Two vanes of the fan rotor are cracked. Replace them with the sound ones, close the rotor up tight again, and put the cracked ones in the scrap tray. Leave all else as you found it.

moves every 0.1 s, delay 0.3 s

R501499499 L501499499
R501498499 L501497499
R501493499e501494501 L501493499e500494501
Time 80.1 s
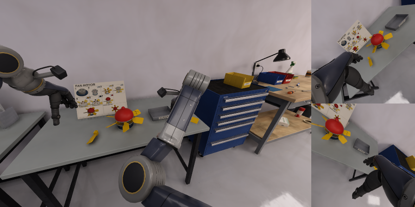C527 R524578364500600500488500599096t515488623i521606624m504606625r487607622l472604602e493573291 L414558342500600500512500401096t515512623i521394624m504394625r487393622l472396602e382558270 E493527

R502487499e500487500 L502486499e500487501
R502481498e500481500 L502480498e500481500
R501476498e501478501 L502476498e501478501
R501471499e501474502 L501472499e502475502
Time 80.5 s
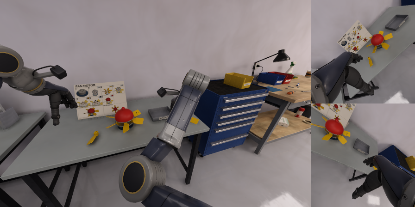C527 R524578364501600500488500599096t515488623i521606624m504606625r487607622l472604602e493573291 L414558342500600500512500401096t515512623i521394624m504394625r487393622l472396602e383559270 E493527

R501476499e501478502 L501476499e501478502
R501479499e501480501 L501478499e501480501
R501481499e501481501 L501480499e501481501
R501484499e500484500 L501483499e500484501
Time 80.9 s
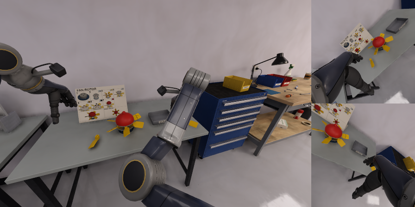C527 R524576364501600500488500599096t515488623i521606624m504606625r487607622l472604602e493571291 L414556342500600500512500401096t515512623i521394624m504394625r487393622l472396602e383557270 E493527

R501481499e501481501 L502481499e500482501
R501477499e501478501 L502477499e501478501
R502479499e501480501 L502479498e501480501
R502482499e501482501 L501481498e500483501
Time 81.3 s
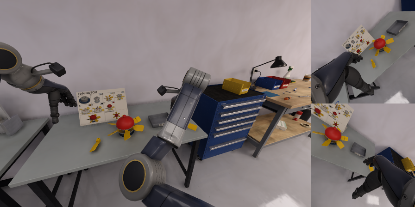C527 R524577364501600500488500599096t515488623i521606624m504606625r487607622l472604602e493572291 L414556342500600500512500401096t515512623i521394624m504394625r487393622l472396602e383557270 E493527

R501480499e501481501 L501480499e500481501
R501478499e500479500 L501478499e500478501
R502479499e500478500 L501478499e500479501
R502482498e500481499 L502482499e500481500
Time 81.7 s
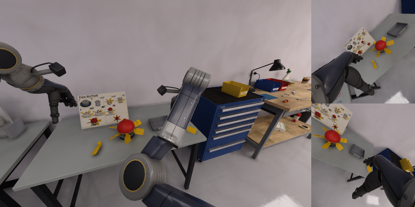C527 R524576364500600500488500599096t515488623i521606624m504606625r487607622l472604602e493572291 L414556342500600500512500401096t515512623i521394624m504394625r487393622l472396602e383557270 E493527

R501488498e500487499 L502488499e499488499
R501495499
L501498499
hold
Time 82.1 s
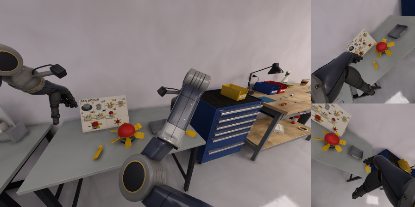C527 R524578364500600500488500599096t515488623i521606624m504606625r487607622l472604602e493573291 L414558342500600500512500401096t515512623i521394624m504394625r487393622l472396602e382558270 E493527

hold
hold
hold
R502498499501500500500
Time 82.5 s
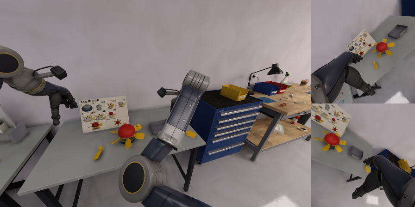C527 R524578364501600500488500599096t515488623i521606624m504606625r487607622l472604602e493573291 L414558342500600500512500401096t515512623i521394624m504394625r487393622l472396602e383558270 E493527

R505495501502501500500
R510491503504502500500e506502507
R515487505507502500500e509505510
R519483506509503499500e512508512
R522478507511504498500e516510515
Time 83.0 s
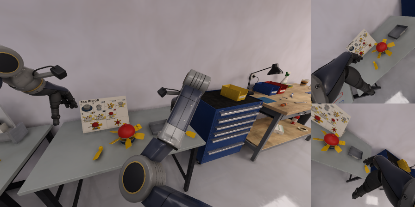C527 R525577365501600502489498599096t515488623i521606624m504606625r487607622l472604602e494573292 L414558342500600500512500401096t515512623i521394624m504394625r487393622l472396602e383558270 E493527

R525474507513504498500e519511517
R526470506515503497500e523511519
R527466504516503495500e525511519
R526464502517502493500e529513519
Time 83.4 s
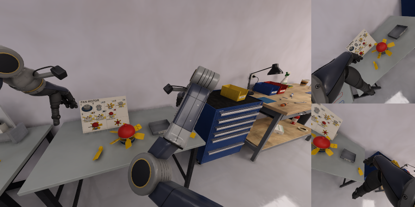C527 R533569369503599517494484598096t515488623i521606624m504606625r487607622l472604602e500577298 L414558342500600500512500401096t515512623i521394624m504394625r487393622l472396602e382559270 E493527

R523463500518501492500e533515519
R519463497518499490500e537517518
R514465495518498488500e541517516
R507470493516496486500e543518513
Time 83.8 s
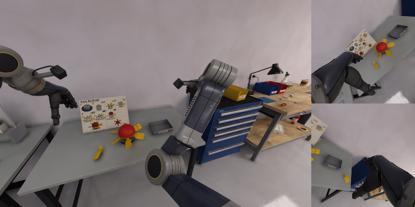C527 R544553372513591540495460592096t515488623i521606624m504606625r487607622l472604602e512583306 L414558342500600500512500401096t515512623i521394624m504394625r487393622l472396602e382558270 E493527

R500476492514494484500e547518511
R495483492512492484500e551517508
R493491492510492486500e554516504
R493501493506492489500e556514500
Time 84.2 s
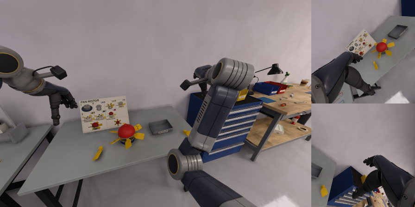C527 R549538370527573562481441578096t515488623i521606624m504606625r487607622l472604602e531590313 L414558342500600500512500401096t515512623i521394624m504394625r487393622l472396602e382559270 E493527

R493511495502492491500e557512496
R494520496499491493500e557510491
R495530495495491495500e555510486
R497539494491492496500e553509481
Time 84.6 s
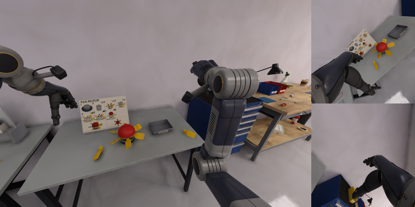C527 R545536368533559574459438567096t515488623i521606624m504606625r487607622l472604602e556596313 L414558342500600500512500401096t515512623i521394624m504394625r487393622l472396602e382558270 E493527

R498547492488492497500e550508477
R500552489485493499500e545508475
R502556485483494501500e542506472
R503558481482494503500e539506468
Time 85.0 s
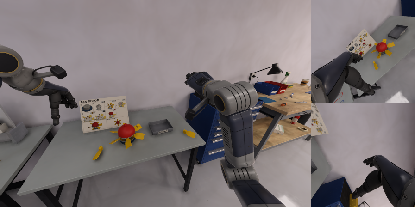C527 R543551366529563572446449566096t515488623i521606624m504606625r487607622l472604602e579600305 L414558342500600500512500401096t515512623i521394624m504394625r487393622l472396602e382558270 E493527

R504558477480495504500e534506468
R504555473480497505500e528505469
R504552471480498506500e524504469
R503547470480499506500e521503471
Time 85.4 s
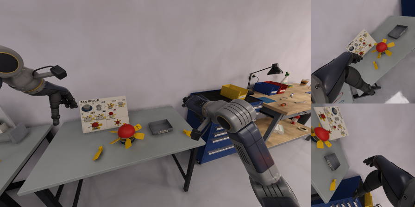C527 R543577359522580556440466572096t515488623i521606624m504606625r487607622l472604602e596603292 L414558342500600500512500401096t515512623i521394624m504394625r487393622l472396602e382558270 E493527

R502541469481500507500e517503473
R501535469483500507500e514503475
R501529471485500506500e511503478
R500524474487501506500e508502481
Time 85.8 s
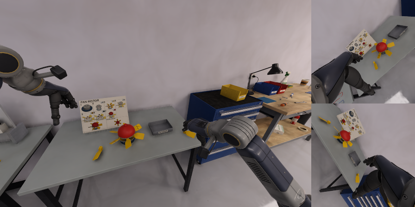C527 R544598347515593533440482578096t515488623i521606624m504606625r487607622l472604602e604604281 L414558343500600500512500401096t515512623i521394624m504394625r487393622l472396602e382558270 E493527

R499519478489501506500e506501483
R499513482491501505500e504500488
R499509486493501503500e503500493
R499505491496500501500e501500497
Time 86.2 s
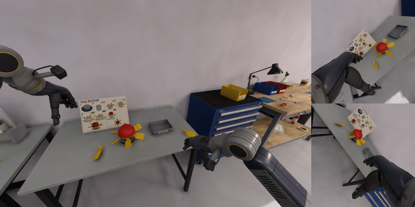C527 R544613333504600509442495581096t515488623i521606624m504606625r487607622l472604602e610606269 L414558343500600500512500401096t515512623i521394624m504394625r487393622l472396602e382558270 E493527

R500502496e500500499
R500500498499500500500
hold
hold
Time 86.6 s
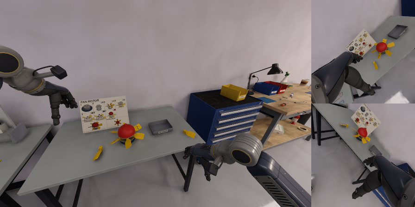C527 R543617328500600500443500582096t515488623i521606624m504606625r487607622l472604602e611607266 L414558343500600500512500401096t515512623i521394624m504394625r487393622l472396602e382558270 E493527

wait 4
R500499498
hold
hold
hold
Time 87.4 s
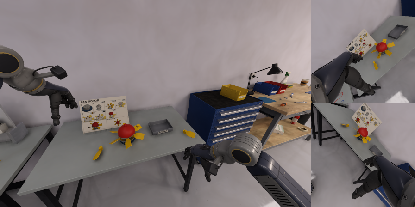C527 R543617327500600499443501582096t515488623i521606624m504606625r487607622l472604602e611606266 L414558343500600500512500401096t515512623i521394624m504394625r487393622l472396602e382558270 E493527

Le503505506
Le506512512
Le507513513
hold
hold
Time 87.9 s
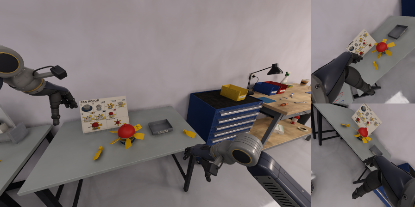C527 R543616327500600500443501582096t515488623i521606624m504606625r487607622l472604602e611606266 L414558343500600500512500401096t515512623i521394624m504394625r487393622l472396602e382559271 E493527

hold
hold
B504499501
B511497502
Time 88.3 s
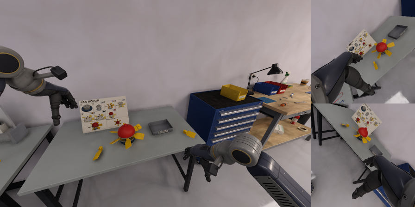C527 R543617327500600499443501582096t515488623i521606624m504606625r487607622l472604602e611606266 L414558343500600500512500401096t515512623i521394624m504394625r487393622l472396602e384563274 E493527

B518495504
R501501503 B523494505
B529492506
B535491507
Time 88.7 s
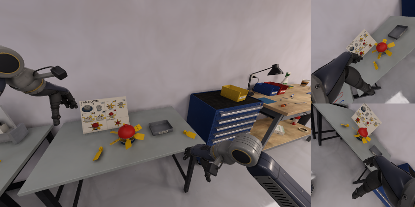C527 R543616328500600500443500582096t515488623i521606624m504606625r487607622l472604602e611607268 L414558343500600500512500401096t515512623i521394624m504394625r487393622l472396602e384563275 E493527

B540489508
B544488509
B548487510
B552487511
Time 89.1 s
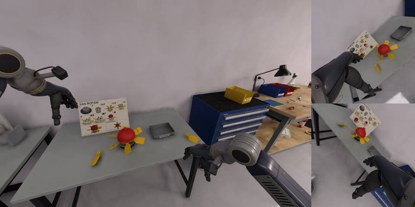C527 R543617328500600500443501582096t515488623i521606624m504606625r487607622l472604602e611606270 L414558343500600500512500401096t515512623i521394624m504394625r487393622l472396602e384563277 E493527

B555486511
B556486511
B557485512
B558485512
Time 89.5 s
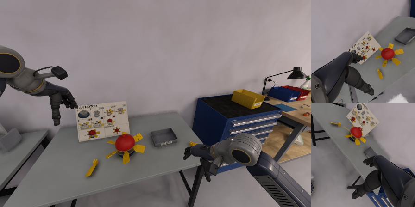C527 R543617328500600500443501582096t515488623i521606624m504606625r487607622l472604602e611606271 L414558343500600500512500401096t515512623i521394624m504394625r487393622l472396602e384563277 E493527

B558485512
B557485512
B555486511
B552486510
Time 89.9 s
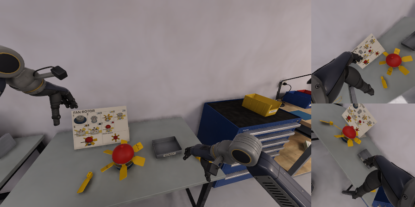C527 R543617327500600500443501582096t515488623i521606624m504606625r487607622l472604602e611606270 L414558343500600500512500401096t515512623i521394624m504394625r487393622l472396602e384563277 E493527

B548487510
B545488510
B541490509
B536491507
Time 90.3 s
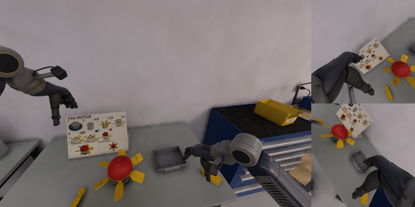C527 R543617327500600499443501582096t515488623i521606624m504606625r487607622l472604602e611606268 L414558342500600500512500401096t515512623i521394624m504394625r487393622l472396602e384563275 E493527

B530492506
B524493505
B518495504
B511497502
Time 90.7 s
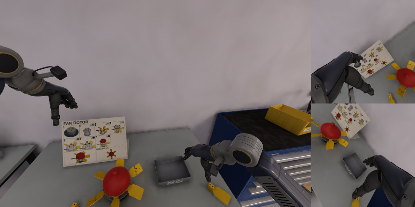C527 R543617327500600499443501582096t515488623i521606624m504606625r487607622l472604602e611606265 L414558342500600500512500401096t515512623i521394624m504394625r487393622l472396602e384563273 E493527

B505499501
hold
hold
hold
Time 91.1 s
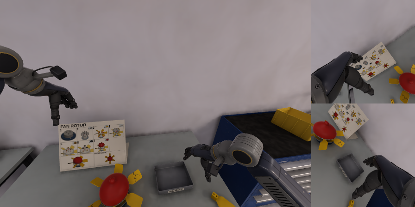C527 R543617326500600499443501582096t515488623i521606624m504606625r487607622l472604602e610606265 L414558342500600500512500401096t515512623i521394624m504394625r487393622l472396602e384563273 E493527

hold
E500501
E509515
E525542
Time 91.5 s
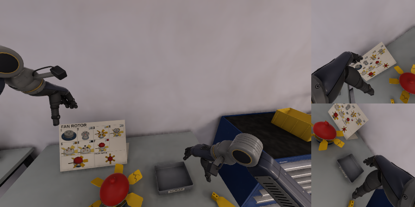C527 R543617327500600500443500582096t515488623i521606624m504606625r487607622l472604602e611606267 L414558343500600500512500401096t515512623i521394624m504394625r487393622l472396602e384563274 E493527

E543572
E555592
E554590
E540567
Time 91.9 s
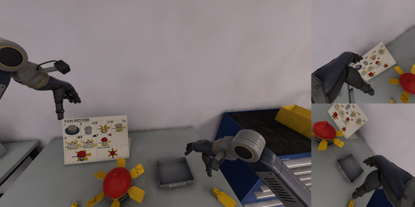C533 R549614325500600499448501585096t515488623i521606624m504606625r487607622l472604602e613604260 L421556348500600500506500400096t515512623i521394624m504394625r487393622l472396602e387560281 E497533

hold
hold
hold
hold
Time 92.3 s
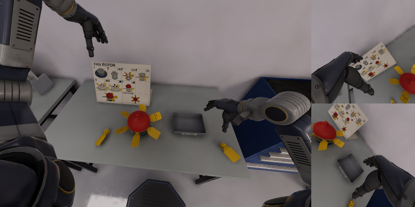C553 R568607317500600499467501594096t515488623i521606624m504606625r487607622l472604602e617597240 L448548366500600500485500401096t515512623i521394624m504394625r487393622l472396602e401553308 E509553

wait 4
Li501500500r500511501l500502501
Li502500500m501500500r500542494l502524507
Li502500500m502500500r502564467l506554496
Lr503551448l507561468
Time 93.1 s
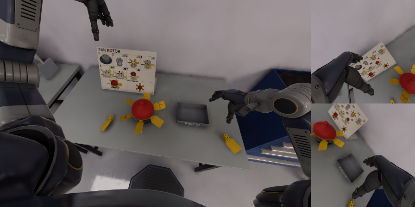C555 R570606316500600499468501595096t515488623i521606624m504606625r487607622l472604602e617596238 L451548367500600500483500401096t515512623i521394624m504394625r488393622l472396602e402552310 E510555

Ll504538454
Lr501504479l502512463
Ll500500483
Lr500500495l501500494
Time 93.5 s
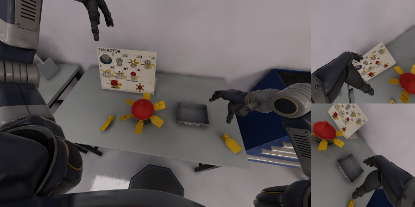C555 R570606316500600499468501595096t515488623i521606624m504606625r487607622l472604602e617596238 L451548367500600500483500401096t515512623i523394624m506394625r490460581l478458587e402552310 E510555

hold
Ri501500500r500489501l500498501
Ri502500500m501500500r500458494l502476507
Ri502500500m502500500r502437467l506446496
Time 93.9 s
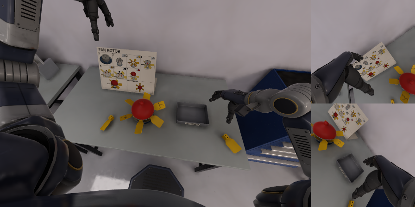C555 R570606316500600499468501595096t515488623i521606624m504606625r487607622l472604602e617596238 L451548367500600500483500401096t515512623i523394624m506394625r490461568l479462560e402552310 E510555

Rm502500500r503449447l507439468
Rr502476456l504462454
Rr501496479l502488463
Rl500500484
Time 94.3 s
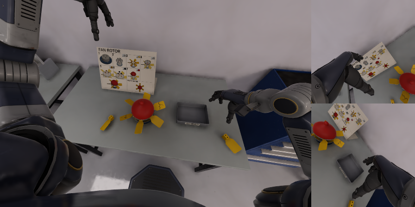C555 R570606316500600499468501595096t515488623i523605624m505606625r488551603l476563606e617596238 L451548367500600500483500401096t515512623i523394624m506394625r490460567l479461559e402552310 E510555

Rr500501495l501500494 Lt500499500i501502501m500501500
Rr500501496 L502505497t500497501i500503501m500502500e496502497
L506515494t500492502i500506502m500504501r500499498l500499499e493503494
L508523491t500495501i500501500m500501500r500499500l500499500e487505489
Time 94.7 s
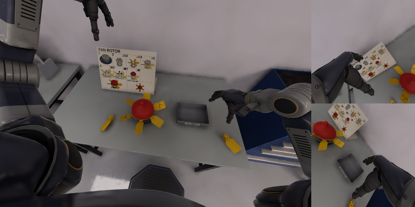C555 R570606316500600499468501595096t515488623i523606624m506606625r490539570l478538561e617596238 L451548367500600500483500401096t515512623i523394624m506394625r490460567l479461559e402552310 E510555

L510527490t500491502i500503501m500503500r500500499e486506488
L511529489t500499500i500501500m500503500r500500501l500500501e492512493
L511531489t500499500i500500499m500504500e496519496
L511530490500501500500t500499499m500504500
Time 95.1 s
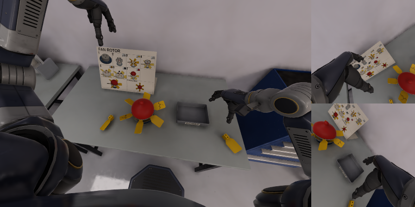C555 R570606316500600499468501595096t515488623i523606624m506606625r490540566l479539559e617596238 L454555365500600500483500401092t515506625i523400626m506397626r490460566l479461559e398554306 E510555

L512529490500503500500t500498499i501499498m500504499
L512530490500504500500t500497500i501503499m500504500
L511530489500505500500t500496500i500505498m500505500
L511530489500507500500t500495500i500501499m500505500e499521494
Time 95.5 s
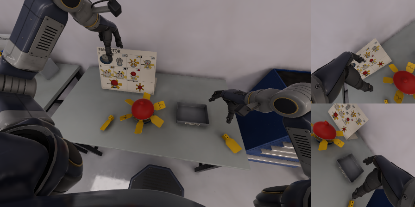C555 R570606316500600499468501595096t515488623i523606624m506606625r490540566l479539559e618596238 L459569361500600500482500402085t515503625i523404627m506401625r490460566l479461560e396562304 E510555

L511530490500508500500i500502500m500505500e499520493
L511530490500509500500t500496500i500505500m501505500e499522492
L511530490500511500500t500496500i500505500m501505500e498524490
L511529490500512499500t500495500i500504500m500505500e499523489
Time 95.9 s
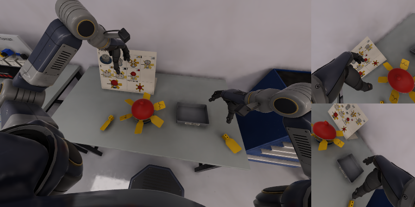C555 R570606316500600499468501595096t515488623i523606624m506606625r490540566l479539559e617596238 L463581357500600500474500403076t515498625i524408625m506406625r490460566l479461560e396570303 E510555

L511529490500512499500t500496500i500504500m500505500
L511530490500512500500t500496500i500504500m500505500
L511530489500512500500t500496500i500504500m500505500
L511530489500512500500t500496500i500505500m500505500
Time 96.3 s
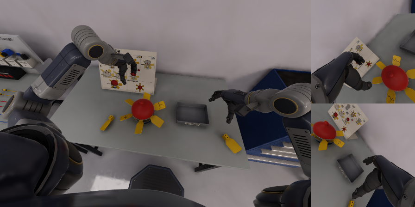C555 R570606316500600499468501595096t515488623i523606624m506606625r490540566l479539559e617596238 L469596353500600500457500410065t515493624i524412626m506413625r490460566l479461560e396582297 E510555

L511530490501512500500t500496500m500505500e501517488
L511529490500512500500t500496500i500505500m500505500
L511529490500512500500t500496500i500505500m500505500
L510526491500511500500t500496500i500505500
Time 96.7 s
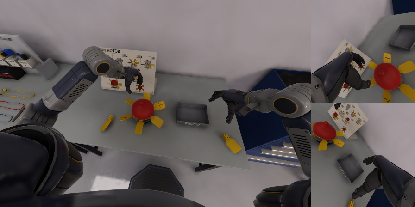C555 R570606316500600499468501595096t515488623i523606624m506606625r490540566l479539559e617596238 L474610349500600500441500419055t515488624i524418626m506419625r490460566l479461560e396591292 E510555

L507520493500508500500t500496500i500504500m500502500
L504512495500505499500t500498500i500501500m500501500
Lt500491499i500505499m500505499r500500498l500500499
L500500499t500497500i500502500m500502500r500500499l500501500
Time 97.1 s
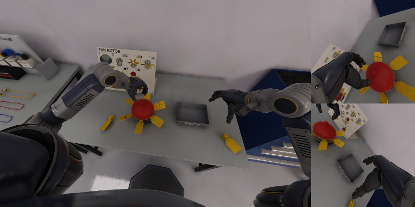C555 R570606316500600499468501595096t515488623i523606624m506606625r490540566l479539559e617596238 L479622345499600500428499431044t515484624i524424626m506425625r490460566l479461560e398597288 E510555

Lt500491498i500505499m500504499r500500498l500500498
Lt500503500i500498500m500497500r500500501l500500501
hold
Lm500497501
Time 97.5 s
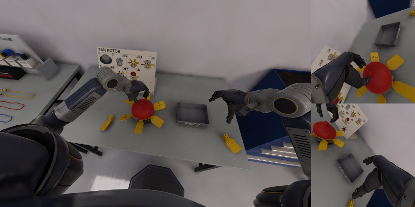C555 R570606316500600499468501595096t515488623i523606624m506606625r490540566l479539559e617596238 L480624345500600500426500433035t515478624i524427625m506428625r490460565l479461559e398598287 E510555

L499499498
hold
hold
L500501499
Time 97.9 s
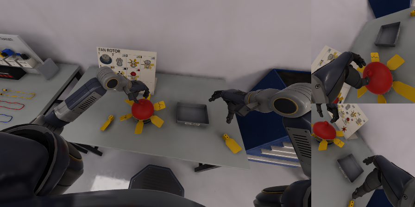C555 R570606316500600499468501595096t515488623i523606624m506606625r490540566l479539559e617596238 L480624345500600500426500433039t515480624i524426625m506426625r490460566l478461560e398598287 E510555

L500508498
L499516498
L499518498501500500500
L499516498e500505493
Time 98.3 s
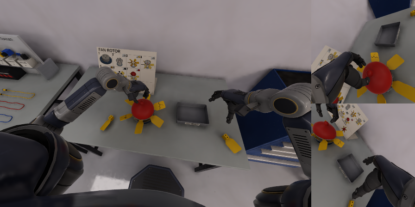C555 R570606316500600499468501595096t515488623i523606624m506606625r490540566l479539559e617596238 L480625345500600500426500433040t515480624i524426625m506426625r490460566l478461560e398599287 E510555

L499509499
hold
hold
Lt500496501i500503501m500505500
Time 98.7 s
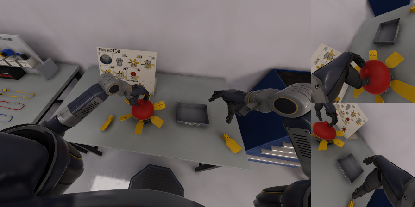C555 R570606316500600499468501595096t515488623i523606624m506606625r490540566l479539559e617596238 L479632344500600500426500433040t515480624i524426625m506426625r490460566l478461560e398601283 E510555

Lt500488501i500511501m500512500
Lt500488500i500512500m500512500
Lt500495499i500503499m500503499
Lt501488496i499506497m500506497r500500498l501500498
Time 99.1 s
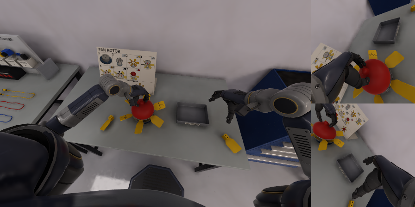C555 R570606316500600499468501595096t515488623i523606624m506606625r490540566l479539559e617596238 L479632344500600500426500433032t515477625i524429626m506431626r490460566l478461560e398601283 E510555

Lt502478492i498511496m499511495r500500497l501500497
Lt503473490i498514496m499514495
L500498499r500500497l501500497
L500496499t502475490r500500497
L499495499l500500498
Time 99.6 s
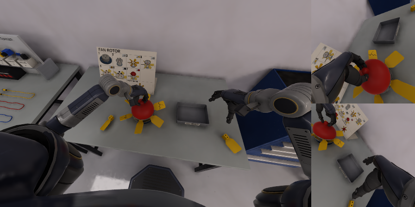C555 R570606316500600499468501595096t515488623i523606624m506606625r490540566l479539559e617596238 L479632344500600500426500433018t515469624i523436625m506436625r490460564l479461557e398601283 E510555

L499494499500500500500r500500497l500500498
L499495498
L500497498m500513494r500500497l500499498
hold
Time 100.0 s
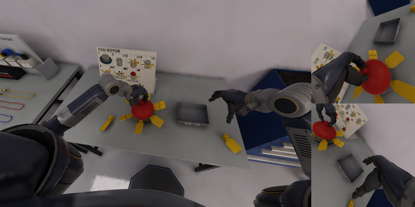C555 R570606316500600499468501595096t515488623i523606624m506606625r490540566l479539559e617596238 L479631344500600500426500433017t515469624i523436625m506436625r491460561l479461555e398601283 E510555

hold
Lr499499499l500499498
L500499499
L500497499t502476491
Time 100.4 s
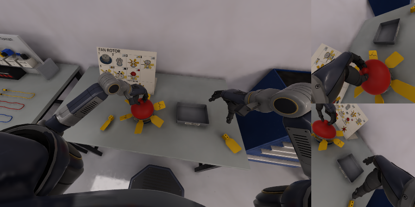C555 R570606316500600499468501595096t515488623i523606624m506606625r490540566l479539559e617596238 L479630344500600500426500433018t515469624i523436625m506436625r491460558l479460553e398601284 E510555

L500489499t501478492m500512495r500499499l500499499
L498480499t501479492i499512496m500511495
L487478498t501480493i499511497r500499499
L474482497m499510496r500498499
L457490497i498510497
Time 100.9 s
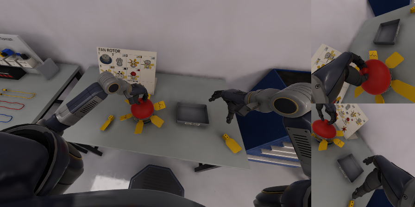C555 R570606316500600499468501595096t515488623i523606624m506606625r490540566l479539559e617596238 L479627344500600500426500433018t515469624i523436625m506436625r490459557l478458551e398599286 E510555

L445498497t501481494e481498462
L440504497500499500500e484499458
L440507496500497500500e491502460
L442510496500495500500e495504462
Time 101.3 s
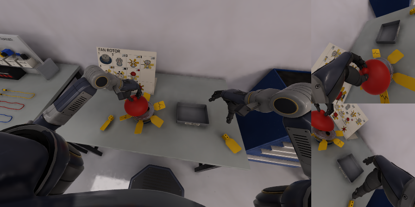C555 R570606316500600499468501595096t515488623i523606624m506606625r490540566l479539559e617596238 L465621343500600500426500433018t515469624i524436625m506436625r490457556l478458551e390597274 E510555

L443513497500493500500e498504466
L444516497500492500500e501504470
L444517497500491500500e503505473
L443517497500489500500e504505477
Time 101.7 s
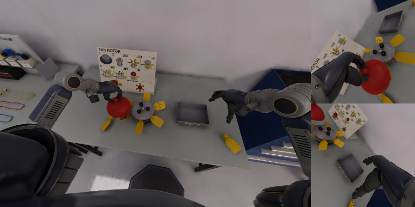C555 R570606316500600499468501595096t515488623i523606624m506606625r490540566l479539559e618596238 L439625342501600501430501429018t515469624i524436625m506436625r490457556l478458551e388599257 E510555

L443518497500488501500e504504481
L444518496500488501500e503503485
L445518496500488500500e503502489
L445520497501488500500e503502493
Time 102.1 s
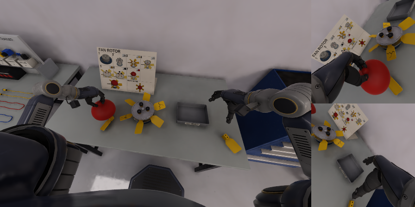C555 R570606316500600499468501595096t515488623i523606624m506606625r490540566l479539559e618596239 L414633341501600501442501419018t515469624i524436625m506436625r490457556l478458551e390601246 E510555

L447521497501488500500e502502497
L457522497500491500500e502503500
L469521498500493501500e502503502
L484518499
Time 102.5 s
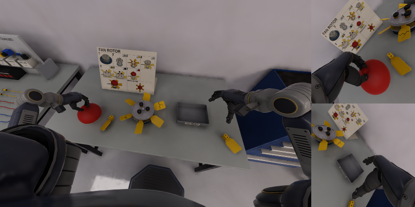C555 R570606316500600499468501595096t515488623i523606624m506606625r490540566l479539559e618596239 L389642340501600502458502409018t515469624i524436625m506436625r490457556l478458551e391602243 E510555

L495514499
L501507499
hold
hold
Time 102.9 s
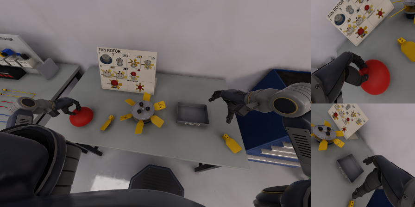C555 R570606316500600499468501595096t515488623i523606624m506606625r490540566l479539559e618596239 L378651340501600501465502406018t515469624i524436625m506436625r490457556l478458551e393604244 E510555

hold
L500500499
hold
Lt501490497i499505498m500505498
Lt500501500i500501500m500501500
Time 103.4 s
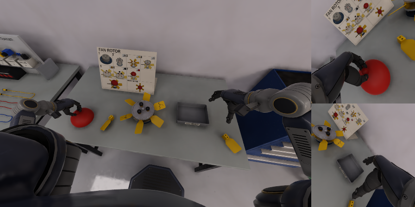C555 R570606316500600499468501595096t515488623i523606624m506606625r490540566l479539559e618596239 L378652340500600502465502406020t515471624i524436625m506436625r490457556l478458551e393604244 E510555

Lt500502500i500498500m500499500
Lt500502500i500497500m500497500
Lt500503500i500496500m500496500
Lt500507500i500493500m500493500r500501502l500501501
Li500495500r500504503l501502505
Lr500501505l500501504
Lr500501503l501502504
Lm501500500r500499505l500501504
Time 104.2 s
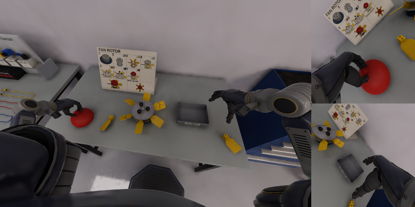C555 R570606316500600499468501595096t515488623i523606624m506606625r490540566l479539559e618596239 L378653340500600501465502406031t515476624i524430625m506430625r490458557l478459551e393604244 E510555

L500493499l501501504
L501482499r500499503
L509477500501508500500r500500502l500500502
L524480501500522500500l500500501
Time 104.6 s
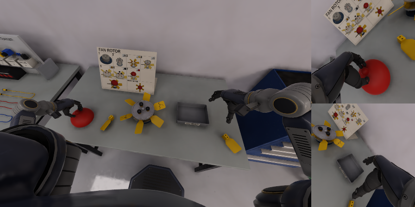C555 R570606316500600499468501595096t515488623i523606624m506606625r490540566l479539559e618596239 L378652340500600501465502406036t514479624i524428625m506428625r490459562l478461557e392604244 E510555

L536485503500533500500e488487519
L543492505500538500500r500501501e489487526
L545497505500540500500e493489533
L545498505500541500500e496490537
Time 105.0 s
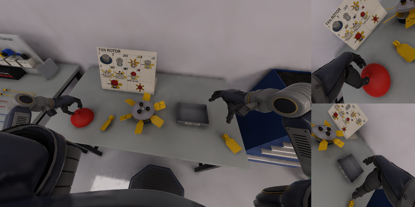C555 R570606316500600500468501595096t515488623i523606624m506606625r490540566l479539559e618596239 L384644340501600502446502416036t514479624i524428625m507428625r490459565l479461559e389600248 E510555

L545498504499541500500e498490541
L545497504499541500500e501489544
L545497504500541500500e505488546
L545497505500541500500e510488547
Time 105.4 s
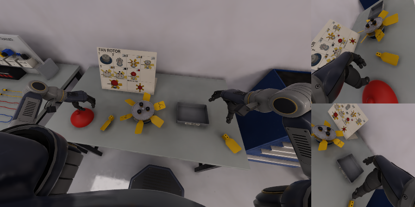C555 R570606316500600499468501595096t515488623i523606624m506606625r490540566l479539559e618596238 L404642343501600501407501463036t514479624i524428625m507428625r490460566l479461560e387595263 E510555

L545497505500541500500e515488549
L545497504500541500500e520488549
L545497504500540500500t501497500m500501500e525488547
L545498504500540500500t501493499i499503500m500504499r500500498l500500498e531489547
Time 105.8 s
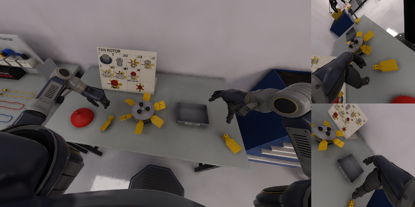C555 R570606316500600499468501595096t515488623i523606624m506606625r490540566l479539559e618596238 L424641345501600500403501526036t514479624i524428625m507428625r490460566l479461560e391590284 E510555

L545498504500541500500t501500500i499500500m499500500r499500500l501500500e535485545
L545498504501541500500t500502500m500499500r500500501e539478546
L545497504501540500500l500500501e544478542
L544498504500540500500i501500500e549477537
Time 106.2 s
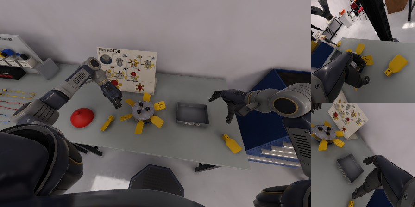C555 R570606316500600499468501595096t515488623i523606624m506606625r490540566l479539559e618596238 L441640347501600499431501572032t515476624i524429625m507429625r490460565l479461559e399586299 E510555

L543499504500540500500t500498500m500501500e553481531
L541499504501538500500t500493499i500503500m500503499r500500498l500500498e553488523
L533499503501530500500t500500501i500500501m499500500r499500500l501500500
L521499501501520500500m500499500
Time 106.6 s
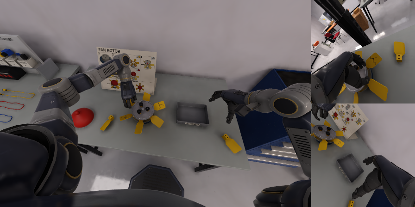C555 R570606316500600499468501595096t515488623i523606624m506606625r490540566l479539559e617596238 L463640350500600499494501600034t515478624i524428625m507428625r490460566l479461560e424574320 E510555

L511499500500511500500t500504501i500499500r500500501l500500501
hold
hold
hold
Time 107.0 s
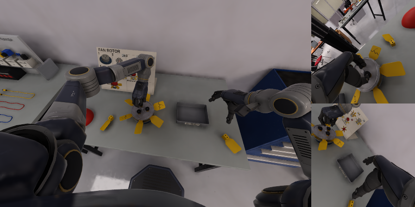C555 R570606316500600499468501595096t515488623i523606624m506606625r490540566l479539559e617596238 L476640351500600500534500594033t515477625i524429626m506429625r490460566l479461559e437573324 E510555

hold
L500507499t500496499i500501500
L500514499t501491498i500503499m500503499r500500498l500500499
L499515499t500495500i500505500m500504500r499500500l501500500
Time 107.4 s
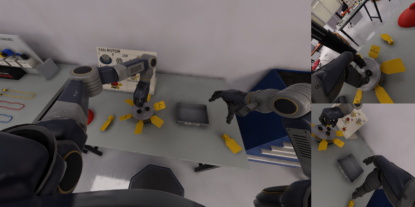C555 R570606316500600499468501595096t515488623i523606624m506606625r490540566l479539559e617596238 L476640351499600500536500593034t515478625i524429625m506429625r490460566l478461560e437573324 E510555

L499511499r500500501
L499506499501499499500t499502501i500503501m500503501r500500501l500500501
L499502499501493499500t500503500i500504500m500504500
L499500499500474500500i500504500m500504500e491503498
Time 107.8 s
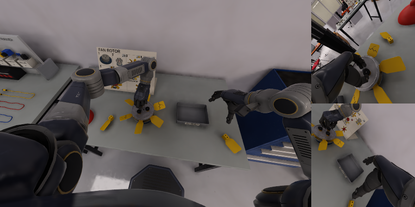C555 R570606316500600499468501595096t515488623i523606624m506606625r490540566l479539559e617596238 L476645351500600500535500594025t515472624i524433625m506432625r490460565l479461559e439576324 E510555

L500499499500456500500t500496499i500502499m500501499
L500499499500446499500t501488498i499503499m499502499r500500498l501500498
L499500499500442499500t501481496i499507498m499505498r500500497l501500497e456516480
L499500499500441500500t502483495i499508498m499507498r500500497
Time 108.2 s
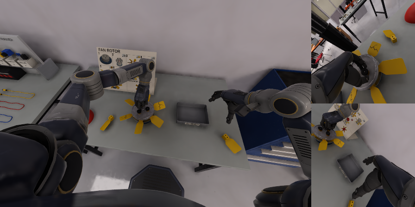C555 R570606316500600499468501595096t515488623i523606624m506606625r490540566l479539559e617596238 L476646352500600500518500598024t515475624i524436625m507436625r490460566l478461560e436576323 E510555

L500499498500441500500t502487496i499507498m500506498r500500497l501500497e452518467
L500499498500441500500r500500497
L500500499500442499500t503486495i498508497m500506497r500500497l501499498e459516459
L500500499500446499500t503483495i498509497m500507497r500500497l500500498
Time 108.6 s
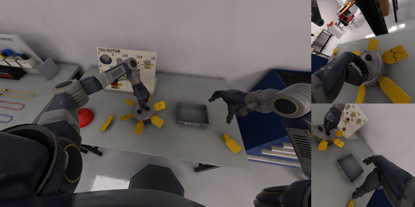C555 R570606316500600499468501595096t515488623i523606624m506606625r490540566l479539559e617596238 L477646352499600500429499571017t514469624i524437625m506436624r490460563l479461557e413585311 E510555

L500499499500449500500t503482494l500500498
L501499499500452500500r500499497l500500498
L500499499500456500500t503483494l500499498e492516475
L500499499500458500500
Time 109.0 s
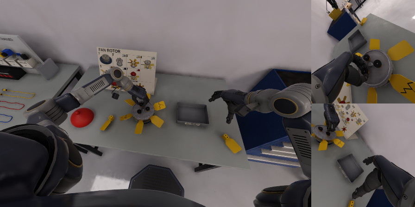C555 R570606316500600499468501595096t515488623i523606624m506606625r490540566l479539559e617596238 L476646352500600500400499493017t515469624i524437625m506436624r490460560l479461554e398591294 E510555

L501500499500457500500
L500499500501455500500r499499499l500499499e517531486
L500499500501452500500
L500499500500447500500
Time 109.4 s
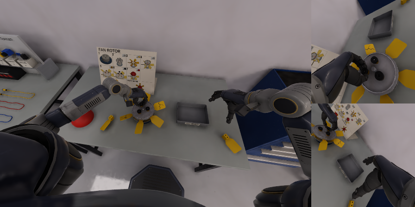C555 R570606316500600499468501595096t515488623i523606624m506606625r490540566l479539559e618596238 L477646351500600499426499433017t515469623i524437625m506436624r490459558l479460552e397599285 E510555

L500499501500443501500r500499499l500499499e546528513
L499500501500441501500
L499499500500446501500t502488496i499506498m500505498e546509526
L499499499500465501500t501497500i500501500m500501500l500501501
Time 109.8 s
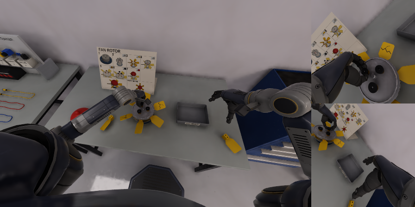C555 R570606316500600499468501595096t515488623i523606624m506606625r490540566l479539559e618596239 L477646352501600500492500400017t514469623i524437625m506436624r490459557l478459551e413614284 E510555

L499499499499491501500t500501500i500498500m500499500r500501501
L498499499499524501500t501502500i500497500m500497500e481497492
L499499499500549501500t501502500i500496500m500496500
L498499498500558501500t501502500i500496500e453483479
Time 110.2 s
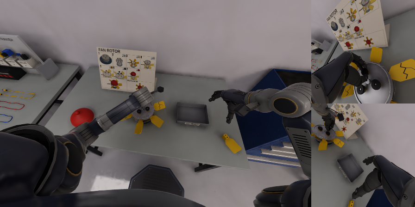C555 R570606316500600499468501595096t515488623i523606624m506606625r490540566l479539559e617596238 L477646352501600501552500415018t513470624i524438625m506436624r490458556l478458551e424617290 E510555

L498500498500558501500m500499500
L498501499500553500500
L499501499499549500500t500502500i500498500m500499500r500500502l501501502
L499500499499546500500r500499504l501501504
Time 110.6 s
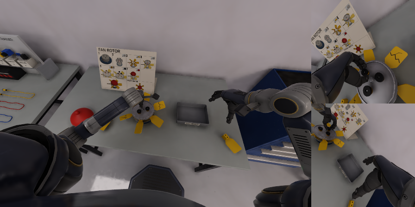C555 R570606316500600500468500595096t515488623i523606624m506606625r490540566l479539559e617596238 L477645352500600500485500401026t515473624i524433625m506432625r490459557l478459552e406610282 E510555

L499499499499544499500r500501505l501501503
L499499500500543499500m500499501l501502503
L500499500500544499500r500500502l501501503
L500499499500546499500r500500502
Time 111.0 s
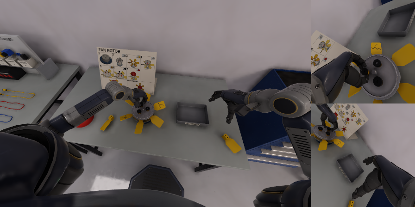C555 R570606316500600499468501595096t515488623i523606624m506606625r490540566l479539559e617596238 L477646351499600500423499436029t515475624i524431625m506431625r490459560l478460554e396596287 E510555

L500499500500550500500t500501500r500500502
L500500500500555500500r500500502l500500501e532485542
L501499499500558500500r500500502l500500501
L501499499500558500500r500500502l500500501
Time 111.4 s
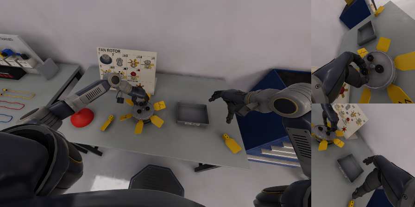C555 R570606316500600499468501595096t515488623i523606624m506606625r490540566l479539559e617596238 L476646352500600500400500499030t515475624i524431625m506430625r490459563l479461558e402591298 E510555

L500499498500559501500t500498500m500501499e550479538
L500500498500559501500t501492499i500501500m500504499r500500499l500499500
L499500499500559500500t501486497i499504499m500507498r500500497l501500498
L499500499500559500500t502481495i499509498m500509497l501500497e544484517
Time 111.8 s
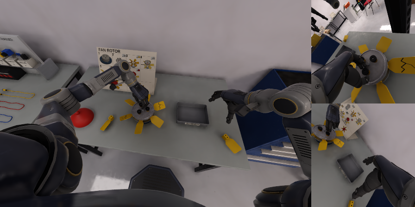C555 R570606316500600499468501595096t515488623i523606624m506606625r490540566l479539559e617596238 L477646352500600500427500568030t515476624i523432625m506430625r490460565l479462559e415586312 E510555

L500500499501550501500t501487496i499506499m500506498r500500497l501499497
L500500498501530501500t500484495i500506499m500505498r500500497l501500497
L499500498500502501500r500500497l500500498
L498500498500470501500t499483495i499509498m500507498r500500497l500500498e488506496
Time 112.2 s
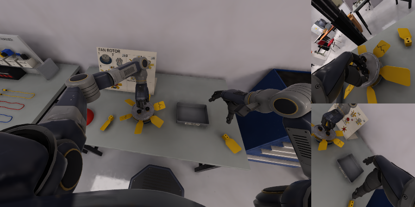C555 R570606316500600499468501595096t515488623i523606624m506606625r490540566l479539559e617596238 L477646352501600500517500598019t517469623i523435624m506436624r490460563l479461557e437577323 E510555

L498500498501448500500m500508498r500500497l500500498
L499500498501441500500t500482494l500499498e459516484
L499500498500440500500i499507498r500499498e454516478
L500501498500441500500l500499499
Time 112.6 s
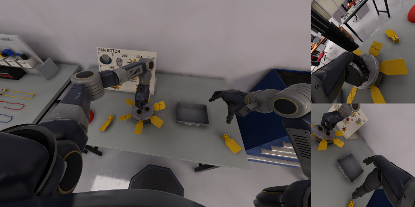C555 R570606316500600499468501595096t515488623i523606624m506606625r490540566l479539559e617596238 L476646352500600500503500600018t516469623i524436624m506436624r490460560l479461554e432579321 E510555

L500501498501441499500t502482494l500499499e452520464
L500500499501441499500r499499499
L500500499500443499500e463516459
L501500499500447500500
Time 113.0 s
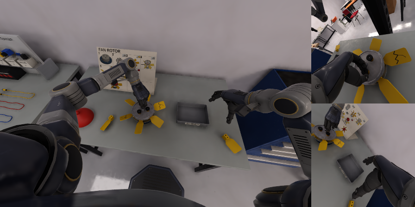C555 R570606316500600499468501595096t515488623i523606624m506606625r490540566l479539559e618596238 L477646352499600500423499564018t515469624i524437624m507437624r491459557l479460552e411586309 E510555

L501500499500450500500m499508497r500499499l500499499
L501500499500453499500e489519469
L500501500500455500500
L500501500500456500500e504522481
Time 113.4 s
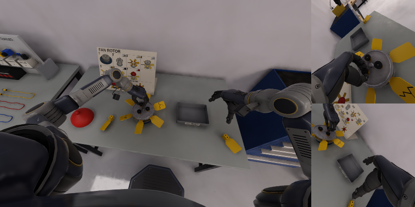C555 R570606316500600499468501595096t515488623i523606624m506606625r490540566l479539559e618596238 L477646352499600500401499486018t515469624i524437624m507437624r490458557l478459551e398592293 E510555

L501500500500456500500
L500500500500454500500
L500500501500450501500
L500500501500445501500t503481494r500499500
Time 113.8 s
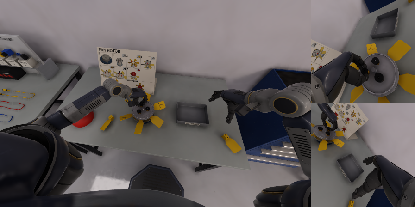C555 R570606316500600499468501595096t515488623i523606624m506606625r490540566l479539559e618596239 L477646352500600500432500427017t515469624i524437624m506437624r490458556l478458551e399602283 E510555

L499500500500441501500e548523517
L498500500500440501500t503483495i499505499
L499500500500455502500t501492498i500502499m500503499
L499500499499476502500t499500500i500499500m500499500r500501500
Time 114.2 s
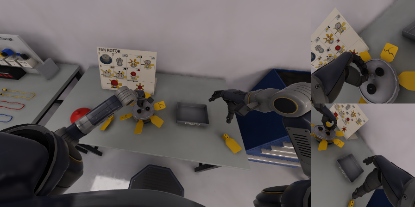C555 R570606316500600499468501595096t515488623i523606624m506606625r490540566l479539559e618596239 L477645352502600500503500400017t515470624i523438624m506437624r490457556l478458551e416616284 E510555

L498500499499490501500t500502500i500498500m500498500
Lt501503500i500497500m500498500
Lt501503500i500497500m500497500
Li500499500
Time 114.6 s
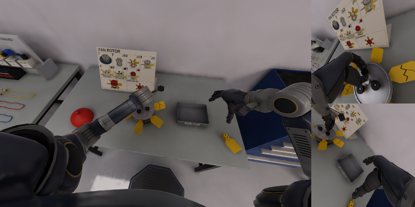C555 R570606316500600499468501595096t515488623i523606624m506606625r490540566l479539559e617596238 L477645352501600501555500417020t514471624i524437624m506435625r490457556l478458551e427617290 E510555

Lt500502500i500499500r500500501l500500501
Li500499500m500499500r500501502l500501502
L499500499500507500500t500502500e492498498
L500500499500530500500r500500502
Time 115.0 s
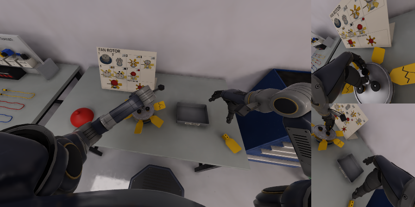C555 R570606316500600499468501595096t515488623i523606624m506606625r490540566l479539559e617596238 L477645352500600500556500417026t515474624i524434624m506432625r490458556l478458551e427617290 E510555

L500500499500550500500t500502500r500500501e459493477
L499499498500558500500t500503500
L498499498500558500500e453475486
L499500498500554499500r500500501l501500501
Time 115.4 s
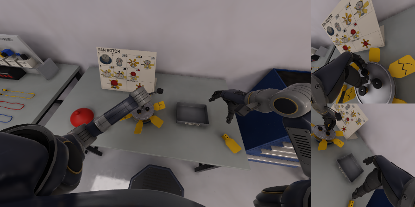C555 R570606316500600499468501595096t515488623i523606624m506606625r490540566l479539559e617596238 L477646352500600500519500402026t516474624i524433624m506432625r490458559l478459552e417616285 E510555

L499500499500551499500t500500501i500498501m500499501r500500502l501501504
L500499500500548499500
L499498500500545499500i500498501r500500502l500500503
L499498500500544499500r500500502l500500502
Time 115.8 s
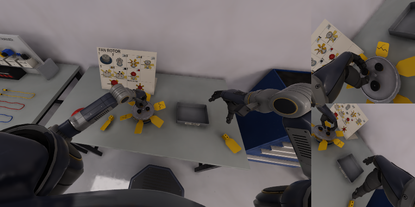C555 R570606316500600500468500595096t515488623i523606624m506606625r490540566l479539559e617596238 L477646351499600499440499420030t515477624i524433625m506432625r490459560l479459554e400603283 E510555

L500498500500545499500
L501499500500547499500r500500502l500500502
L500499500500551499500m500499500r500500502
L500499499500555499500l500500501
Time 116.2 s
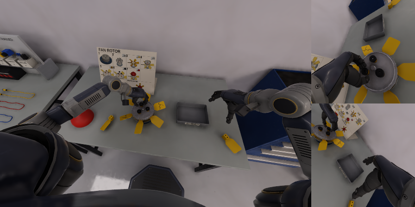C555 R570606316500600499468501595096t515488623i523606624m506606625r490540566l479539559e617596238 L477646352499600500403499476031t515476625i524431626m506431626r490459562l478460557e398593292 E510555

L500499499500558500500r500500502e539480544
L501500499500559500500t500498500i500501500m500501500r500501502l501501501
L500500498500559500500i501502500m500502500e550479536
L496500496500560501500
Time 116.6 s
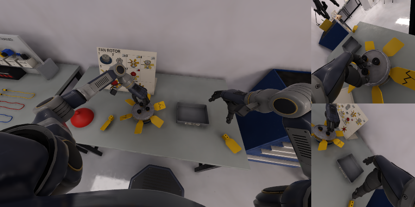C555 R570606316500600499468501595096t515488623i523606624m506606625r490540566l479539559e618596238 L477646352500600500416500554031t515476625i523430626m506430626r490459564l478460559e411587309 E510555

L497500497501559501500t500498500i501501500
L498500499501559501500t500492498i500504499m500504499r500500499l500500499e543484517
L499500500500546501500t501486496i499507498m500506498r500500497l500500497
L500501500500525501500t501480494i499509498m500509497
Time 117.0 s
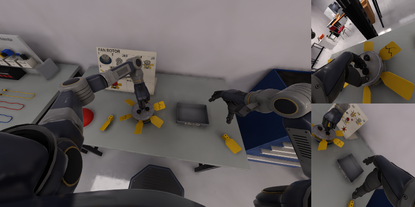C555 R570606316500600500468501595096t515488623i523606624m506606625r490540566l479539559e617596238 L477646351501600500490500599027t516474625i524432626m506432625r490460566l479461560e431580321 E510555

L499501498501495501500t501481494i499508498m500508497r500500497l501500497
L499500498501464501500i499509497r500500497l501499498e484507495
L499500498500446500500t500482494i498509497m500508497l501499498
L499500498500441499500r500500497l500500498e459516483
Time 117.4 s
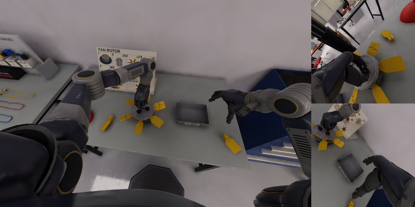C555 R570606316500600499468501595096t515488623i523606624m506606625r490540566l479539559e617596238 L477645352500600500526500596018t517469623i524436625m506436624r490460563l479461557e437577323 E510555

L499500498500441499500t501481494l500500498
L500500498500441500500r499500497l500500498e452519469
L501500499500441500500
L501500499501442500500t503481493i499507498r500499498l500499498e458519459
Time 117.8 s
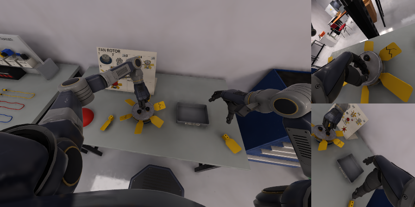C555 R570606316500600499468501595096t515488623i523606624m506606625r490540566l479539559e617596238 L477646351500600500445500583017t515469624i523437624m506436624r491460560l479460554e421584316 E510555

L501500499501444499500
L500500499500447499500e472512463
L501500499500451499500r499499499l500499499e481513468
L501500499500454500500e492521470
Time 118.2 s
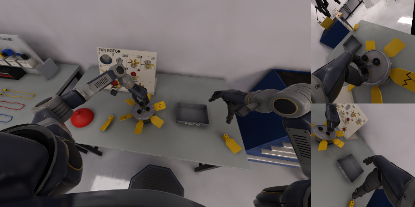C555 R570606316500600499468501595096t515488623i523606624m506606625r490540566l479539559e618596238 L477646352499600501401499511017t515469624i523437624m506436624r490459557l479459552e403592299 E510555

L501500499500456500500
L501500499500456500500t503481494r500498499
L501500500500455500500
L501500500500454500500
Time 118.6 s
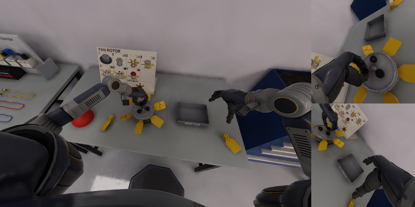C555 R570606316500600499468501595096t515488623i523606624m506606625r490540566l479539559e618596239 L477645352500600500418500443017t515469623i523437624m506436624r490458556l478458551e398599286 E510555

L501500500500449501500
L501500500500444501500
L500500501500441501500e549521518
L499500500500442501500t503484495i499505499m499506498
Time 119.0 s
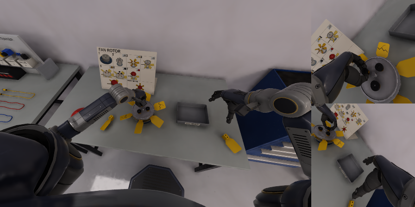C555 R570606316500600499468501595096t515488623i523606624m506606625r490540566l479539559e618596239 L477645352501600500475500403017t515469624i523437624m506436624r490457556l478458551e408611281 E510555

L499500500500459502500t501494498i500502499m500502499
L499500500500482502500t500501500i500499500m500499500
L499500500500514501500t501502500i500498500m501498500e488497497
L498500499499543501500t501503500i500496500m500497500
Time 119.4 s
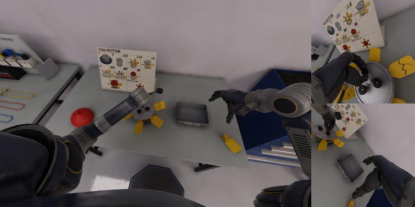C555 R570606316500600499468501595096t515488623i523606624m506606625r490540566l479539559e617596239 L477645352501600501550500413018t514470624i523437625m506436624r490457556l478458551e426618288 E510555

L497500498499556501500i500497500m500497500e455489477
L498500498500559501500m500498500
L498501499500556500500t500502500e456471495
L499501499500552500500i500498500m500499500r500501502l500501501
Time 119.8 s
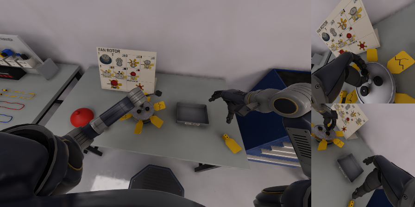C555 R570606316500600499468501595096t515488623i523606624m506606625r490540566l479539559e617596238 L477645352500600500514500401024t515473624i523435624m506434624r490457556l478458551e419617285 E510555

L498501499500549500500t500502501i500498501m500499501r500502506l501502505
L498500500500547500500i500497501m500498501r500502504l500502504
L498499501500546500500r500502506l501502504
L499499501500547499500r500501505l501502503
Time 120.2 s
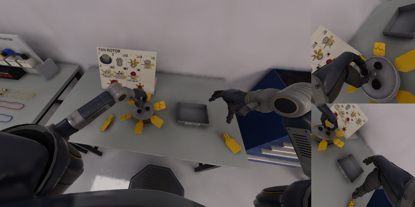C555 R570606316500600499468501595096t515488623i523606624m506606625r490540566l479539559e618596239 L477646351499600500431500428028t515475624i523432625m506432625r490458558l478459552e399602284 E510555

L500499500499547499500
L500499499499549500500l500500502
L500499499500554500500r500500502
L501499499500558500500r500500501e539480544
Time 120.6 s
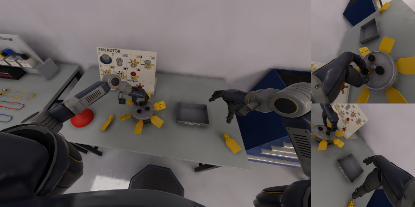C555 R570606316500600499468501595096t515488623i523606624m506606625r490540566l479539559e618596238 L477646352500600500401500490030t515476625i523431625m506430625r490460564l479462557e400594294 E510555

L501499499500559500500l500499501
L500499499500560500500t500499500i501502500m500502500e549477538
L499500498500560500500
L499500499501559501500t500498500i501499501m500501500
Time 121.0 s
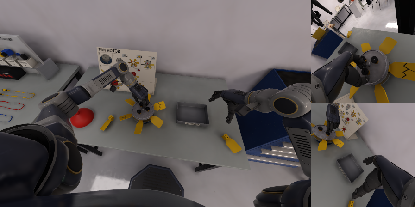C555 R570606316500600499468501595096t515488623i523606624m506606625r490540566l479539559e617596238 L477646352500600500427500568030t515476625i523432625m506430625r490460566l479462559e415587311 E510555

L499500499501559501500t501492498i500502499m500503499r500500499e543482517
L499499499500549501500t500497500i500503500m500502500r500500501
L499499499500529501500t500496500i500505500m500504501r500500501
L499500499500502501500t499502500
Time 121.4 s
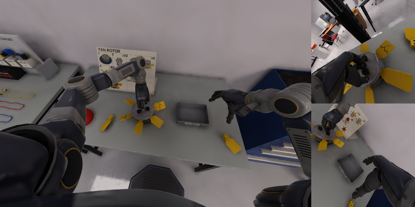C555 R570606316500600499468501595096t515488623i523606624m506606625r490540566l479539559e617596238 L477646351501600500508500600026t515473624i524432625m506433625r490460566l478461559e435578322 E510555

L498500499501470501500t500497499i499501499m500501499r500500499
L498501499501449500500t501489497i499503499m500503498r500500497l501500498e471512490
L499500499500442499500t502482495i499506498m500506497
L499499499500441499500t502482494i499508497m499507497r500500497l501499497e455517478
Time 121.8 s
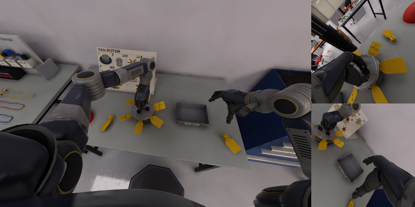C555 R570606316500600499468500595096t515488623i523606624m506606625r490540566l479539559e617596238 L477646352500600500513500599021t515472624i524436625m506436626r490460566l478461559e436579323 E510555

L499499498500441500500t503482494i499509497m499507497r500500497
L500499498500441500500t504482494i498511497m499508497r500500497l500500498e453520464
L500499498500440499500m500508497r500500497l500500498
L500499498501442499500r500500497l500500498e462518457
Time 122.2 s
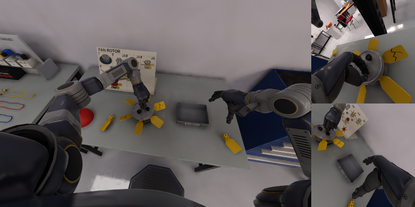C555 R570606316500600499468501595096t515488623i523606624m506606625r490540566l479539559e617596238 L477646352499600500431499573017t513468623i524436625m506437624r490460563l479460556e417586313 E510555

L500499498501447499500t505481494l500499498
L501499498501451499500r500499497l500499498
L501499499500454500500e485507474
L501499498500456500500
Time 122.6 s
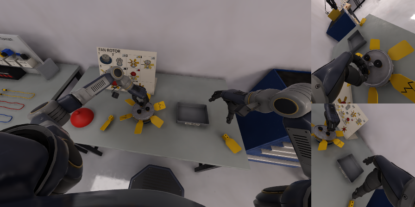C555 R570606316500600499468501595096t515488623i523606624m506606625r490540566l479539559e618596238 L476646352499600500400499495016t514469624i524436625m506438624r490460559l479460554e401593295 E510555

L502500498501457500500t504482494r499499499l500499498
L502499498501457500500
L502499499501456500500
L502499499501451500500i499510497m500506498r500499499
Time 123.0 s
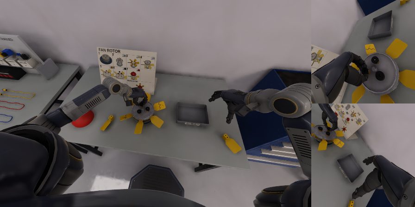C555 R570606316500600499468501595096t515488623i523606624m506606625r490540566l479539559e617596238 L477646352500600499426499433016t514469624i524436625m506438624r490459557l478459552e397598286 E510555

L502499500501445501500
L501499500500442501500e548525517
L501499500500441501500t505483495i498508498r500499500
L501499500501454501500t503492498i499504499m500503499
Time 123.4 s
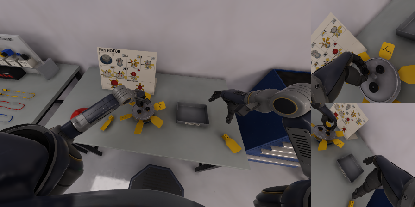C555 R570606316500600499468501595096t515488623i523606624m506606625r490540566l479539559e618596239 L477646352500600499491499400017t513469624i524437625m506438624r490458556l478458551e410612283 E510555

L501499499501474501500t501500500i500499500m500499500r500501500e522501515
L500499499501490501500t500501500i500498500m500498500r500501500
L500499499500497501500t501503500i500497500m500497500
Lt501503500i500496500m500497500
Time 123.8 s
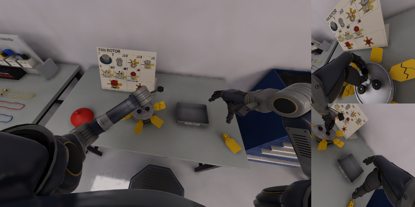C555 R570606316500600499468501595096t515488623i523606624m506606625r490540566l479539559e617596238 L477645352501600500554500416018t512470624i524436625m506437625r490457556l478458551e425616291 E510555

Lt501504500m500497500
Li500497500m500497500r500500502l500501501
L499500499500506500500t501502500r500500503l501502502
L499500500500528500500t501502500r500500503l501502502
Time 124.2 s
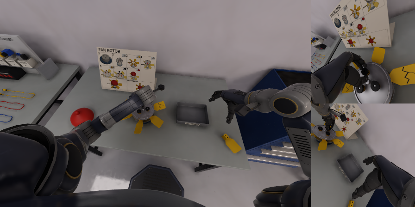C555 R570606316500600499468501595096t515488623i523606624m506606625r490540566l479539559e617596238 L477645352500600500557500418025t513473624i524432625m506434625r490458556l478458550e426616292 E510555

L499500499500549500500t501502500m500499500l500500502e459494477
L499500498500557500500r500501501l500500501
L498500498500558500500r500501501l500500501e452475485
L499499499501554499500r500501501l500500501
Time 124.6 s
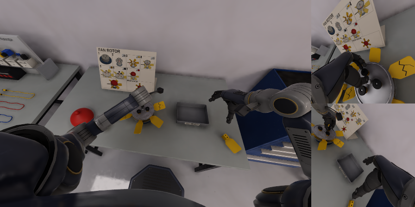C555 R570606316500600499468501595096t515488623i523606624m506606625r490540566l479539559e617596238 L477645352500600500531500405028t514475624i524431625m506432625r490458559l479460553e422616289 E510555

L499499499500550499500r500500502l501501502
L500499499500547499500r500500504l501502503
L499499500500545499500m500499500r500500504
L499499500500544499500r500501503l500500502
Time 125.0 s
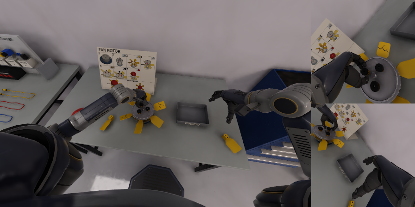C555 R570606316500600500468501595096t515488623i523606624m506606625r490540566l479539559e618596239 L477646352499600499443499418030t515476624i524431625m506431625r490459561l478460554e400603284 E510555

L499498500500544499500r500500502l500500502
L500498500500545499500r500500502
L501499499500548499500
L500500499500553499500l500499501e530488538
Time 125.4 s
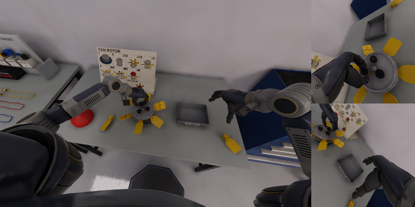C555 R570606316500600499468501595096t515488623i523606624m506606625r490540566l479539559e617596238 L477646352499600500404499472031t515476624i524431625m506430625r490460565l479462557e397592292 E510555

L500499499500557500500
L500499500501559500500l500499501e545480543
L500500499500559500500
L500500498500559501500t501494500i500502500m500502500r500500499l501500500e552480531
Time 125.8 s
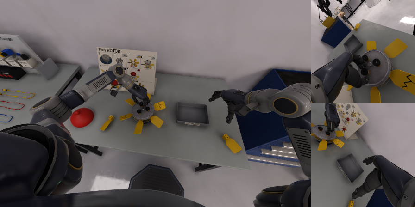C555 R570606316500600499468501595096t515488623i523606624m506606625r490540566l479539559e618596238 L477645352500600500413500548031t515476624i524431625m506430625r490460566l479461559e410588307 E510555

L500499498501559501500t501488498i499505499m500505499r500500497l501500497
L499499499501559501500t502481495i499509498m500509497
L499500499500551501500t501486496m500507498r500500497e534486512
L499500498500532501500t501484495i499507498m500506498r500500497l501500498
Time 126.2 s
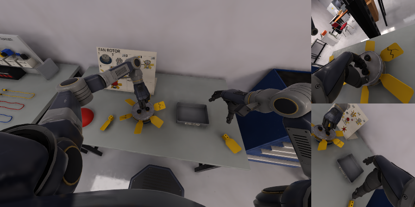C555 R570606316500600499468501595096t515488623i523606624m506606625r490540566l479539559e617596238 L477645351501600500483500599024t515472624i523434625m506432625r490460565l479461559e430580321 E510555

L499499498500506501500r500500497l501500498
L499500498501473500500t500483495i499509498m499506499r500500497l500500498
L499500498501450500500m499507498r500500497l500500498e472512490
L499500498500442500500t500482494l500500498
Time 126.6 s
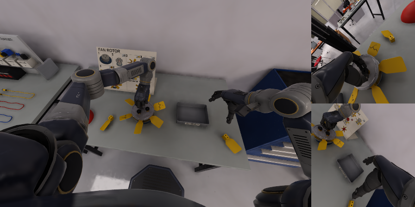C555 R570606316500600499468501595096t515488623i523606624m506606625r490540566l479539559e617596238 L477645351500600500530500595018t517469623i523436624m506436623r490460561l480461555e438576324 E510555

L499500498500440500500r500499497l500499498e454517478
L500500498501440500500t502481494
L500500499501440500500e451519465
L500500499500440499500m500507498r499499499l500499499
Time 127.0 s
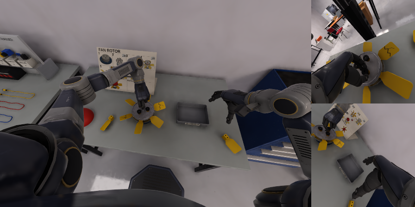C555 R570606316500600499468501595096t515488623i523606624m506606625r490540566l479539559e617596238 L477645351500600500451500587017t514469623i524437625m506437624r491460558l479460553e423582317 E510555

L500500499500442499500t503483495i499507498m500506498e462518458
L501500499500447499500t504481494i499508498m500507498r499499499l500499499
L501500499500450500500r500499499
L501500499500453500500r500498499e488517470
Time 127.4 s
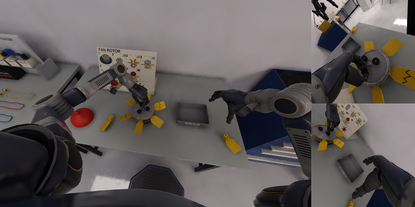C555 R570606316500600499468501595096t515488623i523606624m506606625r490540566l479539559e618596238 L477645352499600500401500516017t514469623i524437625m506436624r490458557l478459551e403590300 E510555

L501500499500455500500
L501500499500456500500e503521480
L501501499501456500500
L501500499501455501500
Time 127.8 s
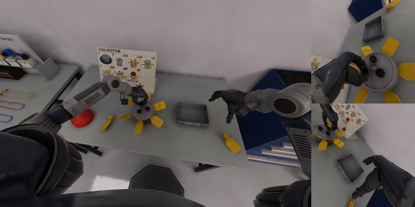C555 R570606316500600499468501595096t515488623i523606624m506606625r490540566l479539559e618596239 L477645352500600499415500447017t515469624i524438625m506437624r490457556l478458551e397596287 E510555

L500500500500451501500
L500500500499445501500e541531506
L500500500500441501500
L500500500500440501500t504482494m500507497e550514526
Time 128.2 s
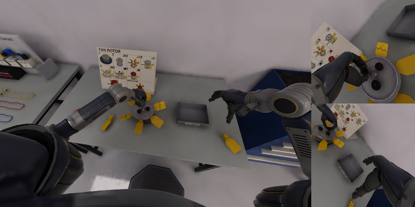C555 R570606316500600499468501595096t515488623i523606624m506606625r490540566l479539559e618596239 L477645352501600500469500405017t515469624i524438625m506437624r490457556l478458551e406610282 E510555

L500500499500453501500t502491498i499503499m500503499
L500500499500474502500t501500500i500499500m500499500
L499500499500505501500t501502500i500498500m500499500
L499500499499536501500t501503500i500497500m500498500e470496484
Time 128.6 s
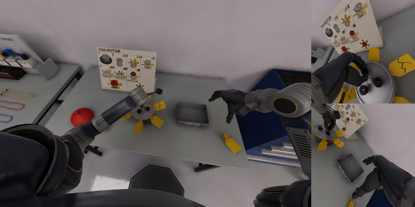C555 R570606316500600499468501595096t515488623i523606624m506606625r490540566l479539559e617596239 L477645352501600501548500412017t514470624i524438625m506436624r490457556l478458551e424617289 E510555

L498500499499554501500t501503500i500496500m500496500
L498500499500559501500t500503500i500496500e452481481
L498500499501557500500m500498500
L498501499500553500500t500502500i500498500r500502504l500500502
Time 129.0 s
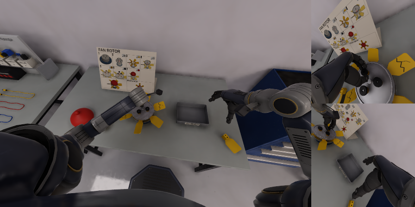C555 R570606316500600499468500595096t515488623i523606624m506606625r490540566l479539559e617596238 L477645352500600500510500400024t515473624i524435625m506434625r490457556l478458551e415615284 E510555

L498501499500549500500i500498500m500499500r500501503l500501503
L498500499500546500500r500502507l501502506
L498499500500545500500r500500504
L499499500500545500500r500500504l500500503
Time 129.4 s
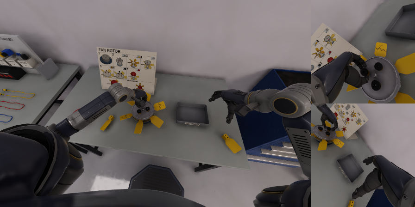C555 R570606316500600499468501595096t515488623i523606624m506606625r490540566l479539559e617596238 L477646351499600500435500424029t515475624i524432625m506431625r490458558l478459553e399602284 E510555

L500498500500546499500r500500502l500500502
L500499500499548499500r500500502l500500502
L500499500499552500500l501501502
L501499499500557500500r500501501e536482544
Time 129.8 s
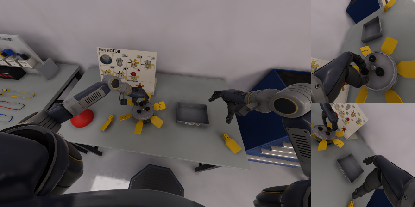C555 R570606316500600499468501595096t515488623i523606624m506606625r490540566l479539559e617596238 L477646352499600501401500483030t515476624i524431625m506430625r490458563l478460557e399593293 E510555

L501499499500559500500r500501501
L500499499500559500500t500499501i500501501m501501501r500501501e548479540
L500500499500559500500t501496499i500501500m500501500
L499500499501559500500t501489498i499504499m500505499r500500497l500500498e550481527
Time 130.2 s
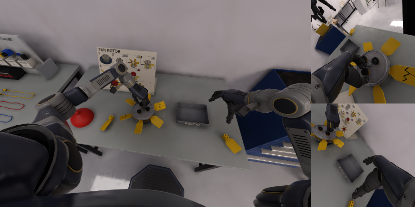C555 R570606316500600499468501595096t515488623i523606624m506606625r490540566l479539559e617596238 L477645352500600500421500562030t515476624i524431625m506430625r490459565l479461559e413587310 E510555

L499500499501559501500t502482495i499508498m500509497
L499499499501556501500r500500497l501500497
L500499498500538501500t501484495i499507499m500506498r500500497l501499497e523490507
Lt500484495i499507498
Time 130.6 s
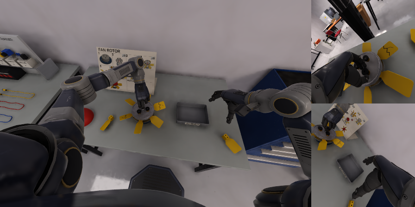C555 R570606316500600499468501595096t515488623i523606624m506606625r490540566l479539559e617596238 L477645352501600500499500600020t516470623i523435624m506435624r490459563l479461558e433579322 E510555

L499499498501482501500t499483495i499509498m499506498r500500497l500500498
L499500498501455500500t499482494r500500497l500500498
L498500498500443500500m500506498l500500498e465515487
L499500498500441500500t501481494i499509497r500499497l500499498
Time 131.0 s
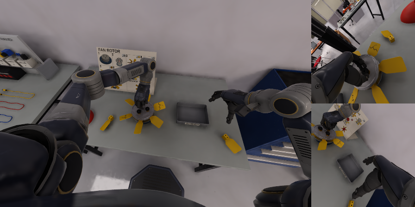C555 R570606316500600499468501595096t515488623i523606624m506606625r490540566l479539559e617596238 L477645352500600500521500598018t517469623i523435625m506437624r490459560l479460555e437577323 E510555

L500500498500440500500l500499498e451518472
L500499498500439500500
L500500498500439500500e453520460
L500500498501440499500t504480494i498508498r499499499l500499499
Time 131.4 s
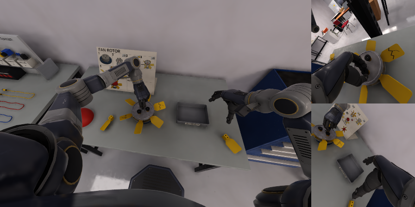C555 R570606316500600499468501595096t515488623i523606624m506606625r490540566l479539559e617596238 L477645352500600500448500586017t514469623i524436625m506437624r490459557l479460552e425582318 E510555

L501499499501444499500e466515459
L501499499501448499500
L501500498500451499500e486518466
L501500499500454499500e495522471
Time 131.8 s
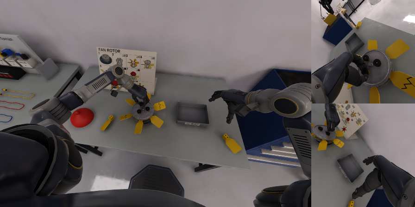C555 R570606316500600499468501595096t515488623i523606624m506606625r490540566l479539559e618596238 L477645352499600500400499504017t514469624i523436625m506437624r490458556l478459551e401591298 E510555

L501500499501455500500
L502500499501455500500t504481493m499507498r500499500
L502499500501455499500
L501499500501452500500
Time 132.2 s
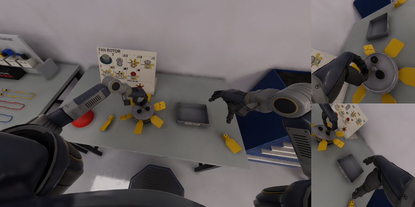C555 R570606316500600499468501595096t515488623i523606624m506606625r490540566l479539559e618596239 L476645352499600499422499438017t515468624i523436625m506437624r490458556l478458551e398599286 E510555

L501500500501446500500
L501499501501442500500
L500499501501440500500e550517522
L500499500501447500500t502488497i499506499m500504499
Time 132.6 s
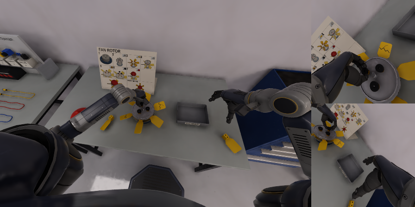C555 R570606316500600499468501595096t515488623i523606624m506606625r490540566l479539559e618596239 L477645352500600499483499401017t515469624i523436625m505437624r490457556l478458551e409612282 E510555

L500499500501467501500t500498500i500501500m500501500
L499499500501485501500t500501500i500499500m500499500
Lt501502500i500497500m500497500
Lt501503500i500496500m500496500
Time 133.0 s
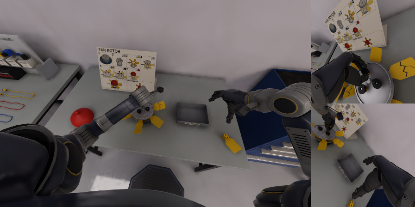C555 R570606316500600499468501595096t515488623i523606624m506606625r490540566l479539559e617596239 L477645352500600500552500415018t515470624i523436625m505437624r490457556l478458551e426617290 E510555

Li500496500
Li500499500
L500500500500509500500t500502500i500499500m500499500r500501502l500501502
L499500500500532499500t500502500m501498500r500501504l500501503e473497485
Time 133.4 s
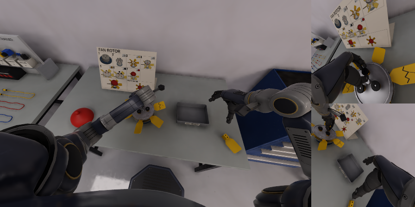C555 R570606316500600499468501595096t515488623i523606624m506606625r490540566l479539559e617596238 L477645352500600500556501417025t515473624i523432625m505433625r490457556l478458551e427617290 E510555

L499500499500551499500t500502500r500503505l501503504
L498499498500558500500t500502500r500501506l501501505e453485478
L499499498500558500500
L499499499500554499500r500499503l500500503
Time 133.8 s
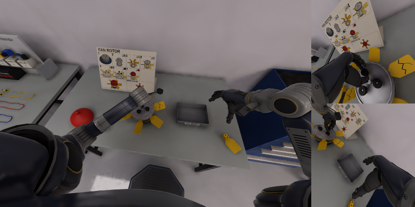C555 R570606316500600499468501595096t515488623i523606624m506606625r490540566l479539559e617596238 L477645352500600500516500401028t516474624i523431625m506431625r490459560l478460554e417616284 E510555

L500499499500551499500m500499501r500500502e466464508
L500499499500548499500r500500502l500500502
L499499500500545499500
L499498500500544499500t500499500m500501500r500500501
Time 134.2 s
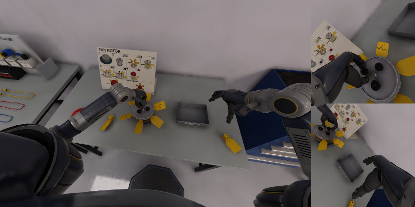C555 R570606316500600499468501595096t515488623i523606624m506606625r490540566l479539559e617596239 L477645351499600499438499421030t515476624i523431625m506431625r490459564l478461558e400604283 E510555

L500498500500545499500t500493499i500503500m500504499r500501500l501500500
L501498500500547499500t500499500i501500500m500501500r500501501l501500500
L501499500500551499500t500494499i500503499m500503499r500500499
L500499499500555499500t500498500i500504500m500504500r500500501e532484541
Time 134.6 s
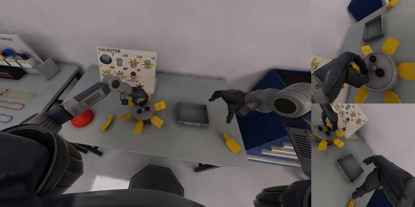C555 R570606316500600499468501595096t515488623i523606624m506606625r490540566l479539559e618596238 L477645352499600500402499478028t515475624i523431625m506431625r490459566l478461559e399594292 E510555

L500499499500544499500
L501499499500523500500t500503501m500504501r500500501
L500499499500492500500t500497499m500501499r500500499
L499500499501461500500t500487497i499504499m500504498r500500497l500500498e474511473
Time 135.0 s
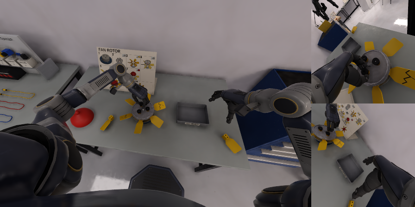C555 R570606316500600499468501595096t515488623i523606624m506606625r490540566l479539559e617596238 L477645351500600500413500549021t516471624i524435625m506435625r490460566l479461559e410588307 E510555

L498500498501448500500t501483495i499506498m500505497
L499499498500448500500t502486496r500500497l501500497
L500499498500451500500t504486496i499508497m500506498r500500497e480508469
L501499498500454500500t505484495i499510497m499507497r500500497l501499498
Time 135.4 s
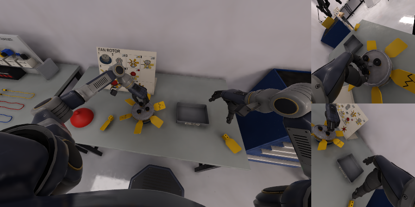C555 R570606316500600499468501595096t515488623i523606624m506606625r490540566l479539559e617596238 L477645352500600501400500510018t513469623i523436625m506437624r490460564l479461558e402592298 E510555

L501499498500456500500r500500497l500500498
L502499498500457499500t505482495i498511497m499509497r500500497l500500498
L502499499501457499500t505482494l500500498
L502499499501456500500t505481494m500508497r500499497l500499498
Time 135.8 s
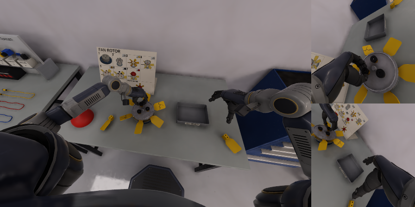C555 R570606316500600499468501595096t515488623i523606624m506606625r490540566l479539559e617596238 L476645352499600499418499443017t514469623i524436625m506438624r490460561l479460555e396596287 E510555

L502499499501451500500
L502499499500444500500
L501499500500441501500t505482495i499510497m500506498r500499499l500499499e550524519
L501499500501442501500t504485496i499508498m500505498
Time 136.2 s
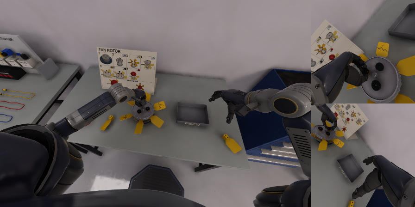C555 R570606316500600499468501595096t515488623i523606624m506606625r490540566l479539559e618596239 L477645352500600500473500404016t514469624i523437625m506439624r490460558l479459553e405609283 E510555

L501499499501457501500t502493498i500503499m500502499e538505523
L501499499501479501500t500500499i500499500m500499500r500501500l500501501
L500499500500511501500t500502500i500498500m500499500
L500499500500541500500t501503500i500497500m500498500e467495482
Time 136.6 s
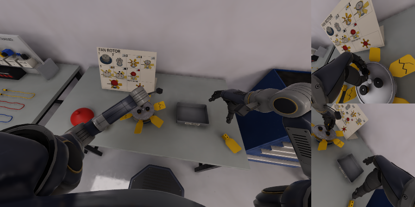C555 R570606316500600499468501595096t515488623i523606624m506606625r490540566l479539559e617596239 L476645352501600500549500413017t514470624i523437625m506439624r490459557l478459552e424616290 E510555

L500499499500555500500t501503500i500496500m500496500e453487477
L499499498501558500500t500503500
L499499499501555500500t500502500m500497500e457470492
L500500499500551499500i500499500m500497500r500500503l501501502
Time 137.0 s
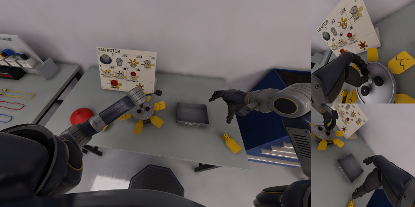C555 R570606316500600499468501595096t515488623i523606624m506606625r490540566l479539559e617596238 L477645352500600499505499400024t514473624i523433625m506436625r490460557l478460553e413613285 E510555

L500500499499547499500t501501500i500499500r500501504l501501504
L499499500500544499500m501498501r500500507l500501503
L499499500500542499500r499499504
L499498500500542499500r500499503l500500502
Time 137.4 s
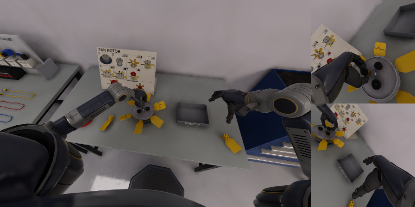C555 R570606316500600499468501595096t515488623i523606624m506606625r490540566l479539559e617596238 L477645351499600500433499426029t514475624i523431625m506432624r491460560l479461554e397599285 E510555

L500498500500544500500r500500502
L501499500500546500500r500500502
L501500499500551500500l500500502
L501500499500556500500e535486541
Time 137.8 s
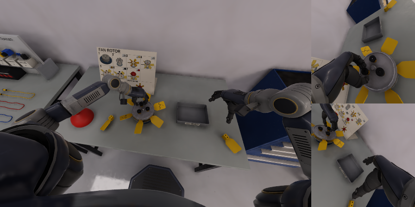C555 R570606316500600499468501595096t515488623i523606624m506606625r490540566l479539559e617596238 L476645352499600500402499481030t515476624i523431625m507431625r490460565l478461557e398591294 E510555

L500499499500559500500
L500499499500559500500t500499501i500501500m500501500e548480540
L500499498500559500500t501496500i500502500m500503499l501500500
L500499499500559500500t501490498i500505499m500506498r500500497l501500498e551481527
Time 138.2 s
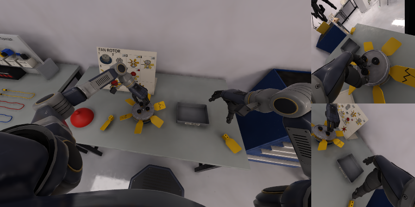C555 R570606316500600499468501595096t515488623i523606624m506606625r490540566l479539559e618596238 L477645352500600501420499560030t515476624i523431625m507431625r490460566l478461559e412586310 E510555

L500500499500559501500t502483495i500509498m499509497
L499500499501557501500t501484496i499508498m499508498r500500497l501500497e539484514
L499499498501540501500t500485495i499506498r500500497
L499499498500518501500t500484495i499507498m500506498l501499498
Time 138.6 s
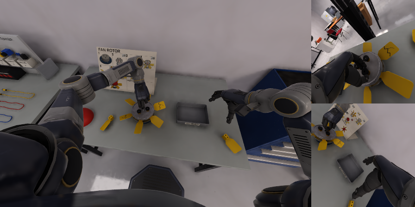C555 R570606316500600499468501595096t515488623i523606624m506606625r490540566l479539559e617596238 L477645352501600500496500600019t516470623i523436624m506436624r490460564l479461558e433578322 E510555

L499500498500486501500t499482494i499508498m500508497r500500497l500500498
L499500498501457501500r500500497l500500498
L499500498501443500500i499508498l500500498e464513488
L499500498501441500500r500499497l500499498
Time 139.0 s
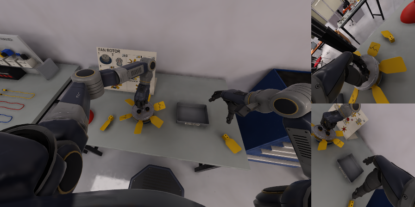C555 R570606316500600499468501595096t515488623i523606624m506606625r490540566l479539559e617596238 L477645351500600500529500596018t517469623i523436624m506437624r490460561l479460555e438575324 E510555

L500500499500441500500l500499498
L500500499500441499500e452519467
L500500499501441499500
L500500499500441500500t502487496i499504499m500506498r499499499l500499499e458517458
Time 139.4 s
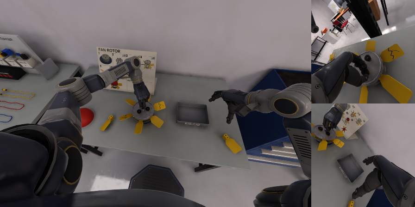C555 R570606316500600499468501595096t515488623i523606624m506606625r490540566l479539559e617596238 L477645351499600500439499580017t515469623i524438624m506437624r490459558l479460552e419583315 E510555

L500499499500445500500
L500500499500449499500t502485496i499506499m500507498e474509466
L501500499500451499500t503483495i499507498m500509497r500498499e484515468
L501500499500453500500t503481494i499508498e500533467
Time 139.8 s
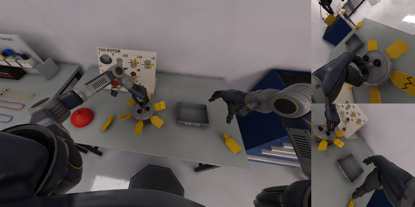C555 R570606316500600499468501595096t515488623i523606624m506606625r490540566l479539559e618596238 L477645352499600500400499505018t515469623i524437625m506436624r490458556l478459551e401590298 E510555

L500500499500454500500t503480493i498509497m500511496e509536471
L500500499500454500500
L500500500500454500500
L500500500500451501500
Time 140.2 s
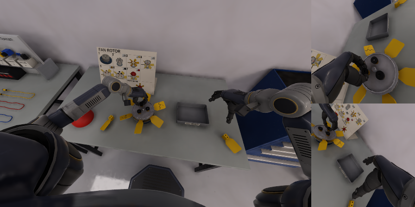C555 R570606316500600499468501595096t515488623i523606624m506606625r490540566l479539559e618596238 L477645352500600500422500437017t516469624i524438625m506437625r490457556l478458551e399601284 E510555

L500500499500445501500
L500501499500442501500e547524514
L500501500499441501500
L500501499499450501500t501480494m499509497e541504527
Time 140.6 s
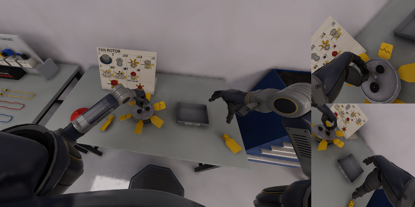C555 R570606316500600499468501595096t515488623i523606624m506606625r490540566l479539559e618596239 L477645352501600500475500403017t516469624i523438625m506437625r490457556l478458551e406611280 E510555

L500501498500469501500
L499500499500486502500
L499499499t501482494i499507498
L499498499t501484494
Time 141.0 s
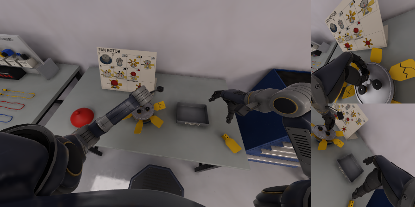C555 R570606316500600499468501595096t515488623i523606624m506606625r490540566l479539559e617596238 L477645352501600501553500415017t515469624i523438625m506437625r490457556l478458551e427618289 E510555

L499497499499500500500t501485495i500506498m501508496
L499497499t501486496m501508497
L499498499
Lt501488497i499505499m500507498
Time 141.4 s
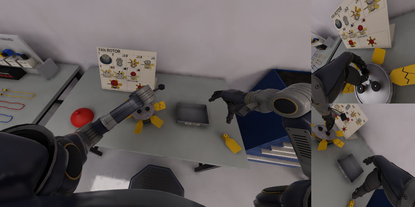C555 R570606316500600499468501595096t515488623i523606624m506606625r490540566l479539559e617596238 L477644352500600501556501417017t515469624i523437625m505437625r490457556l478458551e428618290 E510555

Li499504499
hold
L498495499500501500500t501489497m499507497
L496486499500504500500
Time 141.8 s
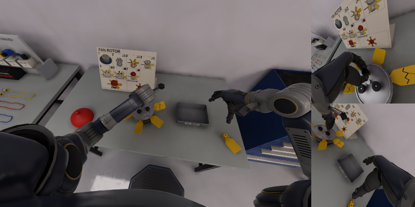C555 R570606316500600499468501595096t515488623i523606624m506606625r490540566l479539559e617596238 L477643352500600500556500417018t515470624i524437625m507436625r490457556l478458551e428618290 E510555

L489483500500511500500t501490497i499504499m500506497
L477489502500524500500e469498482
L468497503500534500500t500489497e458498467
L464501503500538500500t500486496i499505498m499507497e457496459
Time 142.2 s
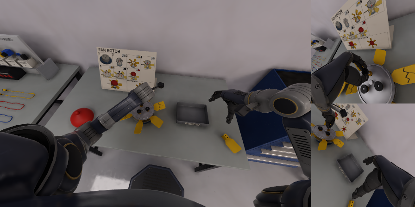C555 R570606316500600499468501595096t515488623i523606624m506606625r490540566l479539559e617596238 L474639352500600500549500413018t516470624i524437625m506437625r490457556l478458551e425617290 E510555

L463504503500540500500t501484495i499507498m499508497e460491460
L463506503500540500500t501482494i499508497m499509496e462485467
L464508503500539499500t501481494m500510496e465479476
L465510504500539499500
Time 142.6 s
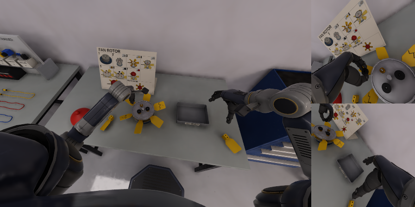C555 R570606316500600500468500595096t515488623i523606624m506606625r490540566l479539559e617596238 L460639354499600500496500400018t516470624i524437625m506437625r490457556l478458551e408615274 E510555

L465512504500538499500t501480494i498509498m500511496
L464514504500537499500e480475505
L464519504500537499500t501481494e489481514
L466530504501537500500t501483494i499508497m500510496e500491522
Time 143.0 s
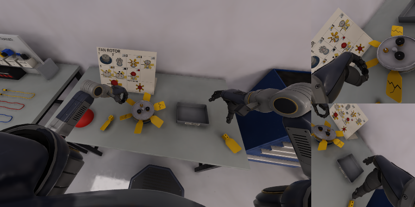C555 R570606316500600499468501595096t515488623i523606624m506606625r490540566l479539559e617596239 L447643355499600499447499415017t516469624i524438625m506437625r490457556l478458551e397607268 E510555

L470538504501535500500t501486496i499506498m500508497e508497527
L478538503501527499500t500489496i499505498m500507497e511500526
L486533501501517500500t500489497i499504499
L493524499500508501500t500489497
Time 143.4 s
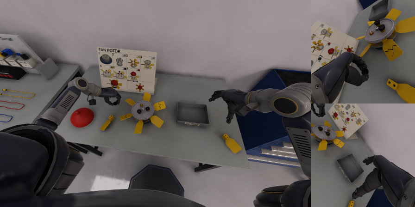C555 R570606316500600499468501595096t515488623i523606624m506606625r490540566l479539559e618596239 L430656357500600500408500462017t516469624i524438625m507437625r490457556l478458551e393599275 E510555

L498515498t501486496i499505498
Lt501484495i499506498m499508497
L500501499
Lt501482494i499507498m499509496
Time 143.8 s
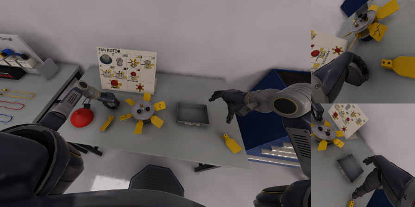C555 R570606316500600499468501595096t515488623i523606624m506606625r490540566l479539559e618596238 L426668358500600500403500477018t516470624i523438625m507437625r490457556l478458551e397601281 E510555

Lt501481494m500510496
Lt501488497i499505499m500506498
Lt500497500i500501500m500501500
Lt500501500i500499500m500499500
Lt500502500i500497500m500497500
Lt500503500i500496500m500496500
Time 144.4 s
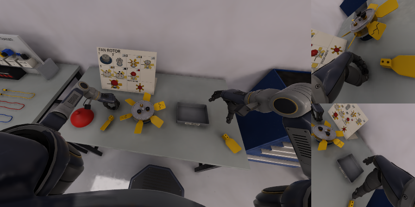C555 R570606316500600499468501595096t515488623i523606624m506606625r490540566l479539559e617596239 L426668358500600500403500477019t516471624i524437625m506436625r490457556l478458551e397601281 E510555

Lt500504500i500495500m500495500r500501501l500500501
Lt499504500i500496500r500502504l500501504
Li500497500m500497500r500501503l500501503
Li500498500r500502506l501502505
Lr500501504l500500503
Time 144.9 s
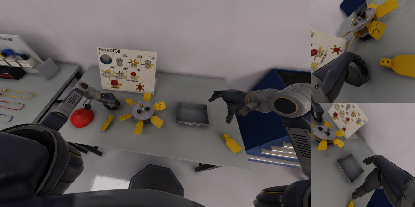C555 R570606316500600499468501595096t515488623i523606624m506606625r490540566l479539559e618596238 L426668358500600500403500477028t516475624i524432625m506431625r490458557l478459552e397601281 E510555

L500496499500501500500r500500504l500500503
L501485499r500500502l500500502
L504471498501504500500r500500502
L511458494501515500500r500500502l501500501e491482509
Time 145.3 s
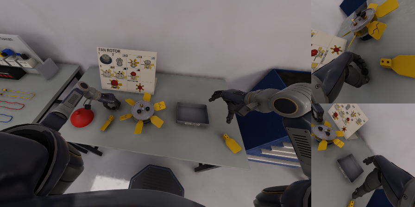C555 R570606316500600499468501595096t515488623i523606624m506606625r490540566l479539559e618596238 L426668358500600500403500477031t515476624i524430625m506430625r490459563l478460557e397601281 E510555

L520454491500526500500t500501500r500500502l501500501e494476520
L528462488499535500500e502478529
L532474487499540500500r500501501e510481534
L533483487500542500500l500501501e516484535
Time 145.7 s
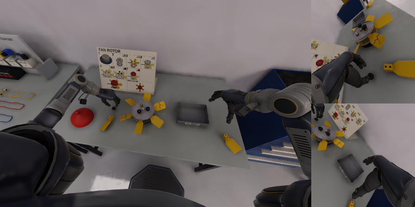C555 R570606316500600499468501595096t515488623i523606624m506606625r490540566l479539559e618596238 L431652356500600501400500499032t515476624i524430625m506430625r490459565l479460558e393594284 E510555

L533487486500542500500i500499500e520486534
L533491485499542500500e523488533
L533492485499542500500e526489532
L533493486500541500500e528488530
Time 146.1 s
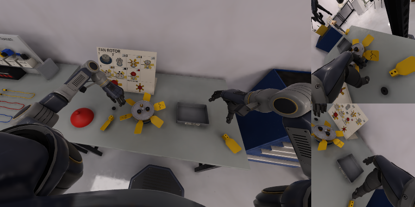C555 R570606316500600499468501595096t515488623i523606624m506606625r490540566l479539559e617596238 L445643350500600501418499558032t515477624i524430625m506430625r490460566l479461560e399587298 E510555

L533495486500541500500m500499500e529480530
L532497486500542500500e532471532
L531497486500541500500e534470529
L529498487500537500500e535478523
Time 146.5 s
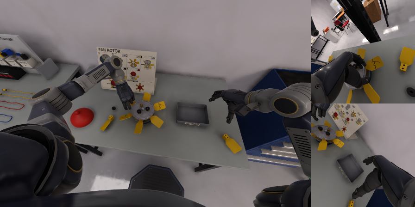C555 R570606316500600499468501595096t515488623i523606624m506606625r490540566l479539559e617596238 L459640344500600501469499595033t515477624i524429625m506429625r490460566l479461560e410580311 E510555

L525499489500531500500e533488517
L516499492500521500500
L508499495500512500500
hold
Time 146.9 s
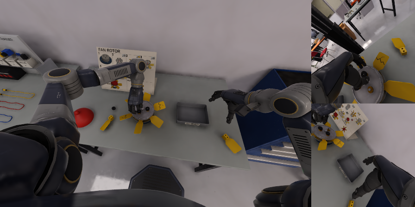C555 R570606316500600499468501595096t515488623i523606624m506606625r490540566l479539559e617596238 L472640339500600501526500597033t515477624i524429625m506429625r490460566l479461560e424570321 E510555

hold
hold
hold
L500507499t500499500
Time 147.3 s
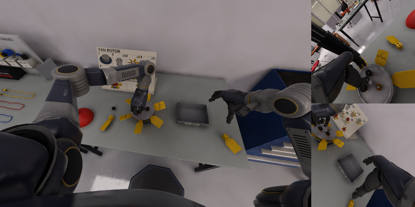C555 R570606316500600499468501595096t515488623i523606624m506606625r490540566l479539559e617596238 L474639338500600500536500593033t515477624i524429625m506429625r490460566l479461560e427570322 E510555

L500514499t500494499i500502500m500502500r500500499l500500499
L500515499t500497500i500503500m500503500r500499500l501500500
L499512499t500496500i500504500m500504500
L499507499500499500500t500497500i500504500m500504500
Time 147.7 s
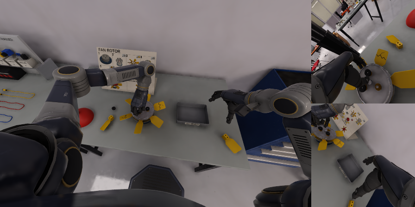C555 R570606316500600499468501595096t515488623i523606624m506606625r490540566l479539559e617596238 L475643338500600500536500593032t515476624i524429625m506429625r490460566l479461560e427572322 E510555

L499502499500493500500t500497500i500504500m500504500
L500500499500474499500t500502500i500504500m500504500e488506495
L499500499500455499500t500499500i499500500m501500500
L498499499500446500500t501492498i499503499m500502499r500500498l500499499e464512481
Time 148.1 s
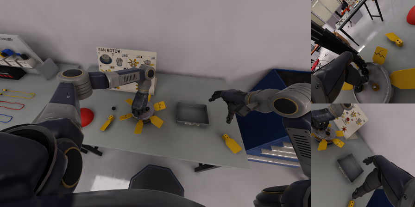C555 R570606316500600499468501595096t515488623i523606624m506606625r490540566l479539559e617596238 L475646338500600500534500594023t515472624i524434625m506433625r490459566l479461560e428574322 E510555

L498499499500442500500t502483496i499506498m500505498r500500497l500500497
L499499499500441499500t502480494i499509497m499508497e456513468
L500499499500441499500r500500497l501500497
L500499498500442500500t504481494i498511497m499509497r500500497e460511458
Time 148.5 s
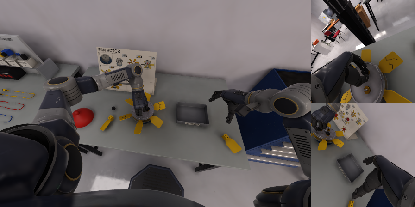C555 R570606316500600499468501595096t515488623i523606624m506606625r490540566l479539559e617596238 L475646338499600500467499594020t514470624i523435625m507436625r490459565l479461559e418578316 E510555

L500499498500443500500l501499498
L501499499500448499500m500508497r500500497l500500498e472503463
L501499499501454499500l500500498
L500499499501458500500e485501476
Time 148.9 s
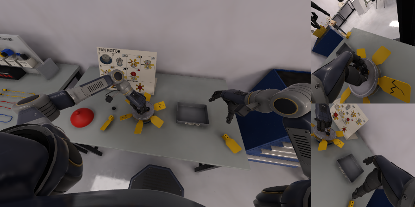C555 R570606316500600499468501595096t515488623i523606624m506606625r490540566l479539559e617596238 L474646339499600500403499523017t513469624i523436625m506438624r490459561l480460555e395584296 E510555

L501499498500460500500t504482494i499510497m500506498r500499497l500499498e495521472
L501499498500460500500e504537469
L501499499500458500500t504483494
L501499499500455500500i498509497r499499498l500499499
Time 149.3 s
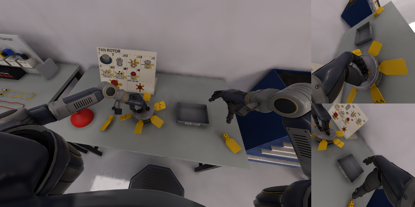C555 R570606316500600499468501595096t515488623i523606624m506606625r490540566l479539559e617596238 L474646338500600500409500459017t514469624i523436625m506438624r490459559l479460553e389587283 E510555

L501499500500453500500t504484495
L500499500500448500500m500505497r499499499
L500499500500444501500t505482495m500505498r500499499
L500499500500444501500
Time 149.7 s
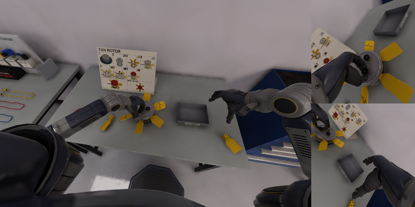C555 R570606316500600499468501595096t515488623i523606624m506606625r490540566l479539559e618596239 L475646339500600500454500411017t514469624i523437625m506438625r490458556l478459551e397606273 E510555

L500500500500448501500e555525516
L500500499500458501500t503489497i500505499m500503499
L500500498500474501500t500499500i500501500m500500499
L499500499499497501500t500501500i500498500m500499500
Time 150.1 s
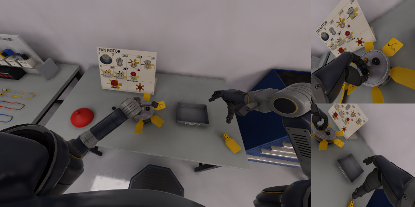C555 R570606316500600499468501595096t515488623i523606624m506606625r490540566l479539559e617596239 L475646339501600500533500406017t514470624i523437625m506438624r490457556l478459551e420622275 E510555

L499500499499526501500t501503500i499497500m500498500e478495490
L499499499500546501500t502503500i500496500m500496500e457487483
L499499498500554500500m500496500
L499500498499557500500t500502500i500498500e444464494
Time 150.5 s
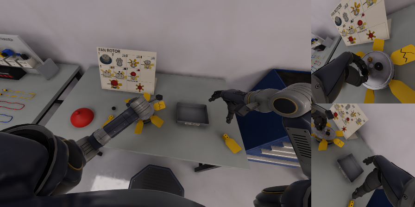C555 R570606316500600499468501595096t515488623i523606624m506606625r490540566l479539559e617596238 L475646339500600500538500407022t513473625i523435625m506436625r490457556l478459551e422623275 E510555

L500501498499555500500t499501499
L499501498499551500500r500501501
L499500498500548500500i500499500r500501502l500501502
L499500499500545499500t501500500m500499500l500502502
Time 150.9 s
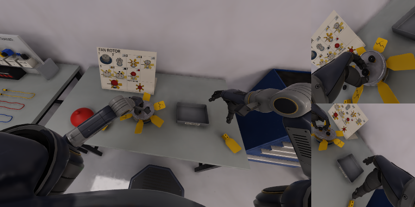C555 R570606316500600500468500595096t515488623i523606624m506606625r490540566l479539559e618596239 L475646339499600500457500410028t514476624i523433625m506432625r490457556l478459551e400609272 E510555

L499499500499544499500i501499500r500501506l500502505
L500498501500545499500m500498501r500501505
L501499501500545499500m500498501
L501499500500548499500i500499500r500500502l501500502
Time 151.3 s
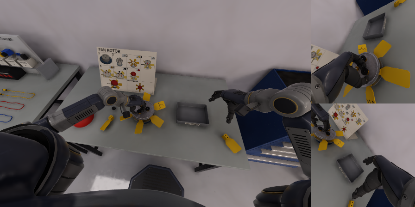C555 R570606316500600499468501595096t515488623i523606624m506606625r490540566l479539559e617596239 L474646338499600500413499450029t514476624i523432625m506433624r490459558l478460553e390593278 E510555

L501499499500554500500r500500502
L501500499500558500500r500500502l501500502e534489546
L501500499500559500500r500500502
L500499499500559500500t501499500m500501500r500500502l500500502e543483543
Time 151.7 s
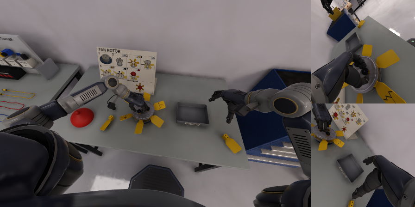C555 R570606316500600499468501595096t515488623i523606624m506606625r490540566l479539559e618596238 L474646339500600500405500531030t515476624i524431625m506431625r490459563l479461557e397587296 E510555

L500499499500559500500t501492499i500504500m500504499r499500500l500499500
L500500499500559501500t500496500m500504500r500500501l500500501e545484531
L500501499501559501500t500499500i500501500m500501500
L499500499501549501500t500495499i500502499m500503499r500500499l500500499e532487517
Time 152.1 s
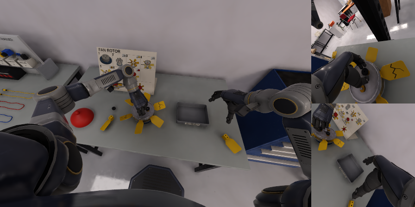C555 R570606316500600499468501595096t515488623i523606624m506606625r490540566l479539559e617596238 L475646338501600500464500593028t515474624i524431625m506432625r490459565l479461559e414581313 E510555

L499500499500530501500t501487497i499505499m500506498r500500497l501500497
L499500499500502501500t502481494i499509497m499510496
L498500499501469500500i499508498r500500497l501499497e483507492
L498500498501448500500t501482495i499509498r500500497
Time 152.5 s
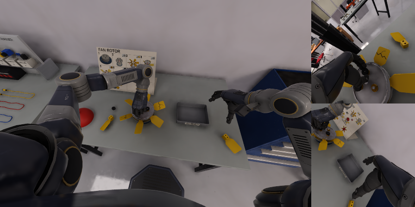C555 R570606316500600499468501595096t515488623i523606624m506606625r490540566l479539559e617596238 L475646338501600500533500595020t516470623i523435625m506436624r490459564l479461558e427576321 E510555

L498500498500442500500t502483495m500507498l500500498e462515477
L499500499500441500500r500500497l500500498
L499500499500440500500l500500498e457516464
L499500499500440499500r500499497l500499498
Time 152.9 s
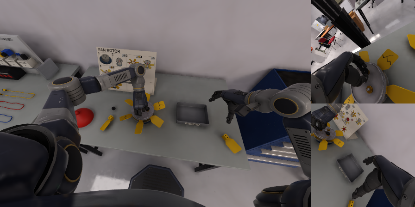C555 R570606316500600499468501595096t515488623i523606624m506606625r490540566l479539559e617596238 L475646338500600500470500595017t514469623i523436625m505438624r490459561l479460555e416580315 E510555

L500500499500440499500e461514454
L500500499500443500500
L500500499501448500500r500499498l500499498
L500500499501451499500
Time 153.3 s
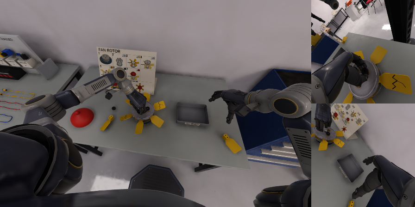C555 R570606316500600499468501595096t515488623i523606624m506606625r490540566l479539559e617596238 L475646339499600500406499535017t514469623i524436625m506438624r490459558l478459553e398587297 E510555

L500500499500454499500e491516468
L500500499500456500500e500524472
L501500499500456500500
L501500499500454500500
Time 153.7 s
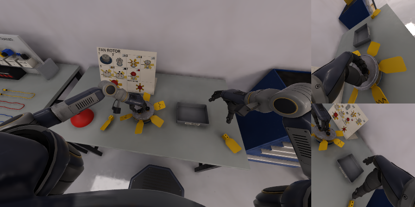C555 R570606316500600499468501595096t515488623i523606624m506606625r490540566l479539559e617596239 L474646339500600500408500462017t515469623i524436625m506438624r490458556l478459551e390591282 E510555

L501500500500451500500t504482494r499499500
L501500500500447501500
L500500501500443501500
L500500501500444501500
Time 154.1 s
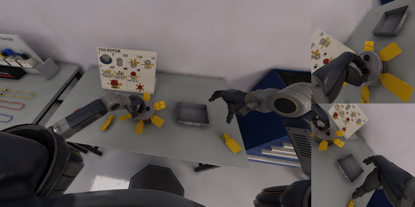C555 R570606316500600499468501595096t515488623i523606624m506606625r490540566l479539559e618596239 L475646339501600500454500411017t514469624i524436625m506438624r490458556l478459551e398607272 E510555

L500500500500448501500
L500500499500457501500t502489497i499504499m500503499
L500500499500474501500t501499500i500500499m500501500
L499500499500488501500t501501500i500498500m500499500
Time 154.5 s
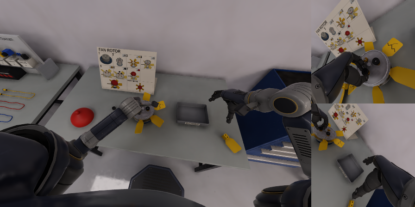C555 R570606316500600499468501595096t515488623i523606624m506606625r490540566l479539559e617596239 L475645339501600500534500406017t514470624i523437625m506439624r490457556l478458551e422623274 E510555

L499500499t501502500i500497500m500498500
Lt502503500i500496501m500496500
hold
Li500498500
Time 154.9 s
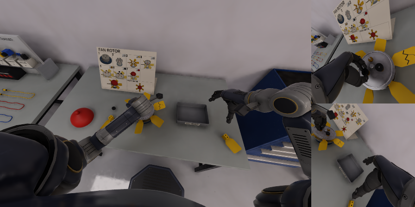C555 R570606316500600499468501595096t515488623i523606624m506606625r490540566l479539559e617596239 L475645339501600501556500417021t513472624i523436624m506437625r490457556l478458551e428624277 E510555

Lt500501500i500498500m500497500r500501502l500501503
Lt500501500r500502506
L498501499m500497500r500501505l501502506
Lt500501500i500499500r500501503l501501504
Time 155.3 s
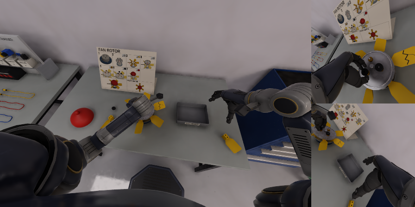C555 R570606316500600499468501595096t515488623i523606624m506606625r490540566l479539559e617596239 L475645339500600501556500417027t515475624i523432625m506433625r490458556l478459551e428624277 E510555

Lr500500502l500500503
Lr500500502l500500502
Lr500500502
L500499499500502500500r500500502l501500502e497498502
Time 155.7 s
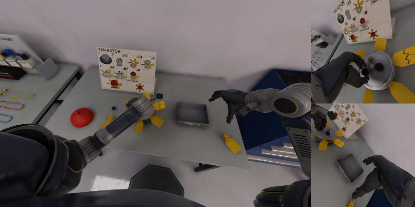C555 R570606316500600499468501595096t515488623i523606624m506606625r490540566l479539559e617596239 L474646339500600500556500417030t515476624i523431625m506430625r490459563l478460557e428624277 E510555

L500500498500516500500r500500502e493503484
L499500498499534500500l501500501e496510459
L499499499500543500500
L500498500501548499500r500501501e467491478
L500499499501552499500
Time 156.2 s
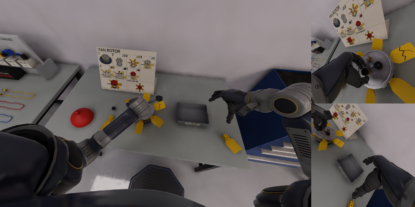C555 R570606316500600499468501595096t515488623i523606624m506606625r490540566l479539559e617596238 L474646338500600499533499406030t515476624i523431625m506430625r490459565l479460559e426626268 E510555

L500500498500553499500
L503501497499553500500m501500501
L500500499500551500500i502498501
L499499500500551499500i501498501
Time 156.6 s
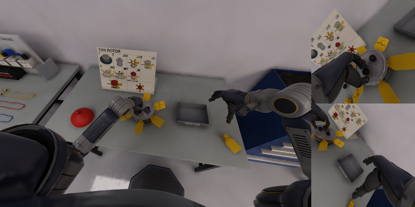C555 R570606316500600500468501595096t515488623i523606624m506606625r490540566l479539559e618596239 L475646339500600500458500409030t515476624i523432625m506430625r490460566l479461559e409618264 E510555

L499500500500551499500e486469535
L500499500500552499500m500497501
L501500499499555500500m500496501
L501500500499557500500
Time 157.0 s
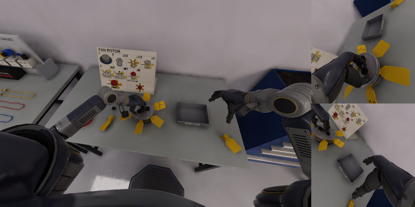C555 R570606316500600500468501595096t515488623i523606624m506606625r490540566l479539559e617596239 L474646339499600501407500464029t515476624i524430626m506433624r490460566l479461559e395602277 E510555

L501499500500558500500
L501498499500559500500m500501500e532477551
L501499498500559500500t500499500i500502499e536471549
L500499499500559500500t501494499i499505499m500504499r500500499
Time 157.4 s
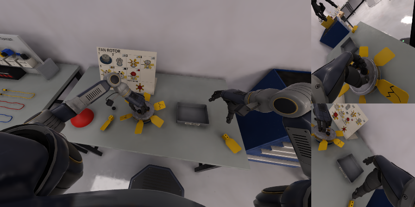C555 R570606316500600499468501595096t515488623i523606624m506606625r490540566l479539559e617596238 L474646338500600500411500547031t515476624i524430626m506429625r490460566l479461559e402594297 E510555

L500499499500559500500t500496500i500505500m500504500r501500500e542478535
L500500499500559500500t500496499i500502499m500503499r500499500e540477529
L500500499500553500500t500492498i499504499m500504499r500500497l500500498e534475523
L500500499500534500500t501485496i499506498m499506497
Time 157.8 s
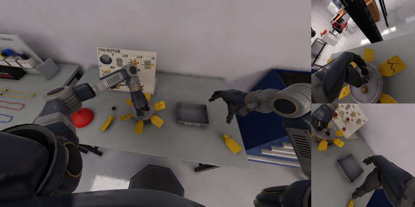C555 R570606316500600499468501595096t515488623i523606624m506606625r490540566l479539559e617596238 L475646338500600500482500598024t516472624i524434625m506433625r490460566l479461559e418583315 E510555

L499500499501508501500t501482494i499508498m499507497r500500497l501500497
L499500498501476500500t501483495i499509498m500507498r500500497e488506494
L499500498500451500500l501499498
L498500498500442500500t501483495i499510497r500500497l500500498e463515478
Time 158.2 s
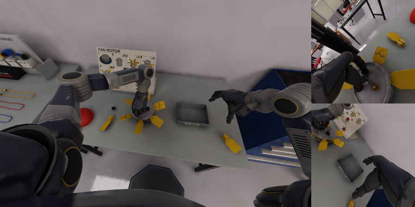C555 R570606316500600499468501595096t515488623i523606624m506606625r490540566l479539559e617596238 L474646338500600500532500595019t516470623i523435624m506436624r490460563l479461557e427576321 E510555

L499500498500441500500t502482494m500507497l500500498
L499500499500441499500r500499497l500500498e457516465
L499500499500440499500
L499500499500440500500t504481494i498509498m499507498r500499498l500499498e461515454
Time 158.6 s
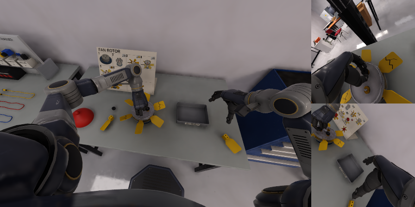C555 R570606316500600499468501595096t515488623i523606624m506606625r490540566l479539559e617596238 L475646338499600500463499593017t514469623i524437624m506437624r490460560l479460555e417581315 E510555

L500500499501442500500
L500500499501447500500e474509459
L500500499501451499500t504482494i498510497r499499499l500499499
L500501499500454499500e491516467
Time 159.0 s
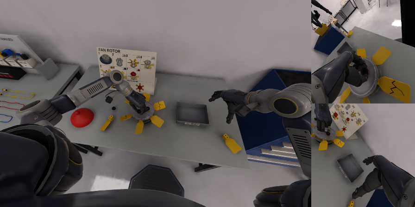C555 R570606316500600499468501595096t515488623i523606624m506606625r490540566l479539559e617596238 L474646338499600500402499519017t514469623i524436625m506437624r490459557l479459552e396589293 E510555

L500501499500455500500e500524470
L500500499500456500500r500499499
L501501499500454500500e519537476
L501500500500452500500
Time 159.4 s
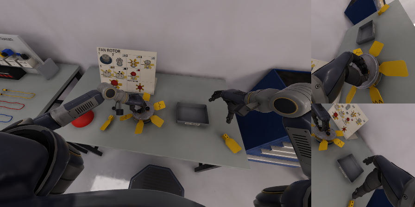C555 R570606316500600499468501595096t515488623i523606624m506606625r490540566l479539559e617596239 L474646338500600499413500450017t515469623i524436625m506437624r490458557l478458551e391595278 E510555

L500500500500448501500
L500500501500444501500
L500500501500444501500
L500500500500448501500e553524515
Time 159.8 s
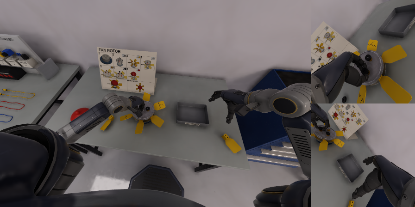C555 R570606316500600499468501595096t515488623i523606624m506606625r490540566l479539559e618596239 L475646339501600499469500405017t516469624i524437625m506438624r490457556l478458551e404613270 E510555

L499500499500455501500t503486496i499506498m500504499
L499500499500470501500t501496499i500502499m500501499
L499501499500489501500t500501500i500499500m500499500
L499501499500515501500t501502500i500497500m500498500e498504485
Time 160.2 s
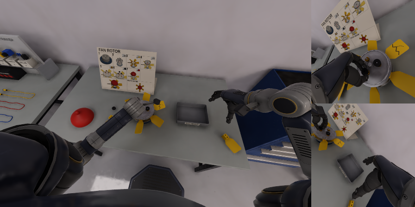C555 R570606316500600499468501595096t515488623i523606624m506606625r490540566l479539559e617596239 L475646339501600500544500410017t515470624i523437625m506438624r490457556l478458551e425624274 E510555

L499501498499536501500t501503500i500496500m500497500e497510460
L499499499500546501500t501503500i500496500m500496500
L500498500501549500500
L499500499500551500500m500498500r500501501l500501501
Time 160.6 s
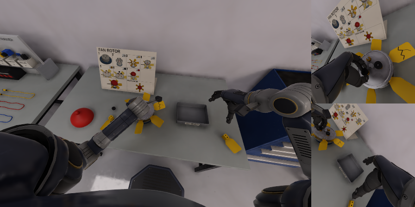C555 R570606316500600499468501595096t515488623i523606624m506606625r490540566l479539559e617596238 L474646338500600499529499404023t515473624i523435625m506436624r490457556l478458551e427627267 E510555

L500501498500552500500t500501500i500498501r500501502
L499501499500551500500i500498501
L499500499499552499500i500498501l500500501
L499499499499553499500
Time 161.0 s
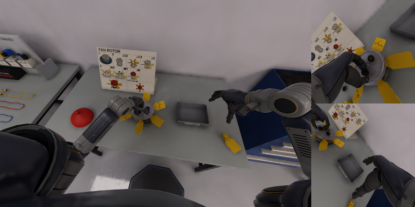C555 R570606316500600500468500595096t515488623i523606624m506606625r490540566l479539559e617596239 L475646339499600500454500411027t516475624i523433625m506433624r490458557l478459552e409619264 E510555

L499499500500553499500m500499501r500500502l501500502
L500499500500553499500m500498501
L501499499500555500500e509475549
L501499500500557500500r500500502l500500501
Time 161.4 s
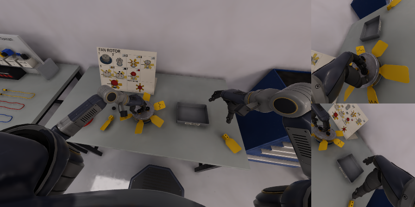C555 R570606316500600499468501595096t515488623i523606624m506606625r490540566l479539559e618596239 L474646338499600500405499470028t515476624i523431626m506434624r490459558l478459553e396603278 E510555

L500499500500559499500m501499500l500502503e527476553
L501499499500559499500r500500503l500501504
L501499499500559500500t500498500i500502499r500501505l501501504
L500499499500559501500t500493499i500505499m500503500r500501503l501500501e542479539
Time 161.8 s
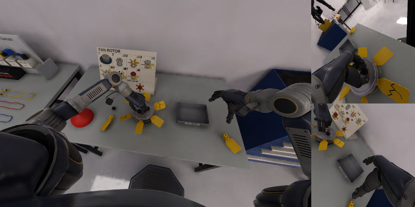C555 R570606316500600499468501595096t515488623i523606624m506606625r490540566l479539559e617596238 L474646338500600500415500553029t515476624i523431626m506431625r490459561l478460555e403592299 E510555

L500499499500559501500t500500501i500501500m500499501r500501503l501500502
L500500499500559500500t500495499i500503499m500502499r500500501l501500500e539473529
L500500498500548500500t500490498i500506499m500505499r500500497l500500498e528472521
L499499499501527501500t501481495i499510498m499510497r500500497
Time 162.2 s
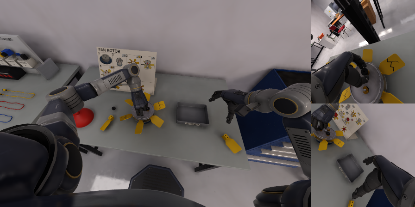C555 R570606316500600499468501595096t515488623i523606624m506606625r490540566l479539559e617596238 L475646338500600500488500599024t516472624i523434625m507432625r490460565l479461559e420584315 E510555

L499500498500498500500t501482494i499509498r500500497l500500497e501490503
L498500498500467500500t501481494i499511497m500507498r500500497l501499498e482497494
L498500499500447500500m500506498l501499498
L499500498500441500500r500500497l501499498
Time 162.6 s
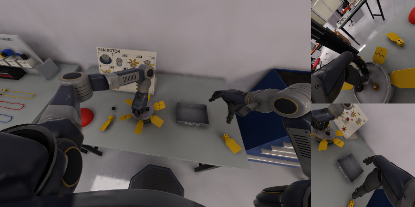C555 R570606316500600499468501595096t515488623i523606624m506606625r490540566l479539559e617596238 L475646338500600500528500596018t515470624i523436625m506437624r490460563l479461557e426575321 E510555

L499500498500440500500t504481494i498510497r500500497l500500498
L499500499500440499500t505481494l500500498e456519462
L499500499500440499500
L499500499500440500500r500499498l500499498e462514454
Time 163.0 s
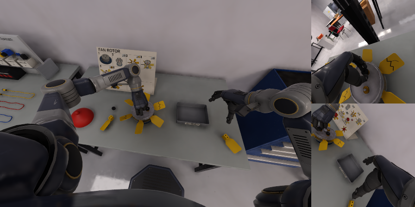C555 R570606316500600499468501595096t515488623i523606624m506606625r490540566l479539559e617596238 L475646338499600500447500585017t513470624i524438625m506437624r490460559l479460554e411582311 E510555

L500500499500442500500
L500500499501447500500
L500500499501450500500t505481494r499499499l500499499e484514462
L500500499501452499500e496527462
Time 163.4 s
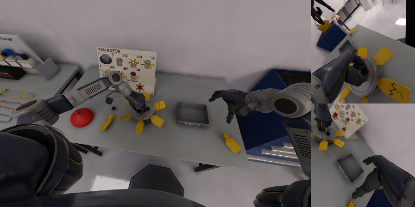C555 R570606316500600499468501595096t515488623i523606624m506606625r490540566l479539559e617596238 L475646338499600499401499513017t514469624i524437625m506437624r490459557l479459552e394587292 E510555

L500500499501453499500
L500500499500453500500r500498499e513535473
L501500499500452500500
L501499500501449500500
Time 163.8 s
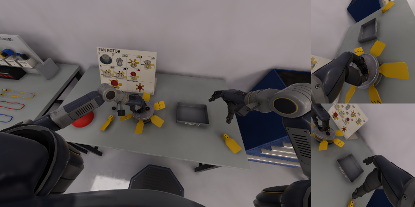C555 R570606316500600499468501595096t515488623i523606624m506606625r490540566l479539559e617596239 L474646338500600500417500444017t515469624i524437625m506437624r490458556l478458551e391596277 E510555

L500499500501445500500
L500499501501443500500
L500499501501445500500e557531510
L500499500500449501500t504482494
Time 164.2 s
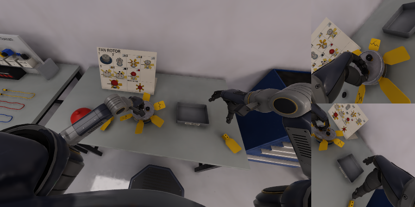C555 R570606316500600499468501595096t515488623i523606624m506606625r490540566l479539559e618596239 L475646338500600499468499405017t515469624i524437625m506437624r490457555l478458551e401610270 E510555

L500500500500461501500t502491497i499505498m500502499
L499500500501477500500t500501500i500499500m500499500
L499499500501489500500t501502500i500498500m500498500
L499499499t501502500i500497500m500497500
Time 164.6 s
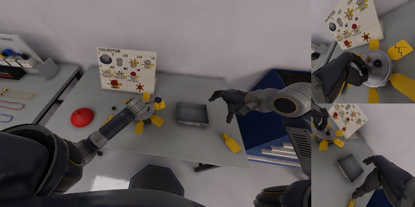C555 R570606316500600499468501595096t515488623i523606624m506606625r490540566l479539559e617596239 L475646338500600499548499412018t515470624i524437625m506438624r490457555l478458551e427625275 E510555

Lt501503500i500496500m500496500
Lm500497500
Lt500502500i500497500
L499500499500511500500t500502500m500499500r500501502l500501501
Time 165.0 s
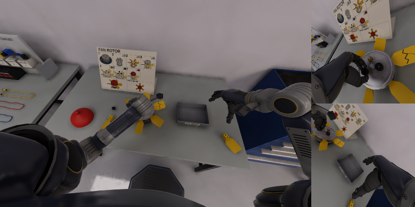C555 R570606316500600499468501595096t515488623i523606624m506606625r490540566l479539559e617596239 L475646338500600500556500417024t515473624i524434625m506434624r490457555l478458551e429625276 E510555

L499500499500529500500m500498501r500502506l501502505e497509465
L499500499500539500500i500499500r500502505l500502504e505513448
L499498499501542500500r500502507l501502506e501507457
L499498500501544499500
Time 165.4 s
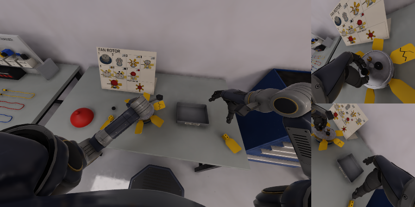C555 R570606316500600499468501595096t515488623i523606624m506606625r490540566l479539559e617596238 L475646338500600499538499408029t515475624i524431625m506432624r490458558l478459552e428626269 E510555

L499499500501547499500r500501504l501500504
L502500499500550500500i501499501r500500502l500500502
L499501499500552500500
L499501499500553500500
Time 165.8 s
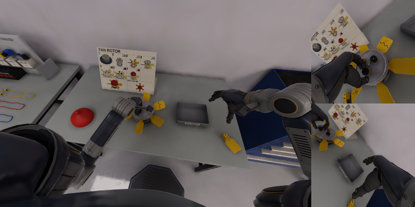C555 R570606316500600500468500595096t515488623i523606624m506606625r490540566l479539559e617596239 L475646339500600500472500404030t515476624i523432625m506431625r490460565l479461558e420625259 E510555

L499500499500553500500
L500499499499555499500m500498501
L500499500499558499500m501497502
L500499501500559499500m501497501
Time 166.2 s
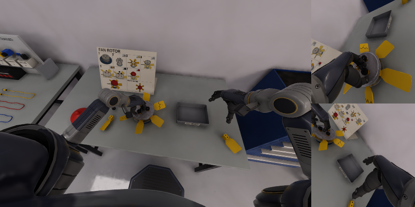C555 R570606316500600500468501595096t515488623i523606624m506606625r490540566l479539559e617596239 L475646338499600500412499453029t515476624i524430626m506433624r490460566l479461559e402611271 E510555

L501499500500559499500m500499500
L501499499500560500500e524471555
L501499499500560500500t500499501i500502500m500502500e530469552
L500499499500559500500t500496499i500504499m500503499
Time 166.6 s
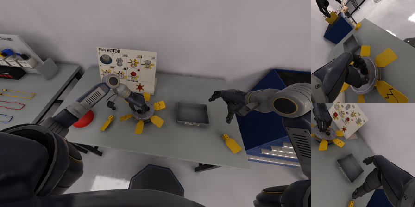C555 R570606316500600499468501595096t515488623i523606624m506606625r490540566l479539559e617596238 L474646338500600500408500538031t515476624i524430626m507430625r490460566l479461559e403599293 E510555

L500499498500558500500t500499500i500503500m500502500e538476537
L500499499500558500500t500498500i500502500e536467534
L500500499501557500500t501492499i499504499m500503499r500500498l500500499e535461531
L500500499500542500500t500497500i500505500m500505500r500500501l501500500
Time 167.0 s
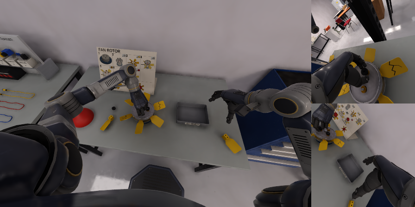C555 R570606316500600499468501595096t515488623i523606624m506606625r490540566l479539559e617596238 L475646338500600500473500596026t515473624i524433625m506432625r490460566l479461559e417587312 E510555

L499499499500520500500t500501500r500500501
L499499498500488500500t499501500i500499500m500501500l500500501e495502498
L498500499500459500500t500492498i499502499m500501499r500500499l500500499
L498501500500444500500t501484496i499506498m500504498r500500497l500500498e466515480
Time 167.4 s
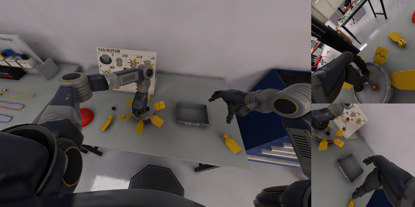C555 R570606316500600499468501595096t515488623i523606624m506606625r490540566l479539559e617596238 L475646338500600500533500594021t516472624i524436626m506436625r490460566l479461559e427577321 E510555

L498500499500441500500t503478493i499509497m499507497l501500497
L499499498500440499500t503481494i499509497m499508497r500500497e457517467
L500499498500440499500t504481494i499509497m499510496r500500497l501499497
L500499498500441500500r500500497e460516456
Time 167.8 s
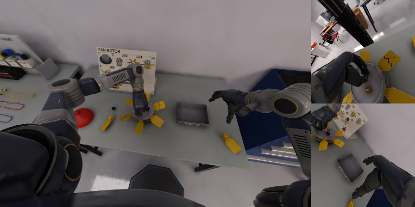C555 R570606316500600499468501595096t515488623i523606624m506606625r490540566l479539559e617596238 L475646338499600500462500592018t514470623i524437625m506436624r490460564l479461558e414582313 E510555

L500499499500441500500r500500497l500500498
L500499499500444499500m500509497r500500497l500500498e471510456
L500499499501449499500
L500499499501452500500
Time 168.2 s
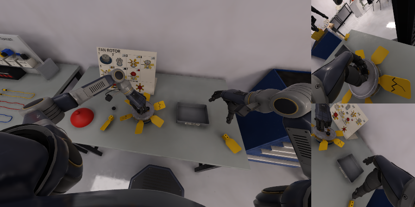C555 R570606316500600499468501595096t515488623i523606624m506606625r490540566l479539559e617596238 L475646338499600500404499528017t513469623i524438625m505437624r490460560l479460555e397589295 E510555

L500499499500455500500i498509497r500499498l500499498
L500499499500458499500
L501500499501457500500
L501500499501455500500i498510497r499499499l500499499
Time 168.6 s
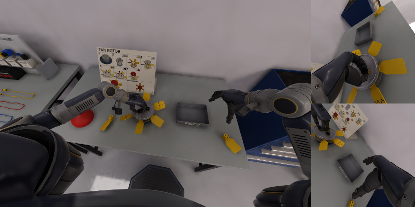C555 R570606316500600499468501595096t515488623i523606624m506606625r490540566l479539559e617596238 L474646338499600499410499456017t514469624i524437625m505437624r491460558l479460553e390591281 E510555

L500499499501452500500
L500499500500447500500
L501499501500443500500r500498499
L500499500500444500500
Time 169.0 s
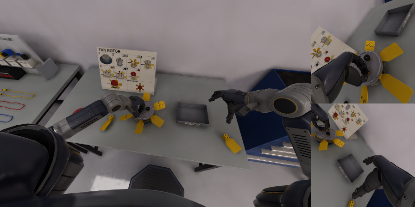C555 R570606316500600499468501595096t515488623i523606624m506606625r490540566l479539559e618596239 L475646338500600500449500414017t514469624i524437625m505437624r490459557l478459551e394602274 E510555

L499499499500447501500t504482495i498507498m500506497e552521521
L499500499500461501500t502492498i499503499m500503499r500501500e533506526
L500499499500479501500t500501500i500500499m500499500
L499499499500506501500t500502500i500499500m500499500
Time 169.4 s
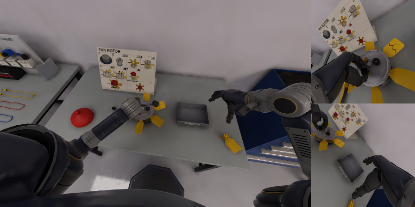C555 R570606316500600499468501595096t515488623i523606624m506606625r490540566l479539559e617596239 L475646339501600500538500408017t514470624i524438625m505437624r490457556l478458551e421622276 E510555

L499500499500534500500t501503500i500497500m500498500e470492485
L499500499500550500500t501503500i500496501m500496500
L499500499500556501500t500503500i500496500e443468488
L499500498499557500500
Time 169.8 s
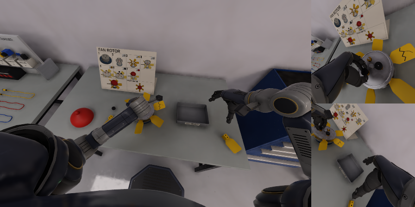C555 R570606316500600499468501595096t515488623i523606624m506606625r490540566l479539559e617596238 L475645339500600501533500406022t513473624i524437625m505436625r490458556l478458551e419621275 E510555

L499500498499554500500i501497500r500500501l500500501
L500500498500550499500t501501500i500498500m500499500r500501502l501502502
L500499499500546499500m501499500r500501506l500502505
L499499500500542499500i500499500m501499500r500501504l500501504
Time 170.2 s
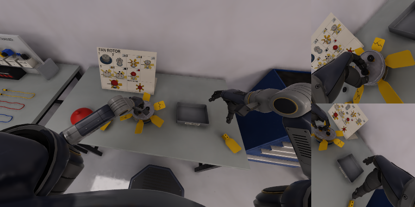C555 R570606316500600499468501595096t515488623i523606624m506606625r490540566l479539559e618596239 L475646338499600500452499412028t513476624i524433625m505432625r490458556l478459551e397605274 E510555

L499499500500541499500l500500503e496472524
L500499501500542499500m500498501r500500502
L501498500499543499500l501500502
L501499500500547500500m500497501r500500502
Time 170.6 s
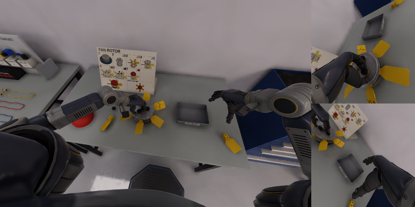C555 R570606316500600499468501595096t515488623i523606624m506606625r490540566l479539559e617596239 L474646338499600500408499460029t514476624i524431625m506432624r490460561l478460555e389587283 E510555

L501499499500553500500m500499500r500500502l500500502
L501499499500557500500r500500502l500500502e534491545
L500499499500559500500r500500502
L500499500500559500500t501498500m500501500r500500502e545485543
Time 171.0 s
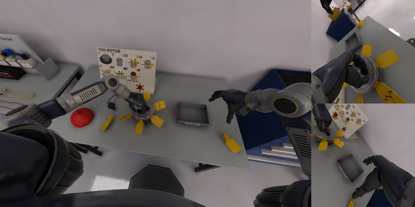C555 R570606316500600499468501595096t515488623i523606624m506606625r490540566l479539559e617596239 L475646338499600500405499531031t514476624i524431625m506430625r490460563l479460557e397586296 E510555

L500500499500559500500t501492499i499503500m500504499r499500500
L500500499500559500500t501498500i500501500m500502500r500500501l500501501e546482532
L500499499501559501500t501495499i499502500m500503499r500500499l500501500
L500499499501550501500t500490498i499504499m500504499r500500497l500500497
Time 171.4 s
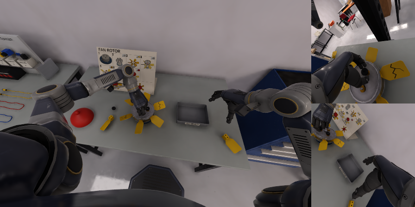C555 R570606316500600499468501595096t515488623i523606624m506606625r490540566l479539559e617596238 L475646338501600500464500593028t515474624i524432625m506431625r490460565l479460559e414580314 E510555

L499500499500530501500t501483495i499508498m500508497l501499497
L499500499500502501500t501482495i499508498m500508498r500500497e503498501
L498500498501470501500t500482494i499508498m500507498r500500497l501499498e484505493
L498500498501448500500l501499498
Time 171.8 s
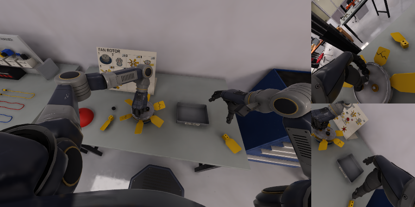C555 R570606316500600499468501595096t515488623i523606624m506606625r490540566l479539559e617596238 L475645338501600499533500595019t517470623i523435624m506436624r490460563l478461557e427575321 E510555

L499500498500441500500t501482494i499508498m500507497r500500497l500500498e460515476
L499500498500440500500t502482494r500499497l500500498
L499500498500440500500t503482494l500500498e456515464
L500500499500440500500
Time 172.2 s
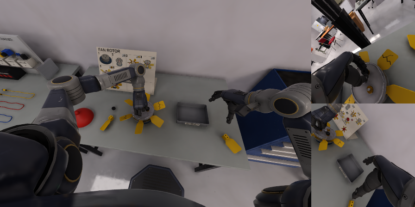C555 R570606316500600499468501595096t515488623i523606624m506606625r490540566l479539559e617596238 L475645338500600500470500595018t515469623i523436624m506436624r490460560l479460555e416579315 E510555

L500500499500441500500t504482494r500499498l500499498e461512456
L500500499501443499500
L500500499501449499500e474504462
L500500499500454500500r499499499
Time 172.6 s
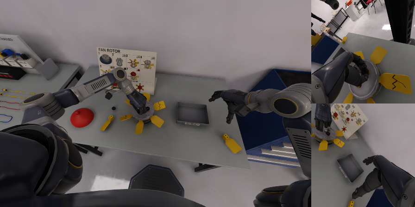C555 R570606316500600499468501595096t515488623i523606624m506606625r490540566l479539559e617596238 L475645338499600500407499536017t515469623i523437624m507436624r490459557l478459552e398585298 E510555

L500500499500457500500e490511472
L500500499501458500500e497523472
L501500499501458500500
L501500499500456500500
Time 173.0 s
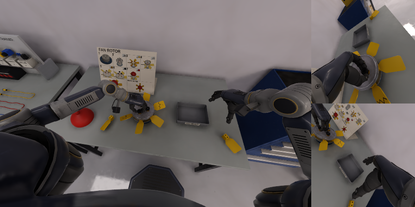C555 R570606316500600499468501595096t515488623i523606624m506606625r490540566l479539559e617596239 L474646338499600499404499473017t516468623i523436624m507436624r490458556l478459551e390586287 E510555

L501500499500454500500
L501500500500450500500
L500499501500445500500
L500499501501443501500
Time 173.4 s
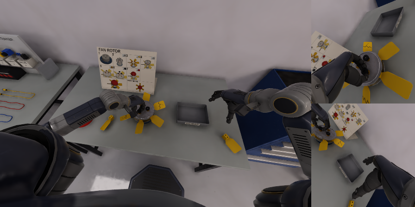C555 R570606316500600499468501595096t515488623i523606624m506606625r490540566l479539559e618596239 L475645338500600499448500415017t516469623i523436624m507436624r490458556l478459551e395602275 E510555

L500500500500445501500t504481494m499507498r500499500
L500500499500451501500t503486496i499505499m499505499e551519519
L499500499500468501500t501496499i500501500m500501500r500500499
L499500499500484501500t500501500i500499500m501499500r500501500
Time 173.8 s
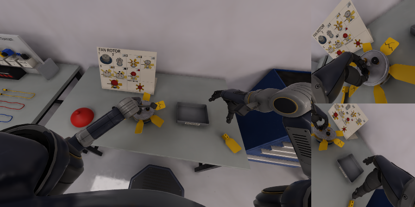C555 R570606316500600499468501595096t515488623i523606624m506606625r490540566l479539559e617596239 L475645339501600500527500404017t515469624i523437624m506437624r490457556l478459551e418621275 E510555

L499500499t500502500i500498500m501498500
Lt501503500i500496500m500496500
hold
Li500499500m500499500
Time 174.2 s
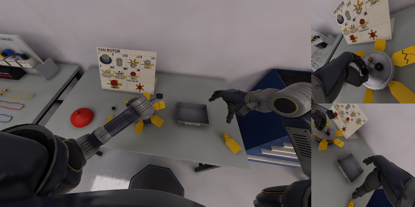C555 R570606316500600499468501595096t515488623i523606624m506606625r490540566l479539559e617596239 L475645338500600501556500417021t515471624i523436625m507435624r490458556l478459551e426623279 E510555

L499500499500504500500t500502500i500499500m500499500r500500503l500500502
L499500499500522500500t500502500i500499500r500501503l500501503e481497488
L499500499500541500500i500498501m500498501r500501507
L498499499500548500500t500502501l501502505e452481482
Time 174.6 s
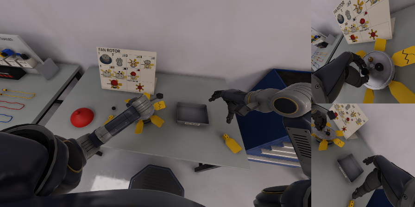C555 R570606316500600499468501595096t515488623i523606624m506606625r490540566l479539559e617596239 L475645338500600500554500416026t516474624i523433625m506432624r490458557l478459552e425623279 E510555

L499499499500549500500t500501500i500499500r500501506l501501506
L499500499500550500500t500494499i500503499m500502499r500500503l501501504
L502500498500550499500t500488498i500505499m500505499r500500499l500500499
L500500499500547499500t501483496i500507499m500508498r500500497l501500497
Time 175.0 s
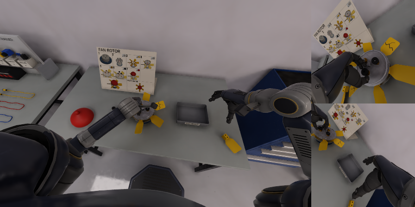C555 R570606316500600500468500595096t515488623i523606624m506606625r490540566l479539559e617596239 L474645339499600500490500400030t515476624i523431626m506431625r490459564l479461557e407615272 E510555

L499499499500544499500t501485496i499507499m500507498r500500497
L499498501500531499500t501486496r500500497l501499498
L499498502500514499500t500485495i499506498m499507497r500500497l501499498e494482511
L500499501500490500500t500482494i499509497m499509497l500500498
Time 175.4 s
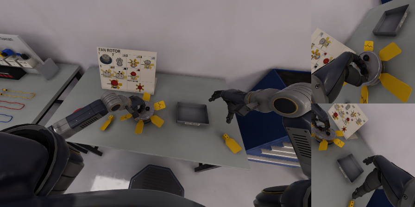C555 R570606316500600499468501595096t515488623i523606624m506606625r490540566l479539559e617596239 L475646338499600500427499432018t516469623i523436625m506435624r490460562l479461556e391596277 E510555

L500499500500469500500r500499497l500500498
L500498500501457500500l500500498
L500498501501452500500i499508498m500509497r500499497l500499498
L499498502501450500500t502482494m500510497l500499498
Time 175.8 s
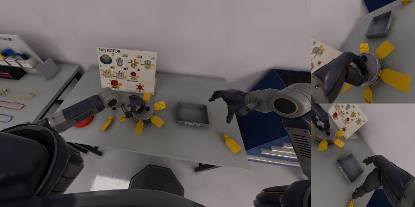C555 R570606316500600499468501595096t515488623i523606624m506606625r490540566l479539559e617596239 L475646338500600499433499426017t515468623i523437624m506435624r490460559l479460554e391597276 E510555

L499498502500450501500r500499498
L498498501500450501500e553531512
L498499500500450501500m500508497l500499499
L498499500500460501500t501491497i500503499m500504498e539512518
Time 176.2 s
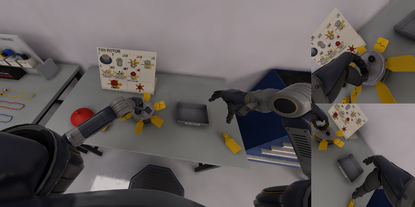C555 R570606316500600499468501595096t515488623i523606624m506606625r490540566l479539559e617596239 L475646339501600500500500400017t515469624i523438625m506436625r490459557l478459551e409617273 E510555

L498499499500477501500t500501500i500499500m499500500r500501500l500500501
L497499499501503501500t500502500i500498500m500498500l500501501
L498499499500531500500t500502500i500497500m500497500e472493485
L498499499500548500500t500502500i500496500m500496500e452483483
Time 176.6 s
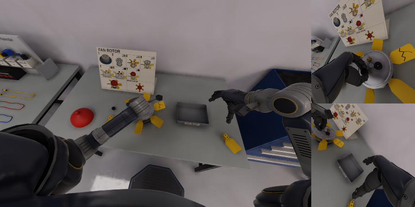C555 R570606316500600499468501595096t515488623i523606624m506606625r490540566l479539559e617596238 L475646338500600500554500416019t515470624i524437625m506435625r490458556l478458551e425623279 E510555

L498500499500556500500m500497500
L499500498500558500500t499501500e443461494
L500500498500554499500
L500500498500551499500
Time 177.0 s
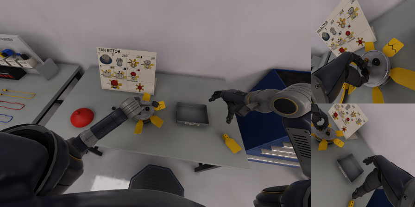C555 R570606316500600500468500595096t515488623i523606624m506606625r490540566l479539559e617596239 L474645339499600500494500400026t516473624i523433625m506432625r490459556l478459552e408616273 E510555

L500499498500547499500t500501500i500499500r500501502l500500502
L500499499500544499500t500502500i500498500m500499500r500501506l501501503
L500499500500543499500r500501505
L500498500500543499500i500499501l501502503
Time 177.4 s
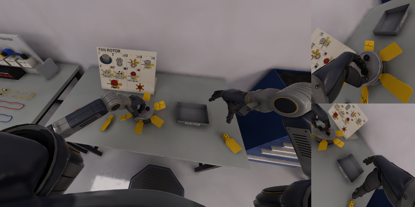C555 R570606316500600499468501595096t515488623i523606624m506606625r490540566l479539559e617596239 L474646338499600500426499432027t515474624i523433625m506431625r490459557l478459552e391595277 E510555

L500498500500543499500m500498501r500500502l501501503
L501499499500546499500r500500502
L501500499500553499500r500500502l500500502
L500500499500558500500r500500502l500500502e535492545
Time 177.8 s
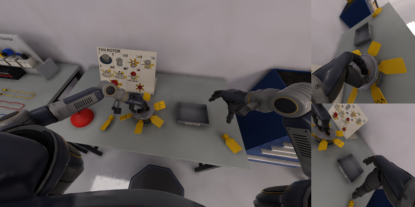C555 R570606316500600499468501595096t515488623i523606624m506606625r490540566l479539559e617596239 L474645338499600500400499491030t515475624i523431626m506430625r490460562l479461556e391586288 E510555

L500499499500559500500
L500499500500559500500t500499500i500502500m500501500r500499502l500500502e544484543
L500500499500559501500t501493499i500505499m500504499r500499500l500499500
L500500499501559501500t500499501i500501500m500502500r500500501l500500501e546484532
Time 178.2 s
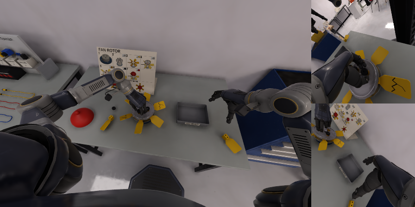C555 R570606316500600499468501595096t515488623i523606624m506606625r490540566l479539559e617596238 L474645338500600500420500560030t515476624i523431626m506430625r491460564l479461558e400585301 E510555

L499500499501559501500t500495499i500503499m500503499r499500500l500500499
L499499499500549501500t501491498i500505499m500504499r499500497l500500498e533486517
L499499499500529501500t501482494i499510497m500509497r500500497l501500497
L499500499501502501500t501481494i499509497m500508497r500500497l501499497
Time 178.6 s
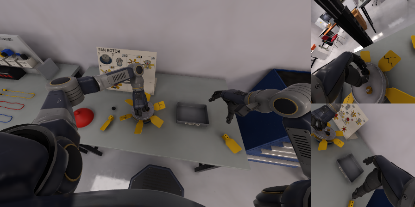C555 R570606316500600499468501595096t515488623i523606624m506606625r490540566l479539559e617596238 L475645338501600500508500600025t515473624i523434625m506433625r490460566l479461559e423577319 E510555

L499500499501470500500i499509498m500507498r500500497e483507492
L499500498501449500500t500482495l501499498
L499500498500442500500r500500497l500500498e461515477
L499500499500441500500t502481494i498509497m499508497l500500498
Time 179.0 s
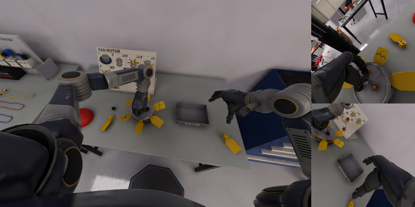C555 R570606316500600499468501595096t515488623i523606624m506606625r490540566l479539559e617596238 L474645338500600500512500599018t516470623i524437624m506437624r490460562l479460556e424576320 E510555

L499500499500441500500r500499497l500500498e457515464
L500500499501441500500
L500500499501441500500r500499498l500499498e462512456
L500500500500444499500
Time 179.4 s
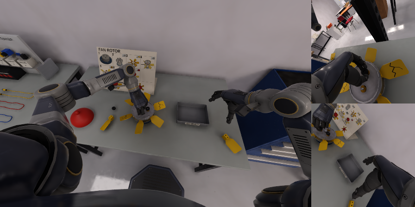C555 R570606316500600499468501595096t515488623i523606624m506606625r490540566l479539559e617596238 L475645338500600500431500572017t515470624i524438625m506437624r490460559l479460553e406583307 E510555

L500500500500448499500e475504463
L500500500500452500500t503481494r500499499l500499499e483506468
L499500500500455500500e492516470
L500500499500457500500
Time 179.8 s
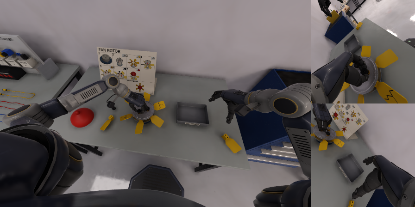C555 R570606316500600499468501595096t515488623i523606624m506606625r490540566l479539559e617596239 L475645338500600500400500495017t515470624i523438625m506437624r490459557l478459551e392587289 E510555

L500500499500458500500r499499499e506527478
L500501500500456500500
L500500500500453500500
L499500500500449501500
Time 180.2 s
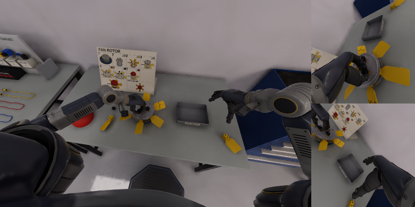C555 R570606316500600499468501595096t515488623i523606624m506606625r490540566l479539559e617596239 L475645338500600500424500435017t516469624i523438625m506437624r490458556l478458551e390595277 E510555

L499500501500445501500
L499500501500444501500
L499500500500445501500e557527516
L499501499500454501500
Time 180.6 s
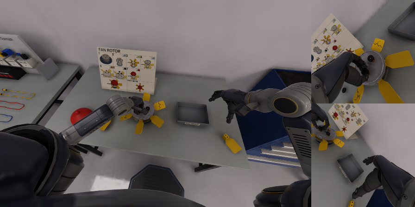C555 R570606316500600499468501595096t515488623i523606624m506606625r490540566l479539559e618596239 L475645339501600500490500401017t516470624i523438625m506437624r490457556l478458551e407615272 E510555

L499501498499471502500
L499501498499486501500
L499499499
L499498498
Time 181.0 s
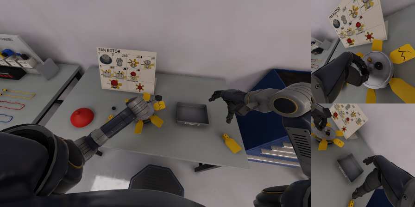C555 R570606316500600499468501595096t515488623i523606624m506606625r490540566l479539559e617596239 L474645339501600501553500415017t516470624i523438625m506437624r490457556l478458551e426623278 E510555

L499496498
L499496499
hold
hold
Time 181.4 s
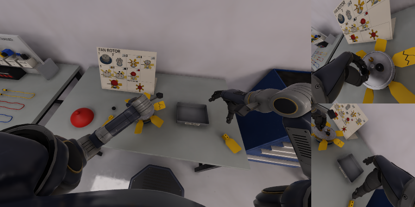C555 R570606316500600499468501595096t515488623i523606624m506606625r490540566l479539559e617596239 L475644338501600500556500417017t516470624i523438625m506437624r490457556l478458551e427623279 E510555

hold
L496489501500503500500
L491480506500508500500
L478486516500520500500e483498488
L465497526500531500500e472499471
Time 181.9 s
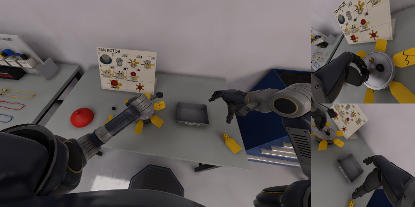C555 R570606316500600499468501595096t515488623i523606624m506606625r490540566l479539559e617596238 L474643338500600500556500417017t516470624i523438625m506437624r490457556l478458551e426623280 E510555

L457504531500538500500e463492470
L454509533500542500500e457482478
L455513533501542500500
L457516532501539499500
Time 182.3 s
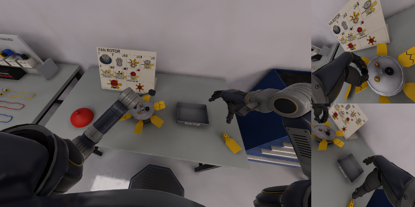C555 R570606316500600499468501595096t515488623i523606624m506606625r490540566l479539559e617596238 L463639347500600499523499403017t516470624i523438625m506437624r490457556l478458551e415620272 E510555

L459522530501536499500
L462531528501533499500
L468538524501528499500
L476541518502522499500
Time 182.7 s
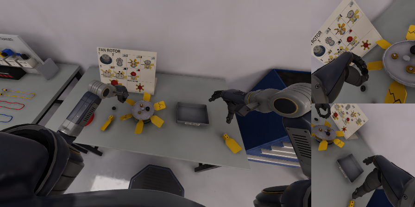C555 R570606316500600500468501595096t515488623i523606624m506606625r490540566l479539559e617596239 L445646362499600499463498407017t516470624i523438625m506437624r490457556l478458551e400609271 E510555

L484538512501514499500
L493528505501507500500
L498517500501502500500
L500507498
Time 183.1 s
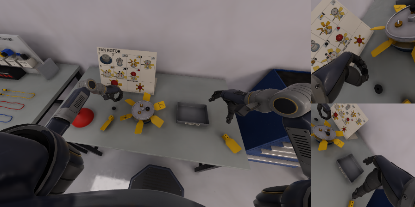C555 R570606316500600499468501595096t515488623i523606624m506606625r490540566l479539559e617596238 L432662371500600500431500428017t516470624i523438625m506437624r490457556l478458551e401606279 E510555

hold
hold
hold
Lt501488497i499505499m500504499
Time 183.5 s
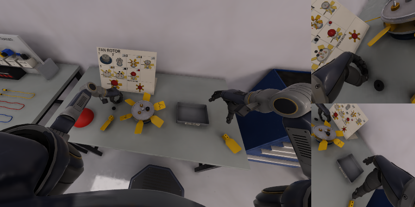C555 R570606316500600500468501595096t515488623i523606624m506606625r490540566l479539559e617596238 L431668372500600500428501430017t516470624i523438625m506437624r490457556l478458551e402607280 E510555

Lt500498500i500501500m500501500
Lt500501500i500499500m500499500
Lt500502500i500498500m500497500
Lt500503500i500496500m500496500
Lt500504500i500496500m500496500
Lm500498500
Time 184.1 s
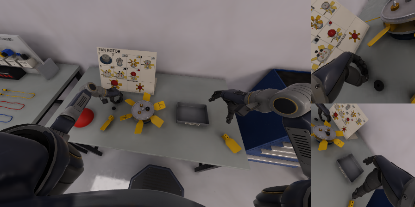C555 R570606316500600499468501595096t515488623i523606624m506606625r490540566l479539559e617596239 L431668372500600501428501430021t516472624i523436625m506436624r490457556l478458551e402607280 E510555

Lt500504500
Lt500504500
Lt500504500
L500496499t501504500
L500486499500501500500
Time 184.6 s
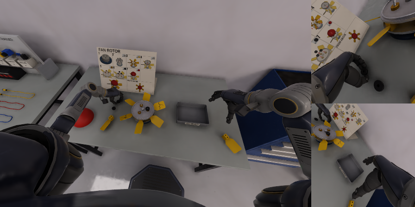C555 R570606316500600499468501595096t515488623i523606624m506606625r490540566l479539559e617596238 L431669372500600500428500430027t516474624i523433625m506432624r490457556l478458551e402607280 E510555

L504472497500506500500t500501500i500499500m500499500r500502502l500501501e491489503
L512458492500517500500t499499501i500498501m500498501r500502506l501502505e488482509
L520455489500527500500r500501505l500501504e491479517
L526463486500535500500r500500503l501502504e498480524
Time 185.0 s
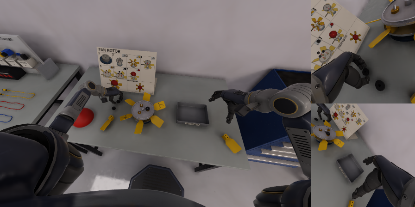C555 R570606316500600499468501595096t515488623i523606624m506606625r490540566l479539559e617596238 L432662372500600500426500433030t516478624i523432625m506432624r490458556l478458551e400605280 E510555

L530474485500540500500i500499500m501499500r500500505l501501504e505482529
L530482484500542500500l501501504e510483532
L530487484499542500500r500500504e515484533
L530489484499541500500t500501500e519485533
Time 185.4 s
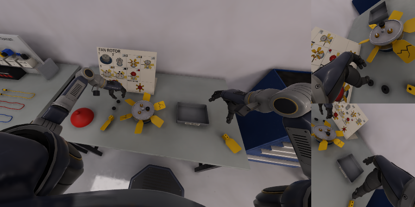C555 R570606316500600499468501595096t515488623i523606624m506606625r490540566l479539559e617596238 L442647366500600501403500477031t515477625i523430626m506430625r490459562l478461556e398597289 E510555

L530491484499541500500l500500501e523486532
L529493484500541500500e525486530
L529495484500540500500e528487529
L529496483499540500500e531488527
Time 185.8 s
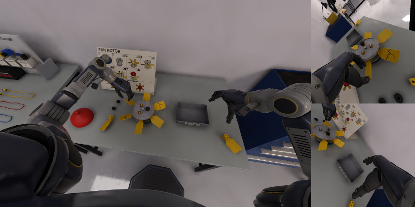C555 R570606316500600499468501595096t515488623i523606624m506606625r490540566l479539559e617596238 L455642360500600500408500539032t515477625i523430626m507430625r490459566l479461559e406590302 E510555

L529497483499541500500e533489525
L529498484500541500500e535490522
L530498484500540500500i500499500m500499501e536486521
L529498484500540500500e535479520
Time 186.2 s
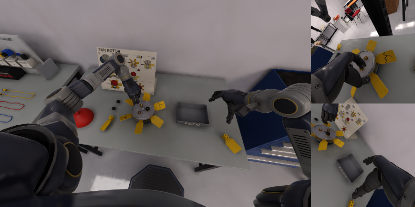C555 R570606316500600499468501595096t515488623i523606624m506606625r490540566l479539559e617596238 L468640353500600500449500586033t515477625i523430626m507430625r490459566l478461560e418585314 E510555

L527499485500538500500m500499500e534476518
L524500487500534500500e533480514
L518500489500527500500e526484509
L511499492500517500500e517490505
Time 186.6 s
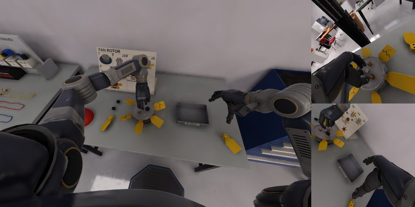C555 R570606316500600499468501595096t515488623i523606624m506606625r490540566l479539559e617596238 L481640346500600500507500600034t515477625i523429626m507429626r490459566l478461560e432577322 E510555

L505499496500508499500e510496503
L501500498500503499500
L499500499500501500500
hold
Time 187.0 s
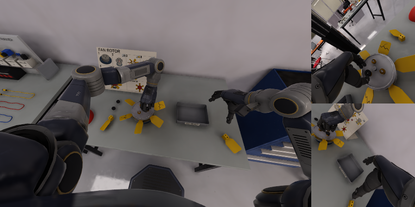C555 R570606316500600499468501595096t515488623i523606624m506606625r490540566l479539559e617596238 L487640343500600500535500594034t515477625i523429626m507429625r490459566l478461560e440572325 E510555

hold
L500506499t500499500i500502500m500502500
L499513499t500495500i500506500m500504500
L499515499m500505500
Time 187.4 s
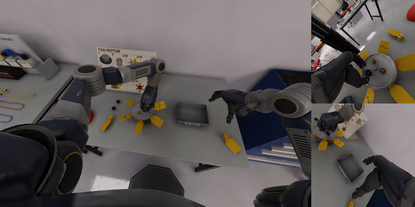C555 R570606316500600499468501595096t515488623i523606624m506606625r490540566l479539559e617596238 L487640343500600500536500593034t515477625i523429626m507429625r490459566l478461560e441572325 E510555

L499512499t500496499i500503499m500501499
L499506499500498500500t500489497i500505498m499505498r500500498l501500498
L499501499500492500500t500498500i500501500m500502500r500501500l501500500
L499500499500474499500t500493499i500504500m500503500r500500499l500500499e486506497
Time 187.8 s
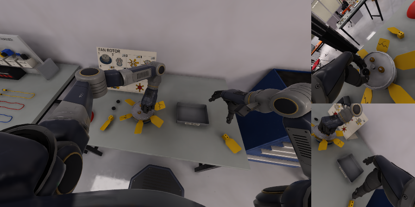C555 R570606316500600499468501595096t515488623i523606624m506606625r490540566l479539559e617596238 L487645343500600500536500593025t516473625i524434626m507433625r490459566l478461560e442575325 E510555

L499500498500456499500t502486496i499508498m500505498r500500497l500499498
L498500498500446500500t503480494i498510497m499507497l501500497e459514486
L498499498500442500500t504481494r500500497l501499497
L498499498500440500500t505480494i498511497m500507498r500500497l501499498e448515474
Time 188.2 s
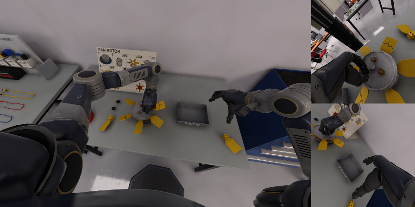C555 R570606316500600499468501595096t515488623i523606624m506606625r490540566l479539559e617596238 L487646343500600500509500600020t514470624i524436625m506436624r490460565l479461559e439577324 E510555

L499499498500440500500l500500498
L499499498500441499500r500499497l500500498e452514463
L499499498500442499500l500500498
L500499498500446499500t505482494m500506498r500499497l500499498e467506467
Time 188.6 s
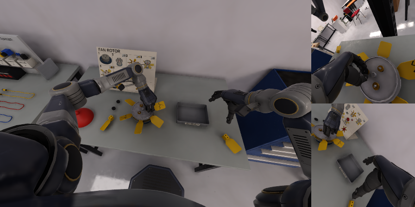C555 R570606316500600499468501595096t515488623i523606624m506606625r490540566l479539559e617596238 L487646343499600500422499562017t513469624i523437625m506437624r490460560l479460555e414585311 E510555

L500499497500452499500t505483494m500505498l500499498e476506472
L500500497500455500500t504485495i499510497r500499498e488523469
L501500497500455500500m499504499l500499499e499534469
L501499498500456500500r500499499l500499499
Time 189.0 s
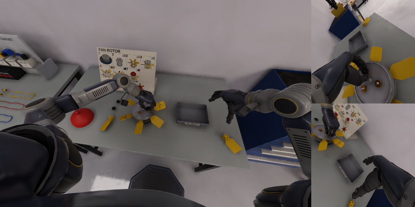C555 R570606316500600499468501595096t515488623i523606624m506606625r490540566l479539559e617596238 L487646344500600500401500487017t514469624i523436625m506437624r490459557l478459552e399588297 E510555

L501499498501454500500r500499499
L502499498501451500500t505485495
L502499499501447500500
L502499500500444500500
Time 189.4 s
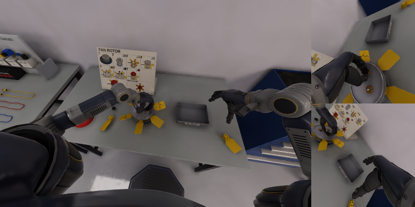C555 R570606316500600499468501595096t515488623i523606624m506606625r490540566l479539559e617596238 L487646343500600499431499427017t514469624i524437625m506437624r490458556l478458551e401602286 E510555

L501499500500441501500e555527511
L501499500500440501500
L501499499501450501500t502490497i499505498m500502499e546506522
L501499499501470501500t500499500i500501500m501500500
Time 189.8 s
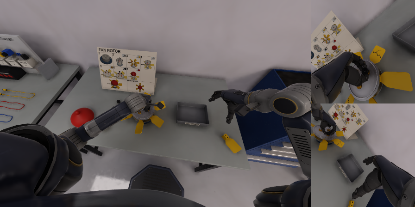C555 R570606316500600499468501595096t515488623i523606624m506606625r490540566l479539559e617596239 L487646344501600499508499400017t515470624i524437625m505438624r490457556l478458551e421618285 E510555

L500499500501498501500t500502500i500499500m500499500
L499498500500530500500t501503500i500497500m500498500e474498488
L499498499500551500500t502503500i500496500m499496500e455494480
L499498498501558500500t501503500i500495500m500496500e448486481
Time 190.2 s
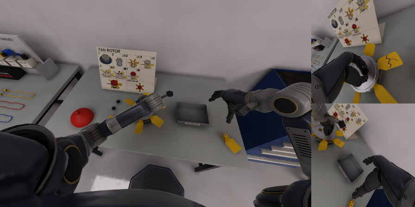C555 R570606316500600499468501595096t515488623i523606624m506606625r490540566l479539559e617596238 L487646343500600500550500413020t513472624i524437625m506437624r490457556l478458551e431619290 E510555

L500499498501559500500i500496500r500501502l500501501
L499499499500557500500m501497500r500503503
L499499499500553499500m501498501r500502506l501502505
L499499499500549499500m500498501r500501504l501501503
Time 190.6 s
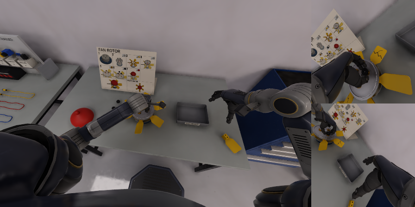C555 R570606316500600500468500595096t515488623i523606624m506606625r490540566l479539559e617596239 L487646343499600500470500405028t515475624i524432625m506433624r490458556l478458551e411613283 E510555

L499499500500545499500r500500503l501501506
L499499500500544499500m500499500r500500502
L500498500500545499500r500500502l500501504
L501498500500546499500r500500502l500500502
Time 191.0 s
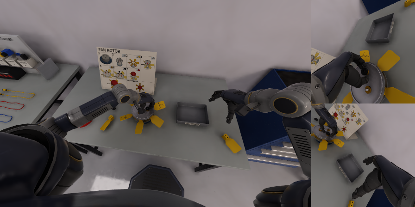C555 R570606316500600499468501595096t515488623i523606624m506606625r490540566l479539559e617596238 L487646343499600500417499444030t514476624i524431625m506431625r490460561l478460555e400601287 E510555

L501499501500551499500r500500502
L500499502500556500500t495500500r500500502
L500500501500559500500t496503501r500500502e542482542
L500500500500560500500t497505501i500501500m500502500
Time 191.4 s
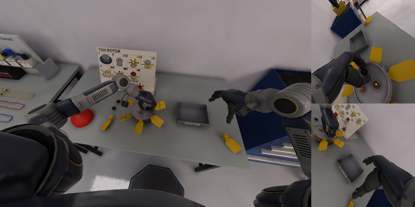C555 R570606316500600500468500595096t515488623i523606624m506606625r490540566l479539559e617596239 L487646343500600500402500519028t517473624i524431625m506430625r490460564l478461559e405591301 E510555

L500499499499560500500t500497500i499502500e553480535
L501498498499560500500t502489498i499505499m500505499r500500497l500500498
L501498498500559500500t501498500i500501500m500501500r499500500l501500500e551482522
L500499497500557501500t501495499i500503500m500503499r500500499l500500499
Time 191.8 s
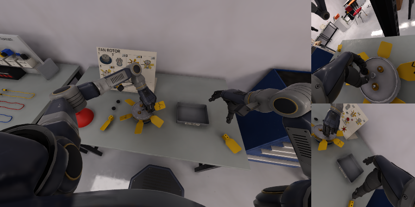C555 R570606316500600499468501595096t515488623i523606624m506606625r490540566l479539559e617596238 L487646343500600500454500589029t514476624i524431625m506431625r490460566l479461560e424584317 E510555

L500499498500541501500t500489497i500505499m500505498r500499498l500500498
L500499499500518501500t501481494i499509498m500509497r500500497l500500497
L500499498500485501500t500482494r500500497e496502499
L500499497500457501500t500482494i499508497m499509497r500500497l501499498
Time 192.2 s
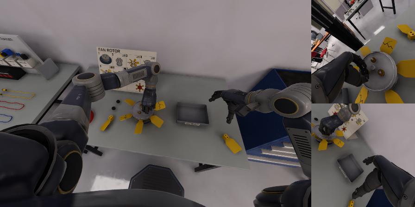C555 R570606316500600499468501595096t515488623i523606624m506606625r490540566l479539559e617596238 L487646343501600500529500596020t517470624i523436625m506435624r490460564l478461558e440578323 E510555

L500499497500444500500i499508498m499509497l501499498e460514486
L500499498500442500500r500500497l501499498
L500499498500442500500i499507498r500499497l500500498e451518473
L500499499501441500500t500487496i499504499m500506498l500500498
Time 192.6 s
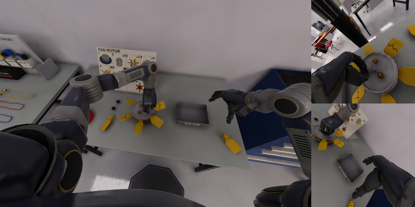C555 R570606316500600499468501595096t515488623i523606624m506606625r490540566l479539559e617596238 L487646343500600500480500598017t517469624i523438624m506437624r490460560l479460555e431581320 E510555

L500499499500441500500t500488497r500499498l500500498e454517463
L500500500500441499500l500499498
L500500500500445499500t501486496r499499498e468511464
L500499500500450500500t501484495i499506498m500507497e478510469
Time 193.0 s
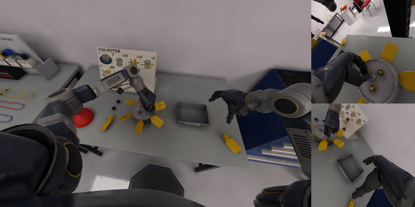C555 R570606316500600499468501595096t515488623i523606624m506606625r490540566l479539559e617596238 L487646343499600500411499546017t516469624i523437625m506436624r490459558l479460552e410589307 E510555

L500500500500454500500t502482494i499507498m500508497r499499499e489519470
L500500500500455500500t502482494m500509497r500499500
L500500500500456500500e505525479
L500500500500454500500
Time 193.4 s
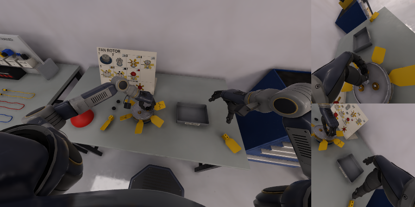C555 R570606316500600499468501595096t515488623i523606624m506606625r490540566l479539559e617596239 L487646343499600500402499478017t516469624i523437625m506436624r490458556l478459551e400593295 E510555

L500499500500451500500
L500499501500447501500
L499500501500443501500
L499500500500441501500e552523512
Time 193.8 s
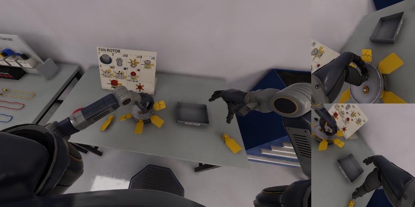C555 R570606316500600499468501595096t515488623i523606624m506606625r490540566l479539559e617596239 L487646343501600499446500416017t516469624i523437625m507436625r490457556l478459551e405609283 E510555

L498500500500441502500
L498500500500450502500t501490497i499504499m499505498
L498499499500470501500t500499500i500501500m500501500
L498499499500487501500t500501500i500499500m500499500
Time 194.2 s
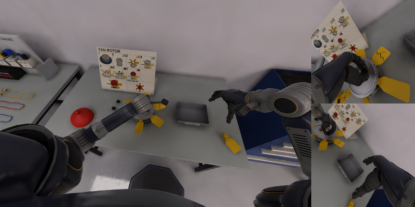C555 R570606316500600499468501595096t515488623i523606624m506606625r490540566l479539559e617596239 L487646344501600500530499405017t517469624i523438625m507436625r490457556l478459551e427620286 E510555

L498500498500495501500t500502500i500497500m501497500
Lt500503500i500496500m500496500e500497505
Lt500503500i500496500m500496500
Lm500498500
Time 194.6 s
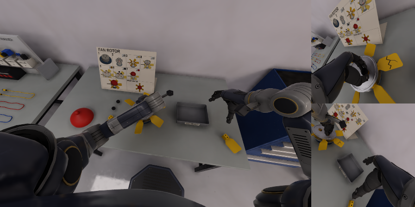C555 R570606316500600499468501595096t515488623i523606624m506606625r490540566l479539559e617596238 L487646343500600501556500417021t517472624i523436625m507435625r490457556l478459551e434620289 E510555

L500500499499503500500t500502500i500498500m500499500r500501502l500501501
L499499500499523500500t499502500r500502504l501503503
L499499500500546500500i500499500r500501503l501502505e461499478
L499499499500557499500i500499500m500499500r500501506l500501503e450492477
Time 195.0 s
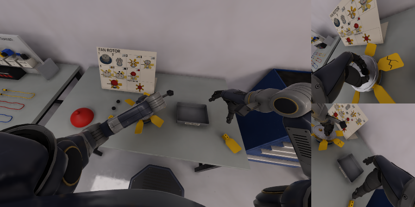C555 R570606316500600499468501595096t515488623i523606624m506606625r490540566l479539559e617596238 L487646343500600500555500417028t516474624i524432625m507431625r490457557l478459551e434619290 E510555

L499499498500559499500r500501505l500500502
L499499498501557499500r500501505l500500502e451472495
L499499499501555499500r500500502
L499500500500552499500r500500502l501500502
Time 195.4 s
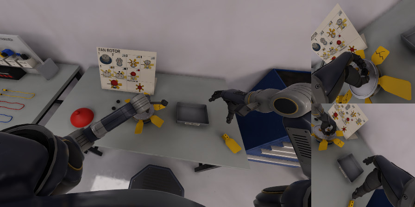C555 R570606316500600500468500595096t515488623i523606624m506606625r490540566l479539559e617596239 L487646344499600499480499402030t516476624i524431625m507431625r490460563l478461556e415616282 E510555

L499499500500548499500
L499498500500545499500l500500502e491471522
L500498500500545499500
L500498500500545499500
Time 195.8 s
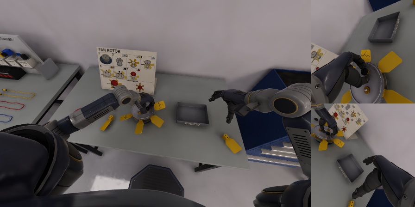C555 R570606316500600499468501595096t515488623i523606624m506606625r490540566l479539559e617596238 L487646343499600500417499445030t516476624i524431625m507430625r490460566l479461558e400600288 E510555

L500499500500548499500
L500500501500554500500t496501500
L500500501500558500500e539483543
L500500500500560500500t496505500
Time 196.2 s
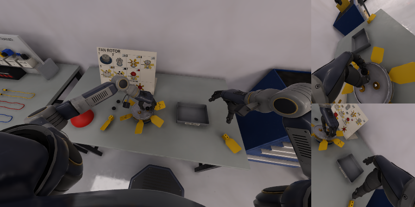C555 R570606316500600500468500595096t515488623i523606624m506606625r490540566l479539559e617596239 L487646343500600500401500511028t518474624i524431625m507430625r490460566l478461559e404593299 E510555

L499500500500560500500t498501500m499501500e550479537
L500499498499559500500t501491498i500503499m499504499r500500498l501500499
L500498498500559501500t501498500i500502500m500503500r500499500l501500500
L500499498500559501500t501499500i500501500m500501500r500499500e549482519
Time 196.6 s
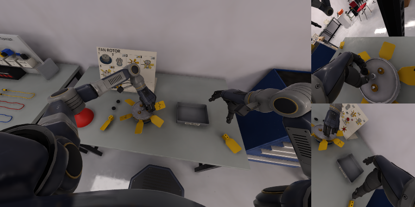C555 R570606316500600499468501595096t515488623i523606624m506606625r490540566l479539559e617596238 L487646343501600501446500584031t514476624i524431625m507430625r490460566l478461559e422585315 E510555

L500499499500548501500t500495499i500502500m500502500r500500498l500499499
L500499499500528501500t501486497i499506499m500505498r500500497l500500497
L499500499500499501500t501482495i499508498m500507497r500500497
L498500498500467501500r500500497l501500498e482507495
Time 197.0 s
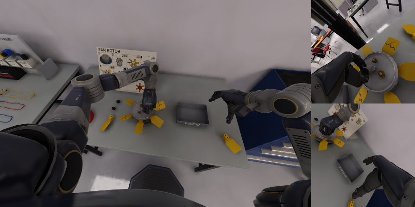C555 R570606316500600499468501595096t515488623i523606624m506606625r490540566l479539559e617596238 L487646343501600500526500597024t516472624i524433625m506433625r490459565l479461559e439578323 E510555

L498500498500447500500t501483495i499508498m499508498r500500497l501499498
L499499498500441500500l501499498e455517482
L500499498500440500500r500500497l500500498
L500500498500440500500t502482494i499508498m500509497l500500498e451520469
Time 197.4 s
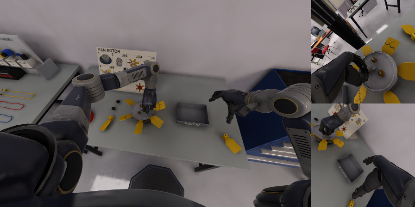C555 R570606316500600499468501595096t515488623i523606624m506606625r490540566l479539559e617596238 L487646343500600500490500599018t515469623i523436624m506436624r490459561l479460555e433581321 E510555

L500500499500441500500t502481494r500499497l500500498
L500500499500441500500l500499498e459517461
L500500499500444499500
L500500499500450499500r499499498l500499499
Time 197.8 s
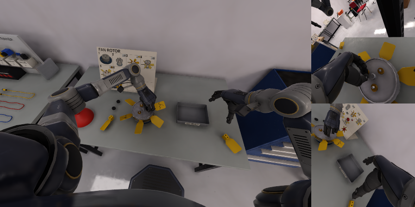C555 R570606316500600499468501595096t515488623i523606624m506606625r490540566l479539559e617596238 L487646343499600500415499553017t515469623i523437625m506436624r490459558l479460553e412589308 E510555

L501500500500454500500e482507475
L501500500500455500500
L500500500500456500500
L500500500500456500500
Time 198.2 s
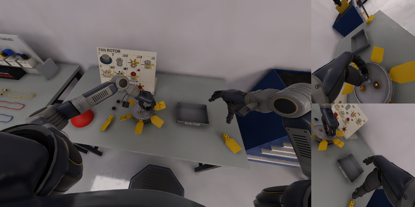C555 R570606316500600499468501595096t515488623i523606624m506606625r490540566l479539559e617596239 L487646343500600500402499478017t516469624i523437625m506436624r490458556l478459551e400595294 E510555

L500500500500452500500
L500500500500449500500
L500500501500445501500
L500500501500442501500
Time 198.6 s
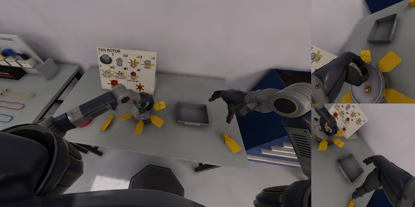C555 R570606316500600499468501595096t515488623i523606624m506606625r490540566l479539559e617596239 L487646343501600500439500421017t515469624i523437625m506436624r490458556l478459551e402604285 E510555

L499500501500440501500e555520517
L498500500499442501500t503484495i499505499m500506498r500499500l500499500
L498500499500459502500t501494498i500502499m500502499l500499500
L499500499500482502500t500501500i500499500m500499500r500501500l500501500
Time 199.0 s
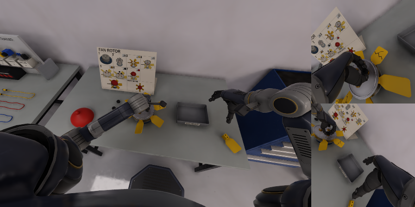C555 R570606316500600499468501595096t515488623i523606624m506606625r490540566l479539559e617596239 L488646344502600500508500400017t515469624i523438624m506437624r490458556l478459551e417617284 E510555

L498500499499515501500t500502500i500498500m500498500r500501500l500501500e487498498
L498500499499543501500t501503500i500497500m500497500
L498500499500556501500t500503500i500496500m500497500e450489480
L498500498500559501500
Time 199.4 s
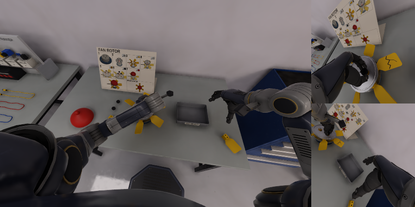C555 R570606316500600499468501595096t515488623i523606624m506606625r490540566l479539559e617596238 L487645344501600500543500410021t515472624i523437625m506435625r490459556l478459551e429619289 E510555

L498501498499557500500i500499500e450470495
L499501498499554500500t500502500i500499500m500499500r500501502l501501502
L498501499500550500500i500498500m500499500r500501506l501501505
L498500499500546500500m500498500r500500505
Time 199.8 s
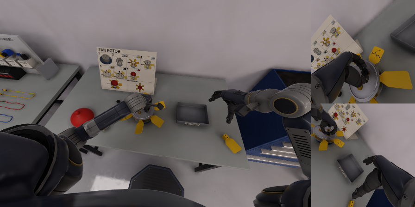C555 R570606316500600500468500595096t515488623i523606624m506606625r490540566l479539559e617596239 L488646344500600500461500408027t515474624i523433625m506432625r490459556l478459551e409611284 E510555

L498499500499544499500i500498501m500499501r500500503
L499499500499544499500r500500502l500500502
L500499501500544499500r500500502
L500499500500546499500r500500502l500500502
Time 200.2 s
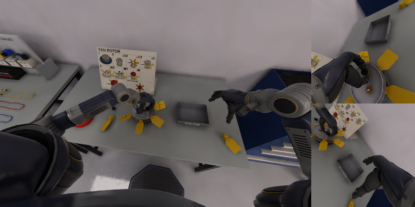C555 R570606316500600499468501595096t515488623i523606624m506606625r490540566l479539559e617596238 L487646343499600500414499449030t515476624i523431625m506431625r490459561l478460556e399598288 E510555

L499499501500552500500r500500502
L499500501500557500500t496502501r500500502l501500502
L500500500499559500500t497504501r500500502e545483541
L500500500499560500500t498503501i500502500m500501500l501501501
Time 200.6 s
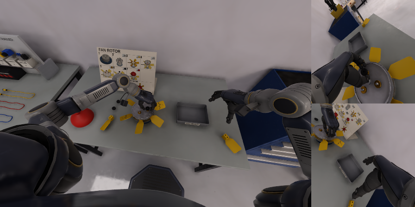C555 R570606316500600500468500595096t515488623i523606624m506606625r490540566l479539559e617596239 L487646343499600501403499526028t517473623i523430626m506431626r490459564l478460558e405591303 E510555

L501498499500560500500e553480534
L501497498500560500500t500499500
L500498498500560500500t501493499i500503499m500504499e549481520
L500498499499553501500t500495500i500506500m500505500
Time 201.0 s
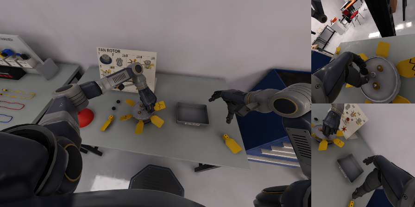C555 R570606316500600499468501595096t515488623i523606624m506606625r490540566l479539559e617596238 L487646343500600501460499591029t515476624i523432626m506431626r490460566l479461559e425583318 E510555

L500498499499534501500t500495500m500505500
L500499499500508501500t499500500i500499500m501500500
L499499498500476500500t500493498i500501499m500502499r500500499l500500499
L499499498500452500500t501486496i499504498m500505498r500500497l500500497e470511491
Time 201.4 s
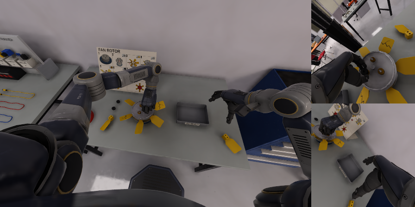C555 R570606316500600499468501595096t515488623i523606624m506606625r490540566l479539559e617596238 L487646343501600500531500595021t516472625i523436626m506436625r490460566l479461559e440577324 E510555

L499499499500442500500t502481494i499508498m499508497l501500497
L499499499500441500500t503481494i499508498r500500497e453516479
L499499498500441500500m500507497r500500497l501499497
L499499498500440500500t503481494i499510497m500509496e451518466
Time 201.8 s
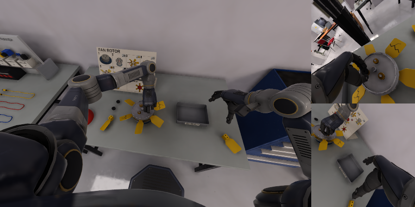C555 R570606316500600499468501595096t515488623i523606624m506606625r490540566l479539559e617596238 L487646343500600501474499596018t514470624i523436625m506437625r490460563l479461557e429582319 E510555

L500499498500440499500r500500497
L500499498500442499500r500499497l500500498e461514461
L500498498500447499500
L500499498500451499500e481514468
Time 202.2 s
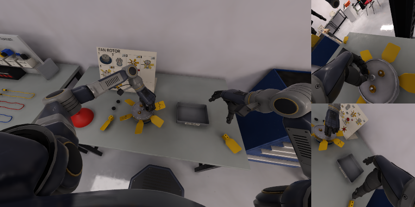C555 R570606316500600499468501595096t515488623i523606624m506606625r490540566l479539559e617596238 L487646343499600500408499540017t514469624i524437625m506437624r490460560l479460554e408589305 E510555

L500499498500453500500t505481494i498509497r500499498l500499499e491521470
L500499498500455500500
L501499498500456500500
L501499499501453500500t505482494m500508497r499499499l500499499
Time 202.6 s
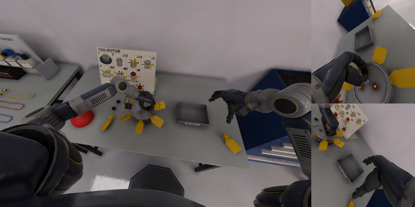C555 R570606316500600499468501595096t515488623i523606624m506606625r490540566l479539559e617596238 L487646343499600499406499465017t514469624i524437625m506437624r490459558l479460552e399596291 E510555

L501499499501450500500
L501498499501446500500t504483494
L501499500500442501500r500499499e551532504
L500499500500441501500
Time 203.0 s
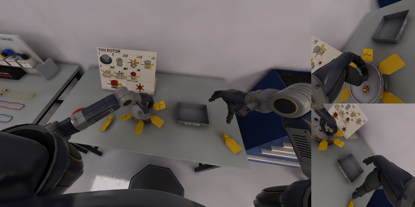C555 R570606316500600499468501595096t515488623i523606624m506606625r490540566l479539559e617596238 L487646343500600499451500413017t515469624i524437625m506437624r490458556l478459551e406609283 E510555

L500499500501441501500t503484495i498507498m499507498e553511524
L500499499501455501500t502492498i499503499m500503499
L500498499501475501500t501500500i500499500m500499500r500501500
L499498499500490500500t501502500i501498500m501498500
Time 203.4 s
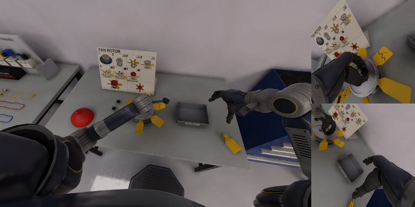C555 R570606316500600499468501595096t515488623i523606624m506606625r490540566l479539559e617596239 L487646344501600499536499407017t515470624i524437625m506438624r490457556l478458551e428619288 E510555

L499499499500497500500t501503500i500497500m500497500
Lt500503500i500496500m500496500
Lt500503500
Lt500503500r500502502l500501503
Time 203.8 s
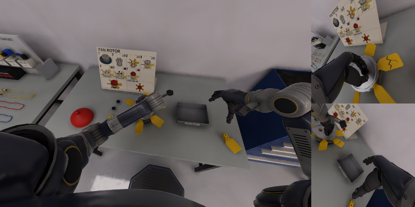C555 R570606316500600499468501595096t515488623i523606624m506606625r490540566l479539559e617596238 L487645343501600500556499417022t515472624i524435625m507435625r490458556l478458551e434619291 E510555

Li500499500m500498500r500501506
L499499499500507500500i500499500r500500505l501502506
L499500499500530500500r500500504e474499487
L499500499500550500500l500500503
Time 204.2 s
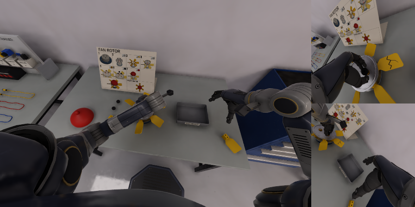C555 R570606316500600499468501595096t515488623i523606624m506606625r490540566l479539559e617596238 L487645343500600500556500417029t515475624i524432625m506431625r490459558l478459553e434619291 E510555

L499499499500558500500r500500502l500500502e449489479
L500499499500559499500r500500502l500500502
L499500499500557499500i500499500r500500502e451469498
L499499499500554499500r500500502
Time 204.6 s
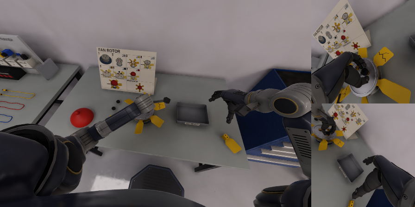C555 R570606316500600499468500595096t515488623i523606624m506606625r490540566l479539559e617596238 L487646343500600499507499400030t515476624i524431625m506430625r490459562l478460557e424619285 E510555

L499499499500550499500
L499499499500547499500r500501501
L499499500500545499500
L500498500500545498500
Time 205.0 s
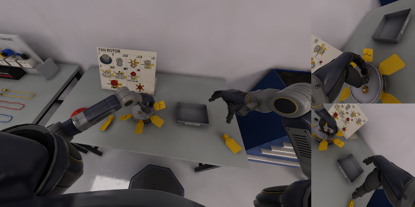C555 R570606316500600499468501595096t515488623i523606624m506606625r490540566l479539559e617596238 L487646343499600499424499435031t515476624i524430625m506430625r490459565l478461559e401602287 E510555

L500498500500546498500
L500499500500550499500
L500499501500556500500
L500500501500559500500t497503501e541482542
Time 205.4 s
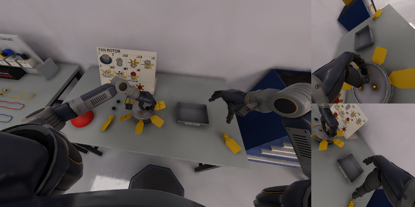C555 R570606316500600500468501595096t515488623i523606624m506606625r490540566l479539559e617596239 L487646343500600500400500498030t518475624i524430625m506430625r490460566l478461559e402593297 E510555

L499500500500559500500t498502501i500501500m500502500
L500499499499559500500t500498500i499501500e551480535
L500498498500559500500t501489498i499505500m500505499r500499498l501500498
L500498498500559500500t500497500i500504500m500503500r500500501l500500501e550481522
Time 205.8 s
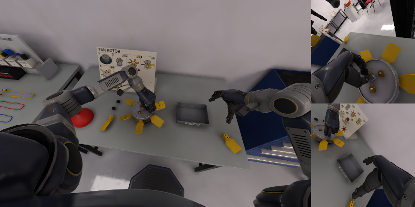C555 R570606316500600499468501595096t515488623i523606624m506606625r490540566l479539559e617596238 L487646343500600501434499575031t514476624i524430625m506431625r490460566l478461559e418587313 E510555

L500499499500558501500i500499500m500500501r500500501l500500501
L501499499500542501500t500494499i500500499m500501500r499500500l500501500
L500499499500520501500t501484496i499506499m500507498r500500497l501500497
L498499499500489501500t502479493i499510498m499510496e496500499
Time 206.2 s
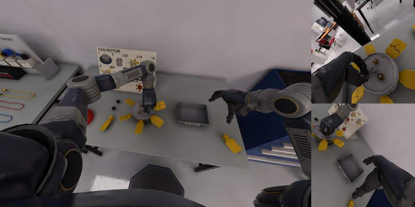C555 R570606316500600499468501595096t515488623i523606624m506606625r490540566l479539559e617596238 L487646343501600500516500599023t515472624i524434625m506434625r490460566l479461559e438579323 E510555

L498499498500459500500r500500497
L498499498501444500500t502480493i499508498m499509497r500500497l501500498e460515487
L499499498500441500500i499508498l500500498
L499499498500440500500r500500497l500500498e451518474
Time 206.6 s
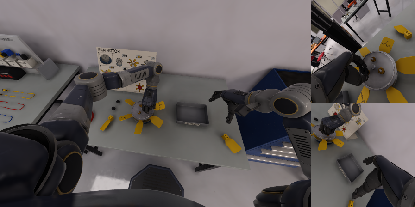C555 R570606316500600499468501595096t515488623i523606624m506606625r490540566l479539559e617596238 L487646343500600500505500600017t515468624i524436625m506437624r490460563l479461557e436580322 E510555

L500499498500440499500r500500497l500500498
L500499498500440499500e454519462
L500499498500440500500t504481494r500499498l500499498
L501499499500444499500e467512463
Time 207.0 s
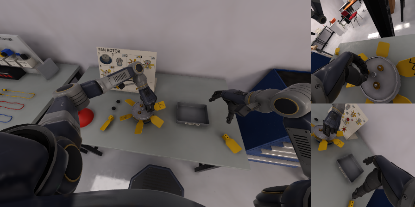C555 R570606316500600499468501595096t515488623i523606624m506606625r490540566l479539559e617596238 L487646343499600500425499566017t514468624i524436625m505437625r490460560l479461554e415587311 E510555

L501499499501449499500
L501500498500453500500r500499499l500499499e487519469
L501500498500454500500t503482494m501507497e498527471
L501499499500454500500t503483495l500499499
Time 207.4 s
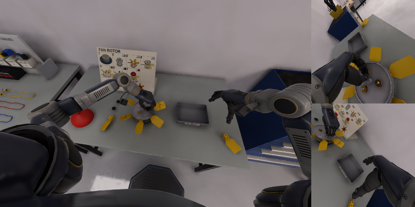C555 R570606316500600499468501595096t515488623i523606624m506606625r490540566l479539559e617596238 L487646343499600500401499488016t515468624i524436625m505437625r490459558l478460552e401593296 E510555

L501499499501453500500t503484495i498507498m500506498r499499499
L501499499501451500500
L501499500500447500500t503484495r500499499
L501499500500443500500i499506498r500499499
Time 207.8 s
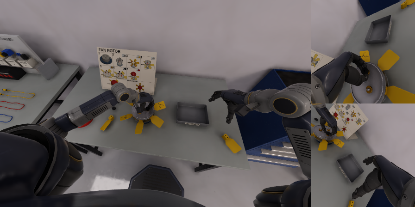C555 R570606316500600499468501595096t515488623i523606624m506606625r490540566l479539559e617596238 L487646343500600499425499434017t515469624i524436625m506437625r490459557l478459551e401601287 E510555

L501499500500441501500t503485495m501505498e553523513
L500500500500441501500
L500499500501450501500t502491498i499503499m500503499e544503524
L500499499500470501500t501499500i499500500m499500500
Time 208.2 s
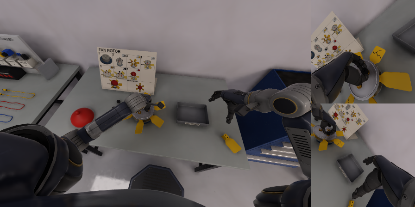C555 R570606316500600499468501595096t515488623i523606624m506606625r490540566l479539559e617596239 L487646344501600499508499400017t515469624i524436625m506437625r490457556l478458551e422619284 E510555

L499499500500498501500t501501500i500498500m499499500
L499500500500530501500t501502500i500497500m500498500
L499500499500552501500t501503500i500496500m500496500e457496479
L499499498500559500500t501504500i500496501m500495500r500501502l500501501
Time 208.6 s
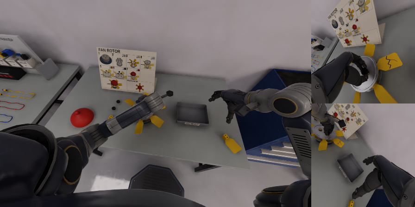C555 R570606316500600499468501595096t515488623i523606624m506606625r490540566l479539559e617596238 L487645343501600500550500413020t513471625i523435625m505437625r490457556l478458551e432620289 E510555

L498500499500558500500t500504500i500498501m500496500r500501504l500501504e449478490
L499500499500556500500m501497500l500501503
L499500498500554500500t500501500m501499500r500501506l501501505
L499500499500550499500i500499500
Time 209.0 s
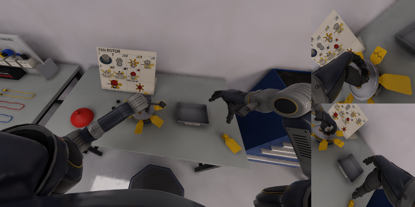C555 R570606316500600500468500595096t515488623i523606624m506606625r490540566l479539559e617596239 L488645344500600500470500405029t515475625i523431625m505431625r490458558l478459552e413615282 E510555

L498500500499547499500r500501505l500500503
L498499500500545500500r500500502l500500502
L500497500500545499500r500500502
L501498500500547499500
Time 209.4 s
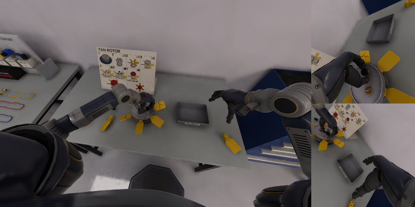C555 R570606316500600499468501595096t515488623i523606624m506606625r490540566l479539559e617596239 L487646343499600500412499452031t515477625i523430626m506430625r490459564l478460557e400599289 E510555

L500499501500552499500l501500501
L499500501500557500500t496501500
L500500500499559500500t497503500l500501501e542481542
L500499500499559500500t498503500i500501500
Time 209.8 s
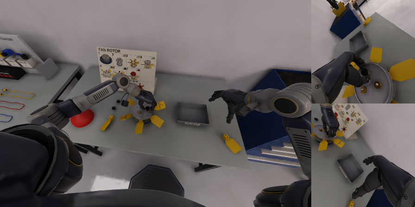C555 R570606316500600500468500595096t515488623i523606624m506606625r490540566l479539559e617596239 L487645343499600501401499511029t517474624i523430626m506430625r490460566l478460559e402594297 E510555

L500498499500559500500t500496499i500503499m500502499e551479534
L500498498500559500500t501489498i500505499m500504499r500500497l501500498
L500498498500560501500t501500500i500501500m500500501r500500501l501500500e550481521
L500499498500556501500t501497500i500502500m500502500r500500499l501500499
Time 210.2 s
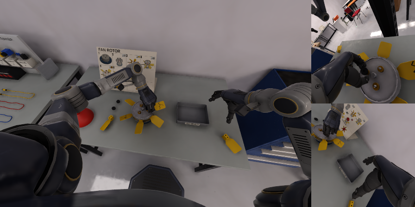C555 R570606316500600499468501595096t515488623i523606624m506606625r490540566l479539559e617596238 L487646343501600501456500590029t514475624i523431625m506431625r490460566l478461560e424584317 E510555

L501499498499538501500t500491498i500505499m500504499r500500498l500499498
Lt501481495i499510498m500509497l501500497
L499499499500482500500t501482494m500508497r500500497l501500497e491501498
L499499498501455500500t501482494i499510497m500508497r500500497l501500498
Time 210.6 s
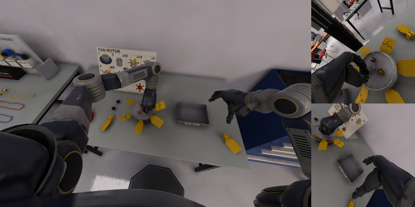C555 R570606316500600499468501595096t515488623i523606624m506606625r490540566l479539559e617596238 L487646343500600500530500595021t516470624i523435625m506434625r490460564l479461558e440579323 E510555

L498499498500443500500l500500498e459515485
L499499498500441500500r500500497l500500498
L499499498500441500500t502482494m499507498l500500498e452519473
L500499498500441499500t503482494r500499497l500499498
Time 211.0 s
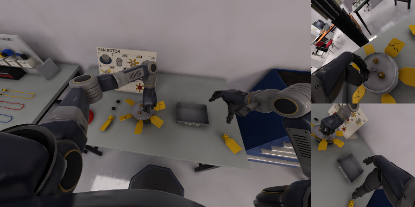C555 R570606316500600499468501595096t515488623i523606624m506606625r490540566l479539559e617596238 L487646343500600500478500598017t515469623i524436625m507436624r490460561l479461555e430582320 E510555

L500499498500441499500e455519462
L500499499500442499500
L500499499500446500500r499499499l500499499
L501499499500450500500e478509470
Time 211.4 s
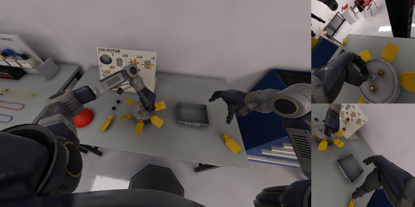C555 R570606316500600499468501595096t515488623i523606624m506606625r490540566l479539559e617596238 L487646343499600500410500543017t515469624i524437625m506437624r490459558l479460552e410590306 E510555

L501499499500453500500
L500499499500455500500t503482494r500499499l500499499
L501499499500456500500
L501499499500454500500
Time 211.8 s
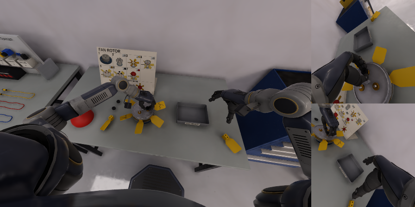C555 R570606316500600499468501595096t515488623i523606624m506606625r490540566l479539559e617596239 L487645343499600500405499468017t515469624i524437625m506437624r490458557l478459552e399595292 E510555

L501499499501451500500
L501499500501447500500
L500499501500443500500
L500499501500441501500e555525512
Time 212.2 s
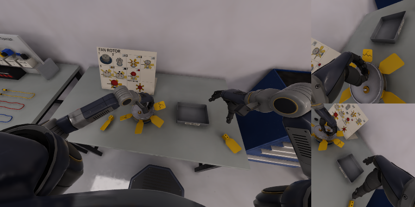C555 R570606316500600499468501595096t515488623i523606624m506606625r490540566l479539559e618596239 L487645343500600500448500415017t515469624i524437625m506437624r490458556l478458551e405607285 E510555

L499499500500440501500e556513523
L499499500500451501500t502490497i499504499m500503499
L499499499500472501500t501500500i500499500m500501500
L499499499500488501500t500502500i500498500m500499500
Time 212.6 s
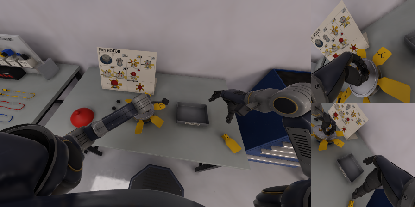C555 R570606316500600499468501595096t515488623i523606624m506606625r490540566l479539559e617596239 L487645344501600500532500405017t515469624i524437624m506437624r490458556l478458551e426619288 E510555

L499500499499496501500t501502500i500497500m500497500
Lt501503500i500496500m500496500
Li500497500m500497500
Lt500503500i500499500
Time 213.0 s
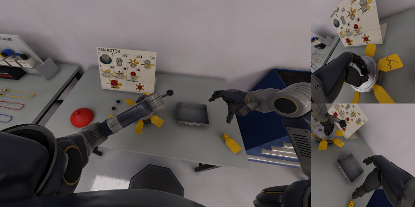C555 R570606316500600499468501595096t515488623i523606624m506606625r490540566l479539559e617596239 L487645344501600501556500417022t514472624i524435625m506435625r490458556l478458551e434619291 E510555

L499500499500511500500t500502500i500499500m500499500r500502503l500501501
L498500499500531500500t500502500m501498500r500502506l501502505e472499487
L498499498500545500500i500498501r500502505l500502504
L498499498500549500500l501501506e456490482
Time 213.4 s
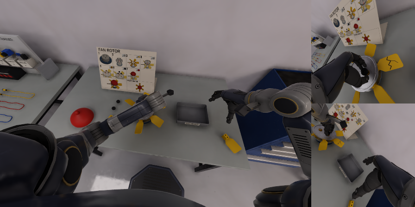C555 R570606316500600499468501595096t515488623i523606624m506606625r490540566l479539559e617596238 L487645343500600500551500414027t515475624i524433625m506432625r490458557l478458551e432619290 E510555

L499499499500549500500r500500502
L499500499500549500500r500500502l501501504e456474495
L500500499500549499500t500498500i499502499r500500504
L499500499500549499500t501492499i499505499m500503500r500500501l501500500
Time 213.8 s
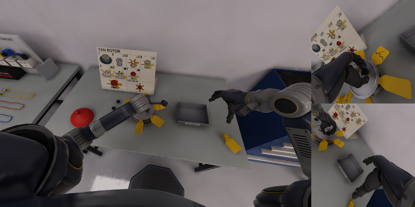C555 R570606316500600500468500595096t515488623i523606624m506606625r490540566l479539559e617596239 L487645343499600500482500402030t515476624i524431626m507431625r490460562l479460557e414615284 E510555

L499499499500548499500t500500501i500501500m500499500r500500502l500500501
L499499500500546499500t500495499i500503500m500503500r500499500l500500499
L500498501500540499500t500498501i500503501m500504501r500500501l500500501
L500497501500526499500i500504500r500500501
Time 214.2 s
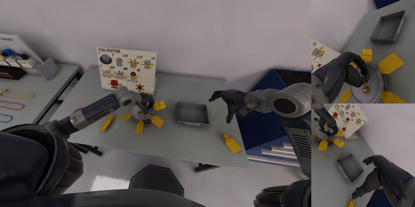C555 R570606316500600499468501595096t515488623i523606624m506606625r490540566l479539559e617596238 L487646343499600500420499440024t515471624i523434625m507432625r490460565l479461559e399599288 E510555

L500498500499506499500t500502500m500504500
L500500499499481500500t500495498i500502499m500502498l500500499
L500500498500463500500t500488496i499504498m499504497r500500497l500500497
L499499498501457500500t501481494i499507498m499507497l501500497
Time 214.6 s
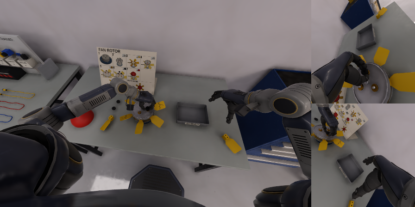C555 R570606316500600499468501595096t515488623i523606624m506606625r490540566l479539559e617596238 L487645343500600500403500475021t516471625i524436626m507435626r490460566l479461560e399593293 E510555

L500499499500456500500t502481494i499508498m499509497r500500497
L500498500500454500500t502483495r500500497l501499497
L500498501501451500500t502483494i498510497m500511496
L500499501501450500500t502482494r500500497
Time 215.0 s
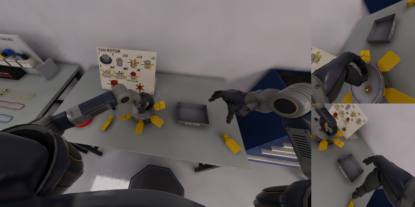C555 R570606316500600499468501595096t515488623i523606624m506606625r490540566l479539559e617596238 L487646343500600499436499423017t515468623i524437625m506435625r490460563l479461557e401602287 E510555

L499499500500450501500t502481494r500500497l500500498e546524510
L499499500500450501500
L499499500500452501500t502483495i499508498m500508497e546508520
L499499499500465501500t501493498i500503499m500503499r500499500
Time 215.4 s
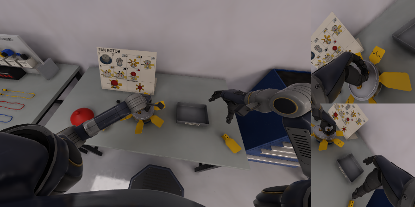C555 R570606316500600499468501595096t515488623i523606624m506606625r490540566l479539559e617596239 L487645343501600500505500400017t515469624i523438625m506436625r490460560l479460554e418616286 E510555

L498499498500482501500t500501500i500499500m500499500r500500501l500500501
L498499499500512500500t500502500i500498500m500498500
L499499499500541500500t500503500i499497500m500497500e462496484
L498499499500556500500t500503500i500496500m500496500e448488481
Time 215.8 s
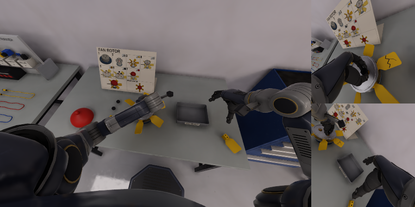C555 R570606316500600499468501595096t515488623i523606624m506606625r490540566l479539559e617596238 L487645343500600500554500416019t515470624i524437625m506435625r491460559l479460553e432618292 E510555

L498500498500560500500m500497500e445479485
L500500498500558499500i500498500m500499500
L500500498500554499500t499502500i500498500r500500502l500500502
L500499499500550499500i500498500m500499500r500499503
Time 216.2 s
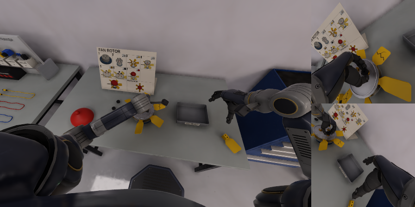C555 R570606316500600500468500595096t515488623i523606624m506606625r490540566l479539559e617596239 L487645344499600500495500400026t516473624i523434625m506432625r491460560l479460554e419616287 E510555

L500499498500546499500r500499503
L499499499500543499500t500501500r499499503l500500502
L499499500500543499500i500499500r499500502
L500498500500544498500r500500502l500500502
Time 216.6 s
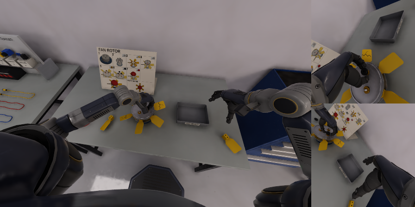C555 R570606316500600499468501595096t515488623i523606624m506606625r490540566l479539559e617596238 L487646343498600500420499440030t515475624i523431625m506430625r491460562l478460556e399598289 E510555

L501498499499545498500r500500502
L500499500500550499500
L500500500500556499500l501500501e535489537
L501500499500559500500t499501500
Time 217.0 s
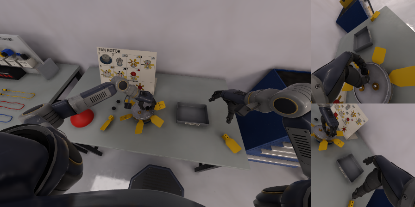C555 R570606316500600500468501595096t515488623i523606624m506606625r490540566l479539559e617596239 L487645343499600500400499502030t516475624i523430625m506430625r490459565l478460558e401590299 E510555

L501500499500559500500l501501501e549482538
L500500499499559500500t500495499i500502499m500502499
L500499499500559500500t501488498i500505499m500505499r500500497l500500498e552482527
L500499498500559500500t500496500i500504500m500504500r500501500l500500501
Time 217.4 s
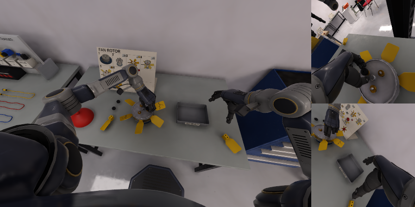C555 R570606316500600499468501595096t515488623i523606624m506606625r490540566l479539559e617596238 L487646343500600501437500578031t515476624i523430625m506430625r490459566l479460559e419585314 E510555

L500499499500555501500t499504501m500503501r500500501l500500501e543484514
L500499498500538501500t499505501i500502501m500503501
Li500503500m500503500
L498500499500482500500t500494499i500501500m500502499
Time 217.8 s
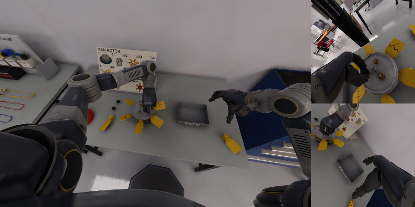C555 R570606316500600499468501595096t515488623i523606624m506606625r490540566l479539559e617596238 L487645343501600500519500598023t516472624i523434625m506434625r490460566l479461559e438577323 E510555

L498500500500454500500t501484497i499505499m500505498r500500497l500500498e472511492
L498500500500443500500t502478493i499508497m499508496l501500497
L499500499500441500500t503480494i499509497m499508497r500500497e453516480
L499500498500441500500i499511497m500510497r500500497l501499497
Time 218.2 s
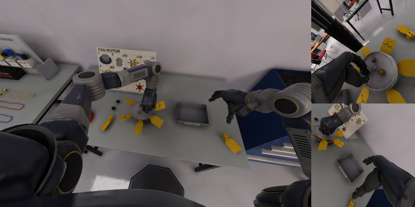C555 R570606316500600499468500595096t515488623i523606624m506606625r490540566l479539559e617596238 L487645343500600500499500600020t515471624i523436625m506437625r490460566l479461560e434579322 E510555

L499499498500441500500r500500497e451518467
L499499498500441500500m500509497r500500497l500500498
L499500499500441500500i498510497r500500497l500500498e459513461
L499500499501445499500t503483495i498509497m499508497l500500498
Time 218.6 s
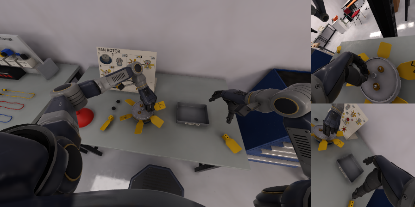C555 R570606316500600499468501595096t515488623i523606624m506606625r490540566l479539559e617596238 L487645343499600500422500563017t514469624i524437625m506438625r490460562l479460556e414586311 E510555

L500499498501451499500t503485495i498508497m500507497r500499497l500499498
L500500498500454500500t503486496m500506497l500499498e487518471
L500500498500455500500t502486496
L500500498501456500500t502485495i499509497m500507497r500499499l500499498
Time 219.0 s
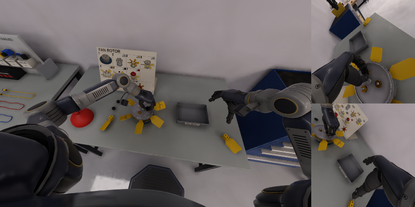C555 R570606316500600499468501595096t515488623i523606624m506606625r490540566l479539559e617596238 L487645343500600500401500485017t515469624i524436625m506438625r490460559l479460553e400591296 E510555

L501499498501454500500t502482494i499510497m500508497e515533481
L501499499500450500500t502481494r499499499
L501499499500447500500i498510497r499499499
L501499499501444501500t503482494e548533503
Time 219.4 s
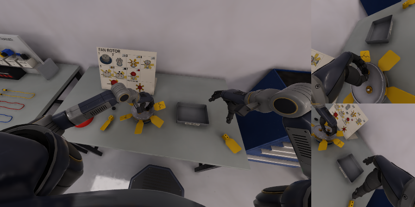C555 R570606316500600499468501595096t515488623i523606624m506606625r490540566l479539559e617596238 L487645343500600499433499426017t515469624i524436625m506438624r490458557l478459551e401603286 E510555

L501499499501441501500r500499499
L500499500501440501500e556514521
L500500499501452501500
L500499499501472501500
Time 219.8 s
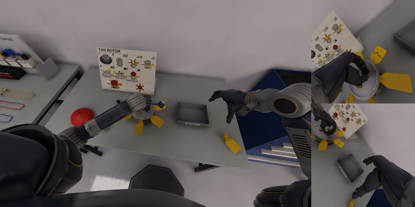C555 R570606316500600499468501595096t515488623i523606624m506606625r490540566l479539559e617596239 L487645344501600499511499401017t515470624i524437625m507439625r490457556l478458551e421617286 E510555

L500499499500488501500
L500497499t502483495i499509497m499507497
L500496499
L500495499t502489497i499506498m500504498
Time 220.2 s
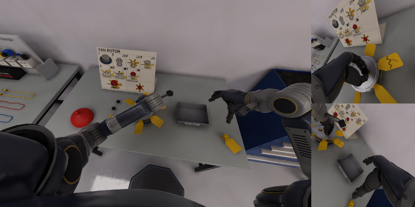C555 R570606316500600499468501595096t515488623i523606624m506606625r490540566l479539559e617596238 L487645343500600500556500417017t515469624i523437625m507439625r490457556l478458550e433619291 E510555

L499496499
hold
Lt501488497i499507498
Lt501487496i499508498m499505498
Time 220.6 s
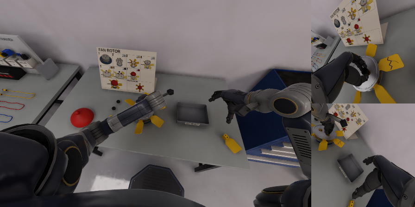C555 R570606316500600499468501595096t515488623i523606624m506606625r490540566l479539559e617596238 L487644343500600500556500417018t516470624i524436625m506438624r490457556l478458550e434618292 E510555

hold
L498495499500501500500
L495486500500503500500
L484485502500510500500
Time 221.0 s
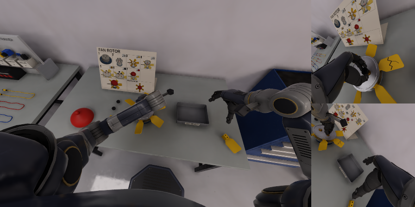C555 R570606316500600499468501595096t515488623i523606624m506606625r490540566l479539559e617596238 L487644343500600500556500417017t515469624i524436625m506438624r490457556l478458550e434618292 E510555

L467492503500522499500e473513464
L455499503500530499500t502486496i498509497m500506498e476523437
L452502504500531500500t502484495i498510497m500507497e492523431
L453503505501531500500t502482494i498511497m500508497e503517441
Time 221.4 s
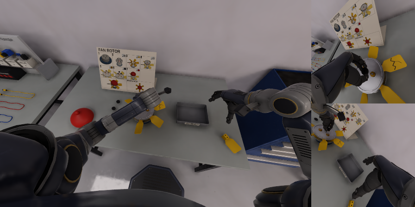C555 R570606316500600499468501595096t515488623i523606624m506606625r490540566l479539559e617596238 L479639344500600499540499408017t515469624i524436625m506438624r490457556l478458550e426620286 E510555

L451505506501531500500e498508456
L449507506501531501500e484497473
L445511506501530501500e473490484
L443514506500529500500
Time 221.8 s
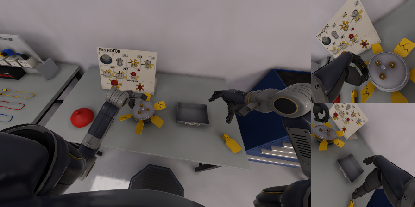C555 R570606316500600500468500595096t515488623i523606624m506606625r490540566l479539559e617596239 L462640347501600499500499400017t515469624i524436625m506439624r490457556l478458550e426627265 E510555

L443517505500524500500t501484495i498510497m500506498
L445521505501518500500
L449526505501511499500
L452530505t502485496
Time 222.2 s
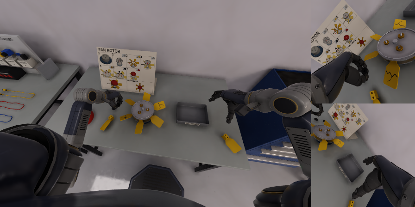C555 R570606316500600499468501595096t515488623i523606624m506606625r490540566l479539559e617596239 L435647350500600499454499411017t515469624i524436625m506439625r490457556l478458550e412621256 E510555

L460531504e492494502
L471530503500500501500
L483526501t502486496i499509497
L494519499t501487496i499508497m500505498
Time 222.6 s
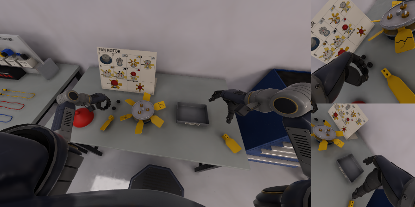C555 R570606316500600499468501595096t515488623i523606624m506606625r490540566l479539559e617596239 L414660352501600500446500416017t515469624i523436625m506438625r490457556l478458550e407618256 E510555

L500510499t501490497i499507498m500503499
L501503499t501492498i499505499m500502499
Lt501491498m500503499
Lt501487496i499507498m500504498
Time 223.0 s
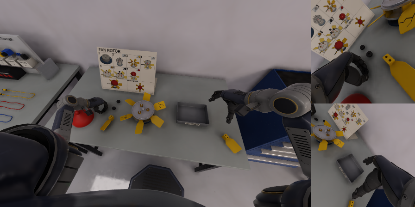C555 R570606316500600499468501595096t515488623i523606624m506606625r490540566l479539559e617596239 L409668353500600500446500416017t515470624i523436625m506439625r490457556l478458550e407618257 E510555

Rt500501500i501498501m500499500 Lt501486496i499508497m500505498
R494502501t500503501i500497501m500498500 Lt501493498i500504499m500502499
R485505503t500509502i500493502m500495500r500500498l500501499 Lt500501500i500499500m500499500
R478507506t500503501i500498500m500499500r500500499l500501500 Lt500502500i500498500m500498500
R475508507501499500500t500509502i500496501m500495500r500500499l500500499 Lt500503500i500497500m500497500
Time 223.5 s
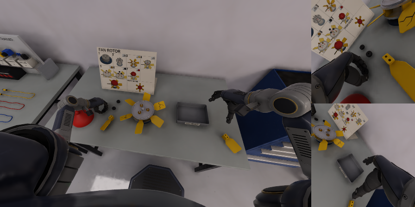C555 R570606316500600499469501595096t515488623i524605625m506606625r490540566l479539559e617596239 L409668353500600500446500416017t515470624i523436625m506438624r490457556l478458550e407618257 E510555

R473509507t500501500i500498500r500500501l500500501e496502518 Lt500504500i500496500m500496500
R473510507t500505501i500498501m500497501 Lt500506500i500495500m500494500r500502502l500501502
R474509507t500509501i500496501m500496501r500500498l500500498 Lt500506500i500495500r500501504l500501503
R474509507t500501499i500498499m500495500r500500501l501500500 Lt500505501i500495501m500497501r500503505l501502506
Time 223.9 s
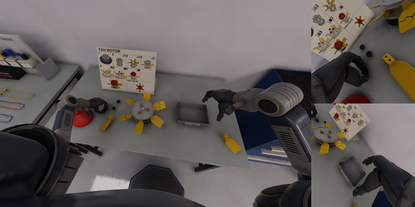C555 R560610319500600500468500595090t515496625i523600626m506601625r490540565l479539559e615598247 L409668353500600500446500416022t515472624i523434625m506436625r490457556l478458550e408618257 E510555

R474509508501499501500t500499499i500499499m500497499r500500501l500500501 L501494499t501504501r500501506l500500504
R473510507t500497498i500500498m500497499 L500485499r500500504l500500502
R474509507t500502500i500497500m500495500 L496472500t500499500i500501500m500499500r500500504l500500502
R474509507501500500500t500504500i500496500e489501521 L491461500t500498500r500500502
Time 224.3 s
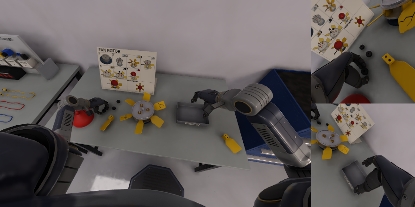C555 R548614323500600500467500595079t515501625i523595626m506596626r490540565l479539558e611599256 L410668353500600500446500416033t515478624i523429625m506430625r490460560l478460555e408618257 E510555

R474509507t500505500i500495500m500495500e489501520 L486454501i500502500r500500502
R474509507t500504500i500495500m500495500e487502520 L482451502l501500502
R474509507501499501500t500503500i500496500m500495500e485503519 L482454502t500499500r500500501
R474509507t500504500i500495500m500495500e485503518 L484459502e480479508
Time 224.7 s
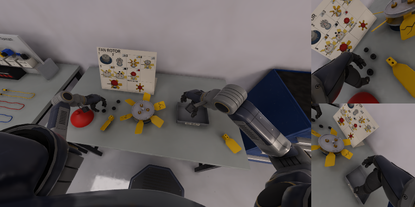C555 R536619327500600501467499594075t515502625i523593626m506591625r490540566l478539560e606600265 L407655353500600500446500416034t515478625i523428626m506429625r490460565l478460557e402614258 E510555

R474509507i500496500m500495500 L488468501l500501501
R474509507t500504500i500495500m500495500 L492479500
R475509507501500500500t500504500i500495500m500495500 L496489499
R475509507501499500500t500504500i500495500m500495500 L499495499
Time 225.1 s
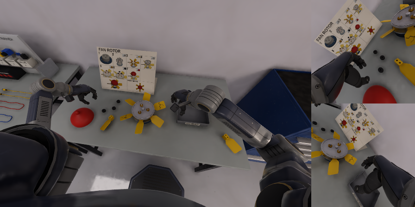C555 R525623330499600502466498594064t515507625i523587625m506585625r490540566l478539560e600601274 L399636354500600500446500416033t515477625i523429626m506429625r490460566l479460559e394605262 E510555

R475510507t500509500i500495500m500495500
R475509507t500504500i500495500m500495500e482499515
R474509507501500501500t500509500i500495500m500495500e482498514
R474509507t500504500i500495500m501495500e481499513
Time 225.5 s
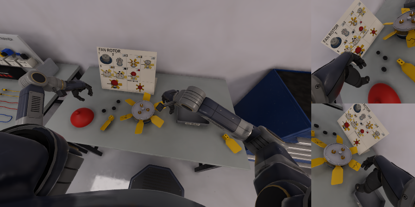C555 R513627334500600502465498594054t515511625i523581625m506579625r490540566l478539560e591602281 L398632354500600500446500416033t515477625i523429626m506429625r490460566l478461560e393604262 E510555

R475509507501499501500t500504500i500495500m501495500e480500512
R475509507t500504500i500495500m500495500e480500511
R475509507t500505500i500495500m500495500e479499511
R475509507t500505500i500495500m500496500e479498511 L501499499
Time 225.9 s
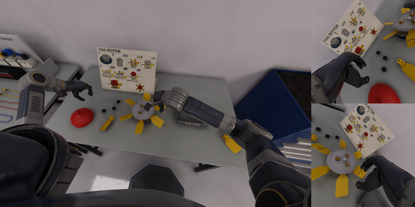C555 R501632338499600503465497594039t515519625i523575625m506573625r490540566l478539560e583602287 L398632354500600500446500416033t515477625i523429626m506429625r490460566l478461560e393604262 E510555

R475509507501500500500t500505500i500495500m500495500
R474508507t500505500i500495500m500496500
R478511506501499501500t500506500i500495500m500496500
R484516504t500504499i500498499m500498499
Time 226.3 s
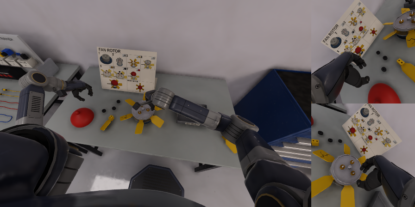C555 R490636341499600503464497593028t515524625i523568626m507567625r490540566l478539560e573601292 L398632354500600500446500416033t515477625i523429626m506429625r490460566l478461560e393604262 E510555

R491513501t500509498i500496499m500495499r500500498l501500498
R497505499501500500500t500501500i500499500m500499500r500500499l501500500
Rt500506498i500497499m500497499r500500499l500500499
Rt501511497i499494499m499495498r500500497l500500498
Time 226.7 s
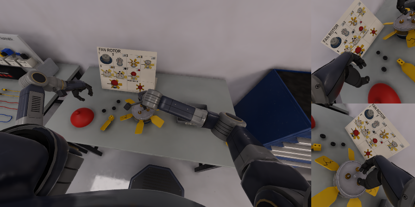C555 R482641344498600504463496593018t516530625i523563625m506563625r490540566l478539560e567601293 L398632354500600500446500416033t515477625i523429626m506429625r490460566l478461560e393604262 E510555

Rt499498501i500501501m500502501r500500501l500500501
Rt499494502m500504501l500500501
L501499499
R501500499 L502498499
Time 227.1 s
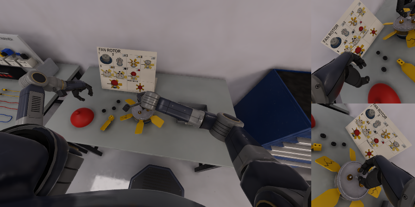C555 R480643344499600504463495593004t516539622i523558624m506558624r490540564l479539558e566602293 L398632354500600500446500416033t515477625i523429626m506429625r490460566l478461560e393604262 E510555

hold
hold
R501500499
R500505498
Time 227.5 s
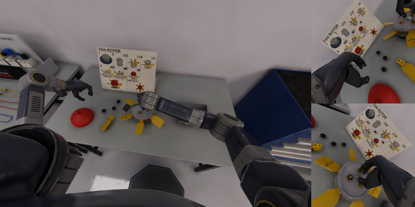C555 R480643344499600504463495593016t515531624i523562626m506563625r490540566l478539559e566602293 L398632354500600500446500416033t515477625i523429626m506429625r490460566l478461560e393604262 E510555

R500511498
R501512497
R501509498e501501498
R501505498e501499500
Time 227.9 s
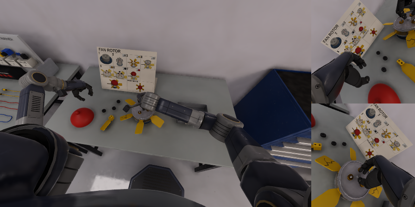C555 R480645344499600504463496593016t515531624i523562626m506563625r490540566l478539559e566603292 L398632354500600500446500416033t515477625i523429626m506429625r490460566l478461560e393604262 E510555

R501502498500500501500
Rm500500501
R500500499500500500500t500505500i500494500m500497501
Rm500496501
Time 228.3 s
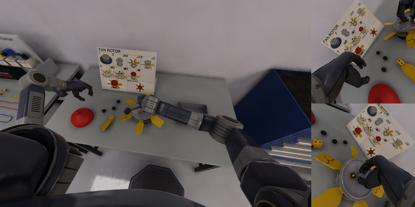C555 R480648344498600505463495593016t515531624i523562626m506562625r490540566l478539559e566603291 L398632354500600500446500416033t515477625i523429626m506429625r490460566l478461560e393604262 E510555

Rt500502500i500498500m500499500
Rt501508497i499496498m500497498r500500499l500500499
R501499499t502514495i499493497m500494497r500500497l501500497
R501494499t502515495i499492497m500494497
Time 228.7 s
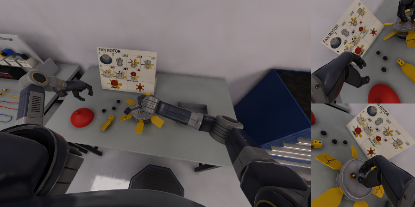C555 R480648344498600504464495593011t514534625i524559626m506560626r490540566l478539559e566603291 L398632354500600500446500416033t515477625i523429626m506429625r490460566l478461560e393604262 E510555

R501489499t502513496r500500497
R501486499t502515495m500494497r500500497l501500498
R501486499t502517493i498491496m500492496l501500498
R501486499t502519493i498490496r500500497l500500498
R501487499t502518493r500500497l500500498
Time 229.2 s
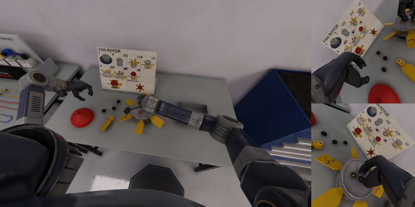C555 R480646343498600504463495593008t515536624i524558625m506559625r490540563l479539557e567603292 L398632354500600500446500416033t515477625i523429626m506429625r490460566l478461560e393604262 E510555

R500492499l500500498
Rr500501497l500501498
hold
hold
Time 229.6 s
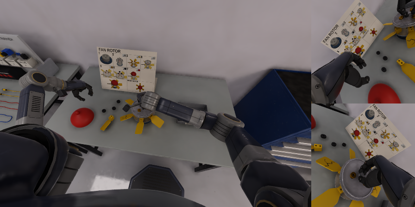C555 R480641344498600504463495593007t515536624i524558625m506559625r490540559l479539554e567601293 L398632354500600500446500416033t515477625i523429626m506429625r490460566l478461560e393604262 E510555

Rm499491496r499501499l500501499
hold
R502498499
Rm500492496r500502499l500501499
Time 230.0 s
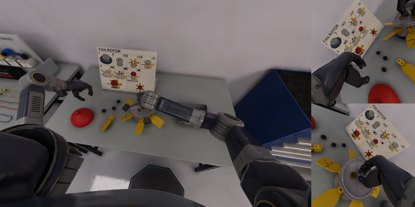C555 R480641344498600504463495593007t515537624i524558625m506559625r490541557l479540552e566601293 L398632354500600500446500416033t515477625i523429626m506429625r490460566l478461560e393604262 E510555

hold
hold
R507492503
R515486510
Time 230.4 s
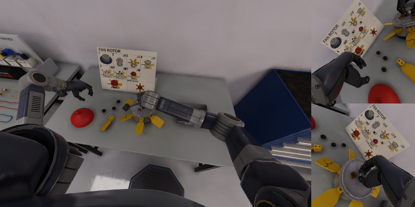C555 R481641344498600504463495593007t515537624i524558625m506559625r490542556l478542551e567601293 L398632354500600500446500416033t515477625i523429626m506429625r490460566l478461560e393604262 E510555

R529489522500499500500e519492501
R540496532500497500500e526492498
R547501537501495501500e528493495
R548503538501494501500e525493495
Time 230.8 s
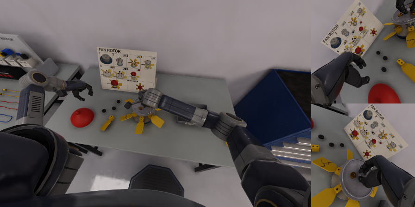C555 R484638346498600504464495593007t515537624i524558625m506559625r490543556l478542551e569600293 L398632354500600500446500416033t515477625i523429626m506429625r490460566l478461560e394604262 E510555

R548506538500491500500e521492496
R547509538501489500500e515491499
R546512537501487501500
R544517535501487501500
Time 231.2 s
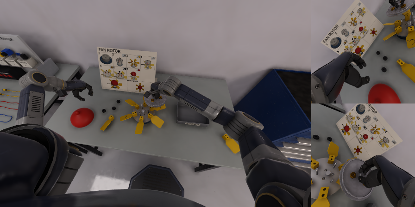C555 R505639364497600504456495589007t515537624i524558625m506559625r490543556l478542551e582596291 L398632354500600500446500416033t515477625i523429626m506429625r490460566l478461560e393604262 E510555

R535528527502490500500
R522538516501493500500
R510538506
R503532501501498500500
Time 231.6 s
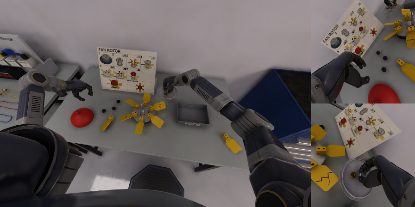C555 R524647381496600504440494580007t515537624i524558625m506559625r490543556l478542551e583595292 L398632354500600500446500416033t515477625i523429626m506429625r490460566l478461560e393604262 E510555

R500525498 L501499498
R501518498
R501509498
hold
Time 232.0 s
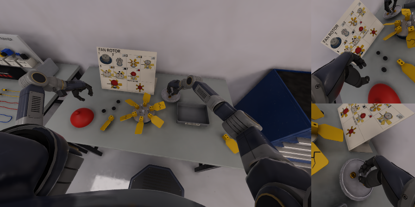C555 R528663384495600504436494577007t515537624i524558625m506559625r490543556l478542551e576599292 L398632354500600500446500416033t515477625i523429626m506429625r490460566l478461560e393604262 E510555

hold
R500499498t502514495i498493497m500494497
Rt501505498i499498499m500498499
Rt500499500i500501500m500501500
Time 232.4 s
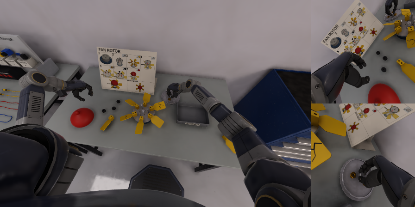C555 R528667384495600505436494577008t515536624i524559625m506559625r490543556l478542551e574600292 L398632354500600500446500416033t515477625i523429626m506429625r490460566l478461560e393604262 E510555

Rt500498500i500502500m500502500
Rt500498500i500502500m500502500
R501500498
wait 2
R501497498
R500487498t500499500
R497475497t500498500i500501500m500501500e512491501
R487465489r500499501l500499501
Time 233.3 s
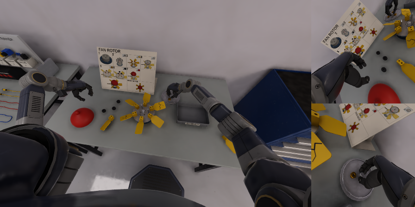C555 R528667384495600505436494577013t515534624i524561625m506562625r490543556l478542551e575600292 L398632354500600500446500416033t515477625i523429626m506429625r490460566l478461560e393604262 E510555

R475460478t500496501i500503500m500502500r500499502
R465462471m500502500r500498506l501498505
R458469467t500496500i500504500m500503500r500499504l501499504
R454477465499502500500t500497500r500499507l501499506e497497504
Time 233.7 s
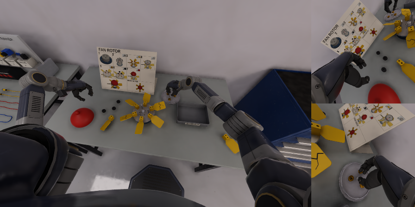C555 R524655381495600505436493577015t515532624i524562625m506563625r490542556l478541551e582597291 L398632354500600500446500416033t515477625i523429626m506429625r490460566l478461560e393604262 E510555

R451483463499505500500t500496500i500503500m500503500e490498507
R450488462498508499500r500499504l500499504
R450491462497511499500t501496500i500503500m500503500
R450494462498512499500
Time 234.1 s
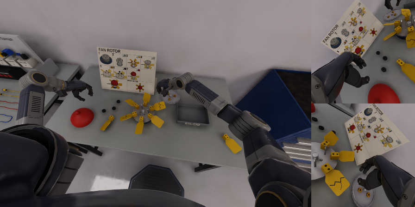C555 R508644369496600505437494577022t514528624i524566625m506566625r490541562l479540556e583596291 L398632354500600500446500416033t515477625i523429626m506429625r490460566l478461560e393604262 E510555

R451497463498512499500t500497500i500503500m500503500
R453501464498512499500t500498500e458500508
R458507467498511499500e459499505
R472515478499507500500m500501500
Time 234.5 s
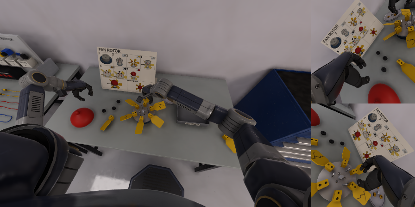C555 R486640352498600503449497586030t515524624i524569625m506569625r490540566l478539560e572597295 L398632354500600500446500416033t515477625i523429626m506429625r490460566l478461560e393604262 E510555

R488520489499503500500
R498513496
R501504499
hold
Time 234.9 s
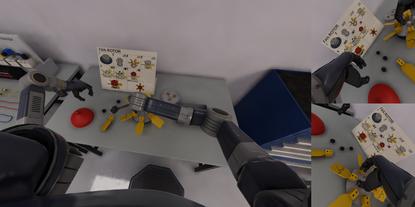C555 R468645339500600500463500593033t515523624i524571625m506571625r490540566l478539560e555599296 L399632354500600500446500416033t515477625i523429626m506429625r490460566l478461560e394604262 E510555

hold
hold
hold
R501506499
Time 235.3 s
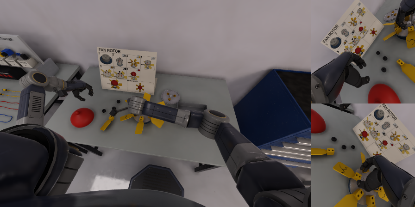C555 R467647338500600500463500593033t515523624i524571625m506571625r490540566l478539560e554600295 L398632354500600500446500416033t515477625i523429626m506429625r490460566l478461560e393604262 E510555

R500513499
R500515499
R501512499
R501506498
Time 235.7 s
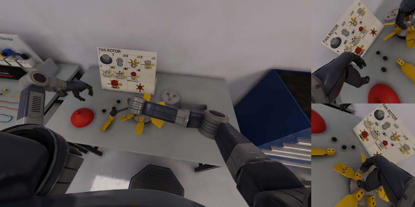C555 R467649338500600500463500593033t515523624i524571625m506571625r490540566l478539560e554601295 L398632354500600500446500416033t515477625i523429626m506429625r490460566l478461560e393604262 E510555

hold
R501499499
Rt500504500i500496500m500496500
Rt500512500i500489500m500488500
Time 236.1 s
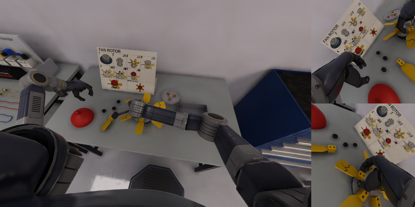C555 R467653338500600500463500593033t515523624i524571625m506571625r490540566l478539560e554602294 L398632354500600500446500416033t515477625i523429626m506429625r490460566l478461560e394604262 E510555

Ri500489500
Rt500503499i500499499m500499499
Rt501507498i499498499m500498498r500501498l501501498
Rt502516494i498494497m499494496r500500497
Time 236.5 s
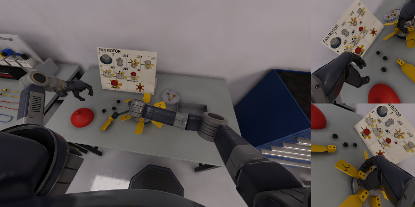C555 R467653338500600500463500593017t515531624i524563626m506563626r490540566l478539560e554602294 L398632354500600500446500416033t515477625i523429626m506429625r490460566l478461560e394604262 E510555

R501498499t502518494i498491498m499492497l501500497
R501492499t502518494i499490497m499490497r500500497l500500497
R501484499r500500497
R501482499t501517494r500500497l501500498e500492507
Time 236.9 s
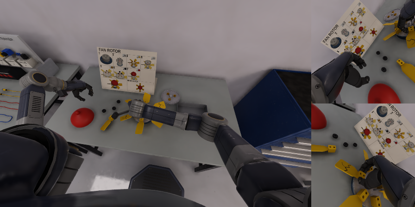C555 R467653338500600500463500593015t515533623i523563625m506563624r490540563l479540557e554602294 L398632354500600500446500416033t515477625i523429626m506429625r490460566l478461560e393604262 E510555

R500484499m500491496r500500497l501501498e500491507
R501490499
Rr500501497l500500498
Rl500500498
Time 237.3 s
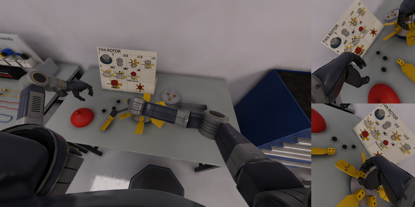C555 R467647339500600500463500593015t515533623i524563625m506562625r490540560l479540554e555599296 L398632354500600500446500416033t515477625i523429626m506429625r490460566l478461560e393604262 E510555

R500499499
R501497499
R504485498r499501499l500501499
R511473495500498501500
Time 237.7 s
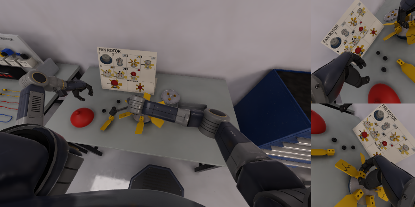C555 R467646338500600500463500593015t515533623i524563625m506562625r490541557l479540552e555599296 L398632354500600500446500416033t515477625i523429626m506429625r490460566l478461560e393604262 E510555

R529475489500493501500
R547484483500488501500r500502499e552506488
R558493480500485501500e563509477
R563498478500484501500e565509467
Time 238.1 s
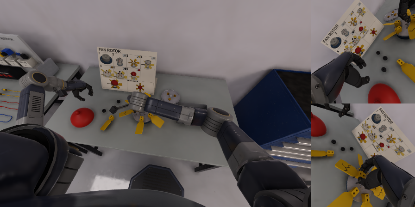C555 R471638337499600500461500592015t515533623i524563625m506562625r490542556l478541551e557598297 L399632354500600500446500416033t515477625i523429626m506429625r490460566l478461560e394604262 E510555

R563502477499485501500e563507458
R561504477499487501500e558503453
R561507477499490501500e552500448
R561511477499492501500e546497443
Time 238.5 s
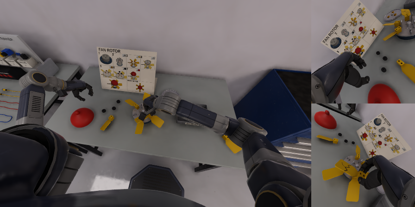C555 R499636328497600500440498580015t515533623i524563625m506562625r490543556l478541551e589602282 L398632354500600500446500416033t515477625i523429626m506429625r490460566l478461560e393604262 E510555

R561515478499494500500e539492440
R558520479499496500500e531489441
R547530483e520493450
R534539488e509498464
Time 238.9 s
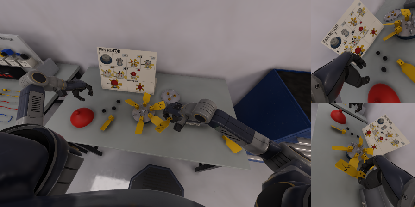C555 R525640318496600499430498571015t515533623i524563625m506562625r490543556l478541551e610601257 L398632354500600500446500416033t515477625i523429626m506429625r490460566l478461560e393604262 E510555

R519540493
R507536497t500517494l500501500
R502528499
R501520499
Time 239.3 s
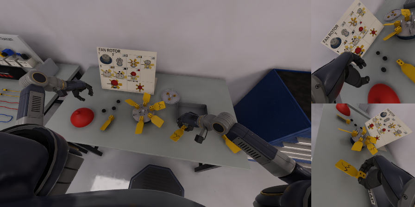C555 R540656313495600499429498570015t515533623i524563625m506562625r490543556l478541551e615600240 L398632355500600500446500416033t515477625i523429626m506429625r490460566l478461560e393604263 E510555

R501511499
hold
hold
hold
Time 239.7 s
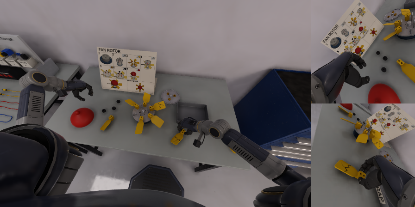C555 R541665313496600498429498570015t515533623i524562625m506562625r490543556l478542551e613603239 L398632355500600500446500416033t515477625i523429626m506429625r490460566l478461560e393604262 E510555

hold
Le492490496
Le484481492
Le482476491
Le483475493
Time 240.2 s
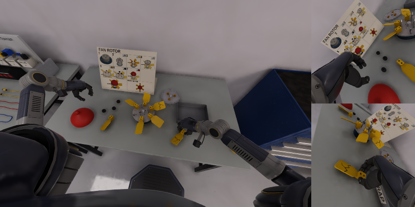C555 R541665313496600498429498570015t514533623i524562625m506563625r490543556l478542551e613603239 L398632355500600500445500416033t515477625i523429626m506429625r490460566l478461560e392603262 E510555

Le484474494
Le485473495
Le490480497
hold
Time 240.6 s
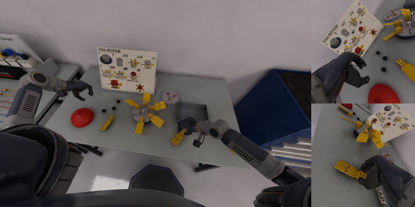C555 R541665313496600498429498570015t514533623i524562625m506563625r490543556l478542551e613603239 L398632355500600500446500416033t515477625i523429626m506429625r490460566l478461560e384592258 E510555

hold
Rt501516495i499492498m500493497 L503501498500494500500
Rt500507498i499496499m500497499 L506504496500485500500
Rt500499500i500501500m500501500 L510508493500475500500
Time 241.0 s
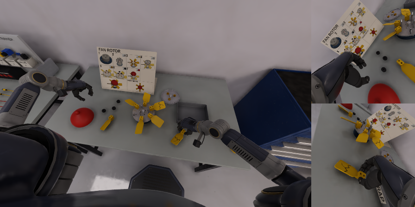C555 R541665313496600498429498570015t514533623i524562625m506562625r490543556l478542551e613603239 L398632355500600500446500416033t515477625i523429626m506429625r490460566l478461560e381586258 E510555

Rt500498500i500502500m500501500 L513511491500467500500
Rt500497500i500503500m500503500 L515512490500463500500
Rt500497500i500503500m500503500 L516512491500462500500
R500500499i500502500 L516513491500460501500
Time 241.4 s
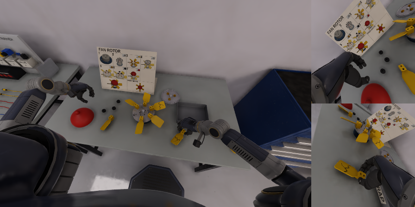C555 R541665313496600498429498570018t514531624i524564625m506564625r490543556l478542551e613603239 L402635352500600499478499402033t515477625i523429626m506429625r490460566l478461560e383590251 E510555

R500499499t500498500r500498504l501498502 L516514491500458501500
R500490499t501498500i500501500m500501500l500499503 L518515490500457500500e526533518
R501479499i500502500m500501500r500498507l501498505 L520518488500457500500t500501500e529532524
R509469499t501498500r500500504l500499503 L526524484500459501500e533532524
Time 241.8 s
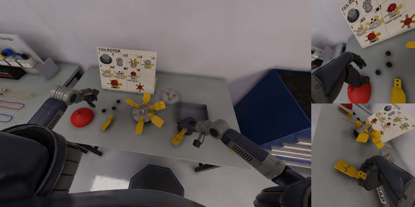C555 R541665313496600498429498570024t514528624i524566625m506567625r490543556l478542551e613603239 L409641349500600500537500407033t515477625i523429626m506429625r490460566l478461560e390602251 E510555

R519462499501500499500r500500504 L533531479499463501500e537531520
R532459499r500500502l500500502 L532529480499475501500e531523512
R542460498500500498500t500499500r500500502 L525523484499488501500
R544463498500500498500t500500501r500500502 L514513490
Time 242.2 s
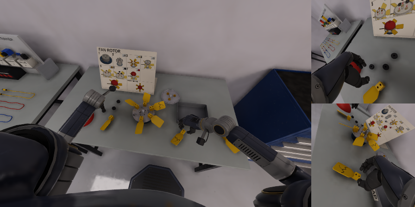C555 R545652313496600499429498571027t515526624i524568625m506568625r490541563l478540556e617597238 L420652342501600501584500445033t515478625i523429626m506429625r490460566l478461560e404616259 E510555

R540466498501499498500l500500502
R530475499r500499501
R519484500r500499501 L499501499
R509492500
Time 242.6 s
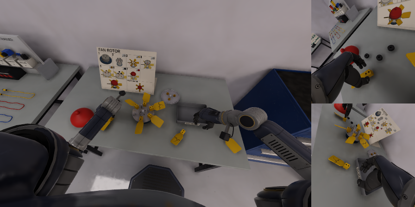C555 R563636313499600500429499570028t515525624i524568625m506568625r490541565l478540558e623584230 L427658338500600501589501454033t515478625i523429626m506429625r490460566l478461560e409620260 E510555

R503497499l501499501
hold
hold
R499500499
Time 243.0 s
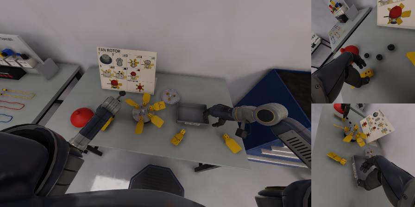C555 R568631313499600500428499570027t515526625i524568625m506568625r490540566l478539559e624582228 L427658338500600500589500454033t515478625i523429626m506429625r490460566l478461560e409620260 E510555

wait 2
R498500500 L499500499
hold
R499500499
hold
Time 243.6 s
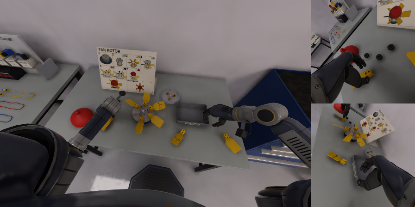C555 R568632313499600500429499570027t515526625i524568625m506568625r490540566l479539560e624582228 L427658338500600500589500454033t515478625i523429626m506429625r490460566l478461560e409619260 E510555

hold
L499507499
L499514499500500499500
L499515499
L499512499
L500507498
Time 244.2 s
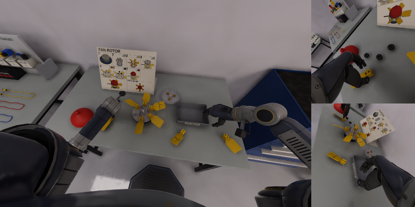C555 R568632313499600500429499570027t515526625i524568625m506568625r490540566l479539560e624582228 L426661338500600500589500454033t515478625i523429626m506429625r490460566l478461560e410620258 E510555

hold
L499499499
hold
hold
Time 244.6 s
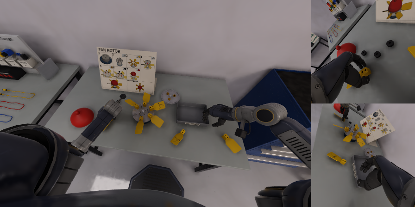C555 R568632313499600500429499570027t515526625i524568625m506568625r490540566l479539560e624582228 L426665338501600500589500454033t515478625i523429626m506429625r490460566l478461560e411620257 E510555

hold
Lt500491500i500507500m500508500
Lt500487500m500512500
Li500507500
Lt500495500i500507500
Lt500495498i500504499m500502498
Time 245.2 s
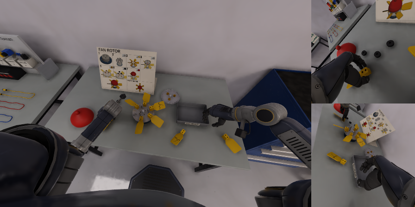C555 R568632313499600500429499570027t515526625i524568625m506568625r490540566l479539560e624582228 L426665338501600500589500454021t515471625i523434626m506436626r490460566l478461560e410620257 E510555

Lt501487495i499507497m500506496r500500498l501499498
L500494499t501481493i499507497m500508496r500500497
L500483499t502481493i499508497m500509496l501500497
L500472500t502480493i499509497m500510496r500500497l501500497e495495510
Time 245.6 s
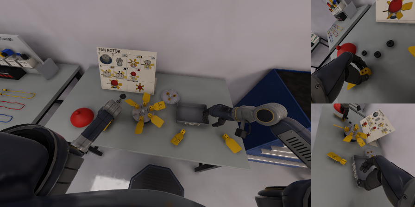C555 R568632313499600500429499570027t515526625i524568625m506568625r490540566l479539560e624582228 L426665338501600500589500454017t515470625i524438626m506438626r490460566l478461560e410620257 E510555

L500466499t502480493i498510497r500500497e493494513
L506462499500503500500r500500497l500500498e494494515
L515460500500508500500r500500497l500500498e495493519
L530464500500516500500e497492523
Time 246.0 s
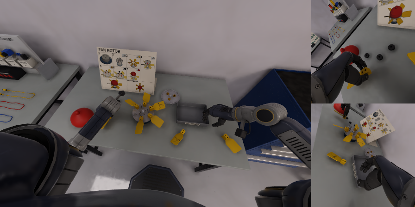C555 R568632313499600500429499570027t515526625i524568625m506568625r490540566l479539560e624582228 L426654338500600500589500454015t515468624i524438625m507438625r490460562l479460556e409619260 E510555

L546472500500524500500r500499497l500499498e499492526
L557481501500529500500e503493528
L562490501500532500500e506494528
L556501500500529500500r500499499l500499498e507497521
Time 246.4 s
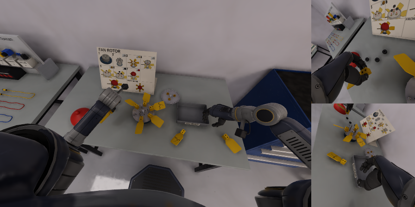C555 R568632313499600500429500570027t515526625i524568625m506568625r490540566l479539560e624582228 L440639338500600500576500435015t515468624i523438626m507438625r490460559l479460553e407616270 E510555

L543515500500522500500e505501509
L527523500500514499500e503502499
L512523499500507499500r499499499e500503493
L502517499e498503492
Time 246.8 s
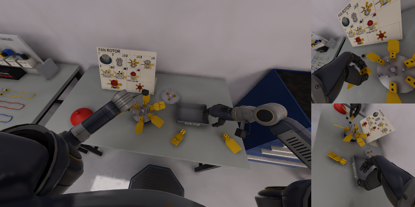C555 R568632313499600500429499570027t515526625i524568625m506568625r490540566l479539560e624582228 L463639339499600500543500410015t515468624i523438626m507438625r490459557l478459551e410614279 E510555

L499508499
hold
hold
L499502499501501501500
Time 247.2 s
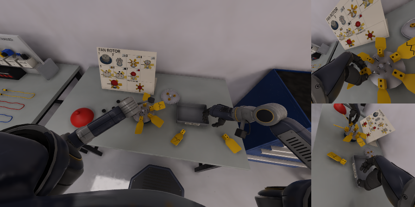C555 R568632313499600500429499570027t515526625i524568625m506568625r490540566l479539560e624582228 L467647339500600500537500407015t515468624i523438626m507438625r490458556l478459551e410615277 E510555

L498505499502502503500
L498507499
L499508499501500501500
hold
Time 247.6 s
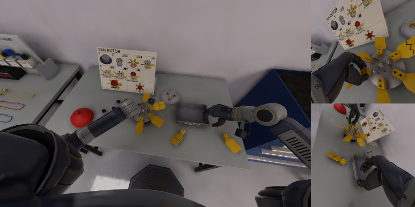C555 R568632313499600500429499570027t515526625i524568625m506568625r490540566l479539560e624582228 L466648339498600501536502407015t515468624i523438626m507438625r490458556l478459551e409615276 E510555

hold
hold
L500504500
L500508500
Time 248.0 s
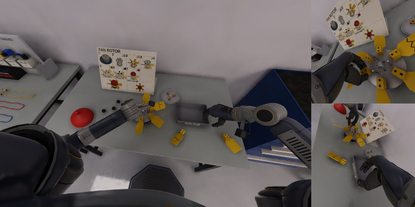C555 R568632313499600500429499570027t515526625i524568625m506568625r490540566l479539560e624582228 L466650339497600502536503407015t515468624i523438625m507438625r490458556l478459551e409615276 E510555

L499509499
L499507499
hold
L500501499
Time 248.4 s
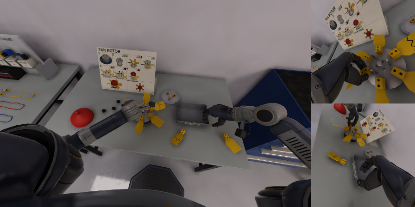C555 R568632313499600500429499570027t515526625i524568625m506568625r490540566l479539560e624582228 L466653339497600502536503407015t515468624i523438625m507438625r490458556l478459551e409616275 E510555

L500500499
hold
Lt502485495i500507498m499508497r500499500
Lt501495499i500502499m500503499r500499500
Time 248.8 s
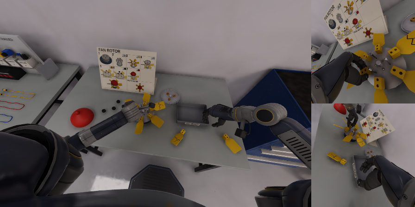C555 R568632313499600500429499570027t515526625i524568625m506568625r490540566l479539560e624582228 L466654339497600502536503407015t515468624i523438625m507438625r490458556l478459551e409616275 E510555

Lt500501500i500499500m500499500r500501500
Lt500502500i499498500m500498500r500501500
Lt500503500i499497500m500497500
Lt500504500i500496500m500496500
Lt500504500i500496500m500496500r500500503l500500503
Lr500501504l500501503
Lr500501507l501502506
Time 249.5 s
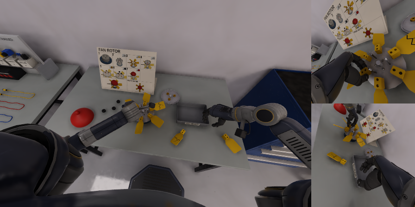C555 R568632313499600500429499570027t515526625i524568625m506568625r490540566l479539560e624582228 L466654339497600502536503407021t515471624i523435626m507435625r490458556l478459551e409616275 E510555

Lt500501500i501500500l500501503
Lr500501504
Lr500500502l500500502
R497500500500501500500 Lr500500502
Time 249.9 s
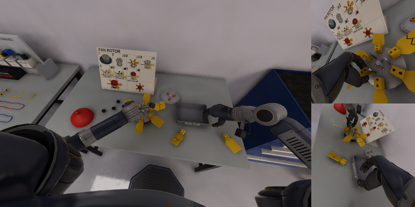C555 R568632313499600500429499570027t515526625i524568625m506568625r490540566l479539560e624582228 L466654339497600502536503407027t515474624i523431626m507432625r490459562l478460556e409616274 E510555

R489500504500503500500
R479501509500505500500t500499500i500501500m500501500 Lr500500501l501500502
R466503515500508500500
R454504521500511500500m500501500 L499498500
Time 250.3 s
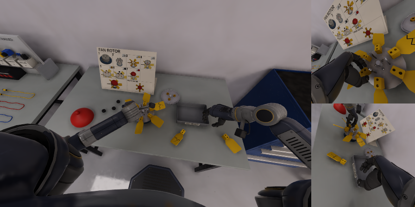C555 R567632314499600500430499571027t515526625i524568625m506568625r490540566l479539560e624582230 L466654339497600502536503407028t515475624i524432626m507432625r490460565l478460558e409616275 E510555

R447505524500513500500t500499500 L499489499
R445505525500514499500t500499500i500501500m500501500e477519561 L498479499
R445504525501514499500e469519561 L492471500
R445504526501513500500t500499500m500501500e462519557 L483467501
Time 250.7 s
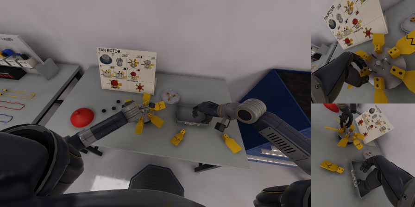C555 R551634322499600499440500580029t515525625i524569625m506569625r490540566l479539560e620588249 L466653339497600502536503407028t515475624i524432626m507432625r490460566l479460559e409616275 E510555

R445505525501511500500e457515553 L467474504
R445505525501508500500t500499500i500501500m500501500e454508550 L451484507
R445505525501505500500e453503545 L443489508500502500500e468482468
R446505525500503500500t500499500m500501500e452499539 L441492508500504499500e469479464
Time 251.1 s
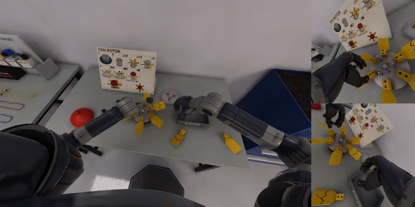C555 R527636333500600499456500590031t515524625i524570625m506570625r490540566l479539560e604595274 L461640340497600502535503406028t515475624i524432626m507432625r490460566l479460559e405612275 E510555

R450508524e454497532 L441493508499507499500
R457512521e459498523 L441493508499509499500
R473517513e473503510 L442492508500510499500
R489520506e487506501 L443492507500511499500
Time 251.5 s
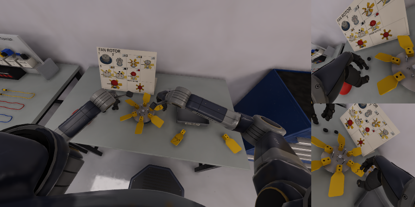C555 R503639344500600499463501593033t515523625i524571625m506571625r490540566l479539560e584595292 L436636344498600501531502405028t515475624i524432626m507432625r490460566l479460559e392603259 E510555

R499513501 L448492507500511499500
L454493506500509499500
R502500500 L466495504500507500500
L479497503500504500500
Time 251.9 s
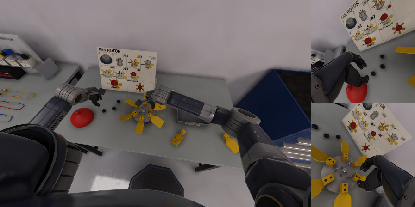C555 R493646349500600499463501593033t515523625i524571625m506571625r490540566l479539560e576596294 L411633348499600500516500401028t515475624i524432626m507432625r490460566l479460559e385592248 E510555

L491498501500502500500
hold
hold
hold
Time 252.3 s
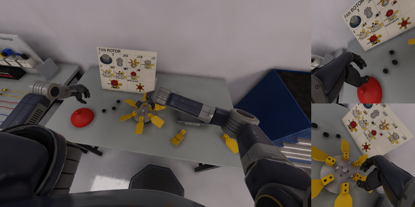C555 R493647349500600500463500593033t515523625i524571625m506571625r490540566l479539560e576596294 L397632350500600500507500400028t515475624i524432626m507432625r490460566l479460559e383589247 E510555

hold
R501499499
R502498499 L502499498
hold
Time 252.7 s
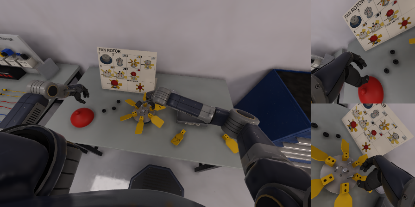C555 R493647349500600500463500593033t515523625i524571625m506571625r490540566l479539560e576596294 L397632350500600500507500400028t515475624i524432626m507432625r490460566l479460559e383589247 E510555

hold
hold
R501507498 L501500499
R502515498501501500500
R502516498 L501499499
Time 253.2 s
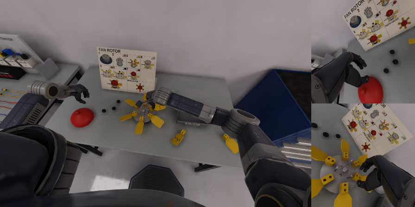C555 R493646349500600500463500593033t515523625i524571625m506571625r490540566l479539560e576596294 L397632350500600500507500400028t515475624i524432626m507432625r490460566l479460559e383589247 E510555

R501513498500501500500
R501507498
hold
hold
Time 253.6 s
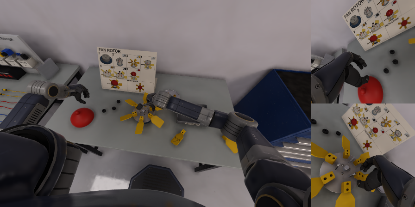C555 R494652349500600500464500593033t515523625i524571625m506571625r490540566l479539560e576599292 L398632350500600500507500400028t515475624i524432626m507432625r490460566l479460559e383589247 E510555

Rt500505500i500497500m500496500
Rt500512500i500489500m500488500
R501500499i500489500
Rt500505500i500495500m500495500
Rt501503499m500498499
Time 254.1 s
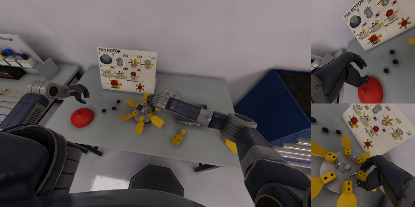C555 R494654349500600500464500593025t515527625i524567625m506567625r490540566l479539560e576600292 L398632350500600500507500400028t515475624i524432626m507432625r490460566l479460559e383589247 E510555

Rt501512496i499496498m499495497r500501498l500501498
Rt502519493i498491497m499491496r500500497l501500497
Rt502521492i498489496m499489495l501500497
R501498499r500500497l501500497
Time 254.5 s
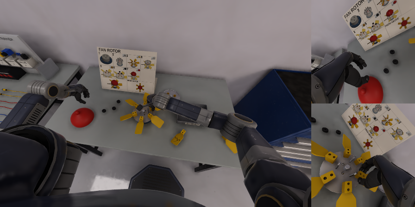C555 R494654349500600500464500593016t515532624i524563625m506563626r490540566l479539559e576600292 L398632350500600500507500400028t515475624i524432626m507432625r490460566l479460559e383589247 E510555

R501491499t502519493r500500497
R501484499r500500497l500500498
R501482499r500500497l500500498e502491506
R500484499e501491506
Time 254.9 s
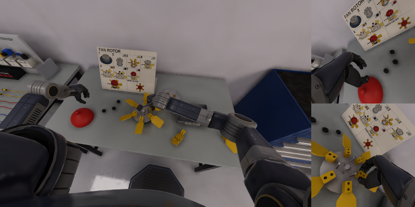C555 R494652349500600500464500593015t515533624i523563625m506563625r490540562l479539556e576599292 L398632350500600500507500400028t515475624i524432626m507432625r490460566l479460559e383589247 E510555

R501490499r500501497l500501498
hold
hold
R500499499t501519493r499501498l500501499
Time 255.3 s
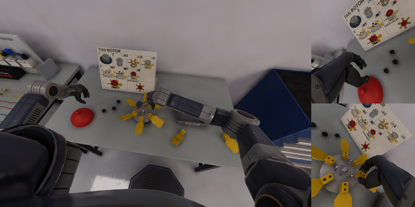C555 R494646349500600500464500593015t515533624i523563625m506563625r491540559l479539554e577597294 L398632350500600500507500400028t515475624i524432626m507432625r490460566l479460559e383589247 E510555

R501497499
R504485497
R509474493
R525475483i499490497r500502499l500501499e525495492
R541484473e539501479
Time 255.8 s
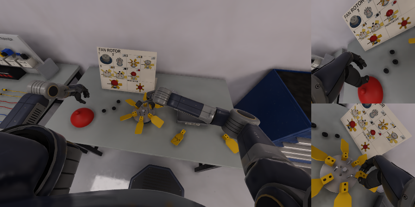C555 R494645349500600500464500593015t514533624i523563625m506563625r490541557l478541552e577596294 L398632350500600500507500400028t515475624i524432626m507432625r490460566l479460559e383589247 E510555

R551494467500501500500e545507467
R554503464500503500500e545511457
R554510463500510500500e537514451
R553514463500518499500e528517448
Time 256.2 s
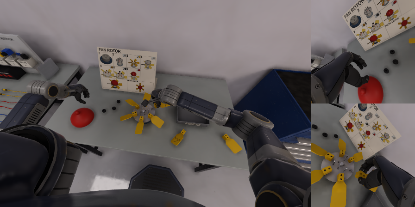C555 R507636341500600501464499593015t514533624i524563625m506563625r490543556l478542551e593596285 L398632350500600500507500400028t515475624i524432626m507432625r490460566l479460559e383589247 E510555

R552515464499525498500e521517448
R553515464499528498500e515514447
R553516464500528498500e513509446
R552518465500528498500e512504448
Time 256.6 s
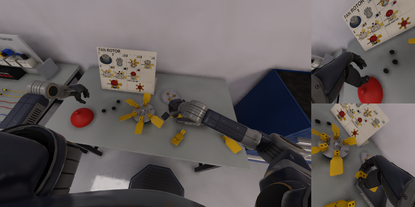C555 R530640325500600501484499599015t514533624i524563625m506563625r490543556l478542551e606603262 L397631350500600500507500400028t515475624i524432626m507432625r490460566l479460559e383589247 E510555

R546523469499525499500e509499455
R537527475499520499500e506497464
R525531484499513499500
R513532491500507499500
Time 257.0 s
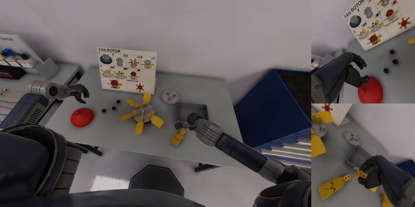C555 R552648311502600501525498597015t514533624i524563625m506563625r490543556l478542551e611605239 L397632350500600500507500400028t515475624i524432626m507432625r490460566l479460559e383589247 E510555

R505528496500503499500
R501520498
R500511498
hold
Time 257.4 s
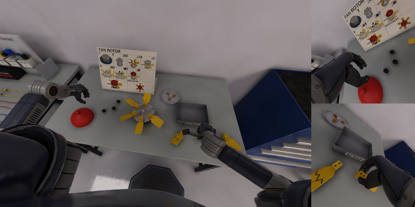C555 R562661305503600500541498591015t514533624i524563625m506563625r490543556l478542551e611605232 L397632350500600500507500400028t515475624i524432626m507432625r490460566l479460559e383589248 E510555

hold
Rt501515495i499492498m500492497
Rt500505499i500497499m500497499
Rt500499500i500501500m500501500
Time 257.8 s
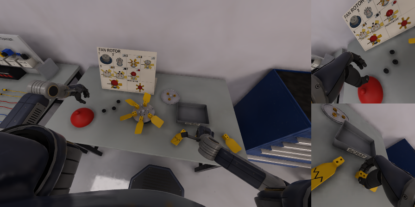C555 R562665305504600500542498591015t514533624i524563625m506563625r490543556l478542551e611605232 L397632350500600500507500400028t515475624i524432626m507432625r490460566l479460559e383589248 E510555

Rt500498500i500502500m500502500
Rt500497500i500504500m500503500
Rt500497500i500504500m500504500
Rt500497500
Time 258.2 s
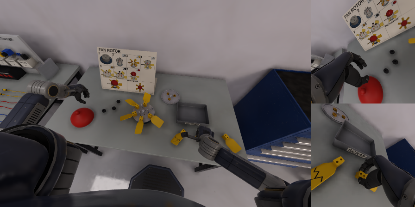C555 R562665305504600500542498591018t514531624i524564625m506564625r490543556l478542551e611605232 L397632350500600500507500400028t515475624i524432626m507432625r490460566l479460559e383589247 E510555

Rt501497500i500501500r500498504l500498503
Rl500499503
Rt501498500r500498507l501498505
R501498500r500500504l501499502
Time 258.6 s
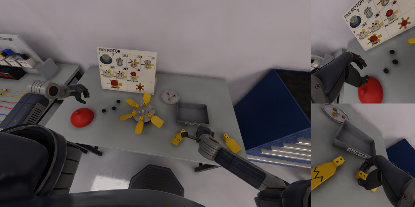C555 R562665305504600500542498591026t514527624i524568625m506568625r490543556l478542551e611605232 L397632350500600500507500400028t515475624i524432626m507432625r490460566l479460559e383589247 E510555

R501489499r500500503l500500502
R504481499500503500500t500499500i500501500m500501500r500500502l501499503
R521483500500515501500t500499500r500500502
R539490501500527502500t500498500i500502500m500502500r500500502l501499503
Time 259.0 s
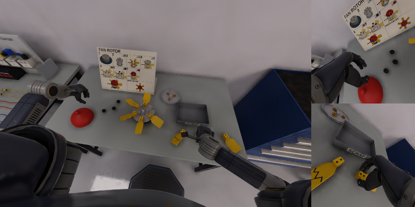C555 R562663305504600500542498591027t515526624i524568625m506568625r490541562l478540556e611605232 L397632350500600500507500400028t515475624i524432626m507432625r490460566l479460559e383589247 E510555

R551495501501532502500m500501500r500500502
R557499500501532502500t500498500i499502500m500502500l500500501e492506485
R558500500501526501500m500501500e497500487
R556500501500518500500m500501500e501496488
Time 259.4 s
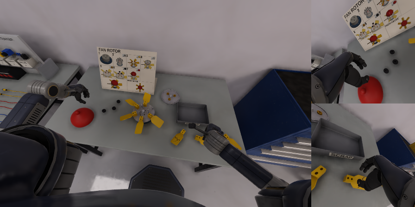C555 R573658305502600499565499576030t515524624i524569625m506570625r490541565l479539559e610607228 L397632350500600500507500400028t515475624i524432626m507432625r490460566l479460559e383589247 E510555

R545499501500509500500t500499500i500501500e504493490
R531499500501503500500e505493492
R516499499
R505499499
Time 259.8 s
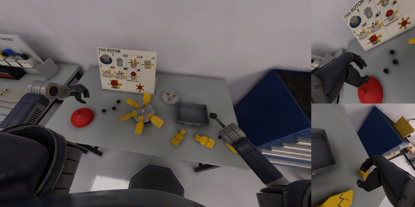C555 R599658306499600500587501549033t515523624i523571625m506571625r490541566l479539559e608606221 L397632350500600500507500400028t515475624i524432626m507432625r490460566l479460559e383589247 E510555

hold
hold
hold
hold
R499501499
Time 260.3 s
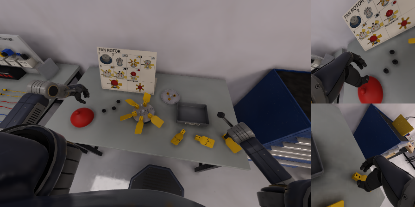C555 R604658306500600500588500548034t515523624i523571625m506571625r490541566l479539559e609605219 L397632350500600500507500400028t515475624i524432626m507432625r490460566l479460559e383589248 E510555

hold
hold
hold
R500507499500501500500
R500514499
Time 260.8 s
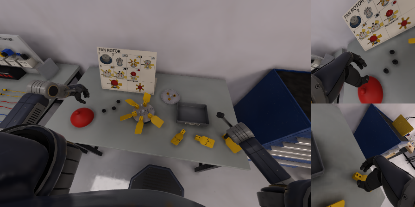C555 R603658306500600500588500548034t515523624i523571625m506571625r490541566l479539559e609605219 L397632350500600500507500400028t515475624i524432626m507432625r490460566l479460559e383589248 E510555

R500515500
R501512500
R500507499499500500500
hold
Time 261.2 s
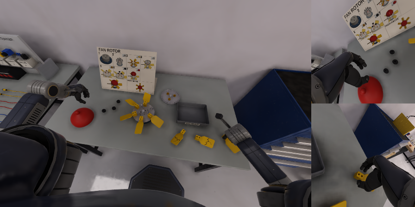C555 R603663307500600500588500547034t515523624i523571625m506571625r490541566l479539559e608607220 L397632350500600500507500400028t515475624i524432626m507432625r490460566l479460559e383589248 E510555

hold
hold
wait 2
R501499499
hold
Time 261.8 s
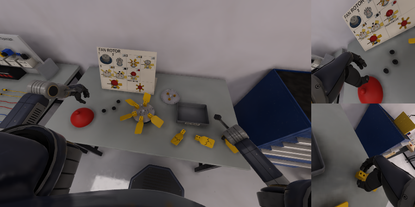C555 R603665306500600499588500547034t515523624i523571625m506571625r490541566l479539559e607607220 L397632350500600500507500400028t515475624i524432626m507432625r490460566l479460559e383589248 E510555

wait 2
Rt500508500i500492500m500491500
Rt500511500i500489500m500488500
Rt500511500i500489500
Rt501505499i500498500m500498499
Rt501512496i499497498m500496497r500500497l500501498
Rt502519493i499493497m499492495l501500497
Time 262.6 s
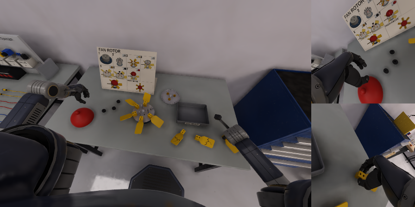C555 R603665306500600499588500547017t515530625i524562626m506562626r490541566l479539559e608607220 L397632350500600500507500400028t515475624i524432626m507432625r490460566l479460559e383589248 E510555

R500493500i499491497m499490496r500500497l501500497
R500481500t501518494i499490497m499489496r500500497l501501498
R494471501501498500500r500500497l500500498e507493505
R484465505501494500500l500500498
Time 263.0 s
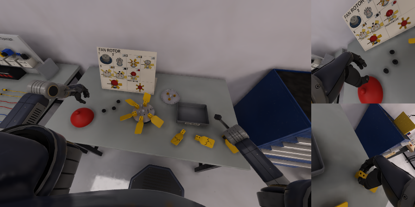C555 R603664307500600499588501547015t515533624i524563625m506563625r490541563l479539557e608607220 L397632350500600500507500400028t515475624i524432626m507432625r490460566l479460559e383589247 E510555

R470469511500488500500r500500497l500500498
R455480517499483500500
R446488521500480500500r500501497l500501498e501503537
R444490522500479500500e499502541
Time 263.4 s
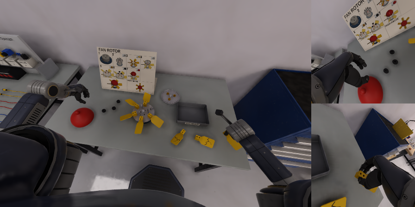C555 R598652309500600500585500553015t515533624i524562625m506562625r490541560l479539555e610605222 L397631350500600500507500400028t515475624i524432626m507432625r490460566l479460559e383589248 E510555

R444490521500479500500e495503542
R444491521500479500500r499501498l500501499e491503543
R445491521500479500500e488501544
R445490521501479500500e486498544
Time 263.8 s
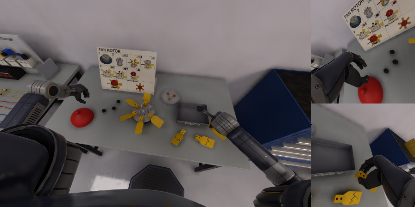C555 R572645319501600499562500579015t515532624i524562625m506562625r490541557l479540552e610606242 L397632350500600500507500400028t515475624i524432626m507432625r490460566l479460559e383589247 E510555

R445490521501479501500e483495545
R445490521500479501500e482493544
R444490521500479501500e479491543
R444490521501479500500e476489541
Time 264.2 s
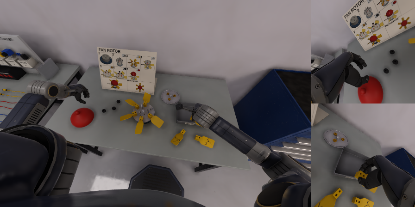C555 R547642329501600499534500594015t515532624i524562625m506562625r490542556l478541551e603606262 L397632350500600500507500400028t515475624i524432626m507432625r490460566l479460559e383589247 E510555

R445491521501479500500e475487539
R445492521501479501500e473485536
R446494521500479501500e471485532
R447497521500479501500e469485529
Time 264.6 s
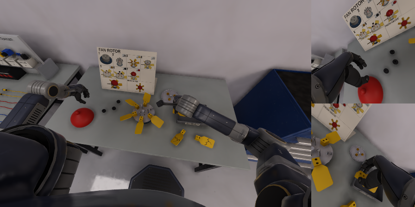C555 R525638337502600499506501600015t515532624i524562625m506562625r490542556l478541551e596602277 L397632350500600500507500400028t515475624i524432626m507432625r490460566l479460559e383589247 E510555

R454504518501482501500e472490521
R467516513501487501500e478499511
R481522508501492501500e486505503
R493522503e494507498
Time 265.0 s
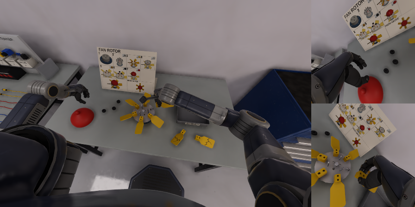C555 R501637346502600499474502597015t515532624i524562625m506562625r490542556l478541551e582595292 L397632350500600500507500400028t515475624i524432626m507432625r490460566l479460559e383589247 E510555

R500516500
hold
hold
hold
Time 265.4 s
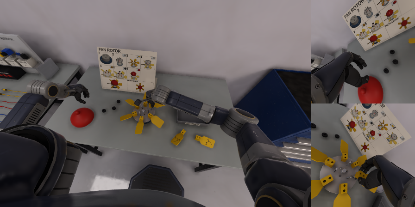C555 R493646349501600499465501593015t515532624i524562625m506562625r490542556l478541551e575597294 L398631350500600500507500400028t515475624i524432626m507432625r490460566l479460559e383589247 E510555

hold
R502502498502498499500t500518494m500490496r500501500
R502505497504496498500
R502507498503497499500
R501508498
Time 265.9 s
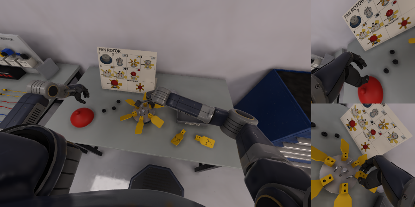C555 R493646349501600500464500593015t515532624i524562625m506562625r490542556l478541551e576597294 L398632350500600500507500400028t515475624i524432626m507432625r490460566l479460559e383589247 E510555

R501505499
hold
hold
R501504499
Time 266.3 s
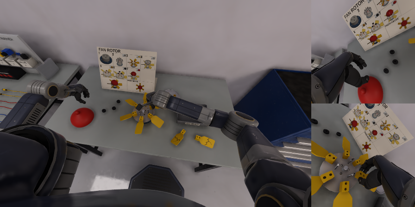C555 R494650349503600503461498592015t514532624i524562625m506562625r490543556l478541551e576599292 L398631350500600500507500400028t515475624i524432626m507432625r490460566l479460559e383589247 E510555

R501508499
R501508499
R501506499
R501504499
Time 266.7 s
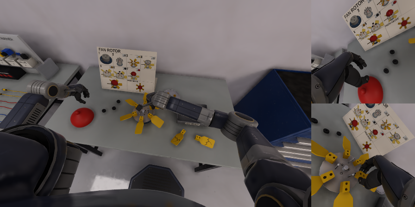C555 R494651349503600503461498592015t514532624i524562625m506562625r490543556l478541551e576599292 L398632350500600500507500400028t515475624i524432626m507432625r490460566l479460559e383589247 E510555

hold
hold
Rt501509498i499495499m500495498
Rt500499500i500499500m500499500
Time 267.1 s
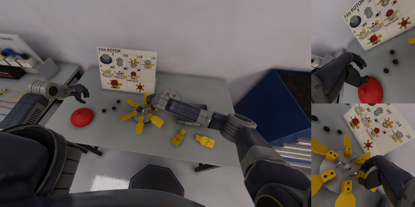C555 R494654349503600503461498592015t514532624i524562625m506562625r490543556l478541551e576600291 L398632350500600500507500400028t515475624i524432626m507432625r490460566l479460559e383589247 E510555

Rt500499500i500502500m500501500
Rt500498500i500503500m500503500
Rt500497500i500504500m500504500
Rt500497500i500504500m500504500
Rt500497500i500502500m500503500r500499502l500500502
Ri500501500
Rt501498500r500498506l501498505
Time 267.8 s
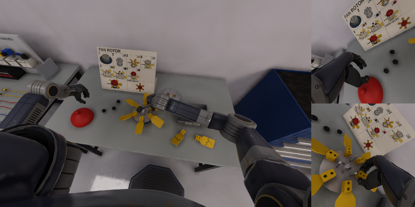C555 R494654349503600503461498592022t514529624i524566625m506566626r490543556l478541551e576600291 L398632350500600500507500400028t515475624i524432626m507432625r490460566l479460559e383589247 E510555

Ri500501500r500499504l500499503
R501493499l501498505
R501484499r500500502
R502473501r500500502e503487508
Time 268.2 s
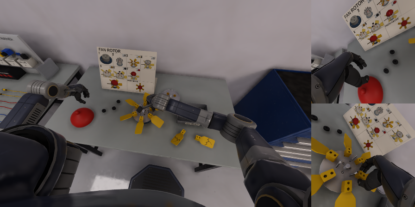C555 R494654349503600503461498592026t514526624i524567625m506568626r490541559l478541554e576600291 L398632350500600500507500400028t515475624i524432626m507432625r490460566l479460559e383589247 E510555

R505465503r500500502l500500502e505482510
R515472513t500502500m500498499r500499503l500500501
R529491527t501509498i499496499m500495498r500500501l500501499
R538506538500497500500t500501500i500501500m500499500r500500502l501500500
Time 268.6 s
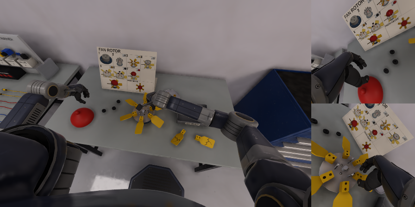C555 R494645350503600504461498592028t515525624i524568625m506568626r490541563l479539559e577595294 L398632350500600500507500400028t515475624i524432626m507432625r490460566l479460559e383589247 E510555

R541511541500493501500t500505499i500497500m500497500r500500499l501500499
R541516539500490502500t499499501i500499501m500499501r500500501l500500501e512494497
R539522537501488503500i500497501e506496499
R535527534502488503500t500498501i500501500
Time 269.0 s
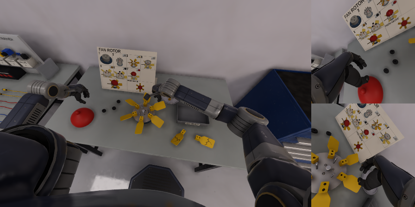C555 R507643363503600503458498591021t515530623i523567625m506565625r490540566l479539559e583593293 L398632350500600500507500400028t515475624i524432626m507432625r490460566l479460559e383589247 E510555

R531531529501489502500t501506499i500497499m500496499r500500499l501500499
R523529521501491501500t500502500i500497500m500498500r500499500l501500500
R515520513501494501500t501505499i500496499m500498499r500500499
R508511506t500498501i500499501m500501501r500500501
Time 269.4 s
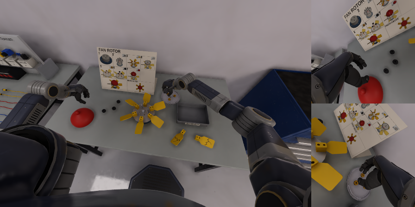C555 R523654379498600503443496582020t515529624i523565625m506564625r490540566l478539560e582593293 L397632350500600500507500400028t515475624i524432626m507432625r490460566l479460559e383589247 E510555

R503504501501499500500
hold
hold
hold
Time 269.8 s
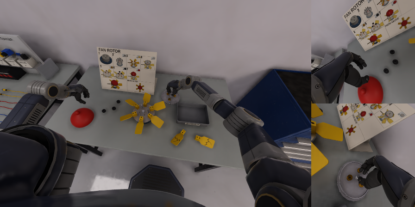C555 R528661385497600503437495578014t515533624i524562625m506562625r490540566l479539559e577595294 L397632349500600500507500400028t515475624i524432626m507432625r490460566l479460559e383589247 E510555

R501506499
R501511498
R501512498
R501509498500501500500
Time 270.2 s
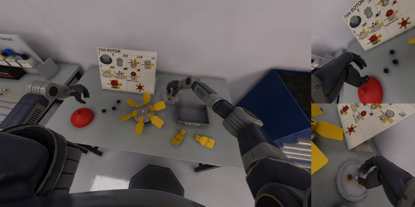C555 R528662385497600504437495578016t515531625i524562626m506563626r490540566l479539560e577595294 L397632350500600500507500400028t515475624i524432626m507432625r490460566l479460559e383589247 E510555

R500505498
hold
hold
R501500499t500505500i500494500m500495500
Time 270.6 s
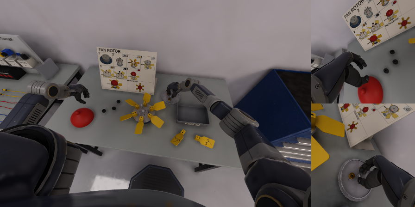C555 R528667385497600504438495578016t515531625i524562626m506563626r490540566l479539560e575597294 L397632349500600500507500400028t515475624i524432626m507432625r490460566l479460559e383589247 E510555

Rt500505499i500496499m500497499r500500499
Rt501512497i499493498m500494498r500500498l500500498
Rt501518493i498491496m500492496r500500497
R501498499t502521492i498489496m499491496r500500497l501500497
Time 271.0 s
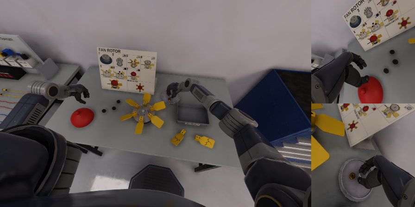C555 R528667385497600504438495578012t515533625i524559626m506559626r490540566l479539560e575597294 L397632350500600500507500400028t515475624i524432626m507432625r490460566l479460559e383589247 E510555

R500488499i498488496m499493497r500500497
R500476498r500500497l501501497
R498463497i498487495r500500497e517486502
R495456493r500500497l500500498
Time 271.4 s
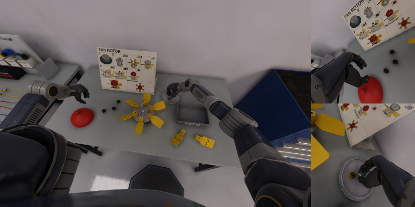C555 R528666384497600503438496578006t515536624i524559626m505555624r490540563l479539557e576596294 L397632349500600500507500400028t515475624i524432626m507432625r490460566l479460559e383589247 E510555

R484456484r500501497l500500498
R472462474
R462472467r500501498l500501498
R458480463499502500500e501495502
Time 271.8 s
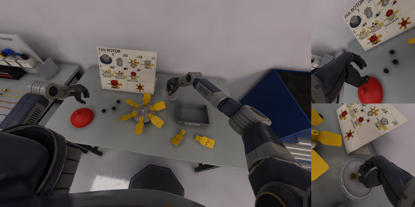C555 R526651383497600504438495578006t514537623i524559626m505555624r490540560l479540554e582592294 L397632349500600500507500400028t515475624i524432626m507432625r490460566l479460559e383589246 E510555

R456486461499506500500e496497504
R456488461500510500500t504517494r499501499l500501499e489501505
R455492460500512501500e480506506
R455495460500513501500e473508507
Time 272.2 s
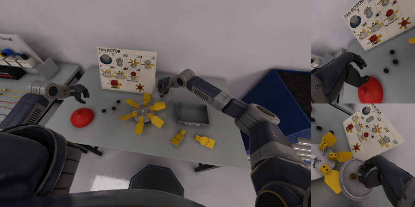C555 R509640368498600504440496580005t514537623i525559626m505555624r490541557l479541552e586589294 L397632349500600500507500400028t515475624i524432626m507432625r490460566l479460559e383589247 E510555

R458497462500513500500m500496498r500501499e468508508
R463499467500512500500t503517494e467505508
R476505478500508500500t503516494r500501499
R489510489500504500500
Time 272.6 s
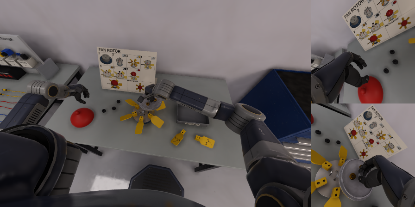C555 R488638350499600505457495590006t515536624i525559626m505555624r490542556l478542551e575592297 L397632350500600500507500400028t515475624i524432626m507432625r490460566l479460559e383589247 E510555

R498507495
R500501497
hold
hold
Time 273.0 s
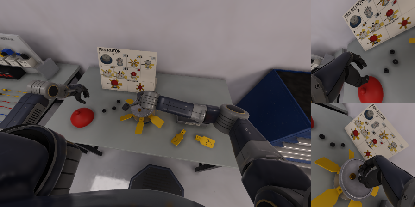C555 R481641343499600505465495593006t515536624i525559626m505555624r490543556l478542551e568594297 L398632350500600500507500400028t515475624i524432626m507432625r490460566l479460559e383589247 E510555

R501499500500505500500
R502501500499509500500
R501503499499507500500
R501505499500503500500
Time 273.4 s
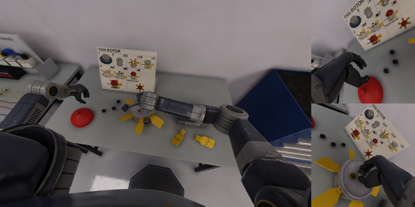C555 R481641344499600505467495594006t515536624i525559626m505555624r490543556l478542551e567595297 L398632350500600500507500400028t515475624i524432626m507432625r490460566l479460559e383589247 E510555

R501507499
R501508499
R501507499
R501506499
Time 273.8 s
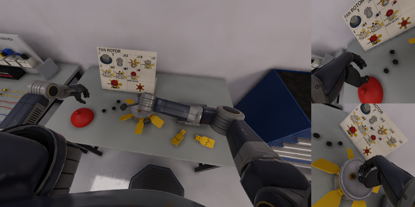C555 R481643344500600504474496596006t515536624i525559626m505555623r490543556l478542551e565596297 L398632350500600500507500400028t515475624i524432626m507432625r490460566l479460559e383589247 E510555

R501503499
hold
hold
R500502499
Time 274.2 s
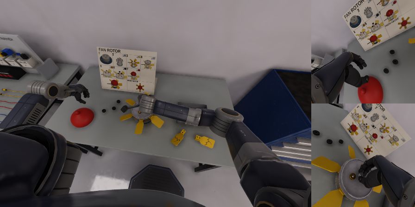C555 R481647344500600504474496596006t515536624i524559626m505555623r490543556l478542551e565597296 L398632350500600500507500400028t515475624i524432626m507432625r490460566l479460559e383589247 E510555

R500505499
R501504499t504517494i497487495m501497499
R501502499500501500500
hold
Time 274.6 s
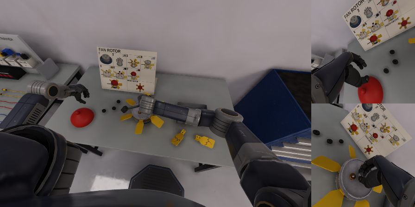C555 R481648344500600504474496596006t515536624i524558625m505555623r490543556l478542551e565598296 L398632350500600500507500400028t515475624i524432626m507432625r490460566l479460559e383589247 E510555

hold
R501502499t503513496i497491497m500498499
Rt501504499i499497499m500499500
Rt500499500i500501500m500501500
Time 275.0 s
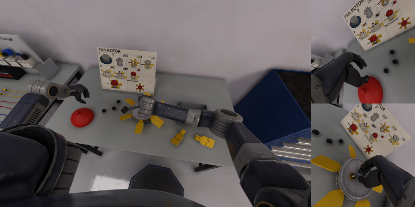C555 R481648344500600505474495596006t515536624i525558625m506555624r490543556l478542551e565598296 L397632350500600500507500400028t515475624i524432626m507432625r490460566l479460559e383589247 E510555

Rt500498500i500502500m500502500
Rt500497500i500504500m500504500
R501502499m500503500
hold
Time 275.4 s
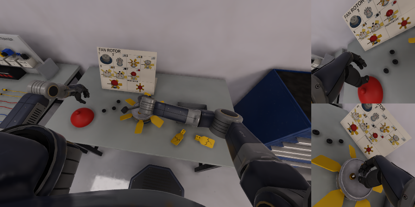C555 R481648344499600505474495596008t515534624i525559626m506556624r490543556l478542551e565598296 L398632350500600500507500400028t515475624i524432626m507432625r490460566l479460559e383589247 E510555

Ri500504500
hold
Ri501500500
R502500498t500499500i500499500
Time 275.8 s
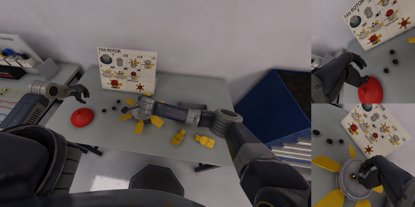C555 R481648344499600505474495597013t515532624i525562625m506559624r490543556l478542551e565598296 L398632350500600500507500400028t515475624i524432626m507432625r490460566l479460559e383589247 E510555

R502490499i500499500e501493504
R501477499e501488507
R501470499t500501500m500501500r500499502l500499501e500487508
R500471499t500501500i499500500m500502501r500497503l500500503e500488507
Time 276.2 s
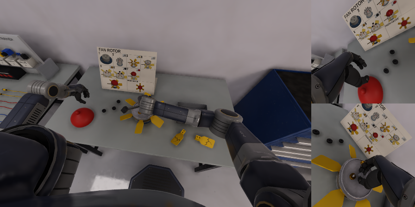C555 R481647344500600504474496597014t515532624i525562625m506559624r490543556l478542551e565597296 L398632350500600500507500400028t515475624i524432626m507432625r490460566l479460559e383589247 E510555

R500482499t500500501r500498506l500499503
Rt500499500m500502501r500499504l501497504
R501499499r500500503l501498505
Rr500500502l500500503
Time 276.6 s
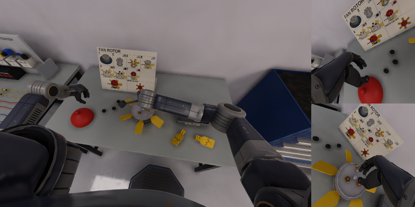C555 R481637344500600504474496597014t515532624i524562625m506560624r490541558l478541553e565593299 L398632350500600500507500400028t515475624i524432626m507432625r490460566l479460559e383589247 E510555

Rr500500502l500501503
Rr500500502l500500502 Lt500504501i499494501m499504498
Rr500500502 Lt499515502i497482502m498516486
Rr500500502 Lt500528501i497471501m499525467
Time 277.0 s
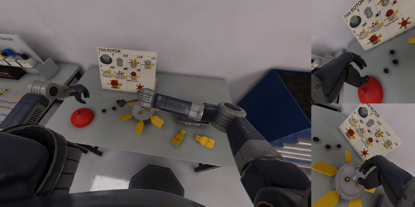C555 R481636344500600504474496597016t515531624i524562625m506562625r490540563l478540558e565593299 L398632350500600500507500400028t515475624i524432626m507432625r490460566l479460559e383589247 E510555

Rr500500502 Lt500532498i493470497m500518461
Lt501524497i494481496m501508466
Li495492497m501502483
hold
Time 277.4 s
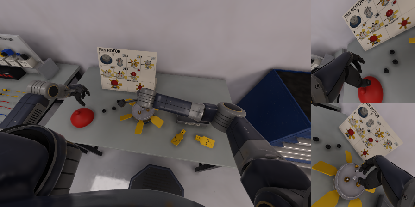C555 R481636344500600504474496597016t515531624i524562625m506562625r490540565l478539559e565593299 L398632350500600500507500400049t515495627i521407628m505454602r490460566l479460559e383589247 E510555

Lm500500496
Lm500499497
R506499498 L506500499500502502500t500498501i500502501
R517498496 L516501500500505507500
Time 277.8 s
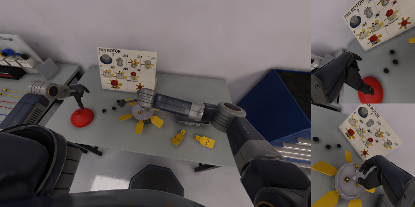C555 R481636344500600504474496597016t515531624i524562625m506562625r490540566l478539559e565593299 L398632350500600500507500400071t516512623i515395624m506458576r490460566l479460559e383589247 E510555

R532498494 L525502500500508511500t500495501i500504501
R548498492499500500500e542505484 L530502500501510512500
R559497490e551504477 L532502500501511513500t500494501i500505501e498498516
R563496489499500500500e553503470 L531503500501511513500t500493502i500507502e499498518
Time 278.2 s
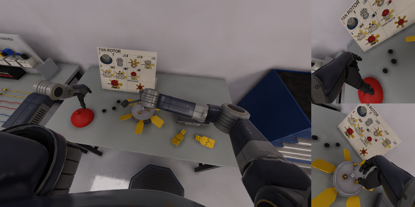C555 R488636343500600504474496597016t515531624i524562625m506562625r490540566l478539559e572594296 L403633350491600500500500400068t516510624i515397625m506457574r490460566l479460559e383589249 E510555

R563497489e551501465 L530503500502511513500t499496500i499504500e501501519
R563497489e548498460 L530504500503511513500t500496501i500504501
R563497488498500499500e545496456 L530504500503511513500t500491501i500508501m500500497r500500497l500500498
R563496489e541494453 L530503500503511512500t500498499i500502499m500500501r500500501l500501500
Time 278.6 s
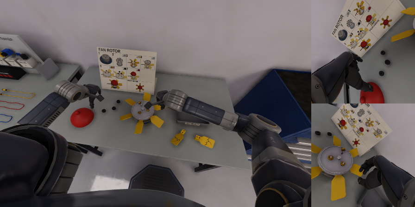C555 R514634339499600504474496597016t515531624i524562625m506562625r490540566l478539559e595596284 L415634351472596505483500401057t516502625i515404626m506457574r490460566l479460559e382589256 E510555

R564496490e536490451 L530504499504511512500i500499499m500500501r500500501
R564497489499500500500e532487449 L530504499505511512500t500502499i500498499l500500501
R562497489e525485452 L530504499505510512500t500497500i500502500
R557496490499500500500 L529505499505509510500t500495500
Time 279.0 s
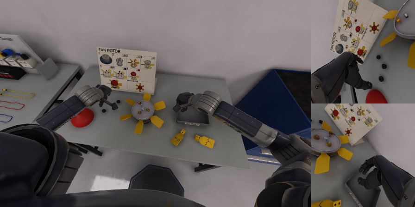C555 R542633334500600502474498597016t515531624i524562625m506562625r490540566l478539559e613593263 L428636352456588516466500406051t515498625i515408626m506457574r490460566l479461559e385591264 E510555

R547497492 L528504500505508509500i500509500
R532498495499500500500 L528504500504508508500t500496500i500503500
R518499497 L528504500504507507500t500496500i500508500
R508499499 L528505501503505505500t500496500i500503500
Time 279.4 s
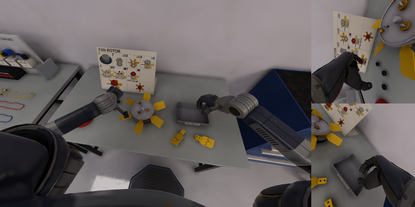C555 R564632331500600501474499597016t515531624i524562625m506562625r490540566l478539559e620588247 L439637352447580528455501411047t516495625i515410626m506457574r490460566l478461559e387594271 E510555

L527504501502504504500t500491500i500508500
L527503500502503503500t500494500i500503500m500500499r500500499e518508521
L528504500t499500500i500501500m500500499r500500499e520508521
R499499498 L528504501t500498500i500505500m500499500r500501500
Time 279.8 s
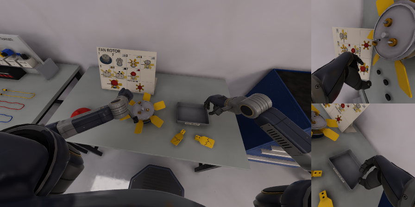C555 R571631330499600500474500597016t515531624i524562625m506562625r490540566l478539559e622586240 L453639354442572538446500416037t515489625i515418626m506457574r490460566l478461559e396599282 E510555

L527503501500500501500t500491500m500500501r500500501
L527503501i500506500
L526503500t500496500i500507500
L522502500t500496500
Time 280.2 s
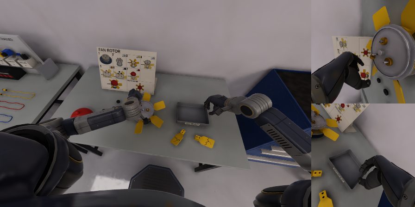C555 R571631330500600500474500597016t515531624i524562625m506562625r490540566l478539559e622586240 L465641354441571539445500417029t515484625i515424626m506456574r490460566l478461559e405604290 E510555

L515501500t500496499i500507499m500500499r500500499
Lt500498500i500501500
L501500499t500499500
L499500499i500499500
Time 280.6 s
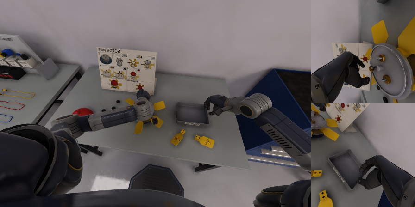C555 R571632330500600500474500597016t515531624i524562625m506562625r490540566l478539559e622586239 L475642355441570539445500417018t515477625i515431626m506457574r490460566l478461559e414607295 E510555

Lm500500501
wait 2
L498499500
R499500499 L497499500
hold
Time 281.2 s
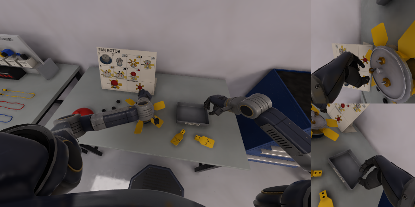C555 R571632330500600500474500597016t515531624i524562625m506562625r490540566l478539559e622586239 L475642355441571539445500417017t515476625i515431626m506457575r490460566l478461559e414607295 E510555

hold
R499499499
L500500499
L500505499
L500511499500500499500
L499514499
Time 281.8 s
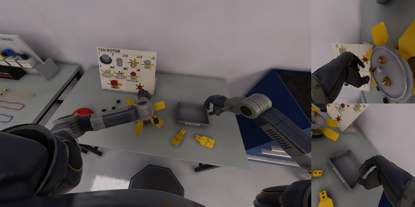C555 R571632330500600500474500597016t515531624i524562625m506562625r490540566l478539559e622587240 L474642355441571539445500417017t515476625i515431626m506457575r490460566l478461559e414607295 E510555

L499512499
L499507499
hold
hold
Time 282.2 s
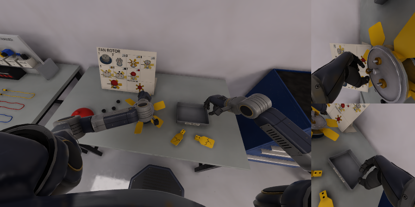C555 R571632330500600500474500597016t515531624i524562625m506562625r490540566l478539559e622586240 L474647355441571539445500417017t515476625i515431626m506457575r490460566l478461559e414608293 E510555

Lt500498500i500502500
Lt500495499i500505499m500500499
Lt500491498i501509498m500500497r500500497l501500498
Lt500489497i501511497
Lt500491498i501509498m500500497r500500497l501500497
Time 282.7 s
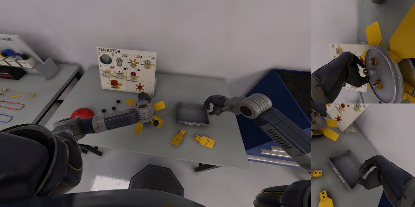C555 R571632330500600500474500597016t515531624i524562625m506562625r490540566l478539559e622586240 L474648355441571539445500417015t515474624i515432625m506457574r490460566l478461559e414608293 E510555

L499500499m500500497r500500497
L499499498t500495499i501509498m500500497l501500498
L499496498t500498500i500506499m500500497r500500497l500500498
L499492499t500499500i500505499m500500497r500500497l500500498e500496505
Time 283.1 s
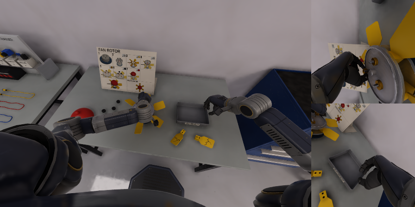C555 R571632330500600500474500597016t515531624i524562625m506562625r490540566l478539559e622586239 L474648355441571539445500417005t515467623i516437625m506456570r490460562l479461556e414608293 E510555

L500490499t500499500i500502499m500500497l500500498
L500490500t500499500i500501500m500499498r500499499l500499499
L500494499t500496500i500503500r500498500
hold
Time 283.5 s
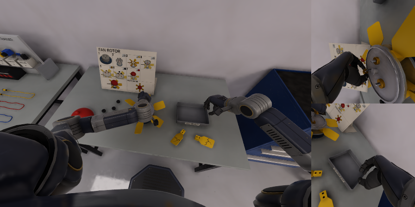C555 R571631330500600500474500597016t515531624i524562625m506562625r490540566l478539559e622586240 L474645355441571539445500417006t515468623i515438625m507456567r490460559l479461554e414607294 E510555

Lm500500501
Lt501495499i501505499
Li501506499
L499498499497500496500
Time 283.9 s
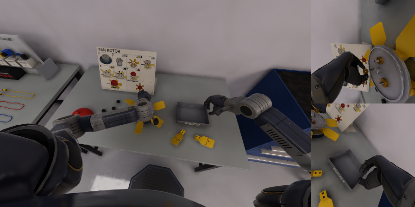C555 R571631330500600500474500597016t515531624i524562625m506562625r490540566l478539559e622586240 L474644355441571539445500417006t515468624i515437626m507456566r490458559l479460553e414607295 E510555

L498497499493501490500t500495499
L497495500489503483500
L497494500485504478500
L496494499482505476500t500494498i501506498e477491485
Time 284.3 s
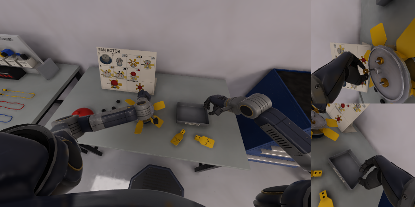C555 R571632330500600500474500597016t515531624i524562625m506562625r490540566l478539559e622586240 L474644355447577535444500417006t516468624i515438626m507456566r490458559l479460553e411607293 E510555

L496494499481505475500t500492498i501508498m500500499e478489487
L497494500481505474500t500491497i501509497m500500498r499499498l500499499
L497496501480505474500t501490497i501510497l500499498
L497499501479505475500t501489497m500499498
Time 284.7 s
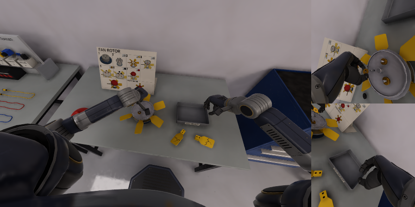C555 R571631330500600500474500597016t515531624i524562625m506562625r490540566l478539559e622586240 L475642354479597515439499421005t515467624i516438626m507456566r490458559l479460553e402604286 E510555

L497502501479505476500i502511497r500499498
L497503501478505476500
L498504501478505477500m500500499
L499504500480504479500
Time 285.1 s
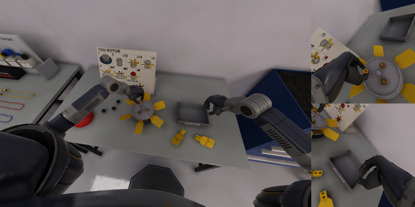C555 R571631330500600500474500597016t515531624i524562625m506562625r490540566l478539559e622586240 L475642354512599489433500426005t515467624i515438625m507455564r490458557l478459552e399602283 E510555

L500504499482504481500
L500502499487503487500
L500501499492501492500
L500500499t501490497i501509497
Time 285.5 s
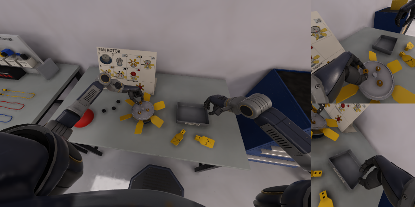C555 R571631330500600500474500597016t515531624i524562625m506562625r490540566l478539559e622586239 L475643353543578455428500431005t515467624i516438626m507455563r490457556l478459551e405606287 E510555

Lt501494498i500506498
L500499499500501500500t501495499i500504499m500501501r500501501l500500501
Lm500501502r500501502
Lm500501503l501501502
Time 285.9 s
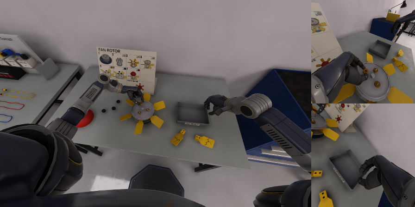C555 R571631330500600500474500597016t515531624i524562625m506562625r490540566l478539559e622586239 L476643353548571449427501432005t515467624i515438626m507455563r490457556l478459551e407606289 E510555

Li501506498r500500502
L499501499
L499504499499500500500
L499505498
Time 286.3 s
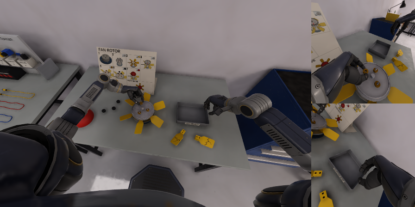C555 R571631330500600500474500597016t515531624i524562625m506562625r490540566l478539559e622586239 L476643353548571449426501432005t515467624i515437626m507456566r490458558l479459553e407606289 E510555

L500505499
L499506499
L500505499
L500503499
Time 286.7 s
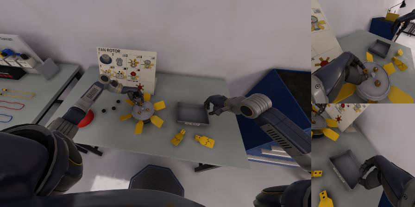C555 R571631330500600500474500597016t515531624i524562625m506562625r490540566l478539559e622586239 L475645353548571448426500432005t515467624i515438625m507456566r490458559l479460553e408606289 E510555

hold
hold
hold
L500503499
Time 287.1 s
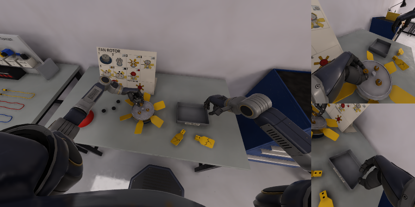C555 R571631330500600500474500597016t515531624i524562625m506562625r490540566l478539559e622586239 L475647353548571448426500432005t515467624i515438625m507456566r490458559l479460553e408607289 E510555

L500506499t500496499i500504500m500500501
L500504499t500499500i500501500
Lt500501500i500499500m500500499
L500502498t500502500i500497500m500500499
Lt500503500i500496500
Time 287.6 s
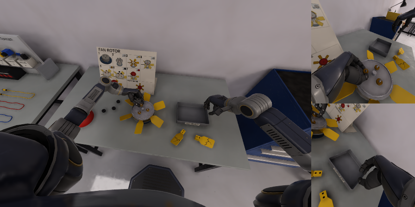C555 R571631330500600500474500597016t515531624i524562625m506562625r490540566l478539559e622586240 L475649353548571448426500432006t516468625i515438626m507456566r490458559l479460553e409607290 E510555

Lt499505500i500495500
Lt498506500i499494500m500500502r500500502l500500502
Lt498506500i499494500
Lt498506500i499494500m499500506
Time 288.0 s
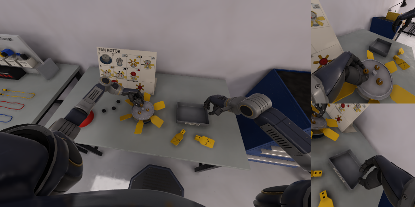C555 R571631330500600500474500597016t515531624i524562625m506562625r490540566l478539559e622586240 L475649353548571448427500432009t517470624i516436625m507456566r490458559l479460553e409607289 E510555

Lt497505500m499500506r500500502l500500502
L499501499
Lt498499500i499500500m500500503r500502505l501501504
Lt499493499i500505499m500500501r500502503l501501502
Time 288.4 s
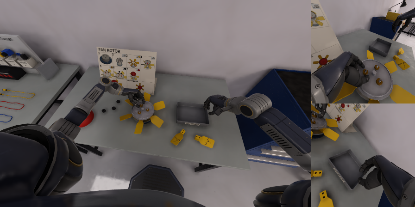C555 R571631330500600500474500597016t515531624i524562625m506562625r490540566l478539559e622586240 L475649353548571448426500432015t516474624i515431625m506457570r490458561l478460555e409607290 E510555

Lt500489498i501510498m500500497r500501499l501500499
Lt500489498i501511498
L500499499t500490497i501510498m500500497r500500497
L500493499t499495499i500504499m500500497r500500497l500500498e496495502
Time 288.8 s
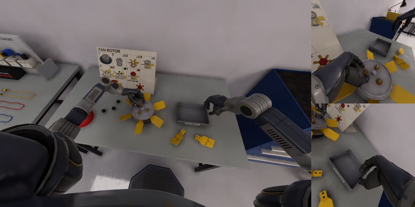C555 R571631330500600500474500597016t515531624i524562625m506562625r490540566l478539559e622586240 L475649353548571448426500432010t517470623i516434624m506457572r490460565l479461558e409607290 E510555

L500486499t499499500i500501500m500500497l500500498
L500482498t499509502i499493502m500500497r500500497l500500498
L500480499t499511502i499491502m500500507r500500505l500502503
L500483499m500500507l500501503
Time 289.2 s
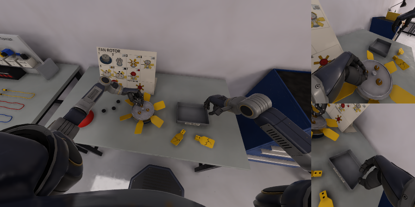C555 R571631330500600500474500597016t515531624i524562625m506562625r490540566l478539559e622586239 L475647353548571448426500432000t516463622i516441623m506457568r490460561l479460556e408607289 E510555

L500491499
L499497499l501500502
hold
hold
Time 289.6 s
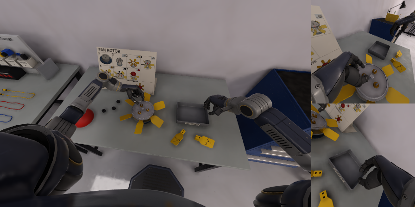C555 R571631330500600500474500597016t515531624i524562625m506562625r490540566l478539559e622586240 L475640353548571448426500432014t515473624i515432625m506457573r490460565l479461557e406605290 E510555

Lt500505502i500495502m500499505l500500501
Lt500517503i501485503m499496523
Lt500526501i504474501m498474544
Lt501528498i505472498m499445544
Lt500523496i506478496m501447526
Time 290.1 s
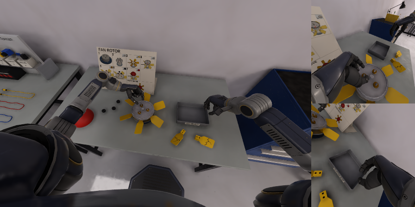C555 R571631330500600500474500597016t515531624i524562625m506562625r490540566l478539559e622586239 L475640353548571448426500432020t515477625i515428626m506457577r490460566l479462559e406605290 E510555

Li505488497m502464508
Lm501483500
hold
Lt500499501i501502501m500499500
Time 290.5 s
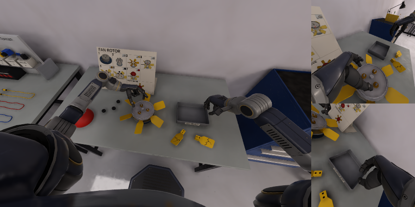C555 R571631330500600500474500597016t515531624i524562625m506562625r490540566l478539559e622586239 L475640353548571448426500432092t515508624i521397625m505405625r490460566l479462560e406605290 E510555

L493499499502499502500m500502500
L484499498504498504500t500496501i500505501
L478499498506497505500t500494502i500503501m501500500
L476500498506498506500t500489502i500504501m500503500r500500499l500499499
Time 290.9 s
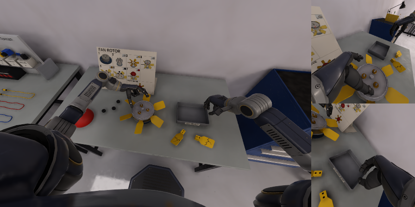C555 R571631330500600500474500597016t515531624i524562625m506562625r490540566l478539559e622586239 L475640353548571448426500432096t515511623i524395624m506395626r490460566l479462560e405605289 E510555

L476501498506498506500t500496500i500503500m500504500r500500501l500499500
L477501498506497506500t500497500i500504500m500504500e489497488
L477501498505497506500t500500499i500503499m500505500r500500501
L477502498505498506500t500497500i500503500m500505500
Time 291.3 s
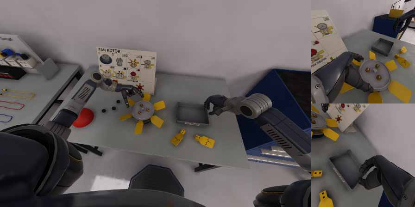C555 R571631330500600500474500597016t515531624i524562625m506562625r490540566l478539559e622586240 L465640353543579456429500429089t515503625i524400626m506397625r490460565l479461559e401605283 E510555

L477503498506498506500t500497500i500504500m500505500
L477503498506497506500t500496500i500505500m500505500
L477503498505498506500t500496500m500505500
L477504498505498506500i500504500m500505500e494497489
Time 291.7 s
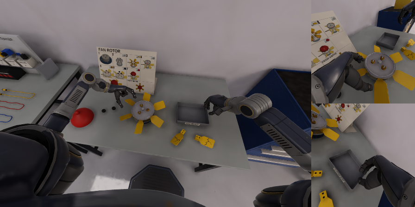C555 R571631330500600500474500597016t515531624i524562625m506562625r490540566l478539559e622586240 L455641353537586465432500427082t515501625i524404626m506404625r490460567l479461559e397604277 E510555

L478505498505497506500t500497500i500504500m500505500e494498488
L477506498505497506500t500497500i500505500m500505500e495500488
L477507498505498506500t500497500i500504500m500505500e496501488
L477507498506498507500t500497500i500505500m500505500e497501488
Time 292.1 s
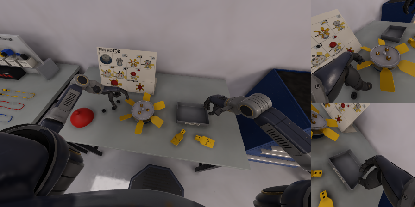C555 R571631330500600500474500597016t515531624i524562625m506562625r490540566l478539559e622586240 L445643353531591473435500424073t515497625i524409625m506409625r490460567l479461559e395604273 E510555

L478508498505497507500t500497500i500505500m500505500e498501488
L478509498505497506500t500494500i500505500m500505500
L478511498505498506500t500496500i500505500m500505500
L477512498505498507500t500495500i500505500m500505500
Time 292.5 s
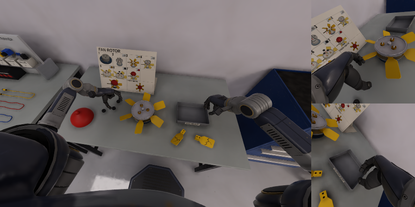C555 R571631330500600500474500597016t515531624i524562625m506562625r490540566l478539559e622586240 L434647352522596482438500421062t515493625i524416626m506416625r490460567l479461559e393604266 E510555

L477513499505497507500i500505500m500505500
L478514499505497507500t500494500i500505500m500505500
L477515498505497507500t500496500i500504500m500504500
L478515498505498507500t500496500i500504500m500504500e501502490
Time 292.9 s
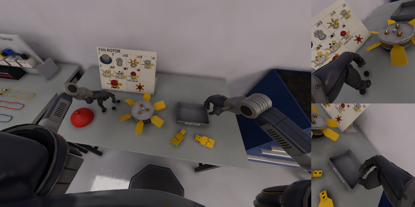C555 R571631330500600500474500597016t515531624i524562625m506562625r490540566l478539559e622586240 L423652352513599490441500419051t515488625i524422626m506422626r490460567l479461559e394606260 E510555

L481513498504498506500t500495500i500503500
L484510499503498505500t500495500
L492506499t500499500
L497501499t500494499i500504499m500504499r500500499l500500499
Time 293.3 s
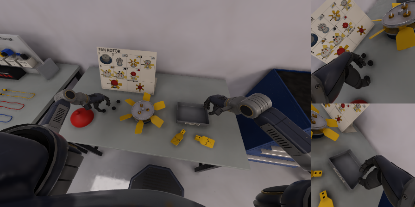C555 R571631330500600500474500597016t515531624i524562625m506562625r490540566l478539559e622586240 L413659352503600498445500417041t515483625i524427626m506427625r490460567l479461559e395608256 E510555

Lt500498500i501500500m500501500l500501500
Li500499500
Lm500498500
hold
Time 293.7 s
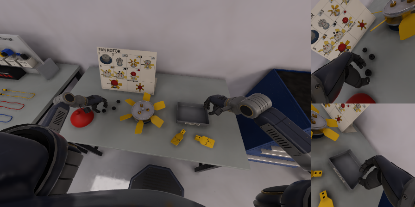C555 R571631330500600500474500597016t515531624i524562625m506562625r490540566l478539559e622586240 L410661352500600500446500416033t515478624i524431625m506430625r490460566l478461559e395608255 E510555

hold
L501500499
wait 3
L500506499
L500513499501500500500
L500515500
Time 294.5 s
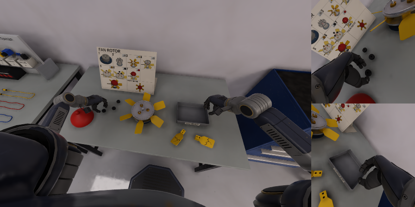C555 R571631330500600500474500597016t515531624i524562625m506562625r490540566l478539559e622586240 L410662352500600500446500416034t515478625i524429625m506429625r490460566l478461559e395608255 E510555

L499512500
L500507499
hold
hold
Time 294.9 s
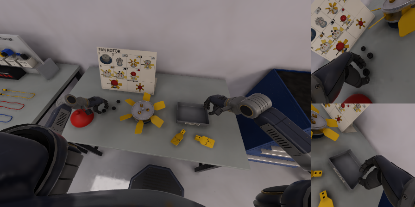C555 R571631330500600500474500597016t515531624i524562625m506562625r490540566l478539559e622586240 L410667353500600500446500416034t515478625i524429625m506429625r490460566l478461559e397610256 E510555

hold
Lt500494500i500505500m500504500
hold
Lt500494500i500505500m500504500
Lt500495500i500505500m500504500
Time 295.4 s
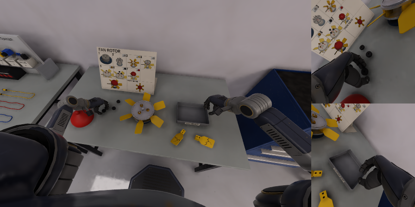C555 R571631330500600500474500597016t515531624i524562625m506562625r490540566l478539559e622586240 L410668353500600500446500416034t515478625i524429625m506429625r490460566l478461559e398611255 E510555

Li500504500m500504500
Lt500499499i500501500m500502500
Lt501492498i499503499m500502499l501499499
Lt501484495i499507498m500505498r500500497l501499498
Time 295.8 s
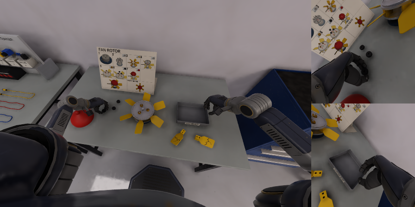C555 R571631330500600500474500597016t515531624i524562625m506562625r490540566l478539559e622586240 L410668353500600500446500416022t515471625i524435626m506434625r490460566l478461559e398610255 E510555

L502493499t502480493i499510497m500507497l501499497
L505483499t501484495i499509497r500500497
L516473497t501487497m500506498r500500497l500500498e493493498
L533467495t501488497r500500497l500500498
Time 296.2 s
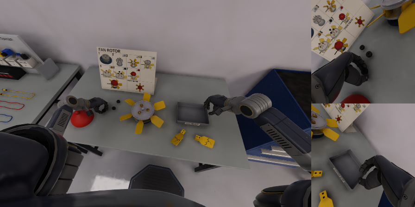C555 R571631330500600500474500597016t515531624i524562625m506562625r490540566l478539559e622586240 L410668353500600500446500416018t515468624i524435626m506436625r490460564l479461558e398610255 E510555

L545465493500498500500t502487496r500500497l500500498
L551466492500495500500t502485495m500506498r500500497l500499498
L554470492500489500500t502484495l500499498
L558476492499481500500t502483495i498510498r500499497l500499498
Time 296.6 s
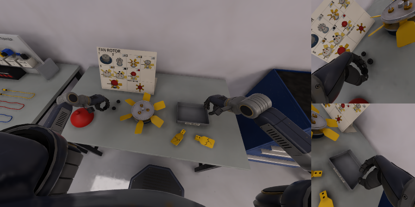C555 R571631330500600500474500597016t515531624i524562625m506562625r490540566l478539559e623586240 L417658352500600501446500416018t515469624i524436625m506436625r490460561l479460555e396609254 E510555

L560481492499474500500t502484495l500499498
L560485492500469500500t502485495
L555489493500467500500t502487496i499509497r499499499l500499499e537520533
L547493494500469500500t502488496i499508497m500505498e531510539
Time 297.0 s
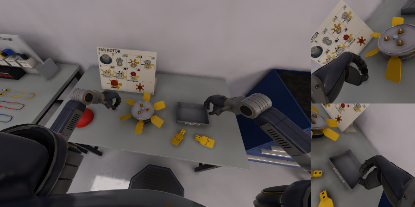C555 R571631330500600500474500597016t515531624i524562625m506562625r490540566l478539559e622586240 L444644348499600500466500406017t515468624i524435626m506436625r491459557l478459552e403615259 E510555

L541495495501472500500t502490497i499507498m500504498r499498499e530504542
L539497495501473500500e534502542
L539499494500473500500t502487497i499508498e539498543
L539500494500473500500t502485495i498509497m500505498e541494541
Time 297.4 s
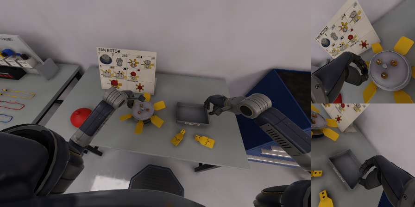C555 R571632330500600500474500597016t515531624i524562625m506562625r490540566l478539559e622586240 L465640346499600499506499400017t515469624i524436625m506436625r490458556l478458551e414621270 E510555

L531504495501480500500
L518510496501488500500t501486496
L507509497500494499500
L501504498
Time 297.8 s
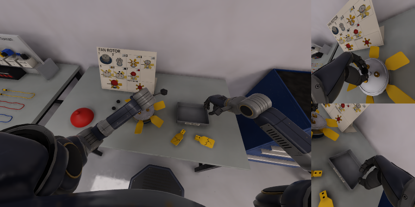C555 R571632330500600500474500597016t515531624i524562625m506562625r490540566l478539559e622586240 L484639344499600500550501413017t516468624i524436626m506436624r490457556l478458551e434620290 E510555

Lt501489497i499508498m500504499
L499500500i499507498
Lm500503499
L499501499t501490497
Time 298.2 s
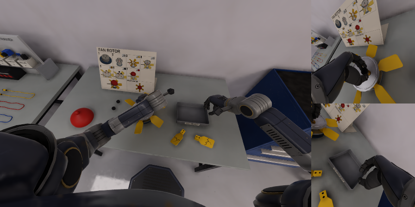C555 R571631330500600500474500597016t515531624i524562625m506562625r490540566l478539559e622586240 L487642343500600501557501418018t515469624i523436625m506436624r490457556l478458551e436620290 E510555

L499504499499501500500
L499506499
L499506499
Lt502489497m500504499
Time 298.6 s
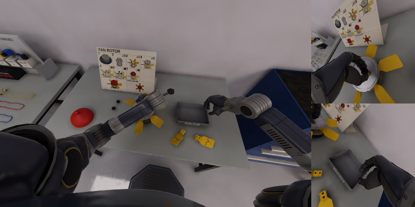C555 R571632330499600500474500597016t515531624i524562625m506562625r490540566l478539559e622586240 L487643343500600500556500417018t515469624i524436625m506436625r490457556l478458551e436620289 E510555

hold
Lt502488497
hold
L500500499500502500500t502489497
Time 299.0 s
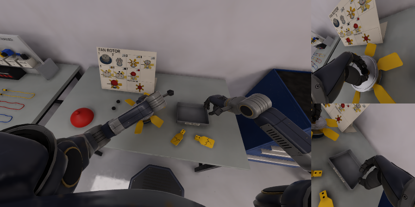C555 R571632330500600500474500597016t515531624i524562625m506562625r490540566l478539559e622586240 L487645343500600499556500417018t515469624i524436625m506436625r490457556l478458551e436621289 E510555

L499500499500520500500m500503499
L499500499500543500500e465502478
L499499499500555499500t501489497
L500499500500558499500e453489481
L500500500501557499500t501488497m500504499
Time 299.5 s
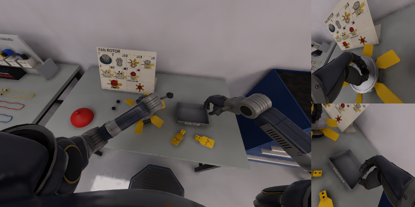C555 R571632330499600500474500597016t515531624i524562625m506562625r490540566l478539559e622586240 L487645343499600499536500407018t516469624i523436625m506436625r490457556l478458551e433621286 E510555

L500500499501555499500t501486496i499508498m500504498
L500500499500553500500
L500500499499551500500
L500500499499549499500m500504499
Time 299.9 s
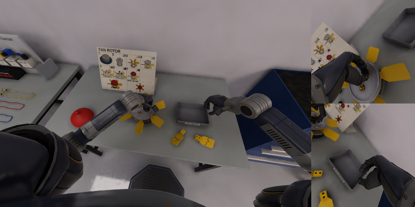C555 R571631330500600500474500597016t515531624i524562625m506562625r490540566l478539559e622586240 L487645343499600500444500417018t516469624i524436625m506437625r490457556l478458551e409614280 E510555

L500499499500549499500
L500499499500549499500
L500500499500553500500
L500499499500557500500
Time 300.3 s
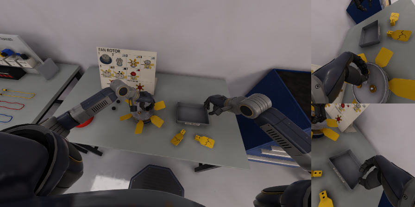C555 R571632330500600500474500597016t515531624i524562625m506562625r490540566l478539559e622586240 L487645343499600500405499469017t516469624i524436625m506437624r490457556l478458551e402602288 E510555

L500499499499559500500t501488497e538478544
L500500499499559500500t500489497i499507498m500504499
L500499498500559500500m500503499e548477536
L500499498500559500500t500490497
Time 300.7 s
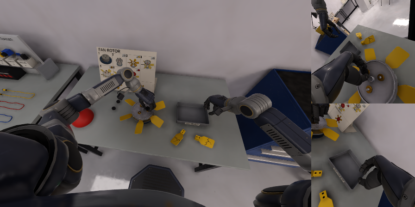C555 R571631330500600500474500597016t515531624i524562625m506562625r490540566l478539559e622586239 L487645343499600500419499558017t516469624i524436625m506436625r490457556l478458551e414591308 E510555

L500499498500559500500i499506498e549480523
L500499498500558500500t500492497i499505498m500502499
L499499498500542500500t500496499i500502500m500501500
L499499498500520500500t499500500i500499500m500499500
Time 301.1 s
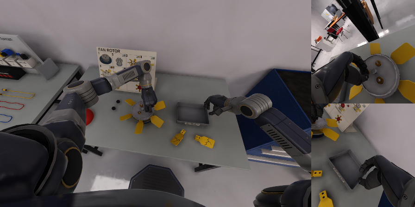C555 R571631329500600500474500597016t515531624i524562625m506562625r490540566l478539559e622586239 L487645343500600500495500600018t515469625i524436625m506437625r490457556l478458551e434582321 E510555

L499499498501488500500t499501500i500498500m500498500e494500499
L498500499501459500500t499502500i500497500m500496500
L498500499500445500500t500503500i500496500m500495500e463516486
L498500499500441500500t501505500i500496500r500502504l501502502
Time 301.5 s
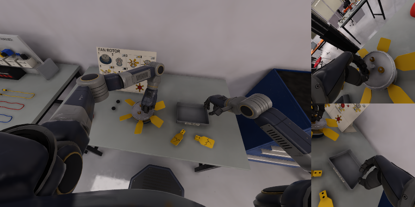C555 R571631330499600500474500597016t515531624i524562625m506562625r490540566l478539559e622586239 L487645343500600500524500597021t516471625i524435625m506436625r490457556l478458551e439580323 E510555

L498500499500440500500t501505499r500501504l500501503e452521473
L499500499501440500500t500502500r500502507l501502505
L499500499501440500500m501499501l500501504e456522461
L500499499501441499500r500500503
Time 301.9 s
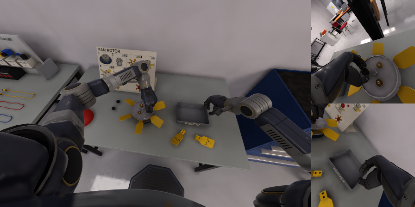C555 R571631330499600500474500597016t515531624i524562625m506562625r490540566l478539559e622586239 L487645343499600500442500581030t515476625i524430625m506431625r490459559l478459553e421588314 E510555

L500499499501444499500r500500502l500500502e469517459
L500499498500447499500r500500502
L499499496500450499500t509501500l501500502
L499500498501452499500t505503500r500500502
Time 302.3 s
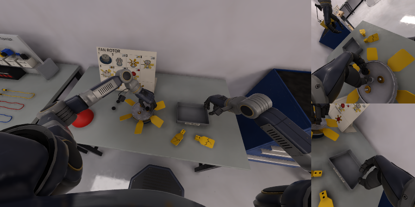C555 R571631330500600500474500597016t515531624i524562625m506562625r490540566l478539559e622586239 L487645344499600500400499507030t508475624i524430625m507430626r490459563l478460557e405596297 E510555

L500499499501453500500t502502500
L501499500501451500500t499500500
L501499500501449500500t498500500i500501500m500502499
L501498500501447500500t499498500
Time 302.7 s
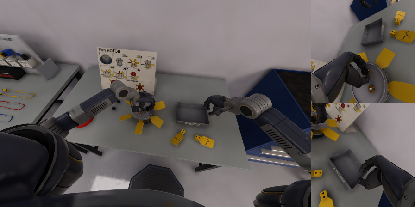C555 R571632330500600500474500597016t515531624i524562625m506562625r490540566l478539559e622587240 L487646343499600499421499438031t517476624i524430625m507430626r490459566l479460559e402604285 E510555

L500498500501443501500t500491498i499505499m499505498r500500498l500500499e548528503
L499499499501441501500t500496500i500504500m500503500r500501500l500501501
L499500499501441501500t500495500i499503500m500502500r500500499l500501500e551509525
L500500499501454501500t501491498i499503499m500503499r500500497l500500498
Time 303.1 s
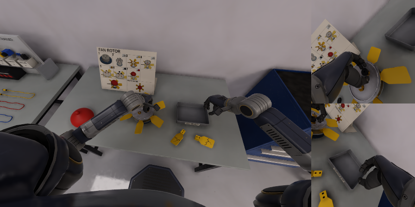C555 R571632330500600500474500597016t515531624i524562625m506562625r490540566l478539559e622587240 L487645343500600499490499400027t516474624i524432625m506433625r490459566l479460559e418618281 E510555

L500499499500474501500t502483495i499508498m499508497r500500497l501500497
L499499499500505501500t502482494i499509498m499509497r500500497l501499497
L498499500500536501500t503483495i499509498r500500497l501499498e470500483
L498499499500554500500t502482495i499509498m500508498l501499498e455495477
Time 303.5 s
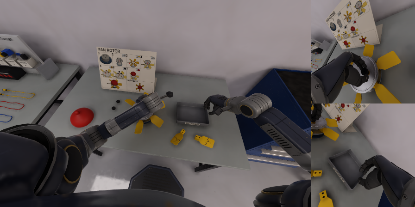C555 R571631330499600500474500597016t515531624i524562625m506562625r490540566l478539559e622586240 L487645343500600500554500416019t514469623i523435625m506435624r490460563l478461557e434620289 E510555

L499499499500559500500t501482494r500500497l500500498
L499499499500558500500t500482494i499509497l500500498e452479491
L500500500500556499500i499510497m500508497r500499497l500500498
L500500499499554499500
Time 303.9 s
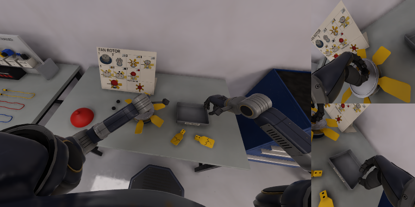C555 R571631330500600500474500597016t515531624i524562625m506562625r490540566l478539559e622586240 L487645343499600500487500401017t516469624i524436625m505437624r490460560l479460555e418619281 E510555

L500500499499550499500r500499498l500499498
L500500499500548499500
L500499499500548499500
L500499499500547499500m501508497r500499499l500499499
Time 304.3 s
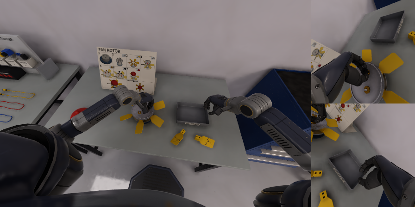C555 R571631330500600500474500597016t515531624i524562625m506562625r490540566l478539559e622586240 L487645343499600499420499440016t516469624i524437625m505438624r490459557l479460552e402604286 E510555

L500500499500549499500
L500500499500555500500
L500500499500558500500e537480544
L500500499499559500500
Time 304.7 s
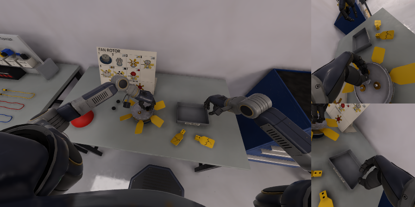C555 R571631330500600500474500597016t515531624i524562625m506562625r490540566l478539559e622586240 L487645343500600500400499509016t516469624i524437625m506437624r490458556l478458551e404595297 E510555

L500500498500559500500
L500500498500559500500e550478532
L499500498500559501500
L499500498501559501500
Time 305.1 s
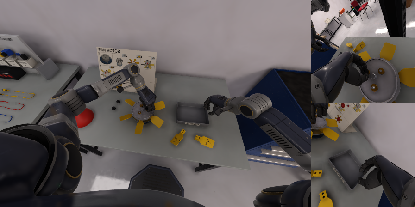C555 R571632330500600500474500597016t515531624i524562625m506562625r490540566l478539559e622586239 L487645343500600500444500583017t516469624i524438625m506437624r490458556l478458551e421587314 E510555

L499499499500550500500t500490498i499504499m500504499e536485512
L499499499500530500500t500499500i500501500m500501500
L499500499501513501500t500501500i500499500m500499500
Lt500502500i500497500m500497500
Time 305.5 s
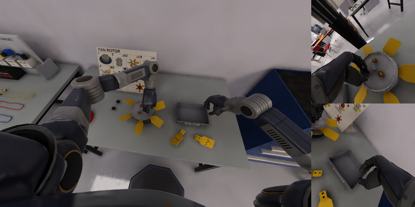C555 R571631329500600500474500597016t515531624i524562625m506562625r490540566l478539559e622586239 L487645343500600500517500598017t516469624i524438625m506438624r490458556l478458551e436581322 E510555

L499500499500501500500t499503500i500496500m500496500
Li500496500m500496500
Lt499502500m500497500
Lt500502500i500498500m500498500r500500503l500501503
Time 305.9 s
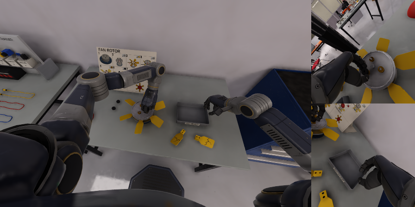C555 R571631330500600500474500597016t515531624i524562625m506562625r490540566l478539559e622586239 L487645343500600500536500593023t516472624i525434625m506434625r490458556l478458551e442578324 E510555

Lt500502500i499498500m500498500r500501504
L498500499r500502508l501502506
Ll500501503
L498500499l500500503
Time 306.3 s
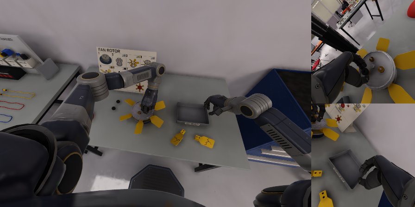C555 R571631330500600500474500597016t515531624i524562625m506562625r490540566l478539559e622586239 L487645343500600500536500593028t516474624i525432625m506432625r490458558l478459552e442578323 E510555

Lr500500502l500500502
Lr500500502
L499499499500497500500l501501502
L500499499501478500500
L500500499501455500500e474511492
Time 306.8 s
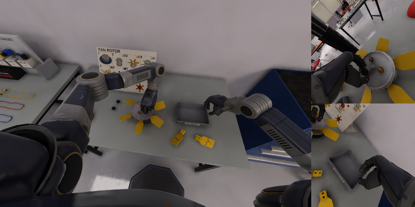C555 R571631330500600500474500597016t515531624i524562625m506562625r490540566l478539559e622586239 L487645343500600500536500593030t515476624i524430625m506430625r490460565l478460558e441578323 E510555

L499500499500443500500l500500501
L498500499500441499500e455518480
L498500499500441499500
L499499499500441499500e453521467
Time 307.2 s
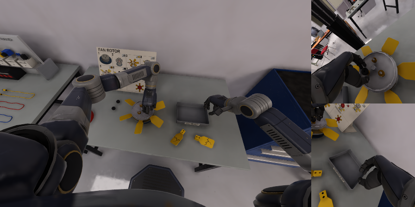C555 R571632330499600500474500597016t515531624i524562625m506562625r490540566l478539559e622586239 L487646343499600501491499600030t515476624i524430625m506430625r490460566l479461559e430583320 E510555

L500499499500441500500
L500499498501442500500e462519459
L500499498501446499500t500501500
L499499497500450499500t504501500e477512467
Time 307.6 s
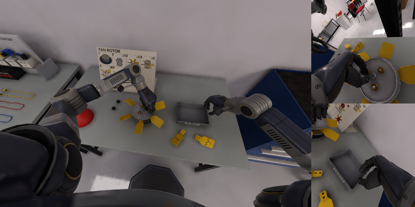C555 R571631330500600500474500597016t515531624i524562625m506562625r490540566l478539559e622586239 L487646343499600500416499555030t515476624i524430625m506430625r490460566l479461560e411592306 E510555

L499500497500453500500t504504501
L499501498501454500500
L501501499501455500500
L501499499500453500500t499500500
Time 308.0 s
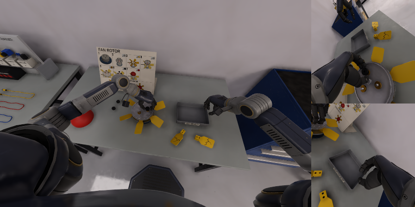C555 R571631330499600500474500597016t515531624i524562625m506562625r490540566l478539559e622586239 L487645343499600500401499487029t514474624i524430625m506430625r490460566l479461560e401596294 E510555

L500499499500450500500
L500499500501447500500t499496499i500501500m500501500
L500500500501444501500t500490498i500504499m500504499r500500498l500500498
L500500499500441501500t500499500i501500500m500499500r499500500l501500500e554522512
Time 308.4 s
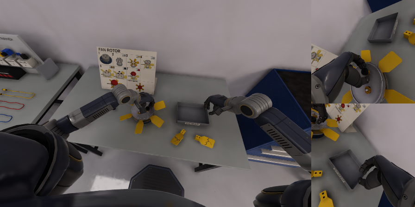C555 R571631330500600500474500597016t515531624i524562625m506562625r490540566l478539559e622586240 L487645343500600499440499420032t516477624i524430625m506430625r490460566l479461560e406609283 E510555

L499501498500440501500t501495499i500502499m500502499r500500499l500500499
L500501498500452501500t502490498i499504499m500504499r500500497l500499498
L500501498500472502500t502482495i498508498m500508498l501500497
L499500499500502501500t502483495i499507499m500507498r500500497l501499497e499498504
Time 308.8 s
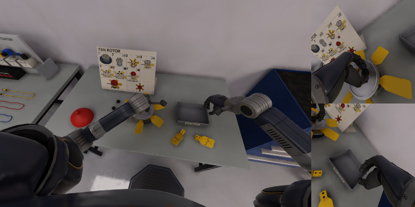C555 R571631330500600500474500597016t515531624i524562625m506562625r490540566l478539559e622586240 L487645344501600500522500402027t514474624i524432625m506432625r490460565l479461559e428620286 E510555

L498500499499534501500t503483495i499508499m499507498r500500497l501499498e471498488
L498500500499553501500l500500498e455495479
L499500500500559500500t502482494i499508498m500507498r500500497l500500498e450487482
L499500499500559500500l500500498
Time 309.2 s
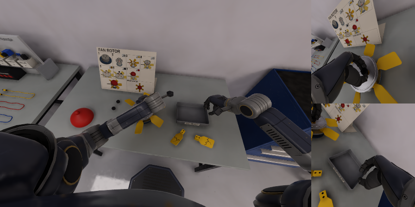C555 R571632330499600500474500597016t515531624i524562625m506562625r490540566l478539559e622586240 L487645343500600501549500413018t514469623i523435624m506435624r490460562l479460556e432620288 E510555

L499500499500557500500r500499497l500499498e453467502
L500501499500554500500l500499498
L500501498500550500500
L499500499499547500500r500499499l500499499
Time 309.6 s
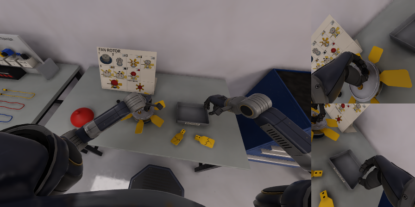C555 R571631330500600500474500597016t515531624i524562625m506562625r490540566l478539559e622586240 L487645343499600500459500409017t515469623i523436625m506437624r490460559l479460553e408611283 E510555

L500500499499547500500
L500500499500548499500
L500500499500550499500i499509498r499499499
L500500499499554500500
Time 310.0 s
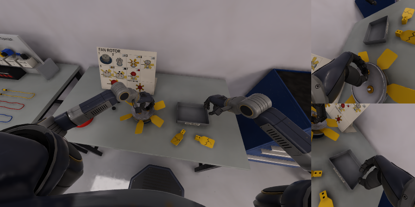C555 R571631330500600500474500597016t515531624i524562625m506562625r490540566l478539559e622586240 L487645343498600500408498460017t515468623i523436625m506436624r490459557l478458552e400596292 E510555

L500500498499558500500
L500500498499559500500e543482541
L500500498500560500500
L500500498500560500500e552479533
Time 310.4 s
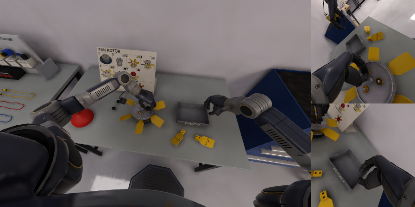C555 R571631330500600500474500597016t515531624i524562625m506562625r490540566l478539559e622586240 L487645344499600500407499536017t515468623i524436625m506436624r490458556l478458551e410591306 E510555

L500500498499560500500
L500500498500560501500e549481520
L499500498500553501500t500489497i499505498m500505498r500499500
L499500498499534501500t500497500i500501500m500501500r500499500
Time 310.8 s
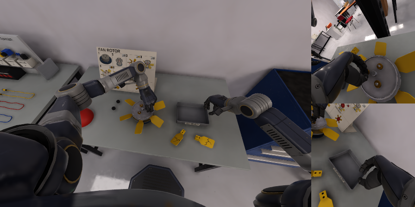C555 R571632330500600500474500597016t515531624i524562625m506562625r490540566l478539559e622586239 L487646343500600501470500595017t515468623i524436625m506436624r490458556l478458551e431582320 E510555

L499500498500508500500t500501500i500499500m500499500r500501500
L499500498501476500500t500502499i500497500m500497500r500501500e487504497
L498500499500452500500t500502499i500496500m500496500
L498500499500442500500t500502500m500497500e459517484
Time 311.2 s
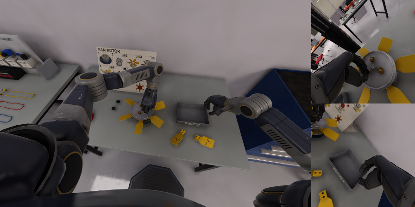C555 R571631330499600500474500597016t515531624i524562625m506562625r490540566l478539559e622586239 L487645343500600500532500595019t515470624i524436625m506436624r490457556l478458551e440578323 E510555

L498500499500440500500
L499499499500441499500i500499500e451519471
L499499499500441499500t500502500i500499500m500499500r500502503l500500503
L500499499500440500500t501502501i500499500m500498501r500501506l501502505e456518461
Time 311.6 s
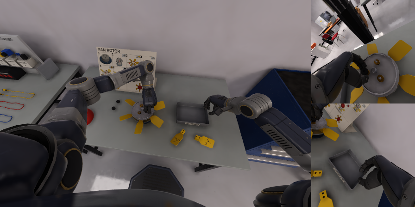C555 R571631330499600500474500597016t515531624i524562625m506562625r490540566l478539559e622586239 L487646343499600500463499593026t514473623i524432625m506433624r490458556l478458551e424585316 E510555

L500498499501442500500i500499500l501503504
L500498498501447499500r500500503l501502504e470511464
L499499497500451499500t505503501r500500502
L499500498500453500500t503504500r500500502
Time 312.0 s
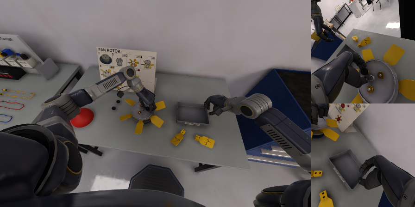C555 R571631330500600500474500597016t515531624i524562625m506562625r490540566l478539559e622586239 L487646343499600500404499529028t512474624i524431625m506431625r490460561l478459555e405592301 E510555

L499501499500455500500r500500502l500500501
L500500499501456499500t500501500r500500502l500500501
L501499499501454500500l500500501
L501498499501450500500i500501500m500501500r500500502l500500501
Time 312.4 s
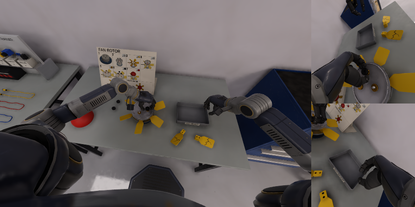C555 R571631330500600500474500597016t515531624i524562625m506562625r490540566l478539559e622586240 L487646343499600499406499465030t515475624i524431625m506431625r490460563l479461558e399595292 E510555

L500499500501446500500t500497500r500500501
L500500500500443501500t499500500e551533504
L500500499499441501500t500498500
L499501499500441501500t500492498i499504499m500504499r500500499l501500499e555511523
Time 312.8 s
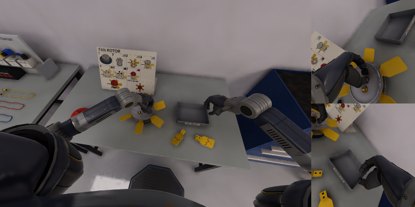C555 R571631330500600500474500597016t515531624i524562625m506562625r490540566l478539559e622586240 L487645343501600500461500408030t516476624i524431625m506431625r490460566l478461559e411613283 E510555

L499501498500456501500t500496500i500504500m500504500r500500501l501500500
L499500497500477501500t500500501m500504500r500500501
L498500498500508501500t500503501i500503501m500503501r500500501l500500501
L499501499499539501500t501496499i500501500m500502500r500500499e467497485
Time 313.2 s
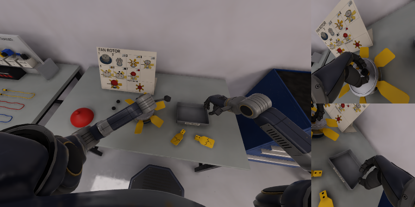C555 R571631330500600500474500597016t515531624i524562625m506562625r490540566l478539559e622586240 L487646344501600500544500410024t515472624i523433625m506433625r490460566l479461559e431619290 E510555

L499500499499555501500t501488497i499504499m500505498r500500497l500500498e452491481
L499499498500559500500t502480494i499507497m500508496e448482485
L499499499500558500500t500480493i499508497m500508496r500500497l501500497
L499499499500555500500t500480493i499509497m499510496r500500497l501500497
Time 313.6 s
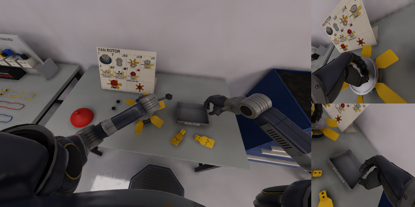C555 R571632330499600500474500597016t515531624i524562625m506562625r490540566l478539559e622586240 L487646343500600500518500402021t516472624i524437625m506436625r490460566l479461560e420618285 E510555

L499499499500552499500t499481494r500500497
L499499500500548499500t499482494r500500497l500500498
L499499500500545499500r500500497l500500498
L499499500499544499500
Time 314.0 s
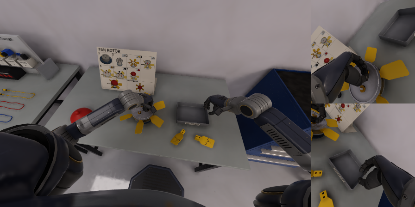C555 R571631330500600500474500597016t515531624i524562625m506562625r490540566l478539559e622586240 L487646343499600500438499422017t517469624i524438624m506437625r490460562l479461556e402604285 E510555

L499499501499545499500r500499497l500499498
L499499501500547500500
L500499500500553500500
L500499500500558500500t499482494r500499499l500499499e537486540
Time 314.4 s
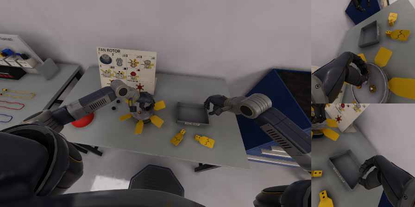C555 R571631330500600500474500597016t515531624i524562625m506562625r490540566l478539559e622586240 L487646343499600500402499479016t516469624i524438624m505437625r490460559l479461553e400593295 E510555

L500499500499559499500
L500499500499559500500e550480539
L501499499499560500500t499482494r499499499l500499499
L501499499500560500500e553480527
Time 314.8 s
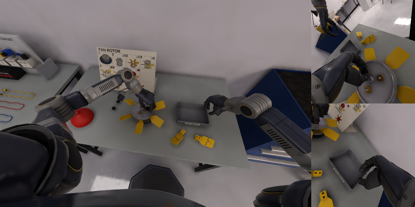C555 R571631330500600500474500597016t515531624i524562625m506562625r490540566l478539559e622586240 L487646343499600501417499556016t516469624i524438625m505437625r490459557l478459552e414588311 E510555

L501499499500560500500
L501498498499554501500t499488497i499505499m500506498r500499500
L501498498499534501500t500497500i500501500m500502500r501500500
L501499498500516501500t500501500i500499500m500499500e514493504
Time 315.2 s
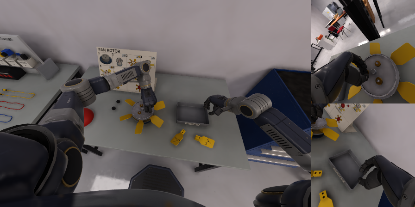C555 R571632330500600500474500597016t515531624i524562625m506562625r490540566l478539559e622586239 L487646343500600501492499600016t516469624i524438624m505437625r490458556l478458551e435579322 E510555

L500499498500506500500t500502500i500498500m500498500r500501500
Lt500503500i500497500m500496500
L500499499i500496500m500496500
Lt499502500i500497500
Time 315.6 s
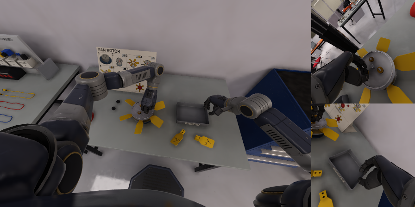C555 R571632330500600500474500597016t515531624i524562625m506562625r490540566l478539559e622586239 L487646343500600500535500594020t517471624i524437625m505436625r491458556l478458551e441577324 E510555

Lr500500501l500501501
L499499499500487500500t499502500i500498500m500499500r500501502l500500503
L499499499500463500500m501498500r500501506l500501503
L499499499500447500500i500498500r500501504l501502506e465513489
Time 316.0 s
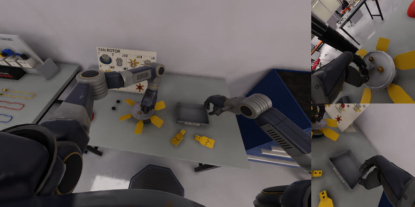C555 R571631330500600500474500597016t515531624i524562625m506562625r490540566l478539559e622586239 L487646343500600500536500593026t516474624i524433625m505432625r490459556l478458551e441577324 E510555

L498499499500442500500
L498499499501441500500r500499504l500500503e450517476
L499499499501441499500t499501500l500500502
L500499498500441499500e452518464
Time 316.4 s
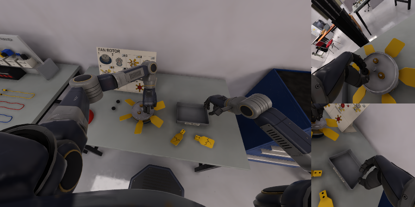C555 R571632330499600500474500597016t515531624i524562625m506562625r490540566l478539559e622586239 L487646343499600500478500598030t516475624i524431625m506430625r490460561l478460556e428582319 E510555

L500499499500440499500r500500502
L500499499501443499500l501500501e464512462
L500499498500449500500t503501500
L499500496500453500500t507502501e484518468
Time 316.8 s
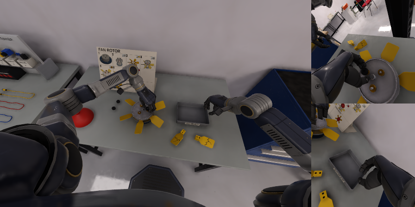C555 R571631330500600500474500597016t515531624i524562625m506562625r490540566l478539559e622586239 L487646343499600500410499544030t514476624i524431625m506430625r490459565l478460559e407590304 E510555

L499500497501454500500l500501500e493525470
L500500498501455500500t503504501
L501500499501455500500t500501500
L501500500501453500500t499500500
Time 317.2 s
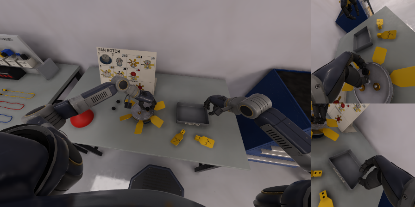C555 R571631330500600500474500597016t515531624i524562625m506562625r490540566l478539559e622586240 L487646343499600499405499468030t515475624i524431625m506430625r490459566l479460559e399597290 E510555

L500499500501450500500t498498500i500501501m500502501
L500499499500445500500t499494499i500501500m500502500
L500499499500442501500t499496500i500502500m500503500
L499500499500441502500t500496499m500502499e554517518
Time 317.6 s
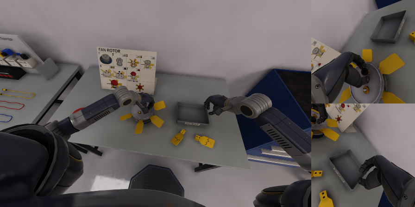C555 R571631330500600500474500597016t515531624i524562625m506562625r490540566l478539559e622586240 L487646343500600500448500414031t516477625i524431625m506430625r490459566l479461559e408611283 E510555

L499501498500444502500t501492498i500504499m500504498r500500498l500499498
L500501498501462501500t502485496i499507499m500507498r500500497l501500497
Lt503481494i499509498m500508497l501500497
L499500500500518501500r500500497l501499497e484498496
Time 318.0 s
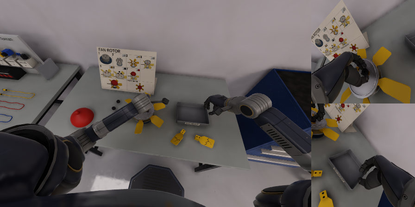C555 R571631330500600500474500597016t515531624i524562625m506562625r490540566l478539559e622586240 L487645344501600500532499405025t514473624i524433625m506433625r490459566l479461559e430620288 E510555

L499500500499545501500t503482495i499508498m499508498r500500497l500500498e461495485
L499500500500558501500l500500498e450490481
L500500500500560500500t503481494i499509498r499500497l500500498
L500500499500558500500l500499498e451471497
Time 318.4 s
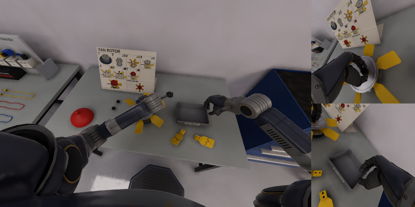C555 R571632330499600500474500597016t515531624i524562625m506562625r490540566l478539559e622586240 L487646343500600500534500406017t514469623i523436625m506437623r491460562l479460555e425619286 E510555

L500500499500556500500t502481494r500499497l500499498
L500501498500553500500
L500501498500549500500
L500501498499546500500t501481494i499509497r500499499l500499499
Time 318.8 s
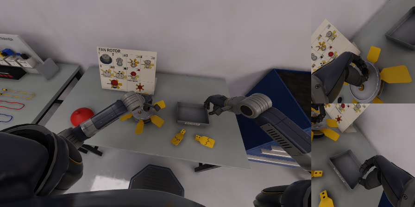C555 R571631330500600500474500597016t515531624i524562625m506562625r490540566l478539559e623586240 L487645344499600500450500413017t515469624i523436625m505438624r490460559l479460553e405607284 E510555

L501500499499546499500
L501500499499546499500
L500501498500550499500t501482494r499499499l500499499
L500501498500556500500
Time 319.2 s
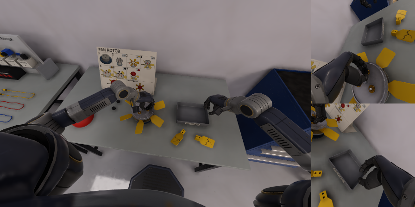C555 R571631330500600500474500597016t515531624i524562625m506562625r490540566l478539559e622586240 L487645343499600500405499468017t514469624i524436625m505438624r490458557l478459552e400594294 E510555

L500501498500559500500e540484541
L500501498499560500500
L500500498499560500500e551480536
L500500497500560501500
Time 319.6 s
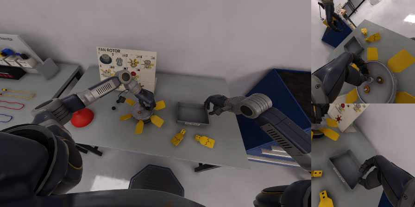C555 R571631330500600500474500597016t515531624i524562625m506562625r490540566l478539559e622586240 L487645344499600501406499534017t514469624i524436625m505438624r490458556l478458551e407591304 E510555

L500500497500560501500e552481524
L499500498500559501500
L499500498499546501500t501491498i499504499m500503499
L499500498499526501500t500501500i500499500m500499500
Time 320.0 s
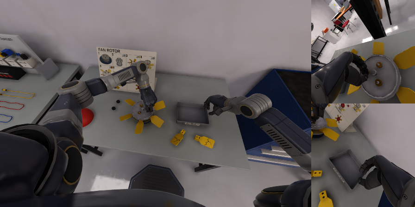C555 R571631330500600500474500597016t515531624i524562625m506562625r490540566l478539559e622586239 L487646343500600501479499598017t514469624i524437625m505438624r490457556l478458551e432581321 E510555

L498500498500496500500t500501500i500498500m500498500e499498500
L498500499501464500500t499502500i500497500m500497500e479506495
L498499499500446500500t500503500i500496500m500496500
L498499499500441500500i500498500e456517482
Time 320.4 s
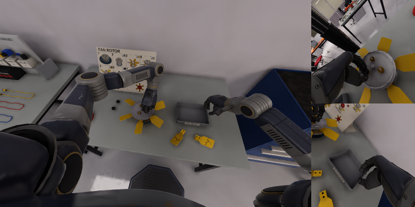C555 R571631330499600500474500597016t515531624i524562625m506562625r490540566l478539559e622586239 L487646343500600500532500595019t514471624i524436625m505437624r490457556l478458551e439578323 E510555

L498499499500441500500i500499500m500498500
L499499499500441500500t501502500i500499500m500498500r500502503l500501501e451519469
L500499499500441499500r500502506l501502505
L500499499501441499500t501502500m501498500r500502506l500502504e458517460
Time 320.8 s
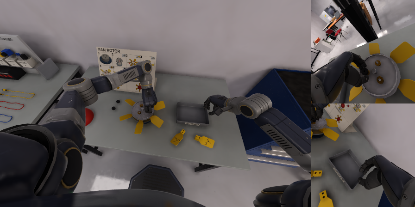C555 R571631330499600500474500597016t515531624i524562625m506562625r490540566l478539559e622586239 L487646343499600500465499594026t514474624i524432625m505433624r490457556l478458551e427583318 E510555

L500499499501444500500i500499500m501498501r500500503l501502506
L499499498500450500500r500500502
L499500498500453499500t504503501r500500502e481507474
L499500499501455499500t502504501l500500502
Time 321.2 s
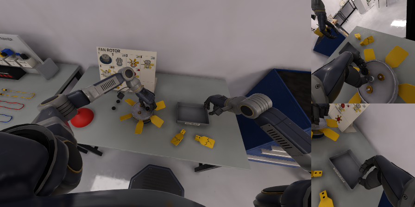C555 R571631330500600500474500597016t515531624i524562625m506562625r490540566l478539559e622586239 L487646343499600500402499521028t512474624i524431625m506431624r490460562l478460555e404592299 E510555

L500500499501458500500r500500502
L501499498500458500500t500501500r500500502
L500499499500454500500
L500499500501451500500t499497500i500501500m500502500
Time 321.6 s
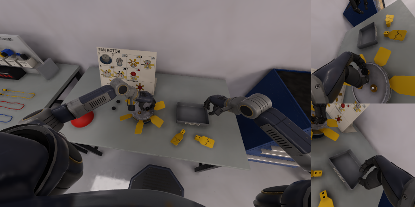C555 R571631330500600500474500597016t515531624i524562625m506562625r490540566l478539559e622586240 L487646343499600500412499453031t516476624i524431625m506430625r490460564l478461559e398596290 E510555

L500499500501447501500t499496499m500502499l501500500
L500500499500443501500t499499500m500502500
L500501499500441501500t500499500m500501500e555523514
L499502499500442501500t501493499i500503500m500504499r500500499l500500499
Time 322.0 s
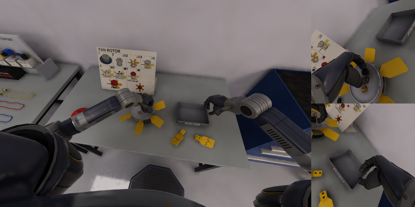C555 R571631330500600500474500597016t515531624i524562625m506562625r490540566l478539559e622586240 L487646343500600500454500411031t516476624i524431625m506430625r490460566l478461559e405608285 E510555

L499501498500458501500t501486497i499506499m500506498r500500497l500500497
L500501497500480501500t502480494i499509498m499509497l501500497
L499500499500511501500t503482494r500500497e490497500
L498500500499541501500t503482494i499507498m499509497r500500497l501499498
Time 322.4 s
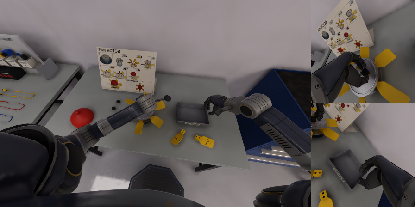C555 R571632330500600500474500597016t515531624i524562625m506562625r490540566l478539559e622586240 L487646343501600500545500411024t514472624i524433625m506434625r490460565l479461559e431619290 E510555

L498500500499556501500t503483495i499508498l500500498e449489481
L499500500500560500500m500507498r500500497l500500498e446479487
L500500499500558500500t501482494r500499497l500500498
L500500499500555500500t500482494m501505498l500499498e457463505
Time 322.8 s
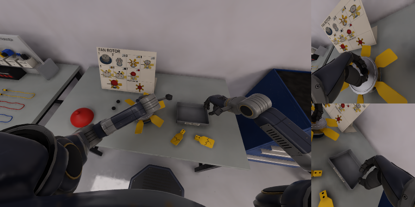C555 R571632330499600500474500597016t515531624i524562625m506562625r490540566l478539559e622586240 L487646343500600500528500404018t515469623i523436624m505437624r490460562l479461556e425618288 E510555

L500501498500551500500
L500501498499546499500m500506498r500499498l500499498
L500501499499543499500
L500500499500543500500
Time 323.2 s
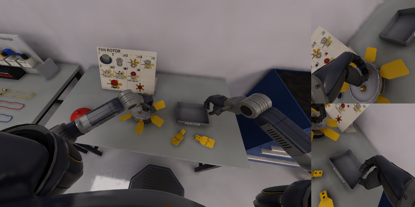C555 R571631330500600500474500597016t515531624i524562625m506562625r490540566l478539559e622586240 L487646343499600500437499422017t515469623i523436625m506437624r490459558l479460553e401602287 E510555

L500500499500543500500m500507497r500499499l500499499
L500500499499545499500
L500500499499551499500
L500501498499557500500
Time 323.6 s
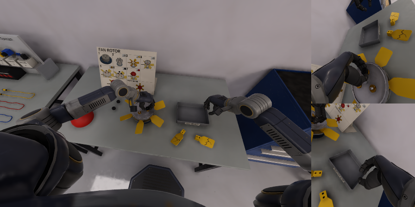C555 R571631330500600500474500597016t515531624i524562625m506562625r490540566l478539559e622586240 L487646343499600501403499476017t514469623i523436625m506437624r490458557l478459551e399591296 E510555

L501500498500559500500e544485540
L501500498500559500500
L500500498499559501500e553481534
L500500498499560501500
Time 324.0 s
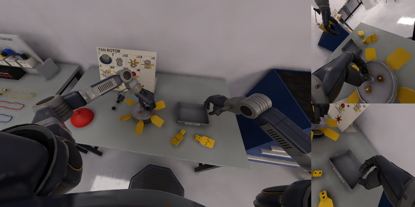C555 R571631330500600500474500597016t515531624i524562625m506562625r490540566l478539559e622586239 L487646343500600500415499552017t514469623i523436625m506437624r490458556l478458551e413587310 E510555

L500500498500560501500e551483520
L499500497500556501500t500487496i500506498m500505498
L499500498500538501500t500496499i500502500m500502500
L499500498500519501500t500501500i500499500m500499500
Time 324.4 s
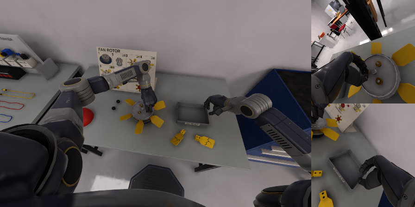C555 R571631330500600500474500597016t515531624i524562625m506562625r490540566l478539559e622586239 L487646343500600500488500599017t515469623i523436625m506437624r490458556l478458551e435579322 E510555

L499500498500507501500t500502500i499498500m500498500
Lt499502500i500496500m500496500
Lt499502500
L498500499500500500500i500499500
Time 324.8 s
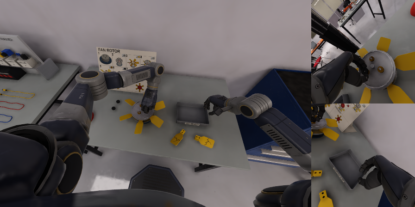C555 R571631330500600500474500597016t515531624i524562625m506562625r490540566l478539559e622586239 L487646343500600500536500593020t515471624i523435625m506437624r490458556l478458551e442577324 E510555

hold
L499499499500496500500t500502500i500500501m500498500r500500503l501501504e500497501
L499499499501475500500i500499501m500498501r500501504l500501503e487502498
L499499500501453500500t500502501m500498501r500500505l501502506
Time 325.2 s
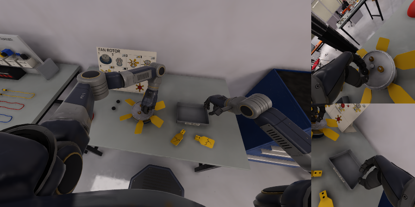C555 R571631330499600500474500597016t515531624i524562625m506562625r490540566l478539559e622586239 L487646343500600500536500593026t515473624i523432625m506433624r490458556l478458551e442577324 E510555

L498499499500443499500i500499500r500500504l500501503e459516486
L498498499500441499500m500499500r500500504l500500503
L499498499500441499500t501501500l500500502e450517473
L499499499500441500500
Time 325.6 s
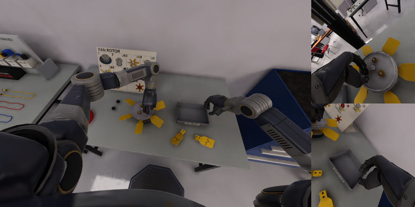C555 R571631330499600500474500597016t515531624i524562625m506562625r490540566l478539559e622586239 L487646343499600500489499599029t514475624i523431626m506431625r490458561l478460556e430581320 E510555

L499499498500441500500r500501502e454516463
L500499499501442499500l500500501
L500499498501446499500t501500500e467508466
L500499496500451499500t505500500r500501501e477510470
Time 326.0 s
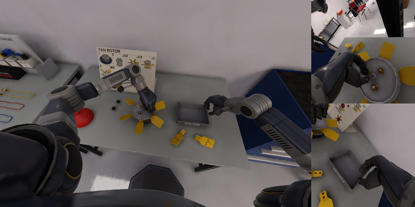C555 R571632330500600500474500597016t515531624i524562625m506562625r490540566l478539559e622587239 L487646343499600500415499553031t515476624i523431626m506430625r490458564l478460558e409588307 E510555

L500500494500454500500t508497501i500502500m500501500l501501501e488519471
L500501495500455501500t508496500i500504499m500503499r500500499l501500499e497523475
L500500498501456500500t502491498i500506498m500505498r500500497l501500497
L500500500501454500500t502486496i500508498m500507498
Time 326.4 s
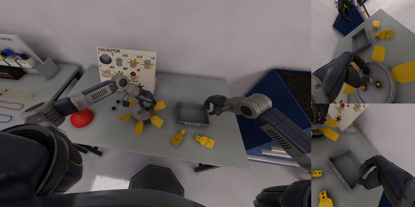C555 R571631329500600500474500597016t515531624i524562625m506562625r490540566l478539559e622586239 L487645343499600499403499477028t511473623i523431626m506430625r490460566l478460559e399594292 E510555

L501501500500450500500t502485495i499508498m500507498r500500497l501500497
L501500501501458500500r500500497
L500499500501475500500t502486496l500500498
L499500500501500501500t503485496m500505499r500500497l500500498
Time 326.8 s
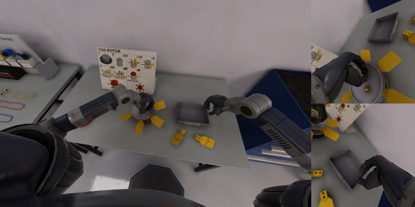C555 R571631330500600500474500597016t515531624i524562625m506562625r490540566l478539559e622586240 L487646343500600499440499420019t514469623i524436624m506435624r490460563l479461556e405607284 E510555

L499501500500529501500t503484496l500500498
L499501499499546501500r499500497l500499498
L499501499500547500500
L500501499500544500500
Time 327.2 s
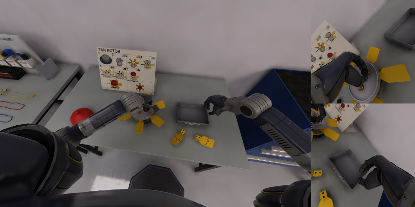C555 R571632330499600500474500597016t515531624i524562625m506562625r490540566l478539559e622586240 L487646343500600500458500409018t514470623i523437624m506436624r491460560l479460554e405608284 E510555

L500501499500543500500i499508498m500505498r500499499l500499499
L501500500500544500500
L501500499500545499500
L501501499500550499500r500499499l500499499
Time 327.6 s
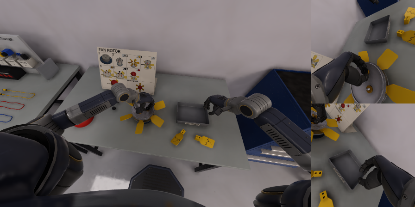C555 R571632330500600500474500597016t515531624i524562625m506562625r490540566l478539559e622587240 L487646343499600500410499456018t516469624i523436625m506436624r490460558l479459552e398593292 E510555

L501501499499556500500
L501500498499559500500e542484542
L501500498500560500500t500485495r500498499
L501500498500561500500e552482535
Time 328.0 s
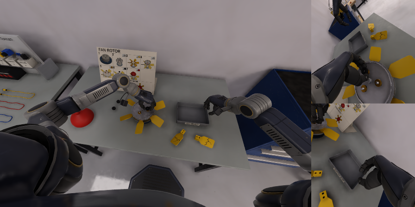C555 R571631330500600500474500597016t515531624i524562625m506562625r490540566l478539559e622586240 L487646344499600501403499525018t516469624i523436625m506436624r490459557l478458551e408589305 E510555

L500500497499561500500
L500500497499560500500e553482523
L500500497499559500500t501486496i500507499
L500500498499545500500t500493498i500503499m500502499
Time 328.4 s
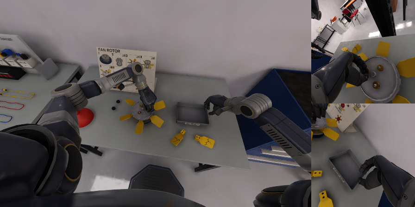C555 R571631330500600500474500597016t515531624i524562625m506562625r490540566l478539559e622586239 L487646343499600501449499586018t515469624i523436625m506436624r490457556l478458551e422583316 E510555

L499500498499525501500t500500499i500499500m500499500
L499500498500494500500t500501500i499498500m500498500e499499500
L499499498500463500500t499502500i500497500m500496500
L499498499500447499500t500502500i500497500m500496500e464513489
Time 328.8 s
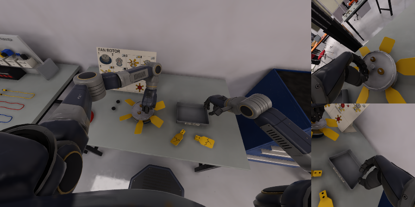C555 R571632330499600500474500597016t515531624i524562625m506562625r490540566l478539559e622586239 L487646343500600500530500595019t515470624i524436625m506436624r490457556l478458551e441577324 E510555

L498498499500444499500t500501500m500499500
L499498499500443499500t500503500m500499501r500501502l500501501e453517477
L500498499500443500500t500502501m500499502r500502507l501502506
L500499499500443500500t500498500m500498501r500503510l501503509e454515467
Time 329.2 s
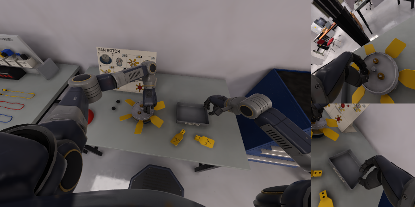C555 R571632330499600500474500597016t515531624i524562625m506562625r490540566l478539559e622586239 L487646343499600501475499597025t515473624i523433625m506432624r490457556l478458551e427582319 E510555

L500500499501443499500t500500501i500499501m500500501
L500500499501446499500t500498500m500501500e465511464
L500500498500451499500t503493499i500503500m500505499r500499500l500500499
L499500497500459499500t505488497i500507498m500507498r500500497l501500497
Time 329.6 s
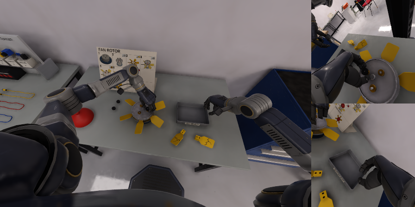C555 R571631330499600500474500597016t515531624i524562625m506562625r490540566l478539559e622586239 L487646343498600500410499544027t514473624i523432625m506431625r490460564l479461558e407589305 E510555

L500500497500473499500t504484495i499509497m500509497
L501500498501492500500t503484495i499508498r500500497l501499497e497498499
L501500498501517500500t504486496r500500497
L501499498500536500500t504485495i499508498m500505498r500500497l500500498
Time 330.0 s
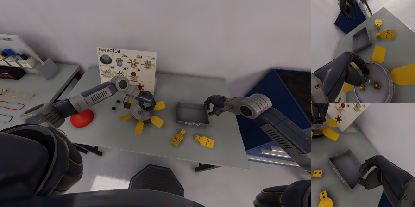C555 R571632330500600500474500597016t515531624i524562625m506562625r490540566l478539559e622587239 L487646343500600500402499482020t513469624i523434625m506435624r490460565l479461558e399591295 E510555

L501500498499547501500t503488497i499508498m500504499r500500497l500500498
L501500498500554501500t502486496i499509498m500505499r500500497l500500498
L501500497500558500500t501485495l500499498e542485539
L500500497499560500500r500499498l500499498
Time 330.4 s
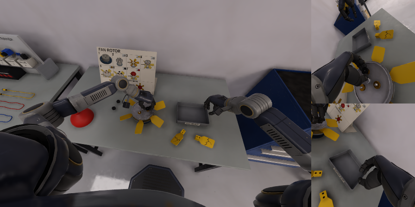C555 R571631330500600500474500597016t515531624i524562625m506562625r490540566l478539559e622586240 L487646344500600500400500499017t514468623i523434625m506437624r490460561l479460555e401590298 E510555

L500499497499549500500t499484495
L499499497500528500500
L498500496500512501500t496484495m500502499r499499499l500499499
hold
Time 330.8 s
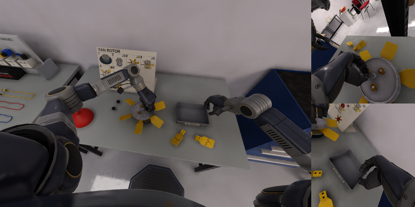C555 R571632330500600500474500597016t515531624i524562625m506562625r490540566l478539559e622587239 L487646343500600500434500575017t516469624i524434625m506439624r491460558l479460552e418585313 E510555

L497499496500502501500t497482494i499510497m500502499r499499499
hold
hold
Lt500491498i499505499m500501500
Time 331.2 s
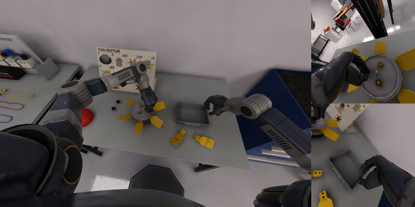C555 R571632329500600500474500597016t515531624i524562625m506562625r490540566l478539559e622587239 L487646343501600500455500589016t515468624i523435625m505441624r490459557l478458551e424583317 E510555

Lt501500500i499500500m500499500
Lt501502500i500498500m500498500
Lt500502500i500497500m500496500
L497500498t500502500i500496500m500496500
Lt501503500i500496500m500493501r500500502l500501501
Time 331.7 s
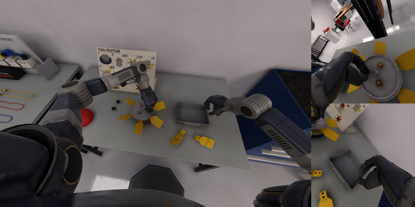C555 R571632329500600500474500597016t515531624i524562625m506562625r490540566l478539559e622586239 L488646343501600500456500590017t514470624i523435625m505441624r490458556l478458551e424583317 E510555

Lt502504500m501494501r501503503l501503503
Lt502504500m501495501r500501506l501502505
Lm501497501r500501504l500501503
Lt500501500r500501503l500500502
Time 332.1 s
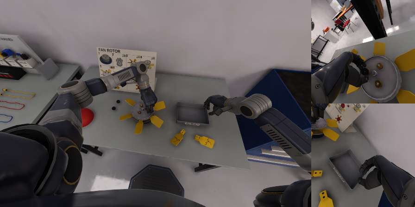C555 R571632330500600500474500597016t515531624i524562625m506562625r490540566l478539559e622587239 L487646343500600500456500590028t514475624i523430625m505433624r490459558l478460552e425583318 E510555

L499493500500499500500r500500502l500500502e499494502
L498482500500498500500r500500502e496489503
L488479504500490500500r500500502
L473484512500475500500r500500502l500500502
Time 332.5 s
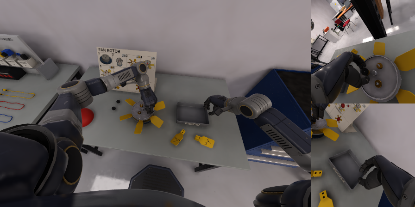C555 R571632330500600500474500597016t515531624i524562625m506562625r490540566l478539559e622587239 L487645343500600500455500590032t515477624i523429625m506430625r490461563l478461556e424582318 E510555

L461492518500464500500m500499500e459502477
L457497521500460500500r500499501e459504472
L456501522500459500500l501500501e463506469
L457504521501459500500e468507468
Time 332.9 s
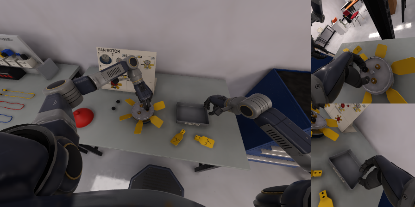C555 R571632330499600500474500597016t515531624i524562625m506562625r490540566l478539559e622586239 L477638348499600500428500570032t515477624i523429625m506430625r490460565l478461558e411580312 E510555

L458506521501459500500e472508467
L457509521501458500500e477508469
L457514521500459500500e482509470
L457520521500459500500e487511473
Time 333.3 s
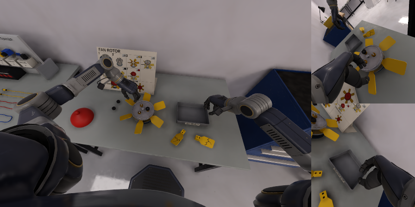C555 R571631330500600500474500597016t515531624i524562625m506562625r490540566l478539559e622586239 L458640358500600500401500514033t515477624i523429625m506429625r490460566l479461559e397584298 E510555

L460528520501461500500t500501500e492514477
L464536518501466500500e499516483
L473536513501474501500e503515490
L484528507501484501500e504511495
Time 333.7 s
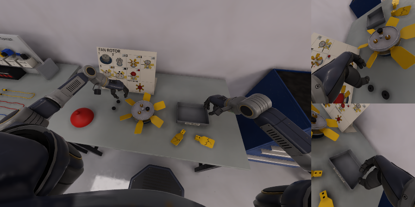C555 R571631330500600500474500597016t515531624i524562625m506562625r490540566l478539559e622586240 L439649368500600500412500453033t515477624i523429625m506429625r490460566l479461559e391588286 E510555

L493517503500492501500
hold
L500501499
L500499499501500500500
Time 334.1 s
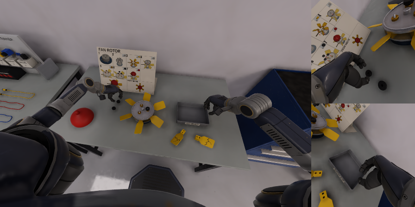C555 R571631330500600500474500597016t515531624i524562625m506562625r490540566l478539559e622586240 L431661372500600500428500431034t515478624i523429625m506429625r490460566l479461559e392593283 E510555

hold
hold
hold
hold
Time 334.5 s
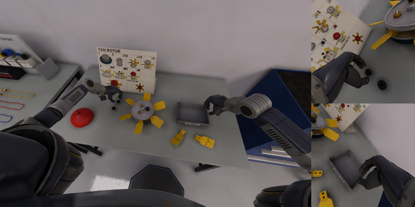C555 R571631330500600500474500597016t515531624i524562625m506562625r490540566l478539559e622586240 L431662372500600500429500430034t515478624i523429625m506429625r490460566l479461559e392593283 E510555

L501499499
hold
L501499499
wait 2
L500506499
L500513499500501500500
L501515499
L501512499
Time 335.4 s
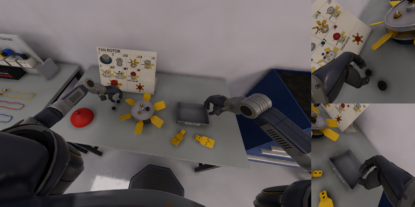C555 R571631330500600500474500597016t515531624i524562625m506562625r490540566l478539559e622586240 L431663372500600500429500430034t515478624i523429625m506429625r490460566l479461559e393594283 E510555

L500507499
L500502499
hold
hold
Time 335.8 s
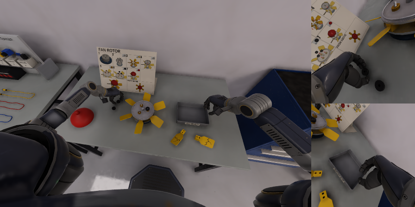C555 R571631330500600500474500597016t515531624i524562625m506562625r490540566l478539559e622586239 L431668372500600500428500431034t515478624i523429625m506429625r490460566l479461559e395597283 E510555

Lt500495500i500505500m500505500
hold
Lm500505500
Lt500496500i500505500m500505500
Lt500496500
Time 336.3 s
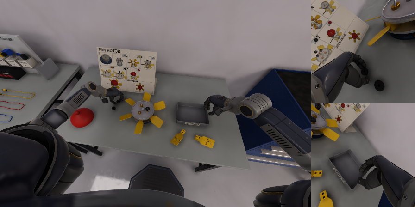C555 R571631330500600500474500597016t515531624i524562625m506562625r490540566l478539559e622586240 L431668372500600500428500431027t515475624i523433625m506433625r490460566l479461559e395597283 E510555

hold
Lt500496499m500502499
Lt501488496i500505498m500506497r500500498l500500498
Lt502481494i499509497m500509496r500500497
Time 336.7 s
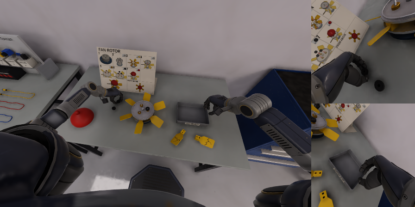C555 R571631330500600500474500597016t515531624i524562625m506562625r490540566l478539559e622586240 L431668372500600500428500431021t515472625i523437626m506436626r490460566l479461559e395597283 E510555

Ll501500497
L501493499t501482494m499510496r500500497
L502482498500498500500i498509497r500500497l501499498
L507469493500493500500l500500498e485483493
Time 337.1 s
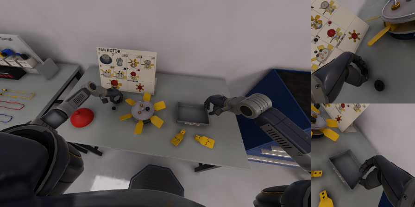C555 R571631330500600500474500597016t515531624i524562625m506562625r490540566l478539559e622586240 L431668372500600500428500431017t516470624i524438625m507437625r490460563l479461557e395597283 E510555

L516457486500486500500r500500497l500500498
L523458481499480500500e484483485
L527467478499477499500r500499497l500499498e496504484
L529474478500475499500e508525484
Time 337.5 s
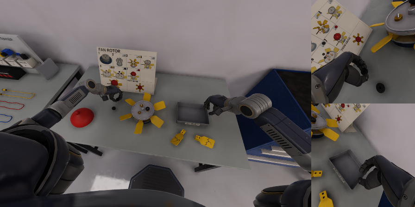C555 R571631330500600500474500597016t515531624i524562625m506562625r490540566l478539559e622586239 L435656369499600500436500423017t516469624i523438625m506437625r490460560l479461554e389590280 E510555

L531479476500472500500t501484495i499508497m500509496l500499498e520539488
L534482473500467501500r499499498e527539498
L538485471500464501500
L542488468500461500500
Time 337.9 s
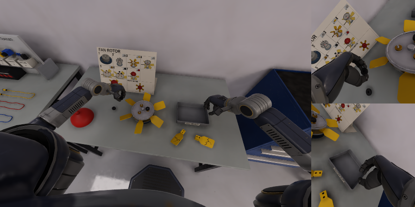C555 R571631330500600500474500597016t515531624i524562625m506562625r490540566l478539559e622586240 L447644360500600500469500405017t516470624i523438625m506437625r490459558l479460552e391599273 E510555

L543492466499460500500r500498499l500499499
L541497467499461500500e554520536
L535504471499468501500e549514529
L521512481499481501500e532510513
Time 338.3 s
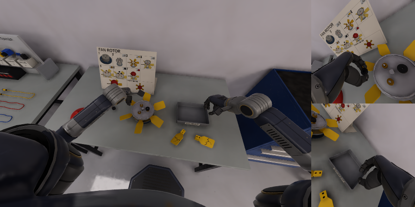C555 R571631330500600500474500597016t515531624i524562625m506562625r490540566l478539559e622586240 L465638347501600501526500403017t516470624i523438625m506437625r490458556l478459551e408612280 E510555

L509515490499491501500
L502509496
L499503498
hold
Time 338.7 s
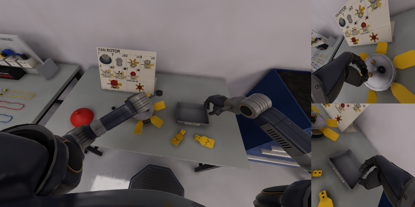C555 R571631330499600500474500597016t515531624i524562625m506562625r490540566l478539559e622586240 L475641339500600501556501417017t516470624i523438625m506437625r490457556l478458551e422617287 E510555

hold
hold
hold
L499500499
hold
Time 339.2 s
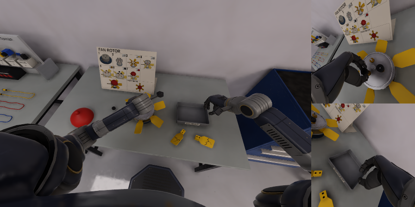C555 R571631330500600500474500597016t515531624i524562625m506562625r490540566l478539559e622586240 L475642338500600500556500417017t516470624i523438625m506437625r490457556l478458551e422618287 E510555

Lt500483494
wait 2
L499502499
L500505499
L500506499
L499506500500500499500
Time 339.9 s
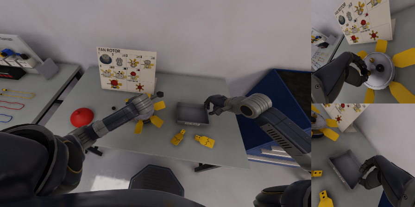C555 R571631330500600500474500597016t515531624i524562625m506562625r490540566l478539559e622586240 L475642338500600500556500417017t515470623i523438625m506437625r490457556l478458551e422618286 E510555

L499504499
Lt502482494m500510496
L500499499
hold
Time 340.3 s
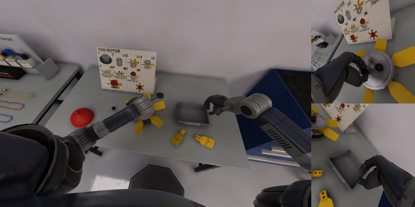C555 R571631330500600500474500597016t515531624i524562625m506562625r490540566l478539559e622586240 L475645338500600500556500417017t514470623i523438625m506437625r490457556l478458551e422619285 E510555

L500499499500504500500
L500499500500525500500e475491492
L500499500500547500500e451479485
L499499499501557500500
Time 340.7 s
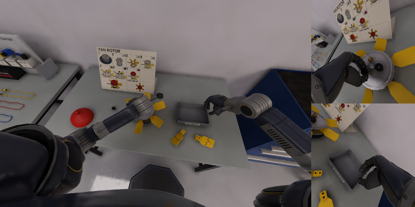C555 R571631330500600500474500597016t515531624i524562625m506562625r490540566l478539559e622586240 L475645338500600500554500416017t515470623i523438625m506437625r490457556l478458551e422618284 E510555

L499499499500558500500e443457488
L499499499500554499500
L500499499500550499500
L500499499500545499500
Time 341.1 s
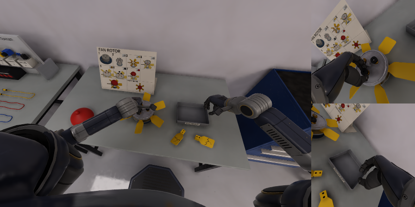C555 R571631330500600500474500597016t515531624i524562625m506562625r490540566l478539559e622586240 L475645339499600500479499402017t515470624i523438624m506437625r490457556l478458551e399605279 E510555

L499499499500539499500
L499499499500536499500
L499499500500535500500
L499499500500536500500
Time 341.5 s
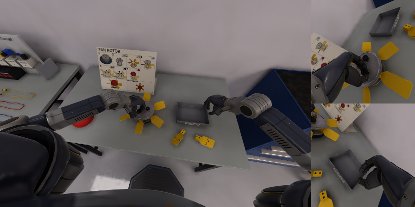C555 R571632330500600500474500597016t515531624i524562625m506562625r490540566l478539559e622586240 L475646338499600500422499438017t515470623i523438624m506437625r490457556l478458551e387583284 E510555

L500498500500537499500e513515512
L500499500500540499500e518523514
L500499500499547500500
L500499499499555500500
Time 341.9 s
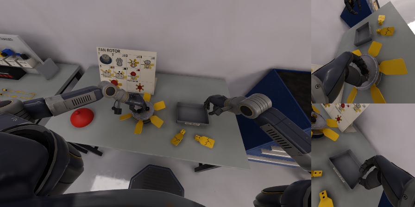C555 R571631330500600500474500597016t515531624i524562625m506562625r490540566l478539559e622586240 L474646338499600500401499487017t516470624i523438625m506437625r490457556l478458551e389579290 E510555

L500499499500559500500e540492545
L500499499500559500500
L500499499500559501500e548481542
L500498499500560501500
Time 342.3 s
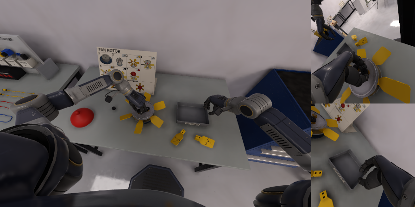C555 R571632330500600500474500597016t515531624i524562625m506562625r490540566l478539559e622586239 L474646338500600500421500562017t516470623i523438625m506437625r490457556l478458551e402581305 E510555

L500498499500560501500e547484528
L500498499500555501500t500486496i499506498m500507497
L500498499500538501500t500495499i500502500m500502499e527490512
Lt500501500i500499500m500499500
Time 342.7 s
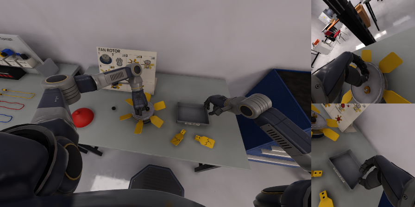C555 R571631330500600500474500597016t515531624i524562625m506562625r490540566l478539559e622586239 L474645338500600500500500600017t516470623i523438625m506437625r490457556l478458551e421574319 E510555

L499499498500482500500t500502500i500498500m500498500
L499499498500454500500t499503500i500497500m500497500e473510488
L499499499500443500500t500503500i500496500m500496500
L499499499500441500500m500497500e457513474
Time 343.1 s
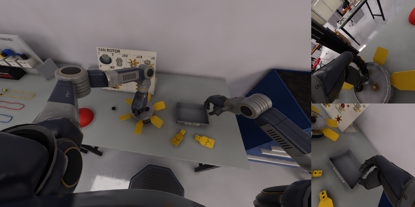C555 R571632330499600500474500597016t515531624i524562625m506562625r490540566l478539559e622586239 L474645338500600500521500598021t517472624i523436625m507436625r490457556l478458551e425573321 E510555

L499500499500441499500t500502500m500497500r500502504l500501503
L499499499501441499500t499501500i500498500r500501504e455511463
L500499499501441500500t499501500r500502507l501502506
L500499499500442500500r500500504l501501503e463504459
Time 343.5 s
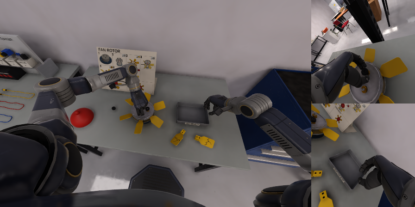C555 R571631330500600500474500597016t515531624i524562625m506562625r490540566l478539559e622586239 L474645338499600500438500578028t516475624i524432625m507432625r490457556l478459551e408578310 E510555

L500499499500448499500r500500503l500500502
L500499499501455499500r500500502l500500502e478491474
L500500499501459500500r500500502
L500500498500462500500r500500502e490501483
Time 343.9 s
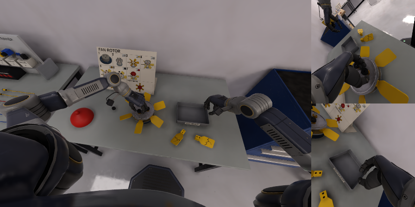C555 R571631330500600500474500597016t515531624i524562625m506562625r490540566l478539559e622586240 L474645339499600499400499505030t516475624i524431625m507431625r490459563l478460556e392580294 E510555

L501500498500464499500m500499501r500500502l500500502e497529475
L501500498500463499500r500501501e504542474
L500499499500459500500r500501501
L499499500501456501500m499499500
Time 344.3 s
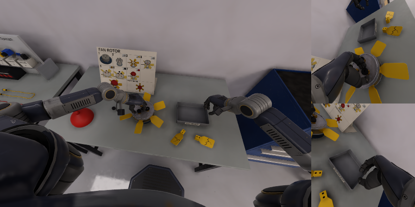C555 R571631330500600500474500597016t515531624i524562625m506562625r490540566l478539559e622586240 L474645338499600499411499454030t515476624i524431625m507431625r490459565l478460558e387578288 E510555

L500499501501453501500i500499500m500501499
L500500501500447501500t500494499i500502500m500504499r500500499l501500499
L500500500500443501500t500496500i500504500m500504500r500500501l501501500
L500500499500442501500r500500501e561537515
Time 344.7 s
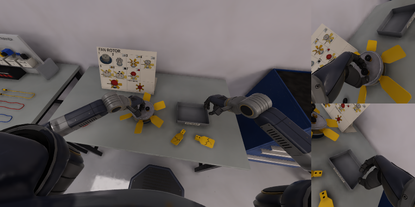C555 R571631330500600500474500597016t515531624i524562625m506562625r490540566l478539559e622586240 L475645338501600500463500407030t515476624i524431625m506431625r490460566l478460559e396602276 E510555

L499501498500449501500t500503501i500504501m500504501r500500501
L499501497499467502500i500504500
L499501498499492502500t501498500i500499500m500500499
L499501499500523501500t501490498i500502499m500503498r500500498l500499499e477492493
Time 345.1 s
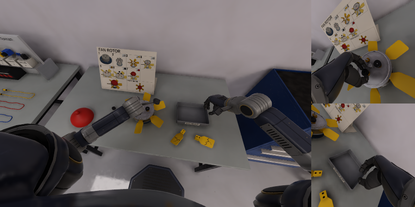C555 R571631330500600500474500597016t515531624i524562625m506562625r490540566l478539559e622586240 L475645339501600501544500410024t515474624i524434625m506435625r490460566l479461560e419619280 E510555

L499500499500547500500t501482496i499505498m500507497r500500497l500500497
L498499498500557500500t502478493i499510497m499510496l501500497e442469484
L498500498500558500500r500500497l501500497
L498500499500555500500t500480493m499510496r500500497l501499497
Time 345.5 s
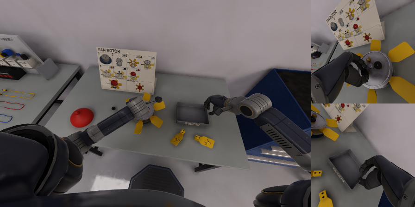C555 R571632330499600500474500597016t515531624i524562625m506562625r490540566l478539559e622586240 L475645339500600500520500402019t516471624i523438625m506437624r490460565l479461558e412617278 E510555

L499500499499551500500t499482494r500500497
L498500499500546499500t498482494r500500497l500500498e471442519
L498500500500542499500r500500497l500500498e483450522
L498500501500539499500
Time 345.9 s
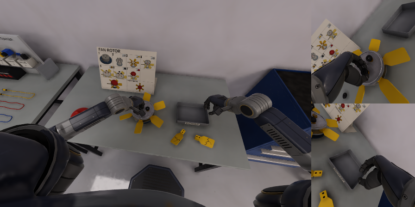C555 R571631330500600500474500597016t515531624i524562625m506562625r490540566l478539559e622586240 L475645338499600499442499419016t518469624i524438624m505437624r490460561l479460555e392597278 E510555

L498499501500539500500
L499499501500540500500t498482494r500499498l500499499
L499499501500541499500
L499500501500547499500
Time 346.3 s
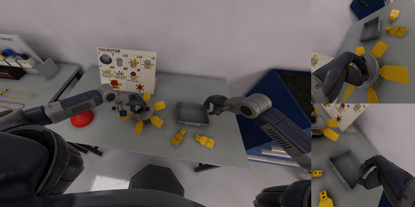C555 R571632330500600500474500597016t515531624i524562625m506562625r490540566l478539559e622586240 L474645338499600500408499460016t517469624i524438624m505437624r491460559l479460553e387582285 E510555

L500500501500554499500t497482494i498508498r499499499l500499499e531500539
L500499501500558500500
L501499501500560500500e544489545
L501500501500560500500r500498499
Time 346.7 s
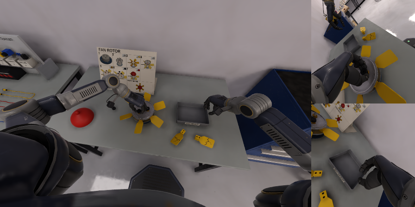C555 R571631330500600500474500597016t515531624i524562625m506562625r490540566l478539559e622587240 L474645338499600500407499536016t517469624i524438624m505437625r490459557l479459552e397582299 E510555

L502499500500560500500e549486536
L502499500500560500500
L502499499499559500500t498484495i499507498m500509497e543484523
L502499499499545500500t499493498i500503499m500504499
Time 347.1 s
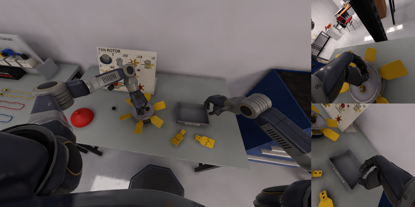C555 R571632330500600500474500597016t515531624i524562625m506562625r490540566l478539559e622586240 L474645338500600501459499591016t516469624i523438625m505437625r490458556l478458551e410579312 E510555

L502499499499525500500t501500500i500499500m500499500
L502499498500510500500t500501500i500498500m500498500
Lt499502500i500497500m500497500
Lt499503500i500496500m500496500
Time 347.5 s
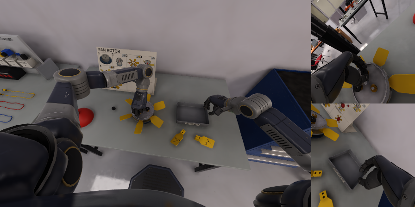C555 R571631330500600500474500597016t515531624i524562625m506562625r490540566l478539559e622586239 L474645338500600500533500594018t517471624i523438625m505437625r490457556l478458551e427573322 E510555

Lt499503500
hold
Lt499502500i500498500m500499500r500501502l500501501
L499500499500493500500m500499500r500500504l500501503
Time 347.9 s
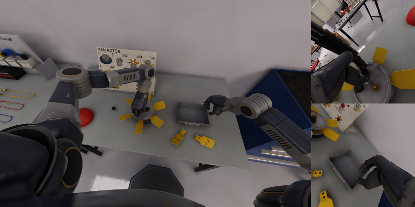C555 R571631330500600500474500597016t515531624i524562625m506562625r490540566l478539559e622586239 L475645338500600500536500593026t517474624i523434625m505433625r490457556l478458551e428572322 E510555

L499500500500471500500e485507493
L499500500500450499500r500500502l500500503
L499499499500442499500i500499500r500500502e460512479
L499499499500441500500t499500500m501499500r500503504
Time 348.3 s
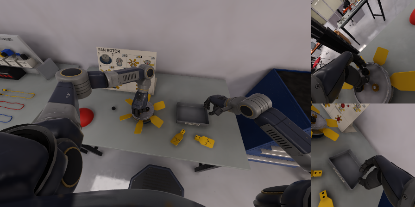C555 R571631330499600500474500597016t515531624i524562625m506562625r490540566l478539559e622586239 L474645338499600500517500599029t516475624i523432625m505431625r490457559l478459553e425574321 E510555

L499499499500441500500l500500502e456513467
L499499499501441500500r500502503
L500499499501441500500t500501500r500500502e459511457
L500499499501443499500r500500502l500500502e464505458
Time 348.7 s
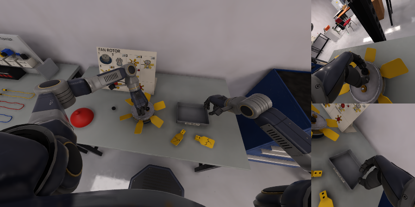C555 R571631330500600500474500597016t515531624i524562625m506562625r490540566l478539559e622586239 L475645338499600500434500575030t515476624i523431625m506431625r490460563l478459555e407579309 E510555

L500499498501449499500r500500502
L500499499500455499500l501502503e480495474
L500500499500458499500e486499478
L501500498501460500500l501501501e495524472
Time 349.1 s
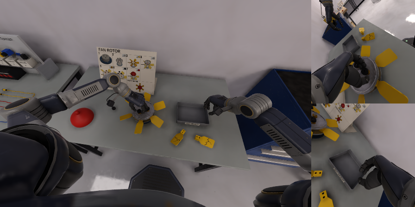C555 R571631330500600500474500597016t515531624i524562625m506562625r490540566l478539559e622586240 L474645339499600500400499501031t515476624i523431625m506430625r490460565l478459558e392582292 E510555

L501500498500460500500m500499501e504539471
L500500499500458500500
L500500499501455500500m500499501
L500499500501452500500t500498500i500501500m500501500
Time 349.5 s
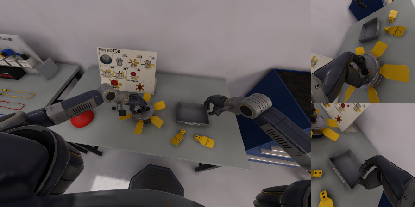C555 R571631330500600500474500597016t515531624i524562625m506562625r490540566l478539559e622586240 L475645338499600500414499449031t515476624i523431625m506431625r490460566l479461560e388585284 E510555

L500499501500447501500t500495499m500503499r500500499
L500500500500443501500t501488498i500504500m500506498r500500497l500500497
L500500499500443501500t501483495i499507498m499508497l501500497e558536513
L499500498499446501500t502483495i499507498m499507497r500500497
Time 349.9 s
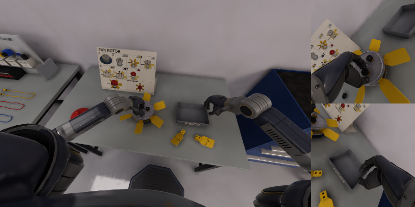C555 R571632330500600500474500597016t515531624i524562625m506562625r490540566l478539559e622587240 L475645339501600500477500403028t515475624i523432625m506431625r490460566l479461560e402610274 E510555

L499501498500461501500m500504499r500500497l501499497
L499501499500481502500t503484495i500504499m500505498r500500497
L499500500499510501500t503484495i500506499m500507498r500500497l500500498e490497501
L499500500499538501500t503483495m500508498r500500497l500500498e464489488
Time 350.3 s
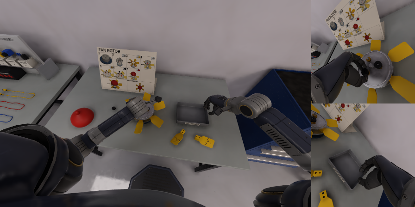C555 R571632330500600500474500597016t515531624i524562625m506562625r490540566l478539559e622587240 L475645339501600501550500413018t514470623i523436624m506436623r490460562l479461556e423622279 E510555

L498500500500553501500l500500498e448478483
L499501500500558500500t501482495r500499498l500499498
L499501499499557500500t500481494r500499498l500499498
L500501499499554500500e453450508
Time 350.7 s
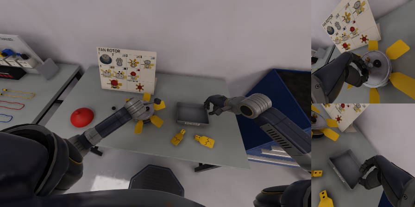C555 R571631330500600500474500597016t515531624i524562625m506562625r490540566l478539559e622586240 L475645339500600500510500400017t516470623i523438624m506437624r490460559l479460553e411617275 E510555

L500501499500550500500
L499501499500545499500t499482494r499499499l500499499
L499501499499542499500
L499501500500542500500
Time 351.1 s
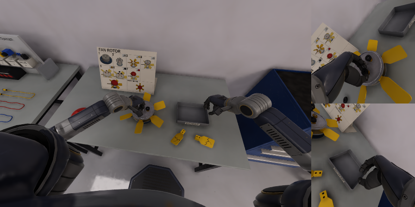C555 R571631330500600500474500597016t515531624i524562625m506562625r490540566l478539559e622586240 L475645339499600500435499424017t516470623i523438624m506437624r491459557l479459551e392597277 E510555

L500501500500542500500m500508497r500498500
L500500500500543499500
L500501500499547499500
L500501500499554500500t498483494r500499499
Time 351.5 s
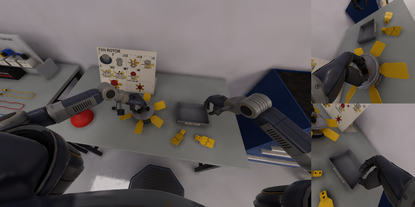C555 R571631330500600500474500597016t515531624i524562625m506562625r490540566l478539559e622586240 L474645339499600500403499477017t516469623i524438624m506437624r490458556l478458551e389585287 E510555

L500501500500559500500e536492545
L501501499500560499500
L501500499499560500500e546485543
L501500499499560500500
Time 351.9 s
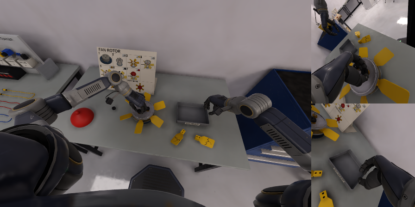C555 R571631330500600500474500597016t515531624i524562625m506562625r490540566l478539559e622586240 L474645339499600501415499552017t516469623i524437624m506436624r490457556l478458551e401584302 E510555

L501500499500560500500e546483531
L501500499500560500500
L501500499499549500500t499492498i499503500m500504499
L500500498499529500500t501500500i500501500m500501500e519491509
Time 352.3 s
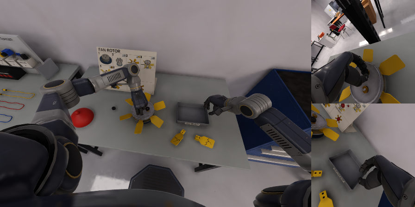C555 R571632330500600500474500597016t515531624i524562625m506562625r490540566l478539559e622586239 L474645338500600501487499599017t515469623i524437624m506436624r490457556l478458550e419577317 E510555

L500500498499500500500t500502500i500499500m500499500
L500500499500468500500t500502500i500497500m500497500
L500500499500448499500t499502500i500496500m500496500e468514483
L500500499500442499500
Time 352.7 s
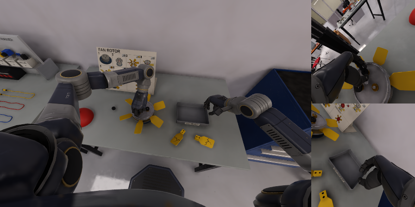C555 R571631330499600500474500597016t515531624i524562625m506562625r490540566l478539559e622586239 L474645338499600500527500596020t516471624i524437624m506436624r490457556l478458550e426574321 E510555

L499499499500441499500i500499500m500499500e457513471
L500498499500441499500t500501500r500501501l500500501
L500498498500441499500t500502500i500499500m500499500r500502504l500502504e458514459
L500499498500441499500t500503501i500498501m500499501r500501503l501503504
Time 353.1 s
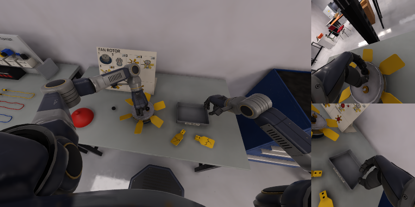C555 R571631330500600500474500597016t515531624i524562625m506562625r490540566l478539559e622586239 L475646338499600501457499590025t515473624i524433624m506432624r490457556l478458550e415579315 E510555

L500499499500445499500r500502506l500501504e469507459
L500499499500451499500i500498501m500499501r500501504l500500502
L500499499500455500500i500499500r500500504l500500502
L501500498500458500500r500500503e490510474
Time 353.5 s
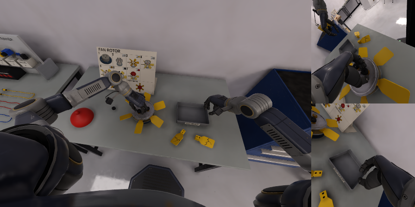C555 R571631330500600500474500597016t515531624i524562625m506562625r490540566l478539559e622586240 L475646339499600500401499513029t515476624i524431625m506431625r490459560l478461554e394585293 E510555

L500499500501459500500l500500502e497520475
L498500502500458500500
L500501500500457500500r500500501l501500502
L500500499500454501500m500499500
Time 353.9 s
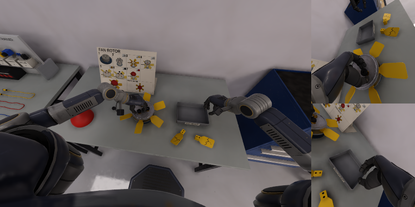C555 R571631330500600500474500597016t515531624i524562625m506562625r490540566l478539559e622587240 L475645339500600500413500450030t515476625i524430625m507431625r490459564l478461557e389590282 E510555

L500499499500450501500t500498500i500501500m500501500r500500501
L499500500500445501500l500500501
L499501500500443501500m500501500
L499501499500444501500t500492498i499504499m500503499r500500499e559532515
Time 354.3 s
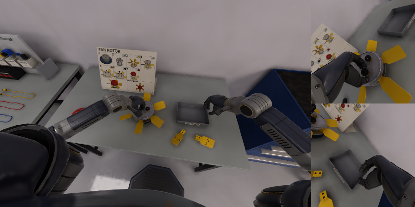C555 R571631330500600500474500597016t515531624i524562625m506562625r490540566l478539559e622586240 L475645339500600500465500406030t515476625i524432625m506430625r490459566l479461559e399607274 E510555

L499501497499451501500t501485496i499507498m500506498r500500497l500500497
L499501497499468502500t502479494i499510498m500509497l501500497
L499501498500491502500t503481494r500500497
L498501500500522501500t503482494i499506498m499508497r500500497l501499498e480495491
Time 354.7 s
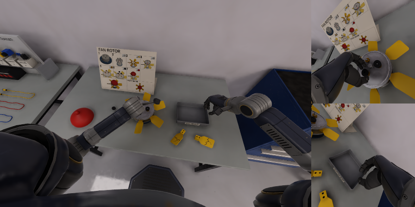C555 R571631330500600500474500597016t515531624i524562625m506562625r490540566l478539559e622586240 L475645339501600500544500410022t514472624i523435624m506434624r490459565l479461559e422622278 E510555

L498501500499545501500t503482494i499506498l500500498e457485483
L498500500499555501500t502481494r500500497l500500498
L498501500499558500500r500500497l500500498e442462491
L498501500500556500500t500481494m500506498l500499498
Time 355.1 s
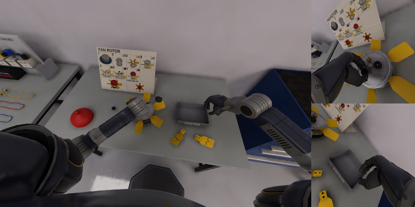C555 R571631330499600500474500597016t515531624i524562625m506562625r490540566l478539559e622586240 L475645339500600500522500403017t516469624i523438624m506437624r490459561l479460555e416620276 E510555

L499501499500552500500r500499497l500499498
L499501499500548500500
L499501500500544500500
L499501501500542500500t499481494r499499499l500499499
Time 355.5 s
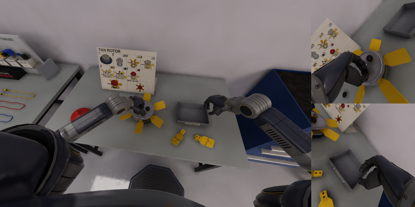C555 R571632330500600500474500597016t515531624i524562625m506562625r490540566l478539559e622587240 L475645339499600500443499418017t516469624i523438624m505437624r491459558l479459553e394602275 E510555

L499501501499542499500e501481523
L499501501500543499500
L500501501500546499500
L500501501500552500500
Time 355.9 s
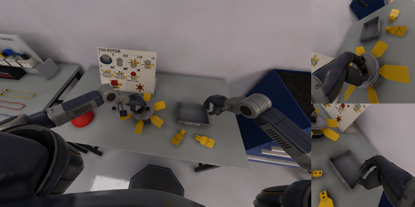C555 R571632330500600500474500597016t515531624i524562625m506562625r490540566l478539559e622587240 L475645338499600500405499468017t516469624i523438624m505437624r490458556l478458551e389586285 E510555

L501501501500557500500t498482494r500499499e532492545
L501501500499560500500
L502500500499560500500e544486545
L502500500499560499500t497483494i499507498
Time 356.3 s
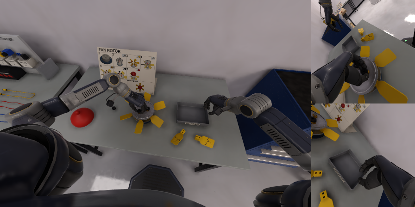C555 R571631330500600500474500597016t515531624i524562625m506562625r490540566l478539559e623586240 L474645339499600501409499542017t516468624i523437624m505436624r490458556l478458551e399585300 E510555

L502501499499561499500e549485535
L502500498500560500500
L502500498500557500500t498487496i500505499m501506498e539484521
L502500498499540500500t500496499i500502500m500502500
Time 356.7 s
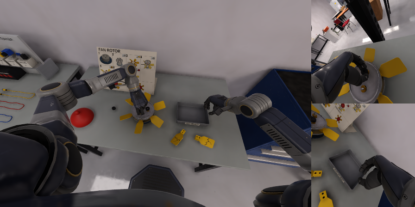C555 R571631330500600500474500597016t515531624i524562625m506562625r490540566l478539559e622586240 L474645339500600500476500597017t515468624i523437624m505436624r490457556l478458551e417579316 E510555

L502500498499520500500t501501500i500499500m500499500
L501500498499508500500t501502500i499498500m499498500
Lt500503500i500496500m500497500
Lm500497500
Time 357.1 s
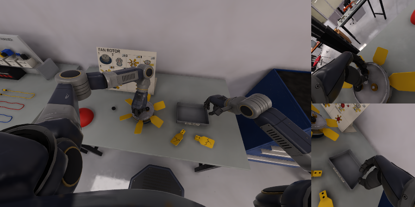C555 R571632330500600500474500597016t515531624i524562625m506562625r490540566l478539559e622586239 L474645339500600501534499594019t516470624i523437625m506435624r490457556l478458551e427574322 E510555

Li500498500m500499500
Lt499502500r500501502l500501501
Lt499503500
L499500499500487500500
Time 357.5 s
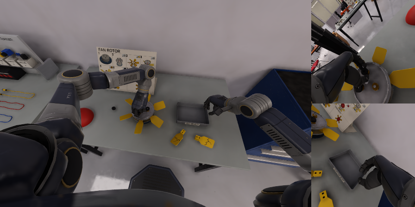C555 R571631330500600500474500597016t515531624i524562625m506562625r490540566l478539559e622586239 L475646338500600500536500593025t516472624i523433624m505432624r490457556l478458551e428574322 E510555

L499500499500463500500t499503500l500500501e481509491
L499499499500446499500
L499499499500441499500t500501500m500499500r500500502l501500502e459514476
L498499498500441500500i501498501m501498501r500502503l501502503
L499499498500442500500r500503504l500501502e457515464
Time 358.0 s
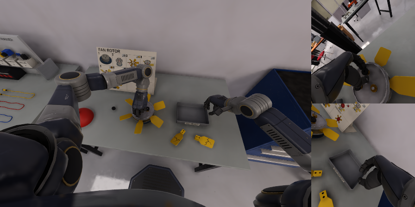C555 R571632330499600500474500597016t515531624i524562625m506562625r490540566l478539559e622586239 L474646338499600500500500600027t515475624i523433624m505432624r490458558l478459552e420578317 E510555

L500499499501441499500t500501501r500502504l500500502
L500499499501441499500i500499500r500500502l500500502e461511456
L500499499500444499500r500500502
L500499499500449500500r500500502l500500502
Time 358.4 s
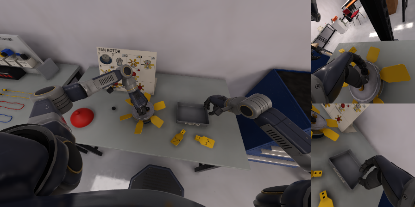C555 R571632330500600500474500597016t515531624i524562625m506562625r490540566l478539559e622587239 L475646338499600500422499562029t515475624i524431625m506431625r490461561l478460555e401585302 E510555

L500500498500453500500r500500502e483507467
L500500498501455500500l501500502e491514470
L500499500501457500500r500499501
L498499503501457500500r500499501e506527479
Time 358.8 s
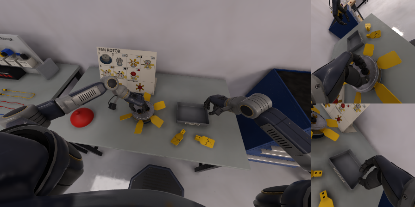C555 R571631330500600500474500597016t515531624i524562625m506562625r490540566l478539559e622586240 L475645339499600499401499485031t515476625i524431625m507430625r490461564l478460557e390587286 E510555

L500501501500455500500l500501501
L500500500500453500500t500498500i500501500m500501500
L499499499500449501500t501495499i500501500m500501500
L499500500500444501500t501490498i500502500m500504499r500500498l500499498
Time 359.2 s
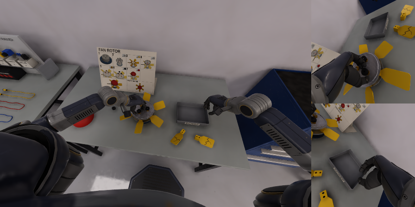C555 R571631330500600500474500597016t515531624i524562625m506562625r490540566l478539559e622586240 L475645339500600500431500428031t515477625i524431625m506431625r490460566l479460559e393599276 E510555

L500501499500443501500t501485496i499505499m500506498r500500497l501500497
L500501498500446501500t502480494i499509498m499509497r500500497l501499497e557527516
L499502498500456502500t503484496i499505499m500505499r500500497l501499497
L499501499500473502500t504482494i499505498m500505498r500500497
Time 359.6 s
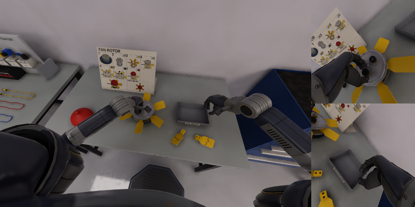C555 R571631330500600500474500597016t515531624i524562625m506562625r490540566l478539559e622586240 L475645339501600500503500400024t514473624i524433625m506433625r490460565l478461559e414619274 E510555

L499501499499497501500r500500497l500500498
L499501500499526501500t504481494i499507498m500507498r500500497l500500498e477494489
L498501500499546501500l500500498e456485483
L499501500500555500500r500499497l500499498e445474486
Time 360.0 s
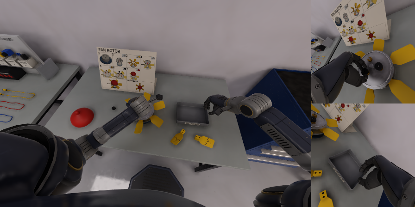C555 R571631330500600500474500597016t515531624i524562625m506562625r490540566l478539559e622586240 L475645339500600501553501415018t513469623i523437624m506436624r490460561l479460555e424623278 E510555

L499501499500558500500t503480494l500499498
L500501499499555500500
L500502499499552500500
L500502499500549500500t501480494r499499499l500499499
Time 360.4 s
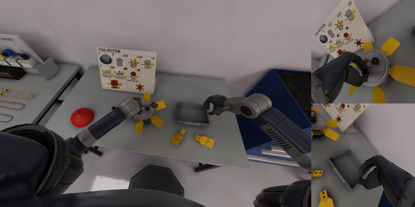C555 R571631330500600500474500597016t515531624i524562625m506562625r490540566l478539559e622586241 L475645339500600500488500401018t514470624i523437624m506438624r490459558l479459553e403612273 E510555

L500502499500545500500
L500502499499543500500
L499501500499543500500r500498499
L500501500500544499500
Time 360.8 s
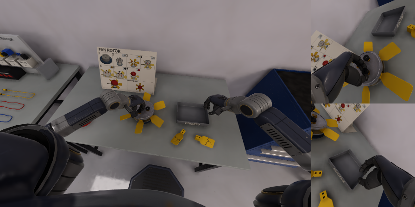C555 R571631330500600500474500597016t515531624i524562625m506562625r490540566l478539559e623586240 L475645339499600500423499436017t515469624i523437624m506438624r490459556l478458551e390592280 E510555

L500501499500547499500
L500501499500553500500t500482494i499508498
L500502499499558500500e534491546
L501501499499560500500
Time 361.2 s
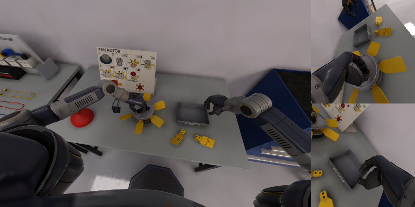C555 R571631330500600500474500597016t515531624i524562625m506562625r490540566l478539559e622586240 L474645339499600500400499496017t515469624i523436625m506437624r490457556l478458551e393587291 E510555

L501501499499560500500e544485544
L500501498499560500500
L500501498500561500500e547484533
L500501498499561500500
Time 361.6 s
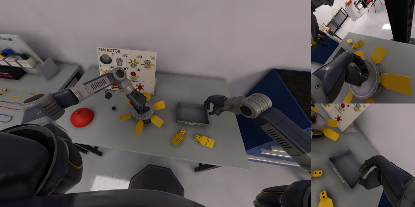C555 R571631330500600500474500597016t515531624i524562625m506562625r490540566l478539559e622586240 L474645339499600501431499572017t515468624i523436625m506437624r490457555l478458551e408582309 E510555

L500501498499554500500t500488496i499506498m500505498e538486520
L500501498499535500500t500497500i500501500m500501500
L499501498499510500500t500501500i500499500m500499500
L499500498500477500500t500502500i500497500m500497500
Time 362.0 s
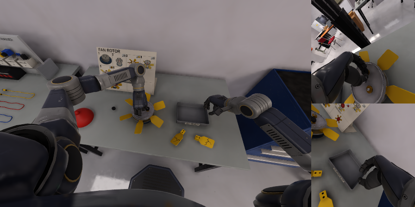C555 R571632330500600500474500597016t515531624i524562625m506562625r490540566l478539559e622587239 L474645339500600501513499599017t514468624i523436625m506437624r490457555l478458551e425576321 E510555

L499500499500452500500t500503499i500496500m500496500e473512486
L499499499499443499500
L500498498499441499500t501502500i500499500e458515472
L500498498500441499500t501503500m500499500r500501502l500501501
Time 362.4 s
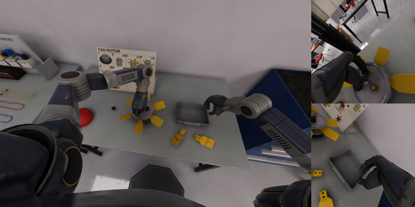C555 R571631330499600500474500597016t515531624i524562625m506562625r490540566l478539559e622586239 L474646339499600501506499600022t514471624i523434625m506435624r490457555l478458551e421577318 E510555

L500498498500441499500t501503501i500499501m500498501r500502506l501502505e458514460
L500499499500441499500r500502505l500502504
L500499499500443499500r500501507l501502506e467509457
L500498499500447499500r500501505
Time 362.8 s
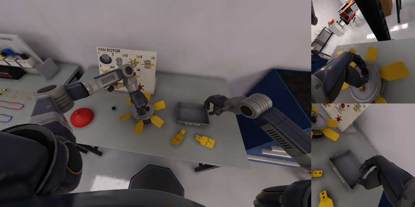C555 R571631330500600500474500597016t515531624i524562625m506562625r490540566l478539559e622586239 L474645338499600501426499567027t515474624i523432625m506432624r490457557l478458551e402584303 E510555

L500499498500451499500r500501504l501501504
L501500498500455500500r500500502e490515469
L500499499500457500500r500500501l500500501
L499500501500457500500e504525478
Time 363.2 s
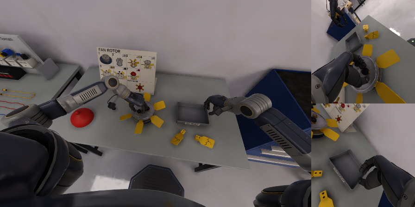C555 R571631330500600500474500597016t515531624i524562625m506562625r490540566l478539559e622587240 L474646339499600500401499490031t515476624i524431626m506430625r490460564l479461558e390587286 E510555

L500501500500456500500
L500500500500454501500
L500499500500450501500t500497499i500503499m500501500
L499500500500445501500t500498500i500499500
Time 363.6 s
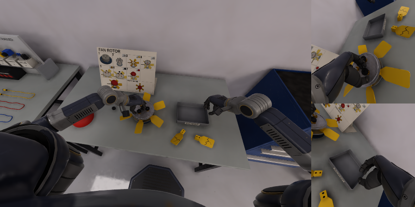C555 R571631330500600500474500597016t515531624i524562625m506562625r490540566l478539559e622586240 L475645338500600499427500431030t515476624i524431626m506431625r490460566l479461559e392599276 E510555

L499501500500443501500i500501500m500501500
L499501499500445501500t500493499i500503499m500503499r500500499l500500499
L500503497499452501500t501487497i499507498m500505498r500500497l501500497e549517518
L500503496499468502500t502481495i499509498m499508498
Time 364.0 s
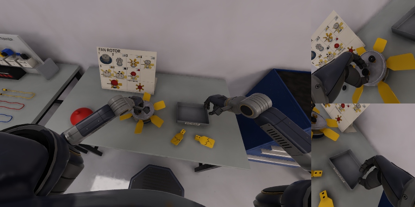C555 R571631330500600500474500597016t515531624i524562625m506562625r490540566l478539559e622586240 L475645339501600500497500400028t515475624i524432625m506432625r490460566l479461559e412618273 E510555

L499501498500489502500t503482495m499506498r500500497l501499497
L498501499499517501500t503482494i499508498m500508497r500500497l501499497
L498501500499541501500i499508498m500508497e463491482
L498501500500553501500t502482494i499508498r500500497l500500498e447478484
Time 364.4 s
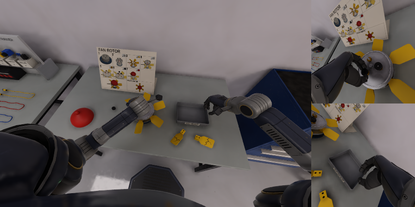C555 R571632330500600500474500597016t515531624i524562625m506562625r490540566l478539559e622587240 L475645339501600501553500415018t514470623i523437624m506435624r490460563l479461557e425623278 E510555

L498501499500558501500m500507498l500500498
L498502499499556500500t501481494r500499497l500500498
L499502499499553500500t500481494l500499498
L499502499499550500500
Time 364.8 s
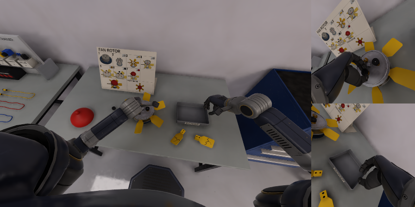C555 R571631330499600500474500597016t515531624i524562625m506562625r490540566l478539559e622586240 L475645339500600501494501400017t516470624i523439624m506437624r490460560l479460554e406614272 E510555

L498502499499546500500r499499498
L498502500500543500500
L499501500500543500500t499482494r500499499l500499499
L499501501500544499500
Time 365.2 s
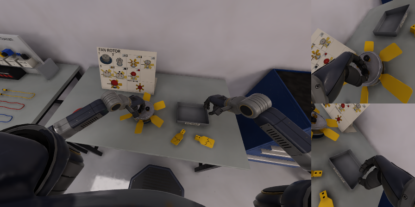C555 R571631330500600500474500597016t515531624i524562625m506562625r490540566l478539559e622587240 L475646338499600500426499433017t516469624i523439624m506437624r490459557l479459552e390594279 E510555

L499501501500545499500
L499501500500550500500
L500502500499556500500
L500501501499560500500e538487548
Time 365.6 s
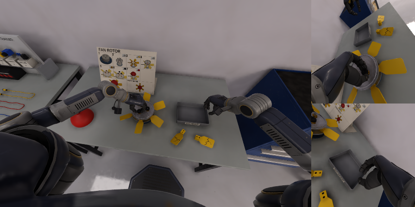C555 R571631330500600500474500597016t515531624i524562625m506562625r490540566l478539559e622587240 L475646339499600500400499491017t516469624i523438625m506436624r490458556l478458551e392587290 E510555

L500501500500561500500
L501501500500560500500t498483494r499499499e546485541
L501501500499560500500e548484536
L501501499499560500500
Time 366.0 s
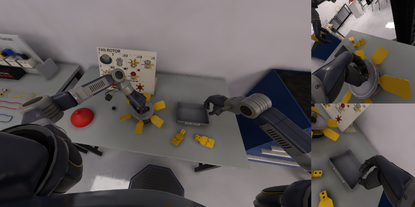C555 R571631330500600500474500597016t515531624i524562625m506562625r490540566l478539559e622586240 L474646339499600501427499568017t516469623i523438625m506436624r490458556l478458551e407583308 E510555

L501501499499558500500t498486496i499506498m500506498e541485522
L501501499499542500500t500495498i500502499m500503499
L501501498499522500500t501500500i500499500m500499500
Lt501502500i500498500m500498500
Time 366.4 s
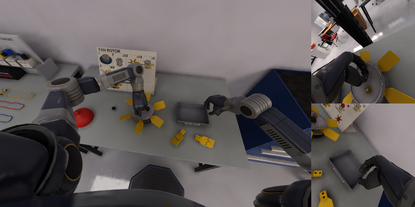C555 R571632330500600500474500597016t515531624i524562625m506562625r490540566l478539559e622586240 L474646339500600501507499600017t514469623i523439625m506436624r490457556l478458551e425576320 E510555

Lt500503500i500497500m500496500
Lt499503500i500496500
L501499499500501500500m500499500
L500498499500498500500
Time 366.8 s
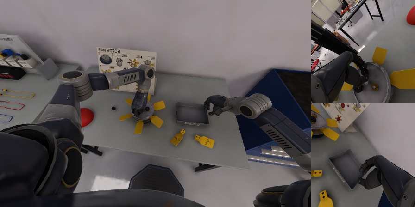C555 R571632330500600500474500597016t515531624i524562625m506562625r490540566l478539559e622587239 L474646339500600500535500594021t515471624i524437625m506434624r490457556l478458551e428576321 E510555

L500498499500478500500t499502500e490504496
L500499499500455500500t499502500
L499499499500444499500t500502500i500499500m500499500r500501502l500501501e464514480
L498499499500442499500i500498501m500499501r500501504l500501504
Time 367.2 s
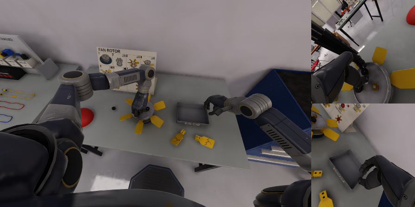C555 R571632330500600500474500597016t515531624i524562625m506562625r490540566l478539559e622587239 L474646338500600500530500595025t515473623i524433625m506432624r490457556l478458551e426576321 E510555

L498499499500441500500t500501501m500498501r501503504l501502506e456515467
L499499498500441500500t500501501r500501506l500500504
L500499498501441500500i500499500r500501503l500500502e459513457
L500499499501442499500r500500502l500500502
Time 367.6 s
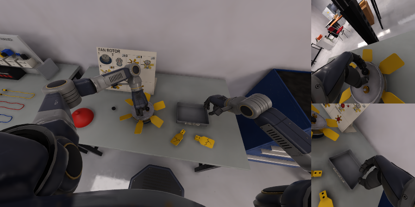C555 R571632330500600500474500597016t515531624i524562625m506562625r490540566l478539559e622587239 L475646338499600500449500586028t515475623i524432625m506431625r490458558l478459553e409583309 E510555

L500499499501445499500r500500502e471507458
L500499499500449499500
L500499498500453500500r500500502l500500501e488514467
L500500499500456500500r500500502l501500501
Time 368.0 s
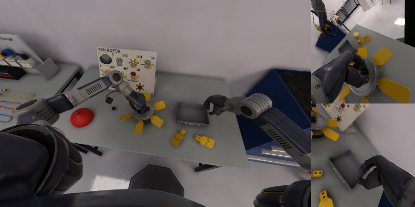C555 R571631330500600500474500597016t515531624i524562625m506562625r490540566l478539559e622586240 L474646339499600500401499514030t515476624i524430625m506431625r490460562l478460557e393587291 E510555

L499500501501457500500r500500502e503524476
L501501499500456500500
L500500499500453500500l500501501
L500499500500449501500t501498500i500501500
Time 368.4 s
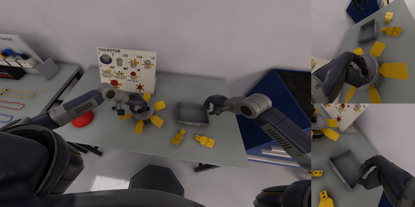C555 R571631330500600500474500597016t515531624i524562625m506562625r490540566l478539559e622586240 L474645339500600500415499447030t515476624i524430625m506431625r490460565l478460558e390595278 E510555

L499500500500445501500t501493499i500502500m500503500r500500499l500501500
L500501500500443501500t501488497i499504499m500505498r500500497l501500497
L499502499500445501500t501483495i499508498m500508497
L499503498499450501500t502486496i499505498m500505498r500500497e547515522
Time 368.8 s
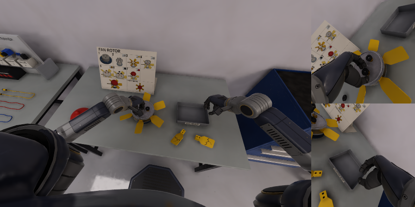C555 R571631330500600500474500597016t515531624i524562625m506562625r490540566l478539559e622586240 L475645339501600500473500404029t515475624i524432625m506431625r490460566l479461559e405614272 E510555

L499502498499465502500t503486496i500504499m500504499r500500497l501500497
L499501499500486502500t503485496i500504499
L499501500500515501500i500506499m500505499r500500497e486496495
L499501500499539501500r500500497l500500498e462489485
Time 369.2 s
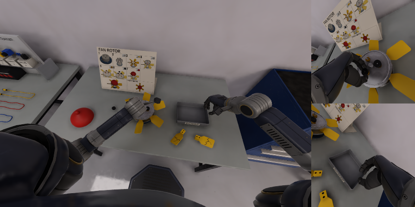C555 R571631330500600500474500597016t515531624i524562625m506562625r490540566l478539559e622586240 L475645339501600500548500412019t513470623i523436624m506436623r490460563l479461556e424623278 E510555

L498501500499552501500t503484496e448478484
L499502500499558501500i499505499r500499498l500499498
L499502499500557500500
L500502499499554500500r500499498l500499499
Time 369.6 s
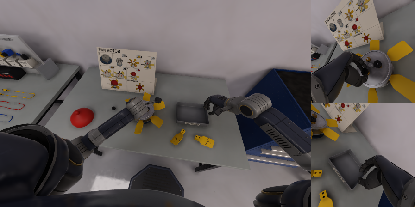C555 R571631330500600500474500597016t515531624i524562625m506562625r490540566l478539559e622587240 L475646339500600500519500402018t514470623i524437624m506437623r490460559l479461553e412618274 E510555

L500502499499550500500
L500502499499545499500
L499502499500542499500i499506498r499498499l500499499
L499502499500542500500
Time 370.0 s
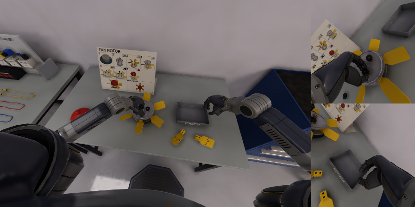C555 R571632330500600500474500597016t515531624i524562625m506562625r490540566l478539559e622587240 L475646339499600500440499420018t515470624i524437625m506437624r491459557l479460552e392598277 E510555

L500502500500543500500
L500501500500544499500
L500501499499550500500t500486495i499507498r500499500
L500502499499556500500
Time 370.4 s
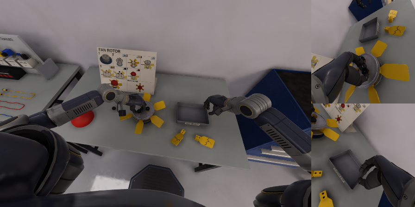C555 R571632330500600500474500597016t515531624i524562625m506562625r490540566l478539559e622587240 L474646339499600500404499471018t515469624i524436625m506437624r490458556l478459551e390586287 E510555

L501502499499559500500e537490547
L501501499500560500500
L500501499500561500500e546484542
L500501498499561500500
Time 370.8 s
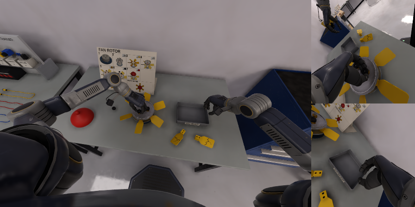C555 R571632330500600500474500597016t515531624i524562625m506562625r490540566l478539559e622587240 L474646339499600500411499545017t515469623i524436625m506437624r490457556l478459551e402584303 E510555

L500501498499560500500e546484530
L500501498499560500500t500487497
L500501499499546500500t500494499i500503500m500502500
L500501499499524500500t500500499i500499500m500499500
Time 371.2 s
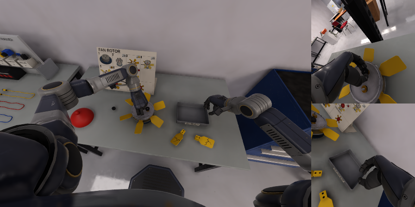C555 R571632330500600500474500597016t515531624i524562625m506562625r490540566l478539559e622587239 L474646339500600501480499598018t515469623i524436624m506437624r490457556l478459551e420578318 E510555

L499500498500493500500t500502500i500498500m500498500e499499500
L499500499500463500500t499503500i500497500m500496500
L499499499499448500500e468511483
L499498498499444499500i500499500
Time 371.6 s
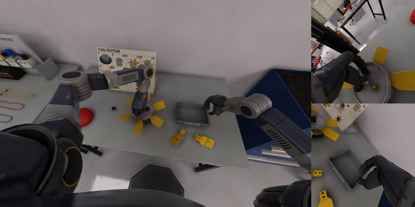C555 R571631330499600500474500597016t515531624i524562625m506562625r490540566l478539559e622586240 L474646339500600501531500595020t515471623i524435625m506437624r490457556l478459551e426575321 E510555

L500497499500443499500t500501500r500501502l500501501e458515470
L500498499500443499500t501502501i500499501m500499502r500503508l501502508e458513465
L500499499500443499500r500503510l501502509
L500499499500443499500t500500501i500500501e463512457
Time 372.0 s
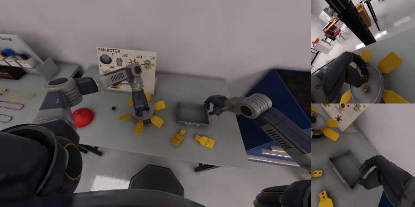C555 R571631330500600500474500597016t515531624i524562625m506562625r490540566l478539559e622586239 L474646338499600500455499589025t514473624i524433625m506433624r490457556l478459551e410581311 E510555

L501499499500445499500t500498500i500502500m500501500r500500503
L501500498500448500500t501492499i499505499m500504499r500499499l500500499e475503464
L501499498500458499500t500497500i500503500m500503500r500499500l500500499
L500499499501475499500t500494499i500503499m500503499r500500499
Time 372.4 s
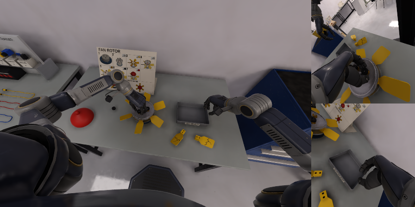C555 R571631330500600500474500597016t515531624i524562625m506562625r490540566l478539559e622586239 L474646339499600500403499524027t515474625i524432626m506432626r490460566l479461560e394586293 E510555

Rl501500500 L500500500501497500500t501488497i499506499m500505498r500500497l501500498
L500501500500522500500t501482494i499509497m499508497l501500497
L500500500500540500500r500500497e516497528
L500500499500550500500t500484495i499509498r500500497l501499498
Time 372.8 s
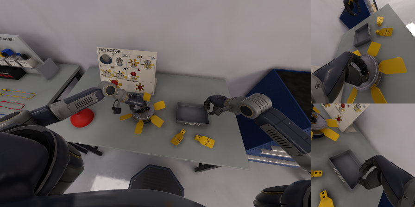C555 R571631330500600500474500597016t515531624i524562625m506562625r490540566l478539560e622587240 L475646339500600500404500474019t515470624i524436625m506435625r490460565l479461559e390586286 E510555

L501500499500556500500t499484495l501499498e533492544
L501500499500559500500t498484495r500500497l500500498
L500500499499559500500t496484495i499509497l500500498e544486544
L500500498499544500500t495485495m501505498r500499497l500500498
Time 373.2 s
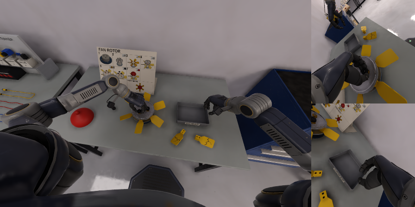C555 R571631330500600500474500597016t515531624i524562625m506562625r490540566l479539560e622586240 L474646339500600500406500534016t518468624i524437625m505437624r490460561l479460555e399584300 E510555

L501499498500523500500t494486495i499509497l500499498
L500499498500510500500t492487496m501504499
Li499508497m500503499r499499498l500499499
Lt491486495l500499499
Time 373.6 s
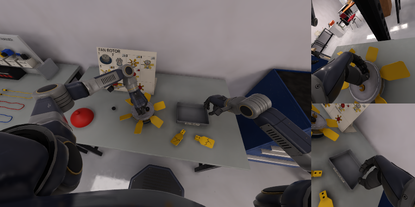C555 R571632330500600500474500597016t515531624i524562625m506562625r490540566l479539560e622587239 L474646338500600500451500587016t520468624i524437625m506438624r490459558l479460553e411581312 E510555

Lt491486495i499507498r500499499
Lt493488496i499506498
Lt497495499i500503500m500501500
Lt500501500i500499500m500499500
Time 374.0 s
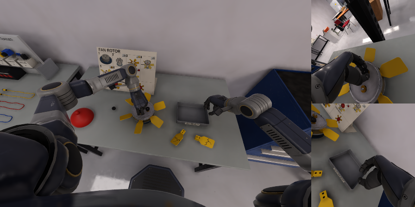C555 R571632330500600500474500597016t515531624i524562625m506562625r490540566l479539560e622587239 L474646338500600500455500589017t520469624i524436625m506437624r490458556l478458551e413580313 E510555

Lt500502500i500498500m500498500
Lt499503500i500497500m500497500
Lt499504500i500496500m500496500
Lt497506500i500496500m500495500r500501504l500500502
Lt496505500l500501504
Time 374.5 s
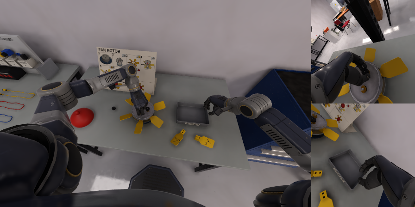C555 R571632330500600500474500597016t515531624i524562625m506562625r490540566l479539560e622587239 L475646338500600500456500590021t521471624i524434625m506436625r490458556l478458551e413580313 E510555

Lt496503500i500498500m501497501r500503505l501503504
Lr500501505l501502505
L499499499t498500500l500500503
L498490499500499500500r500499503l500500503
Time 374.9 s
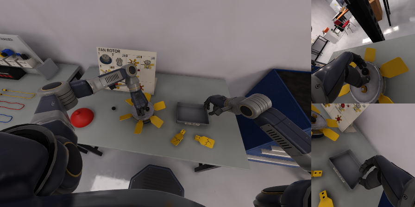C555 R571632330500600500474500597016t515531624i524562625m506562625r490540566l479539560e622587239 L475646338500600500456500590031t517477624i524431625m506431625r490460560l478460555e413580313 E510555

L497479500500497500500r500500502
L486480504500484500500e481491491
L473488509500470500500r500500501l500500501e468496478
L465495513500461500500e464503469
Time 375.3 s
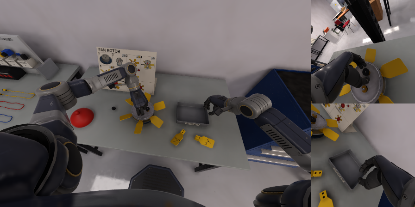C555 R571632330500600500474500597016t515531624i524562625m506562625r490540566l479539560e622587239 L474643338500600500455500589032t515477624i524430625m507430626r491460564l479461558e412580313 E510555

L463500513500459500500e466506464
L463504513500458500500e469506462
L464506514500458500500i500499500m500499500
L464508514500459500500
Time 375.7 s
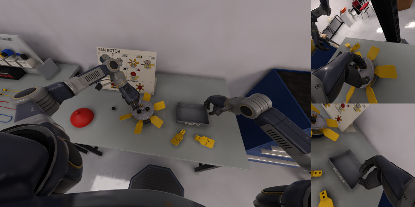C555 R571631330500600500474500597016t515531624i524562625m506562625r490540566l479539560e622586239 L461639344500600500415500553032t515477624i524430625m507430626r491460566l479461559e396579300 E510555

L464510513501459500500e482508462
L464515513501458500500e486507464
L464520513500458500500t500501500e491509469
L466528513500461500500e496512474
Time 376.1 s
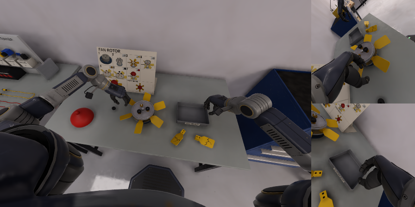C555 R571631330500600500474500597016t515531624i524562625m506562625r490540566l479539560e622586240 L444642351500600500400500491033t515477624i524429625m507429626r491460566l479461559e386582282 E510555

L469536511501465501500e500515480
L478534508501474501500e502513488
L488525504501485500500
L495513501500493501500
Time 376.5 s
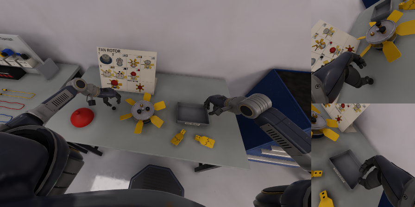C555 R571631330500600500474500597016t515531624i524562625m506562625r490540566l479539560e622586240 L429655357500600500423500436034t515478624i524429625m507429626r491460566l479461559e384587271 E510555

L498504499500498501500
hold
hold
hold
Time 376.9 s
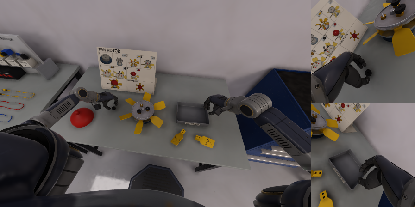C555 R571631330500600500474500597016t515531624i524562625m506562625r490540566l479539560e622586240 L426661358500600500433500425034t515478624i524429625m507429626r491460566l479461559e385590269 E510555

hold
L501507500
L501513500
L501514499
L500512498
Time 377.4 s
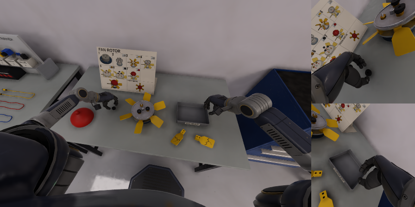C555 R571631330500600500474500597016t515531624i524562625m506562625r490540566l479539560e622586240 L426663358500600500433500426034t515478624i524429625m507429626r491460566l479461559e385591269 E510555

L500507498
hold
hold
Lt500496500i500504500m500505500
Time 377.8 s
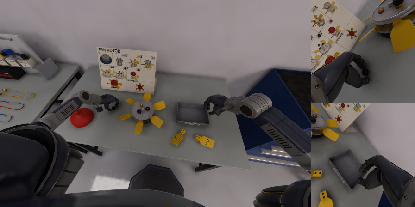C555 R571631330500600500474500597016t515531624i524562625m506562625r490540566l479539560e622586240 L426668358500600500433500426034t515478624i524429625m507429626r491460566l479461559e387594269 E510555

Lt500495500i500505500
Lt500495500i500505500m500506500
Lt500496500i500505500m500505500
Lt500496500i500504500
Lt500499500i499501500m500501500
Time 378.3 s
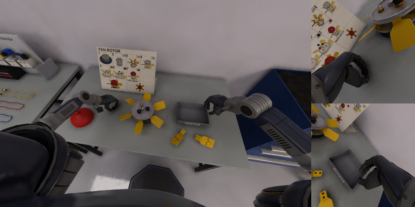C555 R571631330500600500474500597016t515531624i524562625m506562625r490540566l479539560e622586240 L426668358500600500433500426025t515474624i524433625m507434625r491460566l479461559e387594269 E510555

Lt501492498i499503499m500504498r500500499l500500499
Lt501484495i499507497m499508496r500500497l501500497
L500497499t502480493i499510497m499510496
L502487499500498500500r500500497
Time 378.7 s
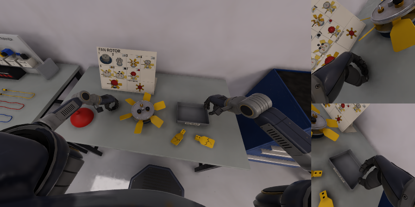C555 R571631330500600500474500597016t515531624i524562625m506562625r490540566l479539560e622586240 L426668358500600500433500426020t515472624i524436625m507436626r491460566l478461559e387594269 E510555

L505475499500495500500t501484495i499508498r500500497l501500498e491483500
L512468498500487500500t500488497i499506498m500508497l500500498e490482497
L519465496500479500500r499500497l500500498e497496492
L523465495500475500500t500487496i498507498m500509497r499500497l500500498e506516490
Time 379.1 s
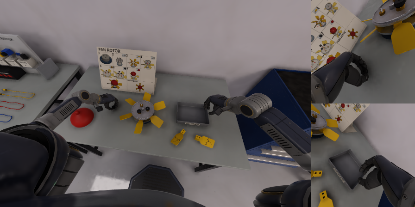C555 R571631330500600500474500597016t515531624i524562625m506562625r490540566l479539560e623586240 L427663358500600500436500423017t516469624i524437625m506437625r491460562l479461556e385590269 E510555

L526470496500472500500t501484495l500499498e514527496
L528476497500468500500t502482494i499507498m500510496r500499498l500499498
L532480497500464500500t502483495
L537483496500461500500t501484495m499509496r500499499l500499499
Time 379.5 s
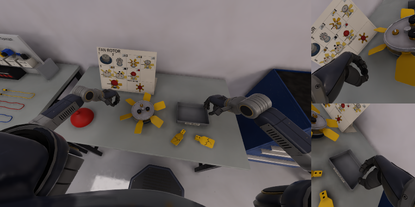C555 R571631330500600500474500597016t515531624i524562625m506562625r490540566l479539560e622586240 L437648356500600500467500406018t515470624i523438625m506437625r490460559l479460553e387595265 E510555

L542486495500460500500t501485495r500499499l500499499
L545489493499461501500i499506498e546516554
L548492492499467501500t501486496m500508497r500499499l500499499e544499560
L553495492500479501500r500499499e543493554
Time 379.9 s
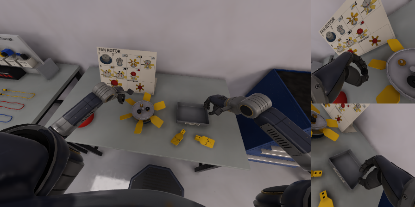C555 R571631330500600500474500597016t515531624i524562625m506562625r490540566l479539560e622586240 L452641355501600500523500403017t515470624i524438625m506437625r490459557l478459552e401607277 E510555

L548501493500489501500t501485495e541497538
L530510495
L513514496499499500500
L503509498t501487497i499505499r499499500
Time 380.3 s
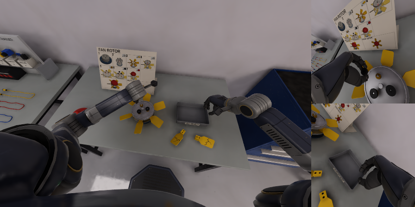C555 R571632330500600500474500597016t515531624i524562625m506562625r490540566l479539560e622586239 L473638352500600501555501417017t515470624i524438625m506437625r490458556l478458551e419607298 E510555

Lt501490497i499504499m500507497
hold
Lm500506498
L499501499
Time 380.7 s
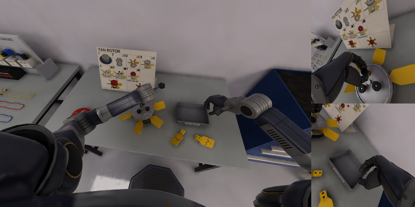C555 R571631330500600500474500597016t515531624i524562625m506562625r490540566l479539560e622586240 L477642352500600500556500417018t515470624i524438625m506437625r490457556l478458551e422608299 E510555

L499503498t500488497m499507497
L499505498500500499500
L500506499
L500506499t501488497i499505498m500507497
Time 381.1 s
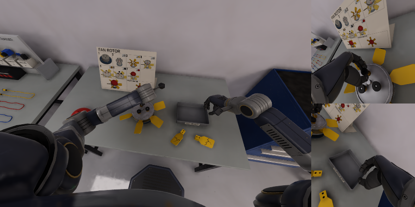C555 R571631330500600500474500597016t515531624i524562625m506562625r490540566l479539560e622586240 L477643352500600500556500417018t515470624i524438625m506437625r489457556l478458551e422609298 E510555

hold
hold
L499500499500525500500t500486496i499506499m500509497e476493492
L499500499500550500500t500488497i499505499m500508497e453484482
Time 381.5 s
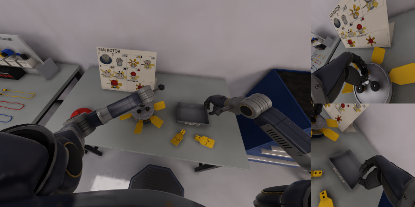C555 R571631330500600500474500597016t515531624i524562625m506562625r490540566l479539560e622586239 L477645352500600500556499417017t515470624i524438625m506437625r489457556l478458551e422610297 E510555

L499499499501558500500t501485496i499505499m500509497e448475479
L499500499500558500500t501484495i499506498
L499500499500553499500e461462492
L500500499500547499500t500485495
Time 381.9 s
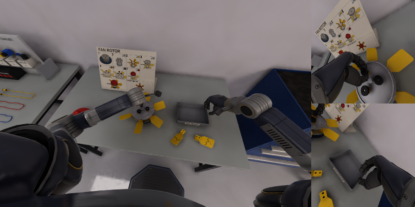C555 R571631330499600500474500597016t515531624i524562625m506562625r490540566l479539560e622586240 L477645352499600500500500400017t515470624i524439625m506437625r489457556l478458551e406603292 E510555

L500500499500543499500t500486496i499505498
L499499500500538499500
L499499500500535499500
L499499500500535500500
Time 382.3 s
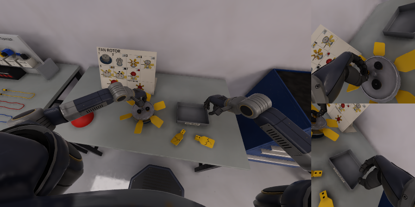C555 R571631330500600500474500597016t515531624i524562625m506562625r490540566l479539560e622586240 L477646351499600500433499426017t515470624i524439625m507437625r489457556l478458551e393586291 E510555

L499499500500537500500t499485495i499506498
L500499500500541499500e518516513
L500499500500544499500e526518519
L500499500500550500500
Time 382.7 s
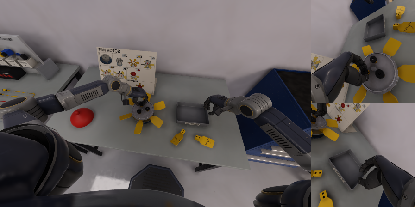C555 R571631330500600500474500597016t515531624i524562625m506562625r490540566l479539560e622586240 L477645352499600500404499471017t516470624i524438625m507437625r489457556l478458551e394581296 E510555

L500499500500556500500
L500499500499559500500e549486542
L501499500499560501500e553477540
L501499499500560501500
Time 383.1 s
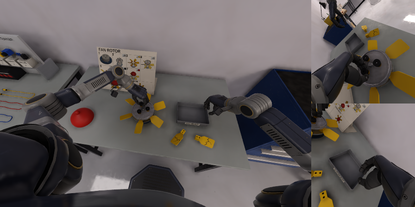C555 R571631330500600500474500597016t515531624i524562625m506562625r490540566l479539560e622586240 L477645352500600501410500544017t516470624i524438625m507437625r489457556l478458551e407584307 E510555

L501498499500560501500e554484525
L500498499500560501500
L501498499500555501500t499489497i499505499m499507497e540487512
L501498499500536501500t500497499i500501499m500502499
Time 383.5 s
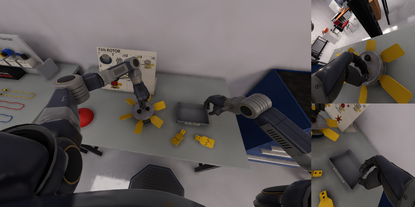C555 R571631330500600500474500597016t515531624i524562625m506562625r490540566l479539560e622586239 L477645352501600500468500595017t516470624i524438625m507437625r489457556l478458551e424578319 E510555

L500498499500512501500t500501500i500499500m500499500
L500498498500479501500t499503500i500498500m500498500
L500499498500453501500t499503500i500497500m500497500e476510493
L499500499500443500500t499504500i500496500m500496500
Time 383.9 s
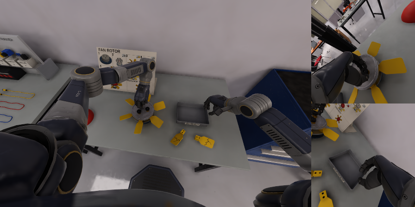C555 R571632330500600500474500597016t515531624i524562625m506562625r490540566l479539560e622587239 L477645352501600500532500595019t517471624i524436625m506436626r489457556l478458551e438573324 E510555

L498499499500442500500e455513482
L498499499500441500500m500497500r500501502l500501501
L499499498500441499500i500499500r500500504l500500503e449514468
L499499498500441499500i500499500r500501504l500501503
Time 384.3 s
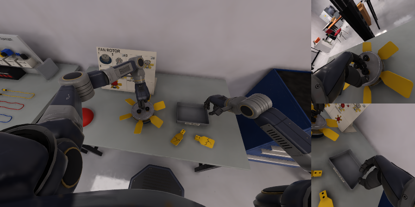C555 R571631330499600500474500597016t515531624i524562625m506562625r490540566l479539560e622586239 L477645352499600500455499589028t516475624i524432625m506432626r489457556l478458551e423578319 E510555

L499499498500443500500r500501505l501501504e457510462
L500500498500448500500
L501500499501452500500e473498473
L501500499501456500500r500500502l500500502
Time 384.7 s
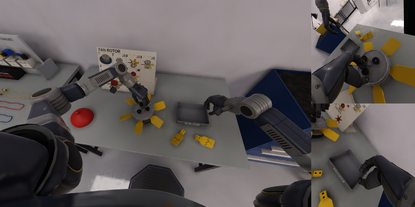C555 R571631330500600500474500597016t515531624i524562625m506562625r490540566l479539560e622587239 L477645352499600499402499521030t516475624i524431625m506430626r489458561l478459554e402583304 E510555

L500499498501460500500r500500502e487501483
L500499498500462499500l500500502e496523479
L501500498500462499500r500500501e504532481
L500500499500460500500r500501501
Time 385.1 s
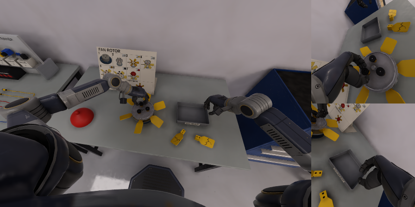C555 R571631330500600500474500597016t515531624i524562625m506562625r490540566l479539560e622586240 L477645352499600500411499455030t516476624i524431625m506430626r490459564l478460557e393582294 E510555

L500499500501459501500
L500499500500455501500t500498500m500502499l501501501
L500500500500448501500t500492498i499503499m500505498r500500499l501501500
L499500499500442501500t499500500i500499500m500501500r500500501l501501501e548532515
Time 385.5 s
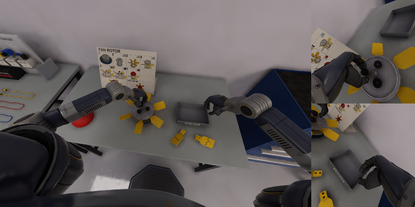C555 R571631330500600500474500597016t515531624i524562625m506562625r490540566l479539560e622586240 L477645352500600500451500413030t516476624i524431625m506430626r490459565l478460558e397597287 E510555

L499500499500440501500t500495499i499502500m500502500r501500500l501500500
L500500498500452501500t501490498i499504500m500504499r500500497l500500498e546513522
L500501497500472501500t503482495i499509498m500508497r500500497l501500497
L499501499500501501500t503483495r500500497
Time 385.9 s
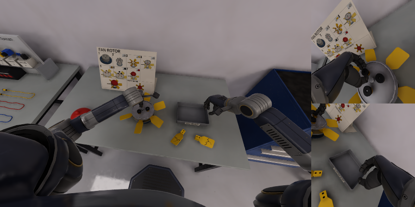C555 R571631330500600500474500597016t515531624i524562625m506562625r490540566l479539560e622586240 L477645352501600500533500405027t514474624i524431625m506433625r490460566l479461559e416611292 E510555

L498501500499533501500t502483495i500507498m499508497r500500497l501499498e471492489
L498500500499553501500i500505499l500500498
L498500499500560501500t501483495r500500497l500500498e450474481
L498500499500557501500t501482494m500507498r500500497l500500498
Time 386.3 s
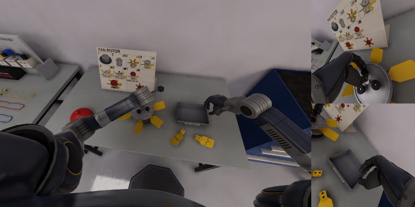C555 R571631330499600500474500597016t515531624i524562625m506562625r490540566l479539560e622586240 L477645352501600500534500406018t515469623i523438624m506436624r490460562l479461556e416611292 E510555

L498501500500551500500i499505499l500499498e464461499
L499501500500547500500r500499498l500499498
L499501500500544500500
L499501501499540499500
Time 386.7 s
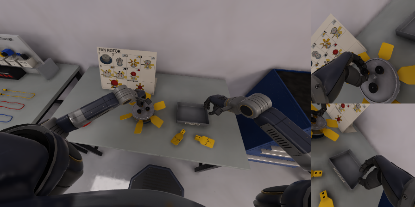C555 R571631330500600500474500597016t515531624i524562625m506562625r490540566l479539560e622586240 L477645352499600500453500412017t516469623i523438624m506437624r490460559l479460553e398597288 E510555

L499500501500539499500t499483494r500499499l500499499
L499500501500541500500
L500500501500543500500
L500501501500546499500t498483495i499506498r499499499
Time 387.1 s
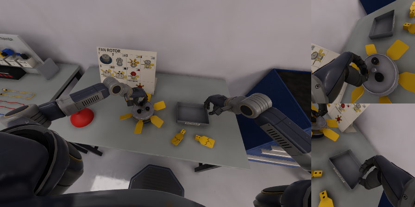C555 R571631330500600500474500597016t515531624i524562625m506562625r490540566l479539560e622586240 L477645352499600500410499456017t516469623i523437624m506437624r490459557l478459552e394585293 E510555

L500501501500552499500
L501501501500557500500e541489541
L501501501500559500500
L501500500499560500500e553483538
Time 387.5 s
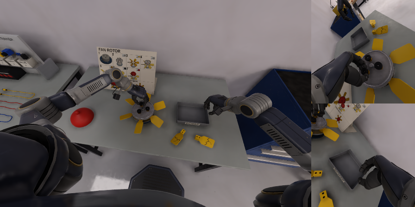C555 R571631330500600500474500597016t515531624i524562625m506562625r490540566l479539560e622586240 L477645352499600500403499524017t516469623i523437624m506436624r490458556l478458551e403586303 E510555

L502500500499560500500
L502500499499561499500e555484526
L502500498499561499500
L502500498499555500500t499489496i499504499m500506498
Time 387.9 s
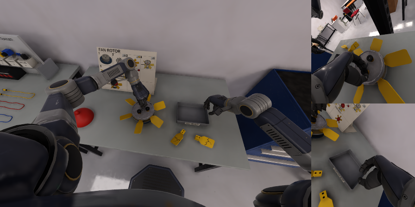C555 R571632330500600500474500597016t515531624i524562625m506562625r490540566l479539560e622587240 L476645352499600501447499585017t515468623i523437624m506436624r490458556l478458551e418581316 E510555

L502500498499537500500t500497499i500501500m500502500e524491506
L501500498499518500500t500501500i500499500m500499500
L501500498500507500500t500502500i500498500m500498500
Lt500503500i500496500m500496500
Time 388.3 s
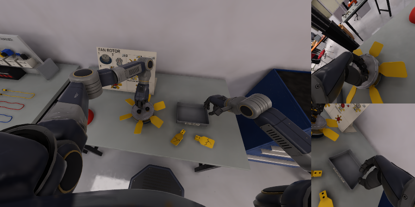C555 R571632330500600500474500597016t515531624i524562625m506562625r490540566l479539560e622586239 L476645352500600500530500595018t515469623i523437624m506436624r490458556l478458551e438574324 E510555

L501500498499501499500
Li500498500
Lt499502500r500501502l500501501
Lt499502500i500499500m500499500r500501504l500501504
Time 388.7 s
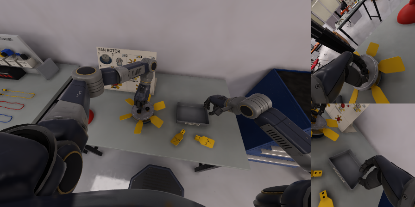C555 R571631330500600500474500597016t515531624i524562625m506562625r490540566l479539560e622586239 L477645352499600501536500593024t516472624i523434625m506433625r490458556l478458551e439573324 E510555

Lt499503501i500498501l500501503
L499499499r500501507l501501505
Lm500499501l501501504
L499499499l501501504
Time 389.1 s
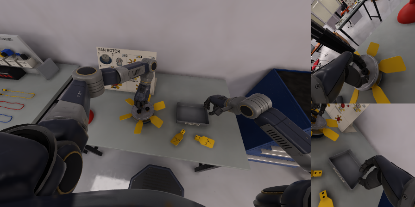C555 R571631330500600500474500597016t515531624i524562625m506562625r490540566l479539560e622586239 L477645352500600500536500593028t515475624i523432625m506431625r490459560l478460554e439574324 E510555

Lr500500502
hold
hold
L499499498501485500500
L499499498501460500500
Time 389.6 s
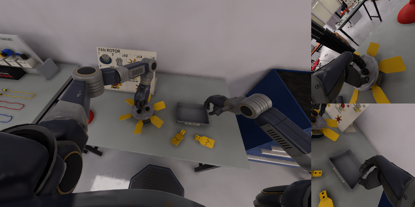C555 R571631330500600500474500597016t515531624i524562625m506562625r490540566l478539560e622586239 L477645352500600500536500593031t515476625i523431625m506430626r490460566l478461559e439573324 E510555

L499500499500445500500e469512490
L498501499500442500500
L499500499500441499500e452514478
L499499499500441499500
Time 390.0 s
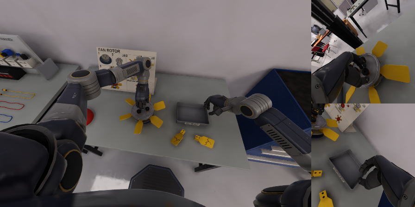C555 R571631330499600500474500597016t515531624i524562625m506562625r490540566l479539560e622586239 L477645351499600500486500599031t515476625i523431625m506430626r490460566l479461559e431577322 E510555

L499499498500441499500e451516465
L500499498501441499500
L500499499501444500500e462510462
L500500499500449500500
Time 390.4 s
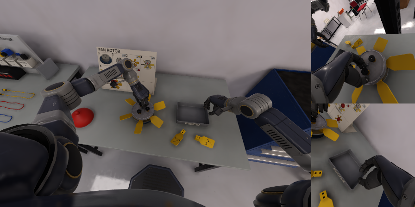C555 R571631330500600500474500597016t515531624i524562625m506562625r490540566l479539560e622586239 L477645352499600500414499551030t515476625i523431625m506430626r490460566l478461559e409583309 E510555

L500500499500453499500e477498475
L500500498501457499500e484500480
L501499497501460500500e495520478
L501499498500460500500e505535478
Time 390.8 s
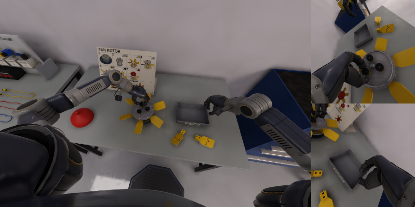C555 R571631330500600500474500597016t515531624i524562625m506562625r490540566l479539560e622586240 L477645352499600499403499475031t515476625i523431625m506430626r490460566l479461559e396585295 E510555

L500499500500458500500
L500500500500457500500
L500500500500454500500t500498500i500501500m500502500
L500500499500447501500
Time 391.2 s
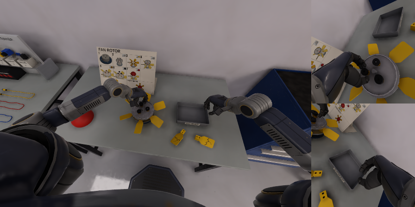C555 R571631330500600500474500597016t515531624i524562625m506562625r490540566l479539560e622586240 L477645351500600499436499423031t515476625i523431625m506430626r490460566l479461559e396596286 E510555

L499500499500442501500t500498500
L499500499500440501500t501491498i500504499m500504498r500500499e552521522
L499501498500450502500t500495500i500505500m500506500r500500501
L500501498500470502500t501500500m500505500r500500501
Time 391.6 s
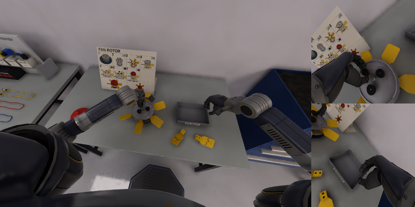C555 R571631330500600500474500597016t515531624i524562625m506562625r490540566l479539560e622586240 L477644352501600500508500400028t515474625i523432625m506432626r490460566l479461559e412611287 E510555

L499501499499498501500t501500500i500499500m500499500
L498501499499530501500t501492498i500501499m500501499r500500499e473494489
L498500498499551501500t501484495i499505498m500505497r500500497l500500497
L498500498500558500500t501480494i499508498m500508497l501500497e450478480
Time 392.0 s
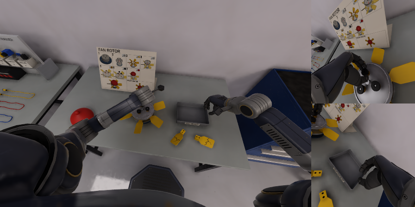C555 R571632330500600500474500597016t515531624i524562625m506562625r490540566l479539560e622586240 L477645352500600500550500413022t515473624i523436625m506436625r490460567l479461559e422614292 E510555

L498500499500558500500t500481494i499507498r500500497
L498500499500553500500t500481494i499507498m500509497r500500497l501499498
L498500500500549499500i499508498l501500498
L498500500500545499500r500500497l500500498
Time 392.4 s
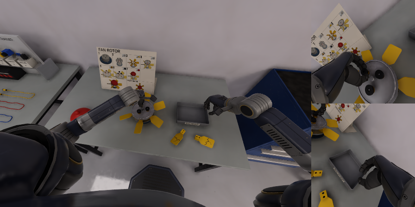C555 R571631330500600500474500597016t515531624i524562625m506562625r490540566l479539560e622586240 L477645352499600500471499404017t517469624i523437624m506436624r490460563l479461556e403605285 E510555

L498500501500542500500r500500497l500500498
L498500501500541500500
L499499501500543499500t499481494r500499497l500499498
L499500501500545499500
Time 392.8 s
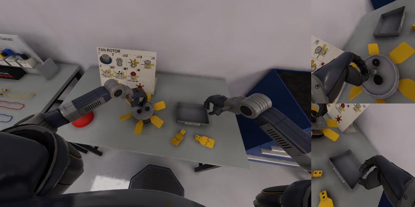C555 R571631330500600500474500597016t515531624i524562625m506562625r490540566l479539560e622587240 L477645351499600500417499445017t517469624i523438625m506436625r490460560l479460554e394591290 E510555

L499500501500548499500
L500500501500554500500e533488540
L501500501500558500500t498482494r500499499l500499499
L501500501499560500500
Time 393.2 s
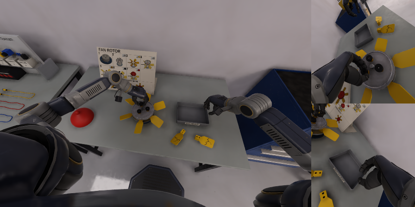C555 R571631330500600500474500597016t515531624i524562625m506562625r490540566l479539560e622587240 L477645351500600500400500509017t517469624i523437625m506436625r490459557l479459552e401589299 E510555

L501500500499560500500e554480539
L502500500500560500500t498483494r499499499
L502500499500560500500
L502499499500560500500e546486517
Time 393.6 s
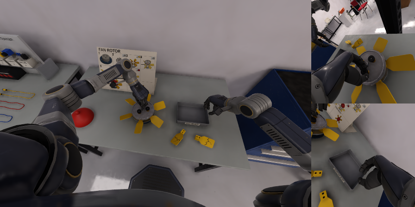C555 R571631330500600500474500597016t515531624i524562625m506562625r490540566l479539560e622586240 L476645352500600500444500583017t517469624i523438625m506436625r490458557l478459551e420581316 E510555

L502499498499550500500t499490497i500504499m500505498
L502499498499530500500t500499500i500501500m500501500
L502499498499503500500t500501500i500498500m500499500r501500500
L501500498500471500500t500502500i500497500m500497500e490506497
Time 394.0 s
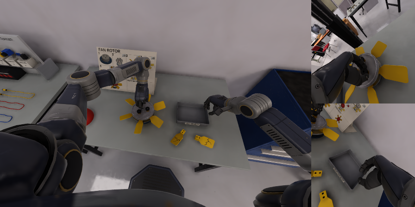C555 R571632330500600500474500597016t515531624i524562625m506562625r490540566l479539560e622586239 L476645352500600501524499597017t517469624i523438625m506436625r490458556l478458551e437575323 E510555

L501500498500449500500t500503500i500496500m500496500
L499499498500442500500t500503500i500496500m500496500e460513485
L499499498500441500500m500498500
L499499498500441499500t499502500m500499500r500502502l500501501e451517472
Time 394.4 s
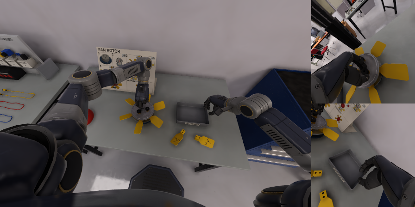C555 R571631330499600500474500597016t515531624i524562625m506562625r490540566l479539560e622586239 L477645352500600500491500600023t517472624i524434625m507433625r491458556l478458551e432578322 E510555

L500499498500442499500t498502500i500499500r500502506l500502505
L500499499500442499500l501502505e455516461
L500499499501443499500i500497501r499500505l501501505
L500499498501448500500r499500504l501500504
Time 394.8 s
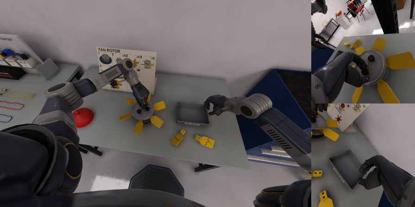C555 R571631330500600500474500597016t515531624i524562625m506562625r490540566l479539560e622586239 L477645351499600500417499555028t517475624i524433625m507431625r491460559l478460553e411585310 E510555

L501499498500452500500m500499500r500500502l500500502e477503471
L501500498500456499500r500500502l500500502e486508475
L500500499500458499500e494516477
L500499499500459500500
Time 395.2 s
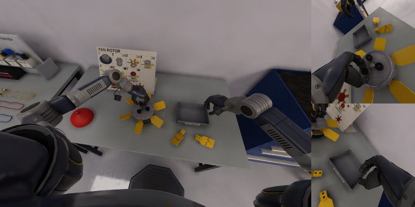C555 R571631330500600500474500597016t515531624i524562625m506562625r490540566l479539560e622586240 L477645352499600500402499478030t515475624i524430626m507431625r490460564l479461558e397589294 E510555

L500499499500458500500r500500501e507523487
L500500499500457500500
L500499500501454501500t500499500i500502500
L500499500500448501500t500493499i500504499m500503499r500500499l500500499
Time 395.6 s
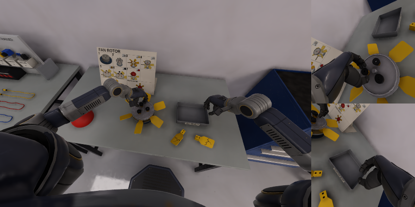C555 R571632330500600500474500597016t515531624i524562625m506562625r490540566l479539560e622587240 L477645351500600499434499425031t515475624i524430626m507430625r490460566l478461559e396597286 E510555

L500500500500442501500t500496500i500504500m500505500r500499500l501500500e547530513
L499501499500440501500t500495499i500503499m500503499r500500499
L499501498500448501500t501491498i499504499m499503499r500500497l500500498e546511524
L500501498500468501500t502484495i499507498m499505498r500500497l500500497
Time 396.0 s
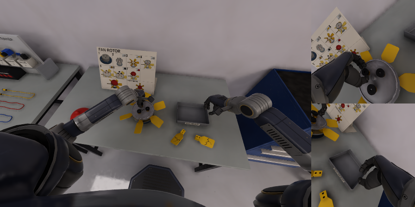C555 R571631330500600500474500597016t515531624i524562625m506562625r490540566l479539560e622586240 L477645352501600500494500400026t515473624i524433625m507431625r490460566l478461559e406608285 E510555

L499500499500495502500t503482494i499507498m500506498r500500497
L498500500499527501500t503482494i499509498m500507498r500500497l501499498
L498500500499550501500l501499498e457489480
L499500500500559501500r500500497l501499498
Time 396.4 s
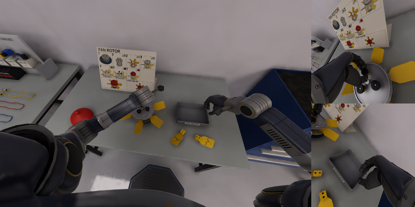C555 R571631330499600500474500597016t515531624i524562625m506562625r490540566l479539560e622586240 L477645352500600501551501414018t514469623i523436624m506436624r490460563l479461557e423615292 E510555

L499500500500558500500r500500497l500500498e453470488
L499500499499554500500t502482494l500500498
L500501499499550500500
L500501499500546500500r500499498l500499498
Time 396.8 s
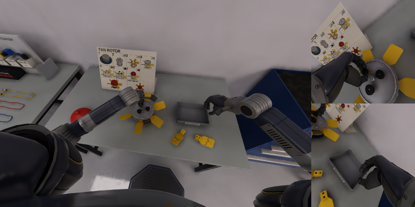C555 R571631330500600500474500597016t515531624i524562625m506562625r490540566l479539560e623586240 L477645352500600500473500404018t515469623i523437625m506437624r490460559l479460554e404607285 E510555

L499500499500542499500
L499500500500541499500
L500500500500543500500r499499499l500499499
L500500500500545500500
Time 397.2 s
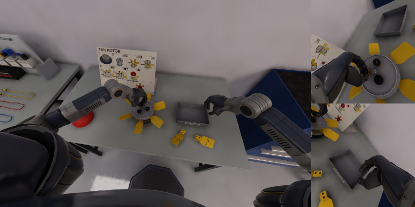C555 R571631330500600500474500597016t515531624i524562625m506562625r490540566l479539560e622586240 L477645351499600500418499443017t515469623i523436625m506437624r490459557l479459552e395592289 E510555

L500500499499548500500
L500500499499554500500i499509497r500498499
L500500499499558500500e540484543
L501500499500559500500
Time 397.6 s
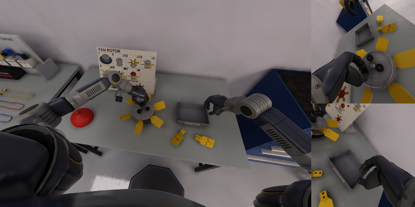C555 R571631330500600500474500597016t515531624i524562625m506562625r490540566l479539560e622586240 L477645352499600500400499507017t515469623i523436625m506437624r490458556l478458551e401589299 E510555

L501500499500560500500e552481538
L500500498499560500500
L500500498499559501500e552483524
L500500498500559501500t500483495
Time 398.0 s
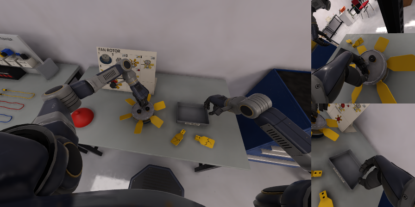C555 R571631330500600500474500597016t515531624i524562625m506562625r490540566l479539560e622586239 L477645352500600501442499582017t515469623i523436625m506437624r490457555l478458551e419582316 E510555

L500500498500552501500t500489497i499505498m500503499
L500500498500533501500t500498500i500501500m500501500e521491506
L499499498500515500500t500501500i500499500m500499500
L499500498499505500500t500502500i500497500m500497500
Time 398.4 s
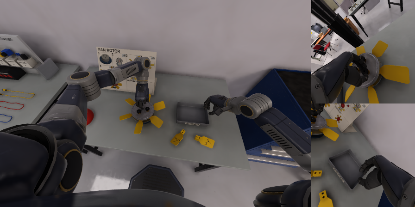C555 R571631330500600500474500597016t515531624i524562625m506562625r490540566l479539560e622586239 L476645352500600500523500597018t515469623i523436625m506437623r490457555l478458551e437576323 E510555

L499500499t499502499i500497500m500496500
hold
Lt500501500m500499500
L499499499501491500500t500502500i500499500m500499500r500501502l500501501
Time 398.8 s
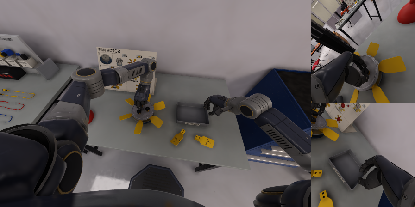C555 R571631330500600500474500597016t515531624i524562625m506562625r490540566l479539560e622586239 L477645351500600499536500593023t515472624i523434625m506434624r490457555l478458551e439575324 E510555

L499499499501468500500t500503501i500499500m500498501r500504503l501503503
L499500499500449500500i500498500r500501505l500501504e472512490
L498500499500442500500m500498501r500501504l500501503
L498499499500441500500r500500507l500501506e454515479
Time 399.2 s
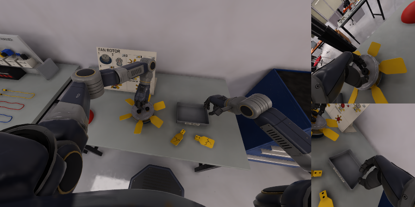C555 R571631330499600500474500597016t515531624i524562625m506562625r490540566l479539560e622586239 L477645352500600500515500599027t515474623i523432625m506432624r490458557l478459552e436577323 E510555

L499498499500441499500r500501505
L499499498501441499500r500500504e451518466
L500499498501441500500i500499501l501500501
L500500499500443499500e461514460
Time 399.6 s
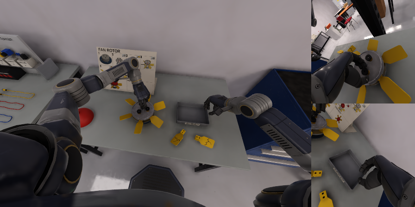C555 R571631330500600500474500597016t515531624i524562625m506562625r490540566l479539560e622586239 L477645352499600500433500574030t515476624i523431625m506431625r490460564l478461558e417583314 E510555

L500499499500447499500
L500499499501451500500
L500500498501455500500e484510473
L500500498500457499500e493516476
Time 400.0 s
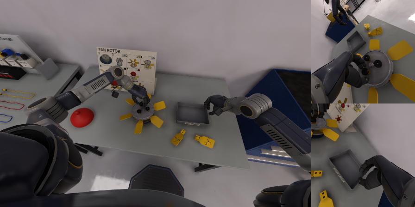C555 R571631330500600500474500597016t515531624i524562625m506562625r490540566l479539560e622587239 L477645352499600499400499497030t515476624i523430626m506431625r490459566l479461559e400589298 E510555

L501499498500458499500
L501499499500458500500
L500500499500457500500
L500500500500454501500t500499500i500501500
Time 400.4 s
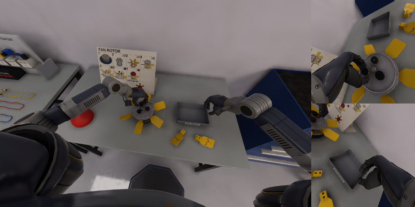C555 R571631330500600500474500597016t515531624i524562625m506562625r490540566l479539560e622587240 L477645351500600500423500436030t515476624i523430626m506431625r490459566l479461559e396595287 E510555

L500499500500447501500t501493499i500504499m500503499r500500499l500500499
L499500500500442501500t500496500i500504500m500504500r500500501l500500501
L499501499500441501500t501495499i500503499m500502499r500501500l500499500e552522521
L499501498500448502500t501491498i500504499m500503499r500500497l500499498
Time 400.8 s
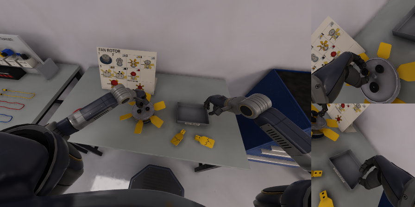C555 R571632330500600500474500597016t515531624i524562625m506562625r490540566l479539560e622587240 L477645352501600499484500401028t515474624i523432625m506431625r490459566l479461559e406609284 E510555

L499501498500468502500t502484496i499507498m500505498r500500497l501500497
L499501499500495501500t502483495i499507498m500506498r500500497l501500497
L498500500499527501500t503482494i499508498m500507498r500500497l501499498e476495491
L498500500499550501500i499509498l501500498e456488482
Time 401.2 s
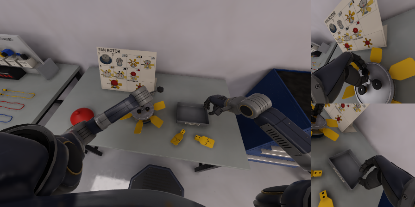C555 R571632330500600500474500597016t515531624i524562625m506562625r490540566l479539560e622586240 L477645352501600501552500415019t514470623i523436624m506435624r490460563l479460557e424615291 E510555

L499501500500559500500r500500497l500500498
L499501500500558500500t502482494r500500497l500500498e453471487
L499501499500553500500l500500498
L500501499499550500500
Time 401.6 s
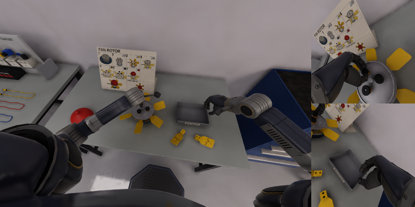C555 R571631330500600500474500597016t515531624i524562625m506562625r490540566l479539560e622586240 L477645352500600500494500400017t515470623i523437625m506437623r490460561l479460555e410611285 E510555

L500501499499547500500r500499498l500499498
L499501499500544500500
L499501500500543500500
L500500500500544499500r499499499l500499499
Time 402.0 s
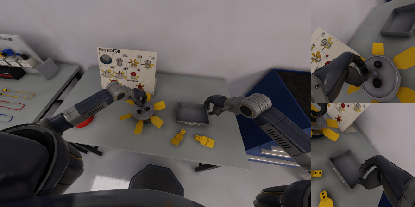C555 R571632330500600500474500597016t515531624i524562625m506562625r490540566l479539560e622587240 L477645352499600499427499431017t515469623i524437625m506437623r490460558l479460553e396595287 E510555

L500500500500545499500
L500501500500549499500
L500501499500555500500r500498499
L500500499500559500500e541483544
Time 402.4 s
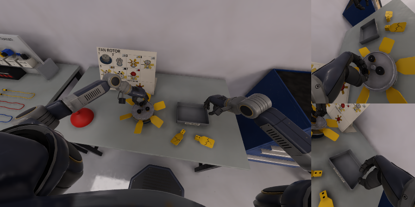C555 R571631330500600500474500597016t515531624i524562625m506562625r490540566l479539560e622587240 L477645352499600500401499490017t515469623i524437625m506437623r490459556l478458551e399590296 E510555

L501500499499560500500
L501501499499560500500e553480539
L500500499500560500500
L500500498500560500500t500483495e551483524
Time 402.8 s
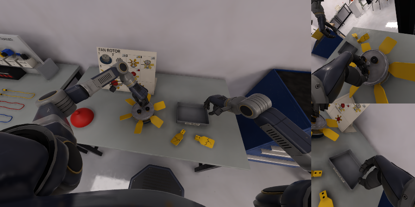C555 R571632330500600500474500597016t515531624i524562625m506562625r490540566l479539560e622587239 L476646352500600501427499568017t516469623i524436625m506437623r490457556l478458551e415585312 E510555

L500500498499560500500
L500500498499551500500t500490497i499505498m500503499
L500500498499531500500t500499500i500501500m500501500
L500500498499503500500t501501500i500498500m500499500e506497502
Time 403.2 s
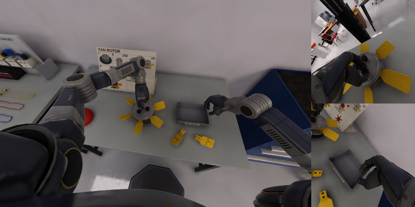C555 R571632330500600500474500597016t515531624i524562625m506562625r490540566l479539560e622587239 L476646352500600501507499600017t515469623i524437625m506437623r490457556l478458551e434577323 E510555

L500499498500470500500t500502500i500497500m500497500e489503498
L500499499500449500500t500502499i500496500m500496500
L499499499500442499500m500498500e461515485
L499499499500441499500m500499500
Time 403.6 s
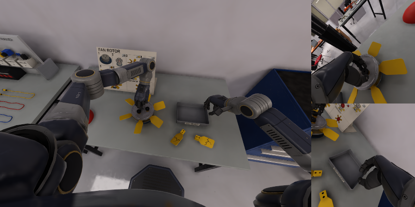C555 R571631330499600500474500597016t515531624i524562625m506562625r490540566l479539560e622586239 L477645352499600501513499599021t515472624i524435625m506436624r490457556l478458551e435576323 E510555

L499498499500441499500t500502500i500499500m500499500r500501502l500501501e451517471
L500498498500441499500t500502501m500498501r500501505l500501504
L500498498500441499500t500502501i500498500r500501505l501501504e455517460
L500498499500443499500i500497501m500498501r500501505l501501505
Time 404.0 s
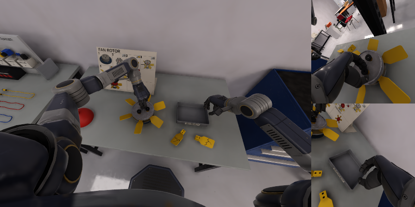C555 R571631330500600500474500597016t515531624i524562625m506562625r490540566l479539560e622586239 L477646352499600500431499573025t515473623i524433625m506433624r490457556l478458551e416584313 E510555

L500499499500447499500t500501501r500500502l500500502e469510464
L501499499501450499500r500500502l500500502
L500499498501454499500r500500502l500500502e486512472
L500499498500457499500e496519476
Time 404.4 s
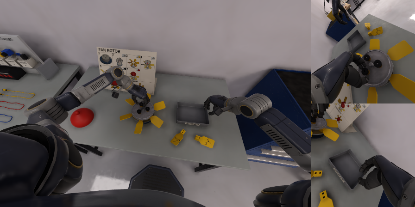C555 R571631330500600500474500597016t515531624i524562625m506562625r490540566l479539560e622586239 L477645352499600500400499495030t515475624i524430625m506431625r490459562l478460556e399590297 E510555

L500500499500457500500r500500502
L500500499500457500500r500501501
L500499500500456500500r500501501l501501501
L500500500500453501500t500496499i500502499r500501501
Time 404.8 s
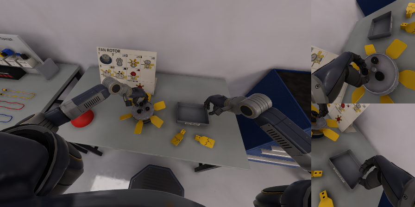C555 R571631330500600500474500597016t515531624i524562625m506562625r490540566l479539560e622586240 L477645352500600500425500434030t515476625i524430625m506431625r490458564l478460558e396596286 E510555

L500500500500447501500t501492498i500504499m500502499r500500499l501501500
L499501500500442501500t500499500i500501500m500499501r500500501l500500501e548527515
L499502499500440501500t501494499i500502500m500502500r499500500l500500499
L499501499500451501500t501489497i499504499m500504499r500500497l500500498e543509524
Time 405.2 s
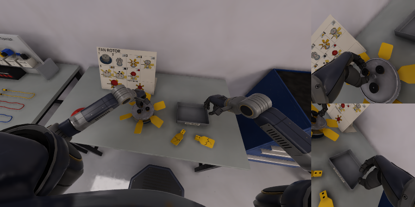C555 R571631330500600500474500597016t515531624i524562625m506562625r490540566l479539560e622586240 L477645352501600500477500403028t515474624i524431625m506431625r490460565l479461559e403606283 E510555

L500501498499472502500t502481495i499508498m500508497r500500497
L498500499499501502500t502482494i499507498m500507497r500500497l501499497
L497500500499533501500t503482495i499507499m500507498r500500497e472495485
L497500500500553500500m500507498l501499498e455488478
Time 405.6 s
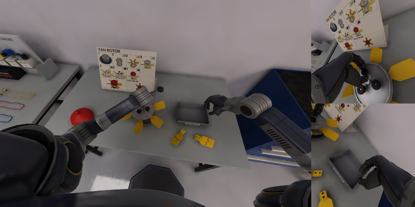C555 R571631330499600500474500597016t515531624i524562625m506562625r490540566l479539560e622586240 L477645352501600501553500415019t514469623i523436624m506434624r490460563l479461557e424615292 E510555

L498501500500559500500t502482494r500500497l500500498
L499501500500557501500t501482494l500500498e455470490
L499501500500553501500t500482494r500499497l500500498
L499501500499549500500l500499498
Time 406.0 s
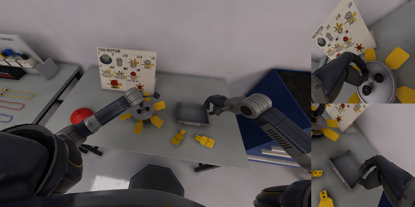C555 R571631330500600500474500597016t515531624i524562625m506562625r490540566l479539560e622586240 L477645352500600500490500400017t516469624i523437625m506436624r490460560l479460555e409611284 E510555

L499501500499546500500
L499501500500544499500r500499498l500499499
L499501501500543499500
L500500501500545500500
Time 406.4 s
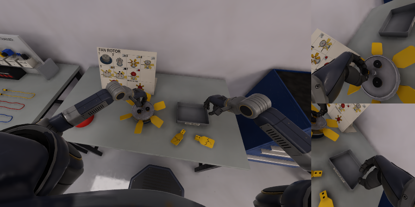C555 R571632330500600500474500597016t515531624i524562625m506562625r490540566l479539560e622587240 L477646351499600499425499434017t516469624i523437625m506436624r490459557l478459552e396595287 E510555

L500500500500548500500
L500501500500552499500t499483494i499507498r499499500l500499499
L501501500499557499500
L501501500499559500500e543482544
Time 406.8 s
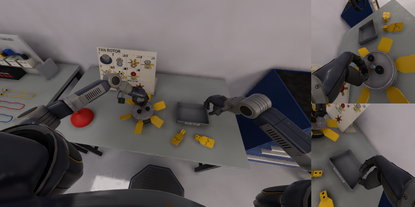C555 R571632330500600500474500597016t515531624i524562625m506562625r490540566l479539560e622587240 L477646352499600500400499495017t516468624i523436625m506436624r490458556l478459552e400590297 E510555

L501501499500560500500
L501500499500561500500e553480537
L502500499499560500500
L501500498499560500500e550483522
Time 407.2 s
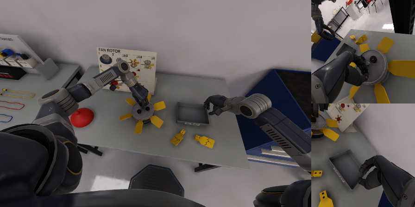C555 R571632330500600500474500597016t515531624i524562625m506562625r490540566l479539560e622587240 L476646352499600501431499573017t516468623i523436625m506435624r490457556l478458551e416584313 E510555

L501500498499560500500t498485495i499506498m500505499
L501500498499545500500t499493498i500502499m500502499
L501500498499524500500t501500500i500499500m500499500
L500500498499511500500t500502500i500498500m500498500
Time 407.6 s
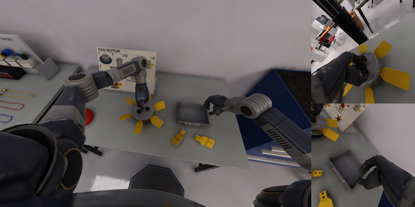C555 R571631330500600500474500597016t515531624i524562625m506562625r490540566l479539560e622586239 L476646352500600501514499599017t515468623i523437625m506435624r490457556l478458551e435577323 E510555

Lt500502500i500497500m500497500
Lt500502500i500497500m500497500
Lm500499500
Lt500501500m500501500
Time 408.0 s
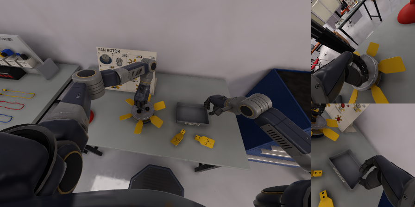C555 R571631330500600500474500597016t515531624i524562625m506562625r490540566l479539560e622586239 L476646352499600500536500593022t516471624i523435624m506433624r490457556l478458551e439576324 E510555

Lm500501500
L500499498500493499500t500502500i500499500m500500501r500501502l500502502
L500498498500471499500t499503501m500498501r501503504l500501502e487503497
L499498499500451500500i500498501r500502506l501502505
L498499499500443500500r500501506l502502505e463513487
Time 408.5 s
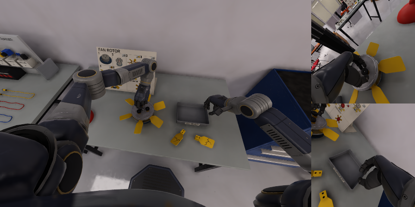C555 R571631330500600500474500597016t515531624i524562625m506562625r490540566l479539560e622586239 L477646352500600500535500594025t516472624i523433625m506433624r490457556l478458551e439576324 E510555

L499500499500442500500t500501500r500499504l501501505
L499499499501441500500m501499501r500500502l501501504e452518473
L499499498501441499500r500500502
L500499498500442499500e455518462
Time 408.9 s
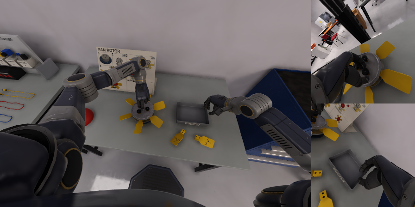C555 R571631330499600500474500597016t515531624i524562625m506562625r490540566l479539560e622586239 L477645351499600500464500593029t515475625i523431625m506431625r490460563l479461556e423581318 E510555

L500500499500443499500
L500500499501446500500r500500501e467511462
L500499499501449500500
L500499498500453499500e484512471
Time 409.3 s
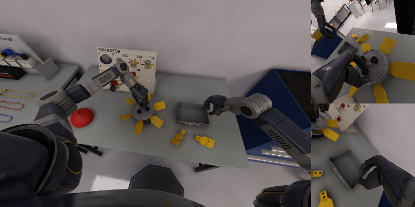C555 R571631330500600500474500597016t515531624i524562625m506562625r490540566l479539560e622586239 L477645352499600500405499531030t515476624i523431625m507430626r490460565l479461559e404589302 E510555

L501499498500457499500e493518474
L501500499500458500500t500498500i500501500m500502500
L500500499500458500500t500499500
L500500499500458500500t500499500
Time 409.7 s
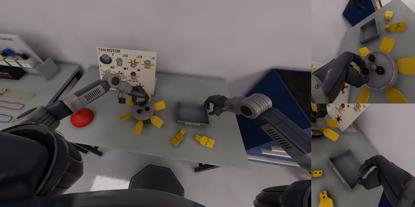C555 R571631330500600500474500597016t515531624i524562625m506562625r490540566l479539560e622586240 L477645352500600500409499458030t515476624i523431626m507430626r490460566l479461559e396594288 E510555

L500500499500454501500t500499500i500501500m500501500
L500501500500448501500t500493498i500504499m499504498r500500499l500499499
L499501500501452501500t500495500i500505500m500505500r499500500l500499500
L499501499501470501500i500505500r500500501
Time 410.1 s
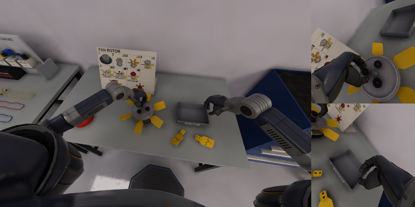C555 R571632330500600500474500597016t515531624i524562625m506562625r490540566l479539560e622587240 L477645352500600499453500412028t515475624i523432626m507432626r490460566l479461559e402606283 E510555

L499501499500498501500t501500500i500499500m500499500r500500501l500500501
L499501499499530501500t502493498i500501499m500501498r500500499l500500499e476484497
L498501499499548501500t502483495i499507498m499508497r500500497l500500497
L498500498500551500500t501480494i499510498m499510497
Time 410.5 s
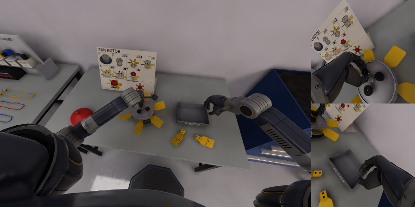C555 R571632330500600500474500597016t515531624i524562625m506562625r490540566l479539560e622587240 L477645352501600501505501400021t514472625i523437625m507436626r490460566l479460559e411613284 E510555

L499500499500548500500r500500497l501500497
L499500500500545500500t499483495r500500497
L499500500500543500500l501499498
L499500500500543499500t498483495r500500497l500500498
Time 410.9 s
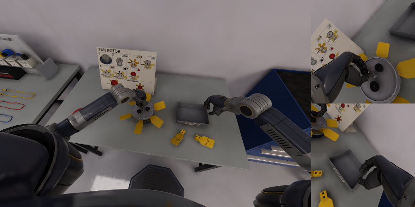C555 R571631330500600500474500597016t515531624i524562625m506562625r490540566l479539560e622587240 L477646351500600500442500419017t517469624i523438625m505437625r490460564l479460557e398600285 E510555

L499500500500545499500
L499500500500548500500i499507498r500499497l500500498
L500500500500552500500t497485495m501508497r500499497l500499498
L500500500499556500500i499506498l500499498e536485543
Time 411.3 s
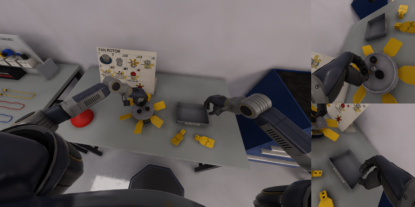C555 R571632330500600500474500597016t515531624i524562625m506562625r490540566l479539560e622587240 L477646352499600500404499471017t517469624i524438625m505437625r490460560l479460554e397592293 E510555

L500500500499558500500t496486496m500507498r500499498
L501500500500559500500t497487496l500499499e549481541
L501500499500559500500r500499499
L501500499499559500500r499499499e553481529
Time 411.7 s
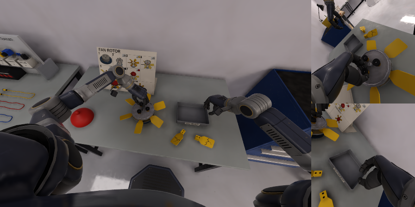C555 R571631330500600500474500597016t515531624i524562625m506562625r490540566l479539560e622587240 L477646352499600500412499548017t516469624i524438625m506437625r490459557l478459552e412586310 E510555

L501500499499559500500t497487496r499498499
L501500499499559500500t497488497i499505499m501506498r500499500
L501499499499545500500t499495499i500502499m500503499e530489509
L501499498500524501500t500501500i500499500m500499500r500501500
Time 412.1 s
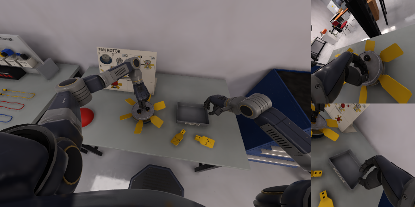C555 R571631330500600500474500597016t515531624i524562625m506562625r490540566l479539560e622586240 L476646352500600501481499598017t516470624i524438625m505437625r490458556l478458551e432578322 E510555

L500499498500493501500t499502500i500499500m500498500r500501500
L500499499500463500500t498503500i500498500m500497500
L499499499500447499500t499505500i500495500m500494500r500501502l500501501e469511490
L499499498500444500500t499504500i500494500
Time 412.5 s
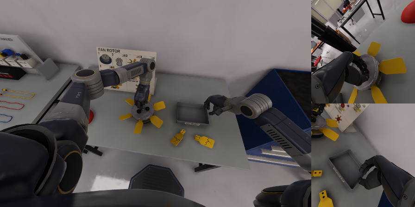C555 R571631330500600500474500597016t515531624i524562625m506562625r490540566l479539560e622586239 L477645352500600500531500595019t518471624i524437625m505436625r490458556l478458551e437576324 E510555

L499498498500443500500t499503500r500501506l500502505e455515478
L499499498500443499500t499500500i499500500m501501500r500501504l501502504
L499499499500443499500r500501506l501501505e454518465
L500500499500443500500t500498500r500500505l501500504
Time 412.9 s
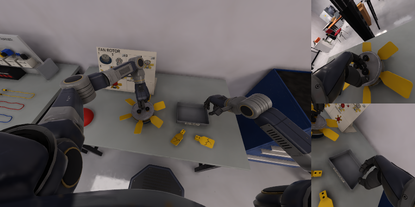C555 R571631330500600500474500597016t515531624i524562625m506562625r490540566l479539560e622586239 L477646351499600500455499589029t516475624i524432625m506431625r490459558l478459552e421582316 E510555

L500501499500445500500t500497500e464515461
L500501498501447500500t501492498i500503499m500503499r500499500l500500501
L500500498501458499500t500495500i501504500m500505500r500500501l500500501
L501499498501475499500e489502485
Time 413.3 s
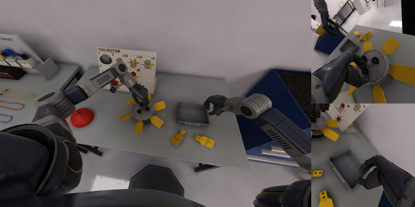C555 R571632330500600500474500597016t515531624i524562625m506562625r490540566l479539560e622587239 L477646352499600499403499523027t515475624i523432625m507432625r490460565l479461558e403589300 E510555

L501499499500500500500t500503501i500502501r500500501
L500500499500526500500t501496499i499500500m500501499
L500501499500543500500t502489497i499503499m499503498r500500497l501500498
L500500499500552500500t502482495i499506498m499507497e531489538
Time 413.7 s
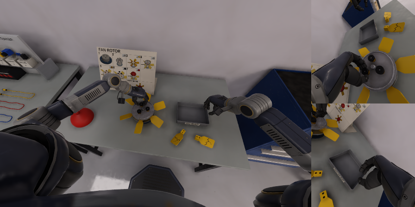C555 R571631330500600500474500597016t515531624i524562625m506562625r490540566l479539560e622586240 L477646352500600500404500473021t514472625i524436625m507436625r490460566l478461560e397591293 E510555

L500499498500557500500t501486496m500506498r500500497l501500497
L501499498500559500500t498486495i499508497r500500497l501500497e546480542
L501499497500556500500i499509497m501505498r500500497
L500498497500538500500t495486495r500500497l500500498
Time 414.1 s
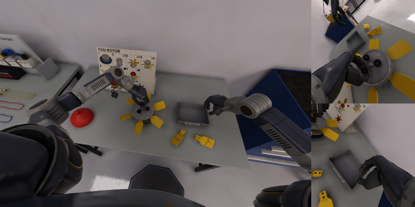C555 R571631330500600500474500597016t515531624i524562625m506562625r490540566l479539560e622586239 L477646352500600500408500539017t518468624i523435625m505438624r490460564l479461558e409587307 E510555

L499498497500519501500t493486495i499508498r500500497l500500498
L499499498500508501500
Lt491485495i500505498r500499497l500499498
hold
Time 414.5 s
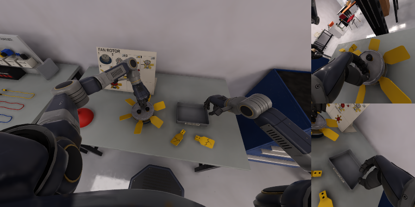C555 R571632329500600500474500597016t515531624i524562625m506562625r490540566l479539560e622586239 L477646351500600500452500588016t521469624i523437625m506438624r491460561l479461555e423582317 E510555

Lt490485495l500499498
Lt490485495i499505499r499499498
Le503506499
Lt489485495r499499499l500499499e505514496
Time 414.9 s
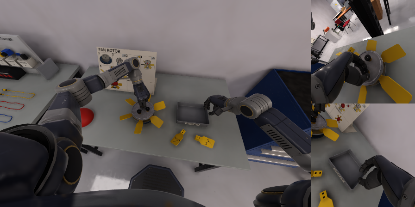C555 R571631330500600500474500597016t515531624i524562625m506562625r490540566l479539560e622587239 L477646351500600499456500590016t520469624i524437624m506438624r491459558l479460552e424582318 E510555

Le506517494
Le508518494
Le509518494
Le511517495
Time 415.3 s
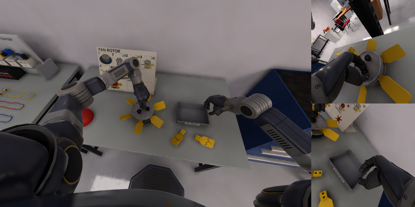C555 R571631330500600500474500597016t515531624i524562625m506562625r490540566l479539560e622586239 L477646351500600500455500590016t519469624i523437625m506438624r490458556l478459551e425587316 E510555

Le510514495
hold
hold
Lt493487496i500504499r500499500
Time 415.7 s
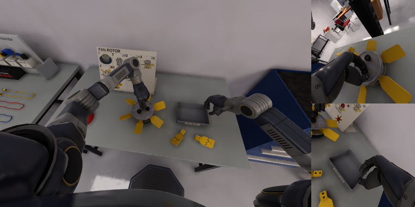C555 R571631330500600500474500597016t515531624i524562625m506562625r490540566l479539560e622586239 L477646351500600499455500589016t519469624i523437625m506438624r490458556l478458551e428594314 E510555

Lt495494498i500502499m500502499
Lt500501500i500499500m500499500r500501500
Lt500502500i500498500m500498500r500501500
Lt499503500i500497500m500497500
Lt498503500i500496500m500496500
L500500499t498503500m500496500
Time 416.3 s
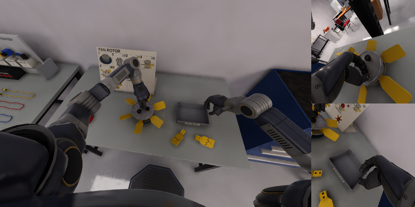C555 R571631330500600500474500597016t515531624i524562625m506562625r490540566l479539560e622586239 L477646351500600500456500590020t521471624i523436625m506436624r490459556l478458551e429594314 E510555

Lt499503500
L499499499t499502500r500500501l500500501
L498491499t498502500r500500503l501501503
L496479499i500498501m500498501r500501505l501501504e492489502
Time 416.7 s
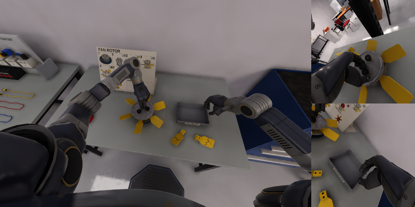C555 R571631330500600500474500597016t515531624i524562625m506562625r490540566l479539560e622586239 L477646351500600500456500590027t519474624i523433624m506432624r490459556l478458551e429594314 E510555

L479478497t497501500i500498501r500501502l500501502e476481501
L456487494t498502500i500497501m500497501r500501505l501502503e459476493
L441495492r500500504l501502503e453473488
L435500491500499499500r500500504e455473484
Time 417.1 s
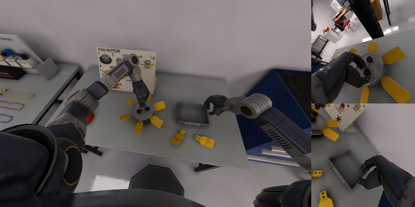C555 R571631330499600500474500597016t515531624i524562625m506562625r490540566l479539560e622586239 L473639351499600500456500590031t517476624i523431625m506430625r490460560l478460554e423590314 E510555

L436503492500490499500t499501500i500499500m500499500r500500502l500500502e459486475
L439504492500477500500t499501500m500499500r500500502e462500466
L447504492500466500500l500500502e465507461
L455502494500460500500t500501500i500499500m500499500
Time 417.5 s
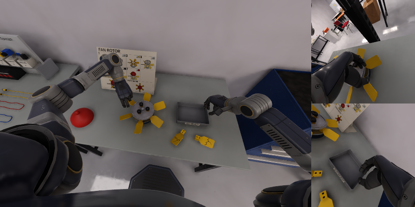C555 R571632330500600500474500597016t515531624i524562625m506562625r490540566l479539560e622587239 L446639348500600501450500587034t516478624i523429626m506429625r490460564l479461557e403581306 E510555

L462502495499458500500l500500501
L466502495499457500500t500501500e481512456
L468502495500457500500e483510454
L468501495500457501500i500499500e488511454
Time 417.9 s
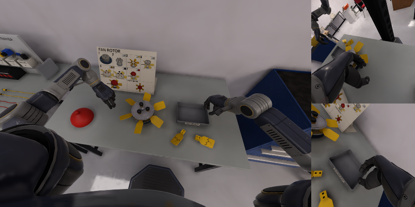C555 R571631330500600500474500597016t515531624i524562625m506562625r490540566l479539560e623586239 L426640346500600500411500545036t515479624i523428626m506427625r490460566l479461559e390585287 E510555

L468501495500457500500e493512454
L468501495501458500500t500501500m500499500e496511455
L468502495500458500500e500511457
L468502495500457500500e503511460
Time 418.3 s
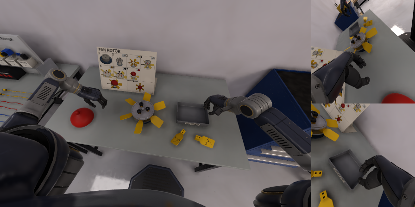C555 R571631330500600500474500597016t515531624i524562625m506562625r490540566l479539560e622587240 L411641344500600500402500481037t515479624i523427626m506427625r490460566l479461559e384590266 E510555

L468502495500457501500e505509463
L469502495500458501500i500499500e506508467
L473501496501463500500e506506475
L479500497501470500500
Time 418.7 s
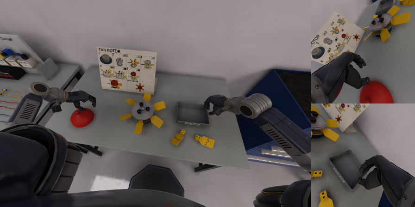C555 R571631330500600500474500597016t515531624i524562625m506562625r490540566l479539560e623587240 L397643342500600500434500425038t515480624i523427626m506426625r490460566l479461559e385594249 E510555

L482500498500475500500e517523492
L482501497500475500500e530539501
L480502496500473500500e533539504
L480501496500474500500t500501500m500499500e528530507
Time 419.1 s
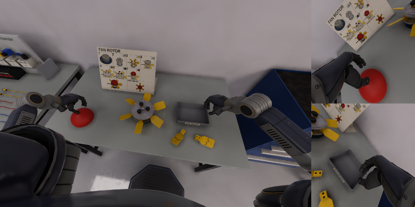C555 R571631330500600500474500597016t515531624i524562625m506562625r490540566l479539560e623586240 L386643341500600500477500403039t515480624i523426626m506426625r490460566l479461559e390600241 E510555

L486500497499481501500e518519507
L493500498499489501500e510510505
hold
hold
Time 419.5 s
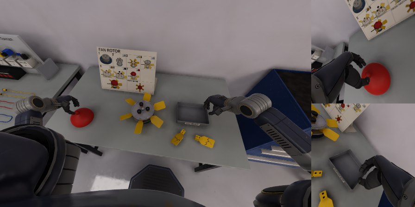C555 R571631330500600500474500597016t515531624i524562625m506562625r490540566l479539560e622587240 L379644340501600501511501401039t515480624i523426626m506426625r490460566l479461559e400612242 E510555

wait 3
L501500499
hold
L501500499
hold
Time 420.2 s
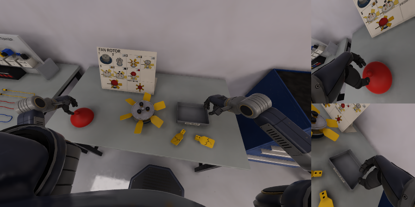C555 R571631330500600500474500597016t515531624i524562625m506562625r490540566l479539560e622586240 L378644340500600500517500401040t515481624i523426626m506425625r490460566l479461559e403614243 E510555

hold
L500508499e508507503
L500516499e516513506
L500518499e518514507
L500515499e516511506
L499509498e510507504
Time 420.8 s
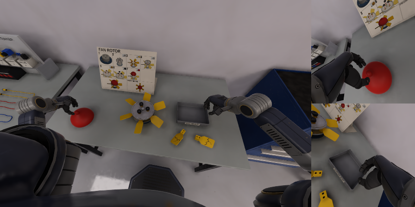C555 R571631330500600500474500597016t515531624i524562625m506562625r490540566l479539560e622586240 L378647340500600500517500401040t515481624i523426626m506425625r490460566l479461559e406617244 E510555

hold
L500499499
hold
hold
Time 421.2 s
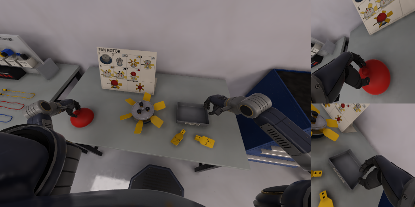C555 R571631330500600500474500597016t515531624i524562625m506562625r490540566l479539560e622587240 L377652340500600500517500401040t515481624i523426626m506425625r490460566l479461559e411620246 E510555

hold
Lt500492500i500510500m500509500
L500499499500500499500t500488500i500513500m500512500
Lt500489500i500507499m500512500
L500500499t500497500i500505499m500506500
Lt500498499i500505499m500501499
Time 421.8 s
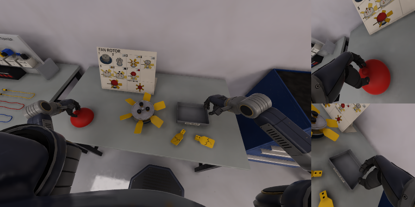C555 R571631330500600500474500597016t515531624i524562625m506562625r490540566l479539560e622586240 L378652340500600500517500401027t515475624i524433626m506432626r490460566l479461559e411620246 E510555

Lt501490497i499508498m500504497r500500498l500499498
Lt502485496i499509498m500506497r500500497l501500497
Ll501499497
L502494499t502485496m500506498r500500497l501499497
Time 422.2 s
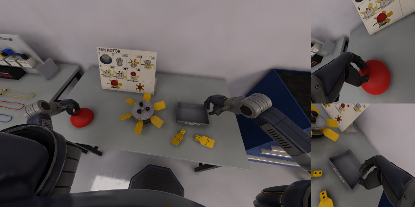C555 R571631330500600500474500597016t515531624i524562625m506562625r490540566l479539560e622586240 L378652340501600500517500401021t515472624i524437626m506436625r490460566l479461559e410620246 E510555

L506485499500502500500i498509498r500500497e502502505
L518478500501508501500i498509497m499507497l500500498e508505510
L536477501500517500500t502484495r500500497l500500498e515509513
L549478501500522500500t502482494i498510496m499508497l500500498e518510517
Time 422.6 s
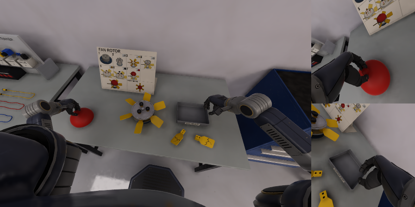C555 R571631330500600500474500597016t515531624i524562625m506562625r490540566l479539560e622586240 L378650340501600500517500401019t515471624i524438626m507437625r490460562l479460555e411620246 E510555

L554478501500524500500t502480493i498511496m500508497r500499497l500499498e512507514
L555478501500525500500t502480493i498512496l500499498
L555477501500526500500
L555478502500525500500r499499499l500499499
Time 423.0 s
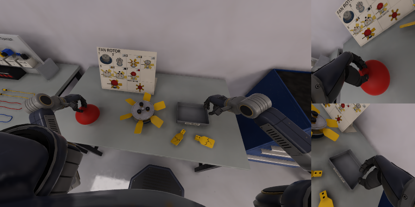C555 R571631330500600500474500597016t515531624i524562625m506562625r490540566l479539560e622587240 L398640341500600500486500401018t515470624i523438626m506437625r490460559l479460553e417624253 E510555

L556479502500523499500e487492514
L557480502500522499500e484489516
L557481501500520500500m500509497r500499499e486489520
L557483501500517500500e491491524
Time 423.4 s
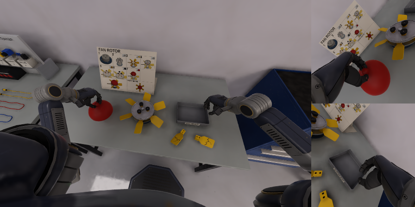C555 R571631330500600500474500597016t515531624i524562625m506562625r490540566l479539560e622586240 L422630342500600500451500413018t515470624i523438626m506437625r490459557l478458551e414622258 E510555

L558486501500513499500e497493526
L559490501500509499500e502495527
L558494502500506499500e507496527
L557497502e510496526
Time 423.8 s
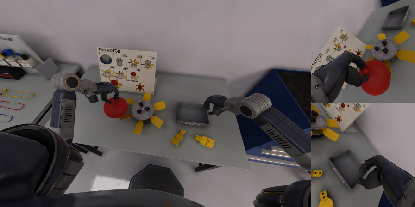C555 R571631330500600500474500597016t515531624i524562625m506562625r490540566l479539560e622587240 L445624343499600500431500428018t515470624i523438626m506437625r490458556l478458551e410619265 E510555

L554499501e512496526
L542503500
L523509500
L509510499
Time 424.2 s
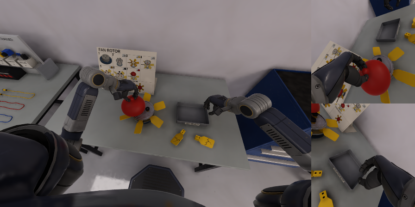C555 R571632330500600500474500597016t515531624i524562625m506562625r490540566l479539560e622587240 L473622344500600500426500433018t515470624i524438626m506437625r490458556l478458551e414616280 E510555

hold
L499500499
L499499500501500500500
hold
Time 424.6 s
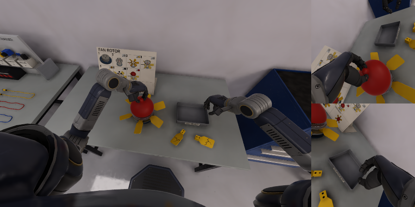C555 R571631330500600500474500597016t515531624i524562625m506562625r490540566l479539560e622586240 L480625344500600500426500433018t515470624i524438626m506437625r490458556l478458551e416617281 E510555

hold
hold
hold
L498499499
L497499499
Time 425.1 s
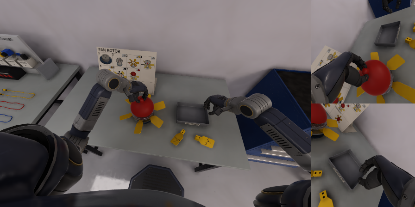C555 R571631330500600500474500597016t515531624i524562625m506562625r490540566l479539560e622587240 L480625344500600501426501433018t515470624i524438626m506437625r490458556l478458551e416618281 E510555

hold
hold
hold
L500506499500500499500
L500513500500500498500
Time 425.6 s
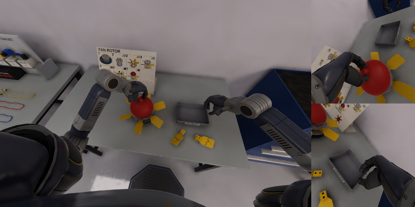C555 R571631330500600500474500597016t515531624i524562625m506562625r490540566l479539560e622587240 L479625344500600501426501433018t515470624i524438626m506437625r490458556l478458551e416618280 E510555

L500514500500500498500
L500512499
L500510498
L500508499
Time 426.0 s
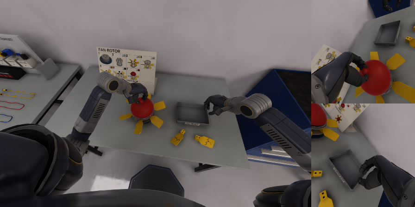C555 R571631330500600500474500597016t515531624i524562625m506562625r490540566l479539560e622586240 L479629345502600501426502433018t515470624i524438626m506437625r490458556l478458551e418620277 E510555

L499508499
L499511499
L500514500t503478493m499510496r500499499
L499516500t503476492i498514495m499511495
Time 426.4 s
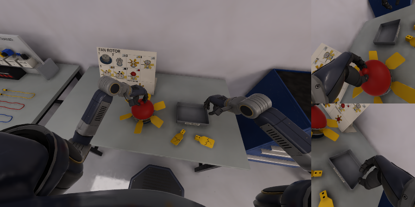C555 R571631330500600500474500597016t515531624i524562625m506562625r490540566l479539560e622587240 L479632345503600502426503433018t515471624i523438625m506438625r490458556l478458551e419622275 E510555

L499515500t503474491i498514495
Lt503473491m500511496
hold
hold
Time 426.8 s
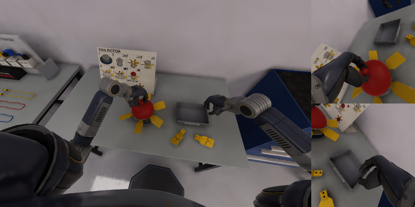C555 R571632331499600500474499597016t515531624i524562625m506562625r490540566l479539560e622587241 L479633346503600502426504433017t515471623i524439625m506439624r490457556l478458551e420622275 E510555

L499509500
L499504499
L500500499
L500496499
L499496499t503474491m499510496
Lt503476492i498513496
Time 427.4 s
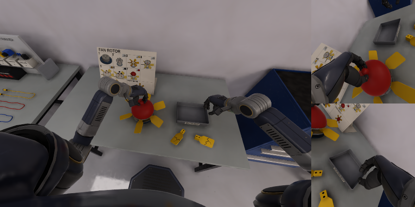C555 R571632330500600500474500597016t515531624i524562625m506562625r490540566l479539560e622587241 L479633345503600501426503433017t515471624i524439625m506439624r490457556l478458551e419622275 E510555

Lt502478493i498512496m500509496
Lt502480493m500508496
R499502497t500498500i500502500m500503500 Lt502482495i498510497m500507497
R495511488500502500500 L500498499t501483495
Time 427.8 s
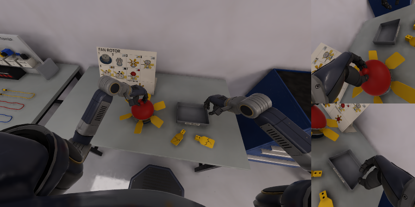C555 R571631330500600500474500597016t515531624i524562625m506562625r490540566l479539560e622586240 L479632344502600500426502433017t515471624i524439626m505439625r490457556l478458551e419622275 E510555

R491522477500504500500t500496500i500505500m500505500 L500500499t501487497i499507498m500505498
R489531467500512500500 Lt500495499i500502499m500502499
R487536463500521500500t500496500i500505500m500504500 L499498499t500500499i500499500m500499500
R486535464500530500500t500496500i500504500m500503500 L499489499t500501500i500497500m500498500e493493510
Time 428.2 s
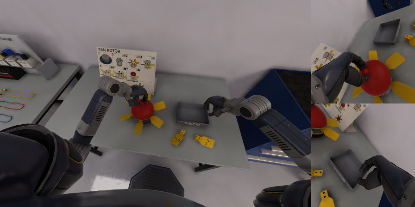C555 R570635326500600500476500597020t515529624i524564625m506564625r490540566l479539560e620591235 L479632344502600501426502433018t515472624i524439626m506439625r490457556l478458551e419622274 E510555

R486532468499535499500t500496500m500503500e459543476 L497479500t500503500i500497500m500497500
R489527474499532499500i500502500m500503500e473525491 L480479502t500505500i500493500m500495500r500501501l500500501
R492523481500525499500e491510503 L460485505t500506500i500491500m500492500r500502504l500502504
R496515489500514499500i500501500e499503506 L446494508t500504500l500501503
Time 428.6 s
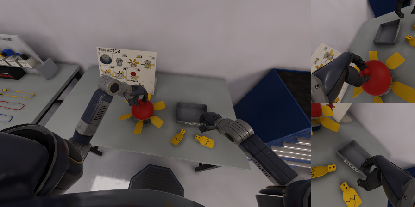C555 R564650312499600500512500599029t515525624i524569625m506569625r490540566l479539560e605609220 L479629345502600501426502433021t515473624i524437626m506437625r490457556l478458551e417619278 E510555

L440502509499500501500m501496500r500501507l501502505
L438506508i499499500r500501505l500500503
L438506509r500501504l500500503
L438507509r500500502l500500502
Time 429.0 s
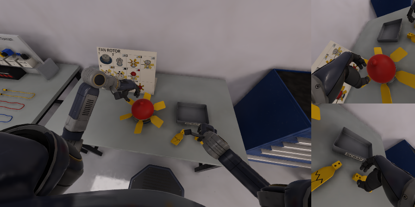C555 R561658305500600501542499591033t515523624i524571625m506571625r490540566l479539560e603612221 L461624348502600501426502433035t515479624i524428626m506429625r490459559l478460554e411617274 E510555

L439507509500500501500r500500502e483489495
L439507509e481486498
L439507509500500501500l501500501e483485501
L442506508e485484504
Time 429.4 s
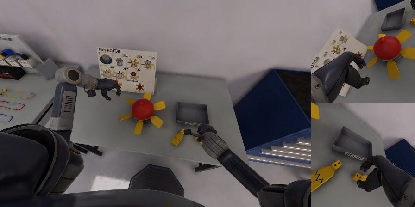C555 R561658305500600500541500591033t515523624i524571625m506571625r490540566l479539560e603612221 L433627352502600500426501433037t515479624i523427626m507428625r490460565l478460558e404614270 E510555

L448505507
L462504505t500499500l500501501
L477502503
L489500501
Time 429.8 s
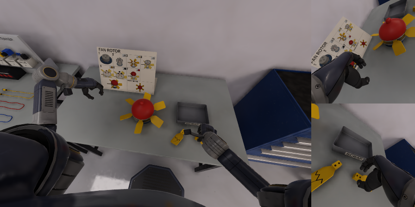C555 R561658305500600500541500591033t515523624i524571625m506571625r490540566l479539560e603612221 L407630356501600500426501433037t515479624i523427626m507428625r490460566l479460559e398607272 E510555

hold
L501499498500500501500
hold
R500500498
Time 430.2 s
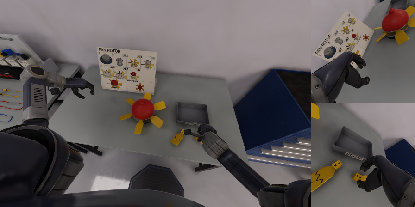C555 R561658305500600500541500591033t515523624i524571625m506571625r490540566l479539560e603612221 L398631357501600500426501433036t515479624i523427626m507428625r490460566l479461560e396604273 E510555

R501506498e506496504
R501513499e511492508
R501516499e508494506
R501514498500499500500
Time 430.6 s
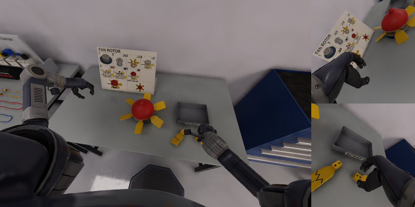C555 R561658305500600500541500591033t515523624i524571625m506571625r490540566l479539560e605611222 L398631357500600500426500433036t515478624i523427626m507428625r490460566l479461560e396605273 E510555

R501508498
hold
hold
Rt500502500i500497500m500497500
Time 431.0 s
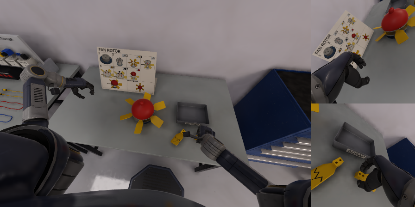C555 R562665304500600500541500591033t515523624i524571625m506572625r490540566l479539560e607609223 L398631357500600500426500433036t515478624i523427626m507428625r490460566l479461560e396604273 E510555

Rt500511500i500489500m500489500
Ri500488500m500488500
Rt500501500i500499500m500499500
Rt501506498i499498499m500498498r500500499l500500499
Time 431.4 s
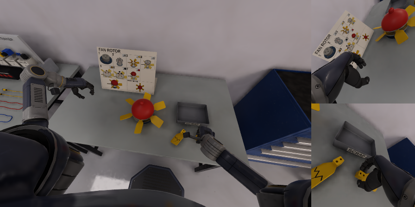C555 R562665304500600500541500591027t515526624i524568625m506568625r490540566l479539560e607609223 L398631357500600500426500433036t515478624i523427626m507428625r490460566l479461560e396604273 E510555

Rt502515495i498495498m500495497r500500497l500500497
R500499499t502521493i498489497m500490496l501500497
R500489500t502518494r500500497
R500477502m499490497r500500497l501501498
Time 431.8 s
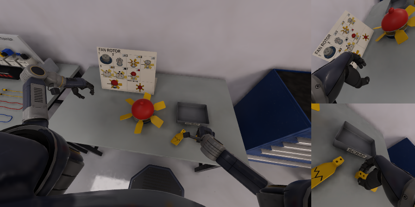C555 R562665304500600500541500591016t515532623i523563625m506563624r490540565l479539558e607609223 L398631357500600500426500433036t515478624i523427626m507428625r490460566l479461560e396604273 E510555

R498471513l501500498
R495472527500499500500r500500497l500500498
R491482542500495500500r500500497l500500498
R489494552500489500500e487511544
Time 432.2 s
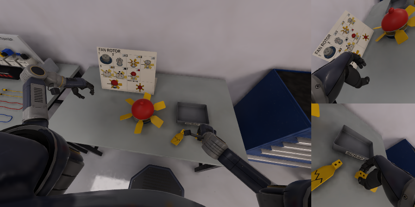C555 R561657307500600500541500591015t515532623i523562625m506562625r490540562l479540555e606610226 L398631357500600500426500433036t515478624i523427626m507428625r490460566l479461560e396604273 E510555

R488500553500485500500m500492496r500501497l500501498e496499546
R490500549501484500500e502491542
R493498536502487500500
R496498522502491500500t501518494r500501499l500501499
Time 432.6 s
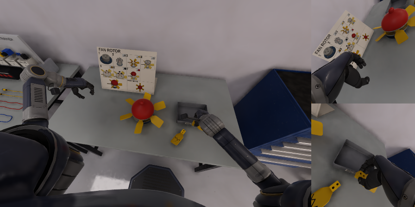C555 R557652328500600499527501596015t515532623i523562625m506562625r490540559l479540553e601615244 L398631357500600500426500433036t515478624i523427626m507428625r490460566l479461560e396604273 E510555

R499498510
R501499503501499500500
Rr499501499l500501499
hold
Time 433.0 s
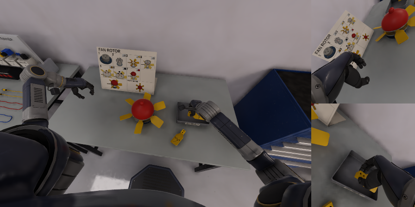C555 R554652339500600500513500599015t515532623i523562625m506562625r490541557l478541552e602611253 L398631357500600500426500433036t515478624i523427626m507428625r490460566l479461560e396604273 E510555

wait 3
R501500498
hold
hold
R501507498
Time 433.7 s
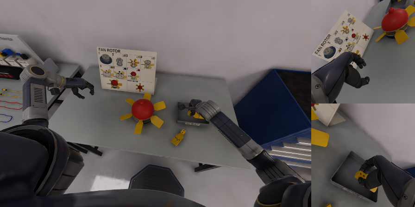C555 R554652340500600500513500599015t515532623i523562625m506562625r490542556l478542551e602611253 L398631357500600500426500433036t515478624i523427626m507428625r490460566l479461560e396604273 E510555

R501515498
R501519498500499500500
R500520498
R500518498e498503497
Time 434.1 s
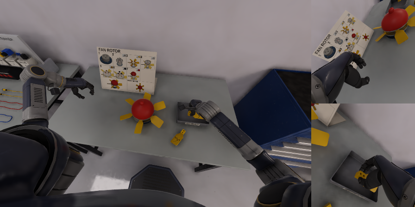C555 R554655339500600500513500599015t515532623i523562625m506562625r490542556l478542551e601613252 L398631357500600500426500433036t515478624i523427626m507428625r490460566l479461560e396604273 E510555

R500513498
R501507498
hold
hold
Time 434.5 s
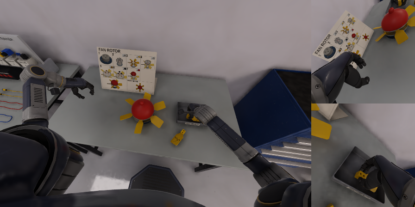C555 R554663339500600500512500599015t515532623i523562625m506562625r490542556l478542551e600614250 L398631357500600500426500433036t515478624i523427626m507428625r490460566l479461560e396604273 E510555

Rt501514496i499493498m500494498r500501500
Rt500505499i500498499m500498499
Rt500499500i500501500m500501500r500499500
Rt500498500i500502500m500502500r500499500
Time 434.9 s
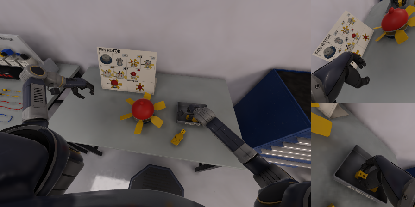C555 R554664339500600500512500599015t515532623i523562625m506562625r490542556l478542551e600614250 L398631357500600500426500433036t515478624i523427626m507428625r490460566l479461560e396604273 E510555

Rt500497500i500503500m500503500
Rt500497500i500503500m500503500
hold
Ri500502500m500502500r500499502l500498503
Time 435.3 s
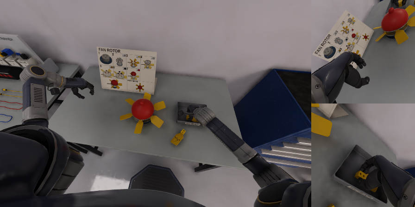C555 R554664339500600500512500599020t514529624i523564625m506564625r490541556l478542551e600614250 L398631357500600500426500433036t515478624i523427626m507428625r490460566l479461560e396604273 E510555

R500498499t501498500i500502500r500499506l501497505
R500489499l501498506
R500480498500499500500m500501500
R499476495500493500500r500500502l500500504
R497478490500485500500t500498500i500501500m500502500r500500502l500500502
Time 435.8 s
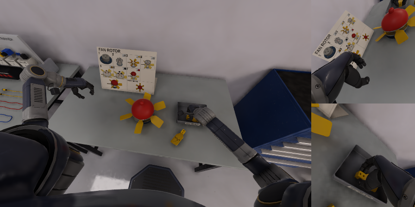C555 R554663339500600500512500599026t515527624i523567625m506567625r490540560l478540554e600614250 L398631357500600500426500433036t515478624i523427626m507428625r490460566l479461560e396604273 E510555

R493487483500474500500r500500502l500500502e525478493 L501499499
R489496477500465500500i500502500r500500502e530470492
R488500474500461501500r500500502e530464496
R487500472500462501500t500498500i500502500m500502500r500500502e527462501
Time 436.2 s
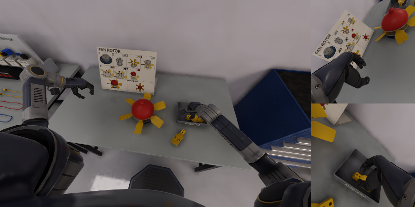C555 R553654336500600500495500600028t515525624i523568625m506569625r490540563l478539559e607608249 L398631357500600500426500433036t515478624i523427626m507428625r490460566l479461560e396604273 E510555

R484500466500467501500
R481502462500473501500
R485508469500485501500
R491513480
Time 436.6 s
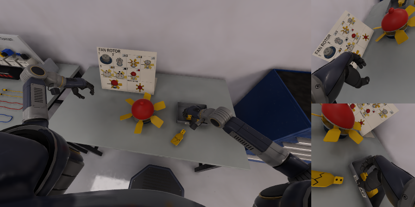C555 R547654324501600500443500582032t515524624i523571625m506570625r490540566l478540559e618593248 L398631357500600500426500433036t515478624i523427626m507428625r490460566l479461560e396605273 E510555

R495510490
hold
hold
hold
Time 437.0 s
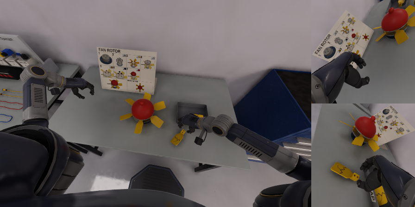C555 R541658313499600500428499570034t515523624i523571625m506571625r490540566l478540559e618594245 L398631357500600500426500433036t515478624i523427626m507428625r490460566l479461560e396605273 E510555

R501507499500499499500
R501515499
R501516499500499500500
R501513499500499500500
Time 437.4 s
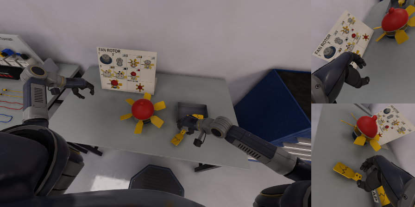C555 R541658313500600500428500570034t515523624i523571625m506571625r490540566l478540559e618594245 L398632357500600500426500433036t515478624i523427626m507428625r490460566l479461560e396604273 E510555

R500507499
hold
hold
hold
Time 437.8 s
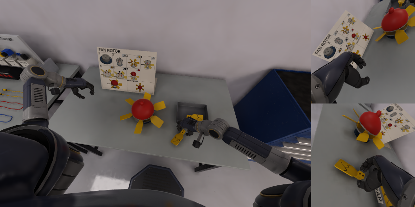C555 R541665313500600500427500569034t515523624i523571625m506571625r490540566l478540559e617596245 L398631357500600500426500433036t515478624i523427626m507428625r490460566l479461560e396604273 E510555

R501500499
Rt500507500i500492500m500492500
Rt500511500i500488500m500489500
Rm500489500
Rt500502500m500495500
Rt500501499i500498499m500499499
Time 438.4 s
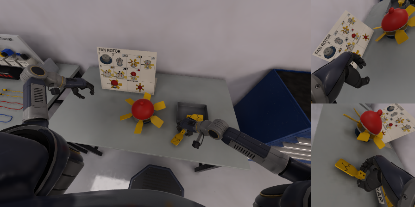C555 R541665313500600500427500569027t515526624i523567625m506567625r490540566l478540559e617596245 L398631357500600500426500433036t515478624i523427626m507428625r490460566l479461560e396605273 E510555

Rt501511497i499495498m500497498r500500498l501500498
Rt502519494i499492497m499493497r500500497
Rt502521494i499491497m499492497l501500497
R501493499t503520493i498489496m499491496r500500497
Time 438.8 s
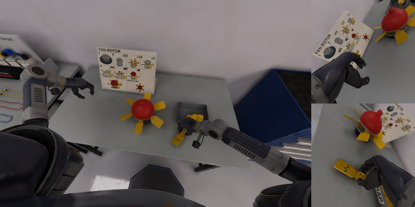C555 R541665313500600500427500569017t515529624i524561625m506562625r490540566l478540559e617596245 L398632357500600500426500433036t515478624i523427626m507428625r490460566l479461560e396605273 E510555

R501481500500501500500m500490496r500500497l500500498
R506473507500509500500l500500498
R514472516500521500500r500500497l500500498
R521478525500530500500e490518493
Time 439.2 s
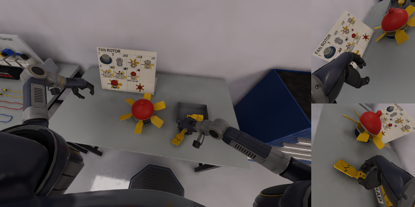C555 R541661313500600500428500569015t515531624i523561625m506561625r490540562l479540556e618594245 L398632357500600500426500433036t515478624i523427626m507428625r490460566l479461560e396604273 E510555

R526489531500536501500t502519493m499491496r500501497l500501498e483525498
R530497537500538501500
R534500542500538500500
R535500544500531500500r500501498l500501498
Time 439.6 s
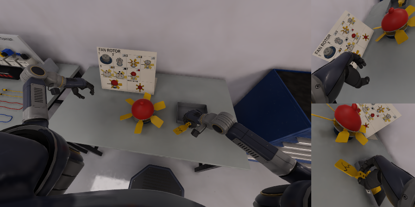C555 R550652324500600500462500593015t515531624i523561625m506561625r490540559l479540554e614601242 L398631357500600500426500433036t515478624i523427626m507428625r490460566l479461560e396604273 E510555

R534500543500521500500e492500527
R529500535501511499500e499493524
R521500524501504499500t501519494r499502499e501493517
R512500513e501495510
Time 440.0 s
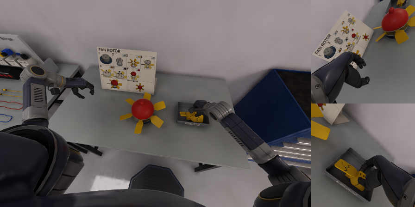C555 R565652343498600499507501600015t515531623i523561625m506561625r490541557l478541551e607608250 L398631357500600500426500433036t515478624i523427626m507428625r490460566l479461560e396604273 E510555

R504499505
hold
hold
hold
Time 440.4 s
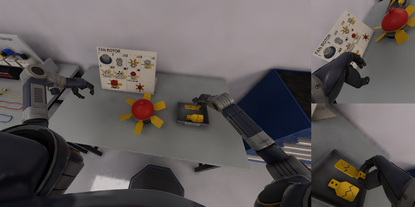C555 R570652350499600500511501599015t515531624i523561625m506561625r490543556l478542551e607605255 L398631357500600500426500433036t515478624i523427626m507428625r490460566l479461560e396605273 E510555

R501508499
R501516499
R501519498
R500519498
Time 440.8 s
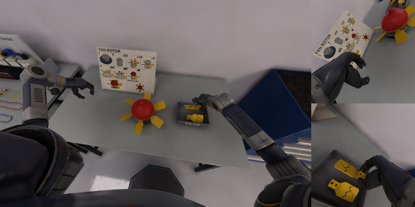C555 R570653350499600500511500599015t515531624i523561625m506561625r490543556l478542551e607605255 L398631357500600500426500433036t515478624i523427626m507428625r490460566l479461560e396605273 E510555

R501517499
R500514499
hold
R500502499
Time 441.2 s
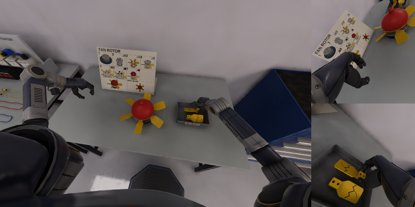C555 R570662350499600500511500599015t515531624i523561625m506561625r490543556l478542551e604609253 L398631357500600500426500433036t515478624i523427626m507428625r490460566l479461560e396605273 E510555

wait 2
Rt502515496i499492498m500493498
Rt501505499i500497499m500498499
Rt500499500i500501500m500501500
Rt500498500i500502500m500502500
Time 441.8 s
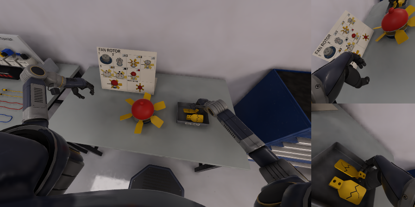C555 R570664350499600500511500599017t515530624i523561625m506562625r490543556l478542551e603610253 L398631357500600500426500433036t515478624i523427626m507428625r490460566l479461560e396605273 E510555

Rt500497500i500503500m500503500
Rt500496500i500504500m500504500
hold
Rt500498500i500503500m500503500r500498504l500499504
Ri500502500m500502500r500499504l500499503
Rr500499503
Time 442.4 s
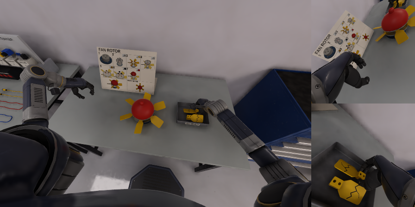C555 R570664350499600500511500599025t514526624i523566625m506566625r490543556l478542551e603610253 L398631357500600500426500433036t515478624i523427626m507428625r490460566l479461560e396604273 E510555

R500497499i500501500r500500502l500500502
R500489499r500500502e505494504
R501479499t501499500i500502500m500502500r500500502e508491504
R500471496500498500500r500500502l501500502e510489502
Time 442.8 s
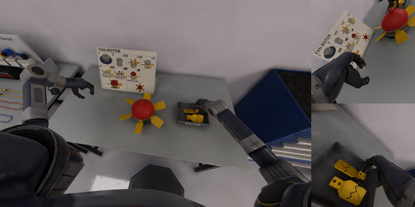C555 R570664350499600500511500599027t514525624i523568625m506568625r490542560l478541554e603610253 L398631357500600500426500433036t515478624i523427626m507428625r490460566l479461560e396605273 E510555

R500468492500495500500t501496500i500504500m500504500r500500502e512488500
R499469488500491500500t500497500r500500502e513487496
R498473484500488500500t500496500i500504500m500504500r500500502l500500501e514486492
R498475483500487500500t500496500i500504500m500504500l500500501
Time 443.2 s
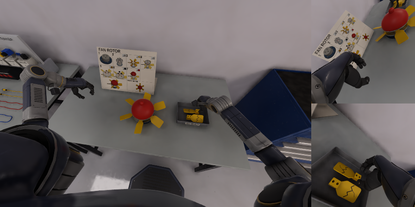C555 R570653349500600500507500600031t515524624i523570625m506570625r490542562l478540557e608605253 L398631357500600500426500433036t515478624i523427626m507428625r490460566l479461560e396604273 E510555

R498475483500487500500t500496500i500504500m500504500
R498474483500487500500t500495500i500504500m500504500r500499501
R498475483500487500500i500503500m500503500l501499501
R498480486500489500500t500496500i500503500m500503500r500499501
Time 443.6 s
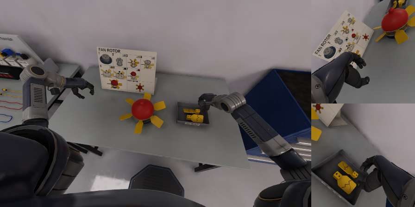C555 R569641342500600500488500599041t515519624i523575625m506575625r490542564l478540558e614599249 L398631357500600500426500433036t515478624i523427626m507428625r490460566l479461560e396604273 E510555

R499485489500492501500r500499501
R500491494499496501500l500499501
hold
R500500499500500500500
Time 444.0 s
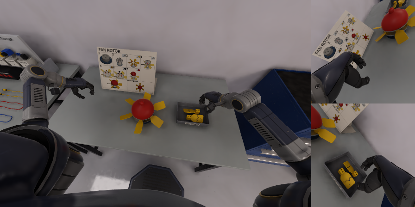C555 R568632336500600501472499596049t515515624i523579625m506579625r490540566l479540559e618595245 L398631357500600500426500433036t515478624i523427626m507428625r490460566l479461560e396604273 E510555

hold
hold
hold
hold
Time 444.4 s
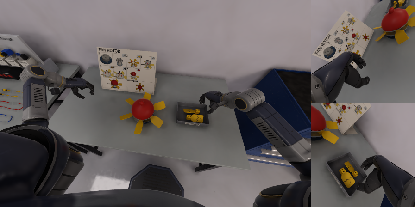C555 R568631336500600500471500596050t515514624i523579625m506579625r490540566l478539560e618594245 L398631357500600500426500433036t515478624i523427626m507428625r490460566l479461560e396604273 E510555

hold
hold
hold
hold
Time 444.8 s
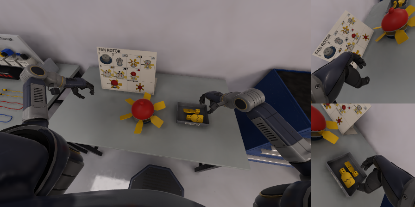C555 R568631336500600500471500596050t515514624i523579625m506579625r490540566l478539560e618594245 L398631357500600500426500433036t515478624i523427626m507428625r490460566l479461560e396604273 E510555

hold
hold
hold
hold
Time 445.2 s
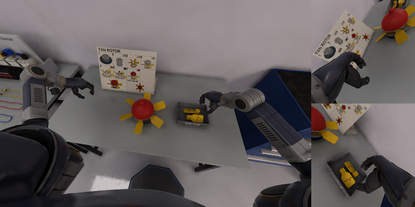C555 R568631336500600500471500596050t515514624i523579625m506579625r490540566l478539560e618594245 L398631357500600500426500433036t515478624i523427626m507428625r490460566l479461560e396604273 E510555

done
